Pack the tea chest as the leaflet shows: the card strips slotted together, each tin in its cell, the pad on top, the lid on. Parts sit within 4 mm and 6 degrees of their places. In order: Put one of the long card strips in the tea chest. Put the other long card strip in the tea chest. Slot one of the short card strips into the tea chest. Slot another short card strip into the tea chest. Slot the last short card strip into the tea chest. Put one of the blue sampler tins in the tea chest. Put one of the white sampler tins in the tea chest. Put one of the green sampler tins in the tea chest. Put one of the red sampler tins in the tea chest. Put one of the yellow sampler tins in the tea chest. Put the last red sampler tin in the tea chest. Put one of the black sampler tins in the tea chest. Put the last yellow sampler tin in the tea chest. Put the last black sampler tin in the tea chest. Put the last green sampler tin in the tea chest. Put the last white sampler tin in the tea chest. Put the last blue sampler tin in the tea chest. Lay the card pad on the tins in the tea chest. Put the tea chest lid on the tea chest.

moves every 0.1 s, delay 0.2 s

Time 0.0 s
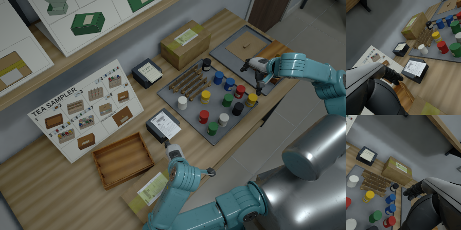C561 R578686393500600500467500594096t515488623i521606624m504606625e646677382 L507711321500600500533500406096t515512623i521394624m504394625e493720262

hold
R500498499 L500498500
R501492498e500493497 L501493499e500493499
R501485498e501487494 L501485498e501486497
R501478497501500500500e500483492 L501479497501500500500e501480496
R500475499e498481490 L500475499e501475496
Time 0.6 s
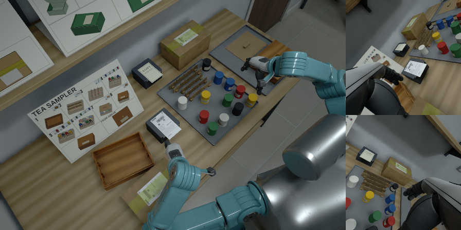C561 R578682393500600500467500594096t515488623i521606624m504606625e646674381 L507707321500600500533500406096t515512623i521394624m504394625e493717261

R500473500e498480490 L500474500e502472495
R500475500e498481491 L500476500e502473494
R500476499e498481491 L500476500e502474494
R500478500e499482492 L500478500e502475494
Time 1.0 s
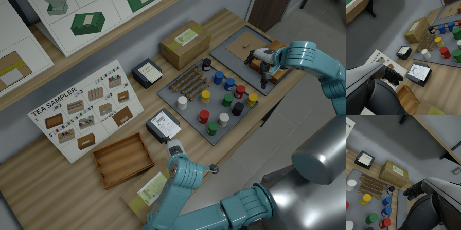C561 R579671392500600501467499594096t515488623i521606624m504606625e645666376 L507696320500600501533500406096t515512623i521394624m504394625e494706259

R500478501e499482492 L500478500e503475493
R499479501e498483493 L500478500e503475493
R499479500e498483493 L500478500e502475493
R500478500e498482492 L500477501e503474494
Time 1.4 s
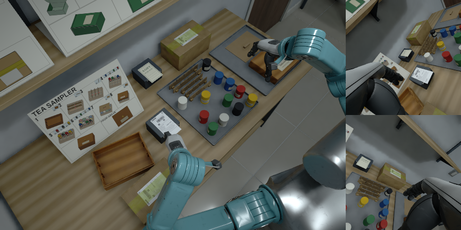C561 R578661392500600501467500594096t515488623i521606624m504606625e644658372 L507686320500600500533500406096t515512623i521394624m504394625e495694256

R500478501e497482492 L500478501e502474494
R499480502e497483492 L500479501e502475494
R499482502e497484494 L499481501e502477494
R499486502e499488497 L499486501e502481494
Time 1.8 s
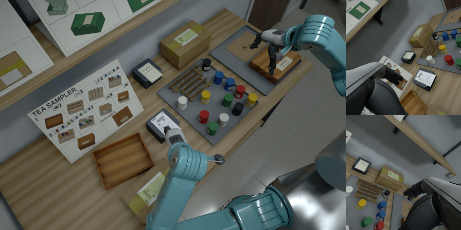C561 R578652392500600501467500594096t515488623i521606624m504606625e643650369 L507677320500600501533500406096t515512623i521394624m504394625e496683254

R499493502499500500500 L499492502500500500500
hold
hold
L500499500
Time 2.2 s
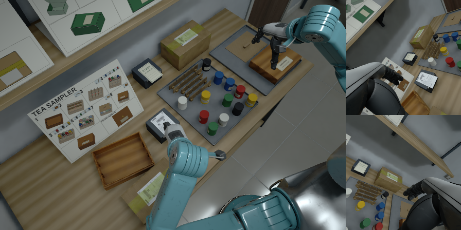C561 R578649393500600500467500594096t515488623i521606624m504606625e642646368 L507673321500600500533500406096t515512623i521394624m504394625e496678252

hold
hold
B502498501
B510493503
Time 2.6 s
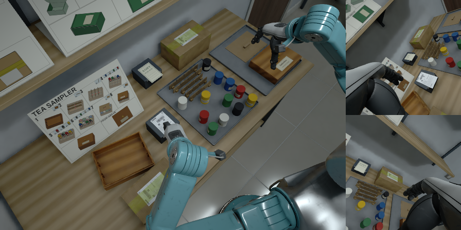C561 R578648393500600500467500594096t515488623i521606624m504606625e642646367 L507673321500600500533500406096t515512623i521394624m504394625e496678252

R501500501 B523485507
B534478511
B542472514
B547469515
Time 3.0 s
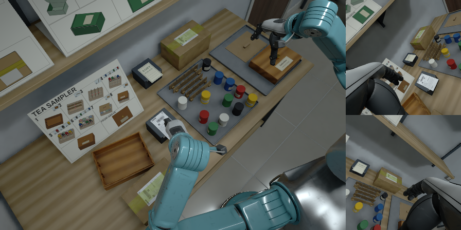C561 R578648402500600500465500594096t515488623i521606624m504606625e643646378 L509673328500600501535501406096t515512623i521394624m504394625e499678260

B548469515
B545471515
B538475513
B528481510
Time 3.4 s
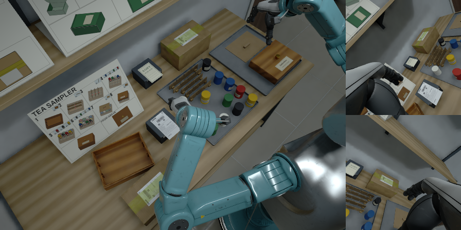C561 R578649424500600500460501592096t515488623i521606624m504606625e644646403 L512673348500600500540500408096t515512623i521394624m504394625e506678278

B517489506
L500500498500500500500
L499500498
hold
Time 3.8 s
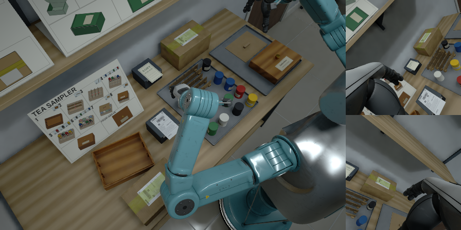C561 R578649433500600499459501591096t515488623i521606624m504606625e644646413 L513673355500600500541500409096t515512623i521394624m504394625e508678285

hold
hold
hold
hold
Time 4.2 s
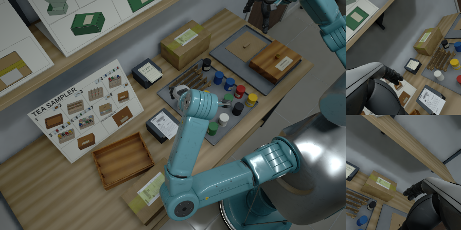C561 R577649432500600500459500591096t515488623i521606624m504606625e644646412 L513673354500600500541500409096t515512623i521394624m504394625e508677285

hold
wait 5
Re500500500 Le499502503
hold
hold
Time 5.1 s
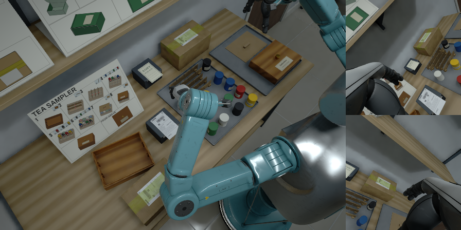C561 R577648432500600500459500591096t515488623i521606624m504606625e644646412 L513673354500600500541500409096t515512623i521394624m504394625e508678285

Re500500500 Le498503505
hold
Le496505508
Le495508511
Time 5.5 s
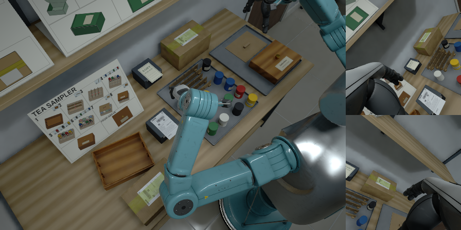C561 R577648432500600500459500591096t515488623i521606624m504606625e644646412 L513673354500600500541500409096t515512623i521394624m504394625e508679286

Lt500499500i500501500m500501500e495509515
R502502501 L500502503t500494501i500506501m500507500
R505503502 L500504506500499500500t500489501i500511501m500512500
R510505504500499500500e513502512 L501507511t500485501i500514501m500512500
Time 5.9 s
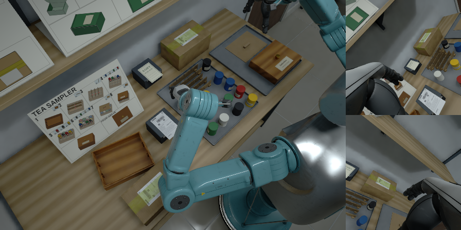C561 R577649433500600500459500591096t515488623i521606624m504606625e644647413 L513673355500600500541500409096t515511623i521396625m504394625e506682292

R514507507500498500500e519502516 L502510516500498500500t500487500i500512500m500512500e503489490
R518511509500498500500e525504520 L502514522500497500500t500488500i500511500m500512500e500494500
R522514510500498500500e530505521 L502518527500497500500t500488500i500511500m500512500
R526517512499497500500e537505522 L503520533501497500500t500487500i500512500m500512500e493514531
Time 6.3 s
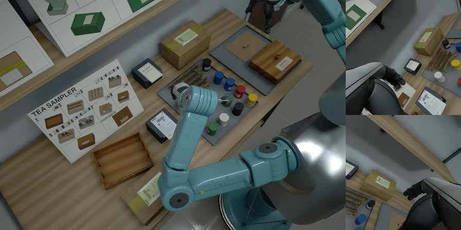C561 R582651435500600500457500590096t515488623i521606624m504606625e651648419 L513677360500600500544500410069t515495624i521412626m504410625e506680290

R530520515499497500500e542506522 L502523536500496500500t500489500i500512500m500512500
R533519515500497500500e545504519 L503523537500496501500t500490500i500512500m500512500
R533520514500496500500e546504515 L504524538500496501500t500491500i500512500m500512500
R532521515499496500500e546504511 L503525539500495500500t500491500i500506500m500505500
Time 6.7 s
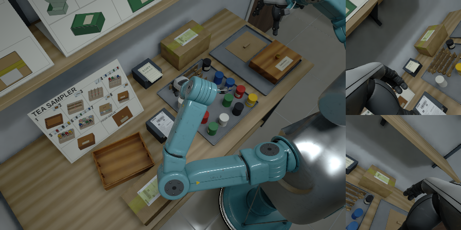C561 R594659440500600500453500588096t515488623i521606624m504606625e669650429 L514686374501600500548500412040t515481624i521426626m504425625e504686305

R533521516499497500500e545507509 L502525539501495500500t500497500i500505500m500505500
R534519515499497500500 L502524538501496500500t500496500m500503500
R534520514500497500500 L503524536501496500500t500497499i500504499m500502499
R533522515500496499500 L502526537500496501500t500499500i500501500m500501500
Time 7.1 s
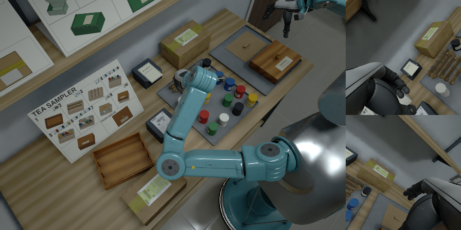C561 R608668447500600500449500586096t515488623i521606624m504606625e688654433 L515696391500600500554500416023t515473625i521435626m504434625e505693319

R532521516499496499500 L501527538500496501500t500499500i500499500
R532521515499497500500 L501527537500496500500i500499500
R532521515500497500500e537516496 L501527536501497500500
R533521515500497500500 L502526537501497500500
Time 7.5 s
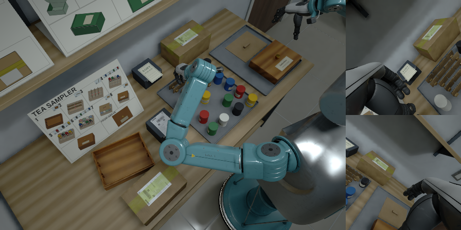C561 R620676452500600500445500583096t515488623i521606624m504606625e699661434 L516706405500600499558499419020t515471624i521437626m504436625e507698329

R533520515500497500500 L501526536501497501500
R533520515500496500500e531522492 L500527536500497501500
R533520515500496500500 L500528536500497500500
R533520515500497500500 L500528535501497500500
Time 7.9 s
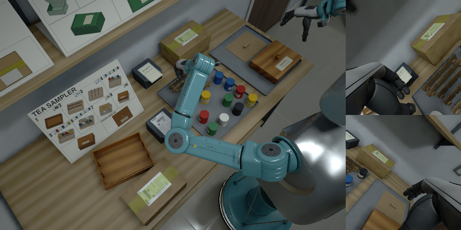C561 R636686459500600500440500580096t515488623i521606624m504606625e718671431 L517719422500600499563500422019t515471624i521437625m504436625e513704342

R533520514500497500500 L500527535501497500500
R532520514500497500500 L499528535501498500500
R532521515500497500500 L499529535501498500500
R530519514500497500500 L499528533501498500500
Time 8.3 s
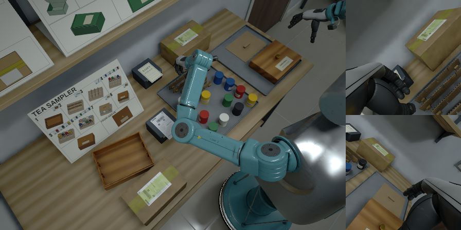C561 R650694465500600500436500577096t515488623i521606624m504606625e731677425 L517731438500600499566499425019t515471624i521437625m504436625e521707353

R527517512500497500500 L500525529501498501500
R522514510500497500500 L499520524
R518512508 L499517520501499500500
R514508506500499500500 L499513515
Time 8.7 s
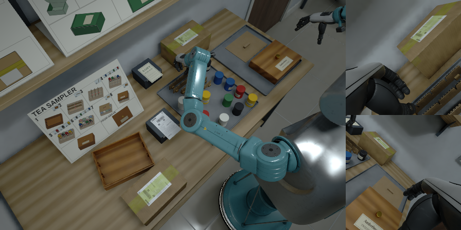C561 R661701470500600500433499574096t515488623i521606624m504606625e737680420 L517741450500600499568499426019t515471624i521437625m504436625e527708360

R510506504 L499509509
R505503502 L499505505500499500500
L499502502
hold
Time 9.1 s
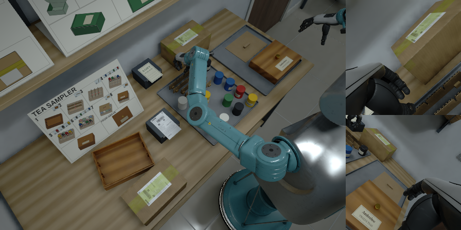C561 R668706473499600500431499573096t515488623i521606624m504606625e741681416 L517747457500600500568500427019t515471624i521437625m504436625e533708366

R500500500
Lt500499500i500501500m500501500
L500502500t500498500
L500504500t500491498i500505499m500503499
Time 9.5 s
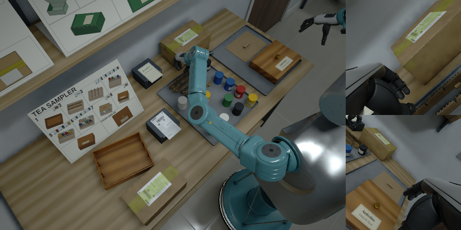C561 R668706473499600500431499573096t515488623i521606624m504606625e741681416 L517747457500600499569500428019t515470624i521437625m504436625e533707366

L500507499t500498500i500502500m500503500
L500510499t500494498i500504499m500503499
L499513499t500503501i500499501m500500501
L499516499
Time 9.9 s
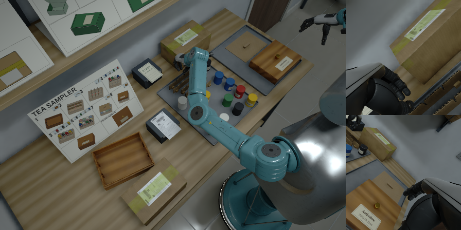C561 R668706473499600500431499573096t515488623i521606624m504606625e741681416 L517750457500600500569500428011t515465624i521440625m504439625e533709366

L500517499501500500500t500503501m500500501
L501518499m500501500e499506497
L500516500
L499514500
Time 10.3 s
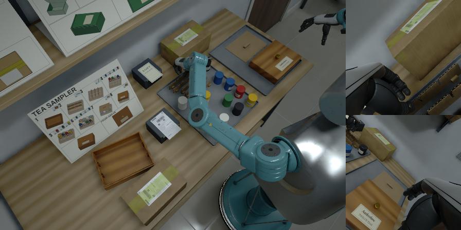C561 R668706473499600500431499573096t515488623i521606624m504606625e741681416 L517756456500600500569500428013t515467624i521439626m504439626e534711365

L500510500
L500507500
L500504501
L500502500
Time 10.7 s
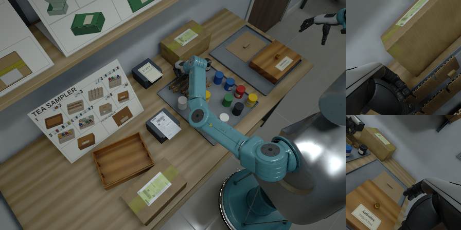C561 R668706473499600500431499573096t515488623i521606624m504606625e741681417 L516761456500600500569500428013t515467624i521439626m504439626e534713365

hold
hold
Lt500499500i500502499m500502499
Lt500496500i500506499m500506499
Li500506500
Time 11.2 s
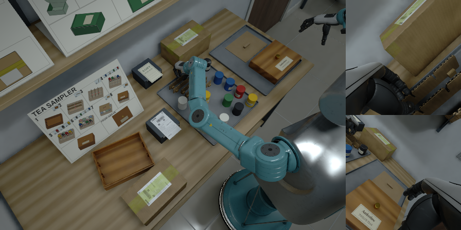C561 R668706473499600500431499573096t515488623i521606624m504606625e741681417 L516762456500600500569500428013t515467624i521439626m504440626e535713365

Lt500496500m500505500
Lt500496500i500505500m500504500
Lt500496500i500505500m500504500
Lt500498500m500501500
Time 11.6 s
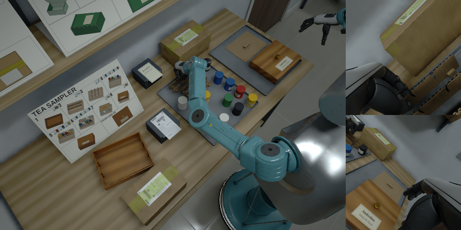C561 R668706473499600500431499573096t515488623i521606624m504606625e741681417 L516762456500600500569500428002t516463624i521446626m504446625e535713365

Lt501489496i499507497m500503498
Lt502479491i499512493m500506496
Lt503474487i499516491m500508495
Lt503475488
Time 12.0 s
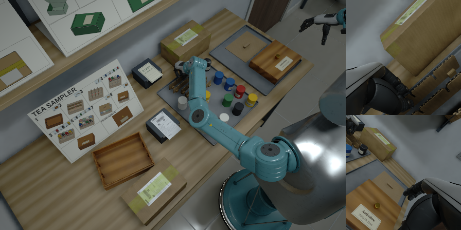C561 R668706473499600500431499573096t515488623i521606624m504606625e741681417 L516762456500600500569500428000t516461624i521448626m504447625e535713365

Lt503476489i500517492m501509496
L500498500
L500495500
L500491500
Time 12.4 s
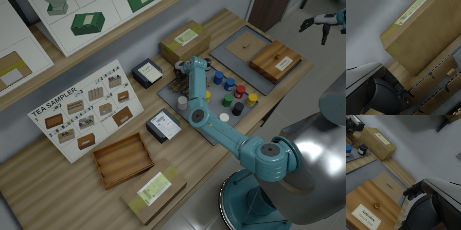C561 R668706473499600500431499573096t515488623i521606624m504606625e741681417 L516762456500600500569500428000t515460623i519448625m504447625e535713365

L500487500
L500482500
L500478500
L499474499500501500500
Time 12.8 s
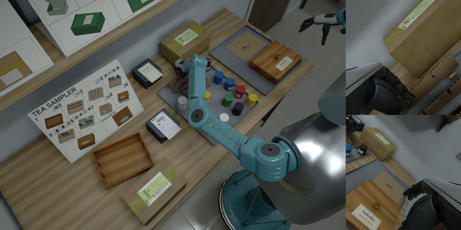C561 R668706473499600500431499573096t515488623i521606624m504606625e741681417 L517756456500600500569500428000t515460624i520448625m504448625e533711365

L498471498
L494469492
L489468484500501500500
L483475474500502500500
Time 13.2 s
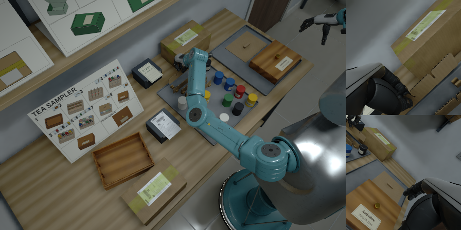C561 R668706473499600500431499573096t515488623i521606624m504606625e741681417 L515744455500600501568500427000t515460624i520448625m504448625e530707364

L479485467499503500500e474498470
L476494463499503500500
L475499462500503500500
L475501462500503499500
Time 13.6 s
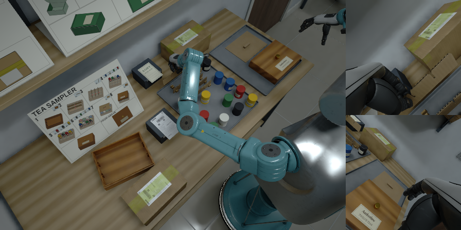C561 R668706473499600500431499573096t515488623i521606624m504606625e741681416 L507737442499600500565501424000t515460624i520448625m504448625e520707352

L475500463499503499500
L475499464499503500500
L476499464500503500500
L475500463500502500500
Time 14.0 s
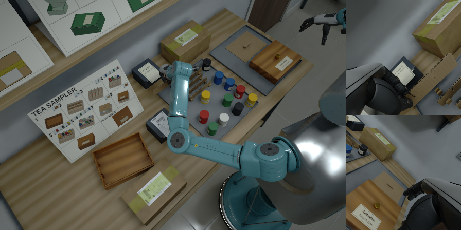C561 R668706473499600500431499573096t515488623i521606624m504606625e741681416 L496737426500600500562500421000t515460624i520448625m504448625e512707336

L474500462500502500500
L474501462500503499500e490487460
L475501462499503499500
L475500462499503500500
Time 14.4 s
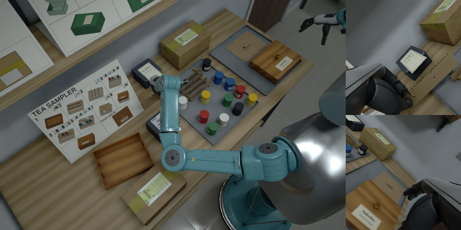C561 R668706473499600500431499573096t515488623i521606624m504606625e741681416 L485737410500600501559501419000t515460624i520448625m504448625e507704318

L475500463500503500500
L475500463500503500500
L475499463500503500500
L475499463500503500500
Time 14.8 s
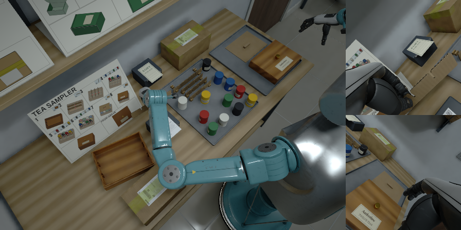C561 R668706473499600500431499573096t515488623i521606624m504606625e741681416 L475737394500600500555500417000t515460624i520448625m504448625e505697303

L475500463500502499500
L475500463500502499500
L475500463500503500500
L475500462500503500500
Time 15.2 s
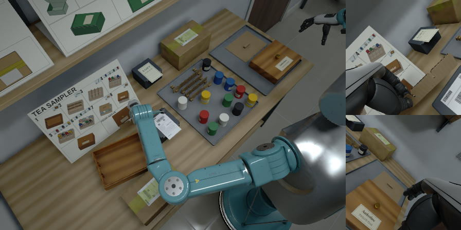C561 R668706473499600500431499573096t515488623i521606624m504606625e741681416 L464737378500600500552500414000t515460624i520448625m504448625e506687291

L475500462500503500500
L476500463499503500500
L477500465
L479502468500502500500
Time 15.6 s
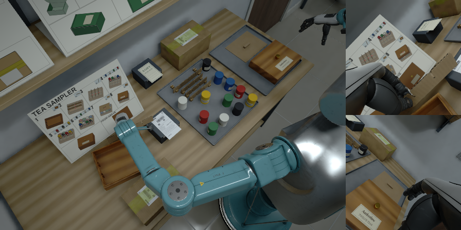C561 R668706473499600500431499573096t515488623i521606624m504606625e741681416 L453737362500600500548500412000t515460624i520448625m504448625e508677285

L480503471500502500500
L484508477500502500500
L489514484
L494517490499501500500
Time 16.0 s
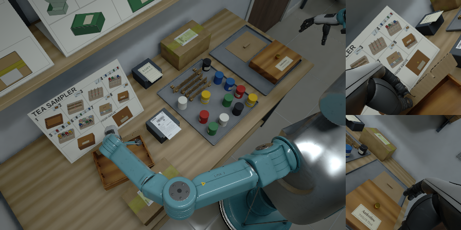C561 R668706473499600500431499573096t515488623i521606624m504606625e741681416 L445738349500600501545500411000t515460624i520448625m504448625e509676284

L497516495
L498513498
L499509499
L501505500
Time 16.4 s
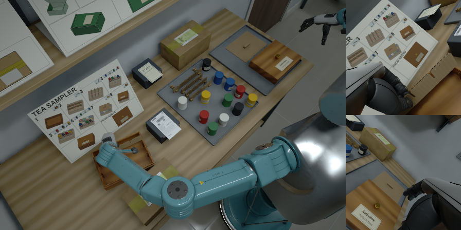C561 R668706473499600500431499573096t515488623i521606624m504606625e741681417 L443745346500600500544500410000t515460624i520448625m504448625e508679285

L501502500t502476489i500516493m501509495
hold
hold
L500501500501501501500i502518492
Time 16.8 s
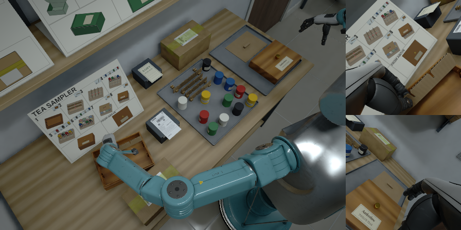C561 R668706473499600500431499573096t515488623i521606624m504606625e741681417 L443746346500600500545500410000t515460623i517448625m505449624e508679285

L500503499502501502500
L501504499503501502500
L501504499503502502500i499515493
L500504498503502502500
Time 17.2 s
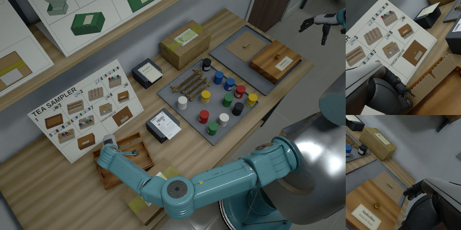C561 R668706473499600500431499573096t515488623i521606624m504606625e741681417 L443747346498600502543503410000t515460624i522449625m505448625e509678284

L500504498504502502500i496512494m500510495
L500504499503502502500i494508496m500511494
L500504500502501502500i495510495
Li498515493
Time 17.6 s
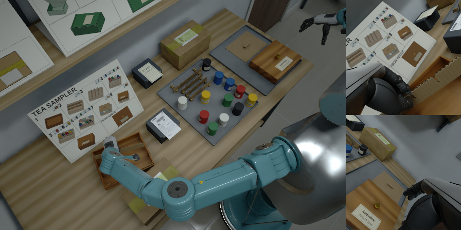C561 R668706473499600500431499573096t515488623i521606624m504606625e741681417 L443749346495600507540508409000t514460623i522448625m505447625e509678284

hold
hold
Lt503480492i497511495m500509495
Lt503483494i497509497m500508496
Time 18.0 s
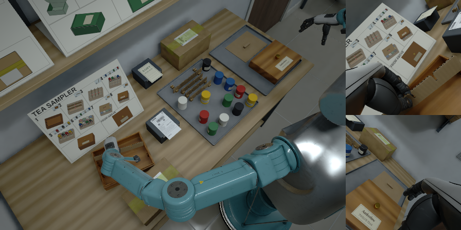C561 R668706473499600500431499573096t515488623i521606624m504606625e741681417 L443749346494600508540510409000t514460623i523449625m505447625e509678284

Lt503486495i497507497m500507496
Lt502487496
Lt502489496m499506497
Li499507497
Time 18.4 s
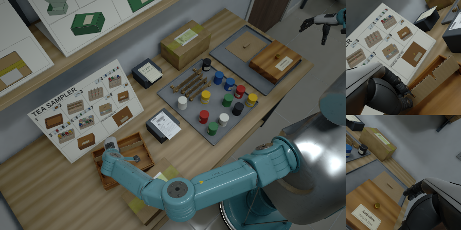C561 R668706473499600500431499573096t515488623i521606624m504606625e741681417 L443749346494600508540510409000t515460624i521447625m505447625e509678284

Lt502490496m500505498
Lm501504498
Lt502490497
Li500506498
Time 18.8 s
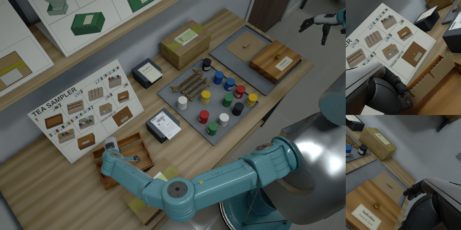C561 R668706473499600500431499573096t515488623i521606624m504606625e741681417 L443749346494600508540510409000t515461624i521447625m504448625e509678284

Lt502490497
hold
Lt502491497
hold
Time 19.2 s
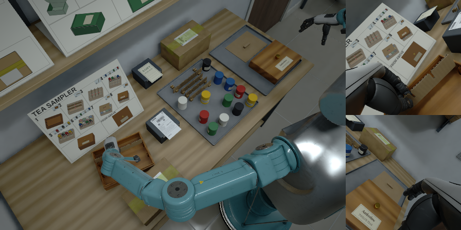C561 R668706473499600500431499573096t515488623i521606624m504606625e741681417 L443749346494600508540510409000t515461624i522447626m504448625e509678284

L500501499500501499500
L500501500501501499500
L500501500501501499500
L500502500501501498500
L500502500
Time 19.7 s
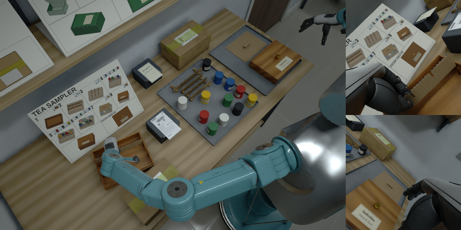C561 R668706473499600500431499573096t515488623i521606624m504606625e741681417 L443750346495599509539510409000t515461624i522447626m504448625e509678284

L500502500500501498500
hold
L500501501
hold
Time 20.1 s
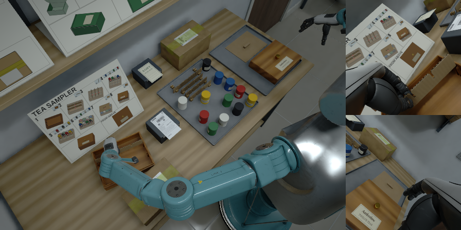C561 R668706473499600500431499573096t515488623i521606624m504606625e741681417 L443751346498600509538509408000t515461624i522447626m504448625e508680285

hold
hold
L499501499501500500500
L499502499
L500504499
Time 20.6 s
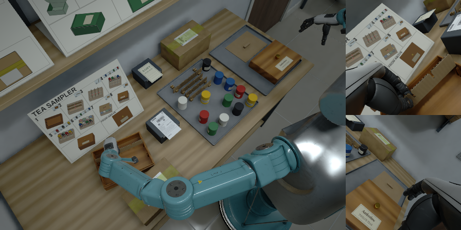C561 R668706473499600500431499573096t515488623i521606624m504606625e741681417 L443751346498600510538509408000t515461624i522447626m504448625e508681285

L500505499501500500500
L500506499
L500506500
L500505500
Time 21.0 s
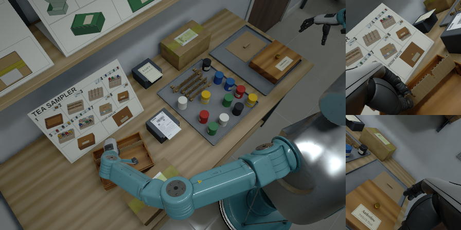C561 R668706473499600500431499573096t515488623i521606624m504606625e741681417 L443752346498599511538511408000t515461624i522447626m504448625e508681285

L500505500
L500506500t503491497i499507497m500503499
L500506500
L500505500
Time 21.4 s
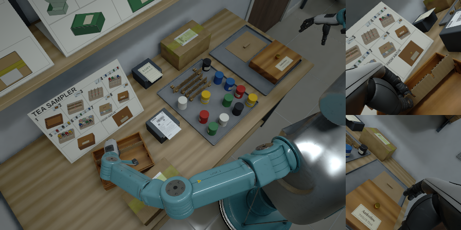C561 R668706473499600500431499573096t515488623i521606624m504606625e741681417 L443755346498599511538511408000t516461624i522447626m504448625e508683286

L500505500
L500505500
L500506500
L500506500
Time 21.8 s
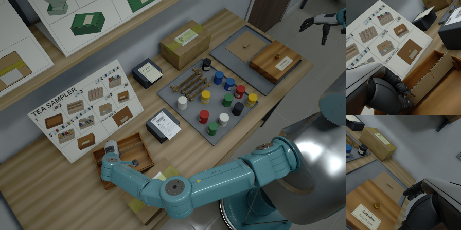C561 R668706473499600500431499573096t515488623i521606624m504606625e741681417 L443757346498599511538511408000t516461624i522447625m504448625e508684286

L500506500
L500506500
L500506500
L500505500
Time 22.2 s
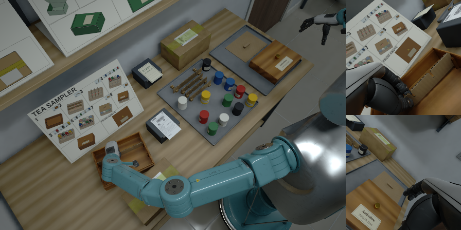C561 R668706473499600500431499573096t515488623i521606624m504606625e741681417 L443760346498599511538511408000t516461624i522447625m504448625e508686287

hold
L500500500
hold
hold
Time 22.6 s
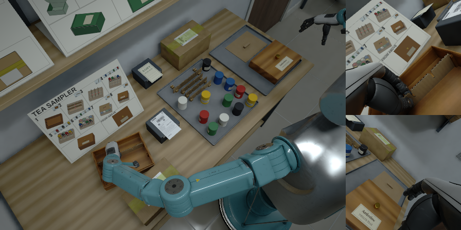C561 R668706473499600500431499573096t515488623i521606624m504606625e741681417 L443761346498599511538511408000t516461624i522447625m504448625e508686287

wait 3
Lt501494498i499504499m500502499
Lt500499500i500501500m500501500
Lt500501500i500499500m500499500
Lt500501500i500499500m500498500
Lt500502500i500498500m500498500
Lt500502500i500497500m500497500
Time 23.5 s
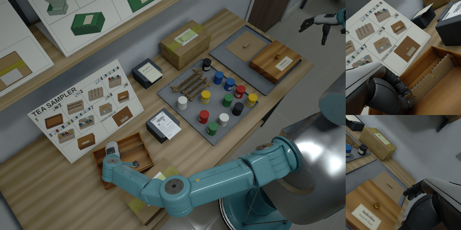C561 R668706473499600500431499573096t515488623i521606624m504606625e741681417 L443760346498599511538511408001t516462624i522446626m504447625e508686287

Lt500505500i500494500m500494500
Lt500504500
Lt499502500m500496500
Lt499501500i499499500
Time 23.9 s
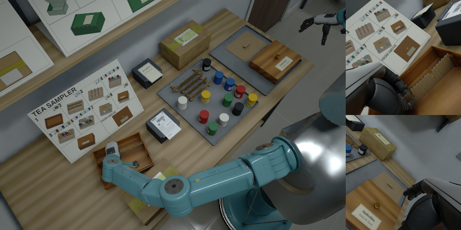C561 R668706473499600500431499573096t515488623i521606624m504606625e741681417 L443761346498599511538511408009t516466624i522441626m504442625e508686287

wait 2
L500497499
L500492499
L500486500
L500481501
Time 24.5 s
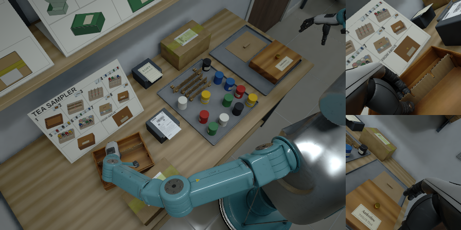C561 R668706473499600500431499573096t515488623i521606624m504606625e741681417 L443760346498599511538511408013t515467624i521439626m504440625e508685287

L501476502500499500500
L504471505
L510471513499499499500
L517475522499498499500
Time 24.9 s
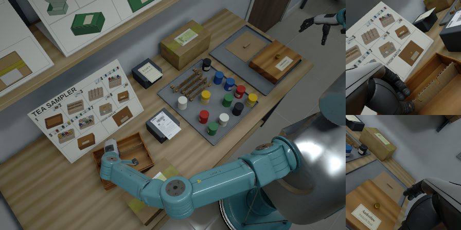C561 R668706473499600500431500573096t515488623i521606624m504606625e741681417 L443751346498599511539511409013t515467624i521439626m504440625e509679284

L522485530499497500500
L526493535499497500500
L527499537500497499500
L527500536500497499500
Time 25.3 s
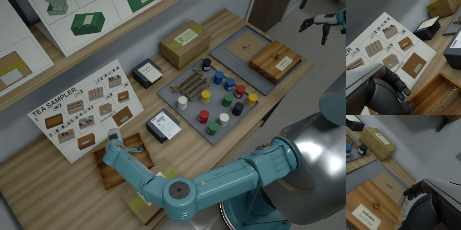C561 R668706473500600500431500573096t515488623i521606624m504606625e741681417 L451742356498600509542509410013t515467624i521439626m504439625e509674283

L528500536499497499500
L528500537499496499500
L528500537499496499500
L527500537499496500500
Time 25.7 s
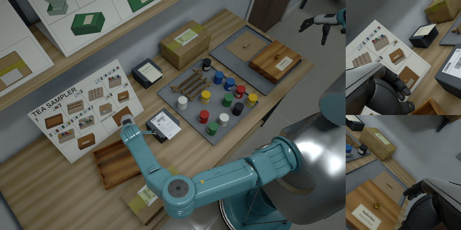C561 R668706473500600500431500573096t515488623i521606624m504606625e741681417 L462742370499600508545508411013t515467624i521439626m504439625e508677285

L527500537499495500500
L527500538499495500500
L527499538499496500500
L527500537499496500500
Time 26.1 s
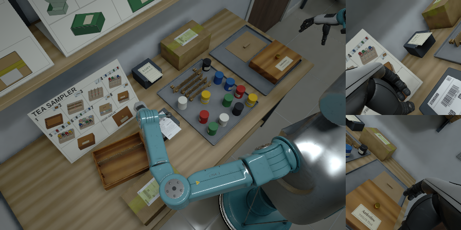C561 R668706473500600500431500573096t515488623i521606624m504606625e741681417 L475742388499600506552505415013t515467624i521439626m504439625e507696296

L528501537499496500500
L528501537499496500500
L528500537499496499500
L528499537499496499500e508512542
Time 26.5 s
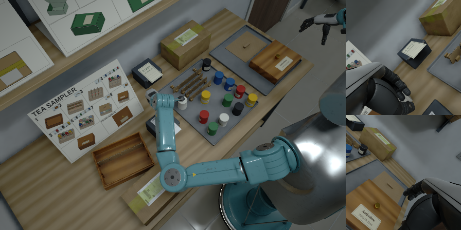C561 R668706473500600500431500573096t515488623i521606624m504606625e741681417 L485742402499600505556504418013t515467624i521439626m504439625e508706308

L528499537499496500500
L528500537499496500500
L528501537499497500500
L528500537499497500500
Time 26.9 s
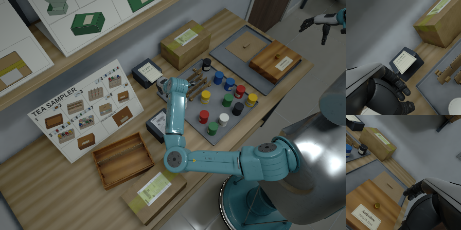C561 R668706473500600500432500573096t515488623i521606624m504606625e741681417 L497742418500600503562502421013t515467624i521439626m504439625e511712326

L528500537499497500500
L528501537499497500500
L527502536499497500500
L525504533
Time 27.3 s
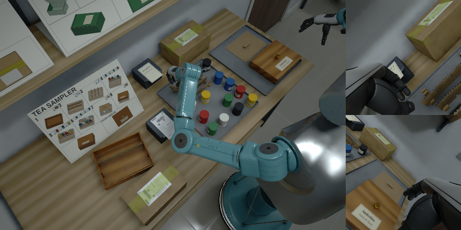C561 R668706473500600500432500573096t515488623i521606624m504606625e741681417 L509742433500600501565500424013t515467624i521439626m504439625e519714344

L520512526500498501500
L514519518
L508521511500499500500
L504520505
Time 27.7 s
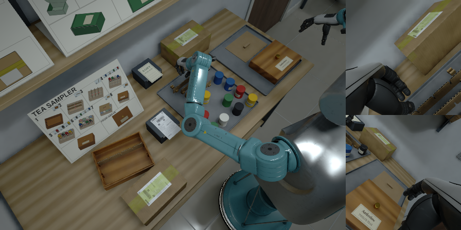C561 R668706473500600500432500573096t515488623i521606624m504606625e741681417 L520746448500600499568499427013t515467624i521439626m504439625e530714360

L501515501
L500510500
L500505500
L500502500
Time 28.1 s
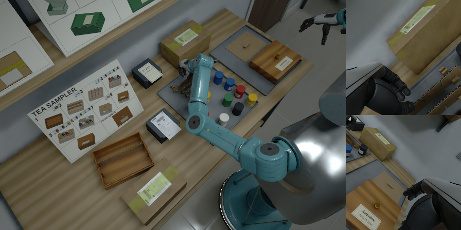C561 R668706473499600500431499573096t515488623i521606624m504606625e741681417 L522753450500600499569499427013t515467624i521439626m504439625e532716360

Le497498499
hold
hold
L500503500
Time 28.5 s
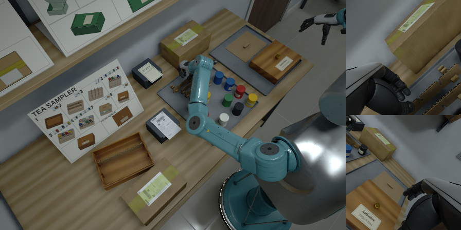C561 R668706473499600500431500573096t515488623i521606624m504606625e741681417 L522754450500600499569499427013t515467624i521439626m504439625e532716360

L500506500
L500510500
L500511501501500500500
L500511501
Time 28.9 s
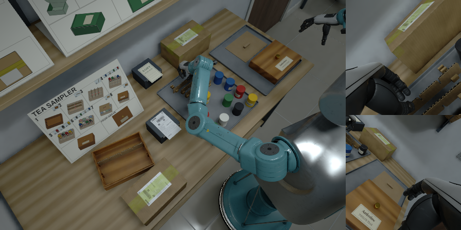C561 R668706473499600500431499573096t515488623i521606624m504606625e741681417 L522755450500600499569499427013t515467624i521439626m504439625e532716360

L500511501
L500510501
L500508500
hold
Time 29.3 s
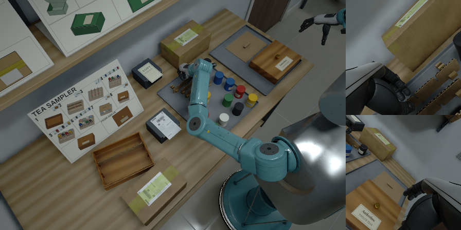C561 R668706473499600500431499573096t515488623i521606624m504606625e741681417 L522760451500600500569500427013t515467624i521439626m504439625e533719360

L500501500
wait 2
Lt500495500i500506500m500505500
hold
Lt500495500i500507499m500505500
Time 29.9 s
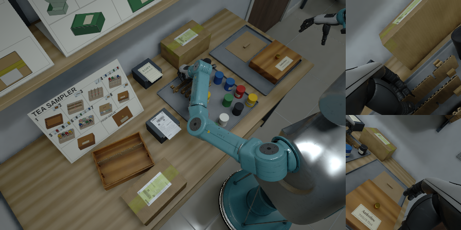C561 R668706473499600500431499573096t515488623i521606624m504606625e741681417 L522762451500600500569500427013t515467624i521439626m504439625e533719359

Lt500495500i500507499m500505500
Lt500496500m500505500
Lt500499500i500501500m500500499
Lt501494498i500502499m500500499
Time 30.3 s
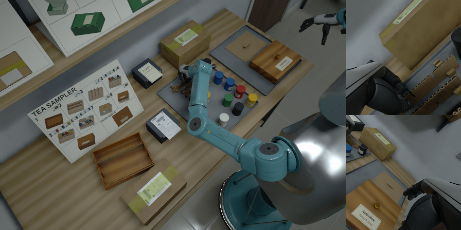C561 R668706473499600500431499573096t515488623i521606624m504606625e741681417 L522762451500600500569500427001t515462625i521446626m504445625e533719359

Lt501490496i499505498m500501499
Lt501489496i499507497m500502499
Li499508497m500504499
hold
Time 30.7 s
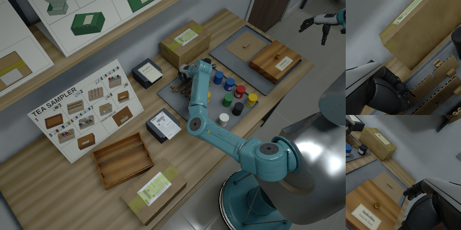C561 R668706473499600500431499573096t515488623i521606624m504606625e741681417 L522762451500600500569500427000t515460624i521447626m504446625e533719359

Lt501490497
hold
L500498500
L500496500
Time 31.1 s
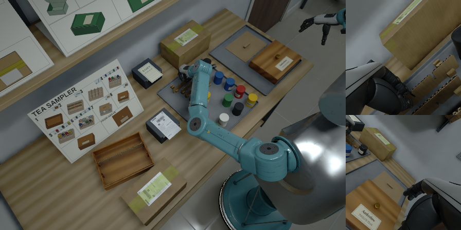C561 R668706473499600500431499573096t515488623i521606624m504606625e741681417 L522762451500600500569500427000t515461624i521447626m504447625e533719359

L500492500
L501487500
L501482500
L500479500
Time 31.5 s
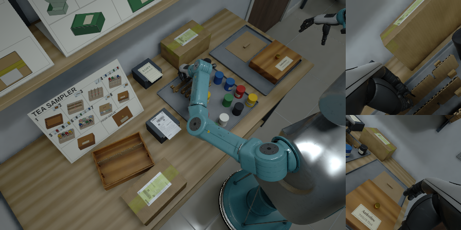C561 R668706473499600500431499573096t515488623i521606624m504606625e741681417 L522759451500600500569500427000t515461624i521447626m504447625e533718360

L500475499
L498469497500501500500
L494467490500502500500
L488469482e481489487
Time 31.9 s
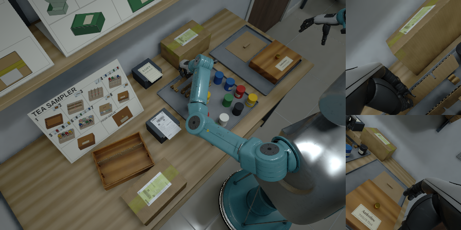C561 R668706473499600500431499573096t515488623i521606624m504606625e741681417 L522751451500600500569500427000t515461624i521447626m504447625e531716360

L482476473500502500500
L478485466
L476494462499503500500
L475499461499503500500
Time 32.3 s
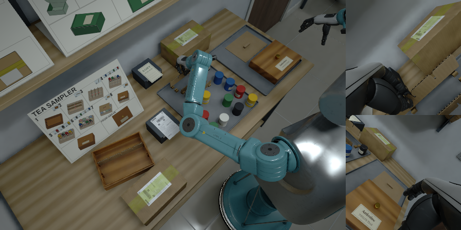C561 R668706473499600500431499573096t515488623i521606624m504606625e741681417 L516738441500600501566501425000t515461624i521447626m504447625e522712351

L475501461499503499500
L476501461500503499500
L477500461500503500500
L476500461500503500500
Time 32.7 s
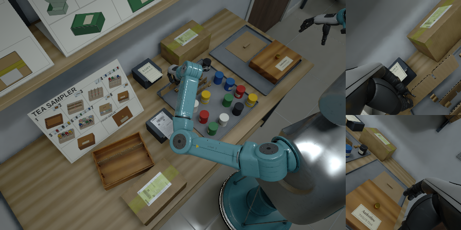C561 R668706473499600500431499573096t515488623i521606624m504606625e741681417 L505737425500600500563500423000t515461624i521447626m504447625e513712334

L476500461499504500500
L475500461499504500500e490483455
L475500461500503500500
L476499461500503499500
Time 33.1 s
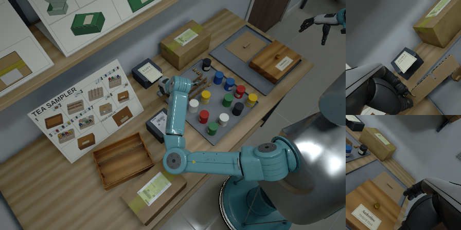C561 R668706473499600500431499573096t515488623i521606624m504606625e741681416 L495737408500600500559500419000t515461624i521447626m504447625e508708315

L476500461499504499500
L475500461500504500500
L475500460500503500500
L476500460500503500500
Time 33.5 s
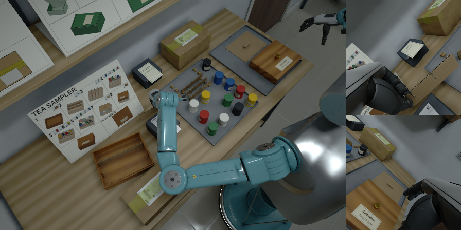C561 R668706473499600500431499573096t515488623i521606624m504606625e741681416 L485737391500600500554500416000t515460624i521447626m504447625e506696296

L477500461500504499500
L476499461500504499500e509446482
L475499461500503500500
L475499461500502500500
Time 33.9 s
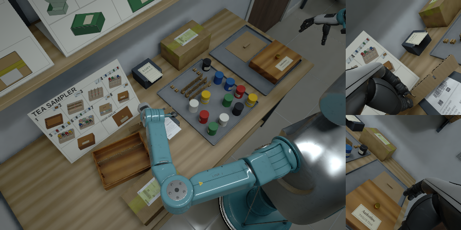C561 R668706473499600500431499573096t515488623i521606624m504606625e741681416 L475737374500600500550500413000t515460624i521447626m504447625e509672285

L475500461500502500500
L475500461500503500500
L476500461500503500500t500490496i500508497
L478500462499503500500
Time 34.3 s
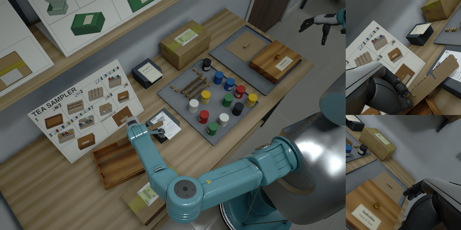C561 R668706473499600500431499573096t515488623i521606624m504606625e741681416 L465737360500600500547500412000t515460624i521447626m504447625e512664281

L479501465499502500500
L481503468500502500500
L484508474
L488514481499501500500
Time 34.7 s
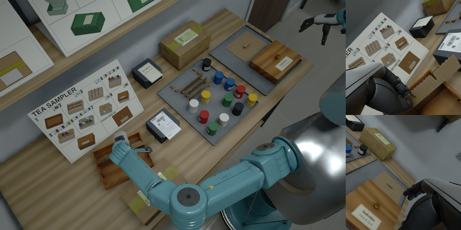C561 R668706473499600500431499573096t515488623i521606624m504606625e741681416 L455737343500600500544500410000t515461624i521448625m504447625e514665276

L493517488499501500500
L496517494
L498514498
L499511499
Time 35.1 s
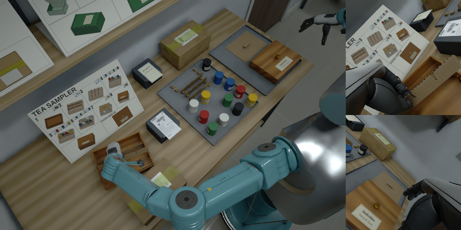C561 R668706473499600500431499573096t515488623i521606624m504606625e741681416 L450742335500600500542500409000t515461624i521448625m504447625e514669275

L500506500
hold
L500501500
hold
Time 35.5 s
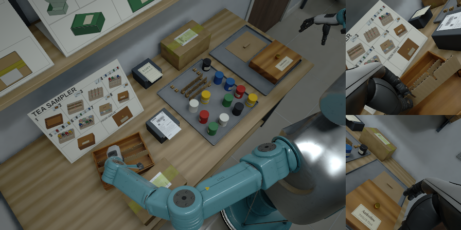C561 R668706473499600500431499573096t515488623i521606624m504606625e741681416 L449746334500600500542500409000t515461624i521448625m504447625e513671276

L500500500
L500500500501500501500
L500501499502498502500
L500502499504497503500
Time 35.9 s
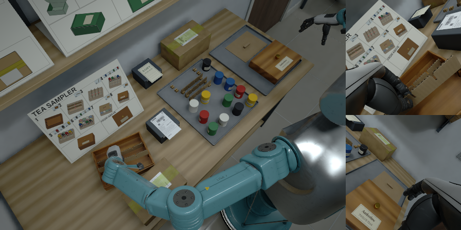C561 R668706473499600500431499573096t515488623i521606624m504606625e741681416 L449747334500600500542500409000t515461624i521448625m504447625e513671276

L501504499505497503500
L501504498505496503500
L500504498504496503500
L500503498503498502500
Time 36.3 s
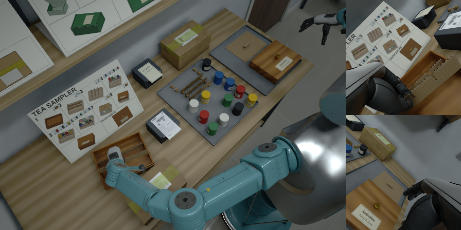C561 R668706473499600500431499573096t515488623i521606624m504606625e741681416 L449748334496600506545507411000t515461624i521448625m504447625e514671274

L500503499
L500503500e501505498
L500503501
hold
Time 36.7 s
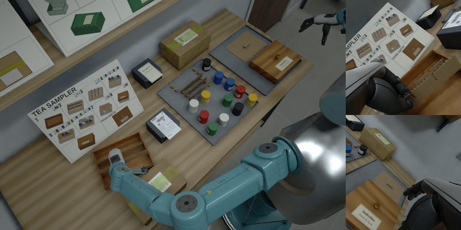C561 R668706473499600500431499573096t515488623i521606624m504606625e741681416 L449749333493599509548512413000t515461624i521448625m504447625e515672273

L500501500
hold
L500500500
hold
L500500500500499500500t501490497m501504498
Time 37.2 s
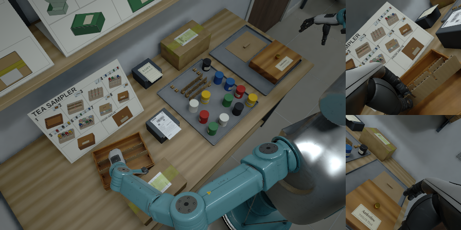C561 R668706473499600500431499573096t515488623i521606624m504606625e741681417 L449750333493599509548511413000t515461624i521448625m504447625e515672273

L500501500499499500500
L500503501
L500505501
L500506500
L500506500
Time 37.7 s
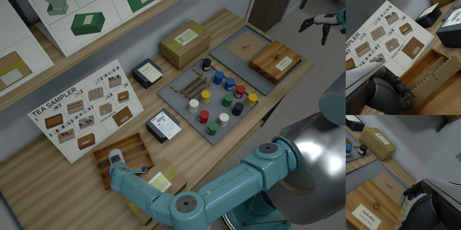C561 R668706473499600500431499573096t515488623i521606624m504606625e741681417 L449750334493599508548511413000t515461624i521448625m505447625e515672273

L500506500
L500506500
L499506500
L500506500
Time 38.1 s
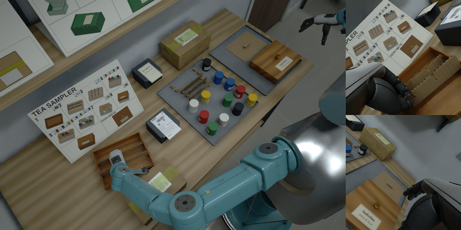C561 R668706473499600500431499573096t515488623i521606624m504606625e741681417 L449753334493599508548511413000t515461624i521448625m505447625e514674274

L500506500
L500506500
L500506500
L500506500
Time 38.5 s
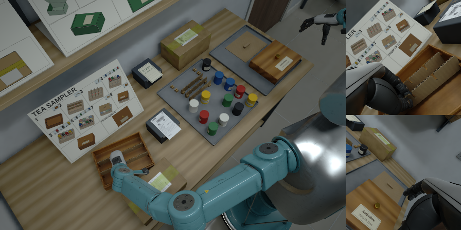C561 R668706473499600500431499573096t515488623i521606624m504606625e741681417 L449756334493599508548511413000t515461624i521448625m505447625e514675274

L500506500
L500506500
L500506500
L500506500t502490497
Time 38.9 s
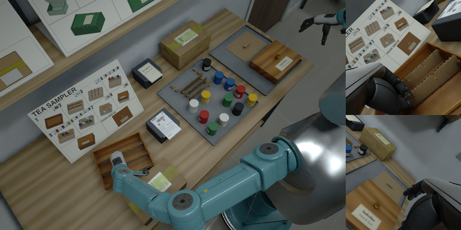C561 R668706473499600500431499573096t515488623i521606624m504606625e741681417 L449758334493599508548511413000t515461624i521448625m505447625e513676275

L500505500
hold
hold
L500500500
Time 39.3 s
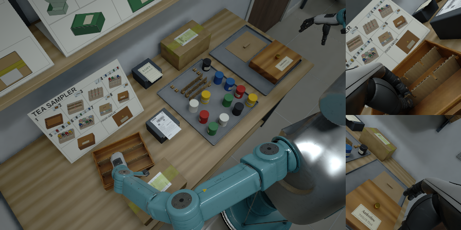C561 R668706473499600500431499573096t515488623i521606624m504606625e741681417 L449760334493599509548511413000t515461624i521448625m505447625e513677275

hold
hold
hold
hold
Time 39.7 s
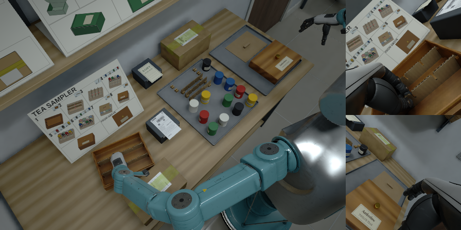C561 R668706473499600500431499573096t515488623i521606624m504606625e741681417 L449760334493599508548511413000t516461624i521448625m505447625e513677275

hold
Lt501495499i499504499m500502499
L501500500t501500500i500501500m500501500
Lt500501500i500499500m500499500
Lt500501500i500498500m500498500
L500501500t500502500i500498500m500497500
Lt500503500i500497500m500497500
Lt500505500i500493500m500495500
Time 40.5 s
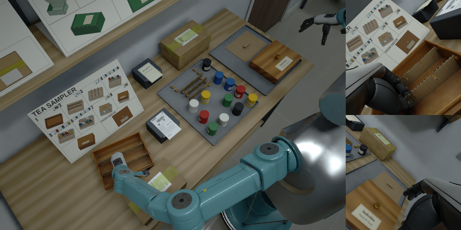C561 R668706473499600500431499573096t515488623i521606624m504606625e741681417 L449760334493599508548511413002t515463625i521446626m505445626e513677275

Lt500503500
Li500496500
Lm499499500
hold
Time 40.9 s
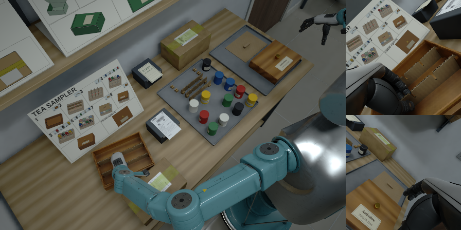C561 R668706473499600500431499573096t515488623i521606624m504606625e741681417 L449760334493599508548511413011t515467625i521440626m505440625e513677275

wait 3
L500497500
L500492500
L500487499
L500482499
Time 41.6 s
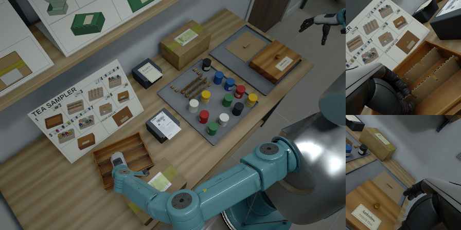C561 R668706473499600500431499573096t515488623i521606624m504606625e741681417 L449759334493599509548511413013t515467625i521439626m504440625e513676275

L500477500e505491493
L501473502500499500500
L504468507
L510467514499499500500
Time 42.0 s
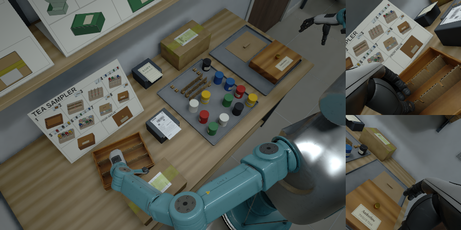C561 R668706473499600500431499573096t515488623i521606624m504606625e741681416 L449749334493599508549511413013t515467625i521439626m504440625e515672272

L517474524499499499500
L522484531500498499500
L524493535500498499500
L525497536500498499500
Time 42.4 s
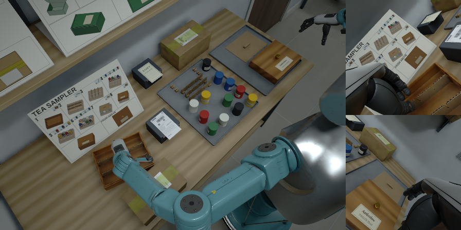C561 R668706473500600500432499573096t515488623i521606624m504606625e741681416 L455739341493600507550510414013t515467625i521439626m504440625e517665272

L525499537500498499500
L527501537500498499500e494478530
L529502537499498498500e493497519
L528501537500497498500
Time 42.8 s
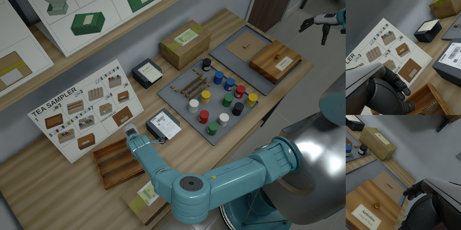C561 R668706473500600500432500573096t515488623i521606624m504606625e741681417 L465738356494600506553509415013t515467625i521439626m504440625e515655281

L525500537500497499500
L524500536500497500500
L520501529
L515500522500499500500e492540501
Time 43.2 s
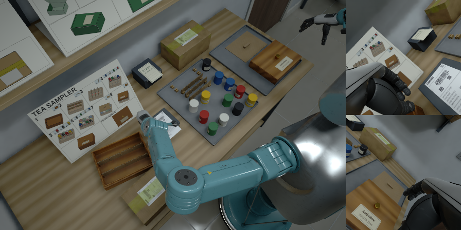C561 R668706473500600500432500573096t515488623i521606624m504606625e741681417 L477738372495600505556506417013t515467625i521439626m504440625e511659286

L512500518500499499500
L511501517500498499500
L514501521
L520501529499498499500
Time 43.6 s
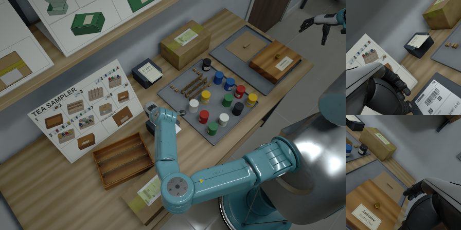C561 R668706473499600500431500573096t515488623i521606624m504606625e741682417 L484738382496600504558506419013t515467625i521439626m504440625e507677288

L525500536499498500500
L527500537499498500500
L527499536499497499500
L526499536499497499500
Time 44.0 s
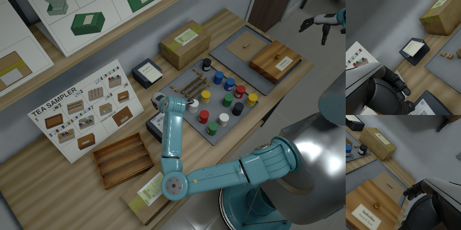C561 R668706473500600500432500573096t515488623i521606624m504606625e741682417 L494738396497600503561505421013t515467625i521439626m504440625e509710304

L526500537
L526501537500498500500
L526500537500497499500
L525500537499497499500
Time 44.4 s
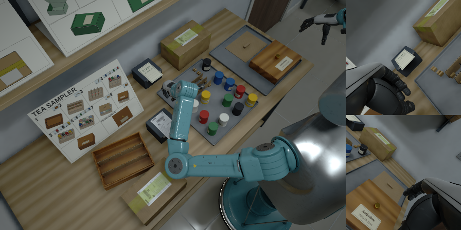C561 R668706473500600500432500573096t515488623i521606624m504606625e741682417 L504738410498600502563503423013t515467625i521439626m504440625e512716320

L525500536
L527499536500498500500
L527500537500498500500
L526501537500498500500
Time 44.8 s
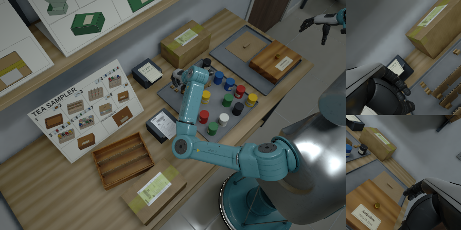C561 R668706473500600500432500573096t515488623i521606624m504606625e741682417 L516738428499600501567501425013t515467625i521439626m504440625e520719343

L525504535500499500500
L523509531500499499500
L517516524
L511522516500499500500
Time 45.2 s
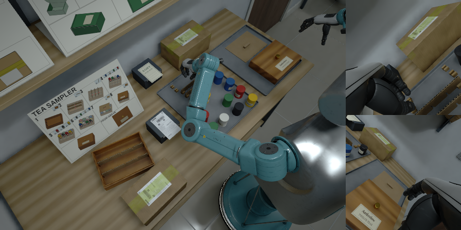C561 R668706473500600500432500573096t515488623i521606624m504606625e741682417 L527740443500600500568500427013t515467625i521439626m504440625e530718358

L506524508
L502522503
L500517501
L500512500
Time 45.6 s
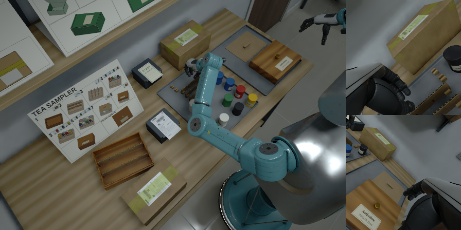C561 R668706473500600500431500573096t515488623i521606624m504606625e741682417 L530748447500600499569500428013t515467625i521439626m504440625e534720360

L500506500
hold
L500501500
hold
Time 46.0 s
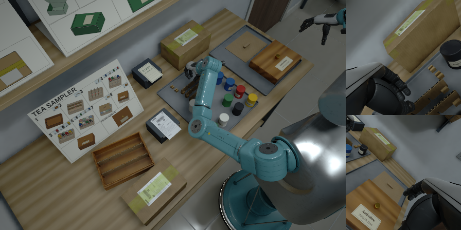C561 R668706473499600500431499573096t515488623i521606624m504606625e741682417 L530752447500600500569500427013t515467625i521439626m504440625e535722359

hold
L500502500
L500505500
L500510501
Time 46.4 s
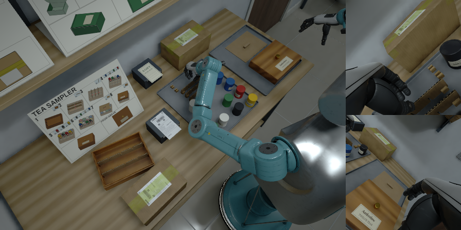C561 R668706473499600500431499573096t515488623i521606624m504606625e741682417 L530753447500600500569500427013t515467625i521439626m504440625e535722359

L501512501
L501513501
L500514500
L499513500
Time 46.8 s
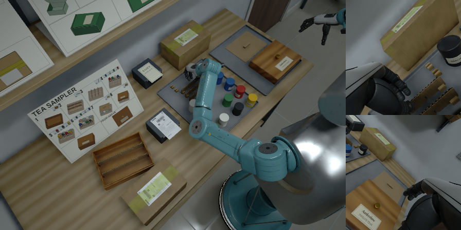C561 R668706473499600500431499573096t515488623i521606624m504606625e741682417 L530758448500600500569500427013t515467625i521439626m504440625e536724359

L500511500
L500507501
hold
hold
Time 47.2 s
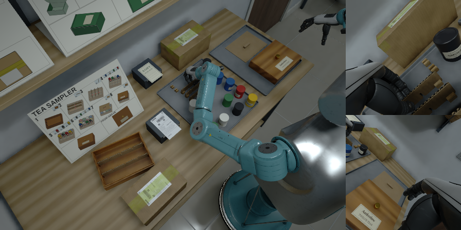C561 R668706473499600500431499573096t515488623i521606624m504606625e741682417 L530762448500600500569500427013t515467625i521439626m504440625e537725358

Lt500498500i500502500m500501500
Lt500494500i500506500m500506500
Lt500494500i500506500
Lt500494500i500507500m500506500
Lt500494499i500506499m500506499
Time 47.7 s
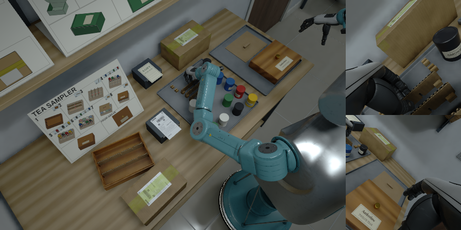C561 R668706473499600500431499573096t515488623i521606624m504606625e741682417 L530762448500600500569500427006t515464625i521443626m504443626e537725358

Lt500495498i500504498m500502499
Lt501491496i499505497m501502498
Lt501488495i499506497m501502498
Lt501489496
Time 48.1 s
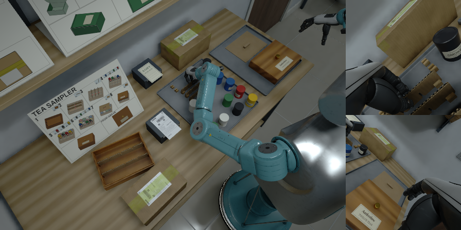C561 R668706473499600500431499573096t515488623i521606624m504606625e741682417 L530762448500600500569500427000t515461624i521447625m504446625e537725358

Lt501490497
L500499500
L500496500
L500490500
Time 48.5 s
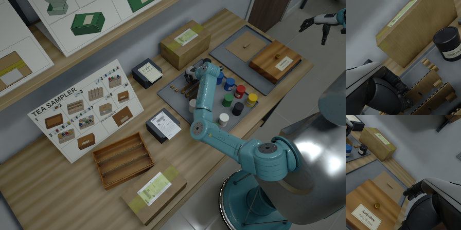C561 R668706473499600500431499573096t515488623i521606624m504606625e741682417 L530762448500600500569500427000t515460624i521447625m504446625e537725358

L500486500
L500482500
L500478500
L499473499500499500500
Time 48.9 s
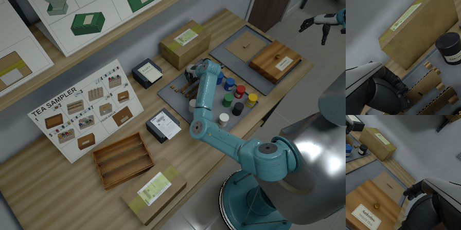C561 R668706473499600500431499573096t515488623i521606624m504606625e741682417 L530757448500600500569500428000t515460624i521446625m504446625e536723359

L498469497500498499500
L494467492500496499500
L488467485500494500500
L481474476500493500500
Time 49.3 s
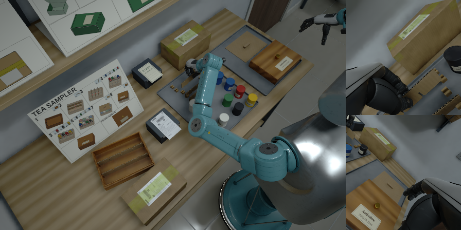C561 R668706473499600500431499573096t515488623i521606624m504606625e741682417 L529744446501600500571500430000t515460624i521446625m504446625e534719360

L475484470499492500500
L472493466499491500500
L470498465499490500500e482501473
L470500464500489500500
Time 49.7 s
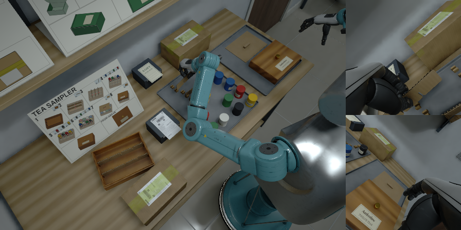C561 R668706473499600500431499573096t515488623i521606624m504606625e741682417 L519736434500600500579500439000t515460624i521446625m504446625e527719354

L470500464500489500500
L471501465499488500500
L470501465499488500500
L470501465500487500500
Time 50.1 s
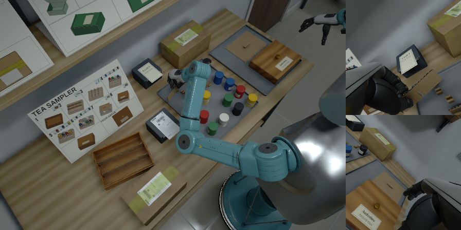C561 R668706473499600500431499573096t515488623i521606624m504606625e741681417 L508736421500600501587500450000t515460624i521446625m504446625e522719344

L470501465500487500500
L471500465499487500500
L471500464499487500500e490495474
L470500464500486500500
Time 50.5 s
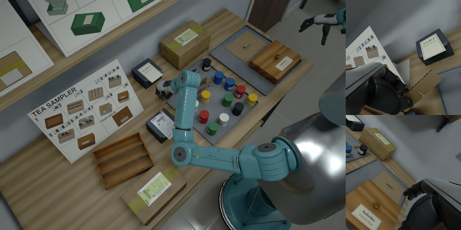C561 R668706473499600500431499573096t515488623i521606624m504606625e741681417 L494736404500600500595500470000t515460624i521446625m504446625e516720330

L470499465500486500500
L470499465499486500500
L470500465499486500500
L470500464500487501500
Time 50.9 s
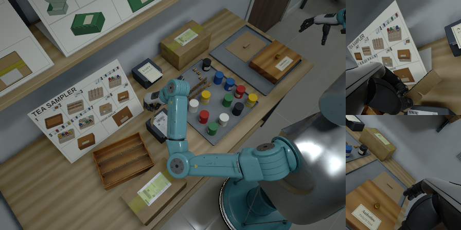C561 R668706473499600500431499573096t515488623i521606624m504606625e741681417 L481736389501600500600499490000t515460624i521446625m504446625e513718319

L470500464500487501500
L470500464499487500500e495489478
L470500465499487500500
L470499465500488500500
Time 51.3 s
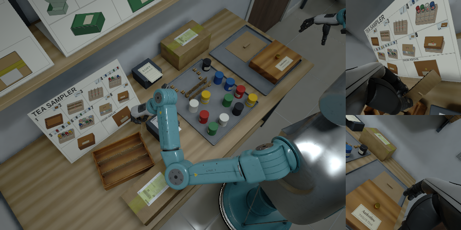C561 R668706473499600500431499573096t515488623i521606624m504606625e741681417 L469736375500600500600500508000t515460624i521446625m504446625e512716312

L471500464500489500500
L471500464500489501500
L471500464500489501500
L471500465500490500500
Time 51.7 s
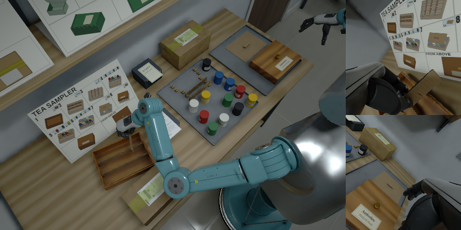C561 R668706473499600500431499573096t515488623i521606624m504606625e741681416 L455736358500600500596500527000t515460624i521446625m504446625e510711302

L472499466499491500500
L474501469499493501500
L476505472500494501500
L482511478500495500500
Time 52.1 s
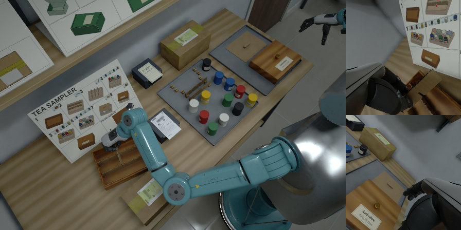C561 R668706473499600500431499573096t515488623i521606624m504606625e741681416 L443736343500600500592500539000t515460624i521446625m504446625e510707297

L488517484500496500500m500504498
L493519491
L496518496499499501500
L498514498
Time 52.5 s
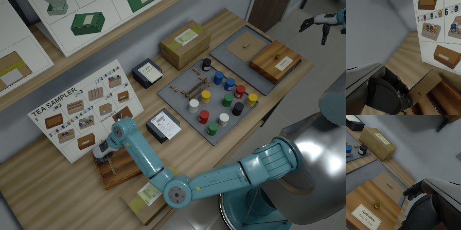C561 R668706473499600500431499573096t515488623i521606624m504606625e741681416 L437741336501600501590499544000t515460624i521446625m504446625e510708296

L499510500
L500506500
hold
hold
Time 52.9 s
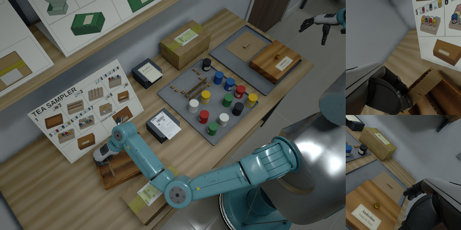C561 R668706473499600500431499573096t515488623i521606624m504606625e741681417 L437747335500600500589500545000t515460624i521446625m504446625e511710296

hold
L501501501500500501500
L502503501499500502500
L502505501498501503500e501500496
L502506502498501504500
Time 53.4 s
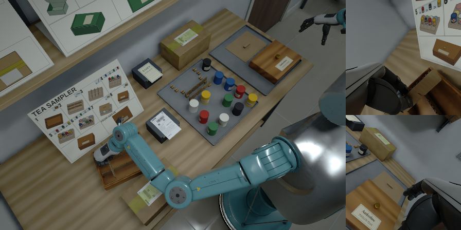C561 R668706473499600500431499573096t515488623i521606624m504606625e741681417 L437748336498600499589502545000t515460624i521446625m504446625e511711295

L501505501498500503500
L501506501
L500505501
L500506500
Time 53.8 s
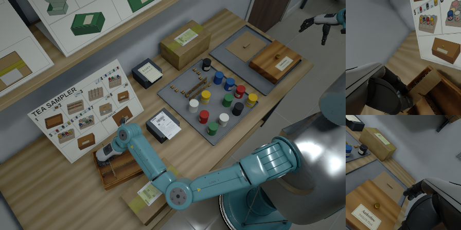C561 R668706473499600500431499573096t515488623i521606624m504606625e741681417 L437750336494600496589507544000t515460624i521446625m504446625e512711295

L500505499
L500505499
L500506500
L500506500
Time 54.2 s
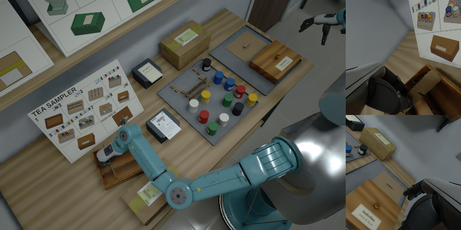C561 R668706473499600500431499573096t515488623i521606624m504606625e741681417 L437752336495600496589506544000t515460624i521447625m504446625e512712295

L500506501
L500507501
L500506501
L500500500
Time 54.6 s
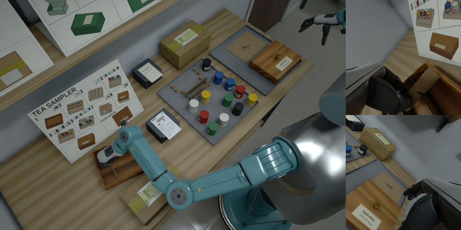C561 R668706473499600500431499573096t515488623i521606624m504606625e741681416 L437754336494600496589507544000t515460624i521447625m504446625e513713295

L500500501
hold
L500500501
hold
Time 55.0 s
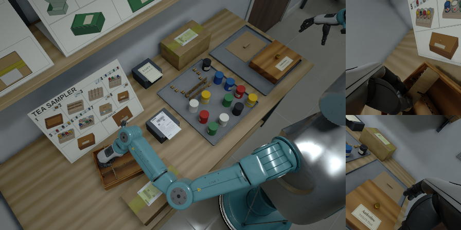C561 R668706473499600500431499573096t515488623i521606624m504606625e741681416 L437754336495600496589507544000t515460624i521447625m504446625e513713295

hold
Lt503489496
L499499501499501499500t504485494i499509496m500506497
L499497501498501497500t504484494
L499496502497500496500t503484494i499510496
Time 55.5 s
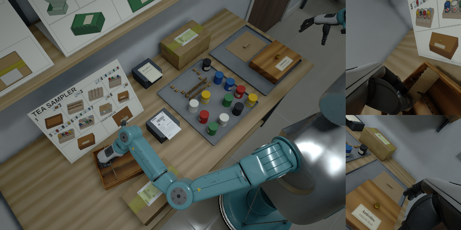C561 R668706473499600500431499573096t515488623i521606624m504606625e741681417 L437754336495600496589506544000t515460624i521447625m504446625e513713295

L499497502496500497500
L499497502496500498500
L499497502495500498500
L499499502495500497500
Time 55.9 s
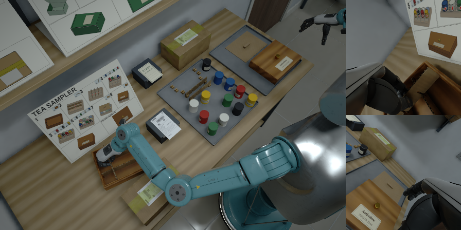C561 R668706473499600500432499573096t515488623i521606624m504606625e741681417 L437753336499600492590504544000t515459624i521446625m504446625e511712298

L499500502496500497500
L499501502497500498500
L499502502498500499500
L500502501498500500500
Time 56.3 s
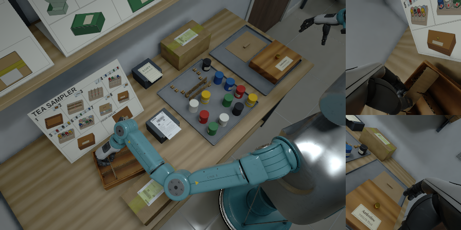C561 R668706473499600500431499573096t515488623i521606624m504606625e741681417 L437752336503599485590504543000t515459624i521447625m504446625e510711303

hold
hold
hold
L500501500
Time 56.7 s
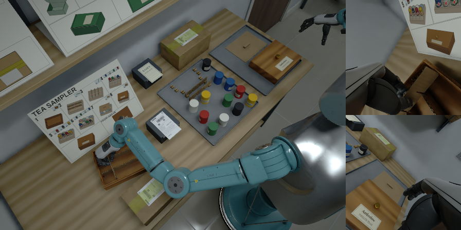C561 R668706473499600500431499573096t515488623i521606624m504606625e741681417 L437753337503599483590505543000t515459624i521447625m504446625e510711304

L501501500
L501501500499500500500
L500501500497500499500
L499502501496500498500
L499503501496500498500
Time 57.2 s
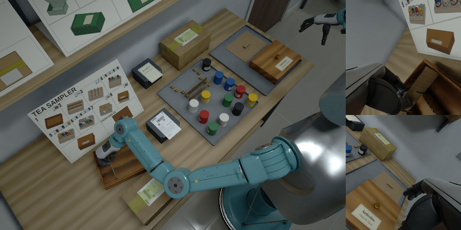C561 R668706473499600500431499573096t515488623i521606624m504606625e741681416 L437753336503598482590505543000t515459624i521447625m504446625e510712304

L500503501
L500503500
L500503499
hold
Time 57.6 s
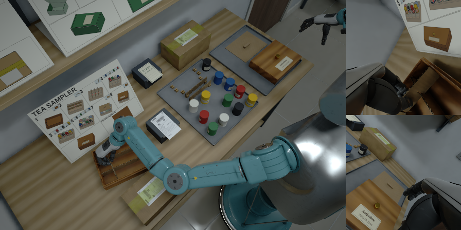C561 R668706473499600500432500573096t515488623i521606624m504606625e741681417 L437754337505597478590505543000t516459624i521446625m504446625e510712307

hold
hold
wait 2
L500500499501500501500
L500500499503500502500
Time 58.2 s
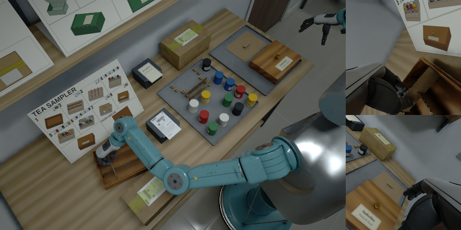C561 R668706473499600500431499573096t515488623i521606624m504606625e741681416 L437754337505597478590505543000t516459624i521446625m504446625e510712307

L501500499505500502500
L501500499505500502500
L500500498505500503500
L500501498505501503500
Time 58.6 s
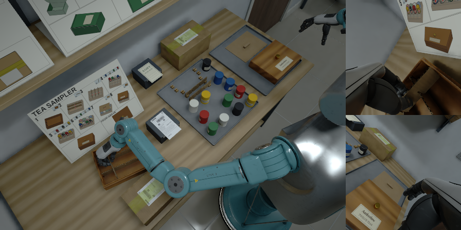C561 R668706473499600500431499573096t515488623i521606624m504606625e741681416 L437754337503599483590505543000t516459624i521446625m504447625e510712304

L501501499505501503500
L501500499504500502500
L500501500503500501500
L500503501t501485494
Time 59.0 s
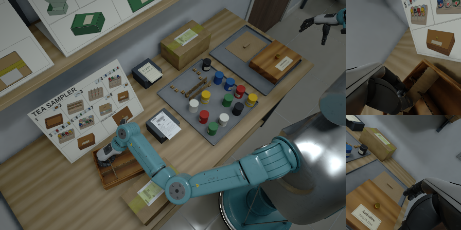C561 R668706473499600500431499573096t515488623i521606624m504606625e741681416 L437755336498600491590506543000t516459624i521446625m504447625e512713298

L500506500
L500506500
L500505500
L500505500
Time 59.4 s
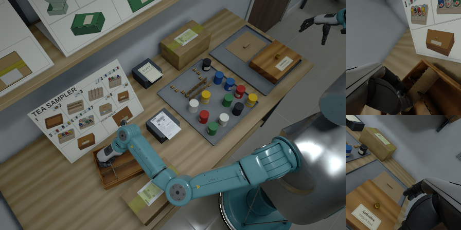C561 R668706473499600500431499573096t515488623i521606624m504606625e741681416 L437756336498600492590506543000t515459624i521446625m504447625e512713298

L500506500
L500506500
L500505500
L501505500
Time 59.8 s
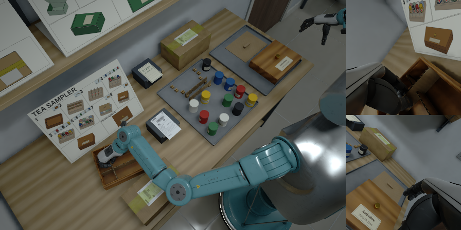C561 R668706473499600500431499573096t515488623i521606624m504606625e741681416 L437759336498600492590506543000t515459624i521446625m504446625e512714298

L500505500
L500505500
L500503500
hold
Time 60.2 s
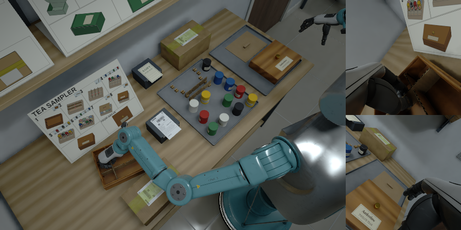C561 R668706473499600500431499573096t515488623i521606624m504606625e741681417 L437761336498600492590506543000t515459624i521446625m504446625e513715298

L500501500
hold
Lt501487495i500509497m500504498
Lt501495498i500504499m500502499
Lt500501500i500499500m500499500
Lt500501500
Lt500501500i500498500m500498500
Lt500502500i500498500m500498500
Lt500505500i500495500m500495500
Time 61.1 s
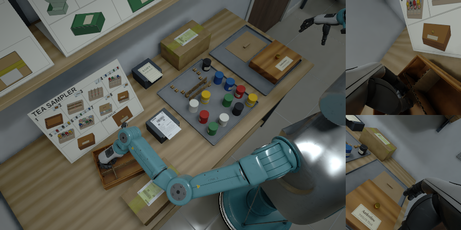C561 R668706473499600500431499573096t515488623i521606624m504606625e741681417 L437761336498600492590506543002t515461624i521445626m504445625e513715298

Lt500505500
hold
Lt500502500
hold
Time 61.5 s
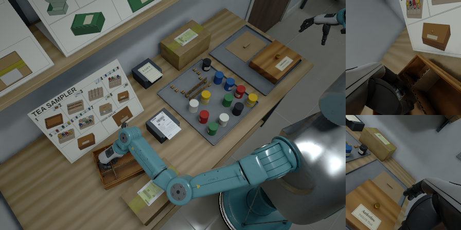C561 R668706473499600500431499573096t515488623i521606624m504606625e741681417 L437761336498600492590506543011t515466624i521440626m504440625e513715298

hold
L500496500
L500492500
L500487500
L500482500
L500476501500501500500e495487495
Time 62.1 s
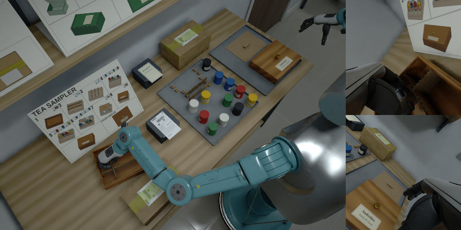C561 R668706473499600500431499573096t515488623i521606624m504606625e741681417 L437759336498600492590506543012t515467624i521440626m504440625e512714298

L501471502500502500500
L506467506500504500500
L512467513500506499500
L520474521500507499500
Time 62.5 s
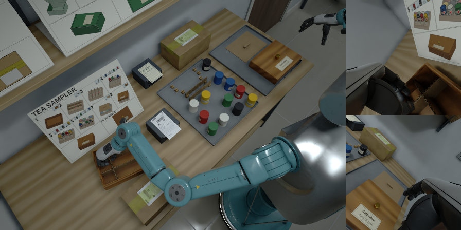C561 R668706473499600500431500573096t515488623i521606624m504606625e741681417 L438748337497600492591506541012t515467624i521440626m504440625e510709296

L526484528500508499500
L530493532501509498500
L531498533501510498500
L531500534501511499500
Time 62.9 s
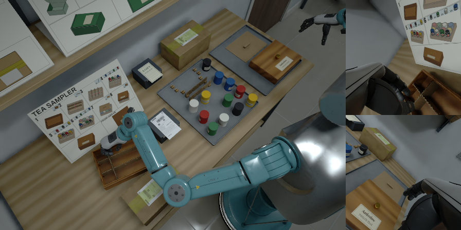C561 R668706473500600500431500573096t515488623i521606624m504606625e741681417 L447738347497600493595505530012t515467624i521440626m504440625e510709297

L531500534500511499500
L531501534500511498500
L531501534501511498500
L531501533501512499500
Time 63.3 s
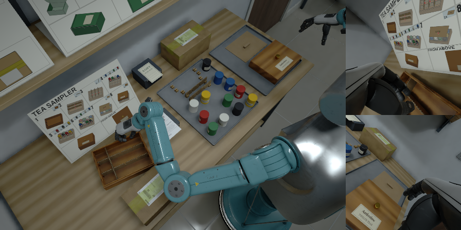C561 R668706473500600500431500573096t515488623i521606624m504606625e741681417 L459738359497600493598504517012t515467624i521440626m504440625e510712301

L531500533501513499500e502506516
L532500534501513499500
L531500534501512498500
L531501533501512498500
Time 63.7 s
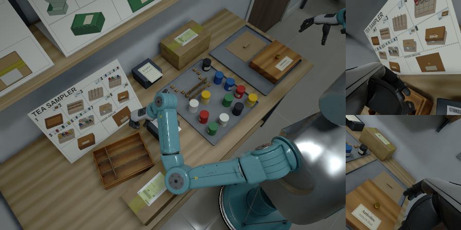C561 R668706473500600500431500573096t515488623i521606624m504606625e741681417 L472738374498600495600502499012t515467624i521440626m504440625e511715308

L531500533501513499500
L531500533501513499500
L531500534501513499500
L532500534501513499500
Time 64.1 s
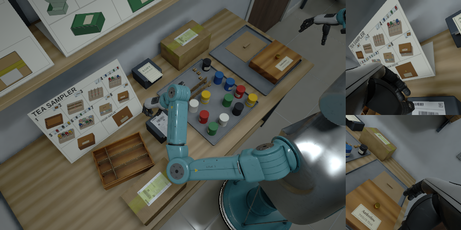C561 R668706473500600500431500573096t515488623i521606624m504606625e741681417 L486738388499600496598501480012t515467624i521440626m504440625e514719318

L532500533501513499500
L531500533501512499500
L531499533501512499500e508500525
L531499534501512500500
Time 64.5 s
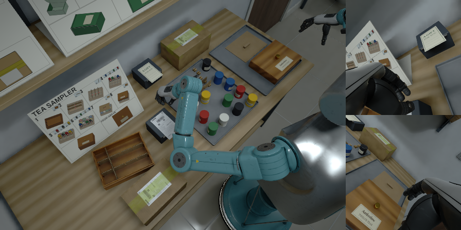C561 R668706473500600500431500573096t515488623i521606624m504606625e741681417 L501738405499600497592500460012t515467624i521440626m504440625e518722332

L532500533501511500500
L532501533501511499500
L532500533501511499500
L531500533501510500500
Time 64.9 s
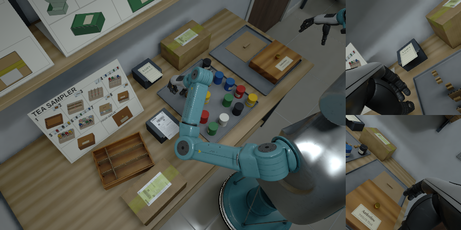C561 R668706473500600500432500573096t515488623i521606624m504606625e741681417 L515738419499600498584500445012t515467624i521440626m504440625e523722343

L531501533501509500500
L529505532501508499500
L527510529501507499500
L520518521501505500500
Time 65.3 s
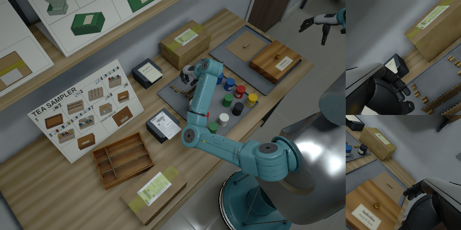C561 R668706473500600500432500573096t515488623i521606624m504606625e741681417 L528739433500600499575500434012t515467624i521440626m504440625e530721354

L512524513501504500500
L505525506501503500500
L502521502e500506494
L501515501
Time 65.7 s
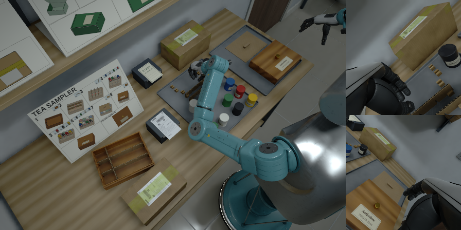C561 R668706473499600500431500573096t515488623i521606624m504606625e741681417 L535746441500600499570500429012t515467624i521440626m504440625e535723357

L500510500
L500505500
L500502500
hold
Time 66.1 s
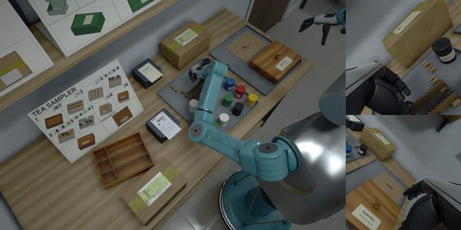C561 R668706473499600500431499573096t515488623i521606624m504606625e741681417 L536752442500600500569500428012t515467624i521440626m504440625e535725356

hold
L500503500
L499507500
L499510500
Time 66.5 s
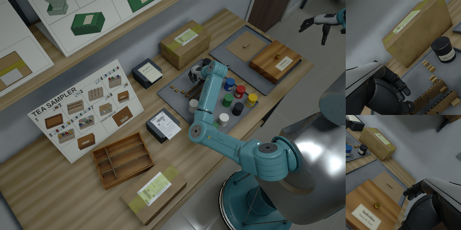C561 R668706473499600500431499573096t515488623i521606624m504606625e741681416 L536753442500600500569500428012t515467624i521440626m504440625e535725355

L500511501
L500512501500501500500
L500512500
L500511500
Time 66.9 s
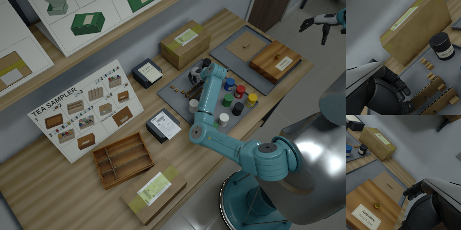C561 R668706473499600500432499573096t515488623i521606624m504606625e741681416 L536758442500600500569500427012t515467624i521440626m504440625e536727354

L500508500
L500504500
hold
hold
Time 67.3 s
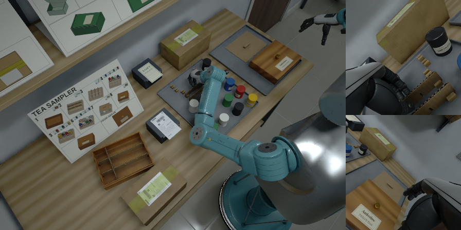C561 R668706473499600500431499573096t515488623i521606624m504606625e741681416 L536762442500600500568500427012t515467624i521440626m504440625e536728354

Lt500498501i500503500m500502501
Lt500496501i500506500m500504501
Lt500495500m500505500
Lt500493500i500506500m500506500
Lt500494500i500506500m500506500
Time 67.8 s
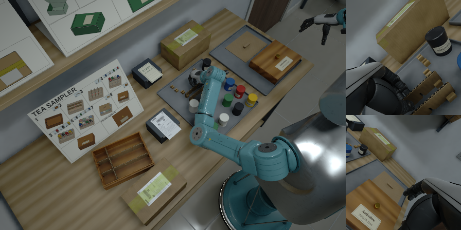C561 R668706473499600500431499573096t515488623i521606624m504606625e741681417 L536762442500600500568500427005t515463625i521444626m504443626e536728354

Lt500498499i500502499m500501499
Lt501494497i500504497m501501498
Lt501488495i499506497m501502498
Lt501486495i499508497
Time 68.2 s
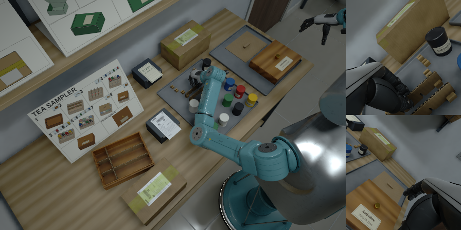C561 R668706473499600500431499573096t515488623i521606624m504606625e741681416 L536761442500600500568500427000t515462625i521447626m504446626e536728354

Lt501488496m500504499
L500498500i499509497m500504498
L500494500
L499489501
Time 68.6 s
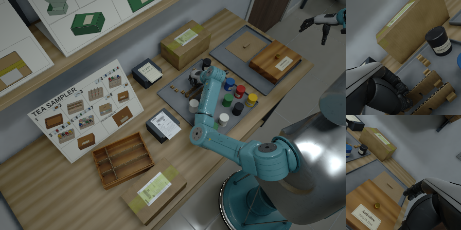C561 R668706473499600500431499573096t515488623i521606624m504606625e741681417 L536761442500600500568500427000t515460624i521447626m504446625e536728354

L499485500
L500481500
L500477500
L499472499500499500500
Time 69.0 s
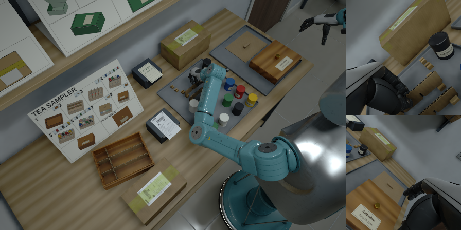C561 R668706473499600500431499573096t515488623i521606624m504606625e741681417 L535755442500600500569500427000t515460624i521447626m504446625e536726355

L497468497500497500500
L492467490499495500500
L486469482499493500500e487488497
L478477475500491500500
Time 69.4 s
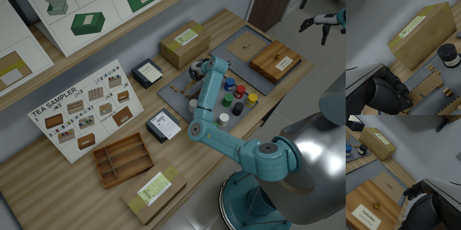C561 R668706473499600500431499573096t515488623i521606624m504606625e741681417 L535744441500600501571500429000t515460624i521447626m504446625e535723357

L473486470500490500500
L471494467499490500500
L470498466499489500500
L470501465500488500500
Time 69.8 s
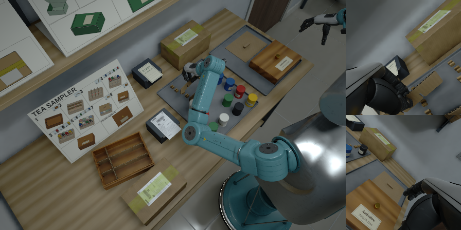C561 R668706473499600500431499573096t515488623i521606624m504606625e741681416 L523735428500600500580500441000t515460624i521447626m504446625e527721350

L470501465500487500500
L471501466500486500500
L471501466499486500500
L470500466499486500500e488497474
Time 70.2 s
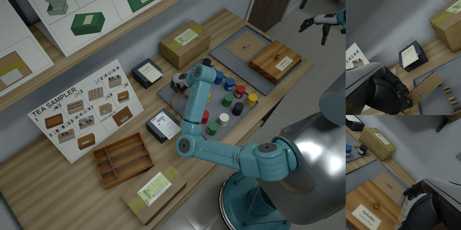C561 R668706473499600500431499573096t515488623i521606624m504606625e741681416 L510735413500600501590500457000t515460624i521447626m504446625e521722339

L470500466500485500500
L470500465500485500500
L470500465499485500500
L470500466499485500500
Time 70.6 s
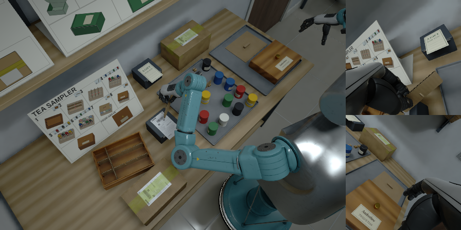C561 R668706473499600500431499573096t515488623i521606624m504606625e741681416 L498736398500600501597500477000t515460624i521447626m504446625e517721327

L471500466500485500500
L471500465500486501500e492493474
L470499465500486501500
L470499466500486500500
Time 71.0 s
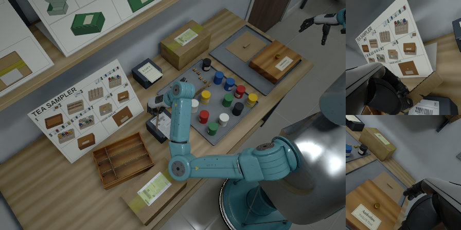C561 R668706473499600500431499573096t515488623i521606624m504606625e741681416 L486735385500600501600500496000t515460624i521447626m504446625e515720320

L470500466500486500500
L470501466499487500500
L470501465499487500500
L470500465500488500500
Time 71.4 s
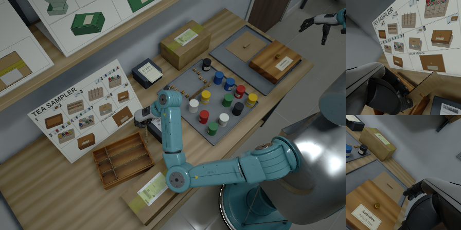C561 R668706473499600500431499573096t515488623i521606624m504606625e741681417 L473735370500600501599500517000t515460624i521447626m504446625e512717310

L471500466500489501500
L471500467500490501500
L472501469500491500500e499490484
L475504472499493500500
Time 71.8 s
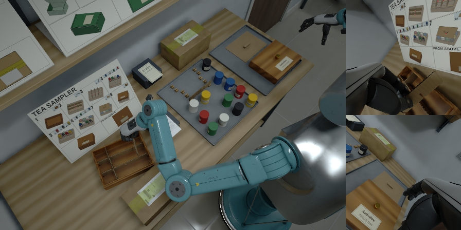C561 R668706473499600500431499573096t515488623i521606624m504606625e741681417 L461736356500600501594500534000t515460624i521447626m504446625e512714302

L479509476499494501500
L485515482500496501500
L491518489
L496519494500499500500
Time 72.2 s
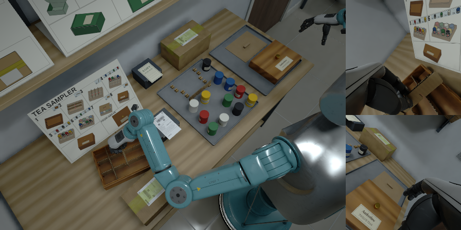C561 R668706473499600500431499573096t515488623i521606624m504606625e741681416 L451738344500600501590500543000t515460624i521447626m504446625e511711296

L498517497
L499512500
L500508500
hold
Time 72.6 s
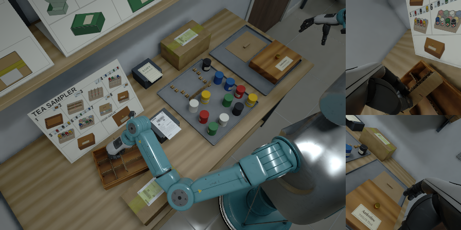C561 R668706473499600500431499573096t515488623i521606624m504606625e741681416 L449746342500600501590500544000t515460624i521447626m504446625e513715295

L500501500
hold
hold
L501501500500500502500
L502502500500500503500
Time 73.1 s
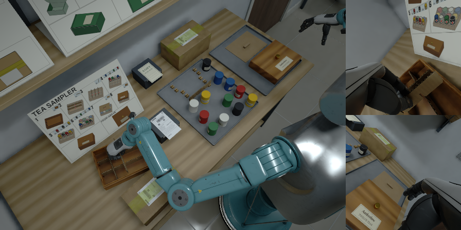C561 R668706473499600500431499573096t515488623i521606624m504606625e741681416 L449747342500600501590500544000t515460624i521447626m504446625e514715295

L502502500499500503500
L502503501499500503500
L502503501500500504500
L502502500500500503500
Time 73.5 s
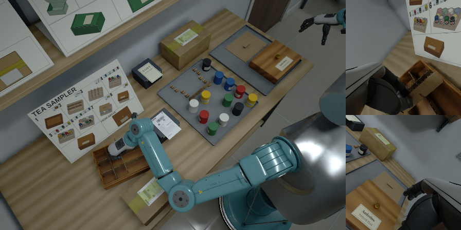C561 R668706473499600500431499573096t515488623i521606624m504606625e741681416 L449748342495600500589504544000t515460624i521447626m504446625e515716294

Li500509496m500502499
hold
hold
L500501501500499500500
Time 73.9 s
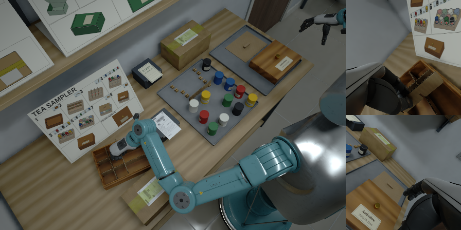C561 R668706473499600500431499573096t515488623i521606624m504606625e741681416 L450749342492600500589507544000t515460624i521448625m504446625e515717293

L500502501
L500504500499499500500
L500505499
L500505500
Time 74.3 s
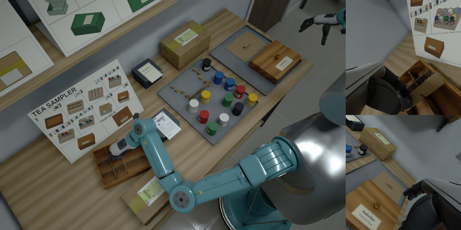C561 R668706473499600500431499573096t515488623i521606624m504606625e741681416 L450750342492600499589507545000t515460624i522448625m504445625e515717293

L500505500
L500505500
L500505500
L500505500t503488496i499508497m500504499
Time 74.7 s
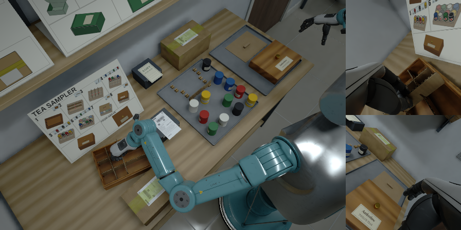C561 R668706473499600500431499573096t515488623i521606624m504606625e741681416 L450752342492600499589507546000t515460624i522448625m504445625e516718294

L500505500
L500506501
L500506500
L500505500
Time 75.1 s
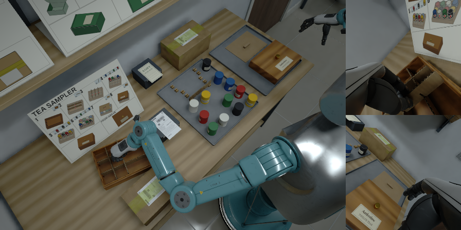C561 R668706473499600500431499573096t515488623i521606624m504606625e741681416 L450754342492600499589507546000t515460624i522447625m504446626e516719293

L500505500
L500506501
L500506500
L500506500
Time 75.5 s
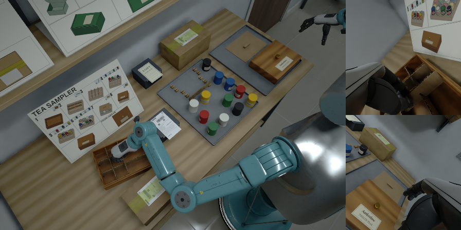C561 R668706473499600500431499573096t515488623i521606624m504606625e741681416 L450756342492600499589507546000t515460624i522447625m504446626e517720294

L500507500
L500500500
hold
hold
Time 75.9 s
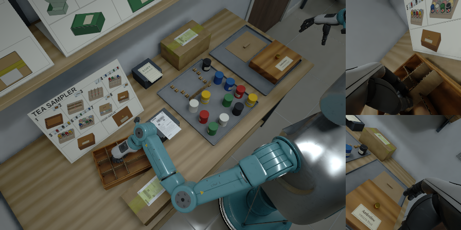C561 R668706473499600500431499573096t515488623i521606624m504606625e741681416 L450757342493600499589507546000t516460624i522447626m504446626e517720294

hold
hold
hold
Lt502487495i499510496m500504498
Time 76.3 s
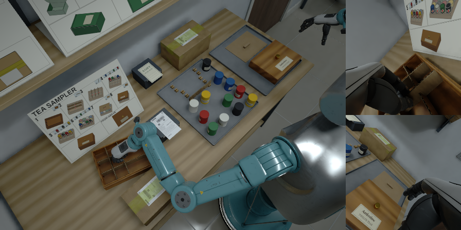C561 R668706473499600500431499573096t515488623i521606624m504606625e741681416 L450757342492600499589507546000t516460624i522447626m504446626e517720294

L500500501t502485494i499511495m500505497
L500501501
L500502501
L500504501
L500505501
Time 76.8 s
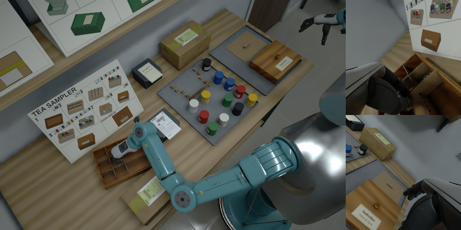C561 R668706473499600500431499573096t515488623i521606624m504606625e741681416 L450757342492600499589507546000t516460624i522447625m503446625e517720294

L500505501
L500505501
L500505501
L500506501
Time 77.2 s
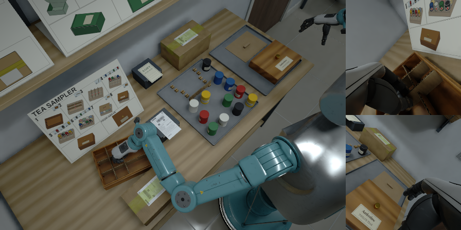C561 R668706473499600500431499573096t515488623i521606624m504606625e741681416 L450759342492600499589507546000t516459624i522447625m503446625e517721294

L500505501
L500504501
L500502501
hold
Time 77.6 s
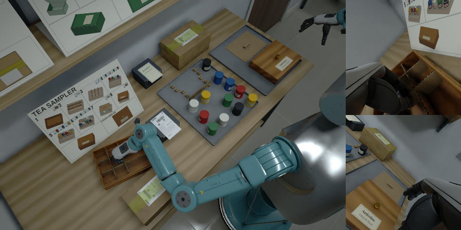C561 R668706473499600500431499573096t515488623i521606624m504606625e741681416 L450760342492600499589507546000t516459624i522447625m503446625e518722294

hold
Lt501489496i498508497m501503498
Lt500497499i499502499m500501499
Lt500501500i500499500m500499500
Lt500502500i501499500
Lt500502500i501498500m500498500
Lt500502500i500498500m500498500
Lt500504500i500495500m500495500
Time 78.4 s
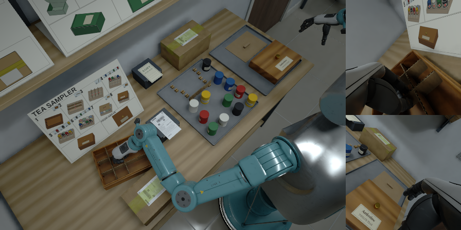C561 R668706473499600500431499573096t515488623i521606624m504606625e741681416 L450761342492600499589507546002t515461624i522445626m504444625e518722294

Lt500504500i499496500m500496500
hold
Lt500502500
hold
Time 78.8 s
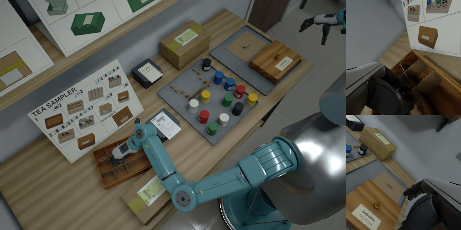C561 R668706473499600500431499573096t515488623i521606624m504606625e741681416 L450761342492600499589507546010t515465624i522440625m504440625e518722294

hold
L500496500
L500492500
L500487500m501500500
L500482500
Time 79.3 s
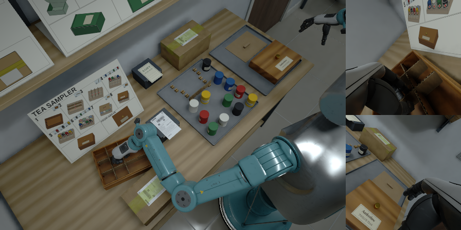C561 R668706473499600500431499573096t515488623i521606624m504606625e741681416 L450759342492600499589507546012t515466624i521440626m504439625e517721294

L500476500500501500500
L501472501500502500500
L506469507500505500500
L511468514500507500500
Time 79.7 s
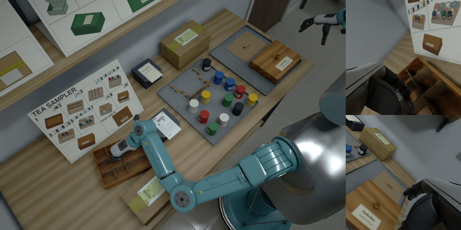C561 R668706473499600500431499573096t515488623i521606624m504606625e741681416 L450751342492600499589507545012t515466624i521440626m504439625e516719294

L520475522499508499500e493491506
L527484528499509499500
L530493531499510499500
L531498532500511499500
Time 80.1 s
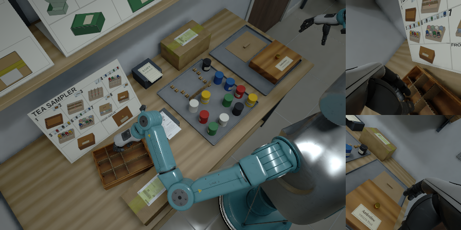C561 R668706473500600500432500573096t515488623i521606624m504606625e741681417 L458739351492600499594508534012t515466624i521440626m504439625e513715296

L531500532500511499500
L531500532499512498500
L531500532499513498500
L532500533500513498500
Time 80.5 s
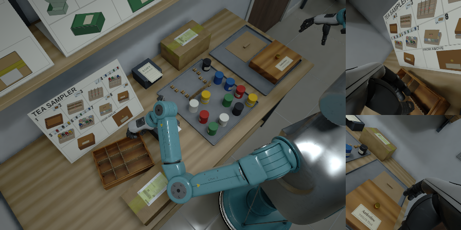C561 R668706473500600500431500573096t515488623i521606624m504606625e741681417 L471738365493600499598507517012t515466624i521440626m504439625e513718303

L532500533500513499500
L532500532500514499500e502504520
L531500532500514499500
L531500533500514498500
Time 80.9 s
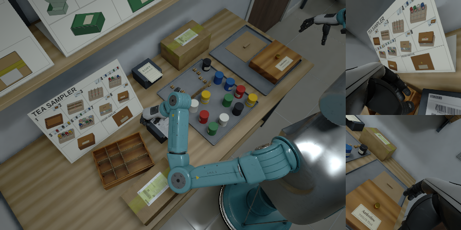C561 R668706473500600500432500573096t515488623i521606624m504606625e741681417 L485738379495600499600505497012t515466624i521440626m504439625e514721311

L531501534500514498500
L531500533500514499500
L531500532500515499500
L531499532500515499500
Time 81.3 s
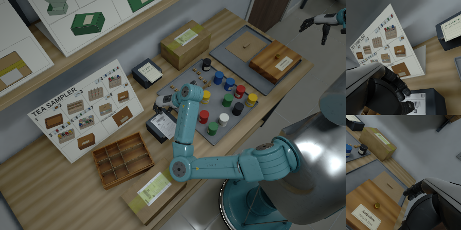C561 R668706473500600500432500573096t515488623i521606624m504606625e741681416 L497738391496600500598504479012t515466624i521440626m504439625e516723319

L531500533500514499500
L531500533500513499500
L531500533500513499500
L532500532500513499500e510499525
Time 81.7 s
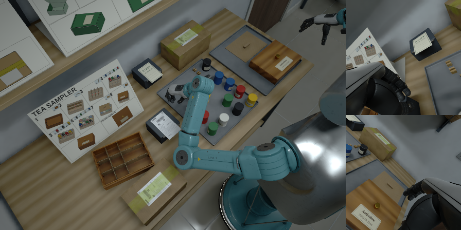C561 R668706473500600500432500573096t515488623i521606624m504606625e741681416 L510738405497600500591502459012t515466624i521440626m504439625e520724330

L532501532500512499500
L531501532500511499500
L531500532501511499500
L531500532501510499500
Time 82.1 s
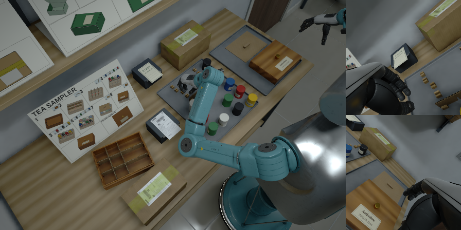C561 R668706473500600500432500573096t515488623i521606624m504606625e741681416 L526738421499600499581501442012t515466624i521440626m504439625e526724345

L530503531501509499500
L527508529500508499500
L519516521500506499500
L512522512501505500500
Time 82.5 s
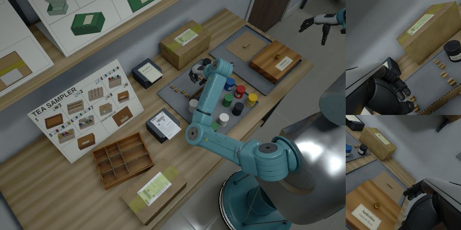C561 R668706473500600500432500573096t515488623i521606624m504606625e741681416 L538740434500600500572500431012t515466624i521440626m504439625e534724355

L505523505501503500500
L502521502
L500515500e499503495
L500510500
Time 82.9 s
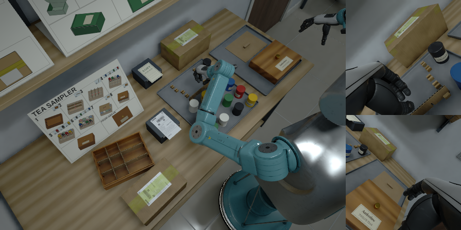C561 R668706473499600500431499573096t515488623i521606624m504606625e741681416 L541748438500600500569500428012t515466624i521440626m504439625e536726355

L499505500
hold
hold
hold
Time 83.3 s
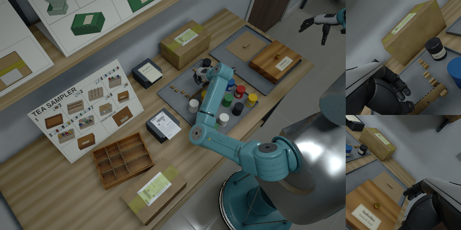C561 R668706473499600500431499573096t515488623i521606624m504606625e741681416 L541752438500600500569500428012t515466624i521440626m504439625e536727354

L500501500
L500503500
L501506500
L501506500500501500500
L500506500
L500506499
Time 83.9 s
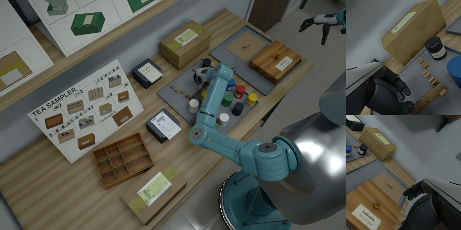C561 R668706473499600500431499573096t515488623i521606624m504606625e741681416 L542753438500600500569500428012t515466624i521440626m504439625e536728353

L500506499
L500506500
L500506500
L500505500
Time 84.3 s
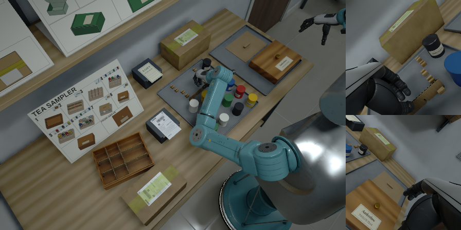C561 R668706473499600500431499573096t515488623i521606624m504606625e741681416 L542756437500600500569500427012t515466624i521440626m504439625e536729352

L500505500
L500506500
L501507500
L501506500
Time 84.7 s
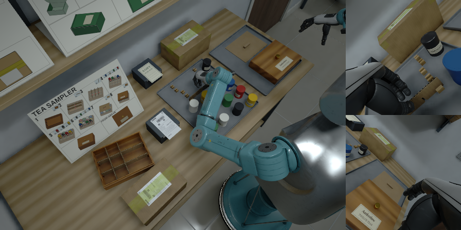C561 R668706473499600500431499573096t515488623i521606624m504606625e741681416 L542758438500600500568500427012t515466624i521440626m504439625e537730352

L500506500
L499505500
L499504500
hold
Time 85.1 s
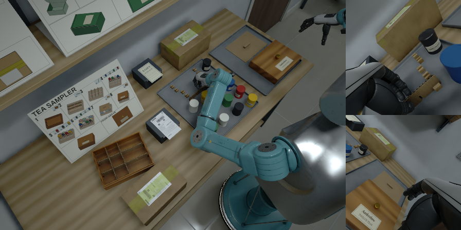C561 R668706473499600500431499573096t515488623i521606624m504606625e741681416 L542761438500600500568500427012t515466624i521440626m504439625e537731351

hold
hold
Lt500496500i500505500m500504500
hold
Lt500496500i500506499m500504500
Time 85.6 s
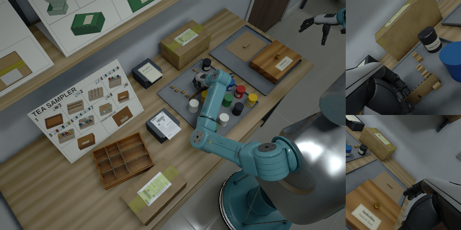C561 R668706473499600500431499573096t515488623i521606624m504606625e741681416 L542762438500600500569500427010t515466624i521441626m504440625e537731351

Lt500496500i500506499m500504500
Li500505500m500504500
Lt500501500i500499500m500504500
Lt500498499i499501499m499500500
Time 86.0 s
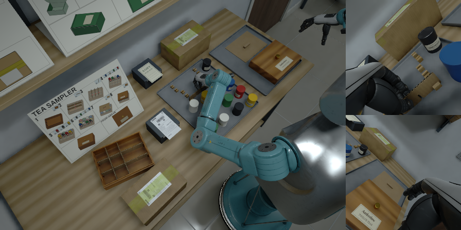C561 R668706473499600500431499573096t515488623i521606624m504606625e741681416 L542762438500600500569500427001t515462624i522447626m505446625e537731351

Lt501492497i499504498m500501499
Lt501486495i499508497m500502498
Lt502486495i499509496m500504498
Li499509496
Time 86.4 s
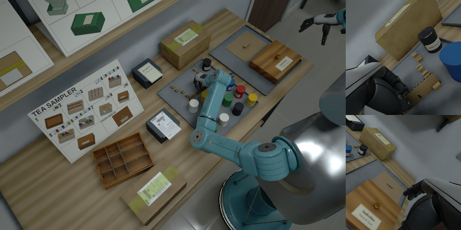C561 R668706473499600500431499573096t515488623i521606624m504606625e741681416 L542762438500600500569500427000t515461624i521447625m504446625e537731351

L501498500t501488496
L501496500
L500492500i500509497
L500488500
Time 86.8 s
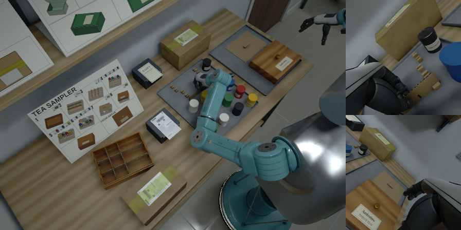C561 R668706473499600500431499573096t515488623i521606624m504606625e741681416 L542761438500600500569500427000t515460624i520447625m504447625e537731351

L500483500
L500478500
L500474499
L500470499
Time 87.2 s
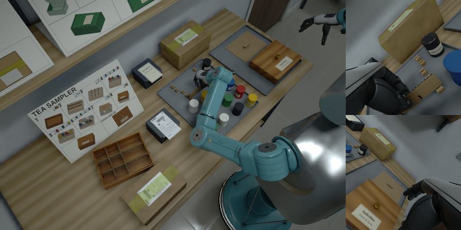C561 R668706473499600500431499573096t515488623i521606624m504606625e741681416 L542754438500600501568500427000t515461624i521448625m504447625e536729353

L497466496499499500500
L491464490499496500500e490485506
L484469482500493500500
L475479474500490501500
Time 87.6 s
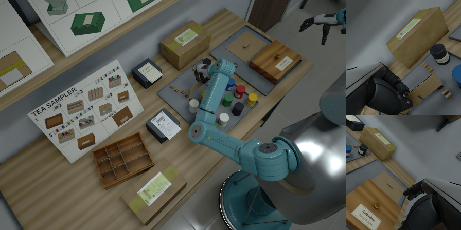C561 R668706473499600500431500573096t515488623i521606624m504606625e741681416 L540740435500600500570500429000t515461624i521448625m504447625e534723356

L471490469499489501500
L469497467499488500500
L469500466499487500500
L469500466500486501500e483498474
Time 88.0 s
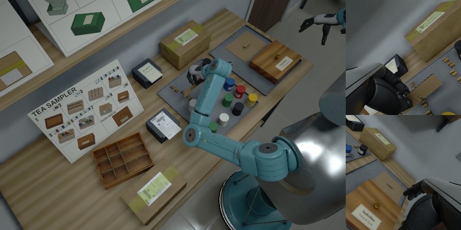C561 R668706473499600500431499573096t515488623i521606624m504606625e741681416 L530734425499600500579501439000t515461624i521448625m504447625e529722351

L469500466500485501500e476487471
L469500467499485501500e472478469
L470500467499484501500e474476469
L471500467500484501500e478478470
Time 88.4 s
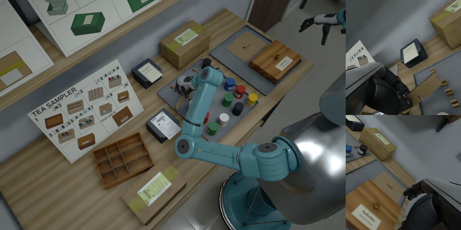C561 R668706473499600500431499573096t515488623i521606624m504606625e741681416 L515734408498600500591502459000t515461624i521448625m504447625e518718336

L472500468500485501500e482481471
L471500468499485500500e487483472
L471500468500484500500
L471500468500484501500e492487474
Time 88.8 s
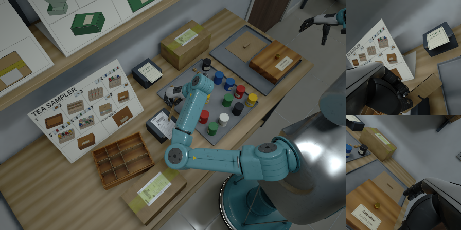C561 R668706473499600500431499573096t515488623i521606624m504606625e741681416 L503734394497600499598503481000t515461624i521448625m504447625e510710323

L471500468500485501500
L470499468500485501500
L470500467500485501500
L470500467500485501500
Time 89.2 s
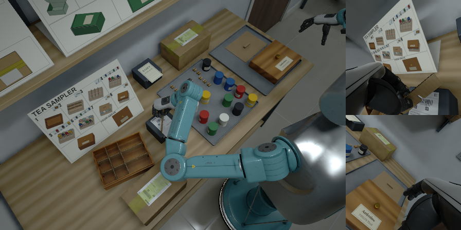C561 R668706473499600500431500573096t515488623i521606624m504606625e741681416 L492734382497600499600504502000t515461624i521448625m504447625e508706315

L469500467500485501500
L469500466500486501500
L469500466500487501500
L470500467500489501500e499477477
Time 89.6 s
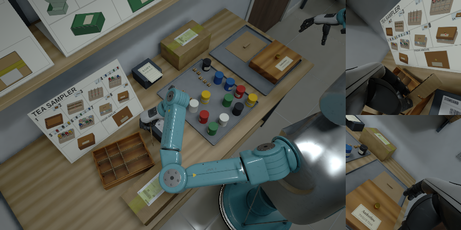C561 R668706473499600500431499573096t515488623i521606624m504606625e741681416 L477734366496600498596505526000t515461624i521448625m504447625e506699301

L472503470500491501500
L476508474500492501500
L482514479500494501500
L489519486500496501500
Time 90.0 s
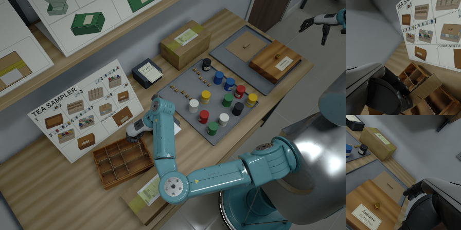C561 R668706473499600500431500573096t515488623i521606624m504606625e741682417 L466735354495600498592506539000t515461624i521448625m504447625e506692294

L494521493500498500500
L498519497
L500515500
L500510500
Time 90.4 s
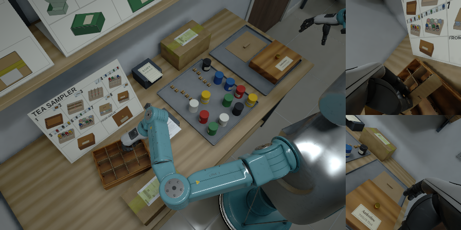C561 R668706473499600500431499573096t515488623i521606624m504606625e741681417 L461743349495600498590506544000t515461624i521448625m504447625e507689291

L500506500
L500503500
hold
hold
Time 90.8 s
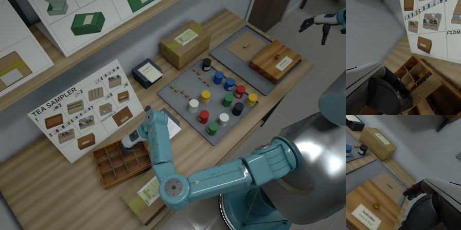C561 R668706473499600500431499573096t515488623i521606624m504606625e741681417 L461747349494600498590506543000t515461624i521448625m504447625e507691291

L500501500500499501500
L500502500500498501500
L500503501500497501500
L500503501500497502500
L500503500
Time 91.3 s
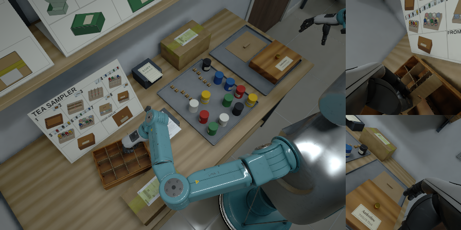C561 R668706473499600500431499573096t515488623i521606624m504606625e741681417 L461748349494600498589507545000t515461624i521448625m504447625e507692292

L500502500500498501500
L500501500
hold
hold
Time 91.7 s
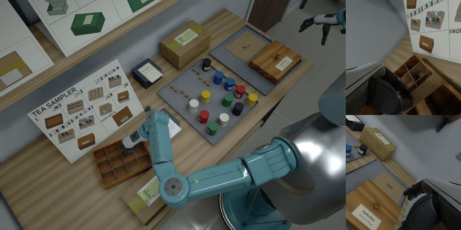C561 R668706473499600500431499573096t515488623i521606624m504606625e741681417 L461749349492600497587508548000t515461624i521448625m504447625e507694293

hold
L500501499499500500500
L500502499
L501504499
L501505500
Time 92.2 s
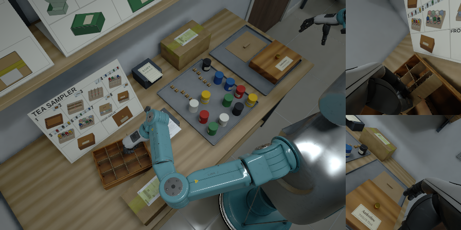C561 R668706473499600500431499573096t515488623i521606624m504606625e741681417 L461749349492600497587509548000t515461624i521448625m504447625e507694293

L500505500t500488496i499509496m501504498
L500505500
L500505500
L500506500
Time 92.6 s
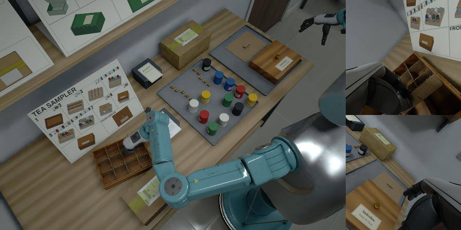C561 R668706473499600500431499573096t515488623i521606624m504606625e741681417 L461751349492600497587509548000t515461624i521448625m504447625e507695293

L500507500
L500506499
L501506499
L501506499
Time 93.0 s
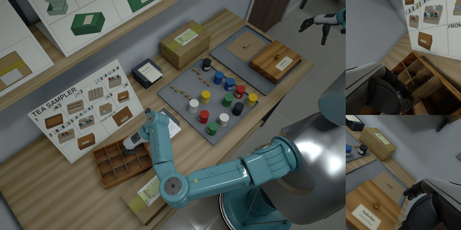C561 R668706473499600500432500573096t515488623i521606624m504606625e741681417 L461753349492600497587509548000t515461624i521448625m505447624e507696293

L500507499
L500507499
L500500500
hold
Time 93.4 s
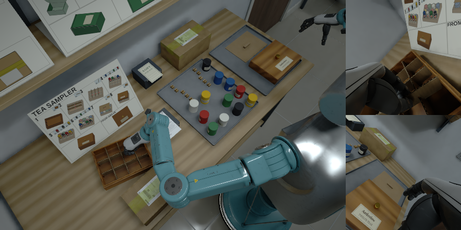C561 R668706473499600500431499573096t515488623i521606624m504606625e741681417 L461755349491600497587509548000t515461624i521448625m505447624e507697293

L500501499
hold
hold
hold
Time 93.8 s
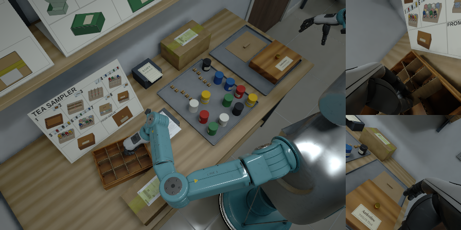C561 R668706473499600500431500573096t515488623i521606624m504606625e741681417 L461754349492600497587509548000t515461624i521448625m505447624e507697293

L501498499
L501497500
L500496500
L499496500
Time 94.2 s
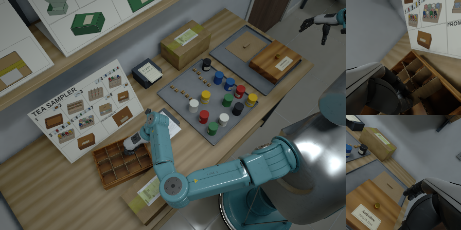C561 R668706473499600500431500573096t515488623i521606624m504606625e741681417 L461754349492600496587509548000t514461624i521448625m505447625e507696293

L499496500
L500498501
hold
hold
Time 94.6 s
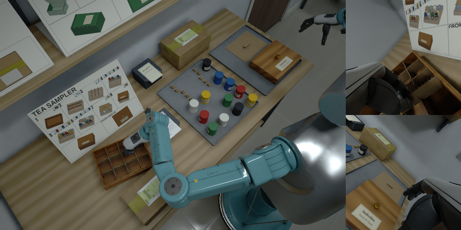C561 R668706473499600500431499573096t515488623i521606624m504606625e741681417 L461752349492600496587509548000t514461624i521448625m505446625e507696293

hold
L500500499501500500500
L499498499503500499500
L499497499504500499500
L501497499504500500500t502488496m500503498
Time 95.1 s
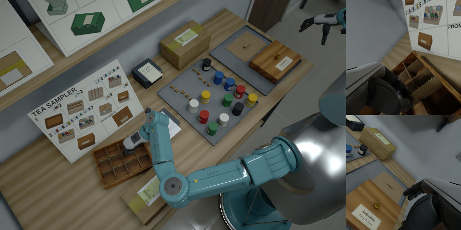C561 R668706473499600500431499573096t515488623i521606624m504606625e741681417 L461752349492600498587508548000t514461624i521448625m505446625e507695293

L501498499504500501500
L501500499503500501500
L500502499502500501500
L500504499
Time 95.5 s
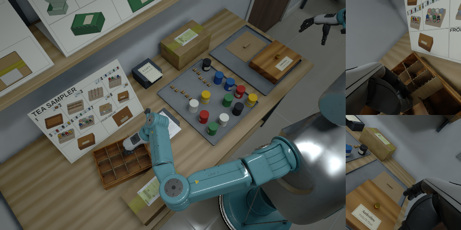C561 R668706473499600500431499573096t515488623i521606624m504606625e741681417 L461751349491600503587506549000t514461624i521448625m504446625e507691290

L500505499501500501500
L500505500
L500505500
L500505500
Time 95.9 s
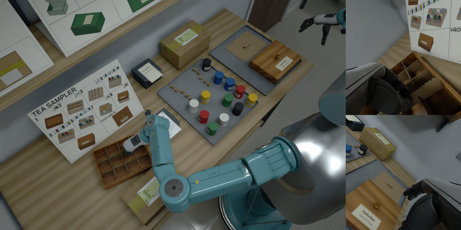C561 R668706473499600500431499573096t515488623i521606624m504606625e741681417 L461753349490599505587506549000t515461624i521448625m504446625e507690290

L500504500
hold
hold
hold
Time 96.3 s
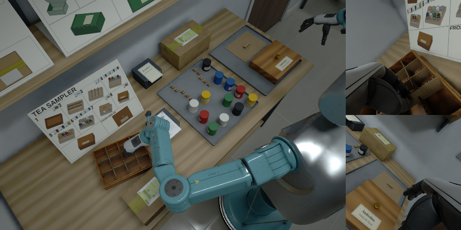C561 R668706473499600500431499573096t515488623i521606624m504606625e741681417 L461755349490599505587506549000t515461624i521448625m504446625e507691290

L500501500501499500500
L500502499502498500500
L500503499
L500504500500499500500
L500505500
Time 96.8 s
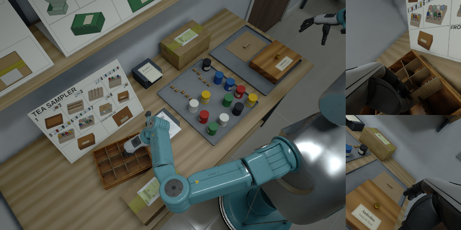C561 R668706473499600500431499573096t515488623i521606624m504606625e741681417 L461755349490599507586505550000t515461624i521448625m504446625e507691290

L500505500
L500505500
L500505501
L500505501
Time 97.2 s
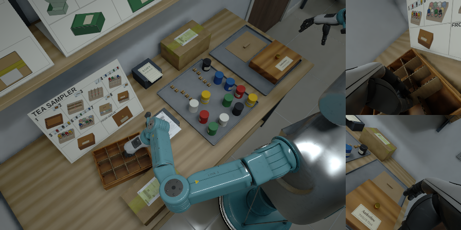C561 R668706473499600500431499573096t515488623i521606624m504606625e741681417 L461757349490599507586505551000t515461624i521448625m504446625e507693290

L500505500
L500505500
L500505500
L500504500
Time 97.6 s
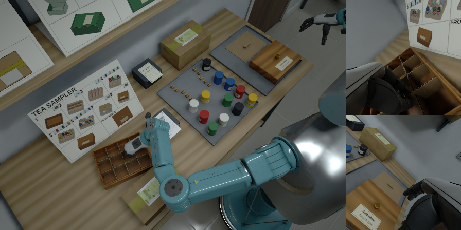C561 R668706473499600500431499573096t515488623i521606624m504606625e741681417 L461760349490599507586505551000t515461624i521448625m504446625e507694291

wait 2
Lt501494498i499505498m500502499
Lt500501500i500501500m500500501
Li500499500m500499500
Lt500501500i500498500m500498500
Lt500502500i500498500m500497500
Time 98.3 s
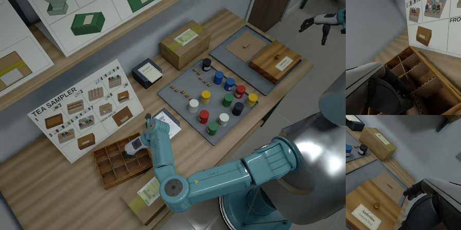C561 R668706473499600500431499573096t515488623i521606624m504606625e741681417 L461760349490599507586505551001t514462624i521447625m504445625e507695291

Lt500503500i500497500m500497500
Lt500506500i500493500m500495500
Lt501504500i500493500
Lt501503500m500497500
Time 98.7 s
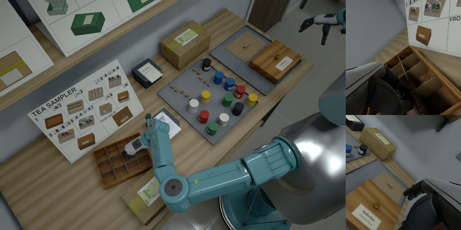C561 R668706473499600500431499573096t515488623i521606624m504606625e741681417 L461761349490599507586505551008t514465624i521443625m504441625e507695291

hold
Lm500499500
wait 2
L500496500t500506500i500494500m500494500
L500491500t500512500i500488500m500488500
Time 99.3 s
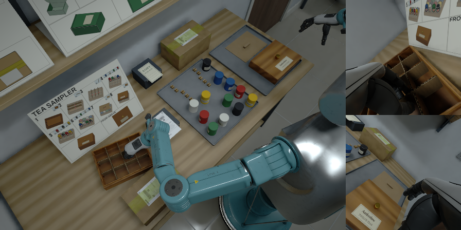C561 R668706473499600500431499573096t515488623i521606624m504606625e741681417 L461761349490599507586505551015t515468624i521438625m504438625e507695291

L500484500t500516500i500484500m500486500
L501479500t500518500i500482500m500483500
L500472499m500487500
L500467499500502500500
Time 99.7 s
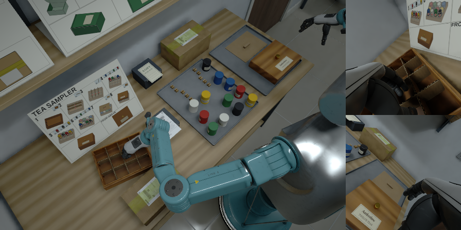C561 R668706473499600500431499573096t515488623i521606624m504606625e741681417 L461756349490599507586505551041t515481624i521425625m504425625e507693290

L502462502500506500500
L505459506499509500500
L512464513498510500500
L520473520498512500500
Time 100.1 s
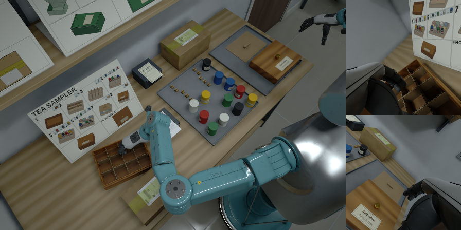C561 R668706473499600500431499573096t515488623i521606624m504606625e741681417 L462741349490599507589506546061t515491624i521415625m504415625e507684288

L526486527498513500500
L529495530498514500500
L529500531499514500500
L529500530499515500500
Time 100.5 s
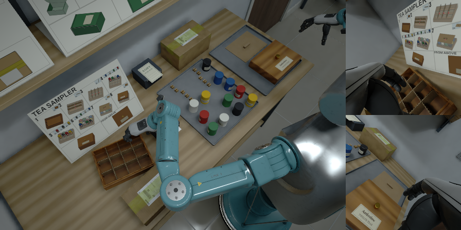C561 R668706473500600500432500573096t515488623i521606624m504606625e741681417 L473731360491599506596507526061t515491624i521415625m504415625e507689291

L528500529498515500500
L527500528498515500500
L526501527499515500500
L525501525499515499500
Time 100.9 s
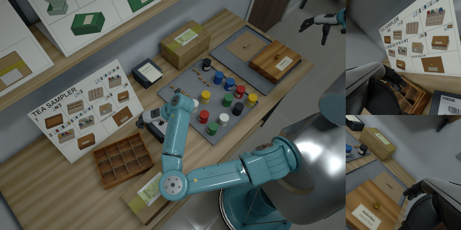C561 R668706473500600500432500573096t515488623i521606624m504606625e741681417 L485731373492600505600508504061t515491624i521415625m504415625e506699300

L525500525498515499500
L525500525498515500500e501509520
L524500525499515500500
L522500524499514500500
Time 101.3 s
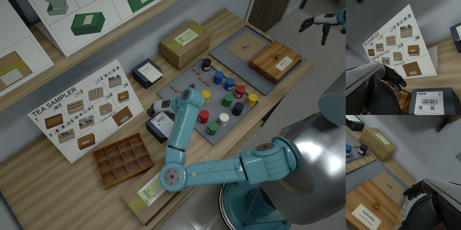C561 R668706473500600500432500573096t515488623i521606624m504606625e741681417 L494731382493600504599507485061t515491624i521415625m504415625e507704306

L522500524499514499500
L522500523499515499500
L523500523499515500500
L524500523499515500500
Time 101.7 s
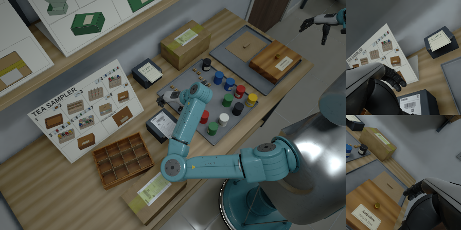C561 R668706473500600500432500573096t515488623i521606624m504606625e741681417 L505731394495600504592506461061t515491624i521415625m504415625e508708316

L524500524499515499500
L523500524499515499500
L523500523499515500500
L523500523499515500500
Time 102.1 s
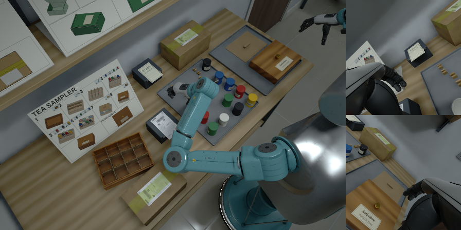C561 R668706473500600500432500573096t515488623i521606624m504606625e741681417 L516731404496600503581505442061t515491624i521415625m504415625e510711325

L524499524500515499500
L524500524500515499500e505500519
L524500523499515499500
L523499523499514500500
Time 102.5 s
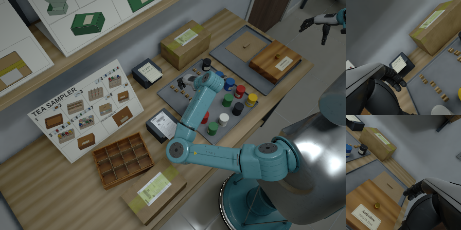C561 R668706473500600500432500573096t515488623i521606624m504606625e741682417 L526731414497600502566504425061t515491624i521415625m504415625e513712334

L524499524500515500500
L525500526500515499500
L526500527499515499500
L526500528499515499500
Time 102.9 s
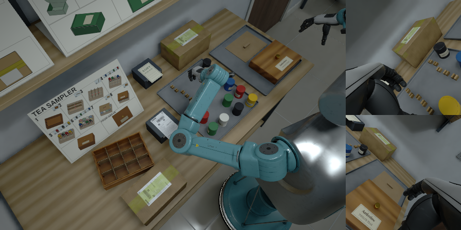C561 R668706473500600500431500573096t515488623i521606624m504606625e741682417 L535731423497600502550503414061t515491624i521415625m504415625e516712341

L528500528500515499500
L529500529500514499500
L530500531500514500500
L531501532500514499500
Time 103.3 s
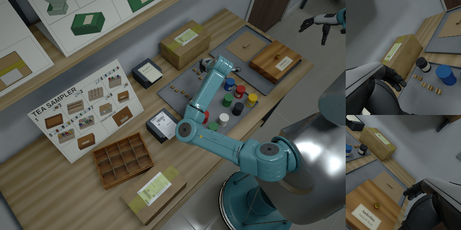C561 R668706473500600500432500573096t515488623i521606624m504606625e741682417 L548731437499600500528501404061t515491624i521415625m504415625e523712354

L531504532500513499500
L529510529500512499500
L522519522501511500500e515501512
L515526514501508500500
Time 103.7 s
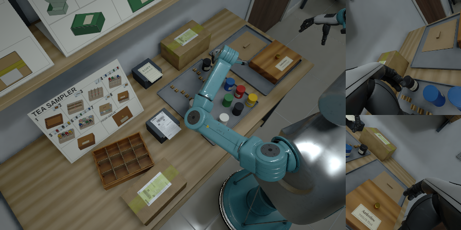C561 R668706473500600500432500573096t515488623i521606624m504606625e741682417 L561733450500600499508499400061t515491624i521415625m504415625e533710365

L507527507501505499500
L503524503500503499500
L500518501
L499512500
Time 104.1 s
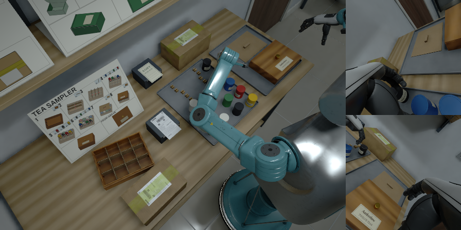C561 R668706473499600500431499573096t515488623i521606624m504606625e741681417 L566742454501600500499500400061t515491624i521415625m504415625e536713366

L499506499
hold
hold
hold
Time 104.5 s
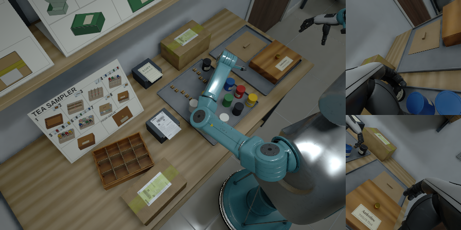C561 R668706473499600500431499573096t515488623i521606624m504606625e741681417 L565747454501600500499500400061t515491624i521415625m504415625e536715365

L500504501
L500508501
L500511501
L500513501
L501513501
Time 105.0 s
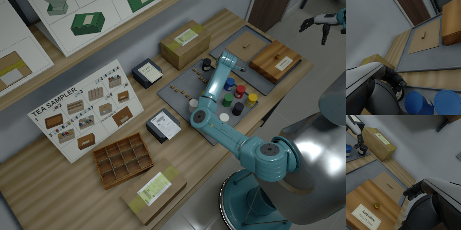C561 R668706473499600500431499573096t515488623i521606624m504606625e741681417 L565750454501600500499500400061t515491624i521415625m504415625e537716365

L501513501
L501512501
L501509501501500501500
L500505501
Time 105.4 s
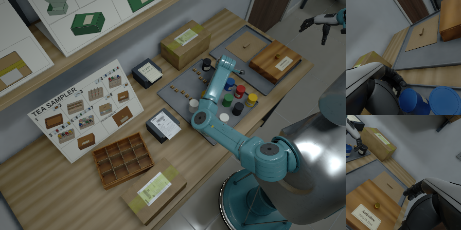C561 R668706473499600500431499573096t515488623i521606624m504606625e741681417 L566755455501600500499500400061t515491624i521415625m504415625e538718364

hold
L500500500
hold
Lt500496500i500503500m500503500
Lt500494500i500506500m500505500
Lt500494500
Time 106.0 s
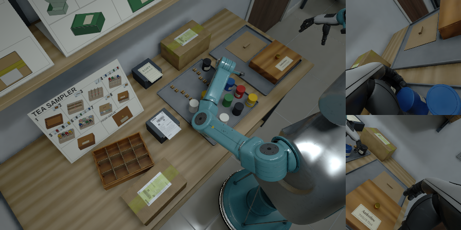C561 R668706473499600500431499573096t515488623i521606624m504606625e741681417 L566756455500600500499500400061t515491624i521415625m504415625e538719364

Lt500495500i500505500m500505500
Lt500496500i500505500m500505500
Lt500497500i500505500m500505500
Lt500496500i500505500m500504500
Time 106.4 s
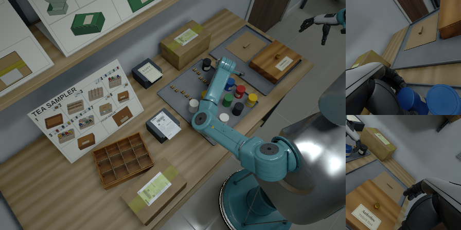C561 R668706473499600500431499573096t515488623i521606624m504606625e741681417 L566756455500600500499500400048t515485624i521422625m504421625e538719364

Li500505500m500504500
Lt500501500i500499500m500504500
Lm500504500
Lt500496500i500503500m500499500
Lt501489499i499507499m500500499
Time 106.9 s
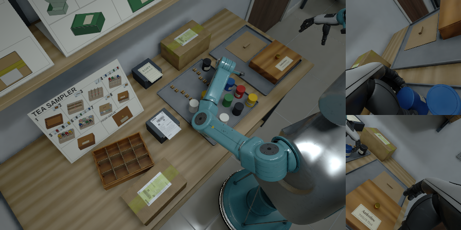C561 R668706473499600500431499573096t515488623i521606624m504606625e741681417 L566756455500600500499500400043t515484624i521425625m504427625e538719364

Lt501484498i499510498m500502499
Lt501485497m500504499
L500496500t501485497i500510498m500505499
L500490500
L500483500i500511498
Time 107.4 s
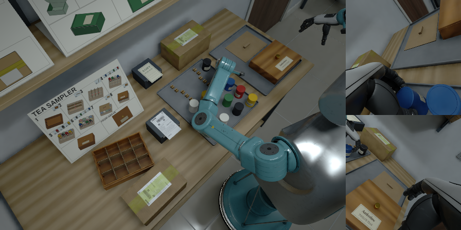C561 R668706473499600500431500573096t515488623i521606624m504606625e741681417 L566756455500600500499500400040t515481624i521426625m504426625e538719364

L500477500
L500470500500498500500
L499464500500497500500
L496460497500495499500
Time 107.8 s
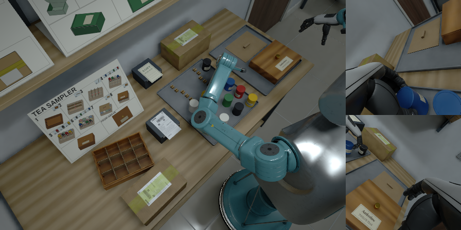C561 R668706473499600500431499573096t515488623i521606624m504606625e741681417 L566746455500600501500501400040t515481624i522426625m504426625e537715366

L491459492500493499500e490481503
L481468483499491500500
L472480475499490500500
L467491471500490500500
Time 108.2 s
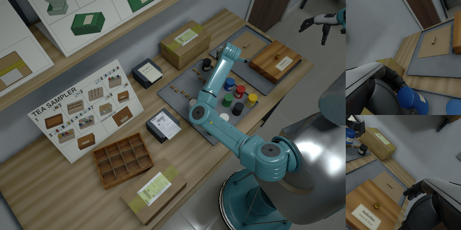C561 R668706473499600500431499573096t515488623i521606624m504606625e741681417 L562730451500600501510501400040t515481624i522426625m504426625e533708366

L465498469500489500500
L465500469499488500500
L466500470499488500500
L466500470499488500500
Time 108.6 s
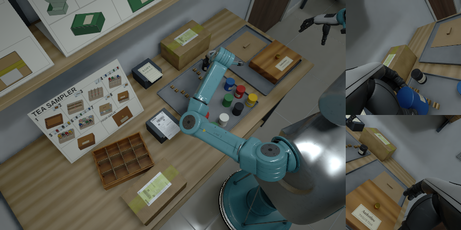C561 R668706473499600500431499573096t515488623i521606624m504606625e741681417 L547728438500600501526501403040t515481624i522426625m504426625e523710355

L465500470499487500500
L465501470500486500500e483497470
L465500470500486500500
L465500470499486500500
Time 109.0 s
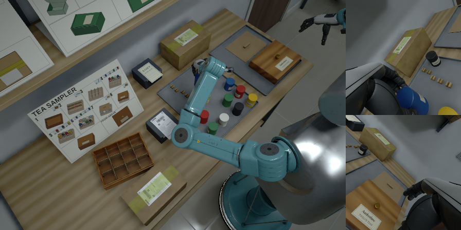C561 R668706473499600500431499573096t515488623i521606624m504606625e741681417 L534728427500600501542500409040t515481624i522427625m504426625e517711346

L465500469499486500500
L465500470500486501500
L465500470500486501500
L465500470499485500500
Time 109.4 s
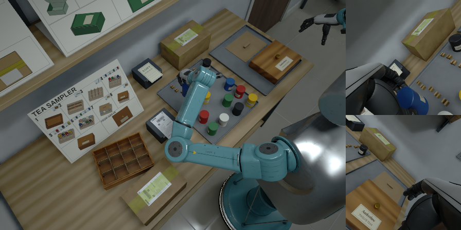C561 R668706473499600500431499573096t515488623i521606624m504606625e741681417 L519728414500600501560500420039t515481624i522427625m504426625e511709332

L465500469499485500500
L465499469500486500500
L466499469500487500500
L465499469500487500500e495483469
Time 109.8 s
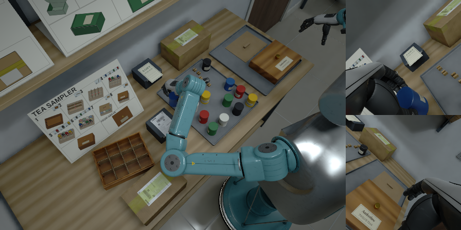C561 R668706473499600500431499573096t515488623i521606624m504606625e741681417 L504728401500600500576500435039t515481624i522427625m504426625e508706319

L465500470499487500500
L465500470499487500500
L465500469500488500500
L465500469500489501500
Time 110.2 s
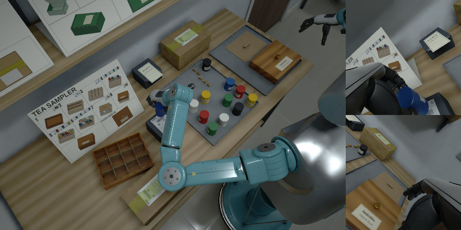C561 R668706473499600500431499573096t515488623i521606624m504606625e741682417 L487728386500600500588500453039t515481624i522427625m504427625e505698303

L465500469500489501500
L465502469500490500500
L467504470500491500500
L472512475500492500500
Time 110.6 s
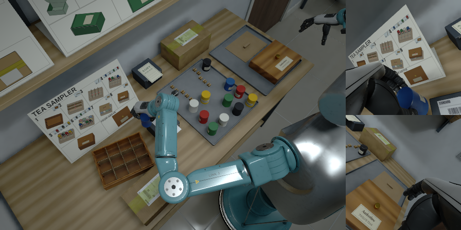C561 R668706473499600500431499573096t515488623i521606624m504606625e741682417 L472729373500600500594500467039t515481624i522427625m504427625e506688292

L478521481500494500500
L486525488500496500500
L493523494
L499518498
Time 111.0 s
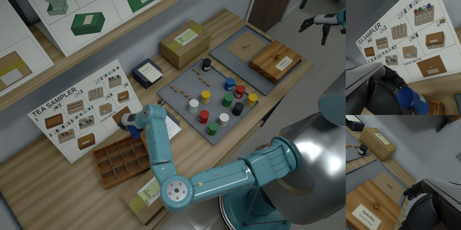C561 R668706473499600500431499573096t515488623i521606624m504606625e741682417 L462736364500600500597500476039t515481624i522427625m504427625e507682288

L500511500
L500506500
hold
hold
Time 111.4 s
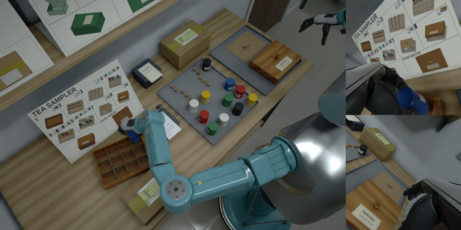C561 R668706473499600500431500573096t515488623i521606624m504606625e741682417 L462742364500600500597500476039t515481624i522427625m504427625e507683288

hold
L501500500
L501503499
L501505499
L501506499
L501506500
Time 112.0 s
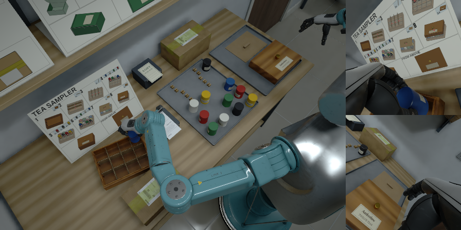C561 R668706473499600500431499573096t515488623i521606624m504606625e741682417 L462743363500600500597500476039t515481624i522427625m504427625e507683288

L501505500
L501505500
L500506500
L500506500
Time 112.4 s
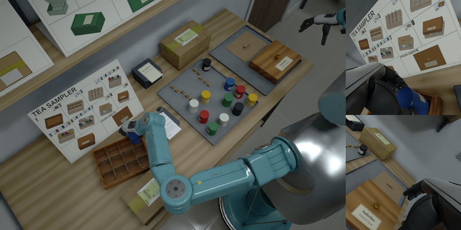C561 R668706473499600500431499573096t515488623i521606624m504606625e741682417 L462745363500600500597500476039t515481624i522427625m504427625e507683288

L500506500
L500506500
L500505500
L500505500
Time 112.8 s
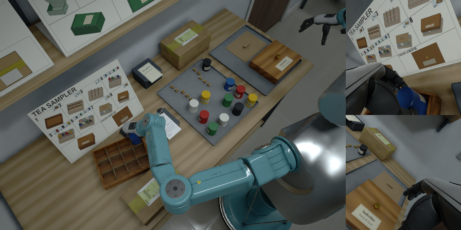C561 R668706473499600500431499573096t515488623i521606624m504606625e741682417 L462748363500600500597500476039t515481624i522427625m504427625e507685288

L500506500
L500506500
L500505500
L500505500
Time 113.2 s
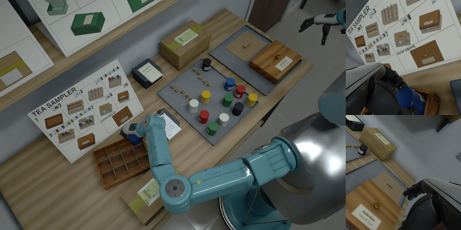C561 R668706473499600500431499573096t515488623i521606624m504606625e741682417 L462750363500600500597500476039t515481624i522427625m504427625e507686288

L500506500
L500506500
L500506499
L500506499
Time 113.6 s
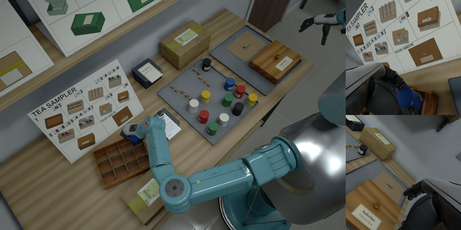C561 R668706473499600500431499573096t515488623i521606624m504606625e741682417 L462753363500600500597500476039t515481624i522427625m504427625e507687289

L500505500
L500500500
hold
hold
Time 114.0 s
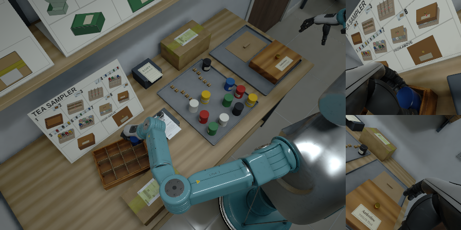C561 R668706473499600500431499573096t515488623i521606624m504606625e741682417 L462754363500600500597500476039t515481624i522427625m504427625e507687289

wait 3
Lt502487498i499509498
L500500501t501494499i499504499m500502499
Lt500501500i500499500m500499500
Lt500501500
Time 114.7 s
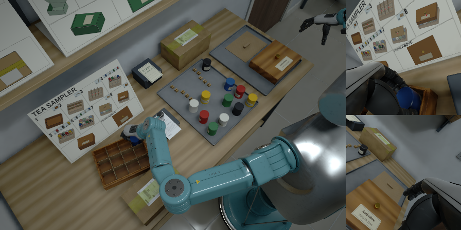C561 R668706473499600500431499573096t515488623i521606624m504606625e741682417 L462754363500600500597500476039t515481624i522427625m504427625e507687289

Lt500502500i500498500m500498500
Lt500502500i500497500m500497500
Lt500503500i500495500m500496500
Lt500504500i500494500m500495500
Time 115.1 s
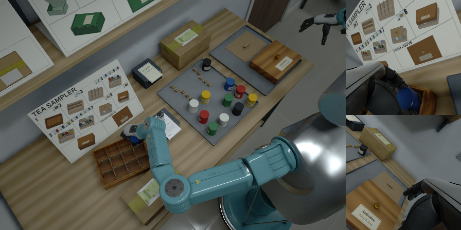C561 R668706473499600500431499573096t515488623i521606624m504606625e741682417 L462754363500600500597500476044t515484624i521425625m504425625e507688289

Lt500503500i500496500
hold
hold
hold
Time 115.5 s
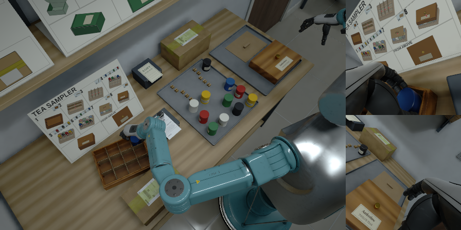C561 R668706473499600500431499573096t515488623i521606624m504606625e741682417 L462754363500600500597500476053t515487624i521419625m504420625e507688289

L500497500t501503500i500497500m500496500
L500492500t501504500i500496500
L500487500
L500483499t500502500
L501477500500502500500
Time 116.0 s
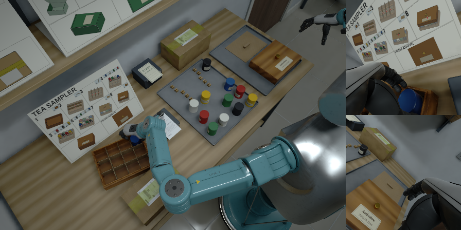C561 R668706473499600500431499573096t515488623i521606624m504606625e741682417 L462752363500600500597500476059t515490624i522416625m504416625e507687289

L504473503500504500500
L512474509500508500500
L521478514500511500500
L527486519500514500500
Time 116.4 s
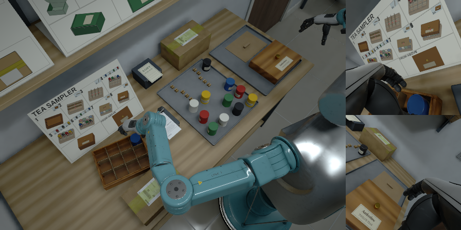C561 R668706473499600500431499573096t515488623i521606624m504606625e741682417 L464742364500600500596500472061t515491624i522415625m504415625e507682287

L530494522500515500500
L530499522500516500500
L529500520500516500500
L527501519500516499500
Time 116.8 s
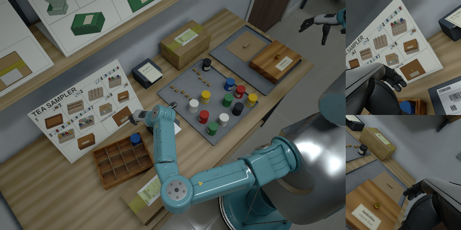C561 R668706473500600500432500573096t515488623i521606624m504606625e741682417 L477737374499600500587501450061t515491624i522415625m504415625e507683288

L526501519500516499500
L525500518500516500500
L525500517500516500500
L525500517500515499500
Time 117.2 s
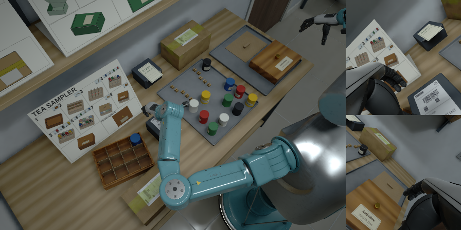C561 R668706473500600500431500573096t515488623i521606624m504606625e741682417 L488737382499600500573500431061t515491624i522415625m504415625e507689291

L524499518500515499500
L524499517500516500500
L524500516500516500500
L524501517500516500500
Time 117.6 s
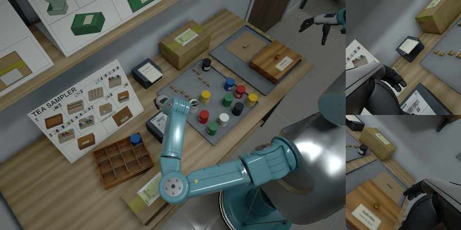C561 R668706473500600500431500573096t515488623i521606624m504606625e741682417 L499737389500600500555500416061t515491624i522415625m504415625e506695296

L525500518500516500500
L525500518500515500500
L526500517500515499500
L527500518500516499500
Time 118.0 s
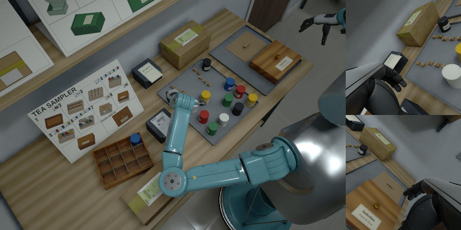C561 R668706473500600500431500573096t515488623i521606624m504606625e741682417 L509737396499600500534500406061t515491624i522415625m504415625e506702303

L528500520501516500500
L530501521501516500500
L531504521500515500500
L528513519500514500500
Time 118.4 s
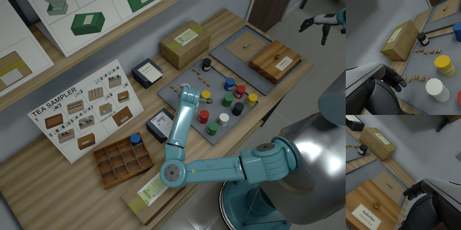C561 R668706473500600500431500573096t515488623i521606624m504606625e741682417 L522737405500600500511500401061t515491624i522415625m504415625e508708312

L522523515500512500500
L512529508500509500500
L504529502500505500500
L500526500
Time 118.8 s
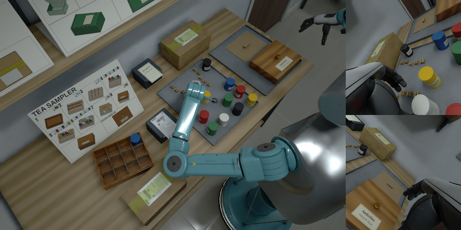C561 R668706473500600500431500573096t515488623i521606624m504606625e741682417 L531745411500600500493500400061t515491624i522415625m504415625e511714319

L500521500
L500515500
L500509500
L500505500
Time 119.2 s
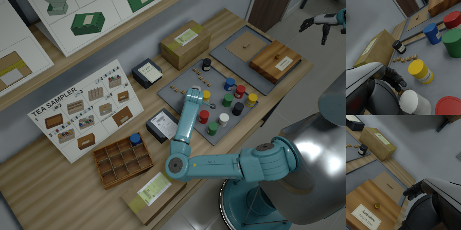C561 R668706473499600500431499573096t515488623i521606624m504606625e741682417 L531755411500600500491500400061t515491624i522415625m504415625e512717318

hold
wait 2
Lt500494500i500505500m500505500
hold
Li500505500
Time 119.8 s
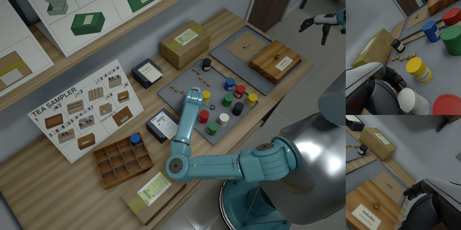C561 R668706473499600500431499573096t515488623i521606624m504606625e741682417 L531756411500600500491500400061t515491624i522415625m504415625e512718318

Lt500496500i500505500m500504500
Lt500496500i500505500m500504500
Lt500496500i500505500m500504500
Lt500496500i500505500m500504500
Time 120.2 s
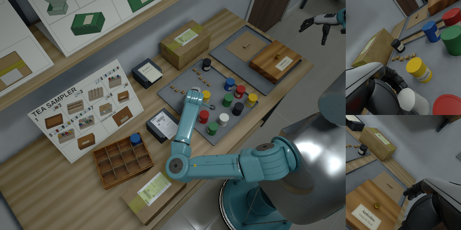C561 R668706473499600500431499573096t515488623i521606624m504606625e741682417 L531756411500600500491500400050t515486624i521421625m504421625e512718318

Lt500496500i500505500m500504500
Lt500501500i500499500m500504500
Lm500501500
Lt500494499i499504499
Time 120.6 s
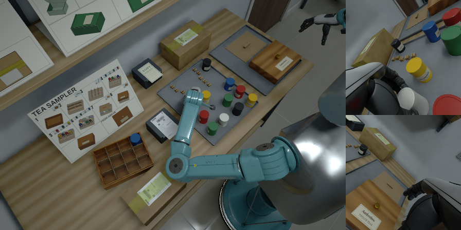C561 R668706473499600500431499573096t515488623i521606624m504606625e741682417 L531756411500600500491500400043t515484624i522426625m504427625e512718318

Lt501487499i499508499m500501500
Lt501484497i499510498m500504499
hold
Lt501485497i500511498m500506498
L500498500
L500495500m501505499
L500490500
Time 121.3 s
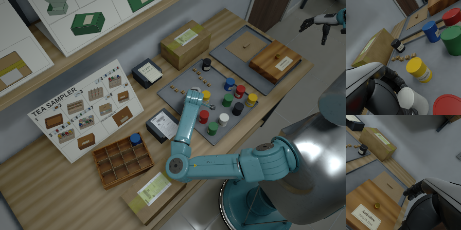C561 R668706473499600500431499573096t515488623i521606624m504606625e741682417 L531756411500600500491500400039t515481624i521427625m504427625e512718318

L500484500
L500478500
L500473500500499500500e494488504
L499468500500496499500
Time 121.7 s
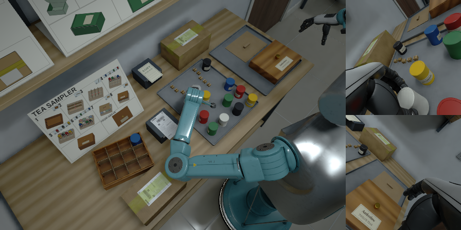C561 R668706473499600500431499573096t515488623i521606624m504606625e741682417 L531749411500600500491500400039t515481624i522427625m504427625e511715319

L497462499500493500500
L491462494500490500500
L481468487500487500500
L472478481500486500500
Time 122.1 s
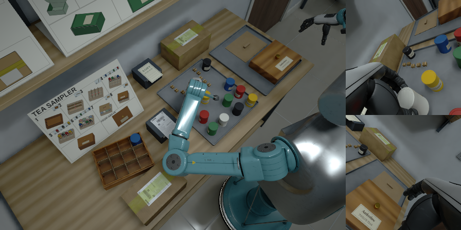C561 R668706473499600500431500573096t515488623i521606624m504606625e741682417 L530736411500600500499500400039t515481624i522427625m504427625e509711320

L466489477500485500500
L465498476500484500500
L466501477500483500500
L467500479499484500500
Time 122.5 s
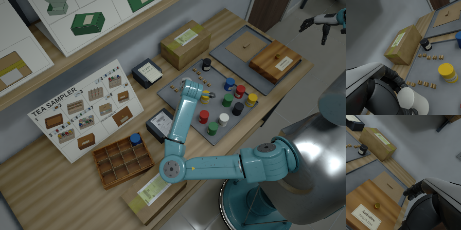C561 R668706473499600500431499573096t515488623i521606624m504606625e741682417 L516728401500600501523501403039t515481624i522427625m504427625e506703310

L468499479499484500500
L469500479500484500500
L470499480500484500500
L470500480500484500500
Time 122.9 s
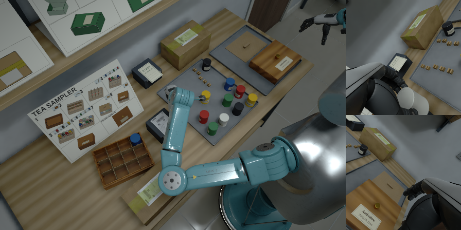C561 R668706473499600500431499573096t515488623i521606624m504606625e741682417 L502728392500600500546500411039t515481624i522427625m504427625e506696299

L470500481500484501500
L470500480500484501500
L470500480500484500500
L470500479500484500500
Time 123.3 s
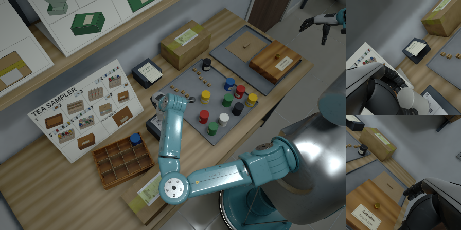C561 R668706473499600500431499573096t515488623i521606624m504606625e741682417 L489728384500600500566500425039t515481624i522427625m504427625e506688292

L469500479500483500500
L468500479499483500500
L466499478499484501500
L465500477500484501500
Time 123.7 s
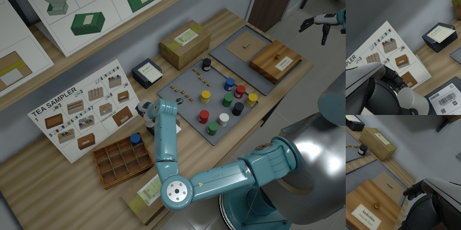C561 R668706473499600500431499573096t515488623i521606624m504606625e741682417 L476728375500600500582500443039t515481624i522427625m504427625e507681288

L464500476500484500500
L464501476500485500500
L464504476500487501500
L470510480500489501500
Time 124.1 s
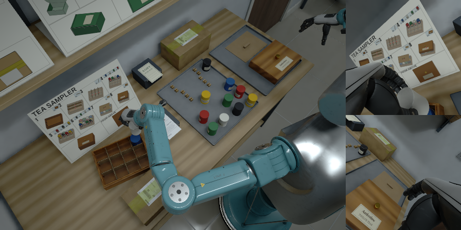C561 R668706473499600500431499573096t515488623i521606624m504606625e741682417 L460729365500600500593500463039t515481624i522427625m504427625e508678286

L479518486500491500500
L487523492499494500500
L493522496
L498517499
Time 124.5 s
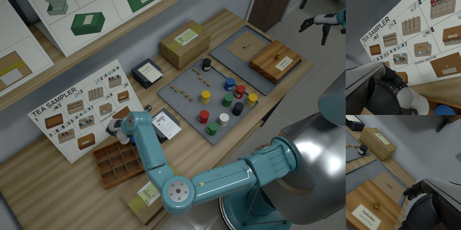C561 R668706473499600500431499573096t515488623i521606624m504606625e741682417 L450735358500600500597500476039t515481624i522427625m504427625e508680287

L500512499
L500507500
hold
L500500500
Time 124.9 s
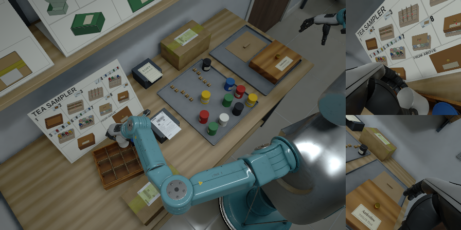C561 R668706473499600500431499573096t515488623i521606624m504606625e741682417 L450741357500600499597500477039t515481624i522427625m504427625e507682287

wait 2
L500501500
L501503500
L501505500
L501506500
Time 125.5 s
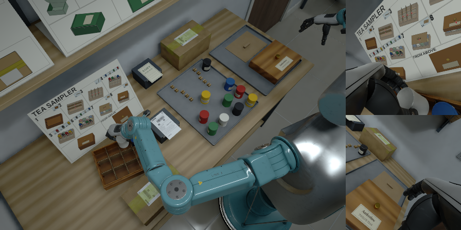C561 R668706473499600500431499573096t515488623i521606624m504606625e741682417 L450741357500600499597500477039t515481624i522427625m504427625e507682287

L500506500
L500506500
L500505500
L501505500
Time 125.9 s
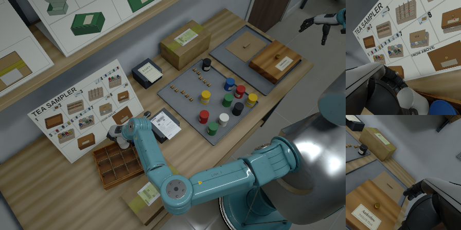C561 R668706473499600500431499573096t515488623i521606624m504606625e741682417 L450744357500600500597500477039t515481624i522427625m504427625e507683287

L500506500
L500506500
L500506500
L500506500
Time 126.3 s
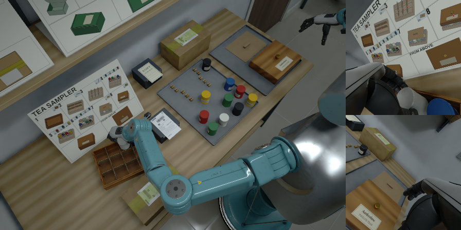C561 R668706473499600500431499573096t515488623i521606624m504606625e741682417 L450746357500600499597500477039t515481624i522427625m504427625e507683288

L500505500
L500505500
L500505500
L500506499t502486498m500506498
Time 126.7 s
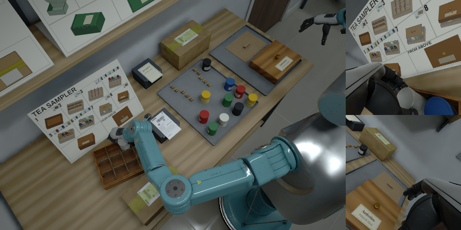C561 R668706473499600500431499573096t515488623i521606624m504606625e741682417 L450749358500600500597500476039t515481624i522427625m504427625e507684288

L500506499
L500506500
L500505501
L500505500
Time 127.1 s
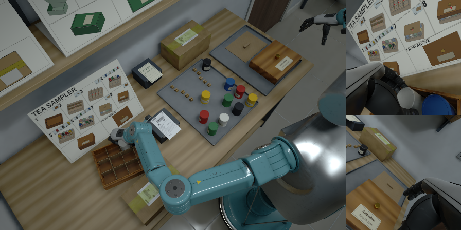C561 R668706473499600500431499573096t515488623i521606624m504606625e741682417 L450751357500600499597500477039t516482624i522427625m504427625e507685288

L500506500
L500506500
hold
hold
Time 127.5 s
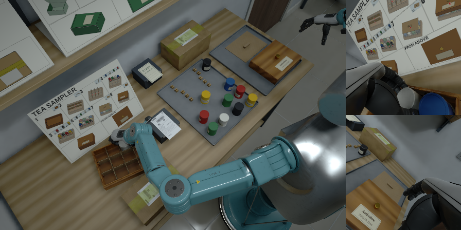C561 R668706473499600500431499573096t515488623i521606624m504606625e741682417 L450754357500600500597500477039t516482624i522427625m504427625e507687289

Lt501488498i499508499m500504499
Lt500495500i500503500m500501500
Lt500501500i500499500m500499500
Lt500501500m500499500
L500501500t500502500i500498500m500498500
Lt500502500i500497500m500498500
Lt500505500i500494500m500495500
Li500492500m500495500
Lt500502500i500491500m500496500
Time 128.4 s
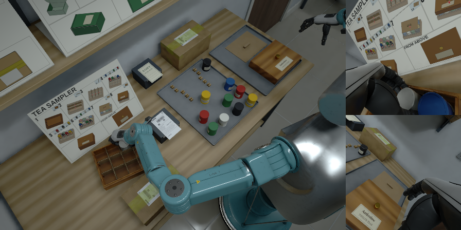C561 R668706473499600500431499573096t515488623i521606624m504606625e741682417 L450754357500600500597500477045t516485625i521426625m504424625e507687289

Li500491500
Li500491500m500499500
Li500491501
Li501490501
L499501501501500500500
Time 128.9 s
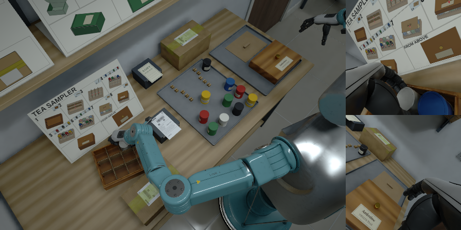C561 R668706473499600500431499573096t515488623i521606624m504606625e741682417 L450754357500600499597500477052t516488625i520422625m504420625e507687289

L499501501i502491500
Li502491500
hold
L499498502
L499494502
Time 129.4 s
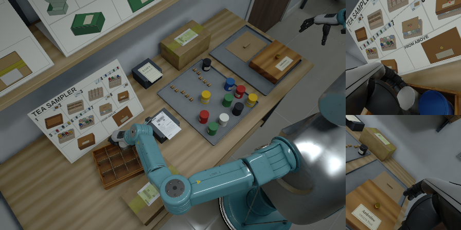C561 R668706473499600500431499573096t515488623i521606624m504606625e741682417 L450754357499600500597501477054t516488625i521419625m504420625e507686288

L499487501i501497500
L501482500i499505500
L502476501500501500500i499507500
L503472503500503500500
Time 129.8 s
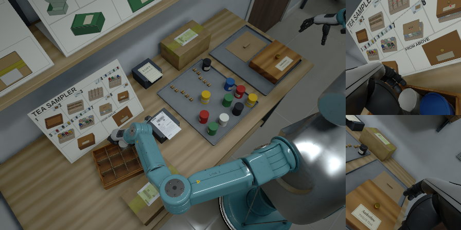C561 R668706473500600500432500573096t515488623i521606624m504606625e741682417 L450752357500600500597500477057t516488625i522412626m504420625e507685288

L512473509500505499500
L522476516500507500500
L531485522500509500500
L535495524500511500500
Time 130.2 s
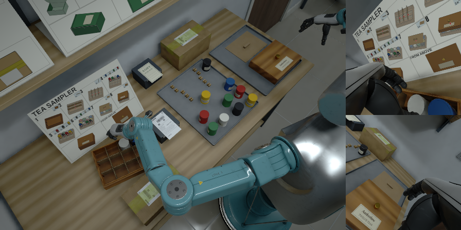C561 R668706473499600500431499573096t515488623i521606624m504606625e741682417 L454739360500600500596500472054t516488625i521419626m504420625e508680287

L537500526500512500500
L537501527500512499500
L538501527500513499500
L538501527500514500500
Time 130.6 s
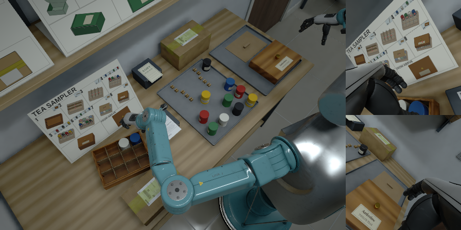C561 R668706473500600500431500573096t515488623i521606624m504606625e741682417 L467737369499600500591501458054t516488625i521419626m504420625e507682287

L538500527500515500500e498520514
L538500527500515499500
L537500527500516499500
L537501526500516500500
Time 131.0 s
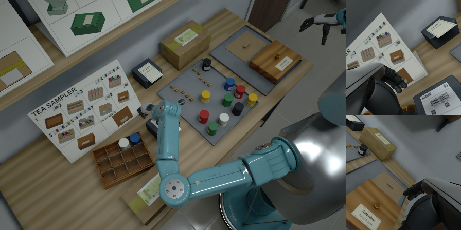C561 R668706473499600500431499573096t515488623i521606624m504606625e741681417 L485737382500600500579501439054t516488625i521419626m504420625e506693294

L538500526500516500500
L538499527500516500500
L538499526500516500500
L538500525500516500500
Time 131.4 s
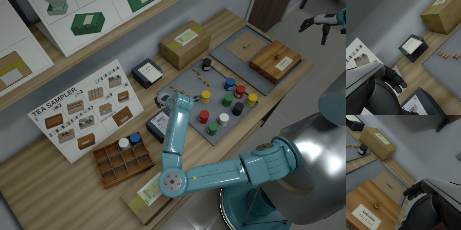C561 R668706473500600500431500573096t515488623i521606624m504606625e741682417 L501737393500600500562500422054t516488625i521419626m504420625e507702304

L540500522500516499500
L542501519500516499500
L543501516500516500500e504509522
L543500514500516500500
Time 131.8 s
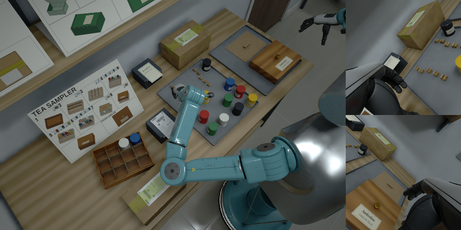C561 R668706473500600500431500573096t515488623i521606624m504606625e741682417 L518737404500600500542500409054t516488625i521419626m504420625e508709315

L544500512500516499500
L544500512500515499500
L545500512500514500500
L545500512500513500500
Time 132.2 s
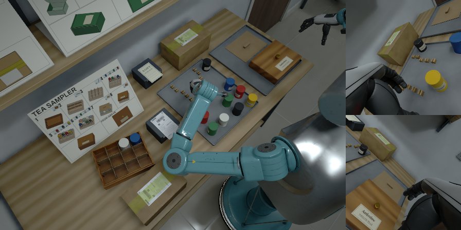C561 R668706473500600500431500573096t515488623i521606624m504606625e741682417 L537737409500600500519500402054t516488625i521419626m504420625e511713325

L545500512501513500500
L545500512500512500500
L543501512500511499500
L540504512500510499500
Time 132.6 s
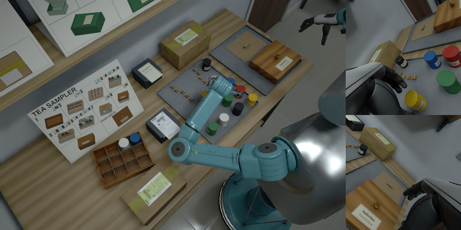C561 R668706473500600500431500573096t515488623i521606624m504606625e741682417 L556737415499600500500500400054t516488625i521419626m504420625e517717338

L532512509500508500500
L523519506500506500500
L513522504500505499500
L506520502501503499500
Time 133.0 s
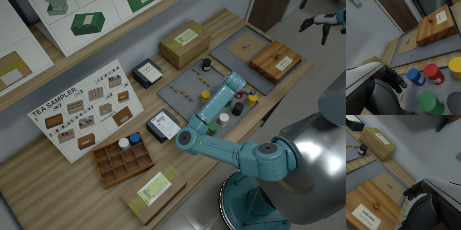C561 R668706473500600500432500573096t515488623i521606624m504606625e741682417 L572740419499600500486500401054t516488625i521419626m504420625e524721346

L502515500501502500500
L500510500
L499506500
hold
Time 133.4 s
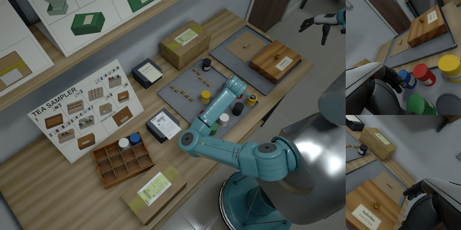C561 R668706473499600500431499573096t515488623i521606624m504606625e741682417 L575747420500600500482500402054t516488625i521419626m504420625e524724344

hold
hold
L500503500t499503500i500497500m500496501
L500507499
L500511499m500497500
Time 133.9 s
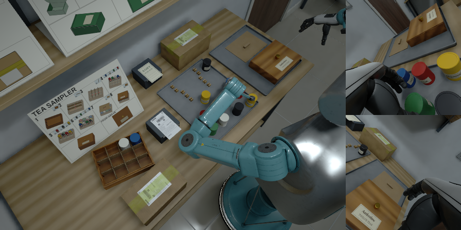C561 R668706473499600500431499573096t515488623i521606624m504606625e741682417 L574749420500600500482500402054t516488625i521419626m504420625e525724344

L500513499
L500512499t500501500
L500509499
L500505499
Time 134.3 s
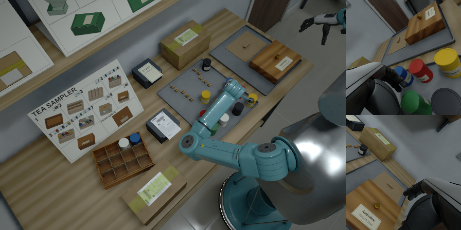C561 R668706473499600500431499573096t515488623i521606624m504606625e741682417 L574753419500600500482500402059t515490625i521416626m504416625e525726342

hold
hold
hold
Lt500496500i500504500m500505500
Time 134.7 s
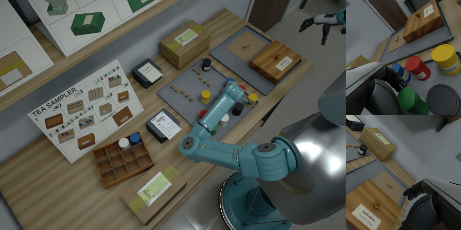C561 R668706473499600500431499573096t515488623i521606624m504606625e741682417 L574756419500600500482500402060t515491625i521416626m504416625e525727341

hold
Lt500496500i500505500m500505500
Lt500496500i500505500m500505500
Lt500496500i500505500m500505500
Lt500496500i500506500m500505500
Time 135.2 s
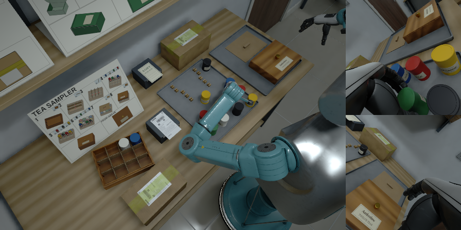C561 R668706473499600500431499573096t515488623i521606624m504606625e741682417 L574756419500600500482500402050t515487625i521421626m504422625e525727341

Lt500496500i500506500m500505500
Lt500495500i500506500m500505500
Lt500500499i500501500m500505500
Lt500494499i500504499m500501499
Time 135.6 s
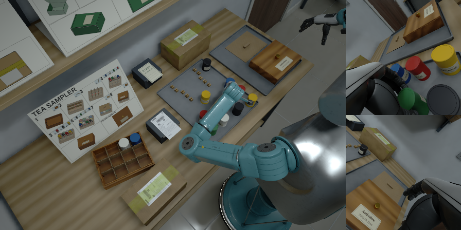C561 R668706473499600500431499573096t515488623i521606624m504606625e741682417 L574756419500600500482500402041t515484625i521427626m504428626e525727341

Lt501488498i500507498m500502499
Lt501483498i500509498m500503499
Lm500504499
Lt501484497i499510498m500505498
Li499511498
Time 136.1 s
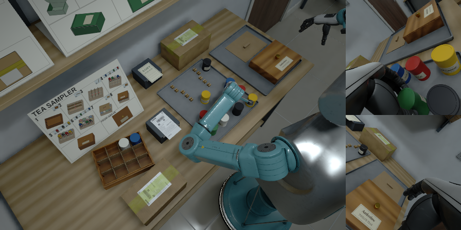C561 R668706473499600500431499573096t515488623i521606624m504606625e741682417 L574756419500600500482500402040t515482624i522428625m504428625e525727341

hold
hold
L500497501
L500492501
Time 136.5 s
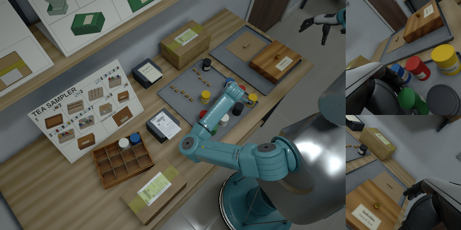C561 R668706473499600500431499573096t515488623i521606624m504606625e741682417 L574756419500600500482500402039t515482624i521428625m504428625e525727341

L500487500e497492506
L500482500
L500476500500499500500
L500471500500498500500
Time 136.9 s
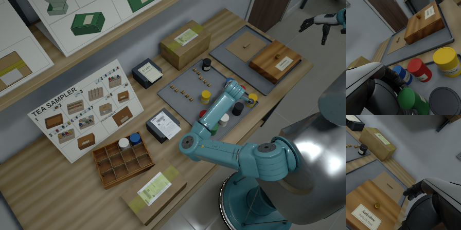C561 R668706473499600500431500573096t515488623i521606624m504606625e741682417 L574752419500600500482500402039t515482624i521428626m503428625e524724343

L499466500500497500500
L496463499499495500500
L486465496499493500500
L475471493500492500500
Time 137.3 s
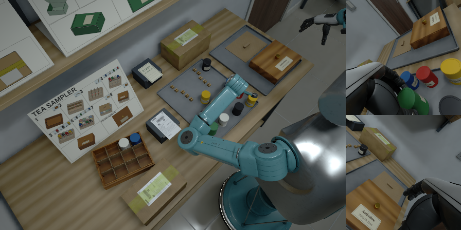C561 R668706473499600500431499573096t515488623i521606624m504606625e741682417 L574739419500600501486501401039t515482624i521428626m503428625e523719348

L464482491500491500500
L459493489500490500500
L457498489500489500500
L457499489500489500500
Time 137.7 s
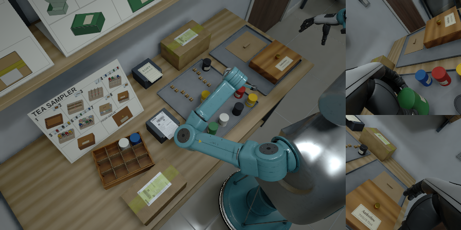C561 R668706473499600500431499573096t515488623i521606624m504606625e741682417 L562728416500600500498500400039t515482624i521428626m503428625e517714342

L457500489500488500500
L456500488499488500500
L456500488499487501500
L457500488500487501500
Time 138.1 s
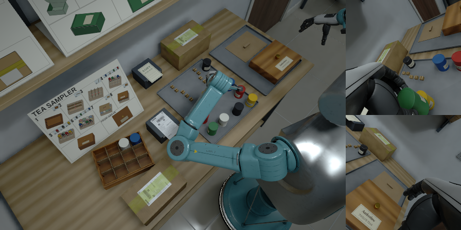C561 R668706473499600500431499573096t515488623i521606624m504606625e741682417 L544728411500600501515500401039t515482624i521428626m503428625e511712330

L457500488500487500500t500485497m501505499e491488473
L457500487500486500500
L458500485500486501500
L459501483500486501500
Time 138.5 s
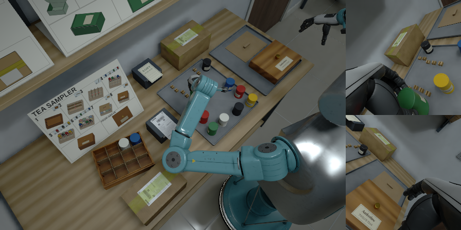C561 R668706473499600500431499573096t515488623i521606624m504606625e741682417 L525728406500600500534500406039t515482624i521428626m504428625e508707319

L460500480500486500500
L461500477500486500500
L463499476500486501500
L463499475500485501500
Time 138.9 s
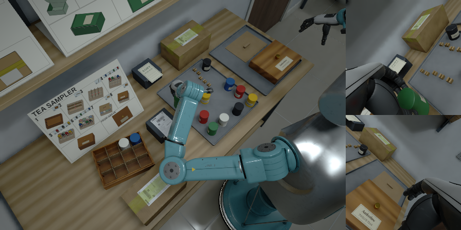C561 R668706473499600500431499573096t515488623i521606624m504606625e741682417 L507728398500600500553500415039t515482624i521428626m504428625e506702307

L463500475500485500500
L463500476500486500500
L463500476500487500500
L463500476500487500500
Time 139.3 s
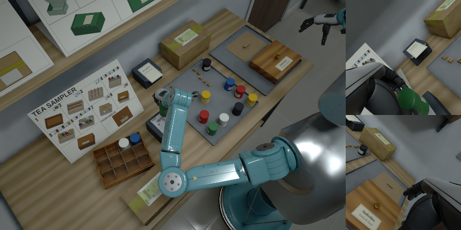C561 R668706473499600500431499573096t515488623i521606624m504606625e741682417 L493728389500600500568500427039t515482624i521428626m504428625e506696299

L463500475500487500500
L463500475500487501500
L463500475500487501500
L463500475500488500500
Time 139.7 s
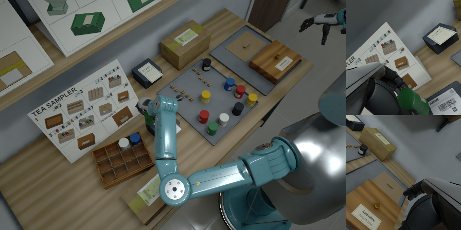C561 R668706473499600500431499573096t515488623i521606624m504606625e741682417 L475728377500600500582500443039t515482624i521428626m504428625e507685290

L462500475500489500500
L462499476499489500500
L463499476499490500500
L464500476500490501500
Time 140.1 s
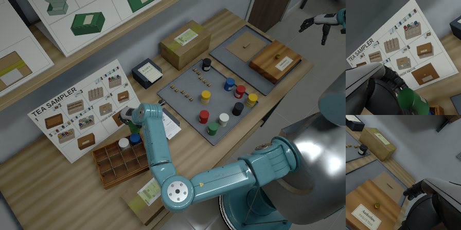C561 R668706473499600500431499573096t515488623i521606624m504606625e741682417 L459728366500600500591500458039t515482624i521428626m504428625e507680287

L465504476500491501500
L468509478500493501500
L476516484500494500500
L484521489500495500500
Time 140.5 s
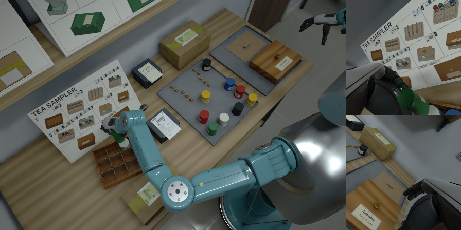C561 R668706473499600500431499573096t515488623i521606624m504606625e741682417 L444729356500600500596500471039t515482624i521428626m504428625e507681288

L491522494t502485498
L496519497500499501500
L499514500
L500509500
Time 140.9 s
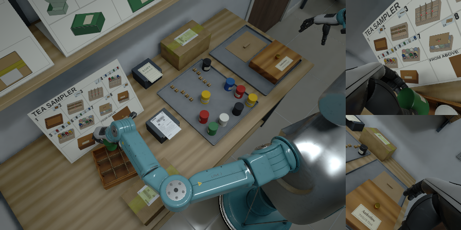C561 R668706473499600500431499573096t515488623i521606624m504606625e741682417 L438737352500600500597500477039t515482624i521428626m504428625e507684289

L500505500
hold
hold
L500499500
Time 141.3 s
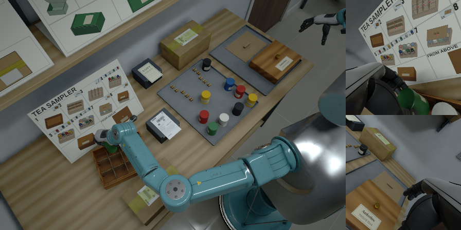C561 R668706473499600500431499573096t515488623i521606624m504606625e741682417 L437742352500600500597500477039t515482624i521428626m504428625e507686289

hold
L500502500
L499504501
L499506501
L500505500
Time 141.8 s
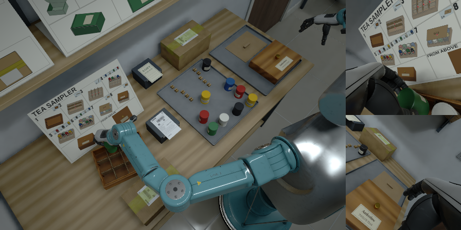C561 R668706473499600500431499573096t515488623i521606624m504606625e741682417 L437742352500600500597500477039t515482624i521428626m504428625e507686289

L501506500
L500505500
L500506500
L500505500
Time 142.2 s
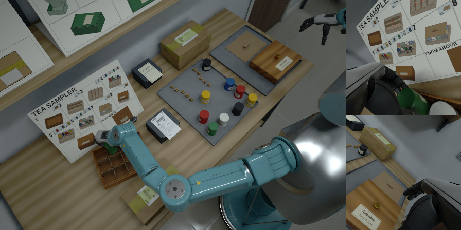C561 R668706473499600500431499573096t515488623i521606624m504606625e741682417 L437745352500600500597500477039t515482624i521428626m504428625e507687289

L500505500
L500505500
L500506500
L500506500
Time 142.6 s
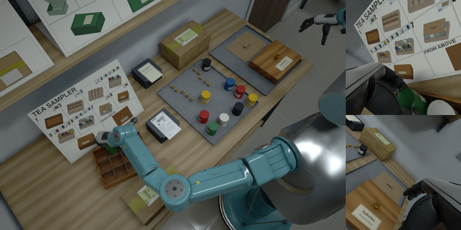C561 R668706473499600500431499573096t515488623i521606624m504606625e741682417 L437747352500600500597500477039t515482624i521428626m504428625e507688290

L500506500
L500506500
L500506500
L500505500
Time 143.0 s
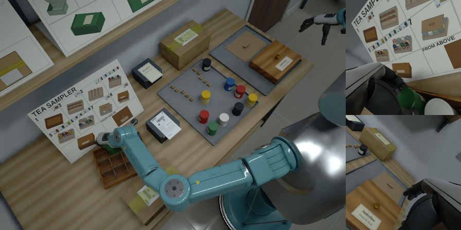C561 R668706473499600500431499573096t515488623i521606624m504606625e741682417 L437749352500600500597501477039t515482625i521428626m504428625e507689290

L500505500
L500505500
L500506500
L500505500
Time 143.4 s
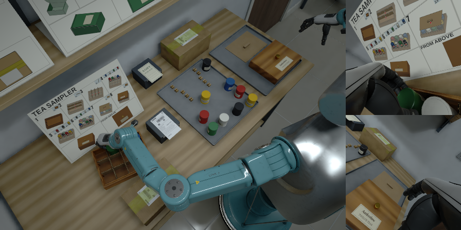C561 R668706473499600500431499573096t515488623i521606624m504606625e741682417 L437752352500600500597500477039t515482624i521428626m504428625e507690290

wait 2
L500500500t501486498i499509498m500504499
Lt500494499i500504499m500502499
Lt500501500i500499500m500499500
Lt500501500
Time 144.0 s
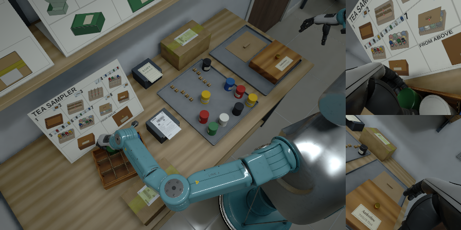C561 R668706473499600500431499573096t515488623i521606624m504606625e741682417 L437753352500600500597500477040t515483625i521428625m504428625e507691291

Lt500501500i500498500m500498500
Lt500502500i500498500m500498500
Lt500504500i500496500m500496500
Lt500505500i500494500m500494500
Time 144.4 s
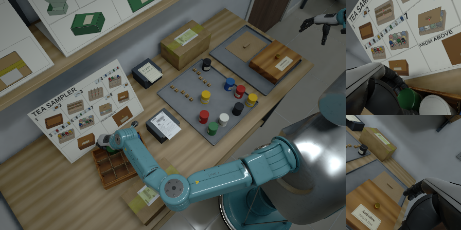C561 R668706473499600500431499573096t515488623i521606624m504606625e741682417 L437753352500600500597501477044t515485625i522425626m504426625e507691291

Lt500502500
Lm500496500
Lt500499500
hold
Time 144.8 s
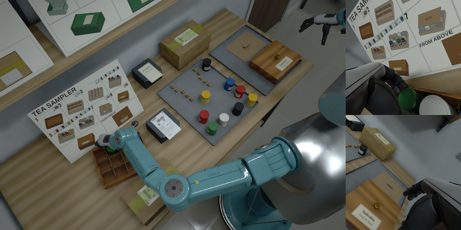C561 R668706473499600500431499573096t515488623i521606624m504606625e741682417 L437753352500600500597501477053t515488625i522420626m504420625e507691291

hold
L500497500t500503500i500496500m500496500
L500492500
L500486500m500497500
L500481501
L502476502500501500500
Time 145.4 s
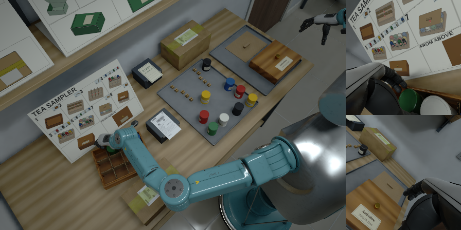C561 R668706473499600500431500573096t515488623i521606624m504606625e741682417 L437752352500600500597500477058t515489625i522417626m504416625e507690290

L506473504500503499500
L516475510500505500500
L526481517500507500500
L534490522500508500500
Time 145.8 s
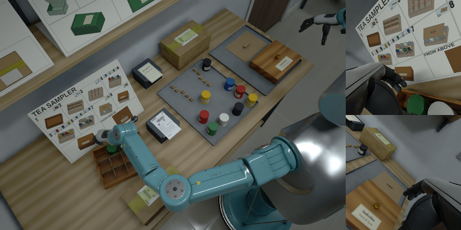C561 R668706473499600500431500573096t515488623i521606624m504606625e741682417 L439741353500600500597500474060t515490625i522416626m504415625e507684288

L537497525500509499500
L539500526500510499500
L539500526500510500500
L538500525500511500500
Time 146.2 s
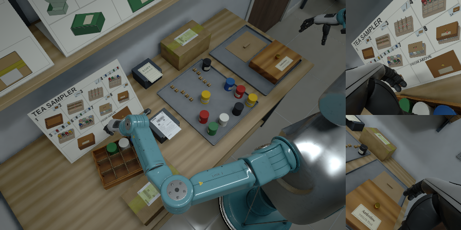C561 R668706473500600500432500573096t515488623i521606624m504606625e741682417 L454737363500600500593500462060t515490625i522416626m504415625e507681287

L538500525500512499500
L538500525500512499500
L538500525500513499500
L538500525500513500500e498516511
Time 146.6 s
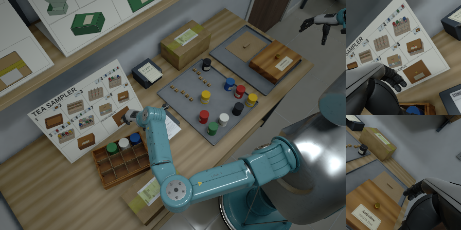C561 R668706473500600500431500573096t515488623i521606624m504606625e741682417 L470737374500600500585500448060t515490625i522416626m504415625e507686290

L539500526500513500500
L539500526500514500500
L539500525500514499500
L539500525500514499500
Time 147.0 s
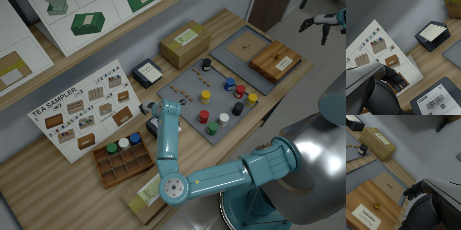C561 R668706473500600500432500573096t515488623i521606624m504606625e741682417 L487737385499600500573500432060t515490625i522416626m504415625e506695296

L538500526500515500500
L538501525500515500500
L539501524500515500500
L540500523500515500500
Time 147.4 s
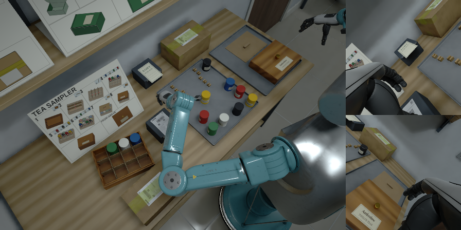C561 R668706473500600500431500573096t515488623i521606624m504606625e741682417 L501737394499600500559500420060t515490625i522416626m504415625e506702303

L540499522500515499500
L542500520500514499500
L543501518500514500500
L543500517501514500500
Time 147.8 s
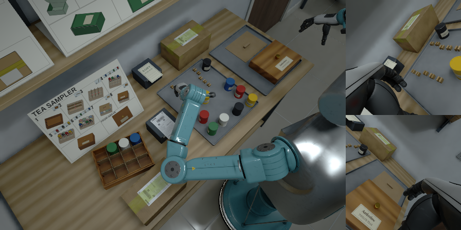C561 R668706473500600500432500573096t515488623i521606624m504606625e741682417 L521737405500600500538500407060t515490625i522416626m504415625e509711317

L543500516501514500500
L543500516500514499500
L543499517500514499500
L543500517500513500500e512504530
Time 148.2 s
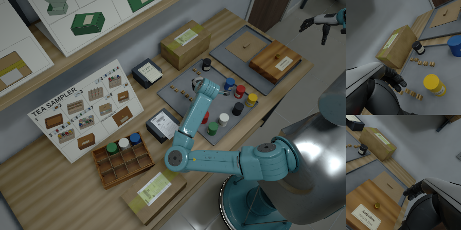C561 R668706473500600500431500573096t515488623i521606624m504606625e741682417 L539737413499600500518501402060t515490625i522416626m504415625e513715329

L543500516500513500500
L543500516500512500500
L543500517500512500500
L543500517500511499500
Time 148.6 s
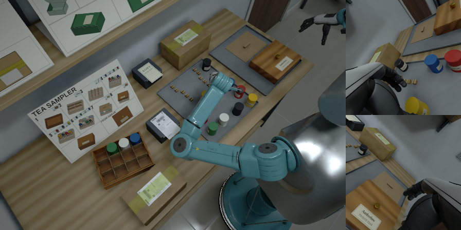C561 R668706473500600500432499573096t515488623i521606624m504606625e741682417 L555737419500600500500500400060t515490625i522416626m504415625e517717339

L543500516500511499500
L543501516501510500500
L542503516501509500500
L537512514500508500500
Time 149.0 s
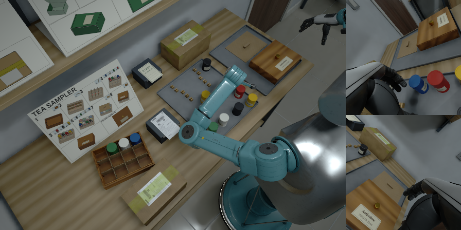C561 R668706473500600500432500573096t515488623i521606624m504606625e741682417 L576737427500600500481500402060t515490625i522416626m504415625e528719355

L529522511500507500500
L517529506501505499500
L507529502501503499500
L501526500
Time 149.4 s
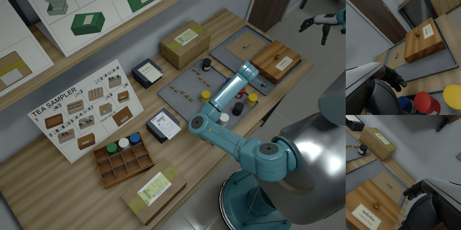C561 R668706473500600500432500573096t515488623i521606624m504606625e741682417 L591744432500600500471500404060t515490625i522416626m504415625e536722360

L500521500
L500516500
L499511500
L499505500
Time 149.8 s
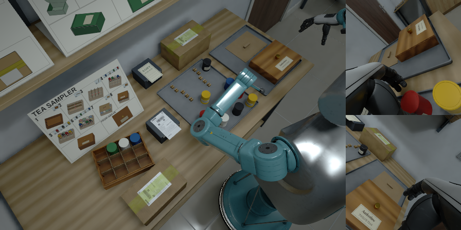C561 R668706473499600500431499573096t515488623i521606624m504606625e741682417 L592754432500600500469500405060t515490625i522416626m504415625e537726357

hold
hold
Lt500497500i500502500m500503500
Lt500495500i500505500m500505500
Lt500495500
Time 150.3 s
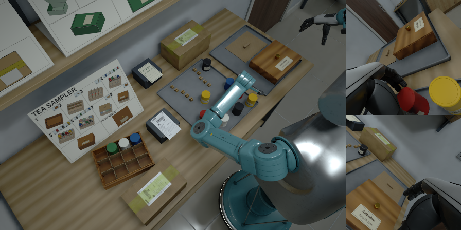C561 R668706473499600500431499573096t515488623i521606624m504606625e741682417 L591756432500600500469500405060t515490625i522416626m504415625e537727357

Lt500496500i500505500m500505500
Lt500496500i500505500m500505500
Lt500496500i500505500m500505500
Lt500496500i500505500m500505500
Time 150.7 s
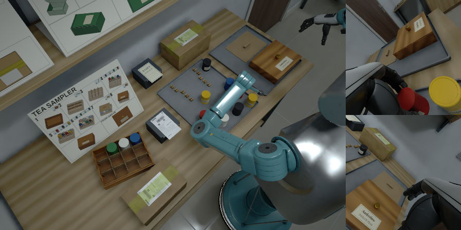C561 R668706473499600500431499573096t515488623i521606624m504606625e741682417 L591756432500600500469500405050t515486625i522421626m504421625e537727357

Lt500496500i500506500m500505500
Lt500501500i500501500m500505500
Lt500497499i499502499m501500500
Lt500490498i499505498m500501499
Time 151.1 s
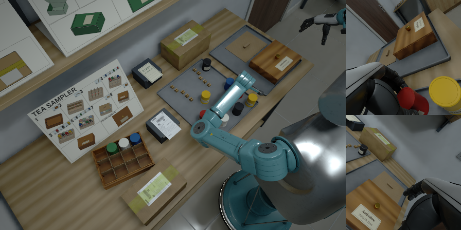C561 R668706473499600500431499573096t515488623i521606624m504606625e741682417 L591756432500600500469500405041t515483625i522426626m504427625e537727357

Lt501484497i499508498m500502499
Lt501485498i500509499m500504499
Li500510499m500505499
L500497500t501486498
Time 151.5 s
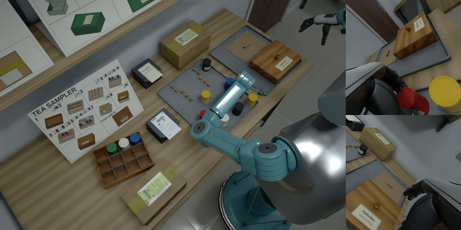C561 R668706473499600500431499573096t515488623i521606624m504606625e741682417 L591756432500600500469500405040t515482624i521426625m504427625e537727357

L500492500
L500486500
L500481500
L500475500
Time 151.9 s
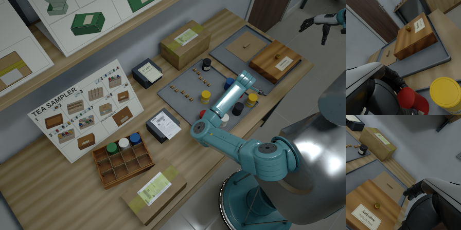C561 R668706473499600500431500573096t515488623i521606624m504606625e741682417 L591754432500600500469500405039t515481624i521427626m504427625e537726358

L500470500500499500500
L498465500500497500500e497482512
L495462498499495500500
L484465494499493500500
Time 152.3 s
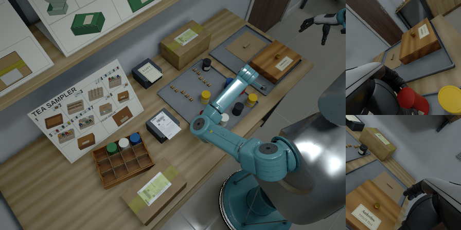C561 R668706473499600500431499573096t515488623i521606624m504606625e741682417 L591742432500600501470501405039t515481624i521427626m504427625e536720362

L473472490500492500500
L463483486500492500500
L459493484500492500500
L458500484500491500500
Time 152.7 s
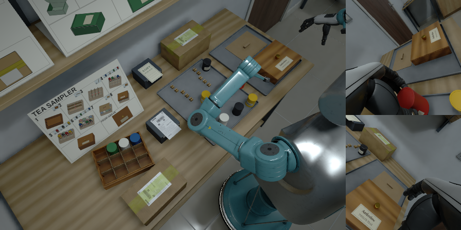C561 R668706473499600500431499573096t515488623i521606624m504606625e741682417 L583729429500600501480501402039t515481624i521427626m504427625e530715360

L457500485500490500500
L457500484499490500500
L457500484499489501500
L457500484500489501500
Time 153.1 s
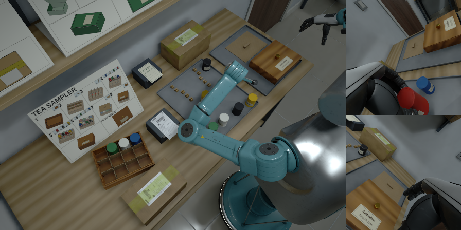C561 R668706473499600500431499573096t515488623i521606624m504606625e741682417 L567728423500600501492501400039t515481624i521427626m504427625e523715351

L458500484500488500500
L458501483500488500500
L458501483499488500500
L458500484499488500500
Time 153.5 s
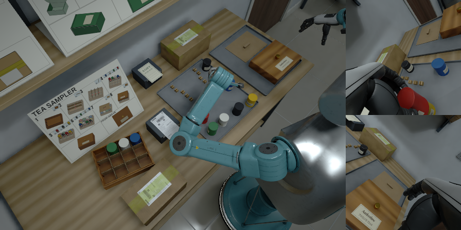C561 R668706473499600500431499573096t515488623i521606624m504606625e741682417 L546728416500600501511501401039t515481624i521427626m504427625e514713334

L458500484500487500500e489489471
L457500483500487501500
L457500483500487501500
L459500482500487500500
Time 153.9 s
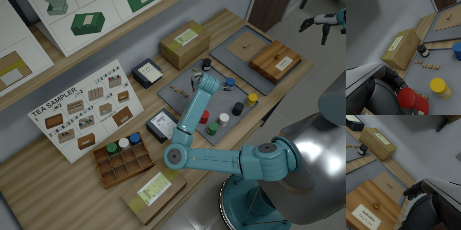C561 R668706473499600500431499573096t515488623i521606624m504606625e741682417 L531728409501600500527500404039t515481624i521427626m504427625e510711325

L459499480500487500500
L460499478500487501500
L461499477499486501500
L461500476499486500500
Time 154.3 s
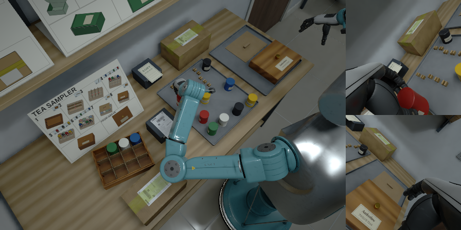C561 R668706473499600500431499573096t515488623i521606624m504606625e741682417 L510728400500600501547501412039t515481624i521427626m504427625e507704310

L461500475500487500500
L461500475500487500500
L461499475500487500500
L462500475500487500500
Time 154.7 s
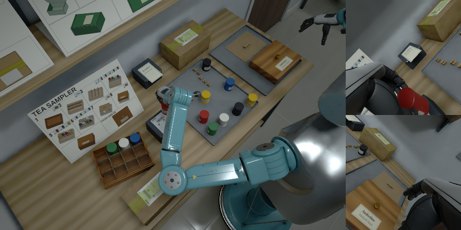C561 R668706473499600500431499573096t515488623i521606624m504606625e741682417 L495728391500600500562500421039t515481624i521427626m504427625e506699301

L462499475500488501500
L462499476500488501500
L461499475500488500500
L461500475500488500500
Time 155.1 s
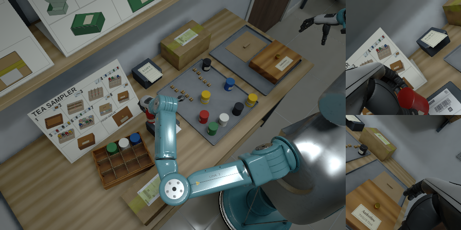C561 R668706473499600500431499573096t515488623i521606624m504606625e741682417 L479728380500600500575500434039t515481624i521427626m504427625e506689292

L461500475500488501500
L462501475500489501500
L462500475500490500500
L462500475500490500500
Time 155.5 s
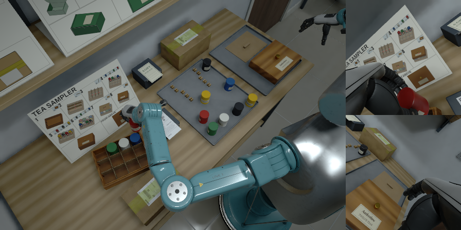C561 R668706473499600500431499573096t515488623i521606624m504606625e741682417 L460728368500600500587500450039t515481624i521427626m504427625e507680287

L462500475500490500500
L462500476500491501500
L462500476499492501500
L463503477499492501500
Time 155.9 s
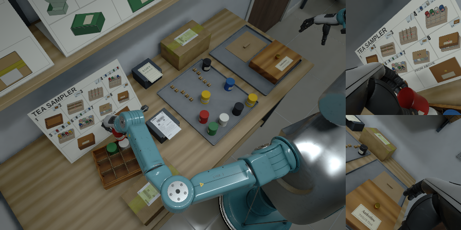C561 R668706473499600500431499573096t515488623i521606624m504606625e741682417 L444728358500600500593500464039t515481624i521427626m504427625e507682288

L466508479500493500500
L475515484500494500500
L483521489499496501500
L491522494499498501500e500506504
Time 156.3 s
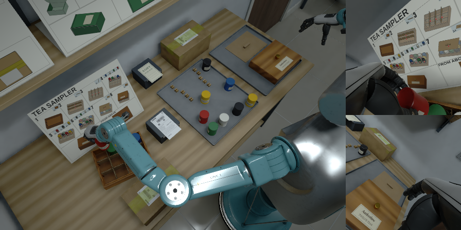C561 R668706473499600500431499573096t515488623i521606624m504606625e741682417 L429730348501600501596500474039t515481624i521427626m504427625e506691294

L496520498500499501500
L498514500
L499510500
L500505500
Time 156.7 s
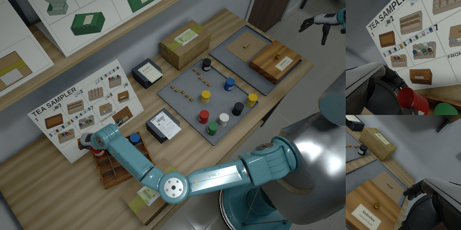C561 R668706473499600500431499573096t515488623i521606624m504606625e741681417 L425739346500600500597500477039t515481624i521427626m504427625e506693295

hold
hold
hold
hold
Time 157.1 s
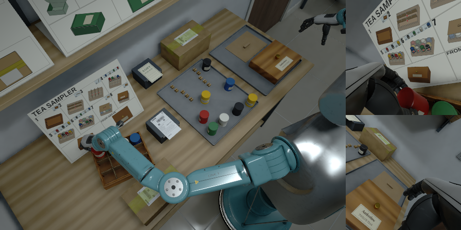C561 R668706473499600500431499573096t515488623i521606624m504606625e741681417 L425741346500600500597500477039t515481624i521427626m504427625e506694295

L500502500
L499505500
L499506500
L499505500
L500506500
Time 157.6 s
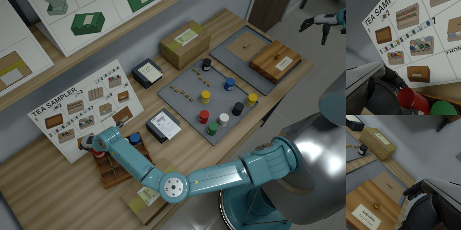C561 R668706473499600500431499573096t515488623i521606624m504606625e741681417 L425743346500600500597500477039t515481624i521427626m504427625e506694295

L500506500
L500506500
L500506499
L500506499
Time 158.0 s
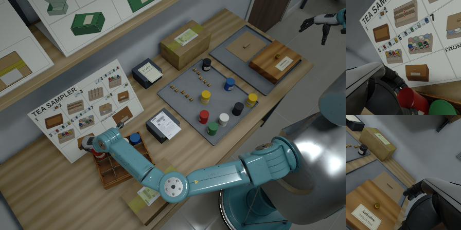C561 R668706473499600500431499573096t515488623i521606624m504606625e741681417 L425745346500600500597500477039t515481624i521427626m504427625e506695296

L500505500
L500505500
L500505500
L500506500
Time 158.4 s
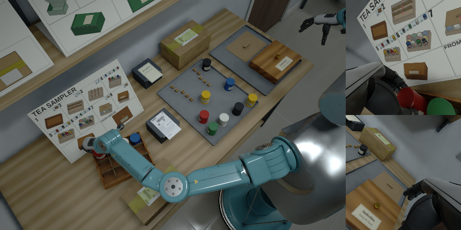C561 R668706473499600500431499573096t515488623i521606624m504606625e741681417 L425748346500600500597500477039t515481624i521427626m504427625e506696296

L500506500
L500506500
L500505501
L500505500
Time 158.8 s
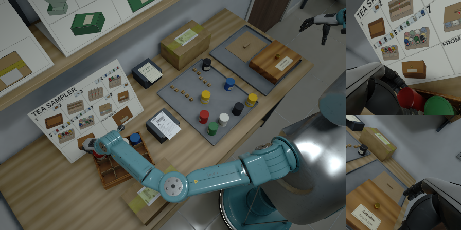C561 R668706473499600500431499573096t515488623i521606624m504606625e741681417 L425750346500600500597500477039t515481624i521427626m504427625e507697296

L500506500
L500506500
L500506500
L500504500
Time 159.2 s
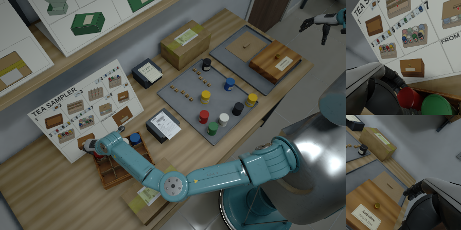C561 R668706473499600500431499573096t515488623i521606624m504606625e741681417 L425753346500600500597500477039t515481624i521427626m504427625e507699297

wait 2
Lt501487498
Lt500494499i500505499m500502499
Lt500501500i500499500m500499500
hold
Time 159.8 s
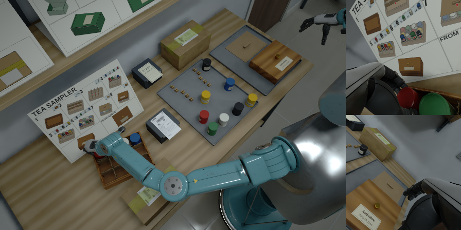C561 R668706473499600500431499573096t515488623i521606624m504606625e741681417 L425754346499600500597500477039t515481624i521427626m504427625e507699297

Lt500501500i500498500m500498500
Lt500502500i500498500m500498500
Lt500503500i500497500m500496500
Lt500505500i500494500m500494500
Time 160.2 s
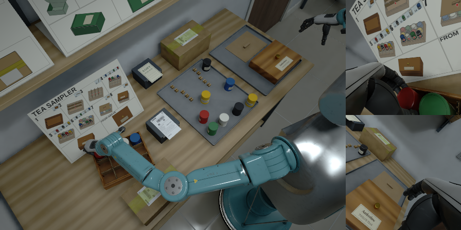C561 R668706473499600500431499573096t515488623i521606624m504606625e741681417 L425754346500600500597500477043t515483624i522425626m504425625e507699297

Lt500503500
hold
Li499499500
hold
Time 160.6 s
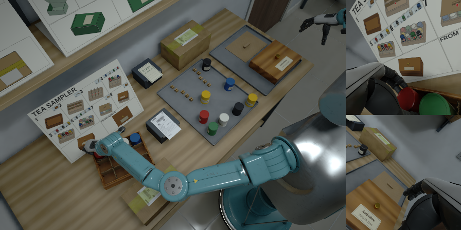C561 R668706473499600500431499573096t515488623i521606624m504606625e741681417 L425754346499600500597500477052t515487624i522420626m504420625e507699297

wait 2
L500497500t500503500i500497500m501497500
L500492500
L500486500t500503500m500497500
L500482500
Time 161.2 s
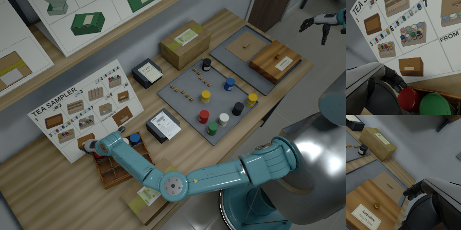C561 R668706473499600500431500573096t515488623i521606624m504606625e741681417 L425752346500600500597500477057t515489624i521417626m504417625e507698297

L502476501
L505472504500502500500
L515473509500504500500
L525479516500505499500
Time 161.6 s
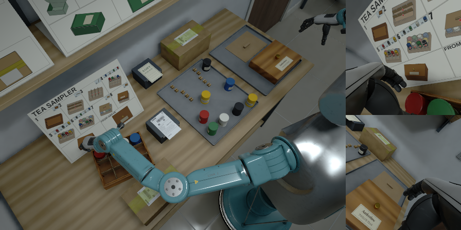C561 R668706473499600500431500573096t515488623i521606624m504606625e741681417 L426743347499600500597501476060t515491624i521416626m504416625e506694295

L533488521500506499500
L537496524500507499500
L539500524500508500500
L540501525500508500500
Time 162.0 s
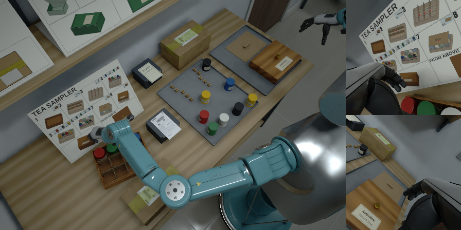C561 R668706473499600500431500573096t515488623i521606624m504606625e741681417 L439737355499600500595500467060t515491624i521416626m504416625e507686289

L539501525500508499500
L538501524500509499500
L538500525501509499500
L539500525501510499500
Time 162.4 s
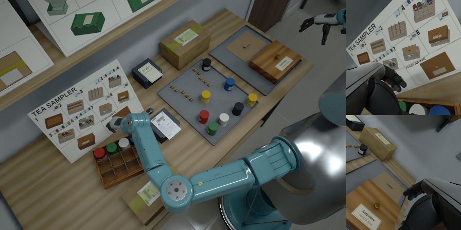C561 R668706473500600500432500573096t515488623i521606624m504606625e741681417 L455737365499600500590501456060t515491624i521416626m504416625e507682288

L539500526500510500500
L539500526500510500500
L539500526500510499500e498520511
L539500525500511499500
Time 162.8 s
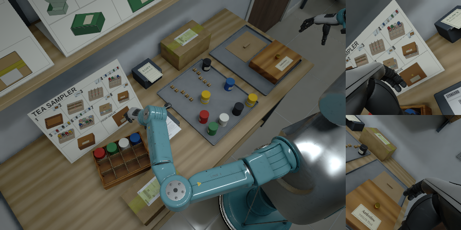C561 R668706473500600500431500573096t515488623i521606624m504606625e741681417 L472737376499600500583501444060t515491624i521416626m504416625e507689290

L539500526500511500500
L538500525500511500500
L538500525500510499500
L539500525500510499500
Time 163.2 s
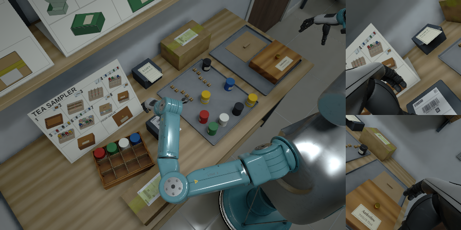C561 R668706473499600500431500573096t515488623i521606624m504606625e741682417 L489737387499600500572501431060t515491624i521416626m504416625e506698297

L539500525500510500500
L539500525500510500500
L539500525500510500500
L538500525500510500500
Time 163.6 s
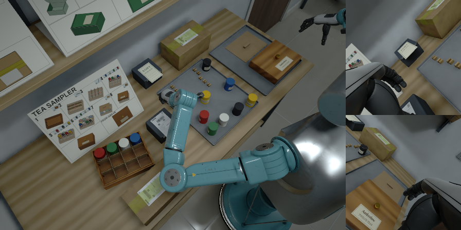C561 R668706473500600500431500573096t515488623i521606624m504606625e741682417 L506737398500600500562500421060t515491624i521416626m504416625e508708309

L538500525500510500500
L538500524500509500500
L539500525500508499500
L539501525500508499500
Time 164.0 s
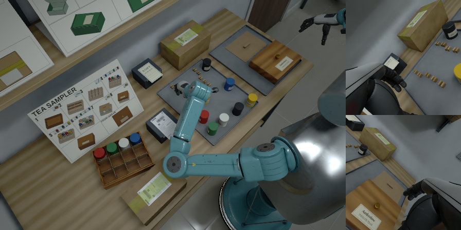C561 R668706473500600500432500573096t515488623i521606624m504606625e741682417 L522737408499600500550500413060t515491624i521416626m504416625e511714323

L539502525500508500500
L538503524500507500500
L533511521501506500500e514507523
L527522517501505500500
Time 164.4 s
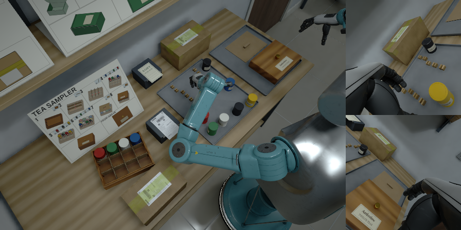C561 R668706473500600500432500573096t515488623i521606624m504606625e741682417 L539738419500600500540500408060t515491624i521416626m504416625e517719337

L516529510500504500500
L507530504500503500500
L501526501
L500521500
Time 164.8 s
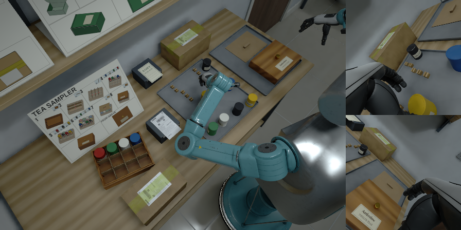C561 R668706473500600500431500573096t515488623i521606624m504606625e741682417 L546747424499600500534500406060t515491624i521416626m504416625e521722341

L500515500
L500510500
L500505500
hold
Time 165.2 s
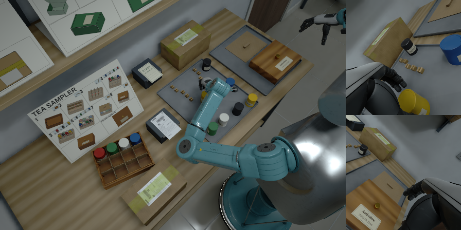C561 R668706473499600500431499573096t515488623i521606624m504606625e741682417 L547755424499600500534500406060t515491624i521416626m504416625e522726338

hold
Lt500495500i500504500m500505500
hold
Lt500495500i500504500m500505500
Lt500496500i500505500m500505500
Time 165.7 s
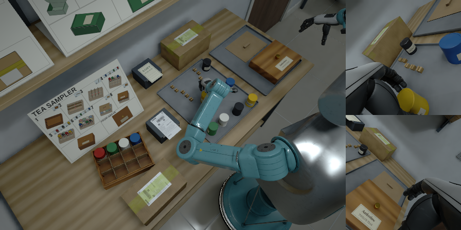C561 R668706473499600500431499573096t515488623i521606624m504606625e741682417 L547756424500600500534500406054t515487624i521419626m504419625e523726338

Lt500496500i500505500m500505500
Lt500496500i500505500m500505500
Lt500496500i500506500m500505500
Lt500496500i500506500m500505500
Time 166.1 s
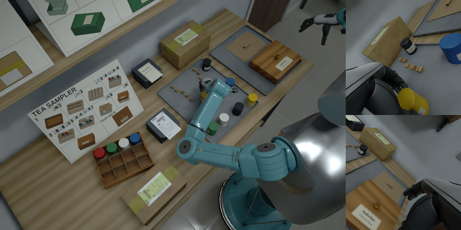C561 R668706473499600500431499573096t515488623i521606624m504606625e741682417 L547756424500600500534500406045t515484625i521424626m504424625e522726338

Lt500499500i500502500m500501500
Lt500493499i500503499m500501499
Lt501487498i500506498m500502499
Lt501484497i500509498m500504499
hold
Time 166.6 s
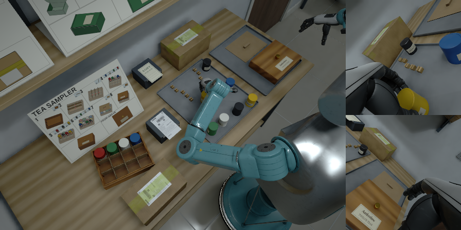C561 R668706473499600500431499573096t515488623i521606624m504606625e741682417 L546756424499600500534500406041t515483625i521427626m504427625e522726338

L500498500t501485497i500511498m501506499
L500495500
L500490500
L500485500
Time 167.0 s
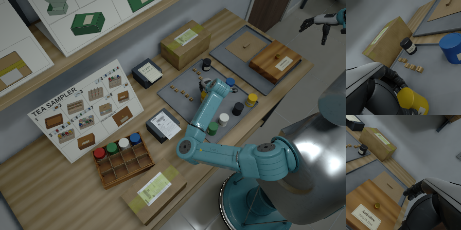C561 R668706473499600500431499573096t515488623i521606624m504606625e741682417 L546755424500600500534500406039t515481624i522427625m504427625e522726338

L500479500
L500474500500499499500
L499468500500497500500
L499463499500496500500
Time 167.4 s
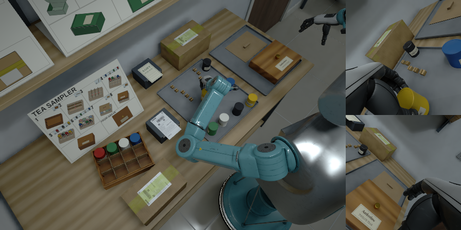C561 R668706473499600500431499573096t515488623i521606624m504606625e741682417 L546748424500600500534500406039t515481624i522428625m504427625e521723340

L493463494500494500500e494482509
L485467486499492500500
L476475478500491500500
L470488472500490500500
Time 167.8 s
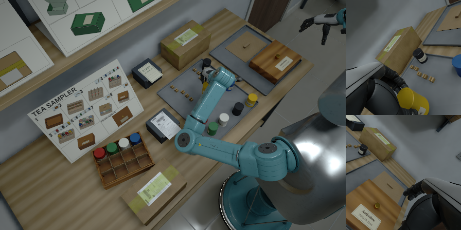C561 R668706473499600500431499573096t515488623i521606624m504606625e741682417 L545735423500600500539500408039t515481624i522428625m504427625e520718344

L467497470499489500500
L467499470499489500500
L467500469500488500500
L467501469500488500500
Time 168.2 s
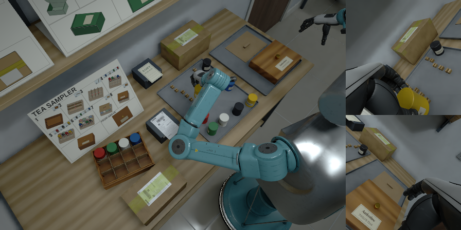C561 R668706473499600500431499573096t515488623i521606624m504606625e741682417 L532728411500600500554500416039t515481624i522428625m504427625e513714331

L467501469500487500500
L467500470499487500500
L467500470499487500500
L467500470500487500500e494480464
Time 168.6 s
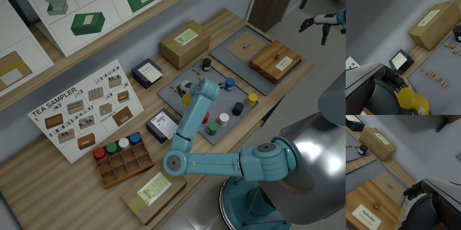C561 R668706473499600500431499573096t515488623i521606624m504606625e741682417 L519728399500600501567500426039t515481624i522428625m504427625e510712319

L466500470500487501500
L466499470499487501500t502485497i499510498m500506498
L466500470499487500500
L466500469500487500500
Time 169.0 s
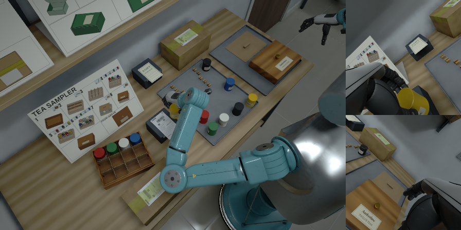C561 R668706473499600500431499573096t515488623i521606624m504606625e741682417 L505728386500600500580500440039t515481624i522428625m504427625e507704303

L467500469500488500500
L468499470500489500500e509416474
L468498470500489500500
L466498469500489500500
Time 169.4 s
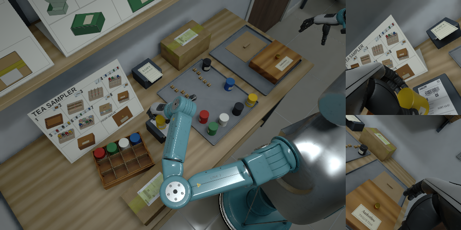C561 R668706473499600500431499573096t515488623i521606624m504606625e741682417 L489729371500600500591500457039t516481624i521428625m504427625e508675286

L467500469500490501500
L469505470500492501500
L475512476500493500500
L482519483500495500500
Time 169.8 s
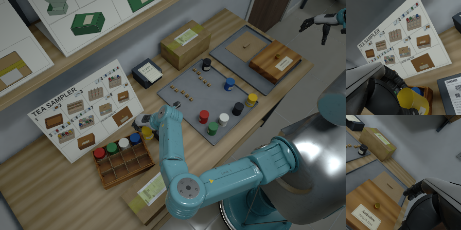C561 R668706473499600500431499573096t515488623i521606624m504606625e741682417 L476728360500600500596500470039t516481624i521428625m504427625e513662282

L489522490500497500500
L495521495500498500500
L499517498
L500512500
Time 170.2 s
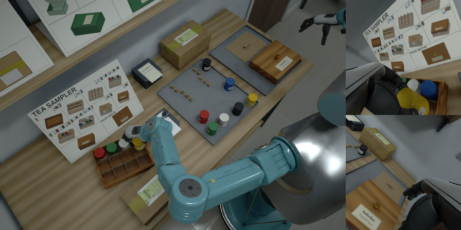C561 R668706473499600500431499573096t515488623i521606624m504606625e741682417 L468735352500600500597500478039t516481624i521428625m504427625e513661281

L501507501
hold
L500500500
hold
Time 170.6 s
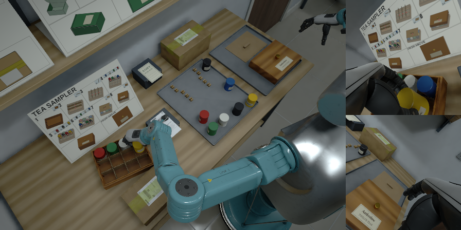C561 R668706473499600500431500573096t515488623i521606624m504606625e741682417 L468741352500600500598500479039t516481624i521428625m504427625e512664282

hold
L500501500
L500503500
L500505500
L500506500
L500506500t500485497
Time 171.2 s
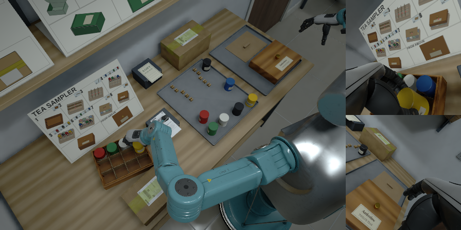C561 R668706473499600500431499573096t515488623i521606624m504606625e741682417 L468742352500600500598500479039t516481624i521428625m504427625e512664282

L500506500
L500506500
L500506500
L500506499
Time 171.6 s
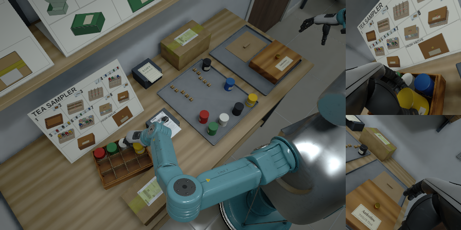C561 R668706473499600500431499573096t515488623i521606624m504606625e741682417 L468745352500600500598500479039t516481624i521428625m504427625e511666282

L500506499
L500506500
L500505501
L500505500
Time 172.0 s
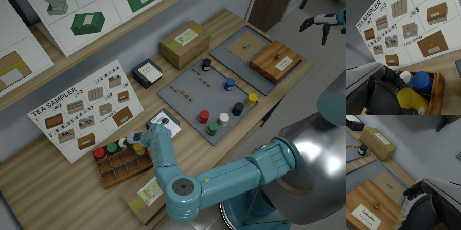C561 R668706473499600500431499573096t515488623i521606624m504606625e741682417 L468748352500600500598500479039t516481624i521428625m504427625e511667283

L500506500
L500506500
L500505500
L500505500
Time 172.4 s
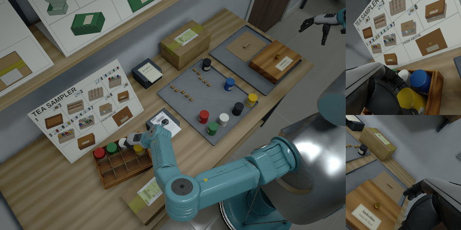C561 R668706473499600500431499573096t515488623i521606624m504606625e741682417 L468750352500600500598500479039t516481624i521428625m504427625e510669283

L500506501
L500506501
L500505500
L500505499
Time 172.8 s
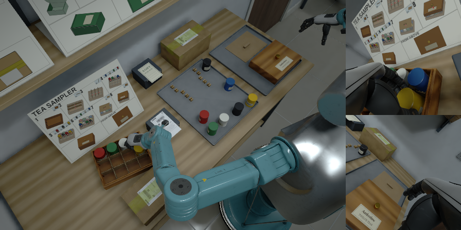C561 R668706473499600500431499573096t515488623i521606624m504606625e741682417 L468753352500600500598500479039t516481624i521428625m504427625e510671284

hold
hold
hold
Lt500489498i499507499m500504499
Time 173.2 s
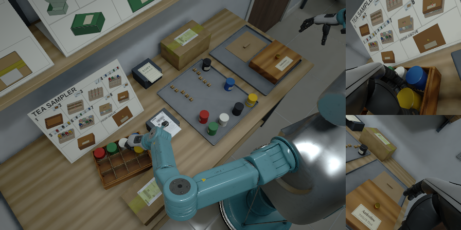C561 R668706473499600500431499573096t515488623i521606624m504606625e741682417 L468754352500600500598500479039t516482624i521428625m504427625e510671284

Lt500497500i500502500m500501500
Lt500501500i500499500m500499500
Lt500501500i500499500m500499500
Lt500501500i500498500m500498500
Lt500502500i500498500m500497500
Lt500505500i500493500m500494500
Li500494500
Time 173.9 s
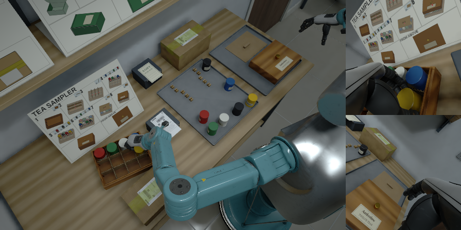C561 R668706473499600500431499573096t515488623i521606624m504606625e741682417 L468754352500600500598500479044t516484624i521425626m504425625e510671284

Lt500502500
hold
hold
hold
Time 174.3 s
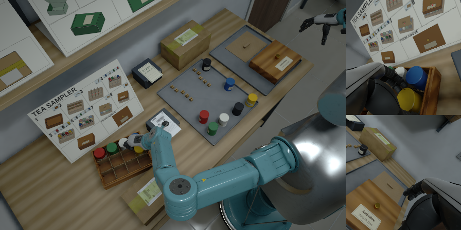C561 R668706473499600500431499573096t515488623i521606624m504606625e741682417 L468754352500600500598500479053t516487624i521419626m504420625e510671284

L500497500t500503500i500497500m500497500
L500493500m500496500
L500487500i500497500
L500482501
L501476502500503500500
L503473504500506500500
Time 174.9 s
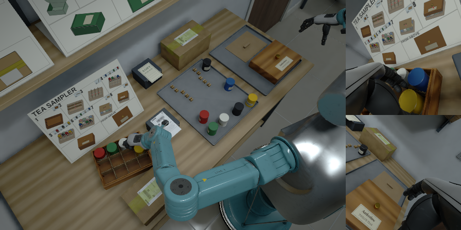C561 R668706473499600500431499573096t515488623i521606624m504606625e741682417 L468750352500600500598500479059t516490624i521416626m504416625e510668283

L510474512500510500500
L517478520500513500500
L521487525500515500500
L522496526500515500500
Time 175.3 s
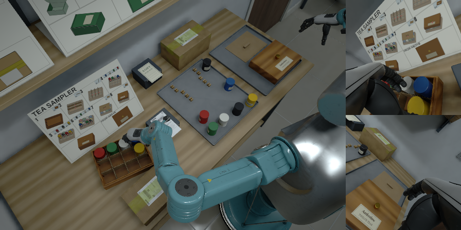C561 R668706473499600500431499573096t515488623i521606624m504606625e741682417 L471739355500600500595500468059t516490624i521416626m504416625e512663282

L522500525500516499500
L520500524500516499500
L519500523500516500500
L519500521500516500500
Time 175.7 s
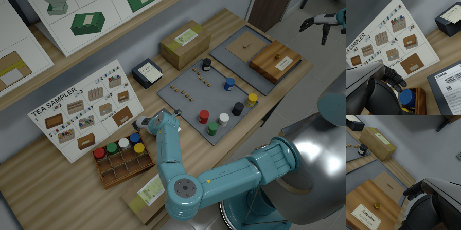C561 R668706473500600500431500573096t515488623i521606624m504606625e741682417 L479737365500600500586500450059t516490624i521416626m504416625e511667283

L518500521501516500500
L517500521501516500500
L517500520500516500500
L517500520500516500500
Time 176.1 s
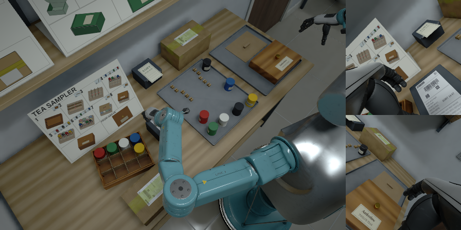C561 R668706473499600500431500573096t515488623i521606624m504606625e741682417 L487737374500600500572500431059t516490624i521416626m504416625e509674285

L516500520500516500500
L515500520500516500500
L516501519500516499500
L518500518500516500500
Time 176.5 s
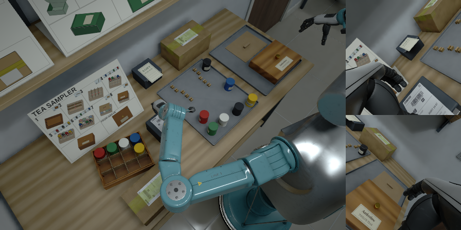C561 R668706473499600500431500573096t515488623i521606624m504606625e741682417 L494737383499600500553500415059t516490624i521416626m504416625e507686289

L520500516500516500500
L522500513501516500500
L523500510501515500500
L525500507500515500500
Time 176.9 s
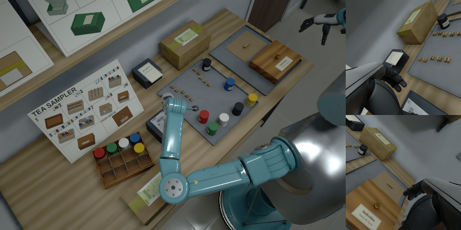C561 R668706473500600500432500573096t515488623i521606624m504606625e741682417 L503737391500600500529500404059t516490624i521416626m504416625e507699296

L526500504500516499500
L527500502500516499500
L528500501500516500500
L528500501500516500500
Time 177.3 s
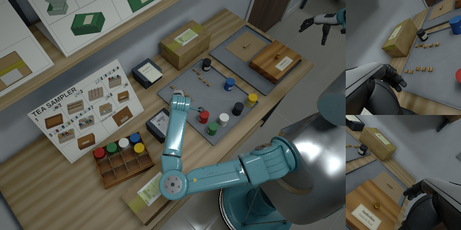C561 R668706473499600500431500573096t515488623i521606624m504606625e741682417 L514737394500600500506500400059t516490624i521416626m504416625e507702299

L529501501500516500500
L530501501500516500500
L533501501500516500500
L534503501500516500500
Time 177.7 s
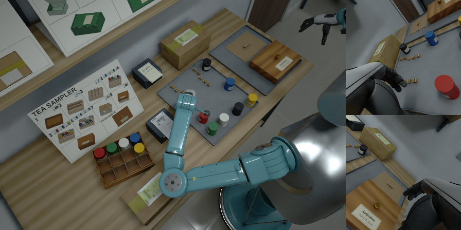C561 R668706473499600500431500573096t515488623i521606624m504606625e741682417 L524737394500600500485500401059t516490624i521416626m504416625e507704301

L532513501499515499500
L526522502499514499500
L515528501500510500500
L506529500500506500500
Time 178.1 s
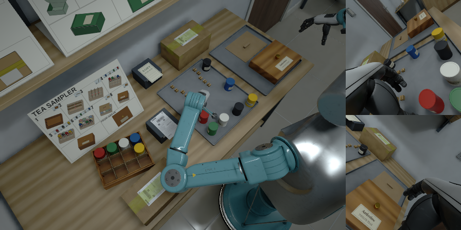C561 R668706473499600500432500573096t515488623i521606624m504606625e741682417 L538739395500600500463500407059t516490624i521416626m504416625e508709306

L501526500
L500521500
L500515500
L500510500
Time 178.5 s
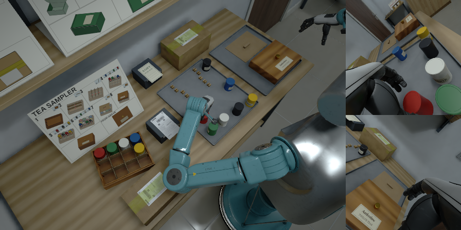C561 R668706473499600500431499573096t515488623i521606624m504606625e741682417 L542752395500600500453500412059t516490624i521416626m504416625e510715307

hold
hold
hold
Lt500494500i500504500m500505500
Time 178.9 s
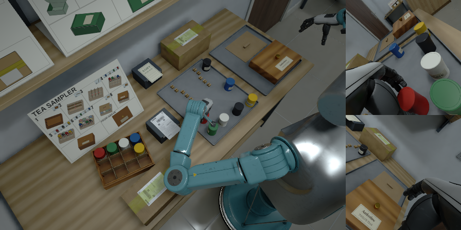C561 R668706473499600500431499573096t515488623i521606624m504606625e741682417 L542756395500600500453500412059t516490624i521416626m504416625e511716306

hold
Li500505500m500505500
Lt499496500i500505500m500505500
Lt499496500i500505500m500505500
Li500505500m500505500
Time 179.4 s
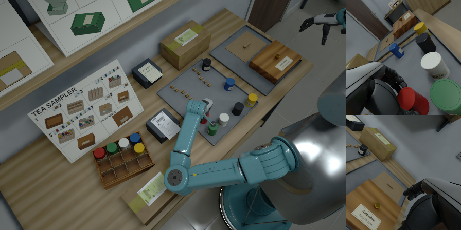C561 R668706473499600500431499573096t515488623i521606624m504606625e741682417 L543756395500600500453500412049t516485624i521420626m504421625e511716306

Lt500496500i500506500m500505500
Lt500501500i500503500m500505500
Lt500498499m500501499
Lt501491499i499505499m500501499
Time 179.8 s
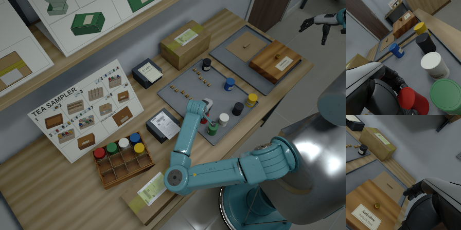C561 R668706473499600500431499573096t515488623i521606624m504606625e741682417 L542756395500600500453500412042t515482625i521425626m504426626e511716306

Lt501484497i499508498m500502498
Lt501484497i499509498m500504499
Li500510498m500506499
L500498500
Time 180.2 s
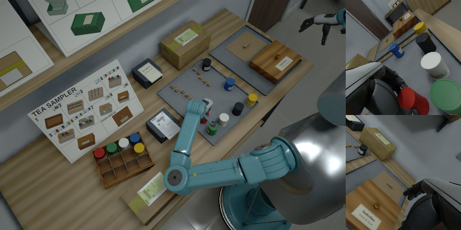C561 R668706473499600500431499573096t515488623i521606624m504606625e741682417 L542756395500600500453500412040t515481624i521426625m504427625e511716306

L500495500
L500490500
L501485500
L500479500
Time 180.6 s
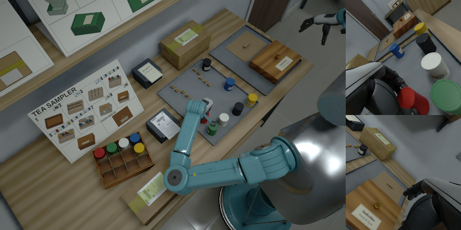C561 R668706473499600500431499573096t515488623i521606624m504606625e741682417 L543754395500600500453500412039t515481624i521426625m504427625e511715306

L500473500500499500500
L499468499500496500500
L498463499500492500500
L491463498500488500500
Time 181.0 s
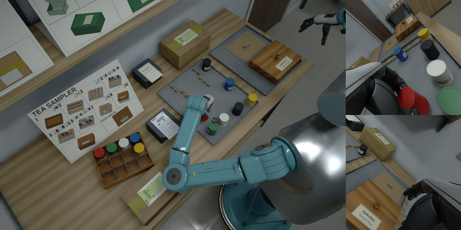C561 R668706473499600500431499573096t515488623i521606624m504606625e741682417 L543746395500600500453500411039t515481624i521426625m504427625e509713308

L480467497500486500500
L471477496500484500500
L466488496500484499500
L465496495500484500500
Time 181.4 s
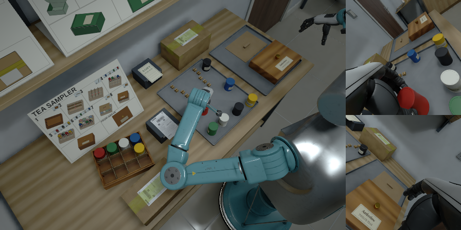C561 R668706473499600500431499573096t515488623i521606624m504606625e741682417 L537730394500600500471500404039t515481624i521426625m504427625e507705306

L466499495500484500500
L467500495500484500500
L468501495500484500500
L469500494500484501500
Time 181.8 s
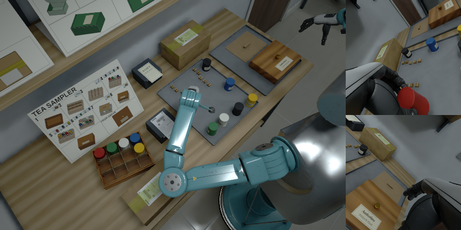C561 R668706473499600500431499573096t515488623i521606624m504606625e741682417 L522728392501600500495500400039t515481624i521426625m504427625e506699299

L470500492500484501500
L471500490500484501500
L472500488500484500500
L473500486500484500500
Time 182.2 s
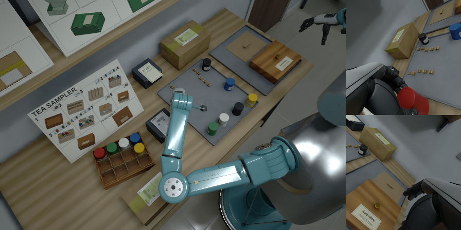C561 R668706473499600500431499573096t515488623i521606624m504606625e741682417 L510728389500600500516500401039t515481624i521426625m504427625e506694295

L476500485500485500500
L477499483500485501500
L477499481500484500500
L478499480500484500500
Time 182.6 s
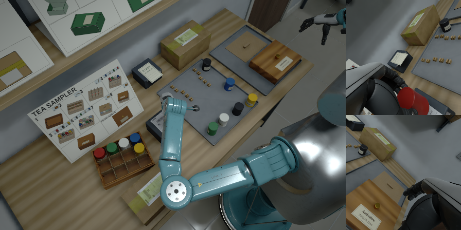C561 R668706473499600500431499573096t515488623i521606624m504606625e741682417 L499728384500600500538500408039t515481624i521426625m504427625e507683288

L478500480500484500500
L478500480500484500500
L477500480500484501500
L477500480500484501500t500486498m501505499
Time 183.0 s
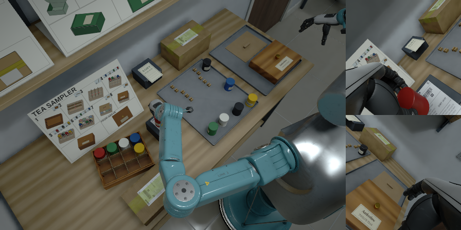C561 R668706473499600500431499573096t515488623i521606624m504606625e741682417 L489728375500600500559500419039t515481624i522426625m504427625e510668284

L476500479500484500500
L475500478499484500500
L475499477499484500500
L474500476500484500500
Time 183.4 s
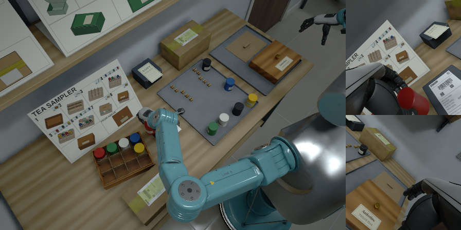C561 R668706473499600500431499573096t515488623i521606624m504606625e741682417 L478728366500600501578500438039t515481624i522427625m504427625e513661281

L472500475500484500500
L470502474500485500500
L470506474500486501500
L474512477499487501500
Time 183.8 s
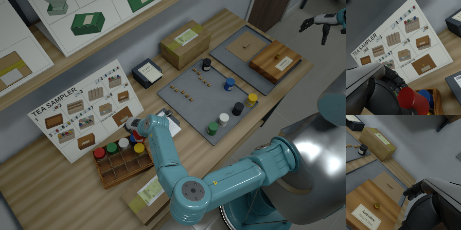C561 R668706473499600500431499573096t515488623i521606624m504606625e741682417 L468728356500600500590500456039t514481624i522427625m504427625e515659280

L481519483499490500500
L489522490500493500500
L495521496
L498517499
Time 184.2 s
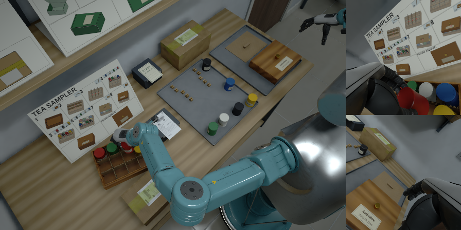C561 R668706473499600500431499573096t515488623i521606624m504606625e741682417 L456735346500600500597500474039t514481624i522427625m504427625e514661280

L499512499
L500507500
hold
hold
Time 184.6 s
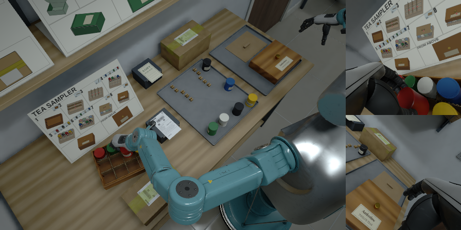C561 R668706473499600500431499573096t515488623i521606624m504606625e741682417 L455741346500600500597500476039t514481624i522427625m504427625e513664281

L500499500500499500500
hold
hold
L501501499
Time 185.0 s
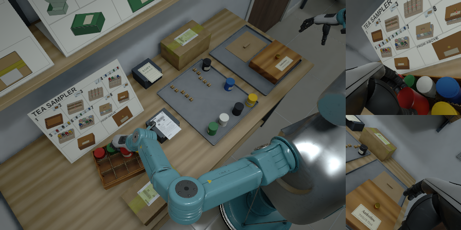C561 R668706473499600500431499573096t515488623i521606624m504606625e741682417 L455741346500600500597500476039t514481624i522427625m504427625e512664281

L501504499
L501505499
L501506500
L500506500t502485497
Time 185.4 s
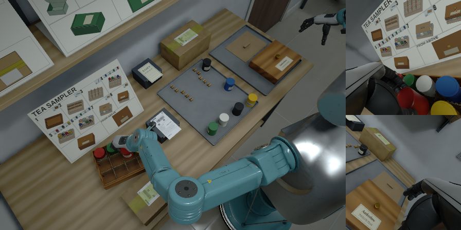C561 R668706473499600500431499573096t515488623i521606624m504606625e741682417 L456743345500600500597500477039t514481624i522427625m504427625e512665281

L500506500
L500505500
L500505501
L500506500
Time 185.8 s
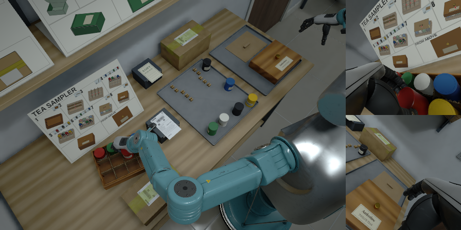C561 R668706473499600500431499573096t515488623i521606624m504606625e741682417 L456745345500600500597500476039t515481624i522426625m504427625e512665281

L500506500
L500505500
L500505500
L500506499
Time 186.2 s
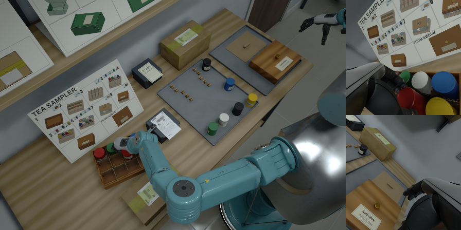C561 R668706473499600500431499573096t515488623i521606624m504606625e741682417 L456747346500600500597500476039t515481624i522426625m504427625e511667282

L500506500
L500506500
L500506500
L500505500
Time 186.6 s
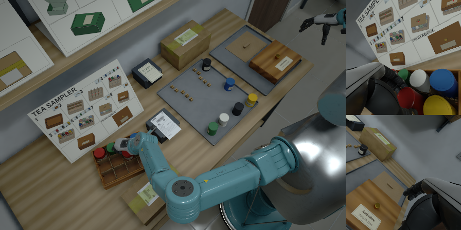C561 R668706473499600500431499573096t515488623i521606624m504606625e741682417 L456750345500600500597500476039t515481624i522426625m504427625e511669282

L500505500
L500505500
L500506500
L500506500
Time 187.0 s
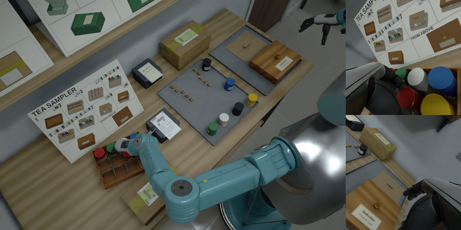C561 R668706473499600500431499573096t515488623i521606624m504606625e741682417 L456752345500600500597500476039t515481624i522426625m504427625e511670282

hold
hold
hold
L500500500t501493499i499505499m500503499
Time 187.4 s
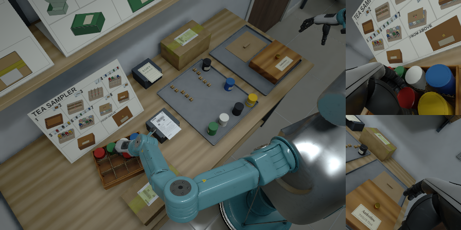C561 R668706473499600500431499573096t515488623i521606624m504606625e741682417 L456754345500600500597500476039t515481624i522426625m504427625e510671283

Lt500499500i500501500m500501500
Lt500501500i500499500m500499500
Lt500501500i500498500m500498500
Lt500501500i500498500m500497500
Lt500502500i500497500m500497500
Lt500505500i500495500m500494500
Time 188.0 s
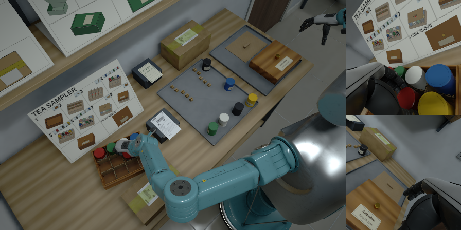C561 R668706473499600500431499573096t515488623i521606624m504606625e741682417 L456754345500600500597500476043t515483624i522425626m504426626e510671283

Lt500504500
hold
hold
hold
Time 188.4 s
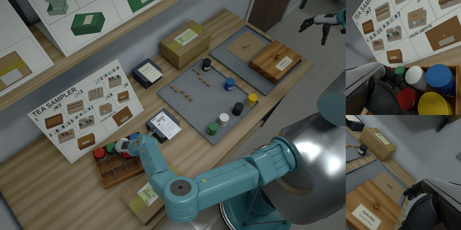C561 R668706473499600500431499573096t515488623i521606624m504606625e741682417 L456754345500600500597500476053t515487624i522420626m504419626e510671283

hold
L500496500t500504500i500496500m500497500
L500492500
L500487500t500503500m500497500
L501482501
L501476502500501500500
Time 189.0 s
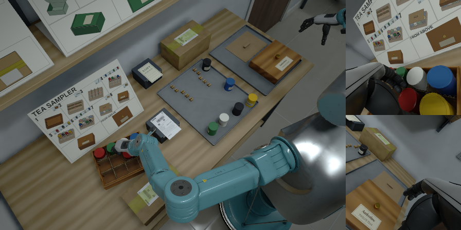C561 R668706473499600500431499573096t515488623i521606624m504606625e741682417 L456752345500600500597500476059t515490625i522416626m504417626e511669282

L503473505500502500500
L510474514500503500500
L518479524500503500500
L523488531500504500500
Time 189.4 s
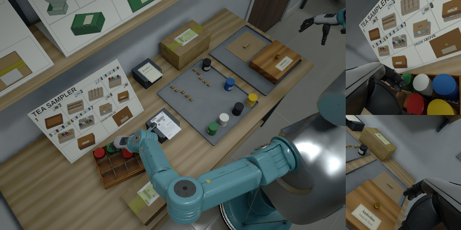C561 R668706473499600500431499573096t515488623i521606624m504606625e741682417 L457741347499600500597501475060t515491625i522416626m504416626e512664281

L526496536500505499500
L526500537500505499500
L526501537500505500500
L527500537500506500500
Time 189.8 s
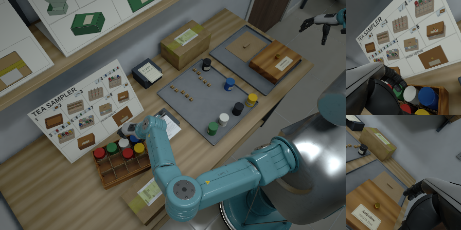C561 R668706473500600500432500573096t515488623i521606624m504606625e741682417 L467737361500600500595500468060t515491625i522416626m504416626e509674285

L527500538500507500500
L527500538500507500500
L527501537500507500500
L527501537500507500500e502530536
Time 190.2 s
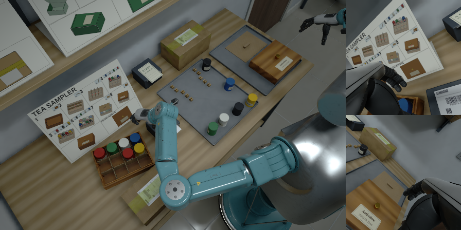C561 R668706473500600500431500573096t515488623i521606624m504606625e741682417 L478737377500600500592500460060t515491625i522416626m504416626e506696295

L527500537500507500500
L527500537500507500500
L527501538500507500500
L527500538500507500500
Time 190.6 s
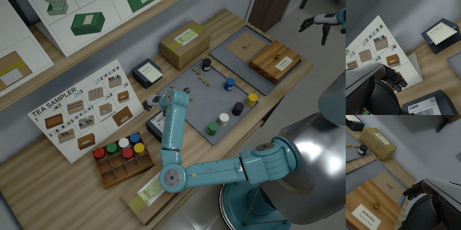C561 R668706473500600500432499573096t515488623i521606624m504606625e741682417 L490737393500600500587500451060t515491625i522416626m504416626e508707311

L528500537501508500500
L527500536501508500500
L526500537500508500500
L526500537500508500500
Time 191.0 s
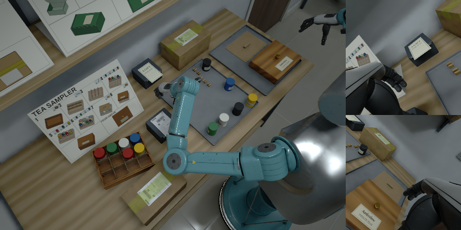C561 R668706473500600500432500573096t515488623i521606624m504606625e741682417 L500737407500600500582500443060t515491625i522416626m504416626e510712323

L526500537500507500500
L526500537501507500500
L526500537501508500500e514498532
L527500537501508500500
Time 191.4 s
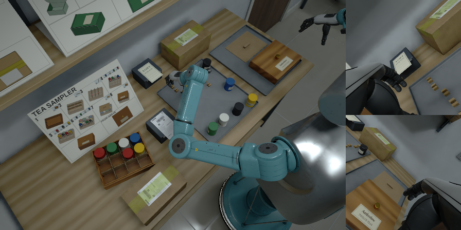C561 R668706473500600500432500573096t515488623i521606624m504606625e741682417 L511737423500600499575499434060t515491625i522416626m504416626e516714339

L526499537500507500500
L527499537500507500500
L527500537501507500500
L527501537501506500500
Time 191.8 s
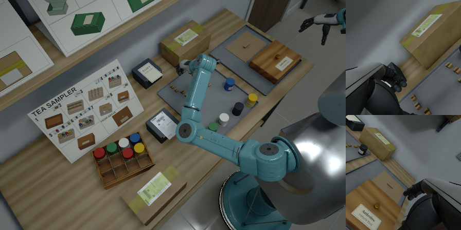C561 R668706473500600500431500573096t515488623i521606624m504606625e741682417 L523737439500600500567499426060t515491625i522416626m504416626e523713353

L526500537501506501500
L527500537501506501500
L528500537501506500500
L528500537501505500500
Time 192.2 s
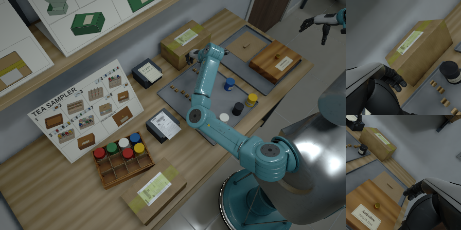C561 R668706473500600500432500573096t515488623i521606624m504606625e741682417 L534737455500600500560500420060t515491625i522416626m504416626e534710366

L527503536501504500500
L523512531500504500500
L518521525500504500500e531485516
L510528515501503500500e518492508
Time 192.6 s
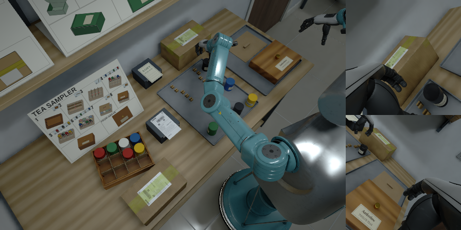C561 R668706473500600500432500573096t515488623i521606624m504606625e741682417 L548738472500600500553500415060t515491625i522416626m504416626e552701381

L503529506
L500527501e503504500
L500523500
L499516501
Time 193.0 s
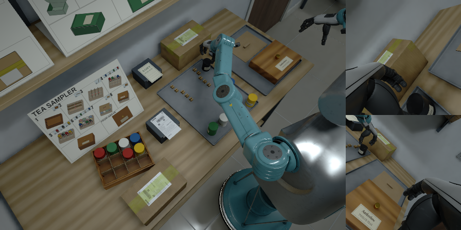C561 R668706473500600500431499573096t515488623i521606624m504606625e741682417 L551749477500600500550500413060t515491625i522416626m504416626e558700383

L500511500
L500505500
hold
hold
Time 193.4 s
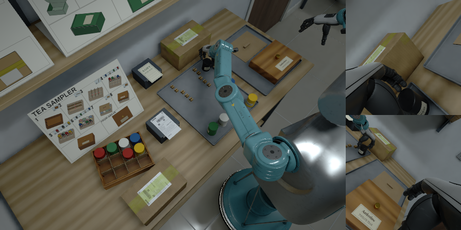C561 R668706473499600500431500573096t515488623i521606624m504606625e741682417 L551756477500600500550500413060t515491625i522416626m504416626e560701383

hold
Lt500495500i499505500m500505500
hold
Lt500495500i500505500m500505500
Lt500496500i500505500m500505500
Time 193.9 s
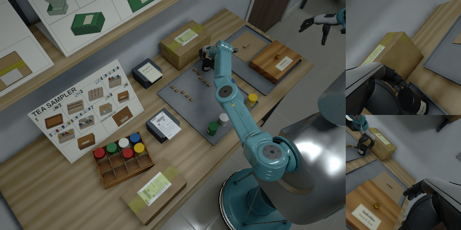C561 R668706473499600500431499573096t515488623i521606624m504606625e741682417 L551756477500600500550500413054t515488625i521419626m504419626e560701383

Lt500496500i500505500m500506500
Lt500496500i500505500m500506500
Lt500496500i500506500m500506500
Lt500501500i500506500m500501500
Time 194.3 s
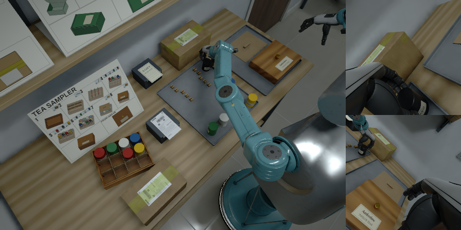C561 R668706473499600500431499573096t515488623i521606624m504606625e741682417 L551756477500600500550500413043t515483625i521425626m504425626e560701383

Lt500497499i500502499m500501499
Lt500491499i500504499m500502499
Lt501484497i500506498m500505498
Lt501484498i500508499
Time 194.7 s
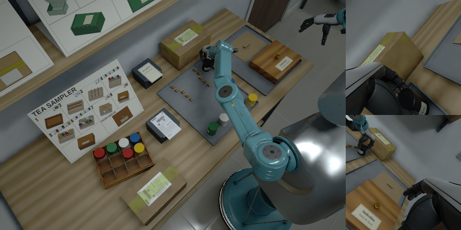C561 R668706473499600500431499573096t515488623i521606624m504606625e741682417 L551756477500600500550500413041t515483624i521427625m504427625e560701383

Li499510498m500506498
L500498500m500506499e497496500
L500494500
L500489500t501485497
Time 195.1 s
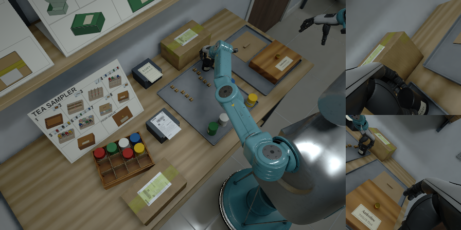C561 R668706473499600500431499573096t515488623i521606624m504606625e741682417 L551756477500600500550500413040t515482624i521427625m504427625e559700383

L500485500e493491500
L500479500
L499474500
L500468500500499500500
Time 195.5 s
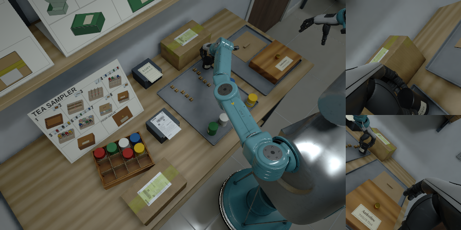C561 R668706473499600500431499573096t515488623i521606624m504606625e741682417 L551749477500600500550500413039t515482624i521427625m504427625e556697383

L499463499500498500500
L495463493500497500500
L487467483500497500500
L479477474500496500500
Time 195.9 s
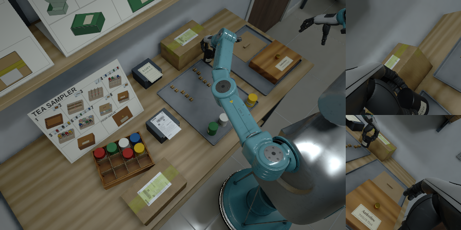C561 R668706473499600500431499573096t515488623i521606624m504606625e741682417 L551735476500600500552501415039t515482624i521427625m504427625e552691383

L474489468499495499500
L472498466499495499500
L472500464499495500500
L472500464499495500500
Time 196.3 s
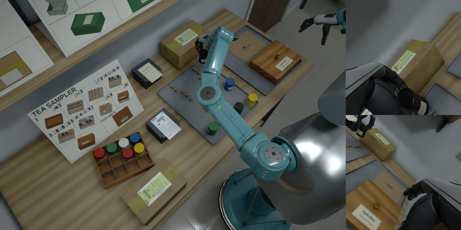C561 R668706473499600500431499573096t515488623i521606624m504606625e741682417 L542728466500600500557500418039t515482624i521427625m504427625e539692376

L472501464499495500500
L472501464499494500500
L472500464500494499500
L472500464500494499500e476500468
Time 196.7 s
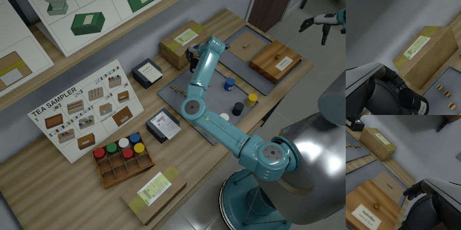C561 R668706473499600500431499573096t515488623i521606624m504606625e741682417 L528728449499600500564501423039t515482624i521427625m504427625e522696361

L472501464499494500500
L472500465499493500500
L472500465499493500500
L472500464499493500500
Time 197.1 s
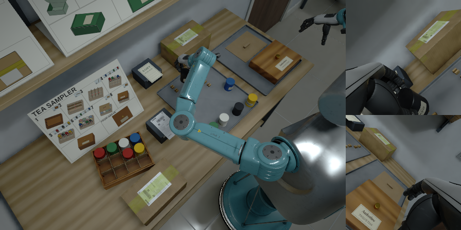C561 R668706473499600500431499573096t515488623i521606624m504606625e741682417 L516728433500600501571501430039t515482624i521427625m504427625e513697347

L472500464500494500500
L472499465500494500500
L473499465499493500500e490493465
L473499465499493500500
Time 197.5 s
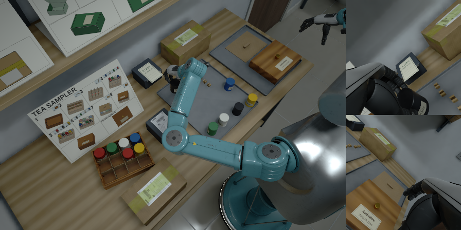C561 R668706473499600500431499573096t515488623i521606624m504606625e741682417 L504728418500600501577501437039t515482624i521427625m504427625e507696332

L473500464500493500500
L472501464500493499500
L472500465500493500500
L472500465499493500500
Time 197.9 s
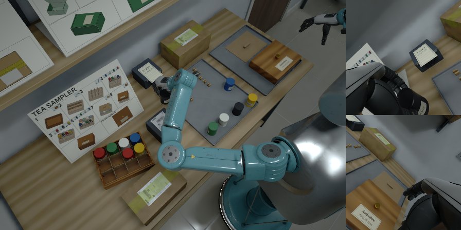C561 R668706473499600500431499573096t515488623i521606624m504606625e741681417 L492728403500600501584500445039t515482624i521427625m504427625e504693317

L472500464499493500500
L471499464500494500500
L472500465500494500500
L472500465500494500500
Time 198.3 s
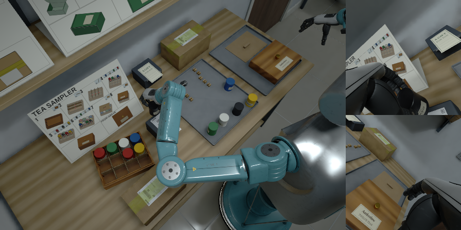C561 R668706473499600500431499573096t515488623i521606624m504606625e741681417 L480728387500600500589500453039t515482624i521427625m504427625e504689302

L472501465500494500500
L472500465500494500500
L472499465500494500500
L473499464500494500500
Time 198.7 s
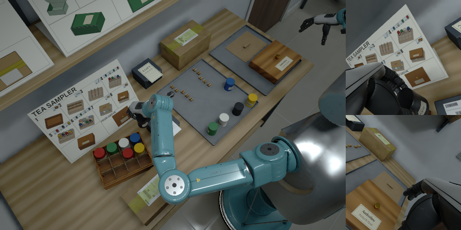C561 R668706473499600500431499573096t515488623i521606624m504606625e741681417 L470728374500600500592500461039t515482624i521427625m504427625e506684293

L473500464500495500500
L472500464500495500500
L472500464500495500500e508493483
L474502465500496501500
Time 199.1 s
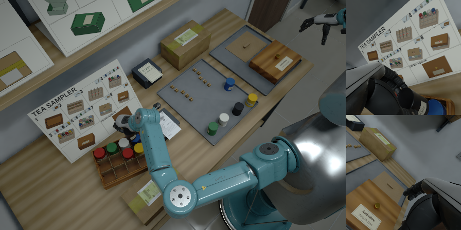C561 R668706473499600500431499573096t515488623i521606624m504606625e741681417 L456728357500600500595500469039t515482624i521427625m504427625e510677282

L475506467500496501500
L479512472499497500500
L485518480500497500500
L491522488
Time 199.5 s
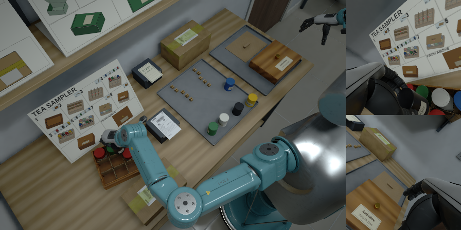C561 R668706473499600500431499573096t515488623i521606624m504606625e741682417 L447730344500600500597500474039t515482624i521427625m504427625e512675278

L495521494
L498517498
L500512500
L500507500
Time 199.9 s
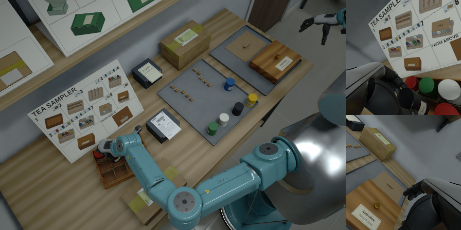C561 R668706473499600500431499573096t515488623i521606624m504606625e741682417 L443740340500600500597500476039t515482624i521427625m504427625e512676277

hold
Lt500486497m501506498
hold
hold
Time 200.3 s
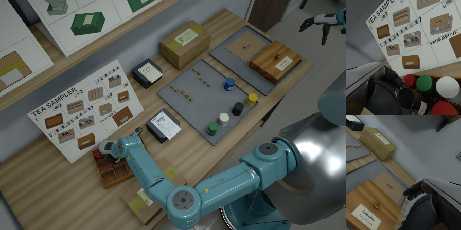C561 R668706473499600500431499573096t515488623i521606624m504606625e741682417 L443741339500600500597500476039t515482624i521427625m504427625e512676278

L500501500
L500503501
L500505501
L500506500
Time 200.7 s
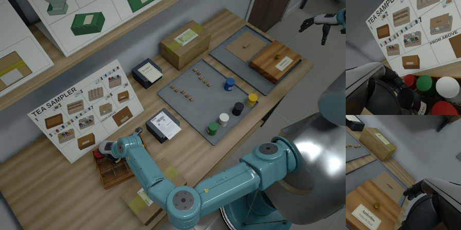C561 R668706473499600500431499573096t515488623i521606624m504606625e741682417 L443742340500600500597500476039t514482624i521428625m504428625e512676278

L500506500
L500506500
L500506500
L501506500
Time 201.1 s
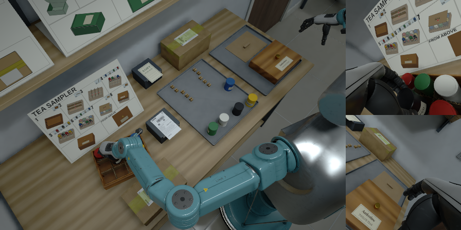C561 R668706473499600500431499573096t515488623i521606624m504606625e741682417 L443745340500600500597500476039t514482624i521428625m504428625e511677279

L501505500
L500505500
L500506500
L500506500
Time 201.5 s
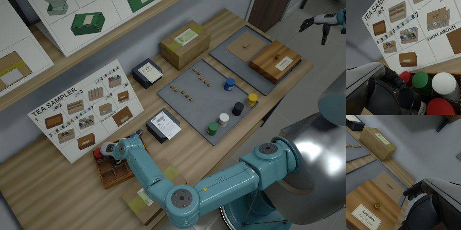C561 R668706473499600500431499573096t515488623i521606624m504606625e741682417 L443747340500600500597500476039t514482624i521428625m504428625e511677279

L500505500
L500505500
L500506500
L500506500
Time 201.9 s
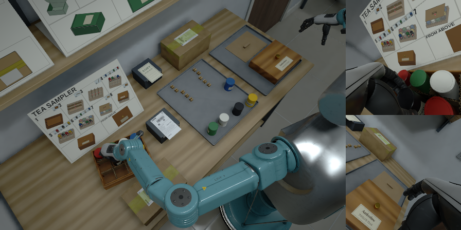C561 R668706473499600500431499573096t515488623i521606624m504606625e741682417 L443749340500600500597500476039t514482624i521428625m504428625e511678280

L500505500
L500505500
L500506500
L500506500t502485498i500508499
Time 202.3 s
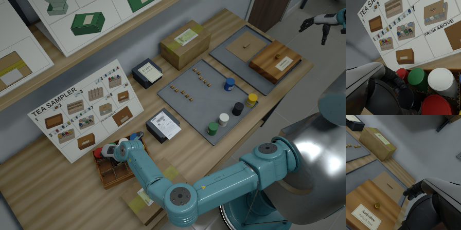C561 R668706473499600500431499573096t515488623i521606624m504606625e741682417 L443752340500600500597500476039t514482624i521428625m504428625e510678280

L500505500
hold
L500501500
hold
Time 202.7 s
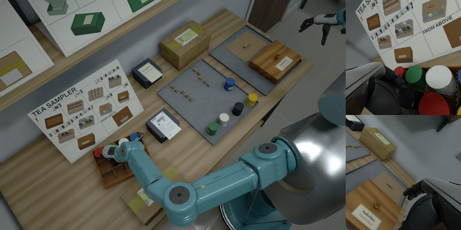C561 R668706473499600500431499573096t515488623i521606624m504606625e741682417 L443754340500600500597500476039t515482624i521428626m504428625e510679281

hold
Lt501490499i500506499m500504499
Lt500497500i500502500m500501500
Lt500501500i500499500m500499500
Lt500501500i500498500m500498500
Lt500501500i500498500m500498500
Lt500502500i500498500m500498500
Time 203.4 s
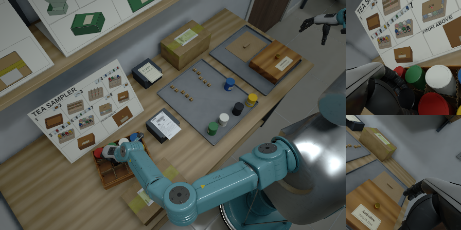C561 R668706473499600500431499573096t515488623i521606624m504606625e741682417 L443754340500600500597500476043t515484625i522426626m504426625e510679281

Lt500506500i500493500m500494500
Lt500504500
Lt500502500i500496500
hold
Lt500499500
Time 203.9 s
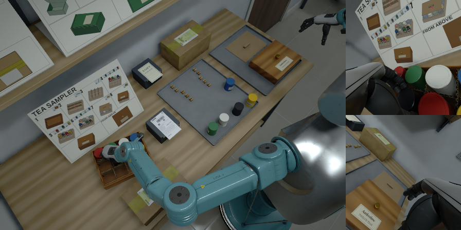C561 R668706473499600500431499573096t515488623i521606624m504606625e741682417 L443754340500600500597500476053t515488625i522419626m504420626e510679281

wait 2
R500499500 L500499500
R500494499e499499500 L500495500e500495500
R500487499e498496500 L500487500e500488500
R501480499e496491500 L500479500e500482499
R501475500501500500500e495488501 L500475500e501479498
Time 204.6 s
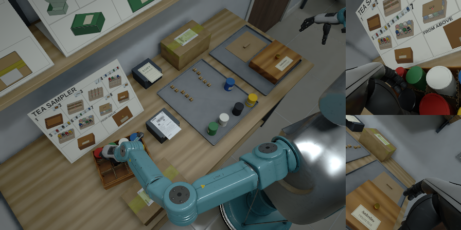C561 R668703473499600500431499573096t515488623i521606624m504606625e740681417 L443751340500600500597500476053t515487625i522419626m504420625e510676281

R500475500e495487501 L500475500e501480498
R500480500e496488500 L500481500e501483499
R500481500e495487500 L500481500e501483499
R500479500e495485500 L500479500e501482498
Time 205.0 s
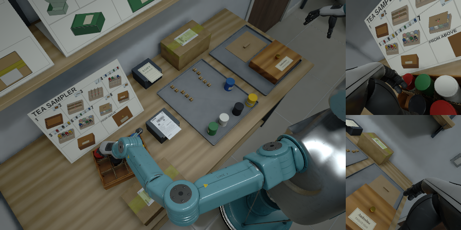C561 R668693473499600501431499573096t515488623i521606624m504606625e738676417 L443741340500600500597500476053t515487625i522419626m504420625e511668280

R500480500e496484499 L500479500e501483499
R500479500e495484500 L500479500e501482499
R499480500e495485500 L500480500e500482499
R500483501499500500500e495487500 L500483500e500484500
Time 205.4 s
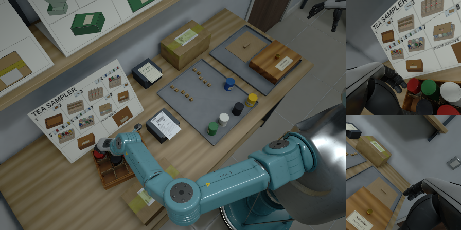C561 R668685473499600501431499573096t515488623i521606624m504606625e737671417 L443733340500600500597500476053t515487625i522419626m504420625e511662280

R500487501e495489499 L500487501e500487501
hold
R499500500
hold
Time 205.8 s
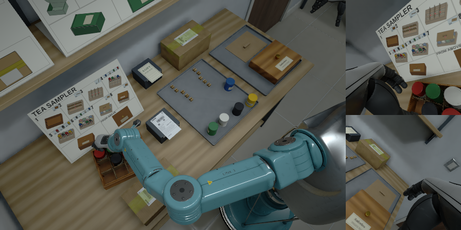C561 R668678473499600500431499573096t515488623i521606624m504606625e735665417 L443726340500600500597500476053t515487625i522419626m504420625e511655280

hold
hold
L503499501t500502500i500498500m500498500
L506500504t500504500i500496500m500496500
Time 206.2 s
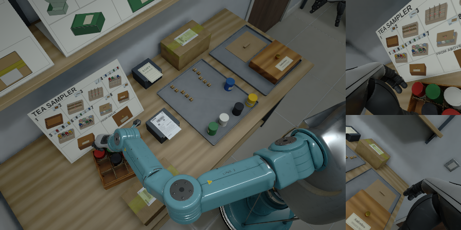C561 R668678473499600500431499573096t515488623i521606624m504606625e735665417 L443727340500600500597500476053t515487625i522419626m504420625e511655280

L511501507500501500500
L515501509500502500500
L519501512500503500500
L524501515500503500500
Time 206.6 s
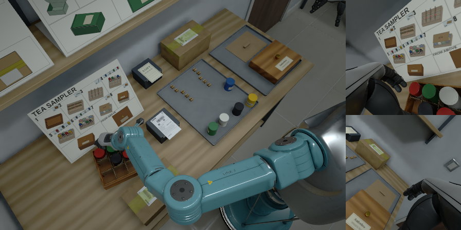C561 R668678473499600500431499573096t515488623i521606624m504606625e735665417 L448727342499600500597501475060t515491625i522416626m504416625e511654279

L529502518500504499500
L533503521500505499500
L536503523500505500500
L537503524500506500500
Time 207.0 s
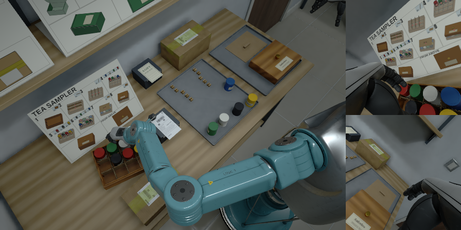C561 R668678473499600500431499573096t515488623i521606624m504606625e735665417 L460728350500600500595500469060t515491625i522415626m504416625e511654279

L538504523500507500500
L538504522500507500500
L538503523500507499500
L538502524500508499500
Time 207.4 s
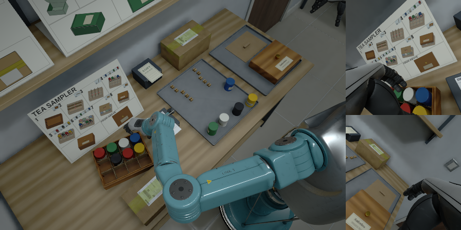C561 R668678473499600500431499573096t515488623i521606624m504606625e735665417 L474729359499600500592501461060t515491625i522415626m504416625e511656280

L538502524500508500500
L538503524500508500500
L538504524500509500500
L539504524500509499500
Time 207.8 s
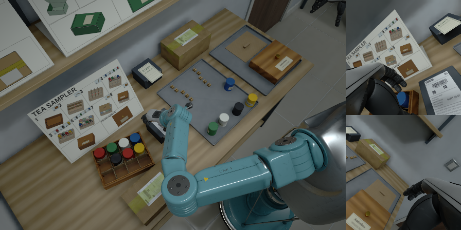C561 R668678473499600500431499573096t515488623i521606624m504606625e735665417 L490730369499600500587501451060t515491625i522415626m504416625e510662284

L539503524500509499500
L538502524500509500500
L538503523500509500500
L538503523500509500500
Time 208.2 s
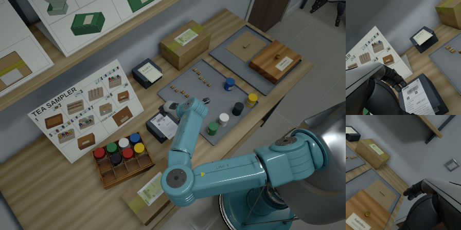C561 R668678473499600500431499573096t515488623i521606624m504606625e735665417 L509732380500600500579500439060t515491625i522415626m504416625e510674294

L538503523500509500500
L539502522500509500500
L540502520500509500500
L541502517500509500500
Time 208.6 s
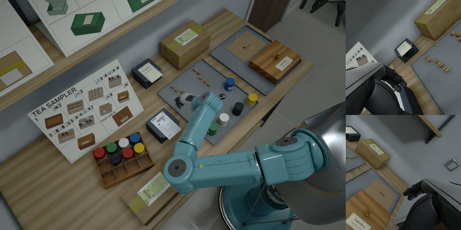C561 R668678473499600500431499573096t515488623i521606624m504606625e735665417 L525733390500600500570500429060t515491625i522415626m504416625e512684305

L542502516500509500500
L542502515500510500500
L542502515500509500500
L543502515500509500500e515513528
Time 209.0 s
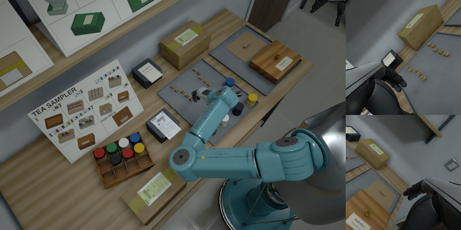C561 R668678473499600500431499573096t515488623i521606624m504606625e735665417 L541734396500600500561501421060t515491625i522415626m504416625e516690313

L543503516500509499500
L542503516500508499500
L542502515500508500500
L543501516500508500500
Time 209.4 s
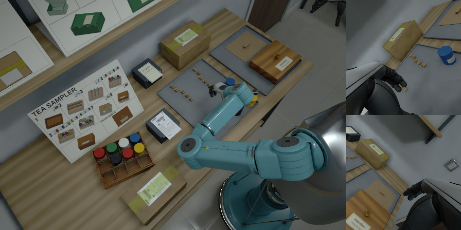C561 R668678473499600500431499573096t515488623i521606624m504606625e735665417 L561735404500600500549500413060t515491625i522415626m504416625e524698328

L543502516500508500500e523507529
L542502516500507500500
L542502516500507500500
L542503516500507500500
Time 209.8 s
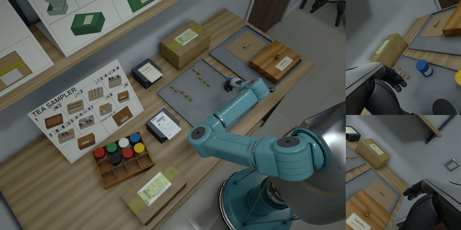C561 R668678473499600500431499573096t515488623i521606624m504606625e735665417 L580736411500600500539500408060t515491625i522415626m504416625e535701341

L541503515501506499500e527503524
L540506514501505499500
L533515512500505500500
L525524509500504500500
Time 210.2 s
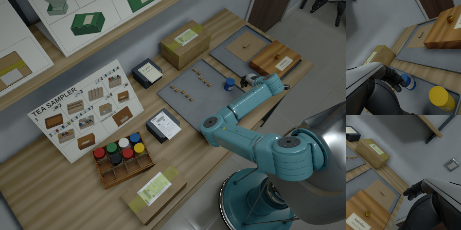C561 R668678473499600500431499573096t515488623i521606624m504606625e735665417 L597737417500600500530500405060t515491625i522415626m504416625e546703351

L514529505500503499500
L506529502501502499500
L501525500
L500520500e501503496
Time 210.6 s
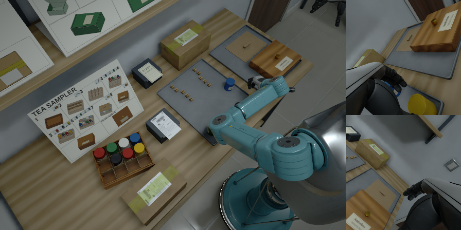C561 R668678473499600500431499573096t515488623i521606624m504606625e735665417 L605749420500600500526500403060t515491625i522415626m504416625e553707351

L500514500500500500500
L500509500
L500505500
hold
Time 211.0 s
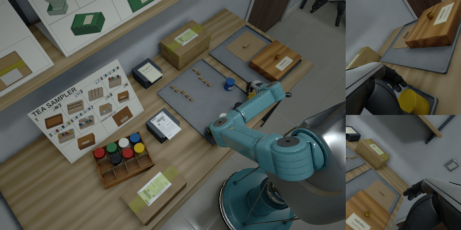C561 R668678473499600500431499573096t515488623i521606624m504606625e735665417 L605755420500600500526500403060t515491625i522415626m504416625e553708350

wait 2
Lt500495500i499504500m500505500
hold
Lt500495500i500504500m500505500
Lt500496500i500505500m500505500
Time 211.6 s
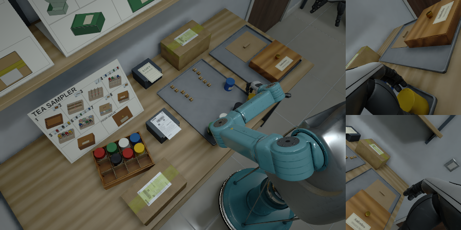C561 R668678473499600500431499573096t515488623i521606624m504606625e735665417 L605756420500600500526500403059t515490625i521416626m504417625e553708350

Lt500496500i500505500m500505500
Lt500496500i500505500m500505500
Lt500496500i500506500m500505500
Lt500496500i500506500m500505500
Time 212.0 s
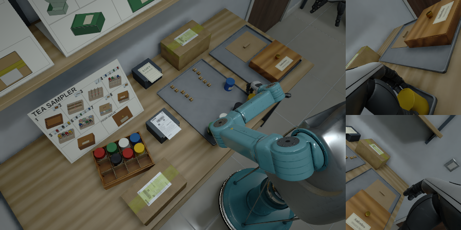C561 R668678473499600500431499573096t515488623i521606624m504606625e735665417 L605756420500600500526500403045t515484625i521423626m504424626e553708350

Lt500501500i500507500m500501500
Lt500496499i500503499m500501499
Lt501489498i500505498m500503498
Lt501482497i500507498m500505499
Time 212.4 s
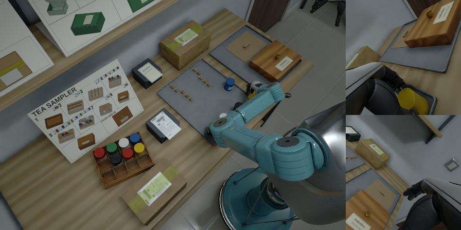C561 R668678473499600500431499573096t515488623i521606624m504606625e735665417 L605756420500600500526500403042t515484625i521428626m504427626e553708350

Lt501484497i500509498m500505499
Lt501484497m500506499
Li499510498
hold
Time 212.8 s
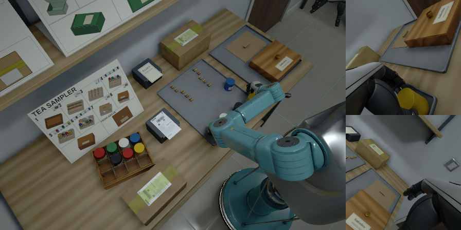C561 R668678473499600500431499573096t515488623i521606624m504606625e735665417 L605756420500600500526500403039t515482624i522428625m504427625e553708350

hold
L500496500
L500492500
L500487500
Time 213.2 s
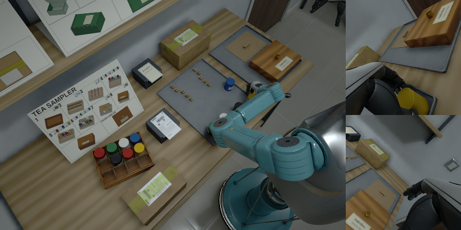C561 R668678473499600500431499573096t515488623i521606624m504606625e735665417 L605756420500600500526500403039t515482624i521428625m503427625e553708350

L500483500
L500476500
L499471500500499500500
L499466500500498500500
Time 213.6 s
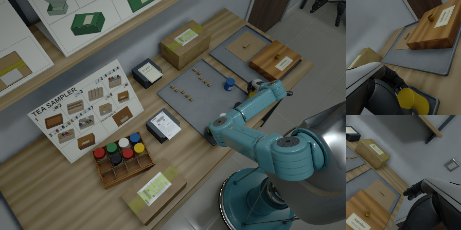C561 R668678473499600500431499573096t515488623i521606624m504606625e735665417 L605749420500600500526500403039t516482624i521428625m503427625e552706351

L496463498500497500500e496487511
L486464495500496500500
L475471491500496501500
L466483487499495501500
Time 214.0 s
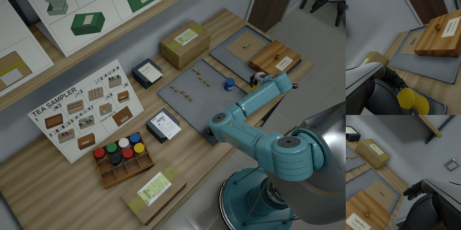C561 R668678473499600500431499573096t515488623i521606624m504606625e735665417 L603734419500600501529501404039t516482624i521428625m503427625e550702354

L461492484499494500500
L458498483500494500500
L458501483500494500500t500485497m501506498e470496473
L458501483499494500500
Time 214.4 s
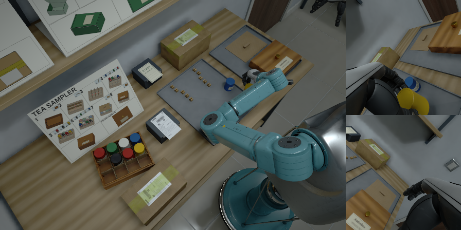C561 R668678473499600500431499573096t515488623i521606624m504606625e735665417 L588728413500600500536500407039t516481624i521428625m503427625e539701346

L458499484499494500500
L459499483500493500500
L459500483500493500500
L458500483500493501500e478488469
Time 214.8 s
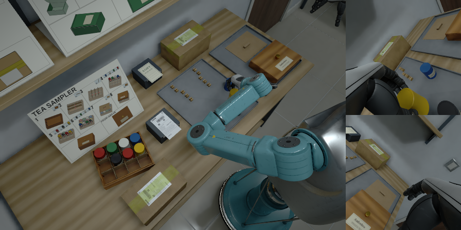C561 R668678473499600500431499573096t515488623i521606624m504606625e735665417 L572728407500600500543500410039t515482624i521428625m504428625e530699337

L458499484500492501500
L458500483499492500500
L458500483500492500500
L458500483500492500500
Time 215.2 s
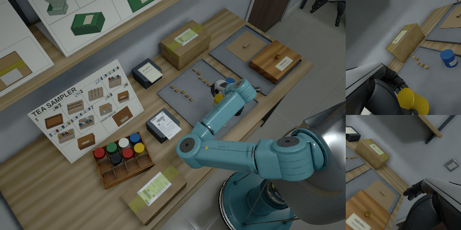C561 R668678473499600500431499573096t515488623i521606624m504606625e735665417 L554728400500600500553500415039t515482624i521428625m504428625e521694324

L458500483500492500500
L458500483500492500500e488478470
Re498503501 L458500482500492501500
L459501480500492501500
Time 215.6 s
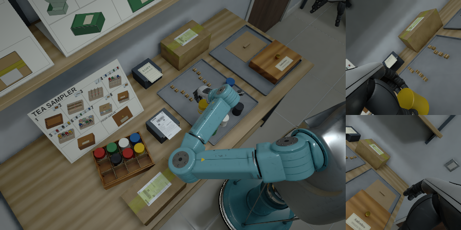C561 R668678473499600500431499573096t515488623i521606624m504606625e735665417 L536728392500600500562500422039t515482624i521428625m504428625e514688310

R500500500 L460501479500492500500
L460500479500491500500
L461500478500491500500
L461500478500492500500
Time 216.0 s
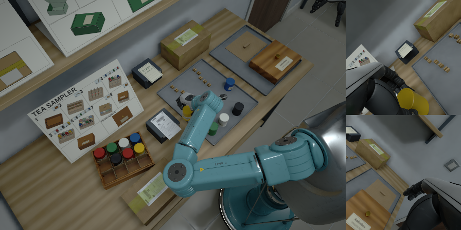C561 R668678473499600500431499573096t515488623i521606624m504606625e734665417 L517728383500600500572500431039t515482624i521428625m504428625e510676295

L461500478500492500500
L461499477500492500500
L461500477500492500500
L461500477500492500500
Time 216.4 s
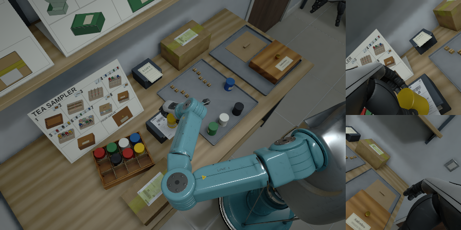C561 R668678473499600500431499573096t515488623i521606624m504606625e734665417 L500728374500600500580500441039t515482624i521428625m504428625e510665286

L462500477500492500500
L462499477500492501500
L461499477500493501500
L461500477500493500500
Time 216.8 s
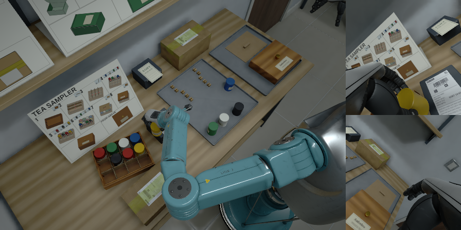C561 R668678473499600500431499573096t515488623i521606624m504606625e734665417 L483728364500600500587500450039t515482624i521428625m504428625e510657281

L461500477499493500500
L461499478499493500500
L461499478500494501500
L461499478500494501500
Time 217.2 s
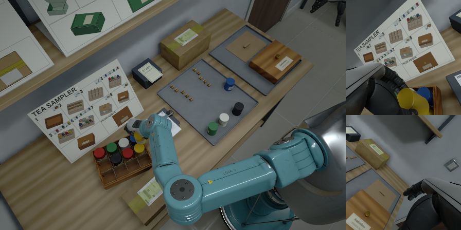C561 R668678473499600500431499573096t515488623i521606624m504606625e734665417 L468728355500600500591500458039t515482624i521428625m504428625e511654279

L461499478500494500500
L461499478500494500500
L461500477500495501500
L464504478500496501500
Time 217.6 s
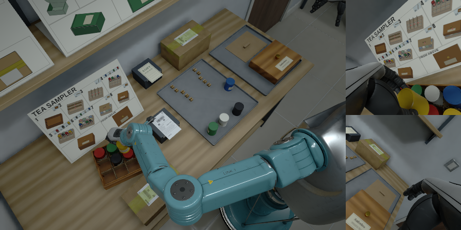C561 R668678473499600500431499573096t515488623i521606624m504606625e734665417 L450728344500600500595500468039t515482624i521428625m504428625e511655280

L467508480500496501500
L474515485500496500500
L482521490500497500500
L490523495
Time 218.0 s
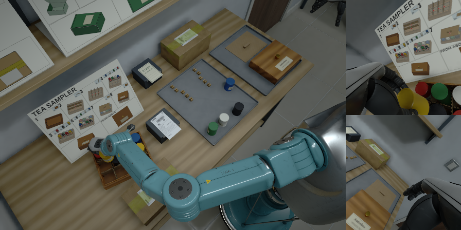C561 R668678473499600500431499573096t515488623i521606624m504606625e734665417 L435730335500600500597500474039t515482624i521428625m504428625e510662283

L496519498
L499514499
L500510499
L500505499
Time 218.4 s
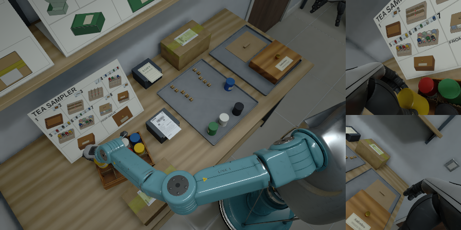C561 R668678473499600500431499573096t515488623i521606624m504606625e734665417 L431739333500600500597500476039t515482624i521428625m504428625e510668287

hold
hold
hold
L500502501
L500505501
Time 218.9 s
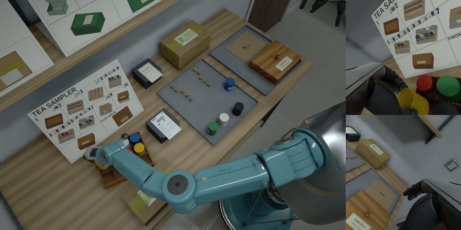C561 R668678473499600500431499573096t515488623i521606624m504606625e734665417 L431741333500600500597500476039t515482624i521428625m504428625e510669287

L500506501
L500505501
L500505500
L500505500
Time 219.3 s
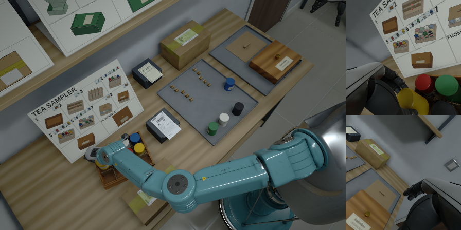C561 R668678473499600500431499573096t515488623i521606624m504606625e734665417 L431743334500600500597500476039t515482624i521428625m504428625e510670288

L500506500
L501506500
L501506500
L500506500
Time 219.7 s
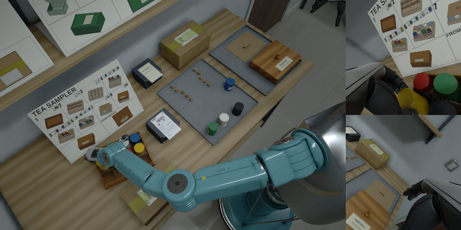C561 R668678473499600500431499573096t515488623i521606624m504606625e734665417 L431745334500600500597500476039t515482624i521428625m504428625e510671288

L500506500e499501504
L500505500
L500505500
L500506500
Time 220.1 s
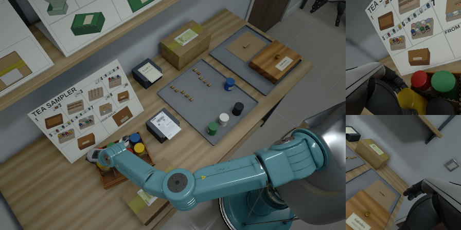C561 R668678473499600500431499573096t515488623i521606624m504606625e734665417 L431748334500600500597500476039t515482624i521428625m504428625e510673289

L499506500
L499505500
L500505500
L501505500
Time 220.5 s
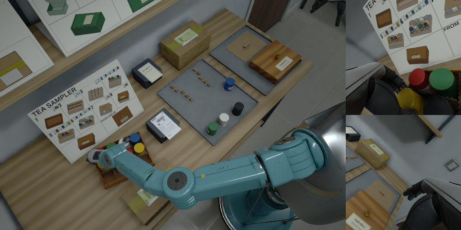C561 R668678473499600500431499573096t515488623i521606624m504606625e734665417 L431750333500600500597500476039t515482624i521428625m504428625e511674291

L501506500
L500506500
L500504500
hold
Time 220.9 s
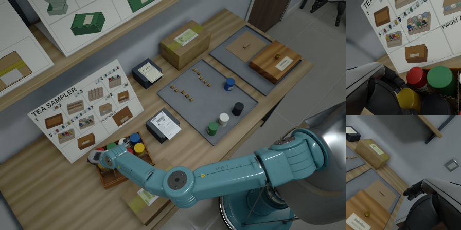C561 R668678473499600500431499573096t515488623i521606624m504606625e734665417 L431753334500600500597500476039t515482624i521428625m504428625e511675291

L500500500
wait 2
Lt501492499i500505499m500503499
Lt499500500i500501500m500501500
Lt500501500i500499500m500499500
Lt500501500i500498500m500498500
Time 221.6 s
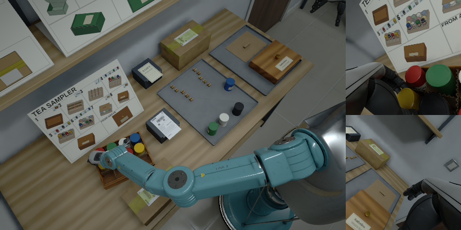C561 R668678473499600500431499573096t515488623i521606624m504606625e734665417 L431754334500600500597500476040t515482624i521428625m504427625e511676292

Lt500501500i500497500m500497500
L500500500t500502500i500497500m500497500
Lt500505500i500494500m500494500
Lt500503500
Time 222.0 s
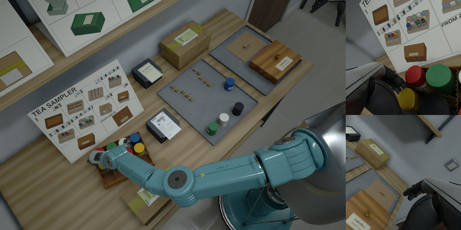C561 R668678473499600500431499573096t515488623i521606624m504606625e734665417 L431754334500600500597500476045t515484624i521425625m504424625e511676292

hold
hold
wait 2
L500497500t500504500i500496500m500496500
L500492500
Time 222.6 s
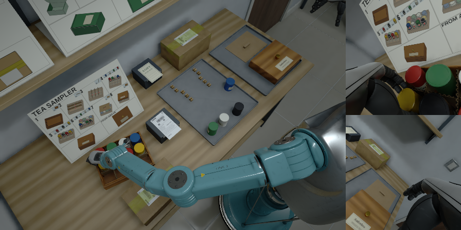C561 R668678473499600500431499573096t515488623i521606624m504606625e734665417 L431754334500600500597500476053t515487624i521420625m504419625e511676292

L499487500t500503500
L500482500
L502476501500501500500
L505472503500502500500
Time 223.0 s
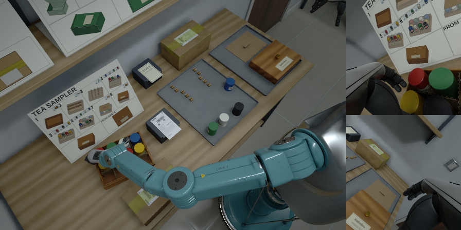C561 R668678473499600500431499573096t515488623i521606624m504606625e734665417 L431749334500600500597500476060t515491624i521416625m504416625e510673290

L514474509500503500500
L525479514500504500500
L534488519500506499500
L539496522500506499500
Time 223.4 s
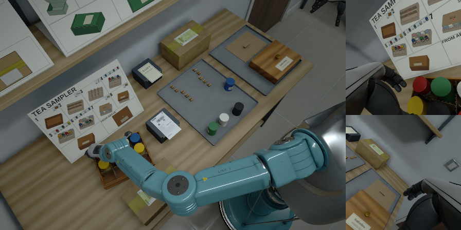C561 R668678473499600500431499573096t515488623i521606624m504606625e734665417 L437738337499600500596501472060t515491624i521416625m504416625e510663284

L540500523500507499500
L539501522500508500500
L539500522500508500500
L540500523500508499500
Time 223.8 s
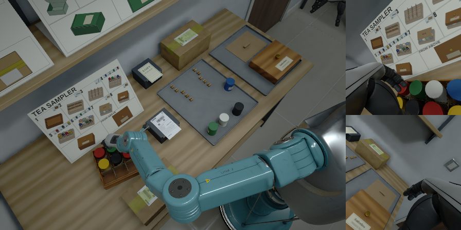C561 R668678473499600500431499573096t515488623i521606624m504606625e734665417 L453737347499600500592501462060t515491624i521416625m504416625e511658280

L540500523500508499500
L540500523500509499500
L539500523500510499500
L539500523500510500500
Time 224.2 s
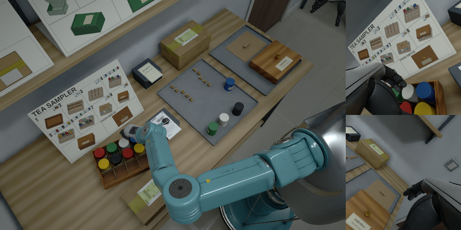C561 R668678473499600500431499573096t515488623i521606624m504606625e734665417 L468737355499600500588500453060t515491624i521416625m504416625e511657280

L539500523500509500500
L540500523500510499500
L539500523500510499500
L538500523500510500500
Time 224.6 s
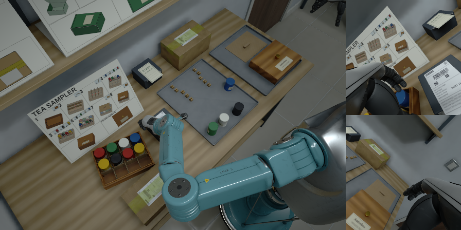C561 R668678473499600500431499573096t515488623i521606624m504606625e734665417 L488737366500600500579500439060t515491624i521416625m504416625e510662283

L539500523500510500500
L539500522500511500500e500518514
L539500523500511500500
L540500523500510500500
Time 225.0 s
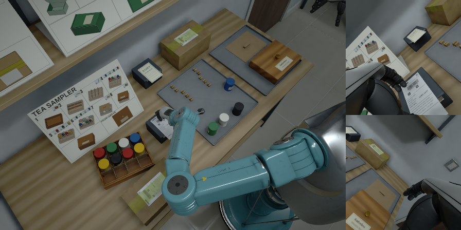C561 R668678473499600500431499573096t515488623i521606624m504606625e734665417 L504737376499600500569500428060t515491624i521416625m504416625e510670288

L541501523500510499500
L541500522500510499500
L541500519500510500500
L543500518501510500500
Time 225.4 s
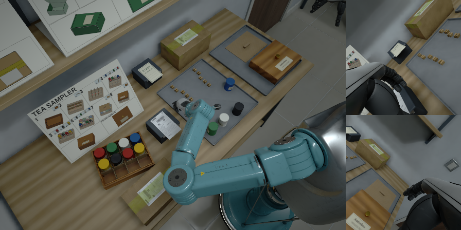C561 R668678473499600500431499573096t515488623i521606624m504606625e734665417 L520737385500600500559500419060t515491624i521416625m504416625e511678294

L543500516500510500500e507518523
L544500514500510500500
L543500514500509500500
L544501514500509499500
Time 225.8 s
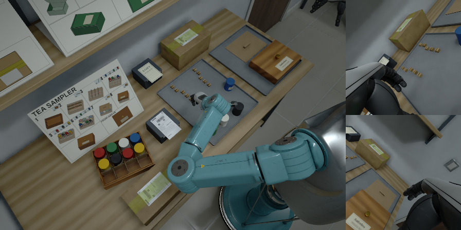C561 R668678473499600500431499573096t515488623i521606624m504606625e734665417 L540737393499600500544500410060t515491624i521416625m504416625e515689306

L544500514500509499500
L544500514500508500500e515516530
L543500514500508500500
L543500514500507500500
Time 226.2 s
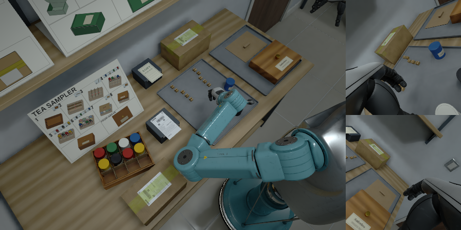C561 R668678473499600500431499573096t515488623i521606624m504606625e734665417 L557737398500600500534500406060t515491624i521416625m504416625e520696315

L544501513500507500500
L543503513500507500500
L537513511500506500500
L529523508501505500500
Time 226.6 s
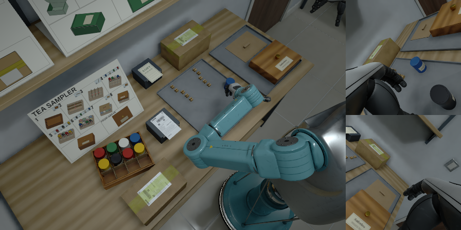C561 R668678473499600500431499573096t515488623i521606624m504606625e734665417 L575737404500600500524500403060t515491624i521416625m504416625e528702328

L517529504500503499500e510509501
R500500500 L506529502500502499500
L501525500
L500521499
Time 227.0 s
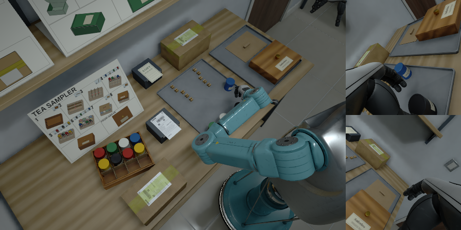C561 R668678473499600500431499573096t515488623i521606624m504606625e734665417 L586748407500600500517500402060t515491624i521416625m504416625e536708333

L500515500
L500511500
hold
L500502500
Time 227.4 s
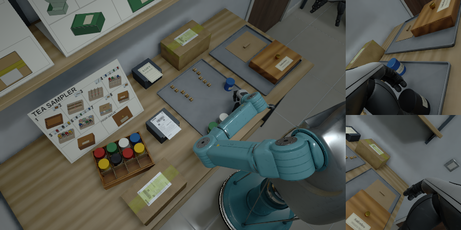C561 R668678473499600500431499573096t515488623i521606624m504606625e734665417 L586755407500600500517500401060t515491624i521416625m504416625e537709331

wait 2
Lt500496500i500503500m500503500
Lt500494500i500505500m500505500
Li500505500m500505500
Lt500495500i500505500m500505500
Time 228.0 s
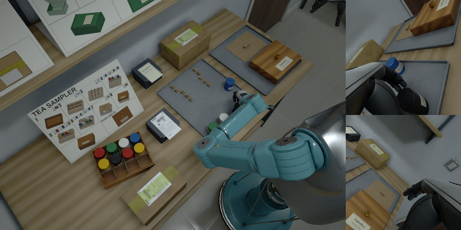C561 R668678473499600500431499573096t515488623i521606624m504606625e734665417 L586756407500600500517500401057t515489624i521417625m504417625e538710331

Lt500496500i500505500m500505500
Lt500496500i500505500m500505500
Lt500496500i500505500m500505500
Lt500501500i500505500m500505500
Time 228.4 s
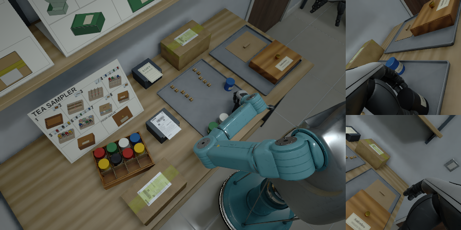C561 R668678473499600500431499573096t515488623i521606624m504606625e734665417 L586756407500600500517500401045t515483624i521424625m504423625e538710331

Lt500499500i500501500m500501500
Lt501493499i500503499m500501499
Lt501486498i500505499m500502499
Lt501484497i499508498m500504498
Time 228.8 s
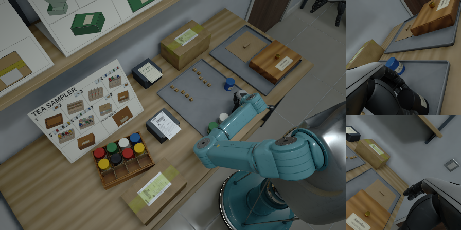C561 R668678473499600500431499573096t515488623i521606624m504606625e734665417 L586756407500600500517500401042t515483625i521426625m504426625e538710331

hold
L500499500t501485497i499510498m501506498
L500496500m501506499
L499492500
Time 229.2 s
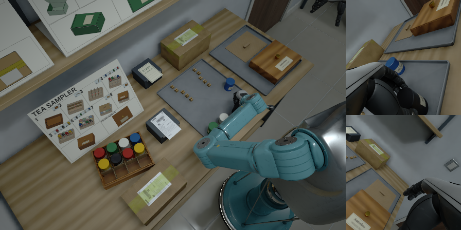C561 R668678473499600500431499573096t515488623i521606624m504606625e734665417 L586756407500600500517500401040t515481624i521426625m504426625e538710331

L500487500
L500482500
L500477500
L500472500500499500500e495492510
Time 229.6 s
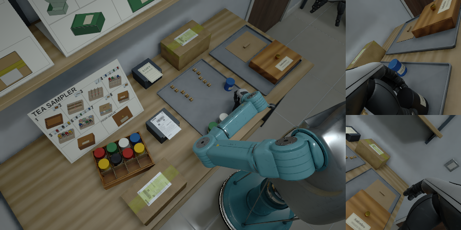C561 R668678473499600500431499573096t515488623i521606624m504606625e734665417 L586752407500600500517500401039t515481624i521426625m504426625e537709331

L499466500500497500500
L497463499500495500500
L488464496500493500500
L477470493500492500500
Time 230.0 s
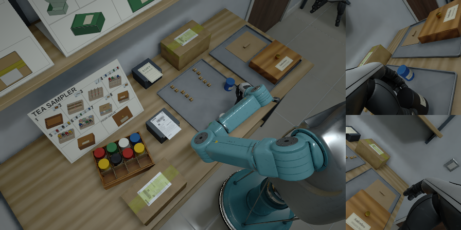C561 R668678473499600500431499573096t515488623i521606624m504606625e734665417 L585737407500600501521500402039t515481624i521427625m504426625e535705336

L466481489499491500500
L460492487499490501500
L457498487500490501500e478488474
L457499488500489500500
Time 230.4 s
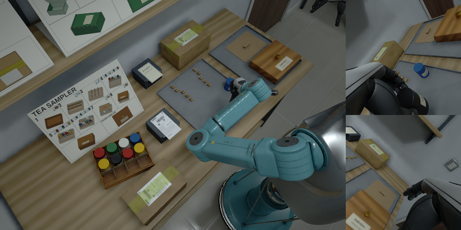C561 R668678473499600500431499573096t515488623i521606624m504606625e734665417 L572728402500600500534500406039t515481624i521427625m504426625e529701331

L457499487500488500500
L458500487500488500500
L457500487499488500500
L456500487500488501500
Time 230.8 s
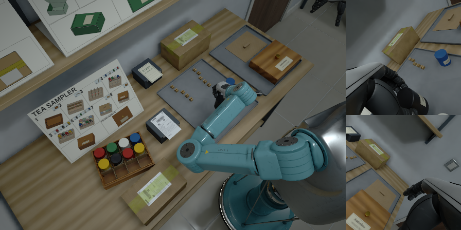C561 R668678473499600500431499573096t515488623i521606624m504606625e734665417 L556728397500600500547500412039t515481624i521427625m504426625e522697322

L457500487500487501500
L458500487500487500500t500486498e489483477
L459500485500487500500
L460501481500486501500
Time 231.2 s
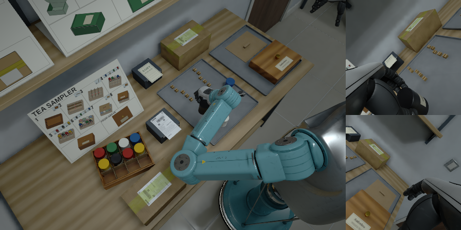C561 R668678473499600500431499573096t515488623i521606624m504606625e734665417 L535728391500600500564500424039t515481624i521427625m504426625e515690308

L463501476500486500500
L465500473500487500500
L466500471500487500500
L467500470500487500500
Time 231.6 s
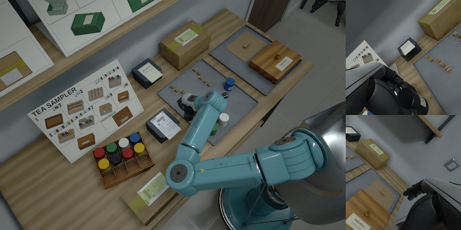C561 R668678473499600500431499573096t515488623i521606624m504606625e734665417 L519728382500600500578500438040t515481624i521427625m504427625e512682297

L468500469499487501500
L468499469499488501500
L467499469500488500500
L467499469500488500500
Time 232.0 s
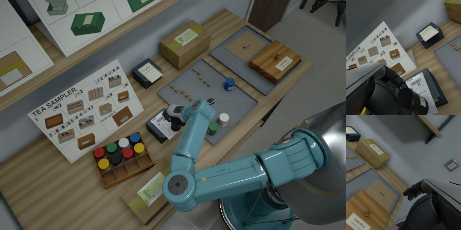C561 R668678473499600500431499573096t515488623i521606624m504606625e734665417 L505728368499600500589500454039t515481624i521427625m504427625e510669286

L467500469500489500500
L467500469500490500500
L467499469500490500500
L468500469500490500500
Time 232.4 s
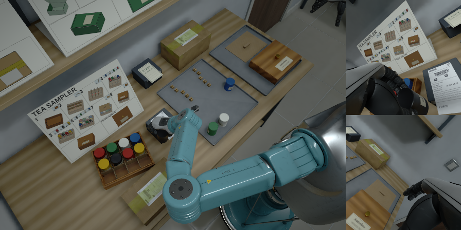C561 R668678473499600500431499573096t515488623i521606624m504606625e734665417 L492728357500600500594500467039t515481624i521427625m504427625e511656280

L470504471500492500500e505481493
L473509474500493500500
L479516480499494500500
L486521487499496501500
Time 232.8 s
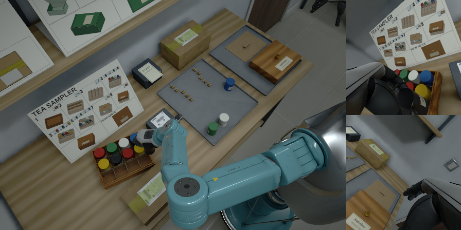C561 R668678473499600500431499573096t515488623i521606624m504606625e734665417 L479729344500600500598500480039t515481624i521427625m504427625e513644277

L493521494500497501500
L497519498
L500514500
L500509500
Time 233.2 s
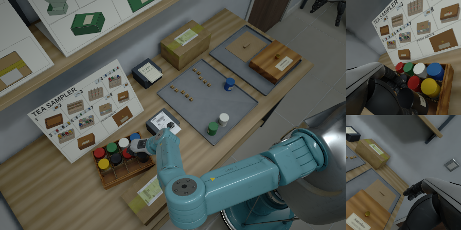C561 R668678473499600500431499573096t515488623i521606624m504606625e734665417 L474738339500600500599500486039t515481624i521427625m504427625e512648277

L500504500
L500501500
hold
hold
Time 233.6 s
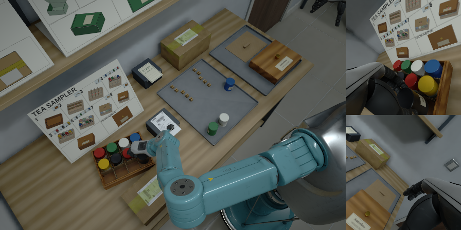C561 R668678473499600500431499573096t515488623i521606624m504606625e734665417 L474741339499600500599501486039t515481624i521427625m504427625e512650278

L501501500
L501503501
L501505501
L501506501
L501506500
L500506500
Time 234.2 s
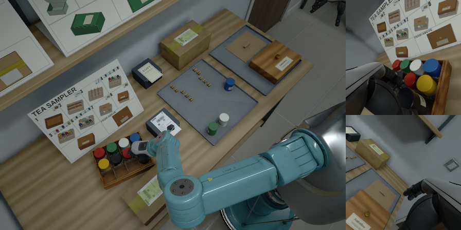C561 R668678473499600500431499573096t515488623i521606624m504606625e734665417 L474742340499600500599501486039t515481624i521427625m504427625e511651278

L500505500
L500506500
L500506500
L500506500
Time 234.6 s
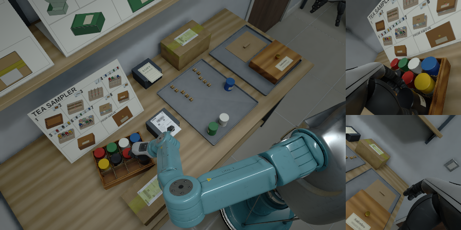C561 R668678473499600500431499573096t515488623i521606624m504606625e734665417 L474745340499600500599501486039t515481624i521427625m504427625e511653278

L500505500
L500506500
L500506500
L500505500
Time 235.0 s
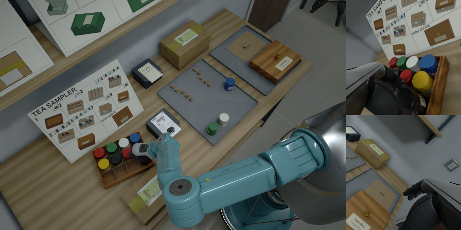C561 R668678473499600500431499573096t515488623i521606624m504606625e734665417 L474747340499600500599501486039t515481624i521427625m504427625e511655279

L500505500
L500505500
L500506500
L500506500
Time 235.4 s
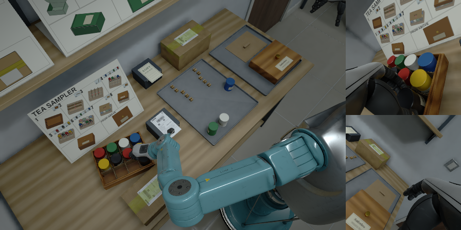C561 R668678473499600500431499573096t515488623i521606624m504606625e734665417 L474750340499600500599501486039t515481624i521427625m504427625e511658279

L500506500
L500505500
L500505500
hold
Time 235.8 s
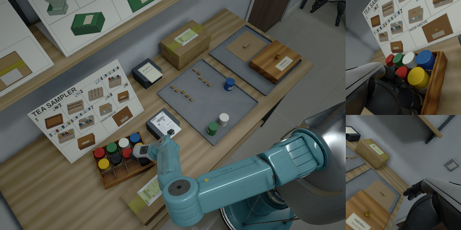C561 R668678473499600500431499573096t515488623i521606624m504606625e734665417 L474753340499600500599501486039t515481624i521427625m504427625e511660280

L500501500
hold
Lt501485497i500509499m500505499
Lt501488498i500507499m500504499
Lt500495500i500503500m500502500
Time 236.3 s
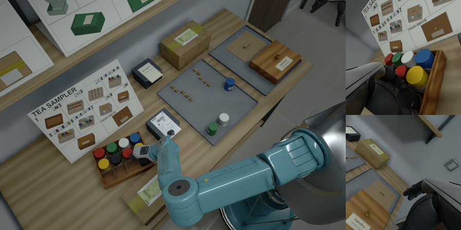C561 R668678473499600500431499573096t515488623i521606624m504606625e734665417 L474754340499600500599501486039t515481624i521427625m504427625e511660280

Lt500501500i499500500m500499500
Lt500501500i500499500
Lt500502500i500498500m500498500
Lt500502500i500497500m500498500
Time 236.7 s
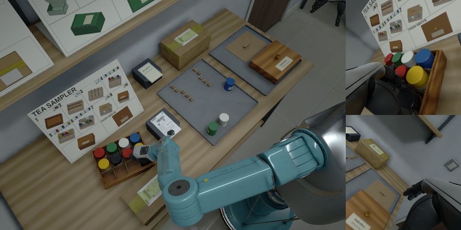C561 R668678473499600500431499573096t515488623i521606624m504606625e734665417 L474754340499600500599501486042t515483625i521426626m504426626e511660280

Lt500505500i500495500m500495500
Lt500504500i500495500m500495500
hold
hold
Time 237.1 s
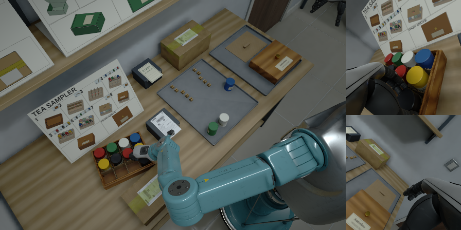C561 R668678473499600500431499573096t515488623i521606624m504606625e734665417 L474754340499600500599501486051t515487625i521421626m504421626e511660280

Lt501500500
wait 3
L500497500t500503500i500496500m500496500
L500494500
L500488500
L500483500
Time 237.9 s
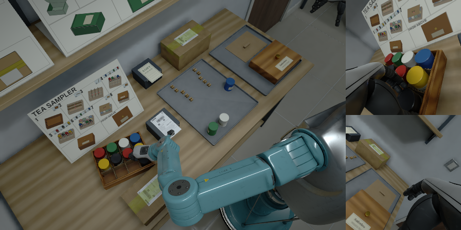C561 R668678473499600500431499573096t515488623i521606624m504606625e734665417 L474753340499600500599501486056t515489625i521418626m504417626e511659280

L500478501500502500500
L503474504500504499500
L509474510500507499500
L517477517500509500500
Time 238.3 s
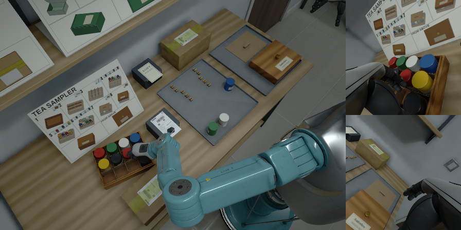C561 R668678473499600500431499573096t515488623i521606624m504606625e734665417 L474745340499600500599501484060t515490625i521416626m504416626e511652278

L524485525500512500500
L528494530500514500500
L528500531500515500500
L527501530500515500500
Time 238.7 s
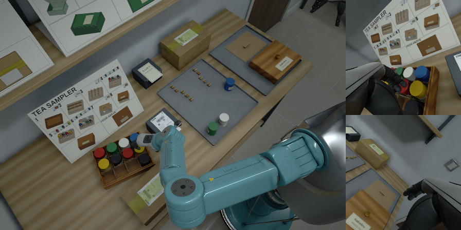C561 R668678473499600500431499573096t515488623i521606624m504606625e734665417 L482737348500600500595500469060t515490625i521416626m504415626e511651278

L526500528500516500500
L526500527500516500500
L525500527500515499500
L525500526500515499500
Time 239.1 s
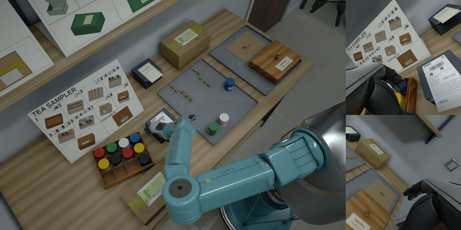C561 R668678473499600500431499573096t515488623i521606624m504606625e734665417 L492737359499600500587501451060t515490625i521416626m504415626e511658280

L525500524500516500500
L525501522501516500500
L527500519501515500500
L530500515500515500500
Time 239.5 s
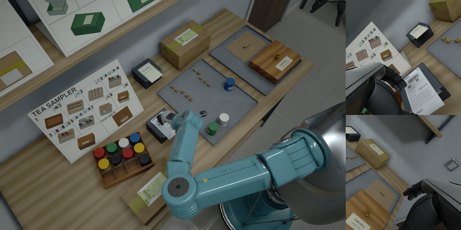C561 R668678473499600500431499573096t515488623i521606624m504606625e734665417 L505737372499600500571500430060t515490625i521416626m504415626e511669285

L533500510500516500500
L534500506500516499500
L535500503500515499500
L537500502500515500500
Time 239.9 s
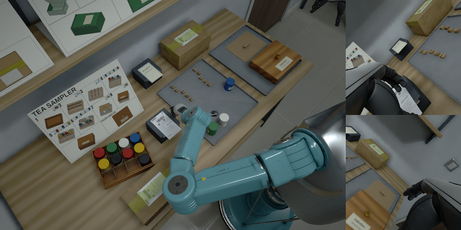C561 R668678473499600500431499573096t515488623i521606624m504606625e734665417 L518737377499600500553500415060t515490625i521416626m504415626e511673287

L539500502500515500500
L540501502500515500500
L542502503500515499500
L541505503500515499500
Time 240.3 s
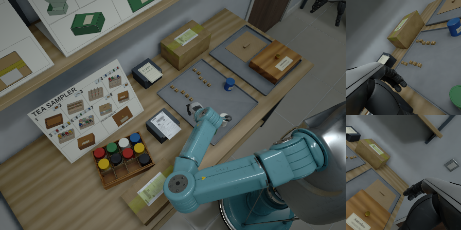C561 R668678473499600500431499573096t515488623i521606624m504606625e734665417 L534737378499600500533500406060t515490625i521416626m504415626e512678290

L534515502500513500500
L525525501500510500500
L514529500500507499500e506514503
L505528499500504499500
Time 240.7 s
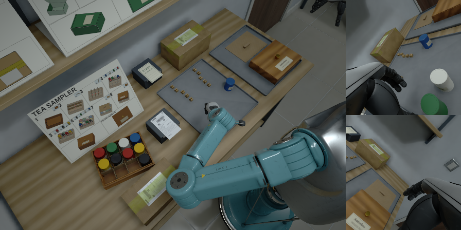C561 R668678473499600500431499573096t515488623i521606624m504606625e734665417 L550741379499600500513500401060t515490625i521416626m504415626e515687293

L501524499
L500520500
L500514500
L499509500
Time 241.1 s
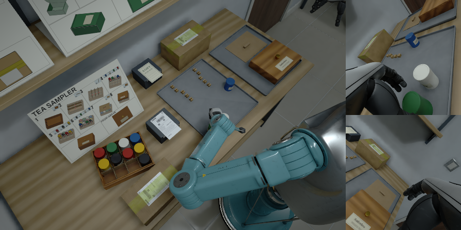C561 R668678473499600500431499573096t515488623i521606624m504606625e734665417 L552752379500600500508500400060t515490625i521416626m504415626e517691293

L499504500
hold
hold
L500500500t500497500i500502500m500503500
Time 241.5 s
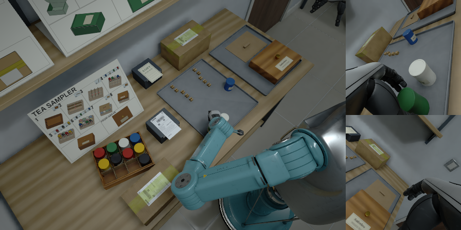C561 R668678473499600500431499573096t515488623i521606624m504606625e734665417 L552756379500600500508500400060t515490625i521416626m504416626e518692293

Lt500495500i500504500m500505500
Li500504500m500505500
Lt500496500i500505500m500505500
Lt500496500i500505500m500506500
Lt500496500i500505500m500506500
Lt500496500i500506500m500506500
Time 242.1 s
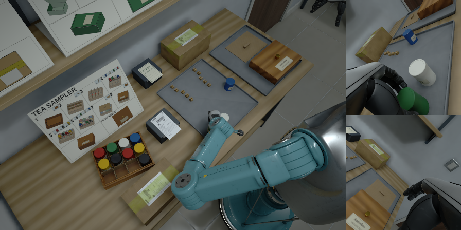C561 R668678473499600500431499573096t515488623i521606624m504606625e734665417 L552756379500600500508500400049t515485625i521421626m504422626e518692293

Lt500496500i500506500m500506500
Lt500501500i500503500m500501500
Lt500494499i500503499m500501499
Lt500488498i499506499m500503499
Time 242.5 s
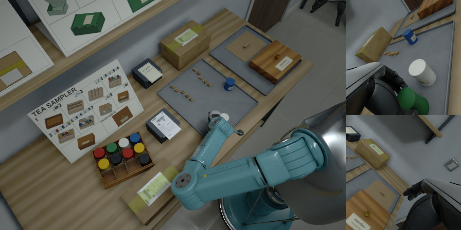C561 R668678473499600500431499573096t515488623i521606624m504606625e734665417 L552756379500600500508500400042t515484625i521427626m504427626e518692293

Lt501483497i499508498m500505498
Lt501485497
Lt501484497i500511498m501507498
L500497500
L500493500
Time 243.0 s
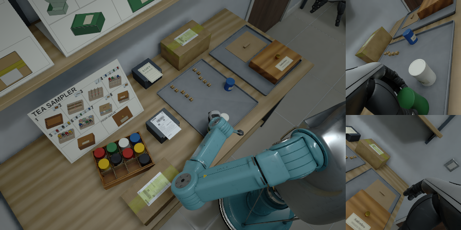C561 R668678473499600500431499573096t515488623i521606624m504606625e734665417 L552756379500600500508500400039t515481624i521427625m504428625e518692293

L500487500
L500482500
L500477500
L499472501500499500500
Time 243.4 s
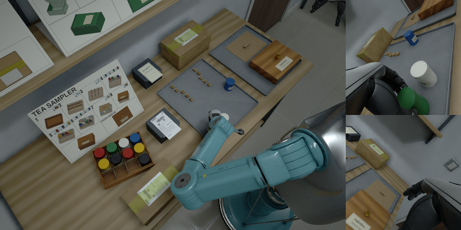C561 R668678473499600500431499573096t515488623i521606624m504606625e734665417 L552752379500600500508500400039t515482624i522427626m504428625e516690293

L496467501500496501500
L492465500500493500500
L481469501500491500500
L469476502500489500500
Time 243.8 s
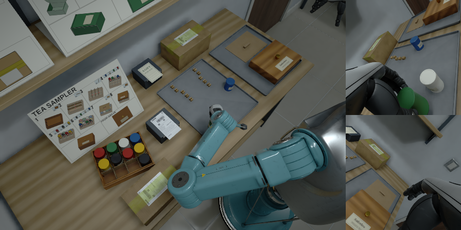C561 R668678473499600500431499573096t515488623i521606624m504606625e734665417 L551741379500600500511500401039t515482624i522427626m504428625e514686293

L461486503500488500500
L457495503500487500500
L455498503500486500500
L455499502500485500500
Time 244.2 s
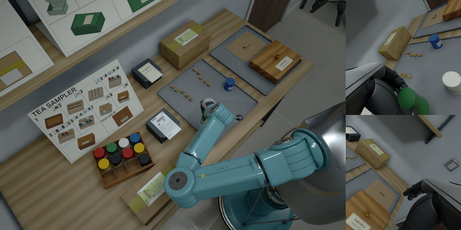C561 R668678473499600500431499573096t515488623i521606624m504606625e734665417 L537731380500600500528500404039t515482624i522427626m504428625e511677291

L456498498500485500500
L458499492500485501500
L460500485500485501500
L463500479500484500500
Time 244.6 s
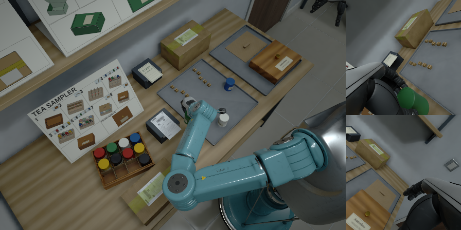C561 R668678473499600500431499573096t515488623i521606624m504606625e734665417 L518730380500600500549500413039t515482624i522427626m504428625e510671288

L467500475500484500500
L469500474500484501500
L470500473500485501500
L469501471500485500500
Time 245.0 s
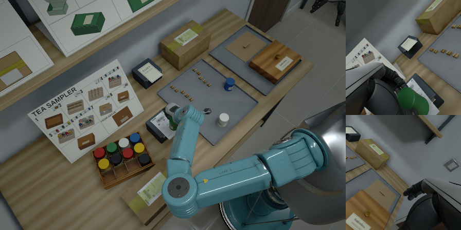C561 R668678473499600500431499573096t515488623i521606624m504606625e734665417 L503730371500600500567500426039t515482624i522427626m504428625e510661282

L468501470500484500500
L468501470499484500500
L468501471499485500500
L468501471500486500500e504486493
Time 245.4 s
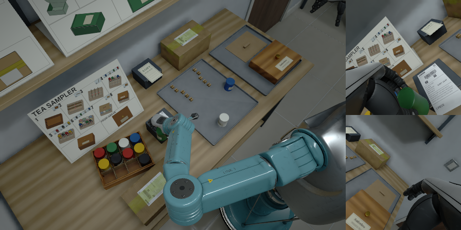C561 R668678473499600500431499573096t515488623i521606624m504606625e734665417 L490731359500600501583501444039t515482624i522427626m504428625e511649278

L468501470500487500500
L468500471500488500500
L469501471499489501500
L471503474500490501500
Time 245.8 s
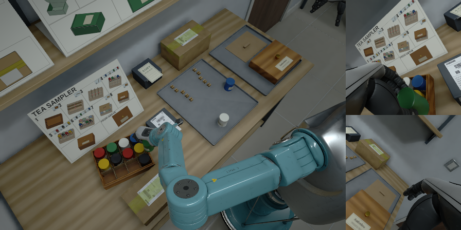C561 R668678473499600500431499573096t515488623i521606624m504606625e734665417 L476731346500600500592500462039t515482624i522427626m504428625e513643276

L476508479500492500500
L482515484500495500500
L488518490500497500500
L493517494
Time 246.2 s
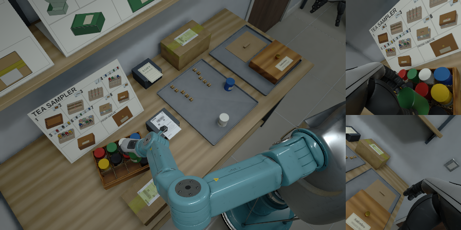C561 R668678473499600500431499573096t515488623i521606624m504606625e734665417 L464734336500600500597500474039t515482624i522427626m504428625e513643276

L498513498
L500509499
hold
L500502500t502484497m500506499
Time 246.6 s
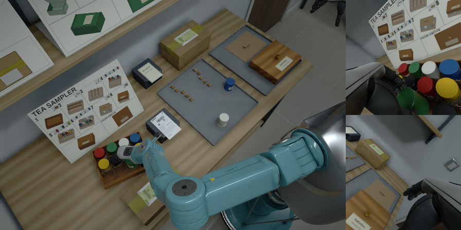C561 R668678473499600500431499573096t515488623i521606624m504606625e734665417 L462740334500600500597500476039t515482624i522427626m504428625e512647276

hold
hold
hold
L500502499
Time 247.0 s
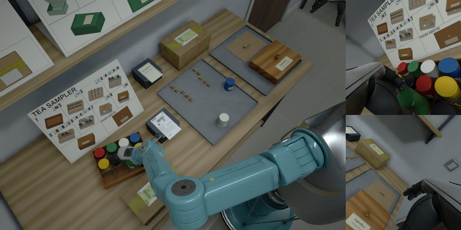C561 R668678473499600500431499573096t515488623i521606624m504606625e734665417 L462741334500600500597500476039t516482624i522427626m504428626e512648277

L500504499
L499505499
L499505499
L500506499
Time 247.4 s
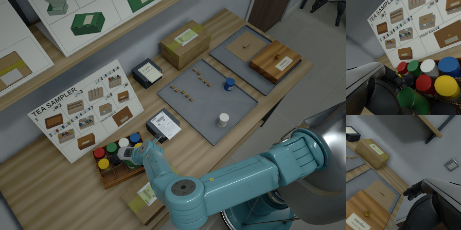C561 R668678473499600500431499573096t515488623i521606624m504606625e734665417 L462742333500600500597500476039t516482624i522427626m504428626e512649277

L501506500
L500506500
L500505500
L500505500
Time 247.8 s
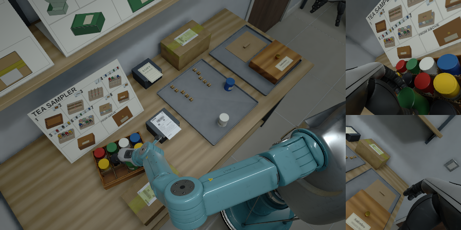C561 R668678473499600500431499573096t515488623i521606624m504606625e734665417 L462745333500600500597500476039t516482624i522427626m504428626e512650277

L500505500
L500506500
L500506501
L499506500
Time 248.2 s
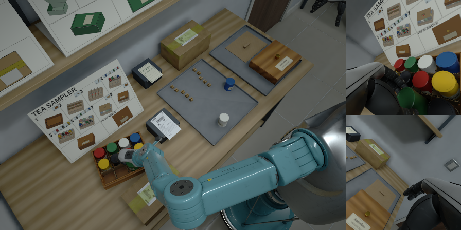C561 R668678473499600500431499573096t515488623i521606624m504606625e734665417 L462747333500600500597500476039t516482624i522427626m504428626e512652277

L499505500
L500505500
L500506500
L500506500t500485497
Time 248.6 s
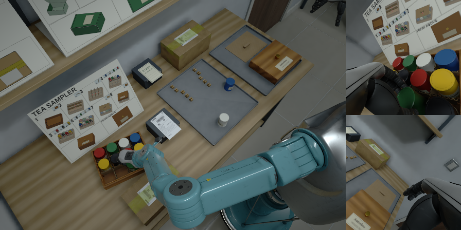C561 R668678473499600500431499573096t515488623i521606624m504606625e734665417 L461750333500600500597500476039t516482624i522427626m504428626e511654278

L500505500
L500505500
L500506500
L500505500
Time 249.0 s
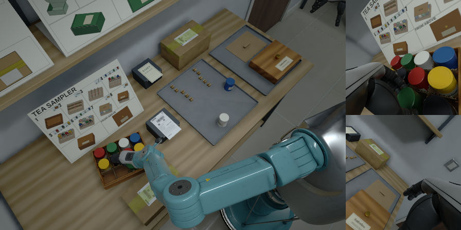C561 R668678473499600500431499573096t515488623i521606624m504606625e734665417 L461752333500600500597500476039t516482624i522427626m504428626e511656279

hold
hold
hold
Lt500492499i500505499m500503499
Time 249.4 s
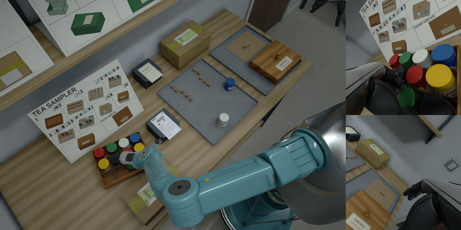C561 R668678473499600500431499573096t515488623i521606624m504606625e734665417 L461754333500600500597500476039t516482624i522427626m504428626e511657279

Lt501500500i500501500m500501500
Lt500501500i500499500m500499500
Lt500501500i500498500m500498500
Lt500501500i500497500m500497500
Lt500502500i500497500m500497500
Lt499505500i500494500m500493500
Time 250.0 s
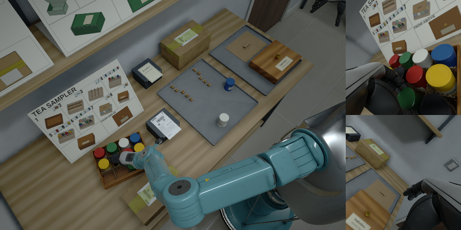C561 R668678473499600500431499573096t515488623i521606624m504606625e734665417 L461754333500600500597500476043t516484624i522425626m504426626e511657279

Lt499504500
Lt499501500i499497500
hold
hold
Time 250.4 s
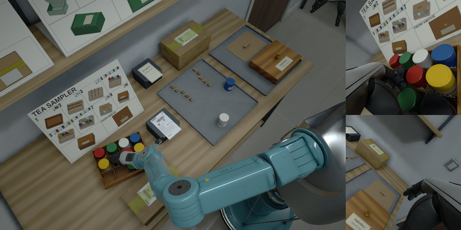C561 R668678473499600500431499573096t515488623i521606624m504606625e734665417 L461754333500600500597500476053t515488625i522420626m504420626e511657279

hold
L500497500t500504500i500496500m500496500
L500493500
L500487500t500503500
L501482500
L502476502500501500500
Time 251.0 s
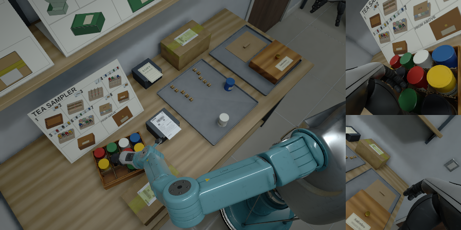C561 R668678473499600500431499573096t515488623i521606624m504606625e734665417 L461752333500600500597500476059t515490625i521416626m504416626e511655278

L504473505500503500500
L512474512500505500500
L522478519500507500500
L529487524500509500500
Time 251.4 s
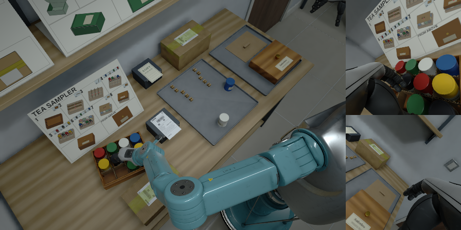C561 R668678473499600500431499573096t515488623i521606624m504606625e734665417 L462743334500600500597501474060t515491625i521416626m504415626e512649277

L533496528500510499500
L535501530500510499500
L535501531500511500500
L534501530500512500500
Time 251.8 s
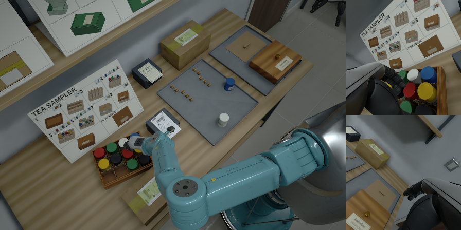C561 R668678473499600500431499573096t515488623i521606624m504606625e734665417 L474737344500600500593500463060t515491625i521416626m504415626e512646276

L534500530500513500500
L534500531500514500500
L534500531500514500500
L533500531500514499500
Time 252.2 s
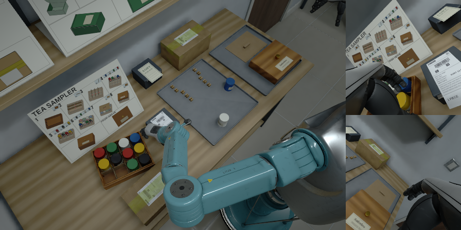C561 R668678473499600500431499573096t515488623i521606624m504606625e734665417 L490737358499600500583501445060t515491625i521416626m504415626e511656280

L534500530500514499500
L535500530500514500500
L536499529500515500500
L538499525501515500500
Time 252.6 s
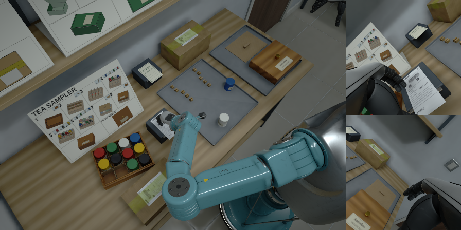C561 R668678473499600500431499573096t515488623i521606624m504606625e734665417 L505737371500600500570500429060t515491625i521416626m504415626e510668285

L540500521501514500500
L542500516500514500500
L543500512500514500500
L544500510500513499500
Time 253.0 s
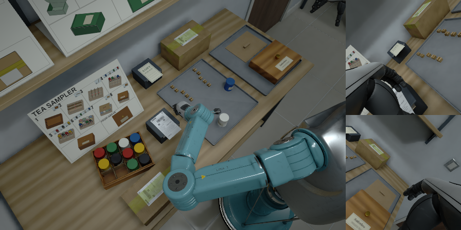C561 R668678473499600500431499573096t515488623i521606624m504606625e734665417 L521737382499600500553501415060t515491625i521416626m504415626e512678292

L545500509500513499500
L545499509500512500500e505517520
L545500509500512500500
L545501510500511500500
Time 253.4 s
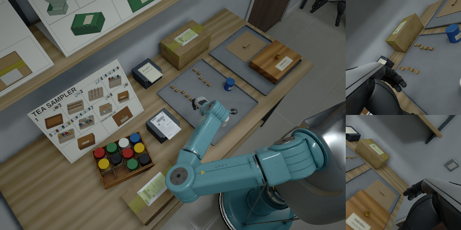C561 R668678473499600500431499573096t515488623i521606624m504606625e734665417 L541736386500600500535500406060t515491625i521416626m504415626e514686300

L545504509500510500500
L538513507500509500500
L529523506500507499500
L517529503500505499500
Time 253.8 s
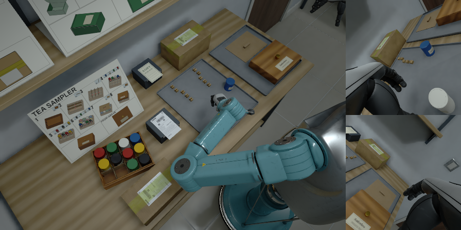C561 R668678473499600500431499573096t515488623i521606624m504606625e734665417 L560738390499600500520501402060t515491625i521416626m504415626e519696309

L507530501500503500500
L501527500500502500500
L500521501
L500515500
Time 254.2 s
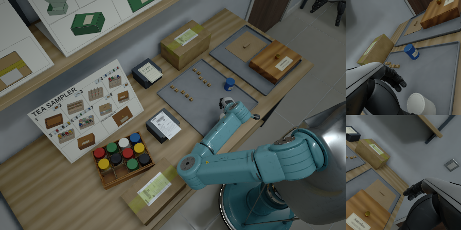C561 R668678473499600500431499573096t515488623i521606624m504606625e734665417 L566748391500600500514500401060t515491625i521416626m504415626e523701310

L500510500
L500505500
hold
hold
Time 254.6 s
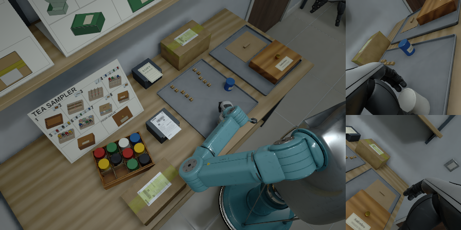C561 R668678473499600500431499573096t515488623i521606624m504606625e734665417 L566755391500600500513500401060t515491625i521416626m504415626e524703308

hold
Lt500495500i500504500m500505500
hold
Lt500495500i500504500m500506500
Lt500496500i500505500m500506500
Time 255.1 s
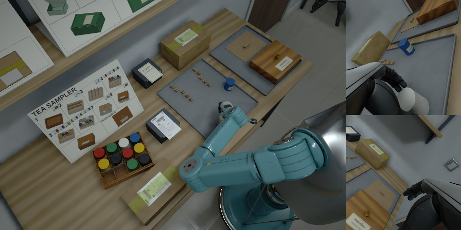C561 R668678473499600500431499573096t515488623i521606624m504606625e734665417 L566756391500600500513500401054t515487625i521418626m504419626e524703308

Lt500496500i500505500m500506500
Lt500496500i500505500m500506500
Lt500496500i500506500m500506500
Lt500500499i500506500m500506500
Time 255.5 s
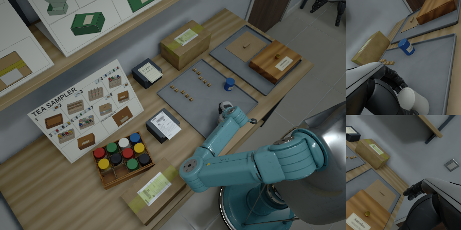C561 R668678473499600500431499573096t515488623i521606624m504606625e734665417 L566756391500600500513500401044t515483625i521424626m504426626e524703308

Li500501499m500502499
Lt500493499i500503499m500502499
Lt501485499i500505499m500502499
Lt501482498i500508499m500504499
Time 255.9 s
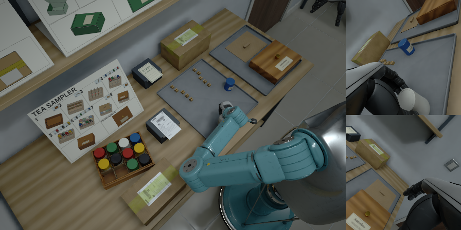C561 R668678473499600500431499573096t515488623i521606624m504606625e734665417 L566756391500600500513500401042t515485624i521427625m504428626e524703308

Lt501485497i500509498m500506498
L500498500t501485497i500511498m501508498
L500495500
L500489500i499510498
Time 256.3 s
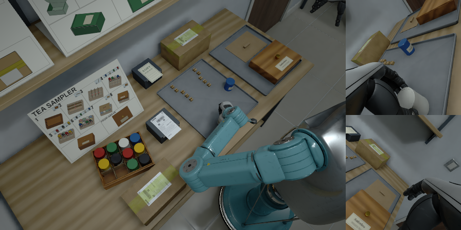C561 R668678473499600500431499573096t515488623i521606624m504606625e734665417 L566755391500600500513500401039t516482624i521427625m504428626e524703308

L500484500
L500478501
L499473501500499500500e493490507
L497468500500497500500
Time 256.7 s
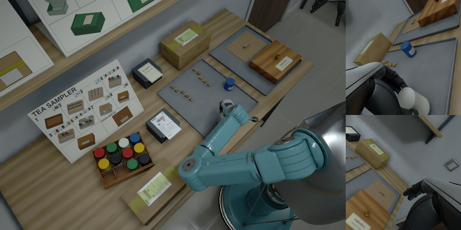C561 R668678473499600500431499573096t515488623i521606624m504606625e734665417 L566749391500600500513500401039t516482624i521427625m504428626e523701309

L493463499500495500500
L483466497500494500500
L470476494500492500500
L460487492500491500500
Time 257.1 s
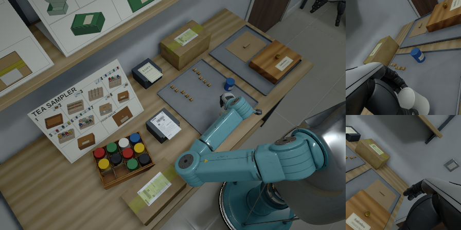C561 R668678473499600500431499573096t515488623i521606624m504606625e734665417 L562735391500600501520501402039t516482624i521427625m504428626e519696311

L456494491499491500500
L454498491499490500500
L454500492500489500500
L454500492500488500500
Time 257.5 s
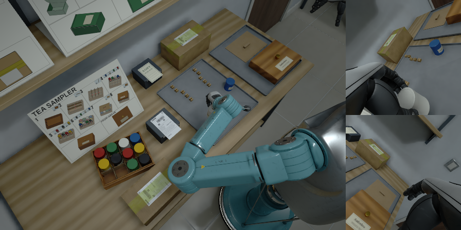C561 R668678473499600500431499573096t515488623i521606624m504606625e734665417 L544731387500600500533500406039t516482624i521427625m504428626e514686301

L455499492500488501500
L455499491500487501500
L456499488500487500500
L457499484501487500500
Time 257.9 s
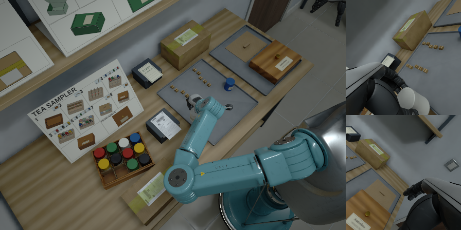C561 R668678473499600500431499573096t515488623i521606624m504606625e734665417 L525731383500600500549500413039t516482624i521427625m504428626e511678293

L460500479500487501500
L462500476500487501500
L463500474500487500500
L464500471500487500500
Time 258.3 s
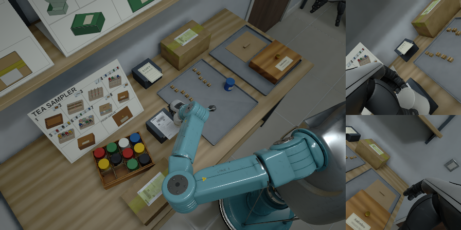C561 R668678473499600500431499573096t515488623i521606624m504606625e734665417 L507731375500600500565500424039t516482624i521427625m504428626e510667285

L464501470500486500500
L464501470500487500500
L464500470500487500500
L465499470499487500500
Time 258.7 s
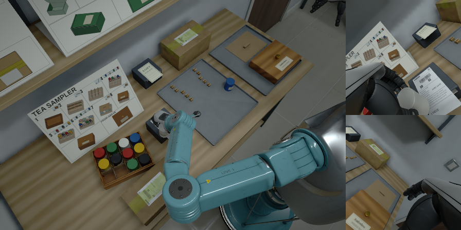C561 R668678473499600500431499573096t515488623i521606624m504606625e734665417 L493731364500600500578500437039t516482624i521427625m504428626e511657281

L465499471499488500500e504484493
L465500471500489501500
L465500471500489501500
L465500470500489500500
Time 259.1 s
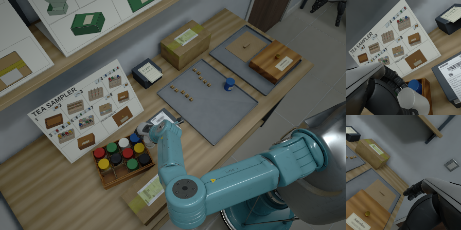C561 R668678473499600500431499573096t515488623i521606624m504606625e734666417 L476731350500600500589500454039t516482624i521427625m504428626e513646277

L465500470500490500500
L466500471500491500500
L467501473500492501500
L470506476500493501500
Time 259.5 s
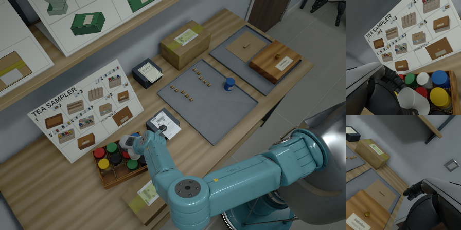C561 R668678473499600500431499573096t515488623i521606624m504606625e734666417 L463731339500600500594500466039t516482624i521427625m504428626e513643276

L475512480499495500500
L482516486500496500500
L490517491
L496516495
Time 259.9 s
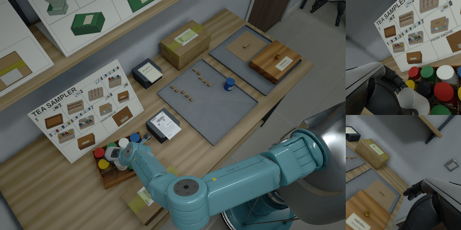C561 R668678473499600500431499573096t515488623i521606624m504606625e734666417 L451734329500600500597500475039t516482624i521427625m504428626e513644276

L498512498
L499507500
L500503500
hold
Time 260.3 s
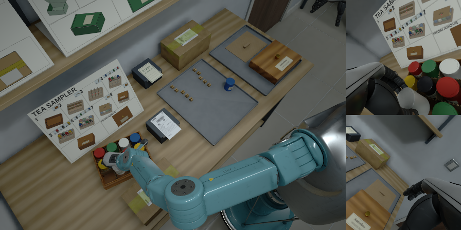C561 R668678473499600500431499573096t515488623i521606624m504606625e734666417 L449741327500600500597500476039t516482624i521427625m504428626e512650277

hold
hold
L500501500
L500503499
L501505499
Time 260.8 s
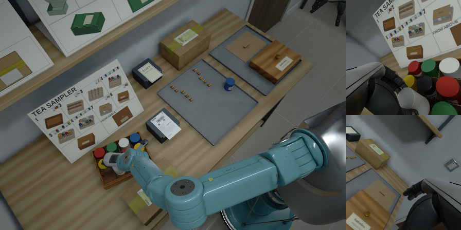C561 R668678473499600500431499573096t515488623i521606624m504606625e734666417 L449741327500600500597501476039t516482624i521427625m504428626e512650277

L501506499
L500506500
L499505500
L500505500
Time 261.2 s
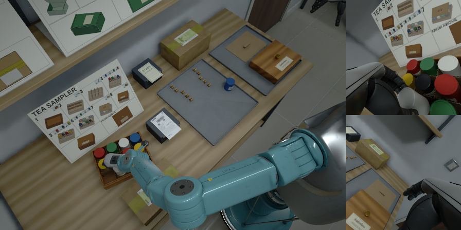C561 R668678473499600500431499573096t515488623i521606624m504606625e734666417 L449743327500600500597500476039t516482624i521427625m504428626e512651277

L500506499
L500506500
L500506500
L500505500
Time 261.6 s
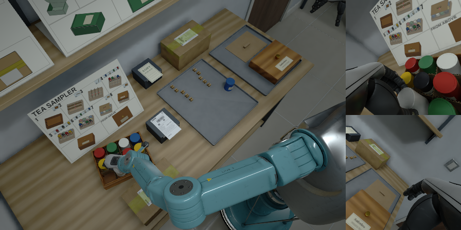C561 R668678473499600500431499573096t515488623i521606624m504606625e734666417 L449746327500600500597500476039t516482624i521427625m504428626e512653278

L500506500
L500506500
L500506500
L500505500
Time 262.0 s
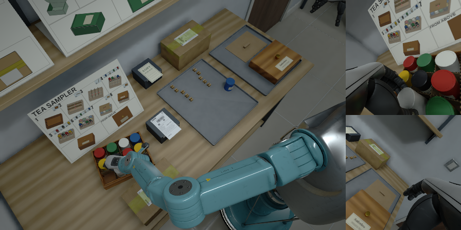C561 R668678473499600500431499573096t515488623i521606624m504606625e734666417 L449749327500600500597500476039t516482624i521427625m504428626e511655278

L500505500
L500506500
L500506500
L500506500
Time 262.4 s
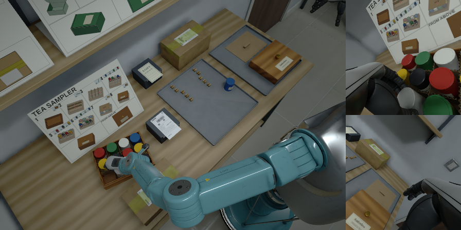C561 R668678473499600500431499573096t515488623i521606624m504606625e734666417 L449751327500600500597500476039t516482624i521427625m504428626e511657279

L500505500
L501505500
hold
L500501500
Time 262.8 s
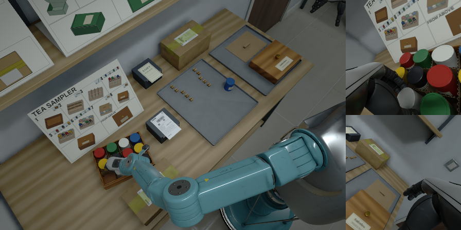C561 R668678473499600500431499573096t515488623i521606624m504606625e734666417 L449753327500600500597500476039t516482624i521427625m504428626e511659279

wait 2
Lt500489499i500507499m500505499
Lt500497500i500502500m500501500
Lt500501500i500499500m500499500
Lt500501500i500498500m500498500
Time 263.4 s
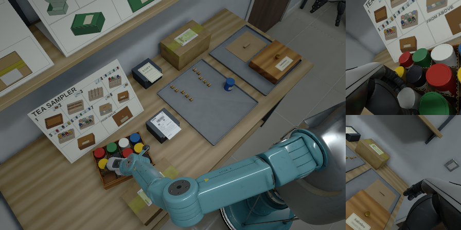C561 R668678473499600500431499573096t515488623i521606624m504606625e734666417 L449754327500600500597500476040t515482625i521427625m504428626e511659279

Lt500501500i500498500m500498500
Lt500502500i500498500m500498500
Lt500506500i500494500m500492500
Lt500505500
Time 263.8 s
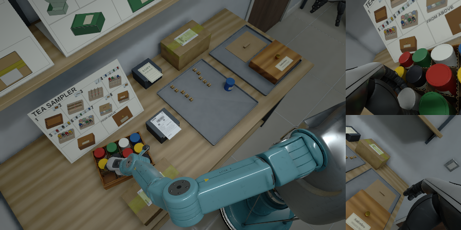C561 R668678473499600500431499573096t515488623i521606624m504606625e734666417 L449754327500600500597501476044t515484625i521425626m504426626e511659279

Lt500502500m500495499
Lt500499500m500499499
hold
hold
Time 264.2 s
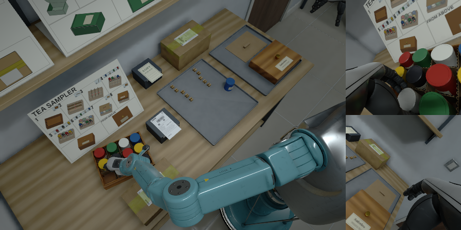C561 R668678473499600500431499573096t515488623i521606624m504606625e734666417 L449754327500600500597501476054t515488625i521419626m504419625e511659279

L500497500t500503500i500496500m500497500
L500492500
L500486500m500497500
L500481501
L502476502
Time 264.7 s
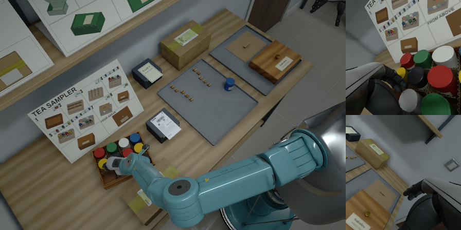C561 R668678473499600500431499573096t515488623i521606624m504606625e734666417 L449751327499600500597501476059t515490625i522416626m504416625e511657279

L505472504500502500500
L514474511500503499500
L523480520500504499500
L529489527500504500500
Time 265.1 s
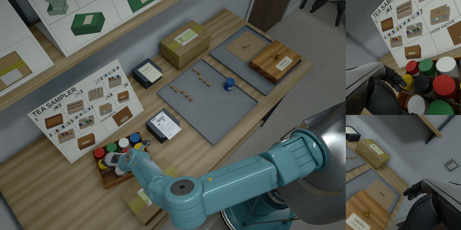C561 R668678473499600500431499573096t515488623i521606624m504606625e734666417 L452740329500600500597500474060t515490625i522416625m504416625e512648277

L532497531500505500500
L534500532500505500500
L535500532500506500500
L534500531500506499500
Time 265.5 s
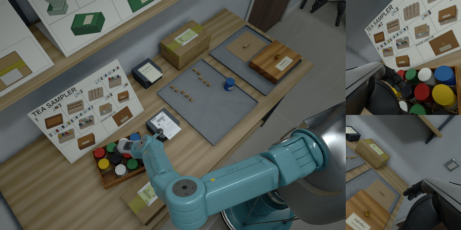C561 R668678473499600500431499573096t515488623i521606624m504606625e734666417 L466737342499600500594501467060t515490625i522416625m504416625e512648277

L534500531500506499500
L534500531500507500500
L534500531500507500500
L534500531500507500500
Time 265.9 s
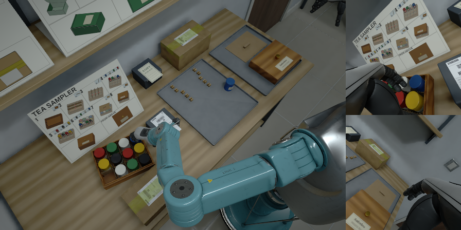C561 R668678473499600500431499573096t515488623i521606624m504606625e734666417 L478737353500600500592500460060t515490625i521416625m504416625e511653279

L534500532500507500500
L534499532500508500500
L535500531500508499500
L535500531500508500500e502527522
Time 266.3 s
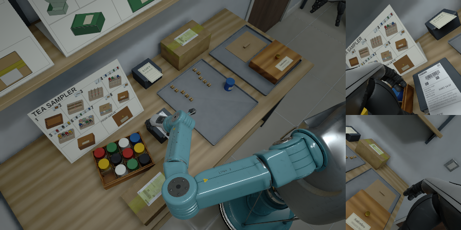C561 R668678473499600500431499573096t515488623i521606624m504606625e734666417 L495737369499600500586500449060t515490625i521416625m504416625e510668285

L535500531500508500500
L534500531500508500500
L534502530500508500500
L534501531500508500500
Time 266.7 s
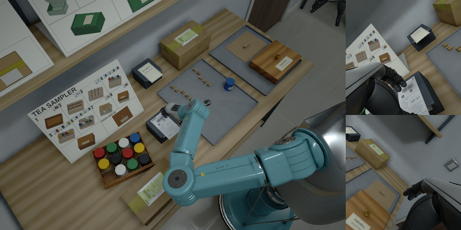C561 R668678473499600500431499573096t515488623i521606624m504606625e734665417 L510736382500600500579500439060t515490625i521416625m504416625e512680296

L534500531500508500500
L534500531500508499500
L534501531500508500500e510516533
L534501531501508500500
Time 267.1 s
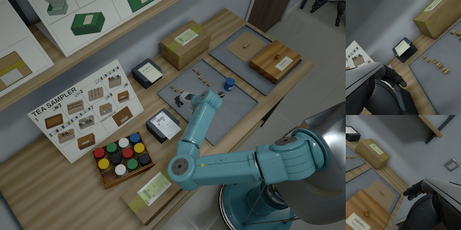C561 R668678473499600500431499573096t515488623i521606624m504606625e734665417 L523737393500600500573500431060t515490625i521416625m504416625e514688306

L534500531501507500500
L535499531500507500500
L535500530500508500500
L534500531500508500500
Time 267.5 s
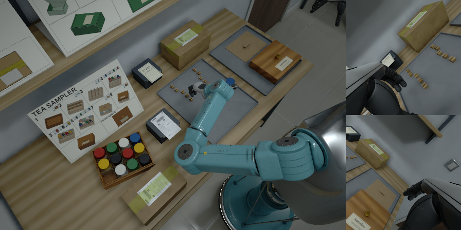C561 R668678473499600500431499573096t515488623i521606624m504606625e734665417 L539737408500600500564500423060t515490625i521416625m504416625e522696324

L534500531500507500500e518504533
L534499531501506500500
L534500531501506500500
L534500531500506500500
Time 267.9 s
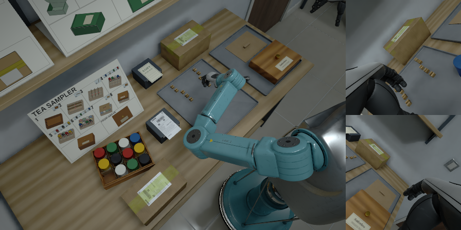C561 R668678473499600500431499573096t515488623i521606624m504606625e734665417 L554737422499600500555500416060t515490625i521416625m504416625e530698338

L534500531500506499500
L534500531501506499500
L533503530501505500500e526495527
L529512526500504500500
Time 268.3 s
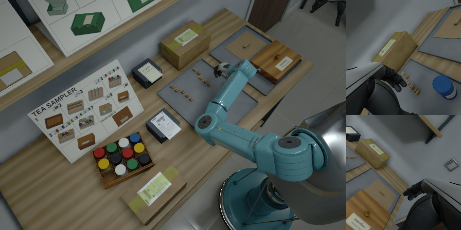C561 R668678473499600500431499573096t515488623i521606624m504606625e734665417 L567737433500600499548499412060t515490625i521416625m504416625e539699349

L524522521501504500500
L515529512501503500500
L506530504
L501526500
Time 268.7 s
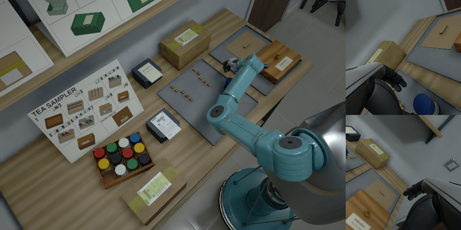C561 R668678473499600500431499573096t515488623i521606624m504606625e734665417 L579743444500600500543500410060t515490625i521416625m504416625e550698358

L500521500
L500516500
L500511499
hold
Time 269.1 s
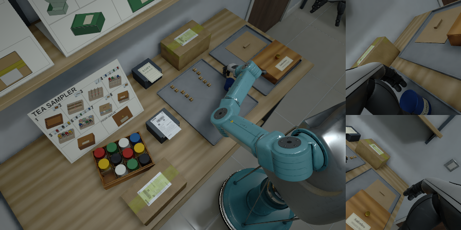C561 R668678473499600500431499573096t515488623i521606624m504606625e734665417 L579754444500600500542500409060t515490625i521416625m504416625e554702357

L499502500
L499500500500501500500
L500500500
L500500500500500500500
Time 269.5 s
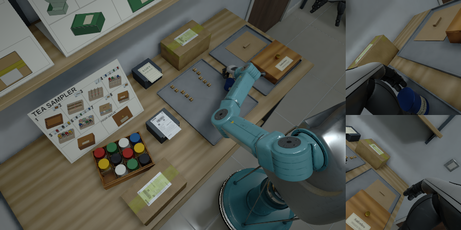C561 R668678473499600500431499573096t515488623i521606624m504606625e734665417 L579756444500600500542500409060t515490625i521416625m504416625e554702357

Lt500497500i500503500m500503500
Lt500495500i500505500m500505500
Lm500505500
Lt500496500i500505500m500505500
Lt500496500i500505500m500505500
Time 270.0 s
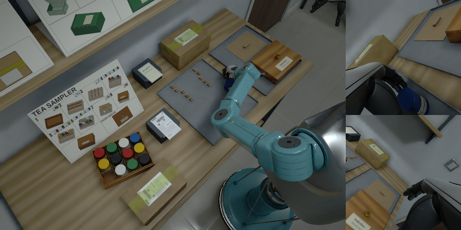C561 R668678473499600500431499573096t515488623i521606624m504606625e734665417 L579756444500600500542500409052t515487625i521420626m504420625e554702357

Lt500496500i500505500m500505500
Lt500496500i500505500m500505500
Lt500496500i500505500m500505500
Lt500501500i500501500m500505500
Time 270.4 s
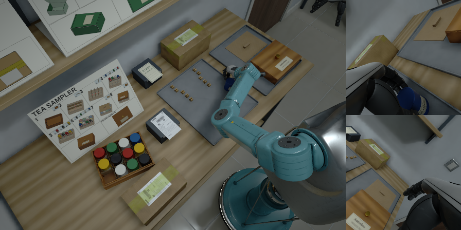C561 R668678473499600500431499573096t515488623i521606624m504606625e734665417 L579756444500600500542500409043t516483625i521425626m504426625e555702357

Lt500496499i500502499m500500499
Lt500490498i499505499m500501499
Lt501484497i499509498m500502499
Lm500504499
L500499500t501486498i500511498m500506499
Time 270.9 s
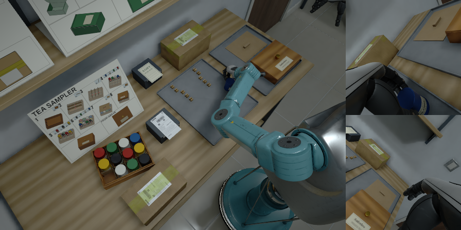C561 R668678473499600500431499573096t515488623i521606624m504606625e734665417 L579756444500600500542500409040t515482624i521426625m504427625e555702357

L500496500
L500492500
L500487500t501485497
L500482500e493493503
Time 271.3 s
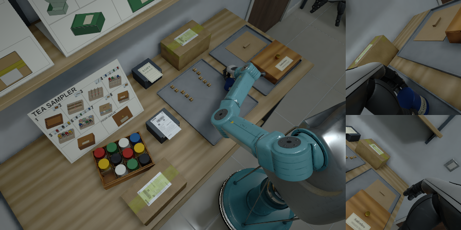C561 R668678473499600500431499573096t515488623i521606624m504606625e734665417 L579755444500600500542500409039t515482624i522427625m504428625e554702357

L500476500
L500471499500499500500
L499466498500498500500
L495462496500497500500
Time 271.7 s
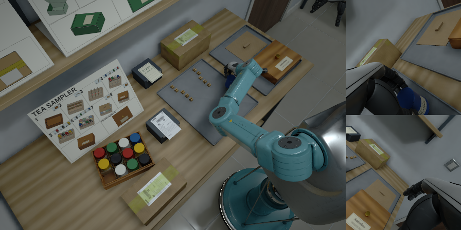C561 R668678473499600500431499573096t515488623i521606624m504606625e734665417 L579746444500600500542500409039t515482624i522427625m504428625e551699358

L486466489500497500500
L476474481499496500500
L470485475499495500500e472497482
L467494472500495500500
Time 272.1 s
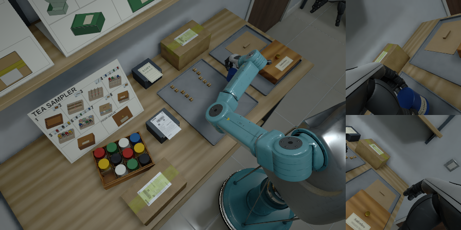C561 R668678473499600500431499573096t515488623i521606624m504606625e734665417 L575732441500600501546501411039t515481624i522427625m504428625e545696357

L466499470500495500500
L465500470499495500500
L465501471499494500500
L466501471499494500500
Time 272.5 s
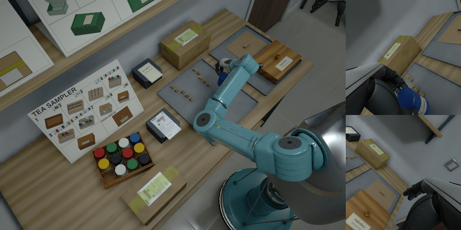C561 R668678473499600500431499573096t515488623i521606624m504606625e734666417 L563729430500600501551501414039t515481624i522427625m504428625e536696348

L467501471499494500500e478495469
L466500471500494500500
L466500471500494500500
L466501471499493500500
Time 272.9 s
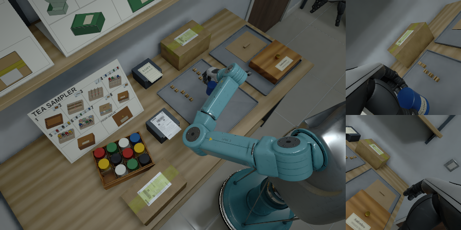C561 R668678473499600500431499573096t515488623i521606624m504606625e734665417 L546729416500600500559500420039t515481624i522427625m504428625e524695331

L466500470499493500500
L466500470500493500500
L466500470500493500500e486483465
L466500470500493500500
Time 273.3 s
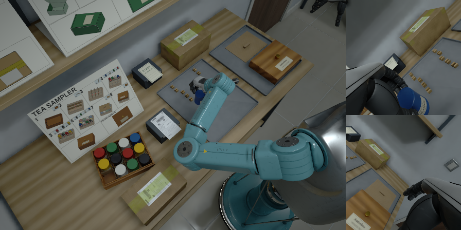C561 R668678473499600500431499573096t515488623i521606624m504606625e734665417 L533729405500600500566500425039t515481624i522427625m504428625e519693320

L466499470500493500500
L467500470499493500500
L466500471499492500500
L465501471500492501500
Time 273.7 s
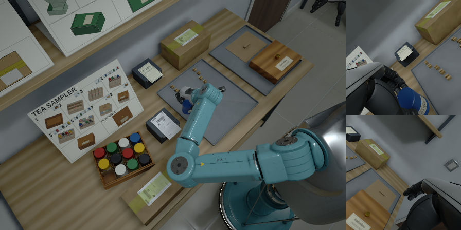C561 R668678473499600500431499573096t515488623i521606624m504606625e734665417 L517729390500600500574500433039t515481624i522427625m504428625e512683302

L465500470500493501500
L464499470500493500500
L465500470500493500500
L466500470500493500500
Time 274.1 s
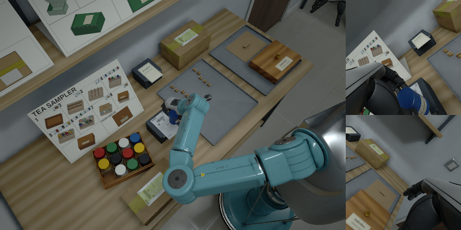C561 R668678473499600500431499573096t515488623i521606624m504606625e734665417 L502729378500600500581500442039t515481624i522427625m504428625e510672289

L466500470500493500500
L465499470500493500500
L465499470499493500500
L465499471499493500500
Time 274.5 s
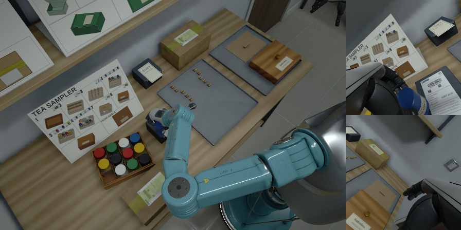C561 R668678473499600500431499573096t515488623i521606624m504606625e734665417 L489729366500600500586500449039t515481624i522427625m504428625e510661283

L466500471500494500500
L467500470500494500500
L467500470500494500500
L466500470500494501500
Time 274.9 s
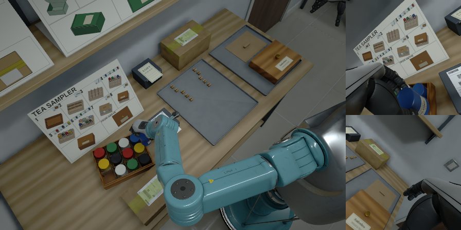C561 R668678473499600500431499573096t515488623i521606624m504606625e734665417 L472729352500600500591500459039t515481624i522427625m504428625e512648278

L466499470500494501500
L466499470500495500500e502496496
L466499470500495500500
L467500471500495500500
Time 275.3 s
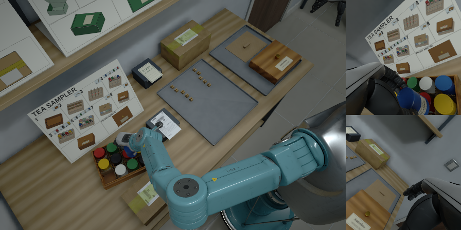C561 R668678473499600500431499573096t515488623i521606624m504606625e734665417 L460729341500600500594500466039t515481624i522427625m504428625e513644277

L468503471499496500500
L470505474500497501500
L475512480500497501500
L482518485
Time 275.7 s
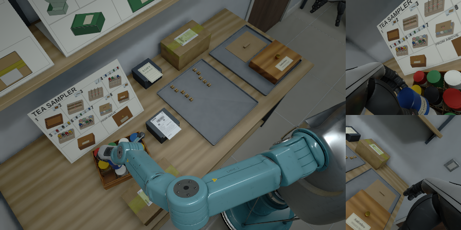C561 R668678473499600500431499573096t515488623i521606624m504606625e734665417 L445729328500600500596499473039t515481624i522427625m504428625e513645276

L489521491500498500500
L495519495
L499515498
L499510500
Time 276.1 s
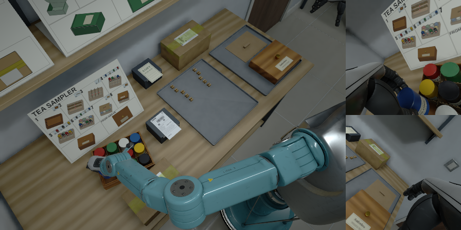C561 R668678473499600500431499573096t515488623i521606624m504606625e734665417 L437736321500600500597500476039t515481624i522427625m504428625e511652278

hold
L500501500
hold
hold
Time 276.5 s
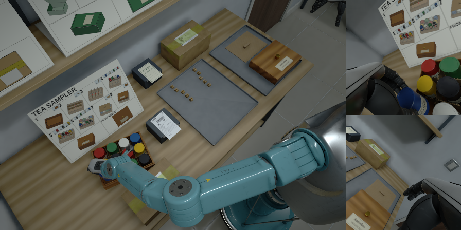C561 R668678473499600500431499573096t515488623i521606624m504606625e734665417 L437741321500600500597500476039t515481624i522427625m504428625e511655279

hold
L500502501
L500505501
L500506500
L500506499
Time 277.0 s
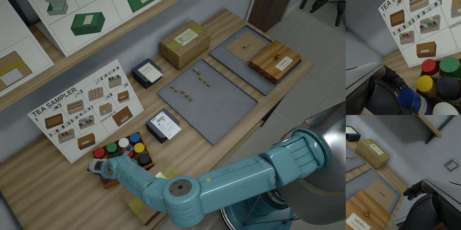C561 R668678473499600500431499573096t515488623i521606624m504606625e734665417 L437742321500600500597500476039t515481624i522427625m504428625e511656279

L500506500
L500506500
L500506500
L500506500
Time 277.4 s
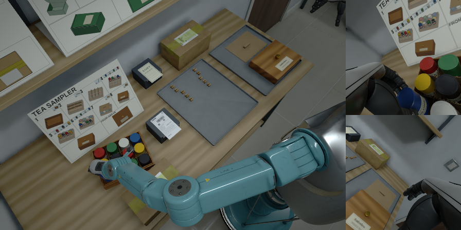C561 R668678473499600500431499573096t515488623i521606624m504606625e734665417 L437744321500600500597500476039t515481624i522427625m504428625e511658280

L500505500
L500505500
L501506500
L501506501
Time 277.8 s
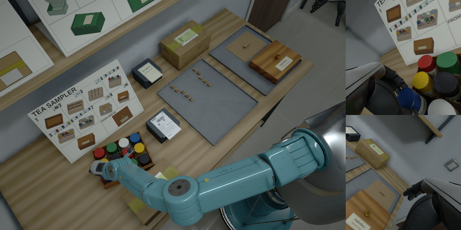C561 R668678473499600500431499573096t515488623i521606624m504606625e734665417 L437746321500600500597500477039t515481624i522427625m504428625e511660280

L500506500
L499505500
L500505500
L500506501
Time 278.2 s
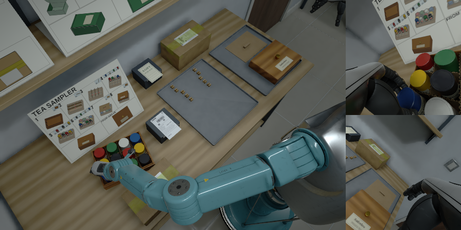C561 R668678473499600500431499573096t515488623i521606624m504606625e734665417 L437749321500600500597500476039t515481624i522427625m504428625e511662281

L500506500
L500505500
L500505500
L500506500
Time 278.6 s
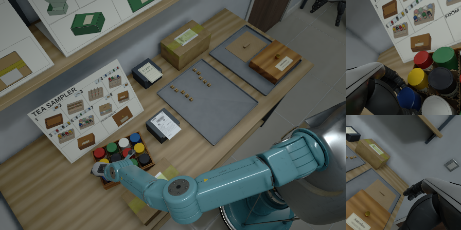C561 R668678473499600500431499573096t515488623i521606624m504606625e734665417 L437752321500600500597500476039t515481624i522427625m504428625e511664281

L500504500
L500502500
hold
hold
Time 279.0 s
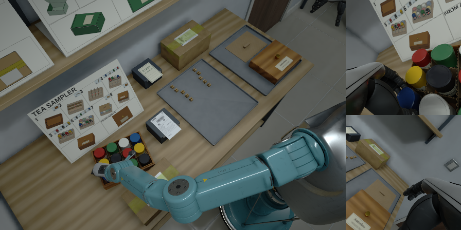C561 R668678473499600500431499573096t515488623i521606624m504606625e734665417 L437754321500600500597500476039t515481624i522427625m504428625e511666282

Lt501486498i499509498m501505498
Lt500493499i499504499m500503499
Lt500501500i501500500m499500500
Li500499500m500499500
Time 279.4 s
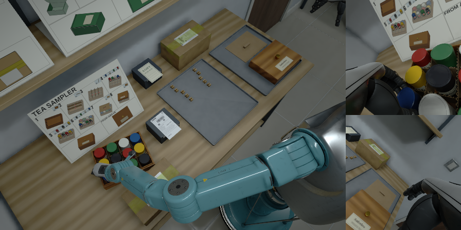C561 R668678473499600500431499573096t515488623i521606624m504606625e734665417 L437754321500600500597500476039t515482624i521427625m504428625e511666282

Lt500501500i500498500m500498500
Lt500501500i500498500m500497500
Lt500503500i500497500m500496500
Lt500505500i500495500m500494500
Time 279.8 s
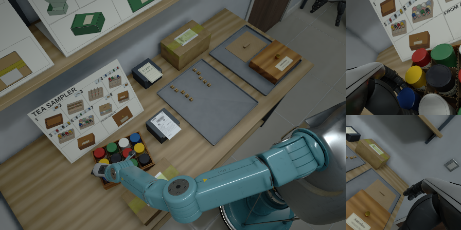C561 R668678473499600500431499573096t515488623i521606624m504606625e734665417 L437754321500600500597500476044t515484624i522425625m504425625e511666282

Lt500503500
hold
hold
Li499499500
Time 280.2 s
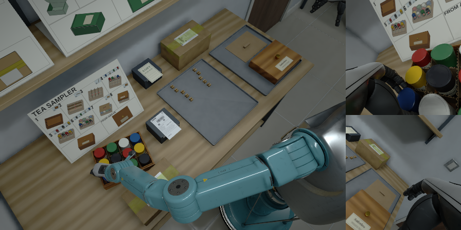C561 R668678473499600500431499573096t515488623i521606624m504606625e734665417 L437754321500600500597500476053t515487624i522420625m504420625e511666282

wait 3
R499501499t500503501i500497501m500497500 L500496500
R497502498t500508501i500492501m500491500 L500492500
R496503497t500511501i500489501m500488500 L500487500
R495504496500499500500t500512500i500488500m500488500 L500483500
R494505495t500511500i500489500m500488500 L500476499500501500500
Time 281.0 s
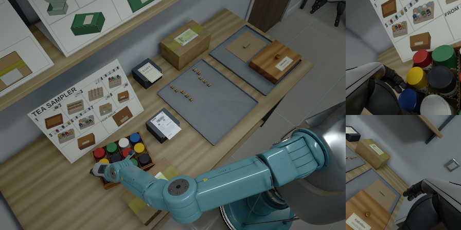C561 R667679473499600500431499573091t515494624i521599626m504600625e734665417 L437752321500600500597500476053t515488624i521419625m504419625e511663281

R492506494500499500500t500512500i500489500m500488500 L502471501500502500500
R491507494500498500500t500514500i500489500m500488500 L507468507500502500500
R490508493t500504500i500499500m500499500 L513469515500503500500
R488509491500498500500t500511499i500494499m500497499 L520478524500504500500
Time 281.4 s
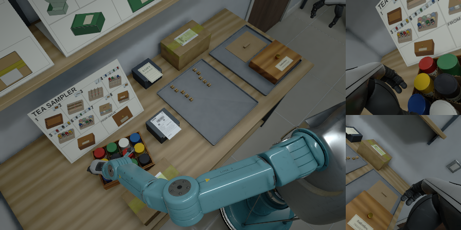C561 R664681470499600500430499572062t515508624i521585626m504585625e734666417 L437741321499600500597501475053t515488624i521419625m504419625e511653278

R486511490500497500500t500502500i500496500m500496500 L525489531500504499500
R485512489500497500500t500503500i500495500m500495500 L528497535500504499500
R485512489500497500500t500502500i500498500m500499500 L529500536500505500500
R485512488500496500500t501513498i500492499m500497499 L529501536500505500500
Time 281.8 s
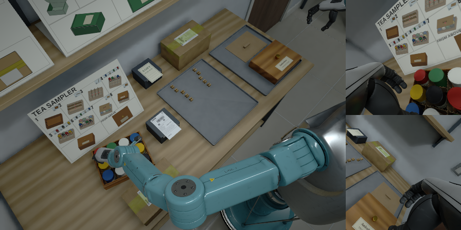C561 R659685467499600500428499569047t515517624i521578625m504580625e733669417 L446733332500600500595500470053t515488624i521419625m504419625e512649278

R484513487500495500500t500502500i500498500m500499500 L529501535500505499500
R483513487500495500500t500496500i500501500 L529501534500506499500
R483513487500496500500 L529500535500506500500
R483513487500496500500 L529500536500506500500
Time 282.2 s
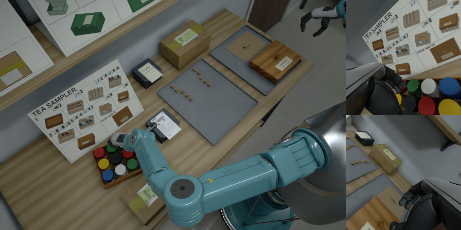C561 R653690462500600501424499565037t516524623i521573625m504577625e731671417 L457733346500600500593500464053t515488624i521419625m504419625e511652279

R482513487500495500500i500501500 L529500535500506500500
R482514487499495500500 L529500535501506500500
R483513487499495500500 L529500535500506500500
R484513487500495500500 L529500535500507500500
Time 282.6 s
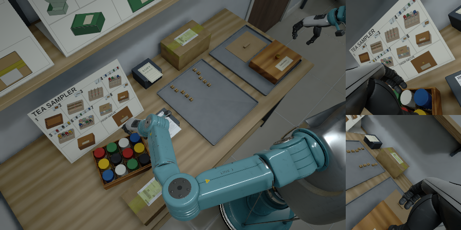C561 R646696456500600501420500560046t515516624i521577625m504578625e728674418 L470733361500600500590500456053t515488624i521419625m504419625e510661283

R483513487500495501500 L529501536500507500500
R483513487500495501500 L529501536500507500500
R483513487500495500500 L529500536500506499500
R483513488500495500500 L529500535500506499500
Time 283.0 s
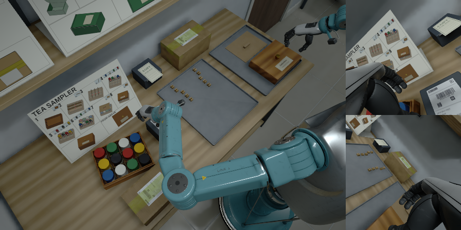C561 R638702450499600500415499553046t515516624i521577625m504578625e723679419 L484733378499600500584500446053t515488624i521419625m504419625e511676293

R482513488500495500500 L528500535500507500500
R483513487500495500500 L528500535500507500500
R484513487500495500500 L528501535501506500500e505514531
R483513487500495500500 L529501535501506500500
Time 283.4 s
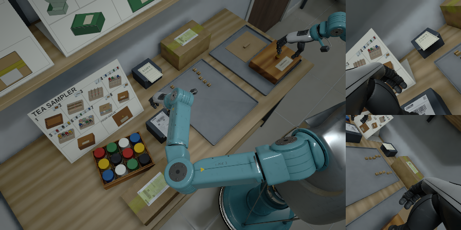C561 R630708445500600500412500547046t515516624i521577625m504578625e718683420 L496733393500600500579500438053t515488624i521419625m504419625e513685306

R483513487500495500500 L529502535500506500500
R483512487500496501500 L529503536500506500500
R484513488500496501500 L529505536500506500500
R484513488500496500500 L528505536500506500500
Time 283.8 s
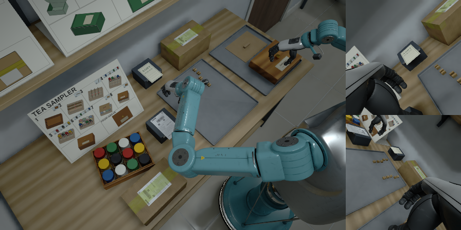C561 R623713439500600500408500540046t515516624i521577625m504578625e713687420 L509734408500600500573500431053t515488624i521419625m504419625e517690320

R484513489500496500500 L528506535500505500500
R485512489500497500500 L528506535501505500500
R487510489500497500500 L528507534501505500500
R488509490 L527506534501504500500
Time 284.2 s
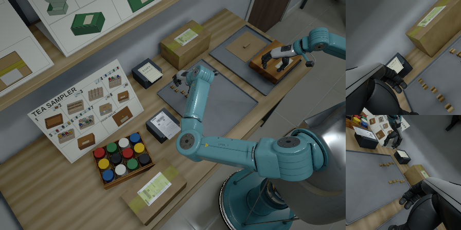C561 R616719434500600500406500535046t515516624i521577625m504578625e708691420 L521736424500600499567499426053t515488624i521419625m504419625e525694335

R489509492500498500500 L526505533500504500500e520498530
R490508492 L523504529500503501500
R492507493500499500500 L520504524501502501500
R494505494 L516504519501502500500
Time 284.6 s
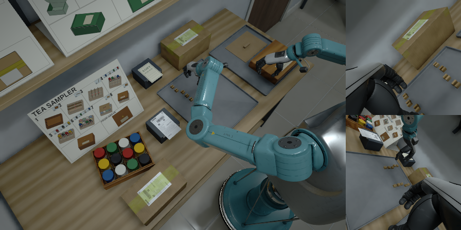C561 R611722430500600500405500532046t515516624i521577625m504578625e704693419 L531738436500600499563499422053t515488624i521419625m504419625e531694345

R495504496500499500500 L512503515
R496503497 L509502511500501500500
R497503498 L507501508
R498502498
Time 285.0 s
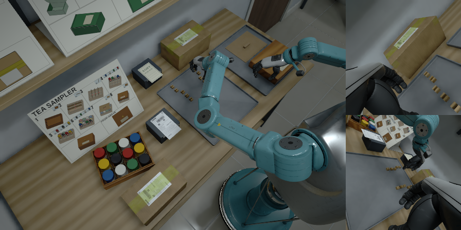C561 R608725428500600500405500531046t515516624i521577625m504578625e701695419 L539740446500600500560500420053t515488624i521419625m504419625e539693354

L501501501
hold
L500500500
hold
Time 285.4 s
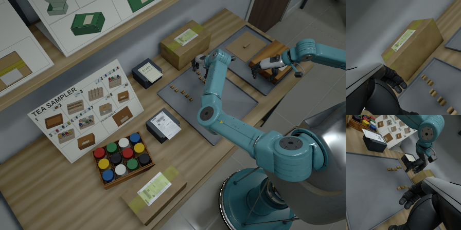C561 R607725427500600500405500531046t515516624i521577625m504578625e701695418 L540740447500600500560500420053t515488624i521419625m504419625e540693355

B501496501
B503489502
B506480503
B508472504
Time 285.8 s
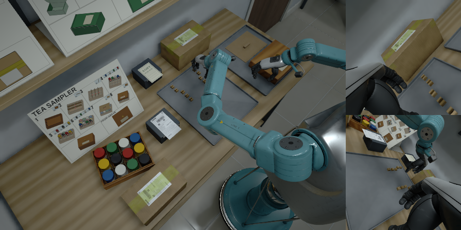C561 R608725428500600500405500530046t515516624i521577625m504578625e702695420 L541740448500600500560500420053t515488624i521419625m504419625e542693356

B510464505
B512458506
B514452507
B515447507
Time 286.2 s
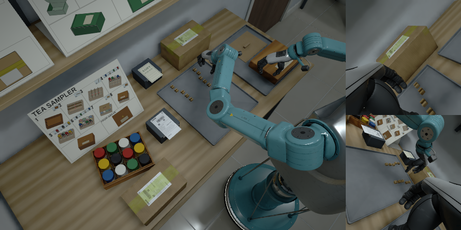C561 R619725438500600500404500529046t515516624i521577625m504578625e713695431 L551740457500600500562500421053t515488624i521419625m504419625e553693365

B517443508
B518439509
B518436509
B519435509
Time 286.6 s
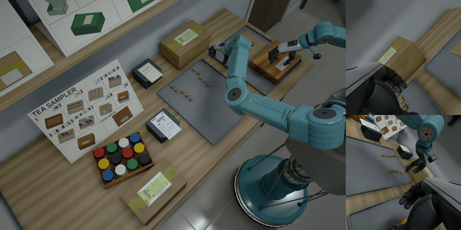C561 R636725455500600500404500527046t515516624i521577625m504578625e730695450 L567740472500600500564500423053t515488624i521419625m504419625e572693380

B519434510
B519434510
B519436509
B518439509
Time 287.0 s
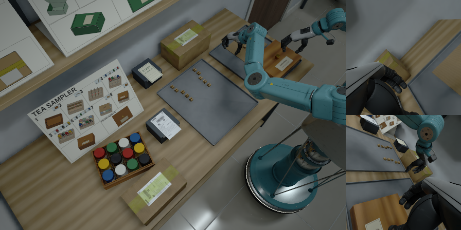C561 R655725475500600500403500524046t515516624i521577625m504578625e749695473 L586740490500600500566500425053t515488624i521419625m504419625e593693398

B517442509
B516445508
B514450507
B513457506
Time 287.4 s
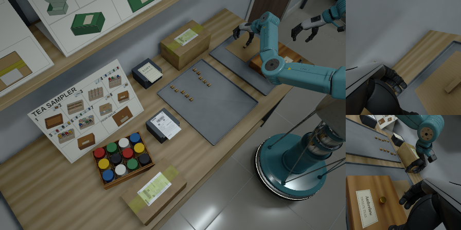C561 R672725493500600500402500521046t515516624i521577625m504578625e766695494 L602740506500600500568500426053t515488624i521419625m504419625e612693415

B511464505
B508470504
B506477504
B504486502
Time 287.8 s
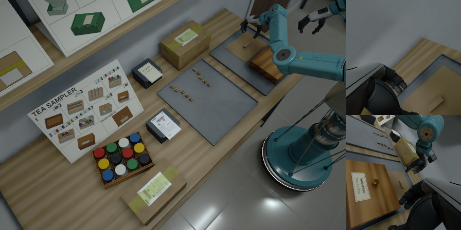C561 R682725505500600500402500519046t515516624i521577625m504578625e776695507 L612740517500600500569500428053t515488624i521419625m504419625e624693426

B502494501
hold
hold
hold
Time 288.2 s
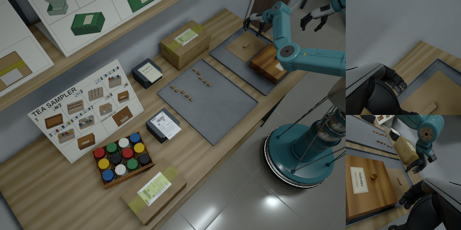C561 R684725508500600500402500519046t515516624i521577625m504578625e778695510 L615740520500600500569500428053t515488624i521419625m504419625e626693428

hold
hold
hold
L500506500t500495500i500504500m501504500
L500513500t500490500i500510500m501510500
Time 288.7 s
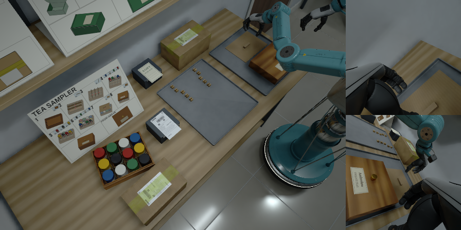C561 R684725508500600500402500519046t515516624i521577625m504578625e778695510 L615740519500600500569500428053t515488624i521419625m504419625e626693428

L500518501t500497500i500501500m500501500
L499520501t500493499i500504499m500502499
L499523500t500498500i500504500m500504500
L500525500t500496500i500504500m500505500
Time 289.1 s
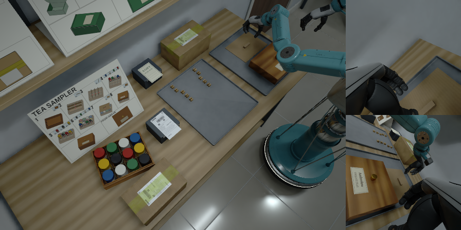C561 R684725508500600500402500519046t515516624i521577625m504578625e778695510 L615746520500600500569500428042t515481624i521425625m504424625e628695429

L499524501t500497500i500504500m500504500
L499522501t500499500i500501500m499500500
L500520500500501500500t500494499i500504500m500502500
L500516500t500501500i500499500m500500501
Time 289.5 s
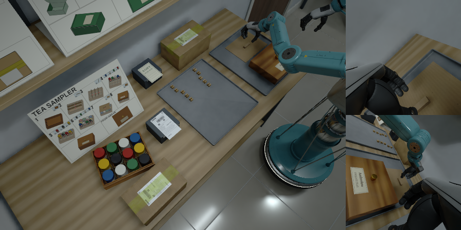C561 R684725508500600500402500519046t515516624i521577625m504578625e778695510 L614755520500600500569500428034t515478624i521429625m504429625e631697429

L500508500t500495499i500503499m500502499
L500502500t500501501i501500500m500501500
Lt500497500i500502500m500502500
Lt500493499i500505500m500503500
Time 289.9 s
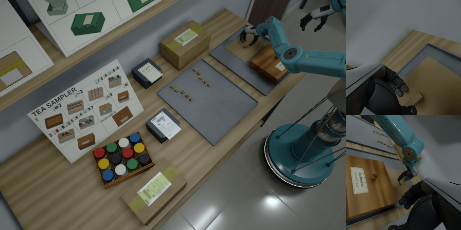C561 R684725508500600500402500519046t515516624i521577625m504578625e778695510 L614762520500600499569500427030t515475624i521431625m504430625e633699430

L500501500t500501500i500500501m500501500
L500503501m500499500
L500505501i500497500m500499500
L500505501
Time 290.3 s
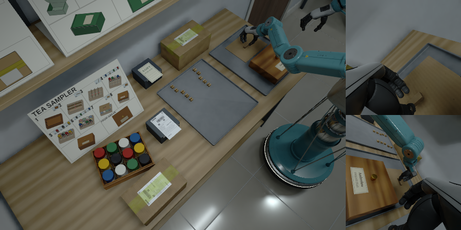C561 R684725508500600500402500519046t515516624i521577625m504578625e778695510 L614762520500600500569500427024t515472624i521433625m504432625e634699430

L500506500
L501506500
L501506500
L500506500
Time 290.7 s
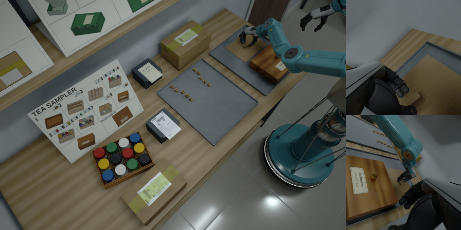C561 R684725508500600500402500519046t515516624i521577625m504578625e778695510 L614764520500600499569500427029t515475624i521431625m504431625e635699431

L500504500
hold
L500500500
hold
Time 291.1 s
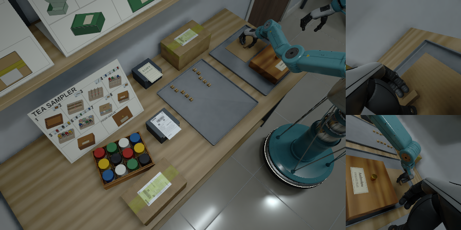C561 R684725508500600500402500519046t515516624i521577625m504578625e778695510 L614766520500600500569500427029t515475624i521431625m504431625e636699432

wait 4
Lt500495500i500504500m500505500
hold
Lt500495500m500505500
Lt500496500i500504500m500505500
Lt500496500i500504500m500505500
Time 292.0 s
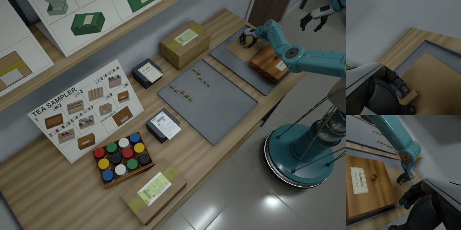C561 R684725508500600500402500519046t515516624i521577625m504578625e778695510 L614766520500600500569500427023t515472624i521434625m504435625e636699432

Lt500496500i500504500m500505500
Lt500496500i500504500m500505500
Lt500496500i500504500m501500500
Lt500501500i500504500m500499500
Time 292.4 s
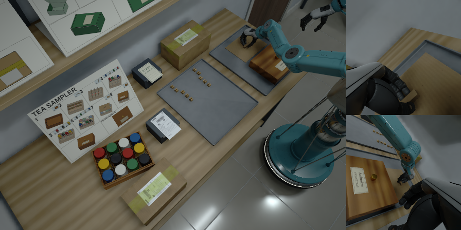C561 R684725508500600500402500519046t515516624i521577625m504578625e778695510 L614766520500600500569500427014t515468624i521439625m504440625e636699432

Lt500498499i500501500m500502499
L500500499t500493498i500503499m500504499
L500498499t501488497i500505498m500505498
L499495500t501487496i500506497m500505498
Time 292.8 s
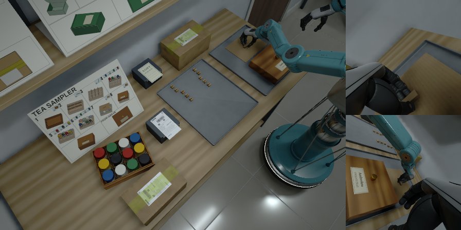C561 R684725508500600500402500519046t515516624i521577625m504578625e778695510 L614766520500600500569500427012t515468624i521441626m504441626e636699431

L500491501
L500488501i499507497
L500489500i499507498
hold
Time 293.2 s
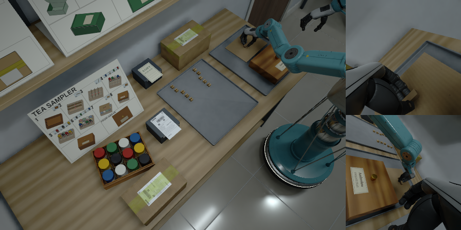C561 R684725508500600500402500519046t515516624i521577625m504578625e778695510 L614763520500600500569500427009t516466624i521441625m504442625e634699431

L500498500
hold
hold
L500498500
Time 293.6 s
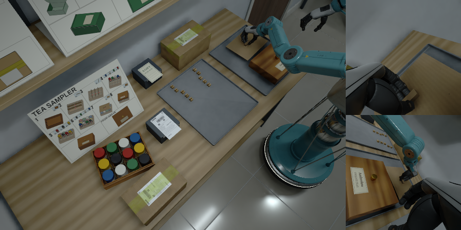C561 R684725508500600500402500519046t515516624i521577625m504578625e778695510 L614761520500600500569500427009t516466624i521441625m504442625e633699430

L500495500
L500492500
L500489501
L500486501
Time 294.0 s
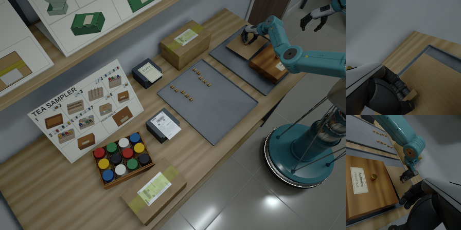C561 R684725508500600500402500519046t515516624i521577625m504578625e778695510 L614759520500600500569500427009t516466624i521441625m504442625e633698430

L500483500
L500480499
L500478499
R498501499 L500475500500501500500
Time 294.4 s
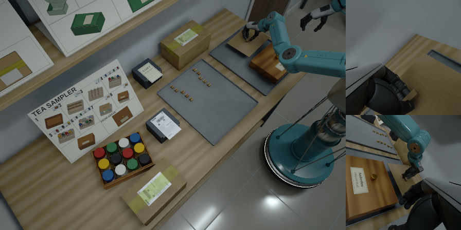C561 R684725508500600500402500519046t515516624i521577625m504578625e778695510 L614752520500600500569500427009t516466624i521441625m504442625e630697429

R496501497 L499472499500502500500
R492502495 L495471496500504500500
R489503494500499500500 L491473492500506499500
R486504492 L485479487500508499500t500489497m501506498e480491484
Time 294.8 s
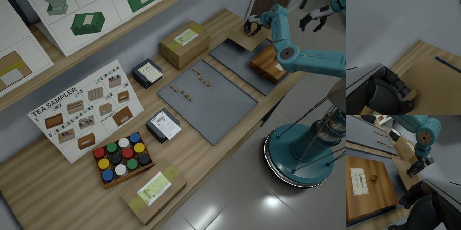C561 R682726507500600499402500519046t515516624i521577625m504578625e776696510 L613740519500600500566500425009t516466624i521441625m504442625e626694427

R483505489500498500500 L482485483500509500500
R479506486500498500500 L480490481500509500500
R476506485501498500500 L479493480500509499500
R474507484500497500500 L477496480500510500500
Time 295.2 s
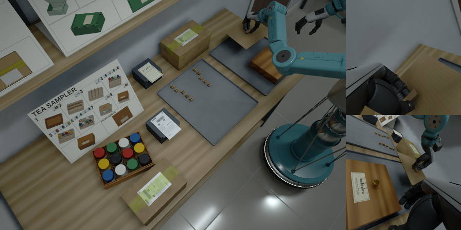C561 R676728503500600499401500517046t515516624i521577625m504578625e771697509 L607733514500600500558500418009t516466624i521441625m505442626e620692422

R473508483500497500500 L476498479500510500500
R473508483500497500500 L476499478500510499500
R473507483500497501500 L476498478500510499500
R473507484501497501500 L477498479500509500500
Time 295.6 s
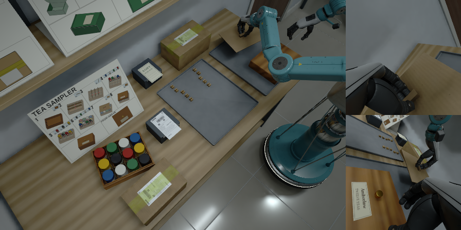C561 R664731495501600499401501512046t515516624i521577625m504578625e757699505 L596732504500600500544500410009t516466624i521442625m505442626e612690409

R474509483501497500500 L479498480500508500500
R476512484500497500500 L481499482500507500500
R479515487500497501500 L482499484500505500500
R486518491500498501500 L484499486499504500500
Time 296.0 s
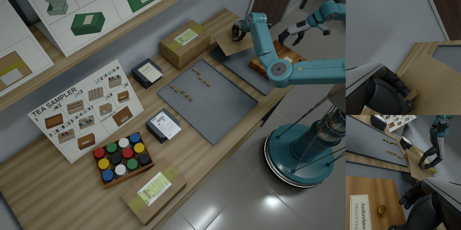C561 R654734489501600500400501508046t515516624i521577625m504578625e749699501 L588731496500600501533500406009t516466624i521442625m505442626e609688403

R491519494500498500500 L487499488499504500500
R496517497 L489499490500503500500
R498515498 L491500492500502500500
R499511499 L493500494
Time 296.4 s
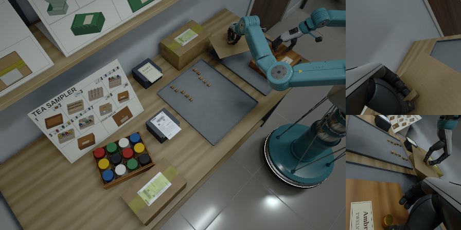C561 R648743485501600500400501505046t515516624i521577625m504578625e743701496 L581731490500600500527500404009t516466624i521442625m505442626e606686397

R500507500 L496500496500501500500
R500503500 L498500498
L499500499
hold
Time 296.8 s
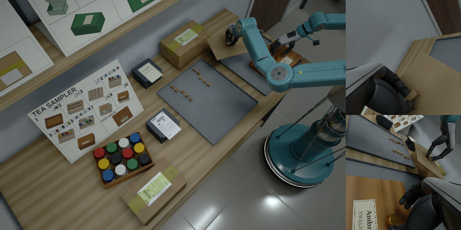C561 R648746485500600500400500505046t515516624i521577625m504578625e743702495 L579731488500600500525500403009t516466624i521442625m505442626e606686396

hold
R501504501
R501509501
R501513501
R500514500
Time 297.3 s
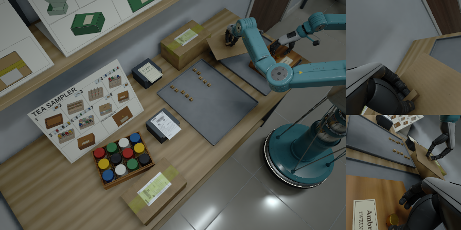C561 R648747485500600500400500505046t515516624i521577625m504578625e744702495 L579731488500600500525500403009t516466624i521442625m505442626e606686396

R500513500
R500510500
R501506500
hold
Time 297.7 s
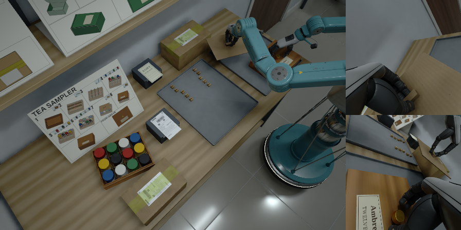C561 R648753485500600500400500505046t515516624i521577625m504578625e744704493 L579731488500600500525500403009t516466624i521442625m505442626e606686396

hold
hold
Rt500505500i500496500m500495500
hold
Ri500496500m500495500
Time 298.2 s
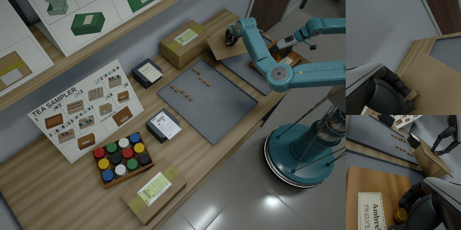C561 R648754485500600500400500505046t515516624i521577625m504577625e744705493 L579731488500600500525500403009t516466624i521442625m505442626e606686396

Rt500503500i500496500m500495500
Rt500503500i500496500m500495500
Rt500503500i500496500m500495500
Rt500503500i500496500m500495500
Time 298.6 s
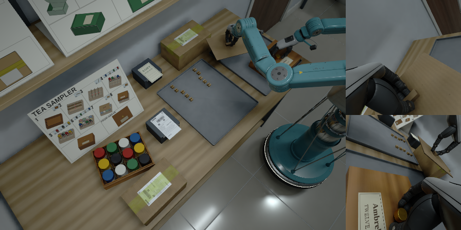C561 R648754485500600500400500505033t515522624i521570625m504570625e744705493 L579731488500600500525500403009t516466624i521442625m505442626e606686396

Rt500503500i500496500m500495500
Rt500503500i500496500m500495500
Rt500504500i500496500m500495500
Ri500496500m500495500
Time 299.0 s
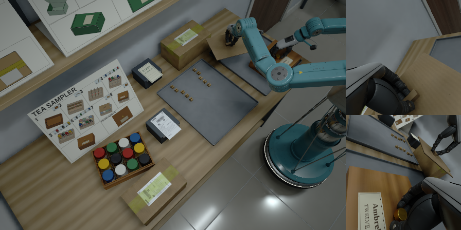C561 R648754485500600500400500505025t516525624i521566625m504564625e744705493 L579731488500600500525500403009t516466624i521442625m505442626e606686396

Rt499504500i500496500m500501500
Rt499499500i500496500m500501500
Rt500501500i500499500m500498499
Rt501506499i500497499m500495499
R500500500500499500500t501512497i500494497m500494498
Ri500494498m500496499
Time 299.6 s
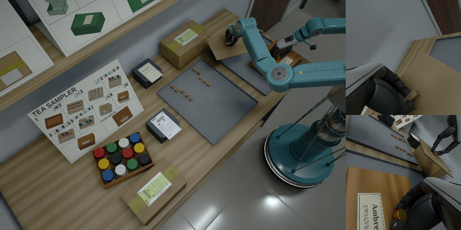C561 R648754485500600500400500505019t515527624i521562625m504561625e744705493 L579731488500600500525500403009t516466624i521442625m505442626e606686396

Rt501512497i500493498m500495498
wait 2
Ri499494498
hold
R500498500
R500496500
R499493500
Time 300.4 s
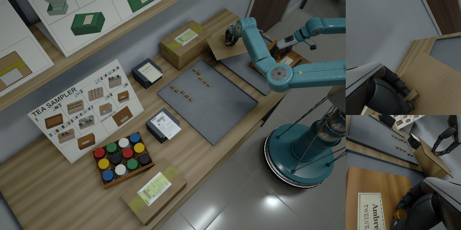C561 R648754485500600500400500504017t516529624i521560625m504560625e744705493 L579731488500600500525500403009t516466624i521442625m505442626e606686396

R499490500
R500488500
R500489500t501513496i499493498m501495498
R500493500t501515496i499492498m501494498
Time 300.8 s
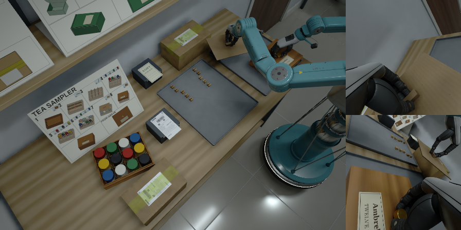C561 R648751485500600500400500504017t516529624i521561625m504560625e744704493 L579731488500600500525500403009t516466624i521442625m505442626e606686396

Ri499491497
hold
hold
R500497500
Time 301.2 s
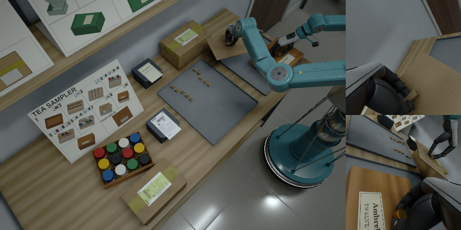C561 R648749485500600500400500504016t516529624i521561625m504560626e744703494 L579731488500600500525500403009t516466624i521442625m505442626e606686396

R500494500e500496504
R500491500
R500489500
R500485500
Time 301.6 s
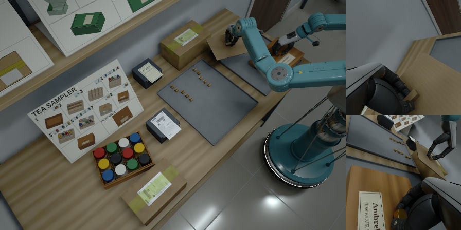C561 R648747485500600500400500504016t516529624i521561625m504560626e744703495 L579731488500600500525500403009t516466624i521442625m505442626e606686396

R501481501500501500500
R503479503500502500500
R504477506500502500500
R508477510500503500500
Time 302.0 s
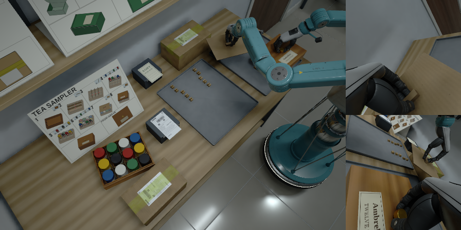C561 R649740486500600500400500505016t516529624i521560625m504560626e744700497 L579731488500600500525500403009t516466624i521442625m505442626e606686396

R512479514500503500500
R516483518500504500500
R519487522500505500500
R520491524500505500500 L502500501
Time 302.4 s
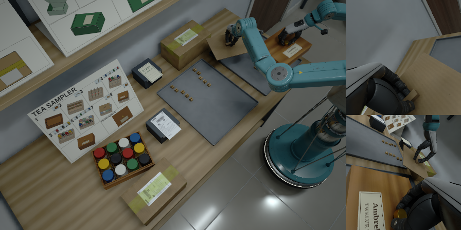C561 R653732490500600500400500509016t516529624i521560625m504560626e746698500 L579731488500600500525500403009t516466624i521442625m505442626e606686396

R521494524500506500500 L505500503
R521496525500506500500 L508500505
R522498525500506500500 L510500507500501500500e500499504
R522498525500506500500e523496509 L514501509
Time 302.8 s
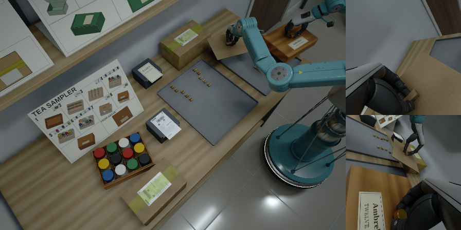C561 R662728502499600500402499519016t516529624i521560625m504560626e757697506 L581731489500600500525500403009t516466624i521442625m505442626e606686397

R522498525501507500500 L517501511500501500500
R522497526501507500500 L520501513500502500500
R522498525500507500500 L523500516500503500500t499489497i500506498m500506497
R522498525500507500500 L526500518500502500500
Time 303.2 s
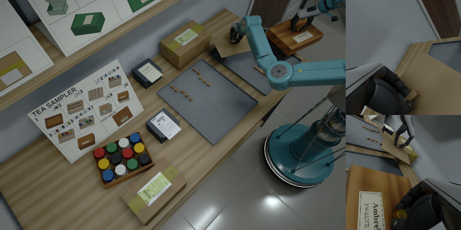C561 R672728513499600501404499528016t516529624i521560625m504560626e766696509 L588731494500600500523500403009t516466624i521442625m505442626e607687400

R522498526500507500500 L528501518500503500500
R522498526500507500500 L528501518500503500500
R522497525500508500500 L528501518500503501500
R522497525501508500500 L528501519501504501500
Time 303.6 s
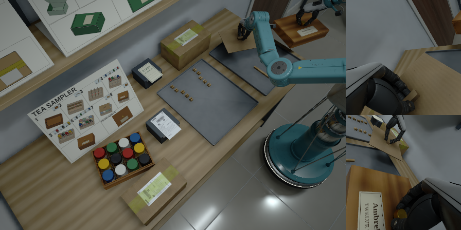C561 R680727523499600501407499537016t516529624i521560625m504560626e773695510 L598731500500600500520500402009t515466625i521442625m504442625e609688404

R522498525501507500500 L528500519501504500500
R522498525500507500500 L528500518500503500500
R522497525500507500500 L528501518500503500500
R522497525500506500500 L529501518500504500500
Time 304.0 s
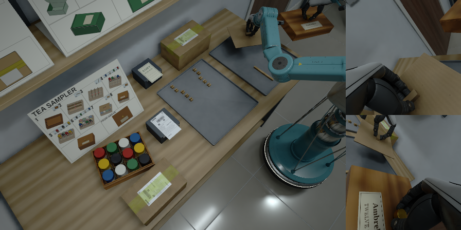C561 R691726535499600501412498548016t516529624i521560625m504560626e783693511 L611732509499600500514500401009t515466625i521442625m504442625e614690413

R522498525500506500500 L529501518500504501500
R523498525500506500500 L528501518500503501500
R523498525501506500500 L528501519500503500500e512498519
R521497524501506500500 L529501519500503500500
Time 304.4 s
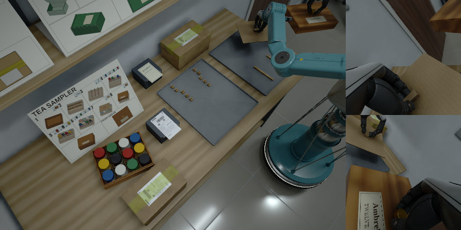C561 R700725546499600501417498556016t516529624i521560625m504560626e790691511 L624732517499600500509500400009t515466625i521442625m504442625e619691421

R520497522500505500500e512492502 L528502518501503500500
R518497521500504500500 L526501517501503501500
R517498520500503500500 L524500516500503501500
R514498517500503500500 L521500514500502500500
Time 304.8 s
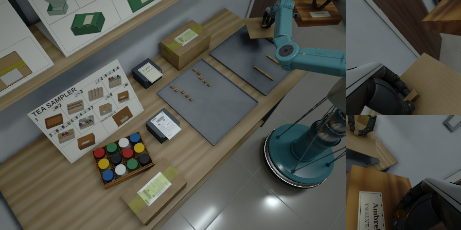C561 R709725555499600502421498562016t516529624i521560625m504560626e795688512 L635733525498600501504501400009t515466625i521442625m504442625e625691429

R513499515501503500500t500515496i500492498m500493497 L518501512
R510499512 L514501509500501500500
R508499509500501500500 L512501507
R506498506500501500500 L509500506
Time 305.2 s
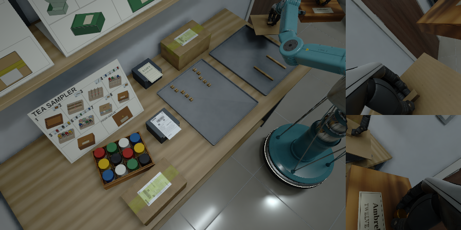C561 R715725562499600502424497565016t516529624i521561625m504560626e797687512 L643733530498600500502500400009t515466625i521442625m504442625e631690435

R504498505 L505500504
hold
R501499500 Lt501488496
L500500500
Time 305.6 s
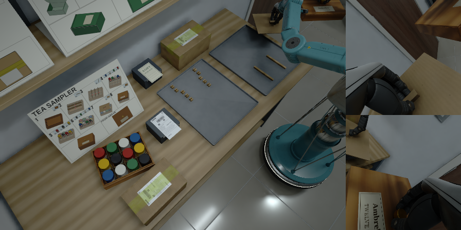C561 R717724564499600502424497565016t516529624i521560626m504560626e798686512 L646733532498600500502500400009t515466625i521442625m504442625e633690437

hold
R500500500
B499505501
B498513504
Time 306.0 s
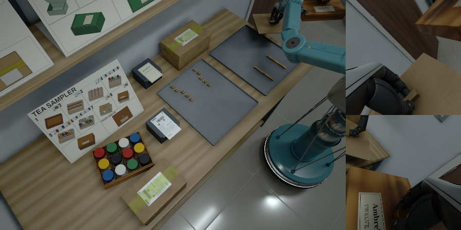C561 R717724564499600502424497565016t516529624i521560626m504560626e798686512 L646733532498600500502500400009t516466624i521442625m504442625e633690437

R498498499500500500500 B498523506
B497532509
L498500499 B495540511
B494547513
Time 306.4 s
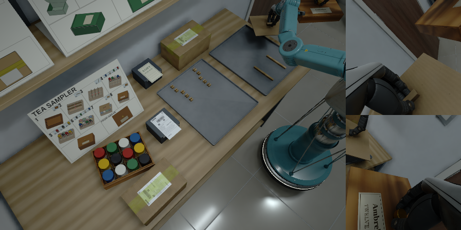C561 R709724560498600502424497564016t516529624i521560626m504560626e793686509 L639733527498600500503500400009t516466624i521442625m504442625e628690433

B493553514
B493558516
B492562517
R500499499 B492565518
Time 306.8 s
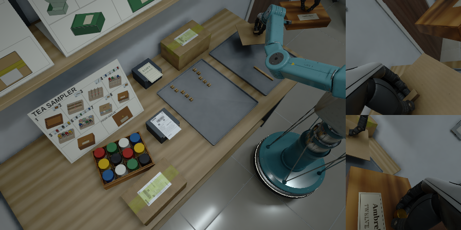C561 R685724545498600502421497561016t516529624i521560626m504560626e773686498 L617733509498600500507500400009t516466624i521442625m504442625e611690416

B491566518
B491566518
B491565518
B492563517
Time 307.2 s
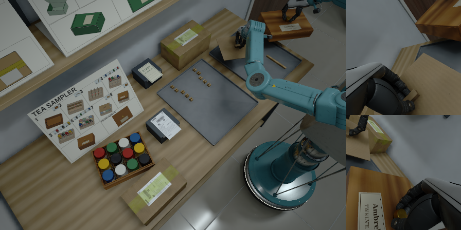C561 R651724520498600502417497556016t516529624i521560626m504560626e738686478 L585733480498600500513500401009t516466624i521442625m504442625e583690384

Lt499489497 B493559516
B494554515
B494548513
B495541511
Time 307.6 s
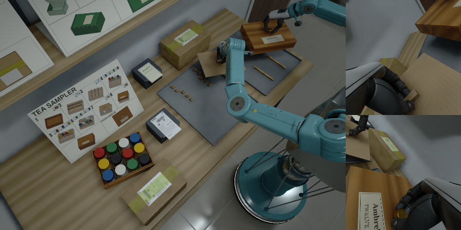C561 R627724501498600502415498552016t516529624i521560626m504560626e719686465 L563733458498600500518500402009t516466624i521442625m504442625e568690365

B496533509
B497525507
B498516504
B499507502
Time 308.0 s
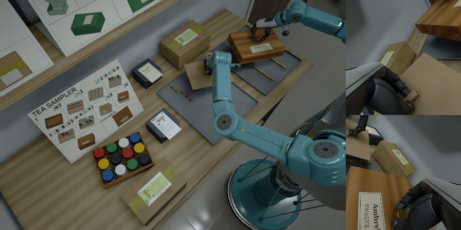C561 R610724486498600502413498549016t516529624i521560626m504560626e700686451 L547733441498600500521501402009t515466625i521442625m504442625e553690345

B500505502
B501511503
B502521505
B503531508
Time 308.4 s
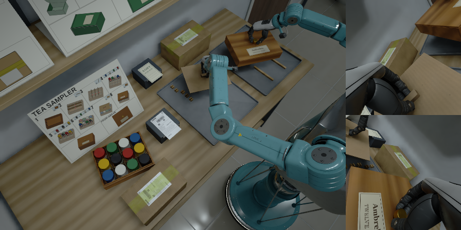C561 R607725484498600502413497549016t516529624i521560625m504560626e696686448 L544733438498600500522500402009t515466625i521442625m504442625e550690342

B504540511
B504547513
B504553514
B505558515
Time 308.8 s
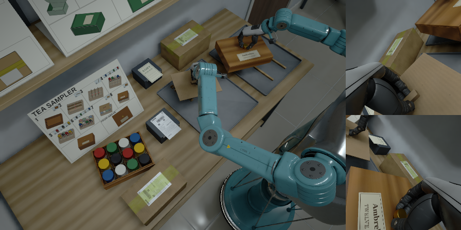C561 R591724474498600502411497546016t516529624i521560625m504560626e685686443 L530733427498600500525500403009t515466625i521442625m504442625e541690333

B505562517
B505565518
B505566518
B505567518
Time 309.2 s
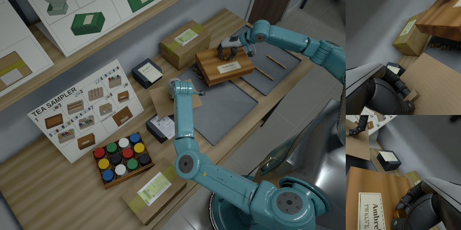C561 R563724454498600501409498542016t516529624i521560625m504560626e660686428 L504733404498600500529500404009t515466625i521442625m504442625e521690311

B505566518
B505564517
B505560516
B505555515
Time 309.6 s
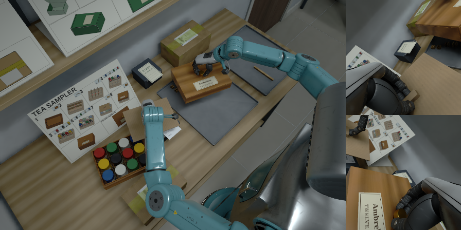C561 R530724426498600502407498536016t516529624i521560625m504560626e625686404 L474733373498600500535500406009t515466625i521442625m504442625e494690279

B504550514
B504543512
B503535510
B502527507
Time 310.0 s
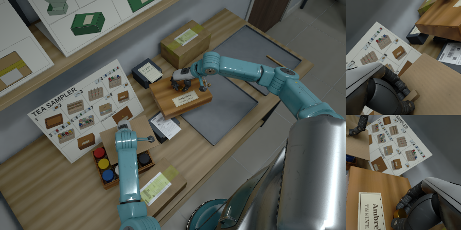C561 R510724409498600501405498532016t516529624i521560625m504560626e608686392 L457733353498600500539500408009t515466625i521442625m504442625e482690262

B502518505
Lt501488496m500505498 B501509502
hold
hold
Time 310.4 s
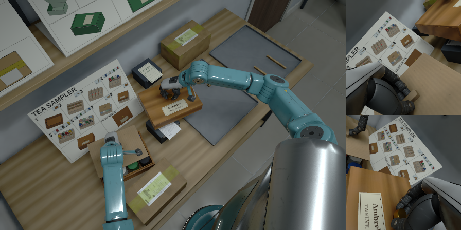C561 R500724399498600502405498531016t516529624i521560625m504560626e596686383 L448733342498600500541501409009t515466625i521442625m504442625e473690250

hold
hold
Ri499491497m501492497
L501501500
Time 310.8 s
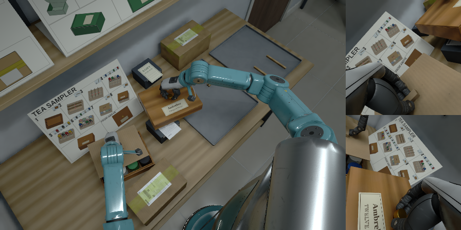C561 R501724399498600501405497531016t516529624i521560625m504560626e596686383 L448733343498600500541500409009t516466624i521441625m504442625e473690250

L501503500
L501506500
L501506500500501500500
L502506500
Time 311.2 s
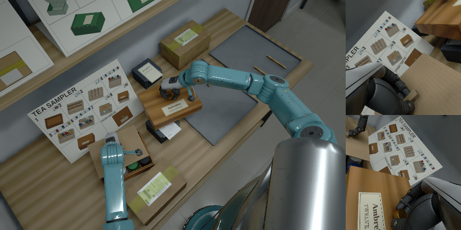C561 R501724399498600501405497531016t516529624i521560625m504560626e596686383 L448735342498600499541500409009t516466624i521441625m504442625e474690250

L502505500
L501505499
L500505499
L500506500
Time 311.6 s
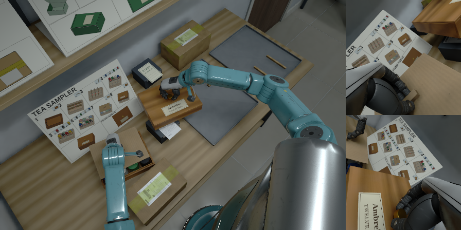C561 R501724399498600501405497531016t516529624i521560625m504560626e596686383 L449737342498600500540500408009t516466624i521441625m504442625e474691249

L501506500500501500500
L502506500
L501506500
L501505500
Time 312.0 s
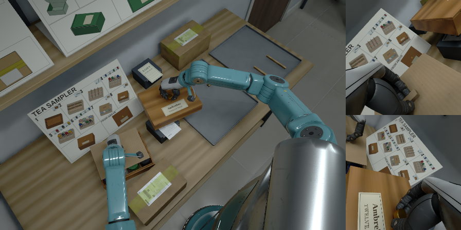C561 R501724399498600501405497531016t516529624i521560625m504560626e596686383 L449739342498600500539500408009t516466624i521441625m504442625e475692249

L501505500
L500506500
L500506500t500489497
L500505500
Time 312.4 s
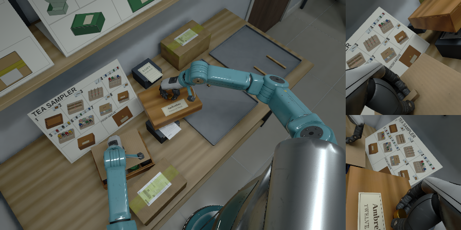C561 R501724399498600501405497531016t516529624i521560625m504560626e596686383 L449742342498600499539500408009t516466624i521441625m504442625e475693250

L500505499
L500506499
L500506500
L500506500
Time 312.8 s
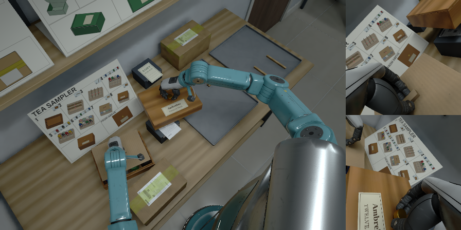C561 R501724399498600501405497531016t516529624i521560625m504560626e596686383 L449745342498600500539500408009t516466624i521442625m504442625e476694250

L500506500
L500506500
L500506500
L500506500
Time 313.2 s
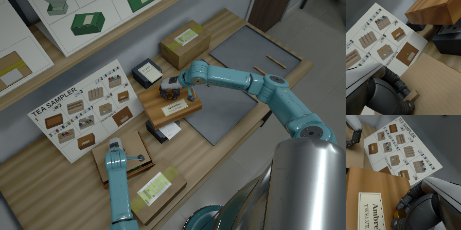C561 R501724399498600501405497531016t516529624i521560625m504560626e596686383 L449747342498600500539500408009t516466624i521442625m504442625e477695250

L500505500
L500504500
L500500500
hold
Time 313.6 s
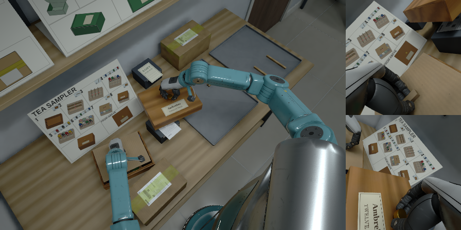C561 R501724399498600501405497531016t516529624i521560625m504560626e596686383 L449749342498600500539501408009t516466624i521442625m504442625e477695250

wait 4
Lt500493498i500504499m500503499
Lt500499500i500501500m500501500
Rt502515496m500492496 Lt500501500i500499500m500499500
L500500500t500502500i500498500m500498500
Lt500502500i500498500m500498500
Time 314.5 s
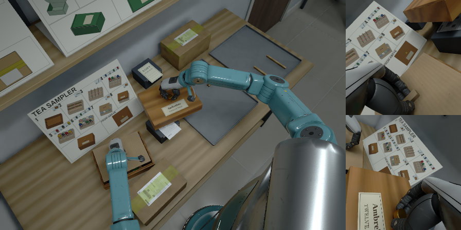C561 R501724399498600501405497531016t516529624i521560625m504560626e596686383 L449749342498600500539500408011t516467625i521441625m504442626e477695250

Lt500503500i500497500m500497500
Lt500504500m500497500
hold
Lt500503500
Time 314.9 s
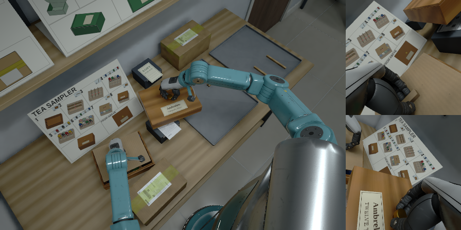C561 R501724399498600501405497531016t517529624i521560625m504560625e596686383 L449749342498600499539500408016t516469625i521438625m504439626e477695250

Rt499515496
hold
Lt500499500
Lt500499500
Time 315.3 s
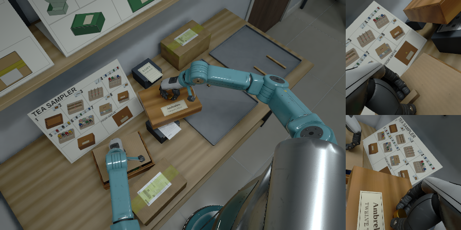C561 R501724399498600501405497531016t517529624i521560625m504560625e596686383 L449749342498600500539500408020t515472625i521437625m504437626e477695250

hold
hold
L500497500
L500494500
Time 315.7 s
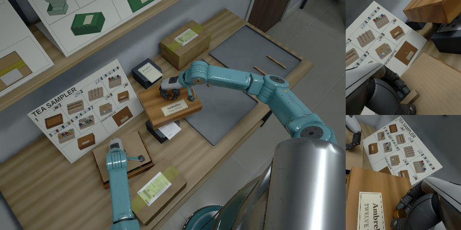C561 R501724399498600501405497531016t516529625i521560625m504560625e596686383 L449749342498600500539500408020t515472625i521437625m504437626e477695250

L500489500t500499500m500498500
L500485499i500499500
L498480497500502500500
L496477495501503500500
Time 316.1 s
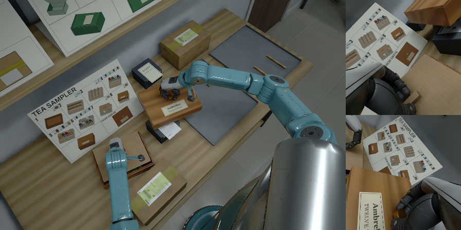C561 R501724399498600501405497531016t516529625i521560625m504560625e596686383 L449745342498600500539500408020t516471625i521437625m504436626e476694250

L493475490502504499500
L488475483502506499500
L483478476503508500500
L479482470504509500500
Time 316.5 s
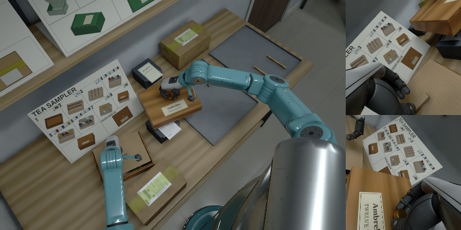C561 R501724399498600501405497531016t516529625i521560625m504560625e596686383 L447735339498600502534502406020t516471625i521436625m504435626e472692244

L477486466504510499500
L475488465504510499500
L475489465504511500500
L476490466504511500500
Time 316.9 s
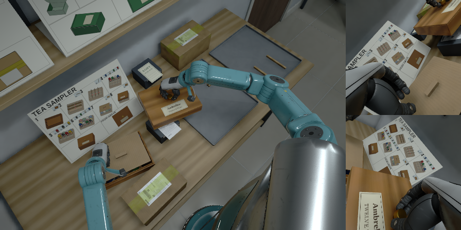C561 R501724399498600501405497531016t516529625i521560625m504560625e596686383 L439729328499600507523507403020t516471625i521436625m504435626e467690234

L476490466504510500500
L476491466504510500500
L477491468503509500500
L480492471503508500500
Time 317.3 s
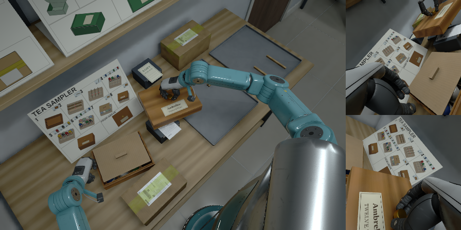C561 R501724399498600501405497531016t516529625i521560625m504560625e596686383 L427723312500599514506514401020t516471625i521436625m504435626e464688221

L483492475502506501500
L485493479501504501500
L487494483501503500500
L490495487501502500500
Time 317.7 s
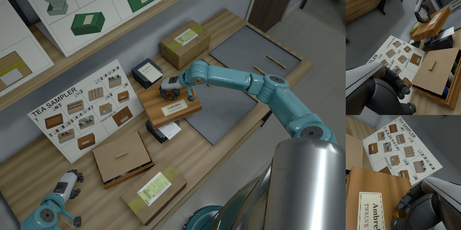C561 R501724399498600501405497531016t516529625i521560625m504560625e596686383 L419720300501598518495518402020t516471625i521436625m504435626e462685217

L493497491
L496498494500501500500
L498499496
hold
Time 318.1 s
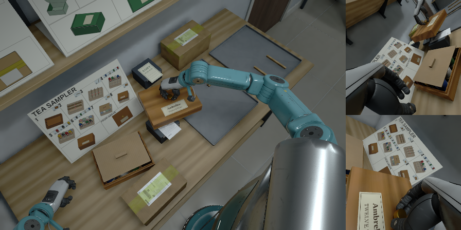C561 R501724399498600501405497531016t516529625i521560625m504560625e596686383 L415718295502598519493519402020t516471625i521436625m504435626e462684216

hold
hold
R499499498
R497499496
R494499494t499515495m501493497
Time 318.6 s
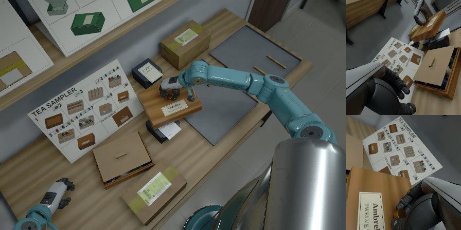C561 R501724399498600501405497531016t516529625i521560625m504560625e596686383 L415718295502598519492519402020t516471625i521436625m504435626e462684216

R492499492
R491499490
R489499487
R486499484
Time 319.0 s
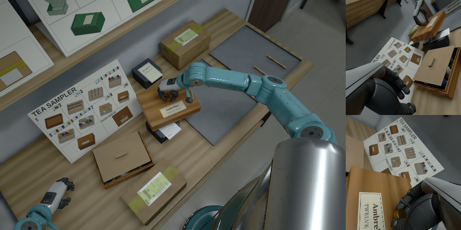C561 R498724396498600501405498531016t515529624i521560625m504560625e593687382 L415718295502598519492519402020t516471625i521436625m504435626e462684216

R483499481
R481500479
R480500477
R478499476
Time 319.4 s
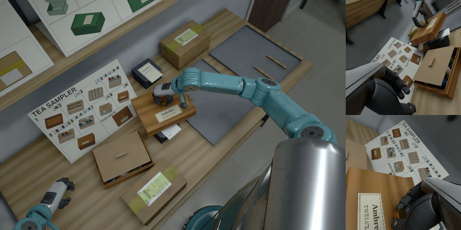C561 R492724389498600501405498531016t515529624i521560625m504560625e586689380 L415718295502598519492519402020t516471625i521436625m504435626e462684216

R477499475
R477499474
R477499474499499500500
R477499474
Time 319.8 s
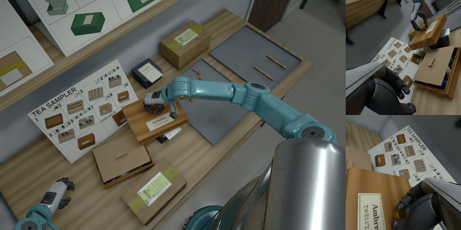C561 R482724379498600501405498531016t515529624i521560625m504560625e576691376 L415718295502598519492519402020t516471625i521436625m504435626e462684216

R477499474
R477498474
R478498474
R477499474500500500500
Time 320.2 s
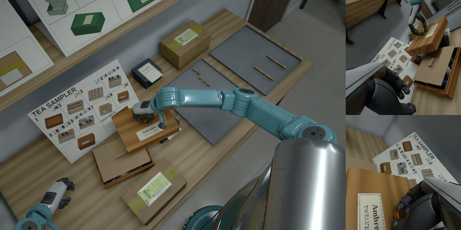C561 R472724368498600500405498530016t515529624i521560625m504560625e566691370 L415718295502598519492519402020t516471625i521436625m504435626e462684216

R476499474e475494484
R476500474
R477500474500500500500
R478500475
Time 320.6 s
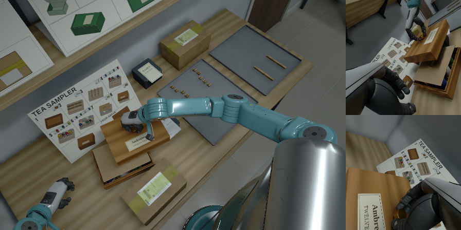C561 R462724357499600500405499530016t515529624i521560625m504560626e555690363 L415718295502598519492519402020t516471625i521436625m504435626e462684216

R479500477
R482504479t501515496i499492497
R486510483
R490514489
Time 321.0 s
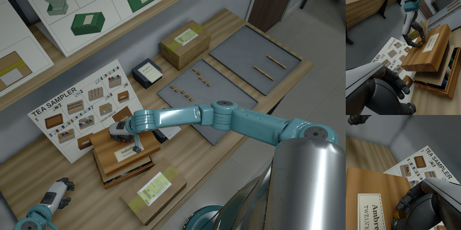C561 R453725346499600500405499530016t515529624i521560625m504560626e546688354 L415718295502598519492519402020t516471625i521436625m504435626e462684216

R494515494
R498514497
R500511498
R500507500
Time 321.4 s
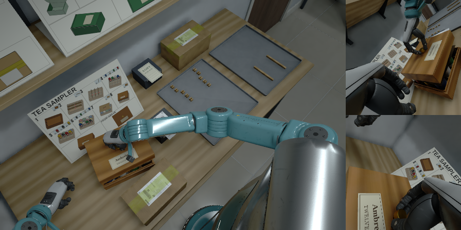C561 R449731342499600500405499530016t515529624i521560625m504560625e544689350 L415718295502598519492519402020t516471625i521436625m504435626e462684216

R500505501
hold
hold
hold
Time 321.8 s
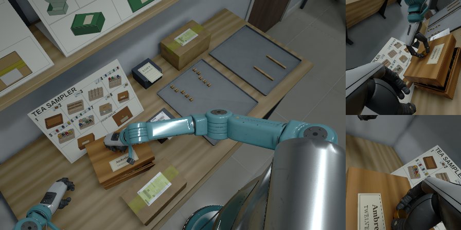C561 R449734342499600500405499530016t515529624i521559625m504560625e544690349 L415718295502598519492519402020t516471625i521436625m504435626e462684216

R500500500
R499501499500502499500
R499501498501503499500
R500501498502503500500
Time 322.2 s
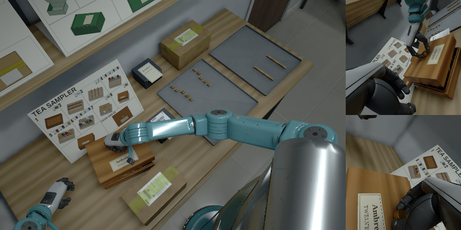C561 R449735342499600500405499531016t515529624i521559625m504560625e544690348 L415718295502598519492519402020t516471625i521436625m504435626e462684216

R500502499501503500500
R500503500
R500504500
R501505500
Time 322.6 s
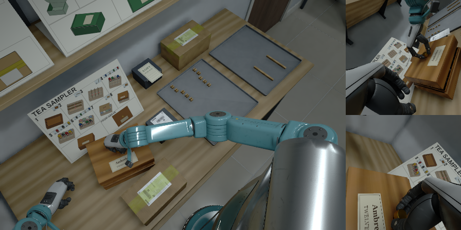C561 R448736342499600502406499534016t515529624i521559625m504560625e543690347 L415718295502598519492519402020t516471625i521436625m504435626e462684216

R500505499
R500505500t502516495i499493497
R500505500
R500504501
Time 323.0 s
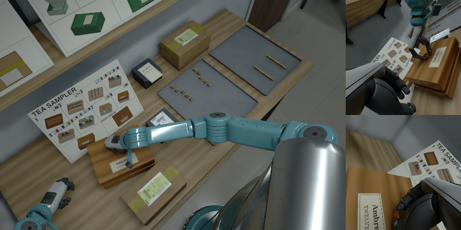C561 R448738341499600502406499534016t515529624i521560625m504560625e544691346 L415718295502598519492519402020t516471625i521436625m504435626e462684216

R500504500
hold
hold
R500499500
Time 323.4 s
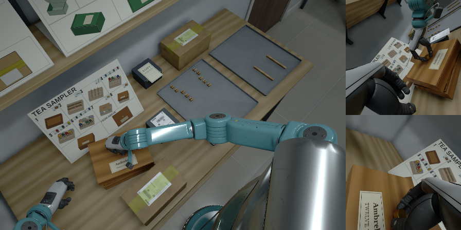C561 R449740342500600502406499535016t516529624i520560625m504560625e544692346 L415718295502598519492519402020t516471625i521436625m504435626e462684216

hold
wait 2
R500499500500499500500t500515496
R500499500501499499500
R500499500501499499500
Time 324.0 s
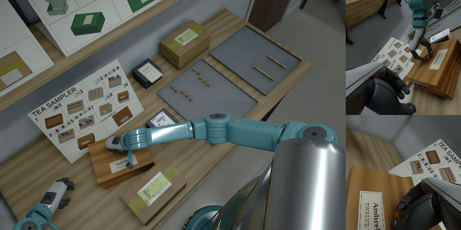C561 R449740341499600502406499534016t516529624i520560625m504560625e544692346 L415718295502598519492519402020t516471625i521436625m504435626e462684216

R500499500501498500500
hold
R500499500500498500500
hold
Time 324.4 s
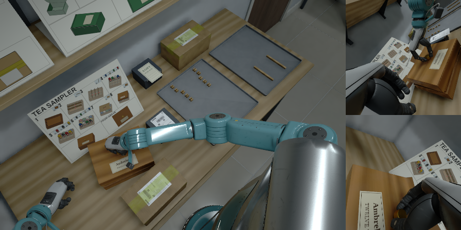C561 R449740342500600503405499532016t516529624i520560625m504560625e544692346 L415718295502598519492519402020t516471625i521436625m504435626e462684216

hold
R500500500501500500500
hold
hold
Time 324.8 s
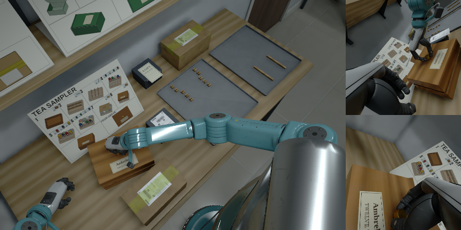C561 R448740342500600503405499531016t516529624i520560625m504560625e544692346 L415718295502598519492519402020t516471625i521436625m504435626e462684216

hold
hold
hold
R500499500500500499500
R501500500500499499500
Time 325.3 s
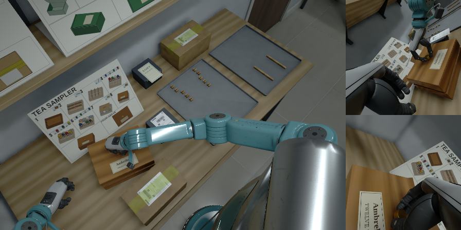C561 R448740342500600504405499531016t516529624i520560625m504560625e544692346 L415718295502598519492519402020t516471625i521436625m504435626e462684216

R501501500501499499500t499515496
R500502500
R500503500
R500503500
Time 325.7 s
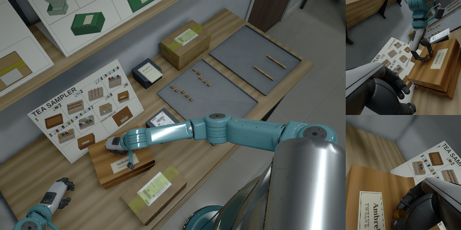C561 R449741342501600504405500530016t515529624i520560625m504560626e543691346 L415718295502598519492519402020t516471625i521436625m504435626e462684216

R500504500
R500505499
R500503499
R500502500
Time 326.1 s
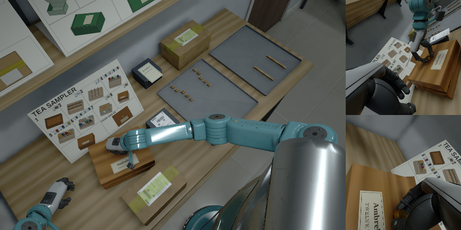C561 R449743342502600504405500530016t515529624i520560625m504560626e543692345 L415718295502598519492519402020t516471625i521436625m504435626e462684216

R500502500
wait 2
R501503501
R501505501
R501507501
R501508501i500493498
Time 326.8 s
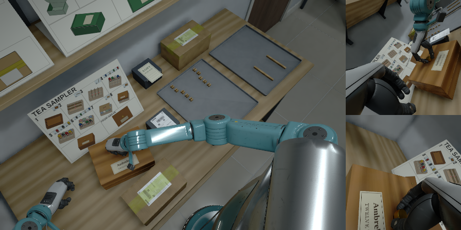C561 R449743342501600505405500530016t515529624i520560625m504560625e543692345 L415718295502598519492519402020t516471625i521436625m504435626e462684216

R501508501
R501509501
hold
R501509501
R501509501
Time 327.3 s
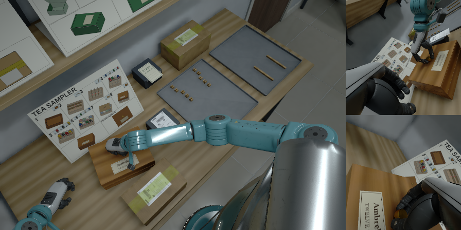C561 R448744342501600505405499530016t515529624i521559625m504559625e543692345 L415718295502598519492519402020t516471625i521436625m504435626e462684216

R501509501
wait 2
Rt500516495i500495499
R502507501
R502505501
R501503501e500497505
R501502501
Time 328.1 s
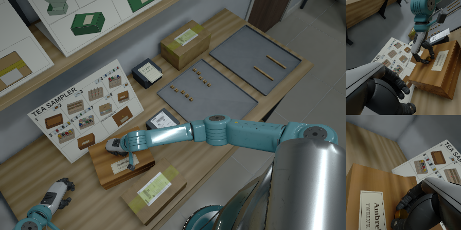C561 R448744342501600505405499530016t515529624i521559625m504560625e543692345 L415718295502598519492519402020t516471625i521436625m504435626e462684216

hold
hold
hold
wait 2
R501502501
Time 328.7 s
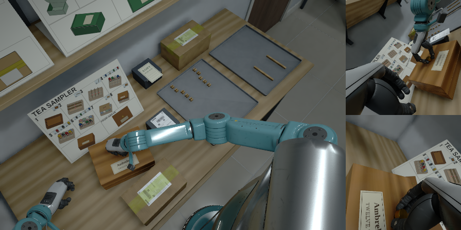C561 R449744342501600505405500530016t515529624i521560625m504560625e543691346 L415718295502598519492519402020t516471625i521436625m504435626e462684216

R501500501
R501499501
R501498501
R501497501
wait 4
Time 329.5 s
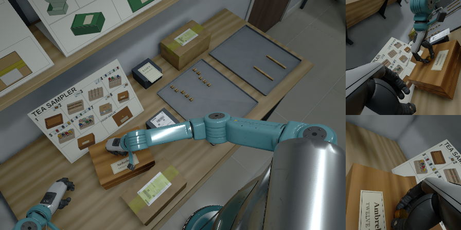C561 R449743342501600505405500530016t516529624i521560625m504561626e543691346 L415718295502598519492519402020t516471625i521436625m504435626e462684216

hold
R500501501
R500505501
R500509501
R500511501
R501513501
R501513501t501516496i499493497m500494498
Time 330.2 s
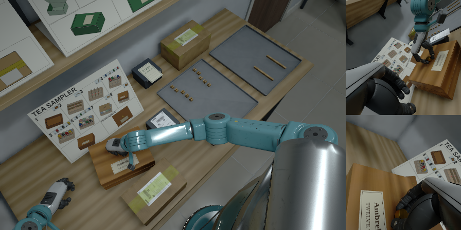C561 R448744342501600505405499530016t516529624i521559625m504560625e543691346 L415718295502598519492519402020t516471625i521436625m504435626e462684216

R501514501
hold
hold
hold
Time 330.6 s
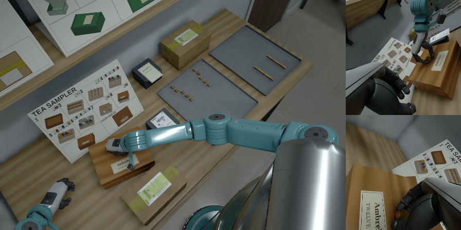C561 R448744341501600505405500530016t515529624i520559624m504560625e543691345 L416718294502598519492519402020t516471625i521436625m504435626e462684216

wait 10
R501511502
R502508502e502500503
R501505502
R501502501
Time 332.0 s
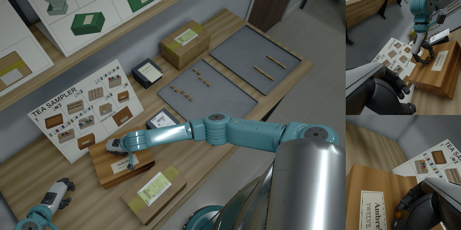C561 R448744341501600504405500530016t515529624i520559624m504560625e543691345 L415718294502598519492519402020t516471625i521436625m504435626e462684216

Re501499504
hold
hold
hold
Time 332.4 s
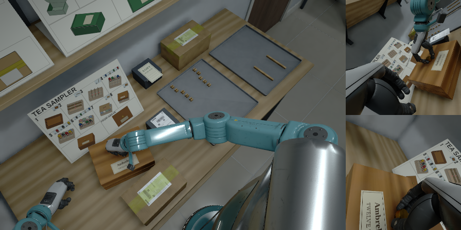C561 R449744342502600504405500530016t515529624i520560625m504561626e543690346 L415718295502598519492519402020t516471625i521436625m504435626e462684216

hold
R501501502t500507498i500496499m500496499
R501500502t500499500i500499500m500499500
Ri500501500m500501500
Rt500499500i500501500m500502500
Rt500498500i500502500m500502500
Rt500497500i500502500m500503500
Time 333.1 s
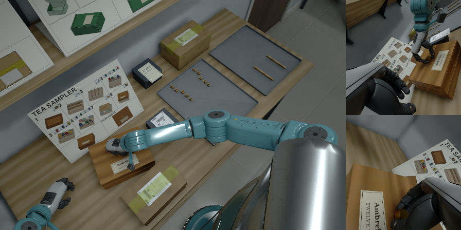C561 R449744342501600505405500530019t516528624i521561625m503562626e543690347 L415718295502598519492519402020t516471625i521436625m504435626e462684216

R500500500t500492500i500510500m500510499
Rt500488500i500517499m501513499
Rt500492500i500515500m501512500
Ri500507500
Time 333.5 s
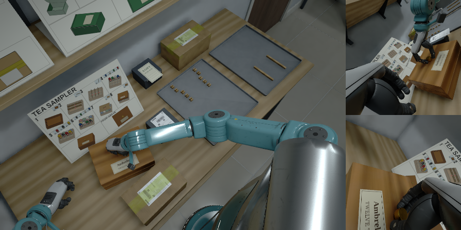C561 R449744342502600505405500530031t516522624i521568625m503569626e543690347 L415718295502598519492519402020t516471625i521436625m504435626e462684216

Ri500500501
R500499500t500497500i500501500m500503499 Lt499504500i500495500m500496499
R500496500t500491500i500507500m500508499 Lt499510500i500490500m500490499
R500491500t500486500i500513500m500513500 Lt500515500i500485500m500486500
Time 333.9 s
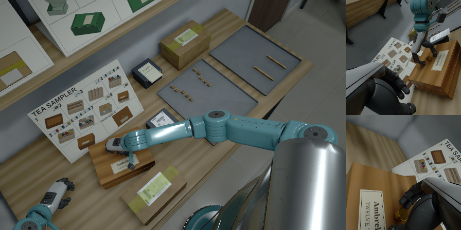C561 R449744342501600505405500530047t516516624i521578625m504578626e543690347 L415718295502598519492519402020t516471625i521436625m504435626e462684216

R500486500t500483500i500516500m500516500 Lt500518500i500483500m500484500
R501481501t500483500i500514501m500517500 Lt500518500i500482500m500483500
R503476502t500485499i500514499m500516500 Lt500518500i500482500m500482500
R508472506499500500500 Lt501515500i500482500m500482500
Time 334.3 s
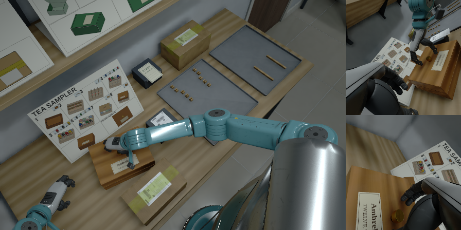C561 R449739342501600505405500530079t515500625i521594626m504593625e543688349 L415718295502598519492519402054t515488625i521418625m504419625e462684216

R515471511t500496499i500505499 Lt500515499m500484500
R522475517 Lt500511498i500493499
R529481522499499500500 Li500497499
R533487524e529499531 Li500497499m500498500
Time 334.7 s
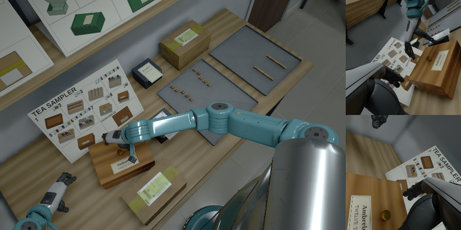C561 R454728345501600504405500530096t515488623i521604625m504606626e548686358 L415718295502598519492519402095t515507624i521397625m504397626e462684216

R535490525
R535491526499499499500
R536492527498499499500 L500501500
R536492527
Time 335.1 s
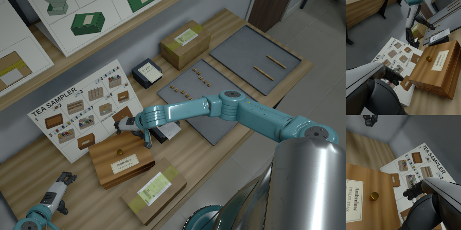C561 R466722354500600503404499529096t515488623i521604625m504607626e558686367 L415718295502598519492519402096t515513623i521395624m504394626e462684216

R536491527499499500500
R535491526499499500500
R533492525
R530492523499500500500
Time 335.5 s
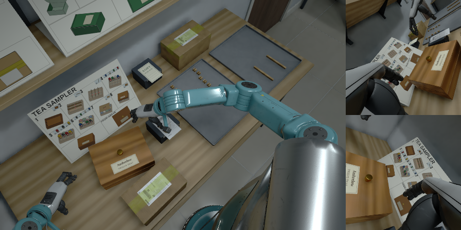C561 R483718367500600502404500527096t515488623i521604625m504607626e577686379 L415718295502598519492519402096t515513623i521395624m504394626e462684216

R527493520
R523495517
R518496514e519491507
R513497510499500499500
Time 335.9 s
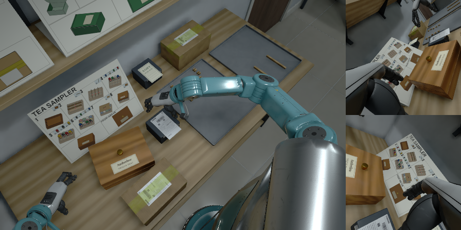C561 R496714376500600501404499527096t515488623i521604625m504607626e590683383 L415718295502598519492519402096t515513623i521395624m504394626e462684216

R509497507
R506498504
hold
R500500501
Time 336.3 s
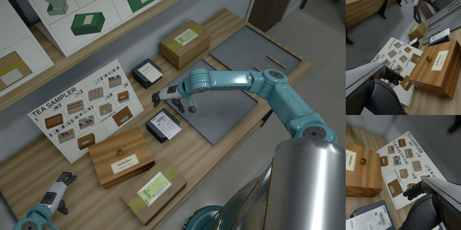C561 R501713380500600500404500527096t515488623i521604625m504607626e595681385 L415718295502598519492519402096t515513623i521395624m504394626e462684216

hold
hold
hold
hold
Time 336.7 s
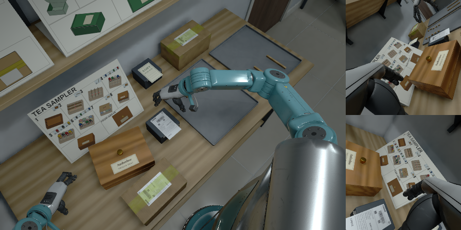C561 R501713380500600500404501527096t515488623i521604625m504607626e595681385 L415718295502598519492519402096t515513623i521395624m504394626e462684216

hold
hold
hold
hold
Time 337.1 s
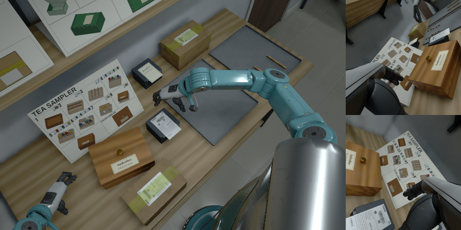C561 R501713380500600500404501527096t515488623i521604625m504607626e595681385 L415718295502598519492519402096t515513623i521395624m504394626e462684216

hold
hold
hold
hold
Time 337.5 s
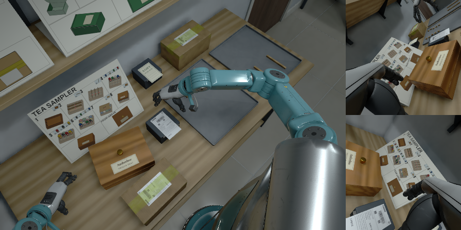C561 R501713380500600500404501527096t515488623i521604625m504607626e594681385 L415718295502598519492519402096t515513623i521395624m504394626e462684216

done
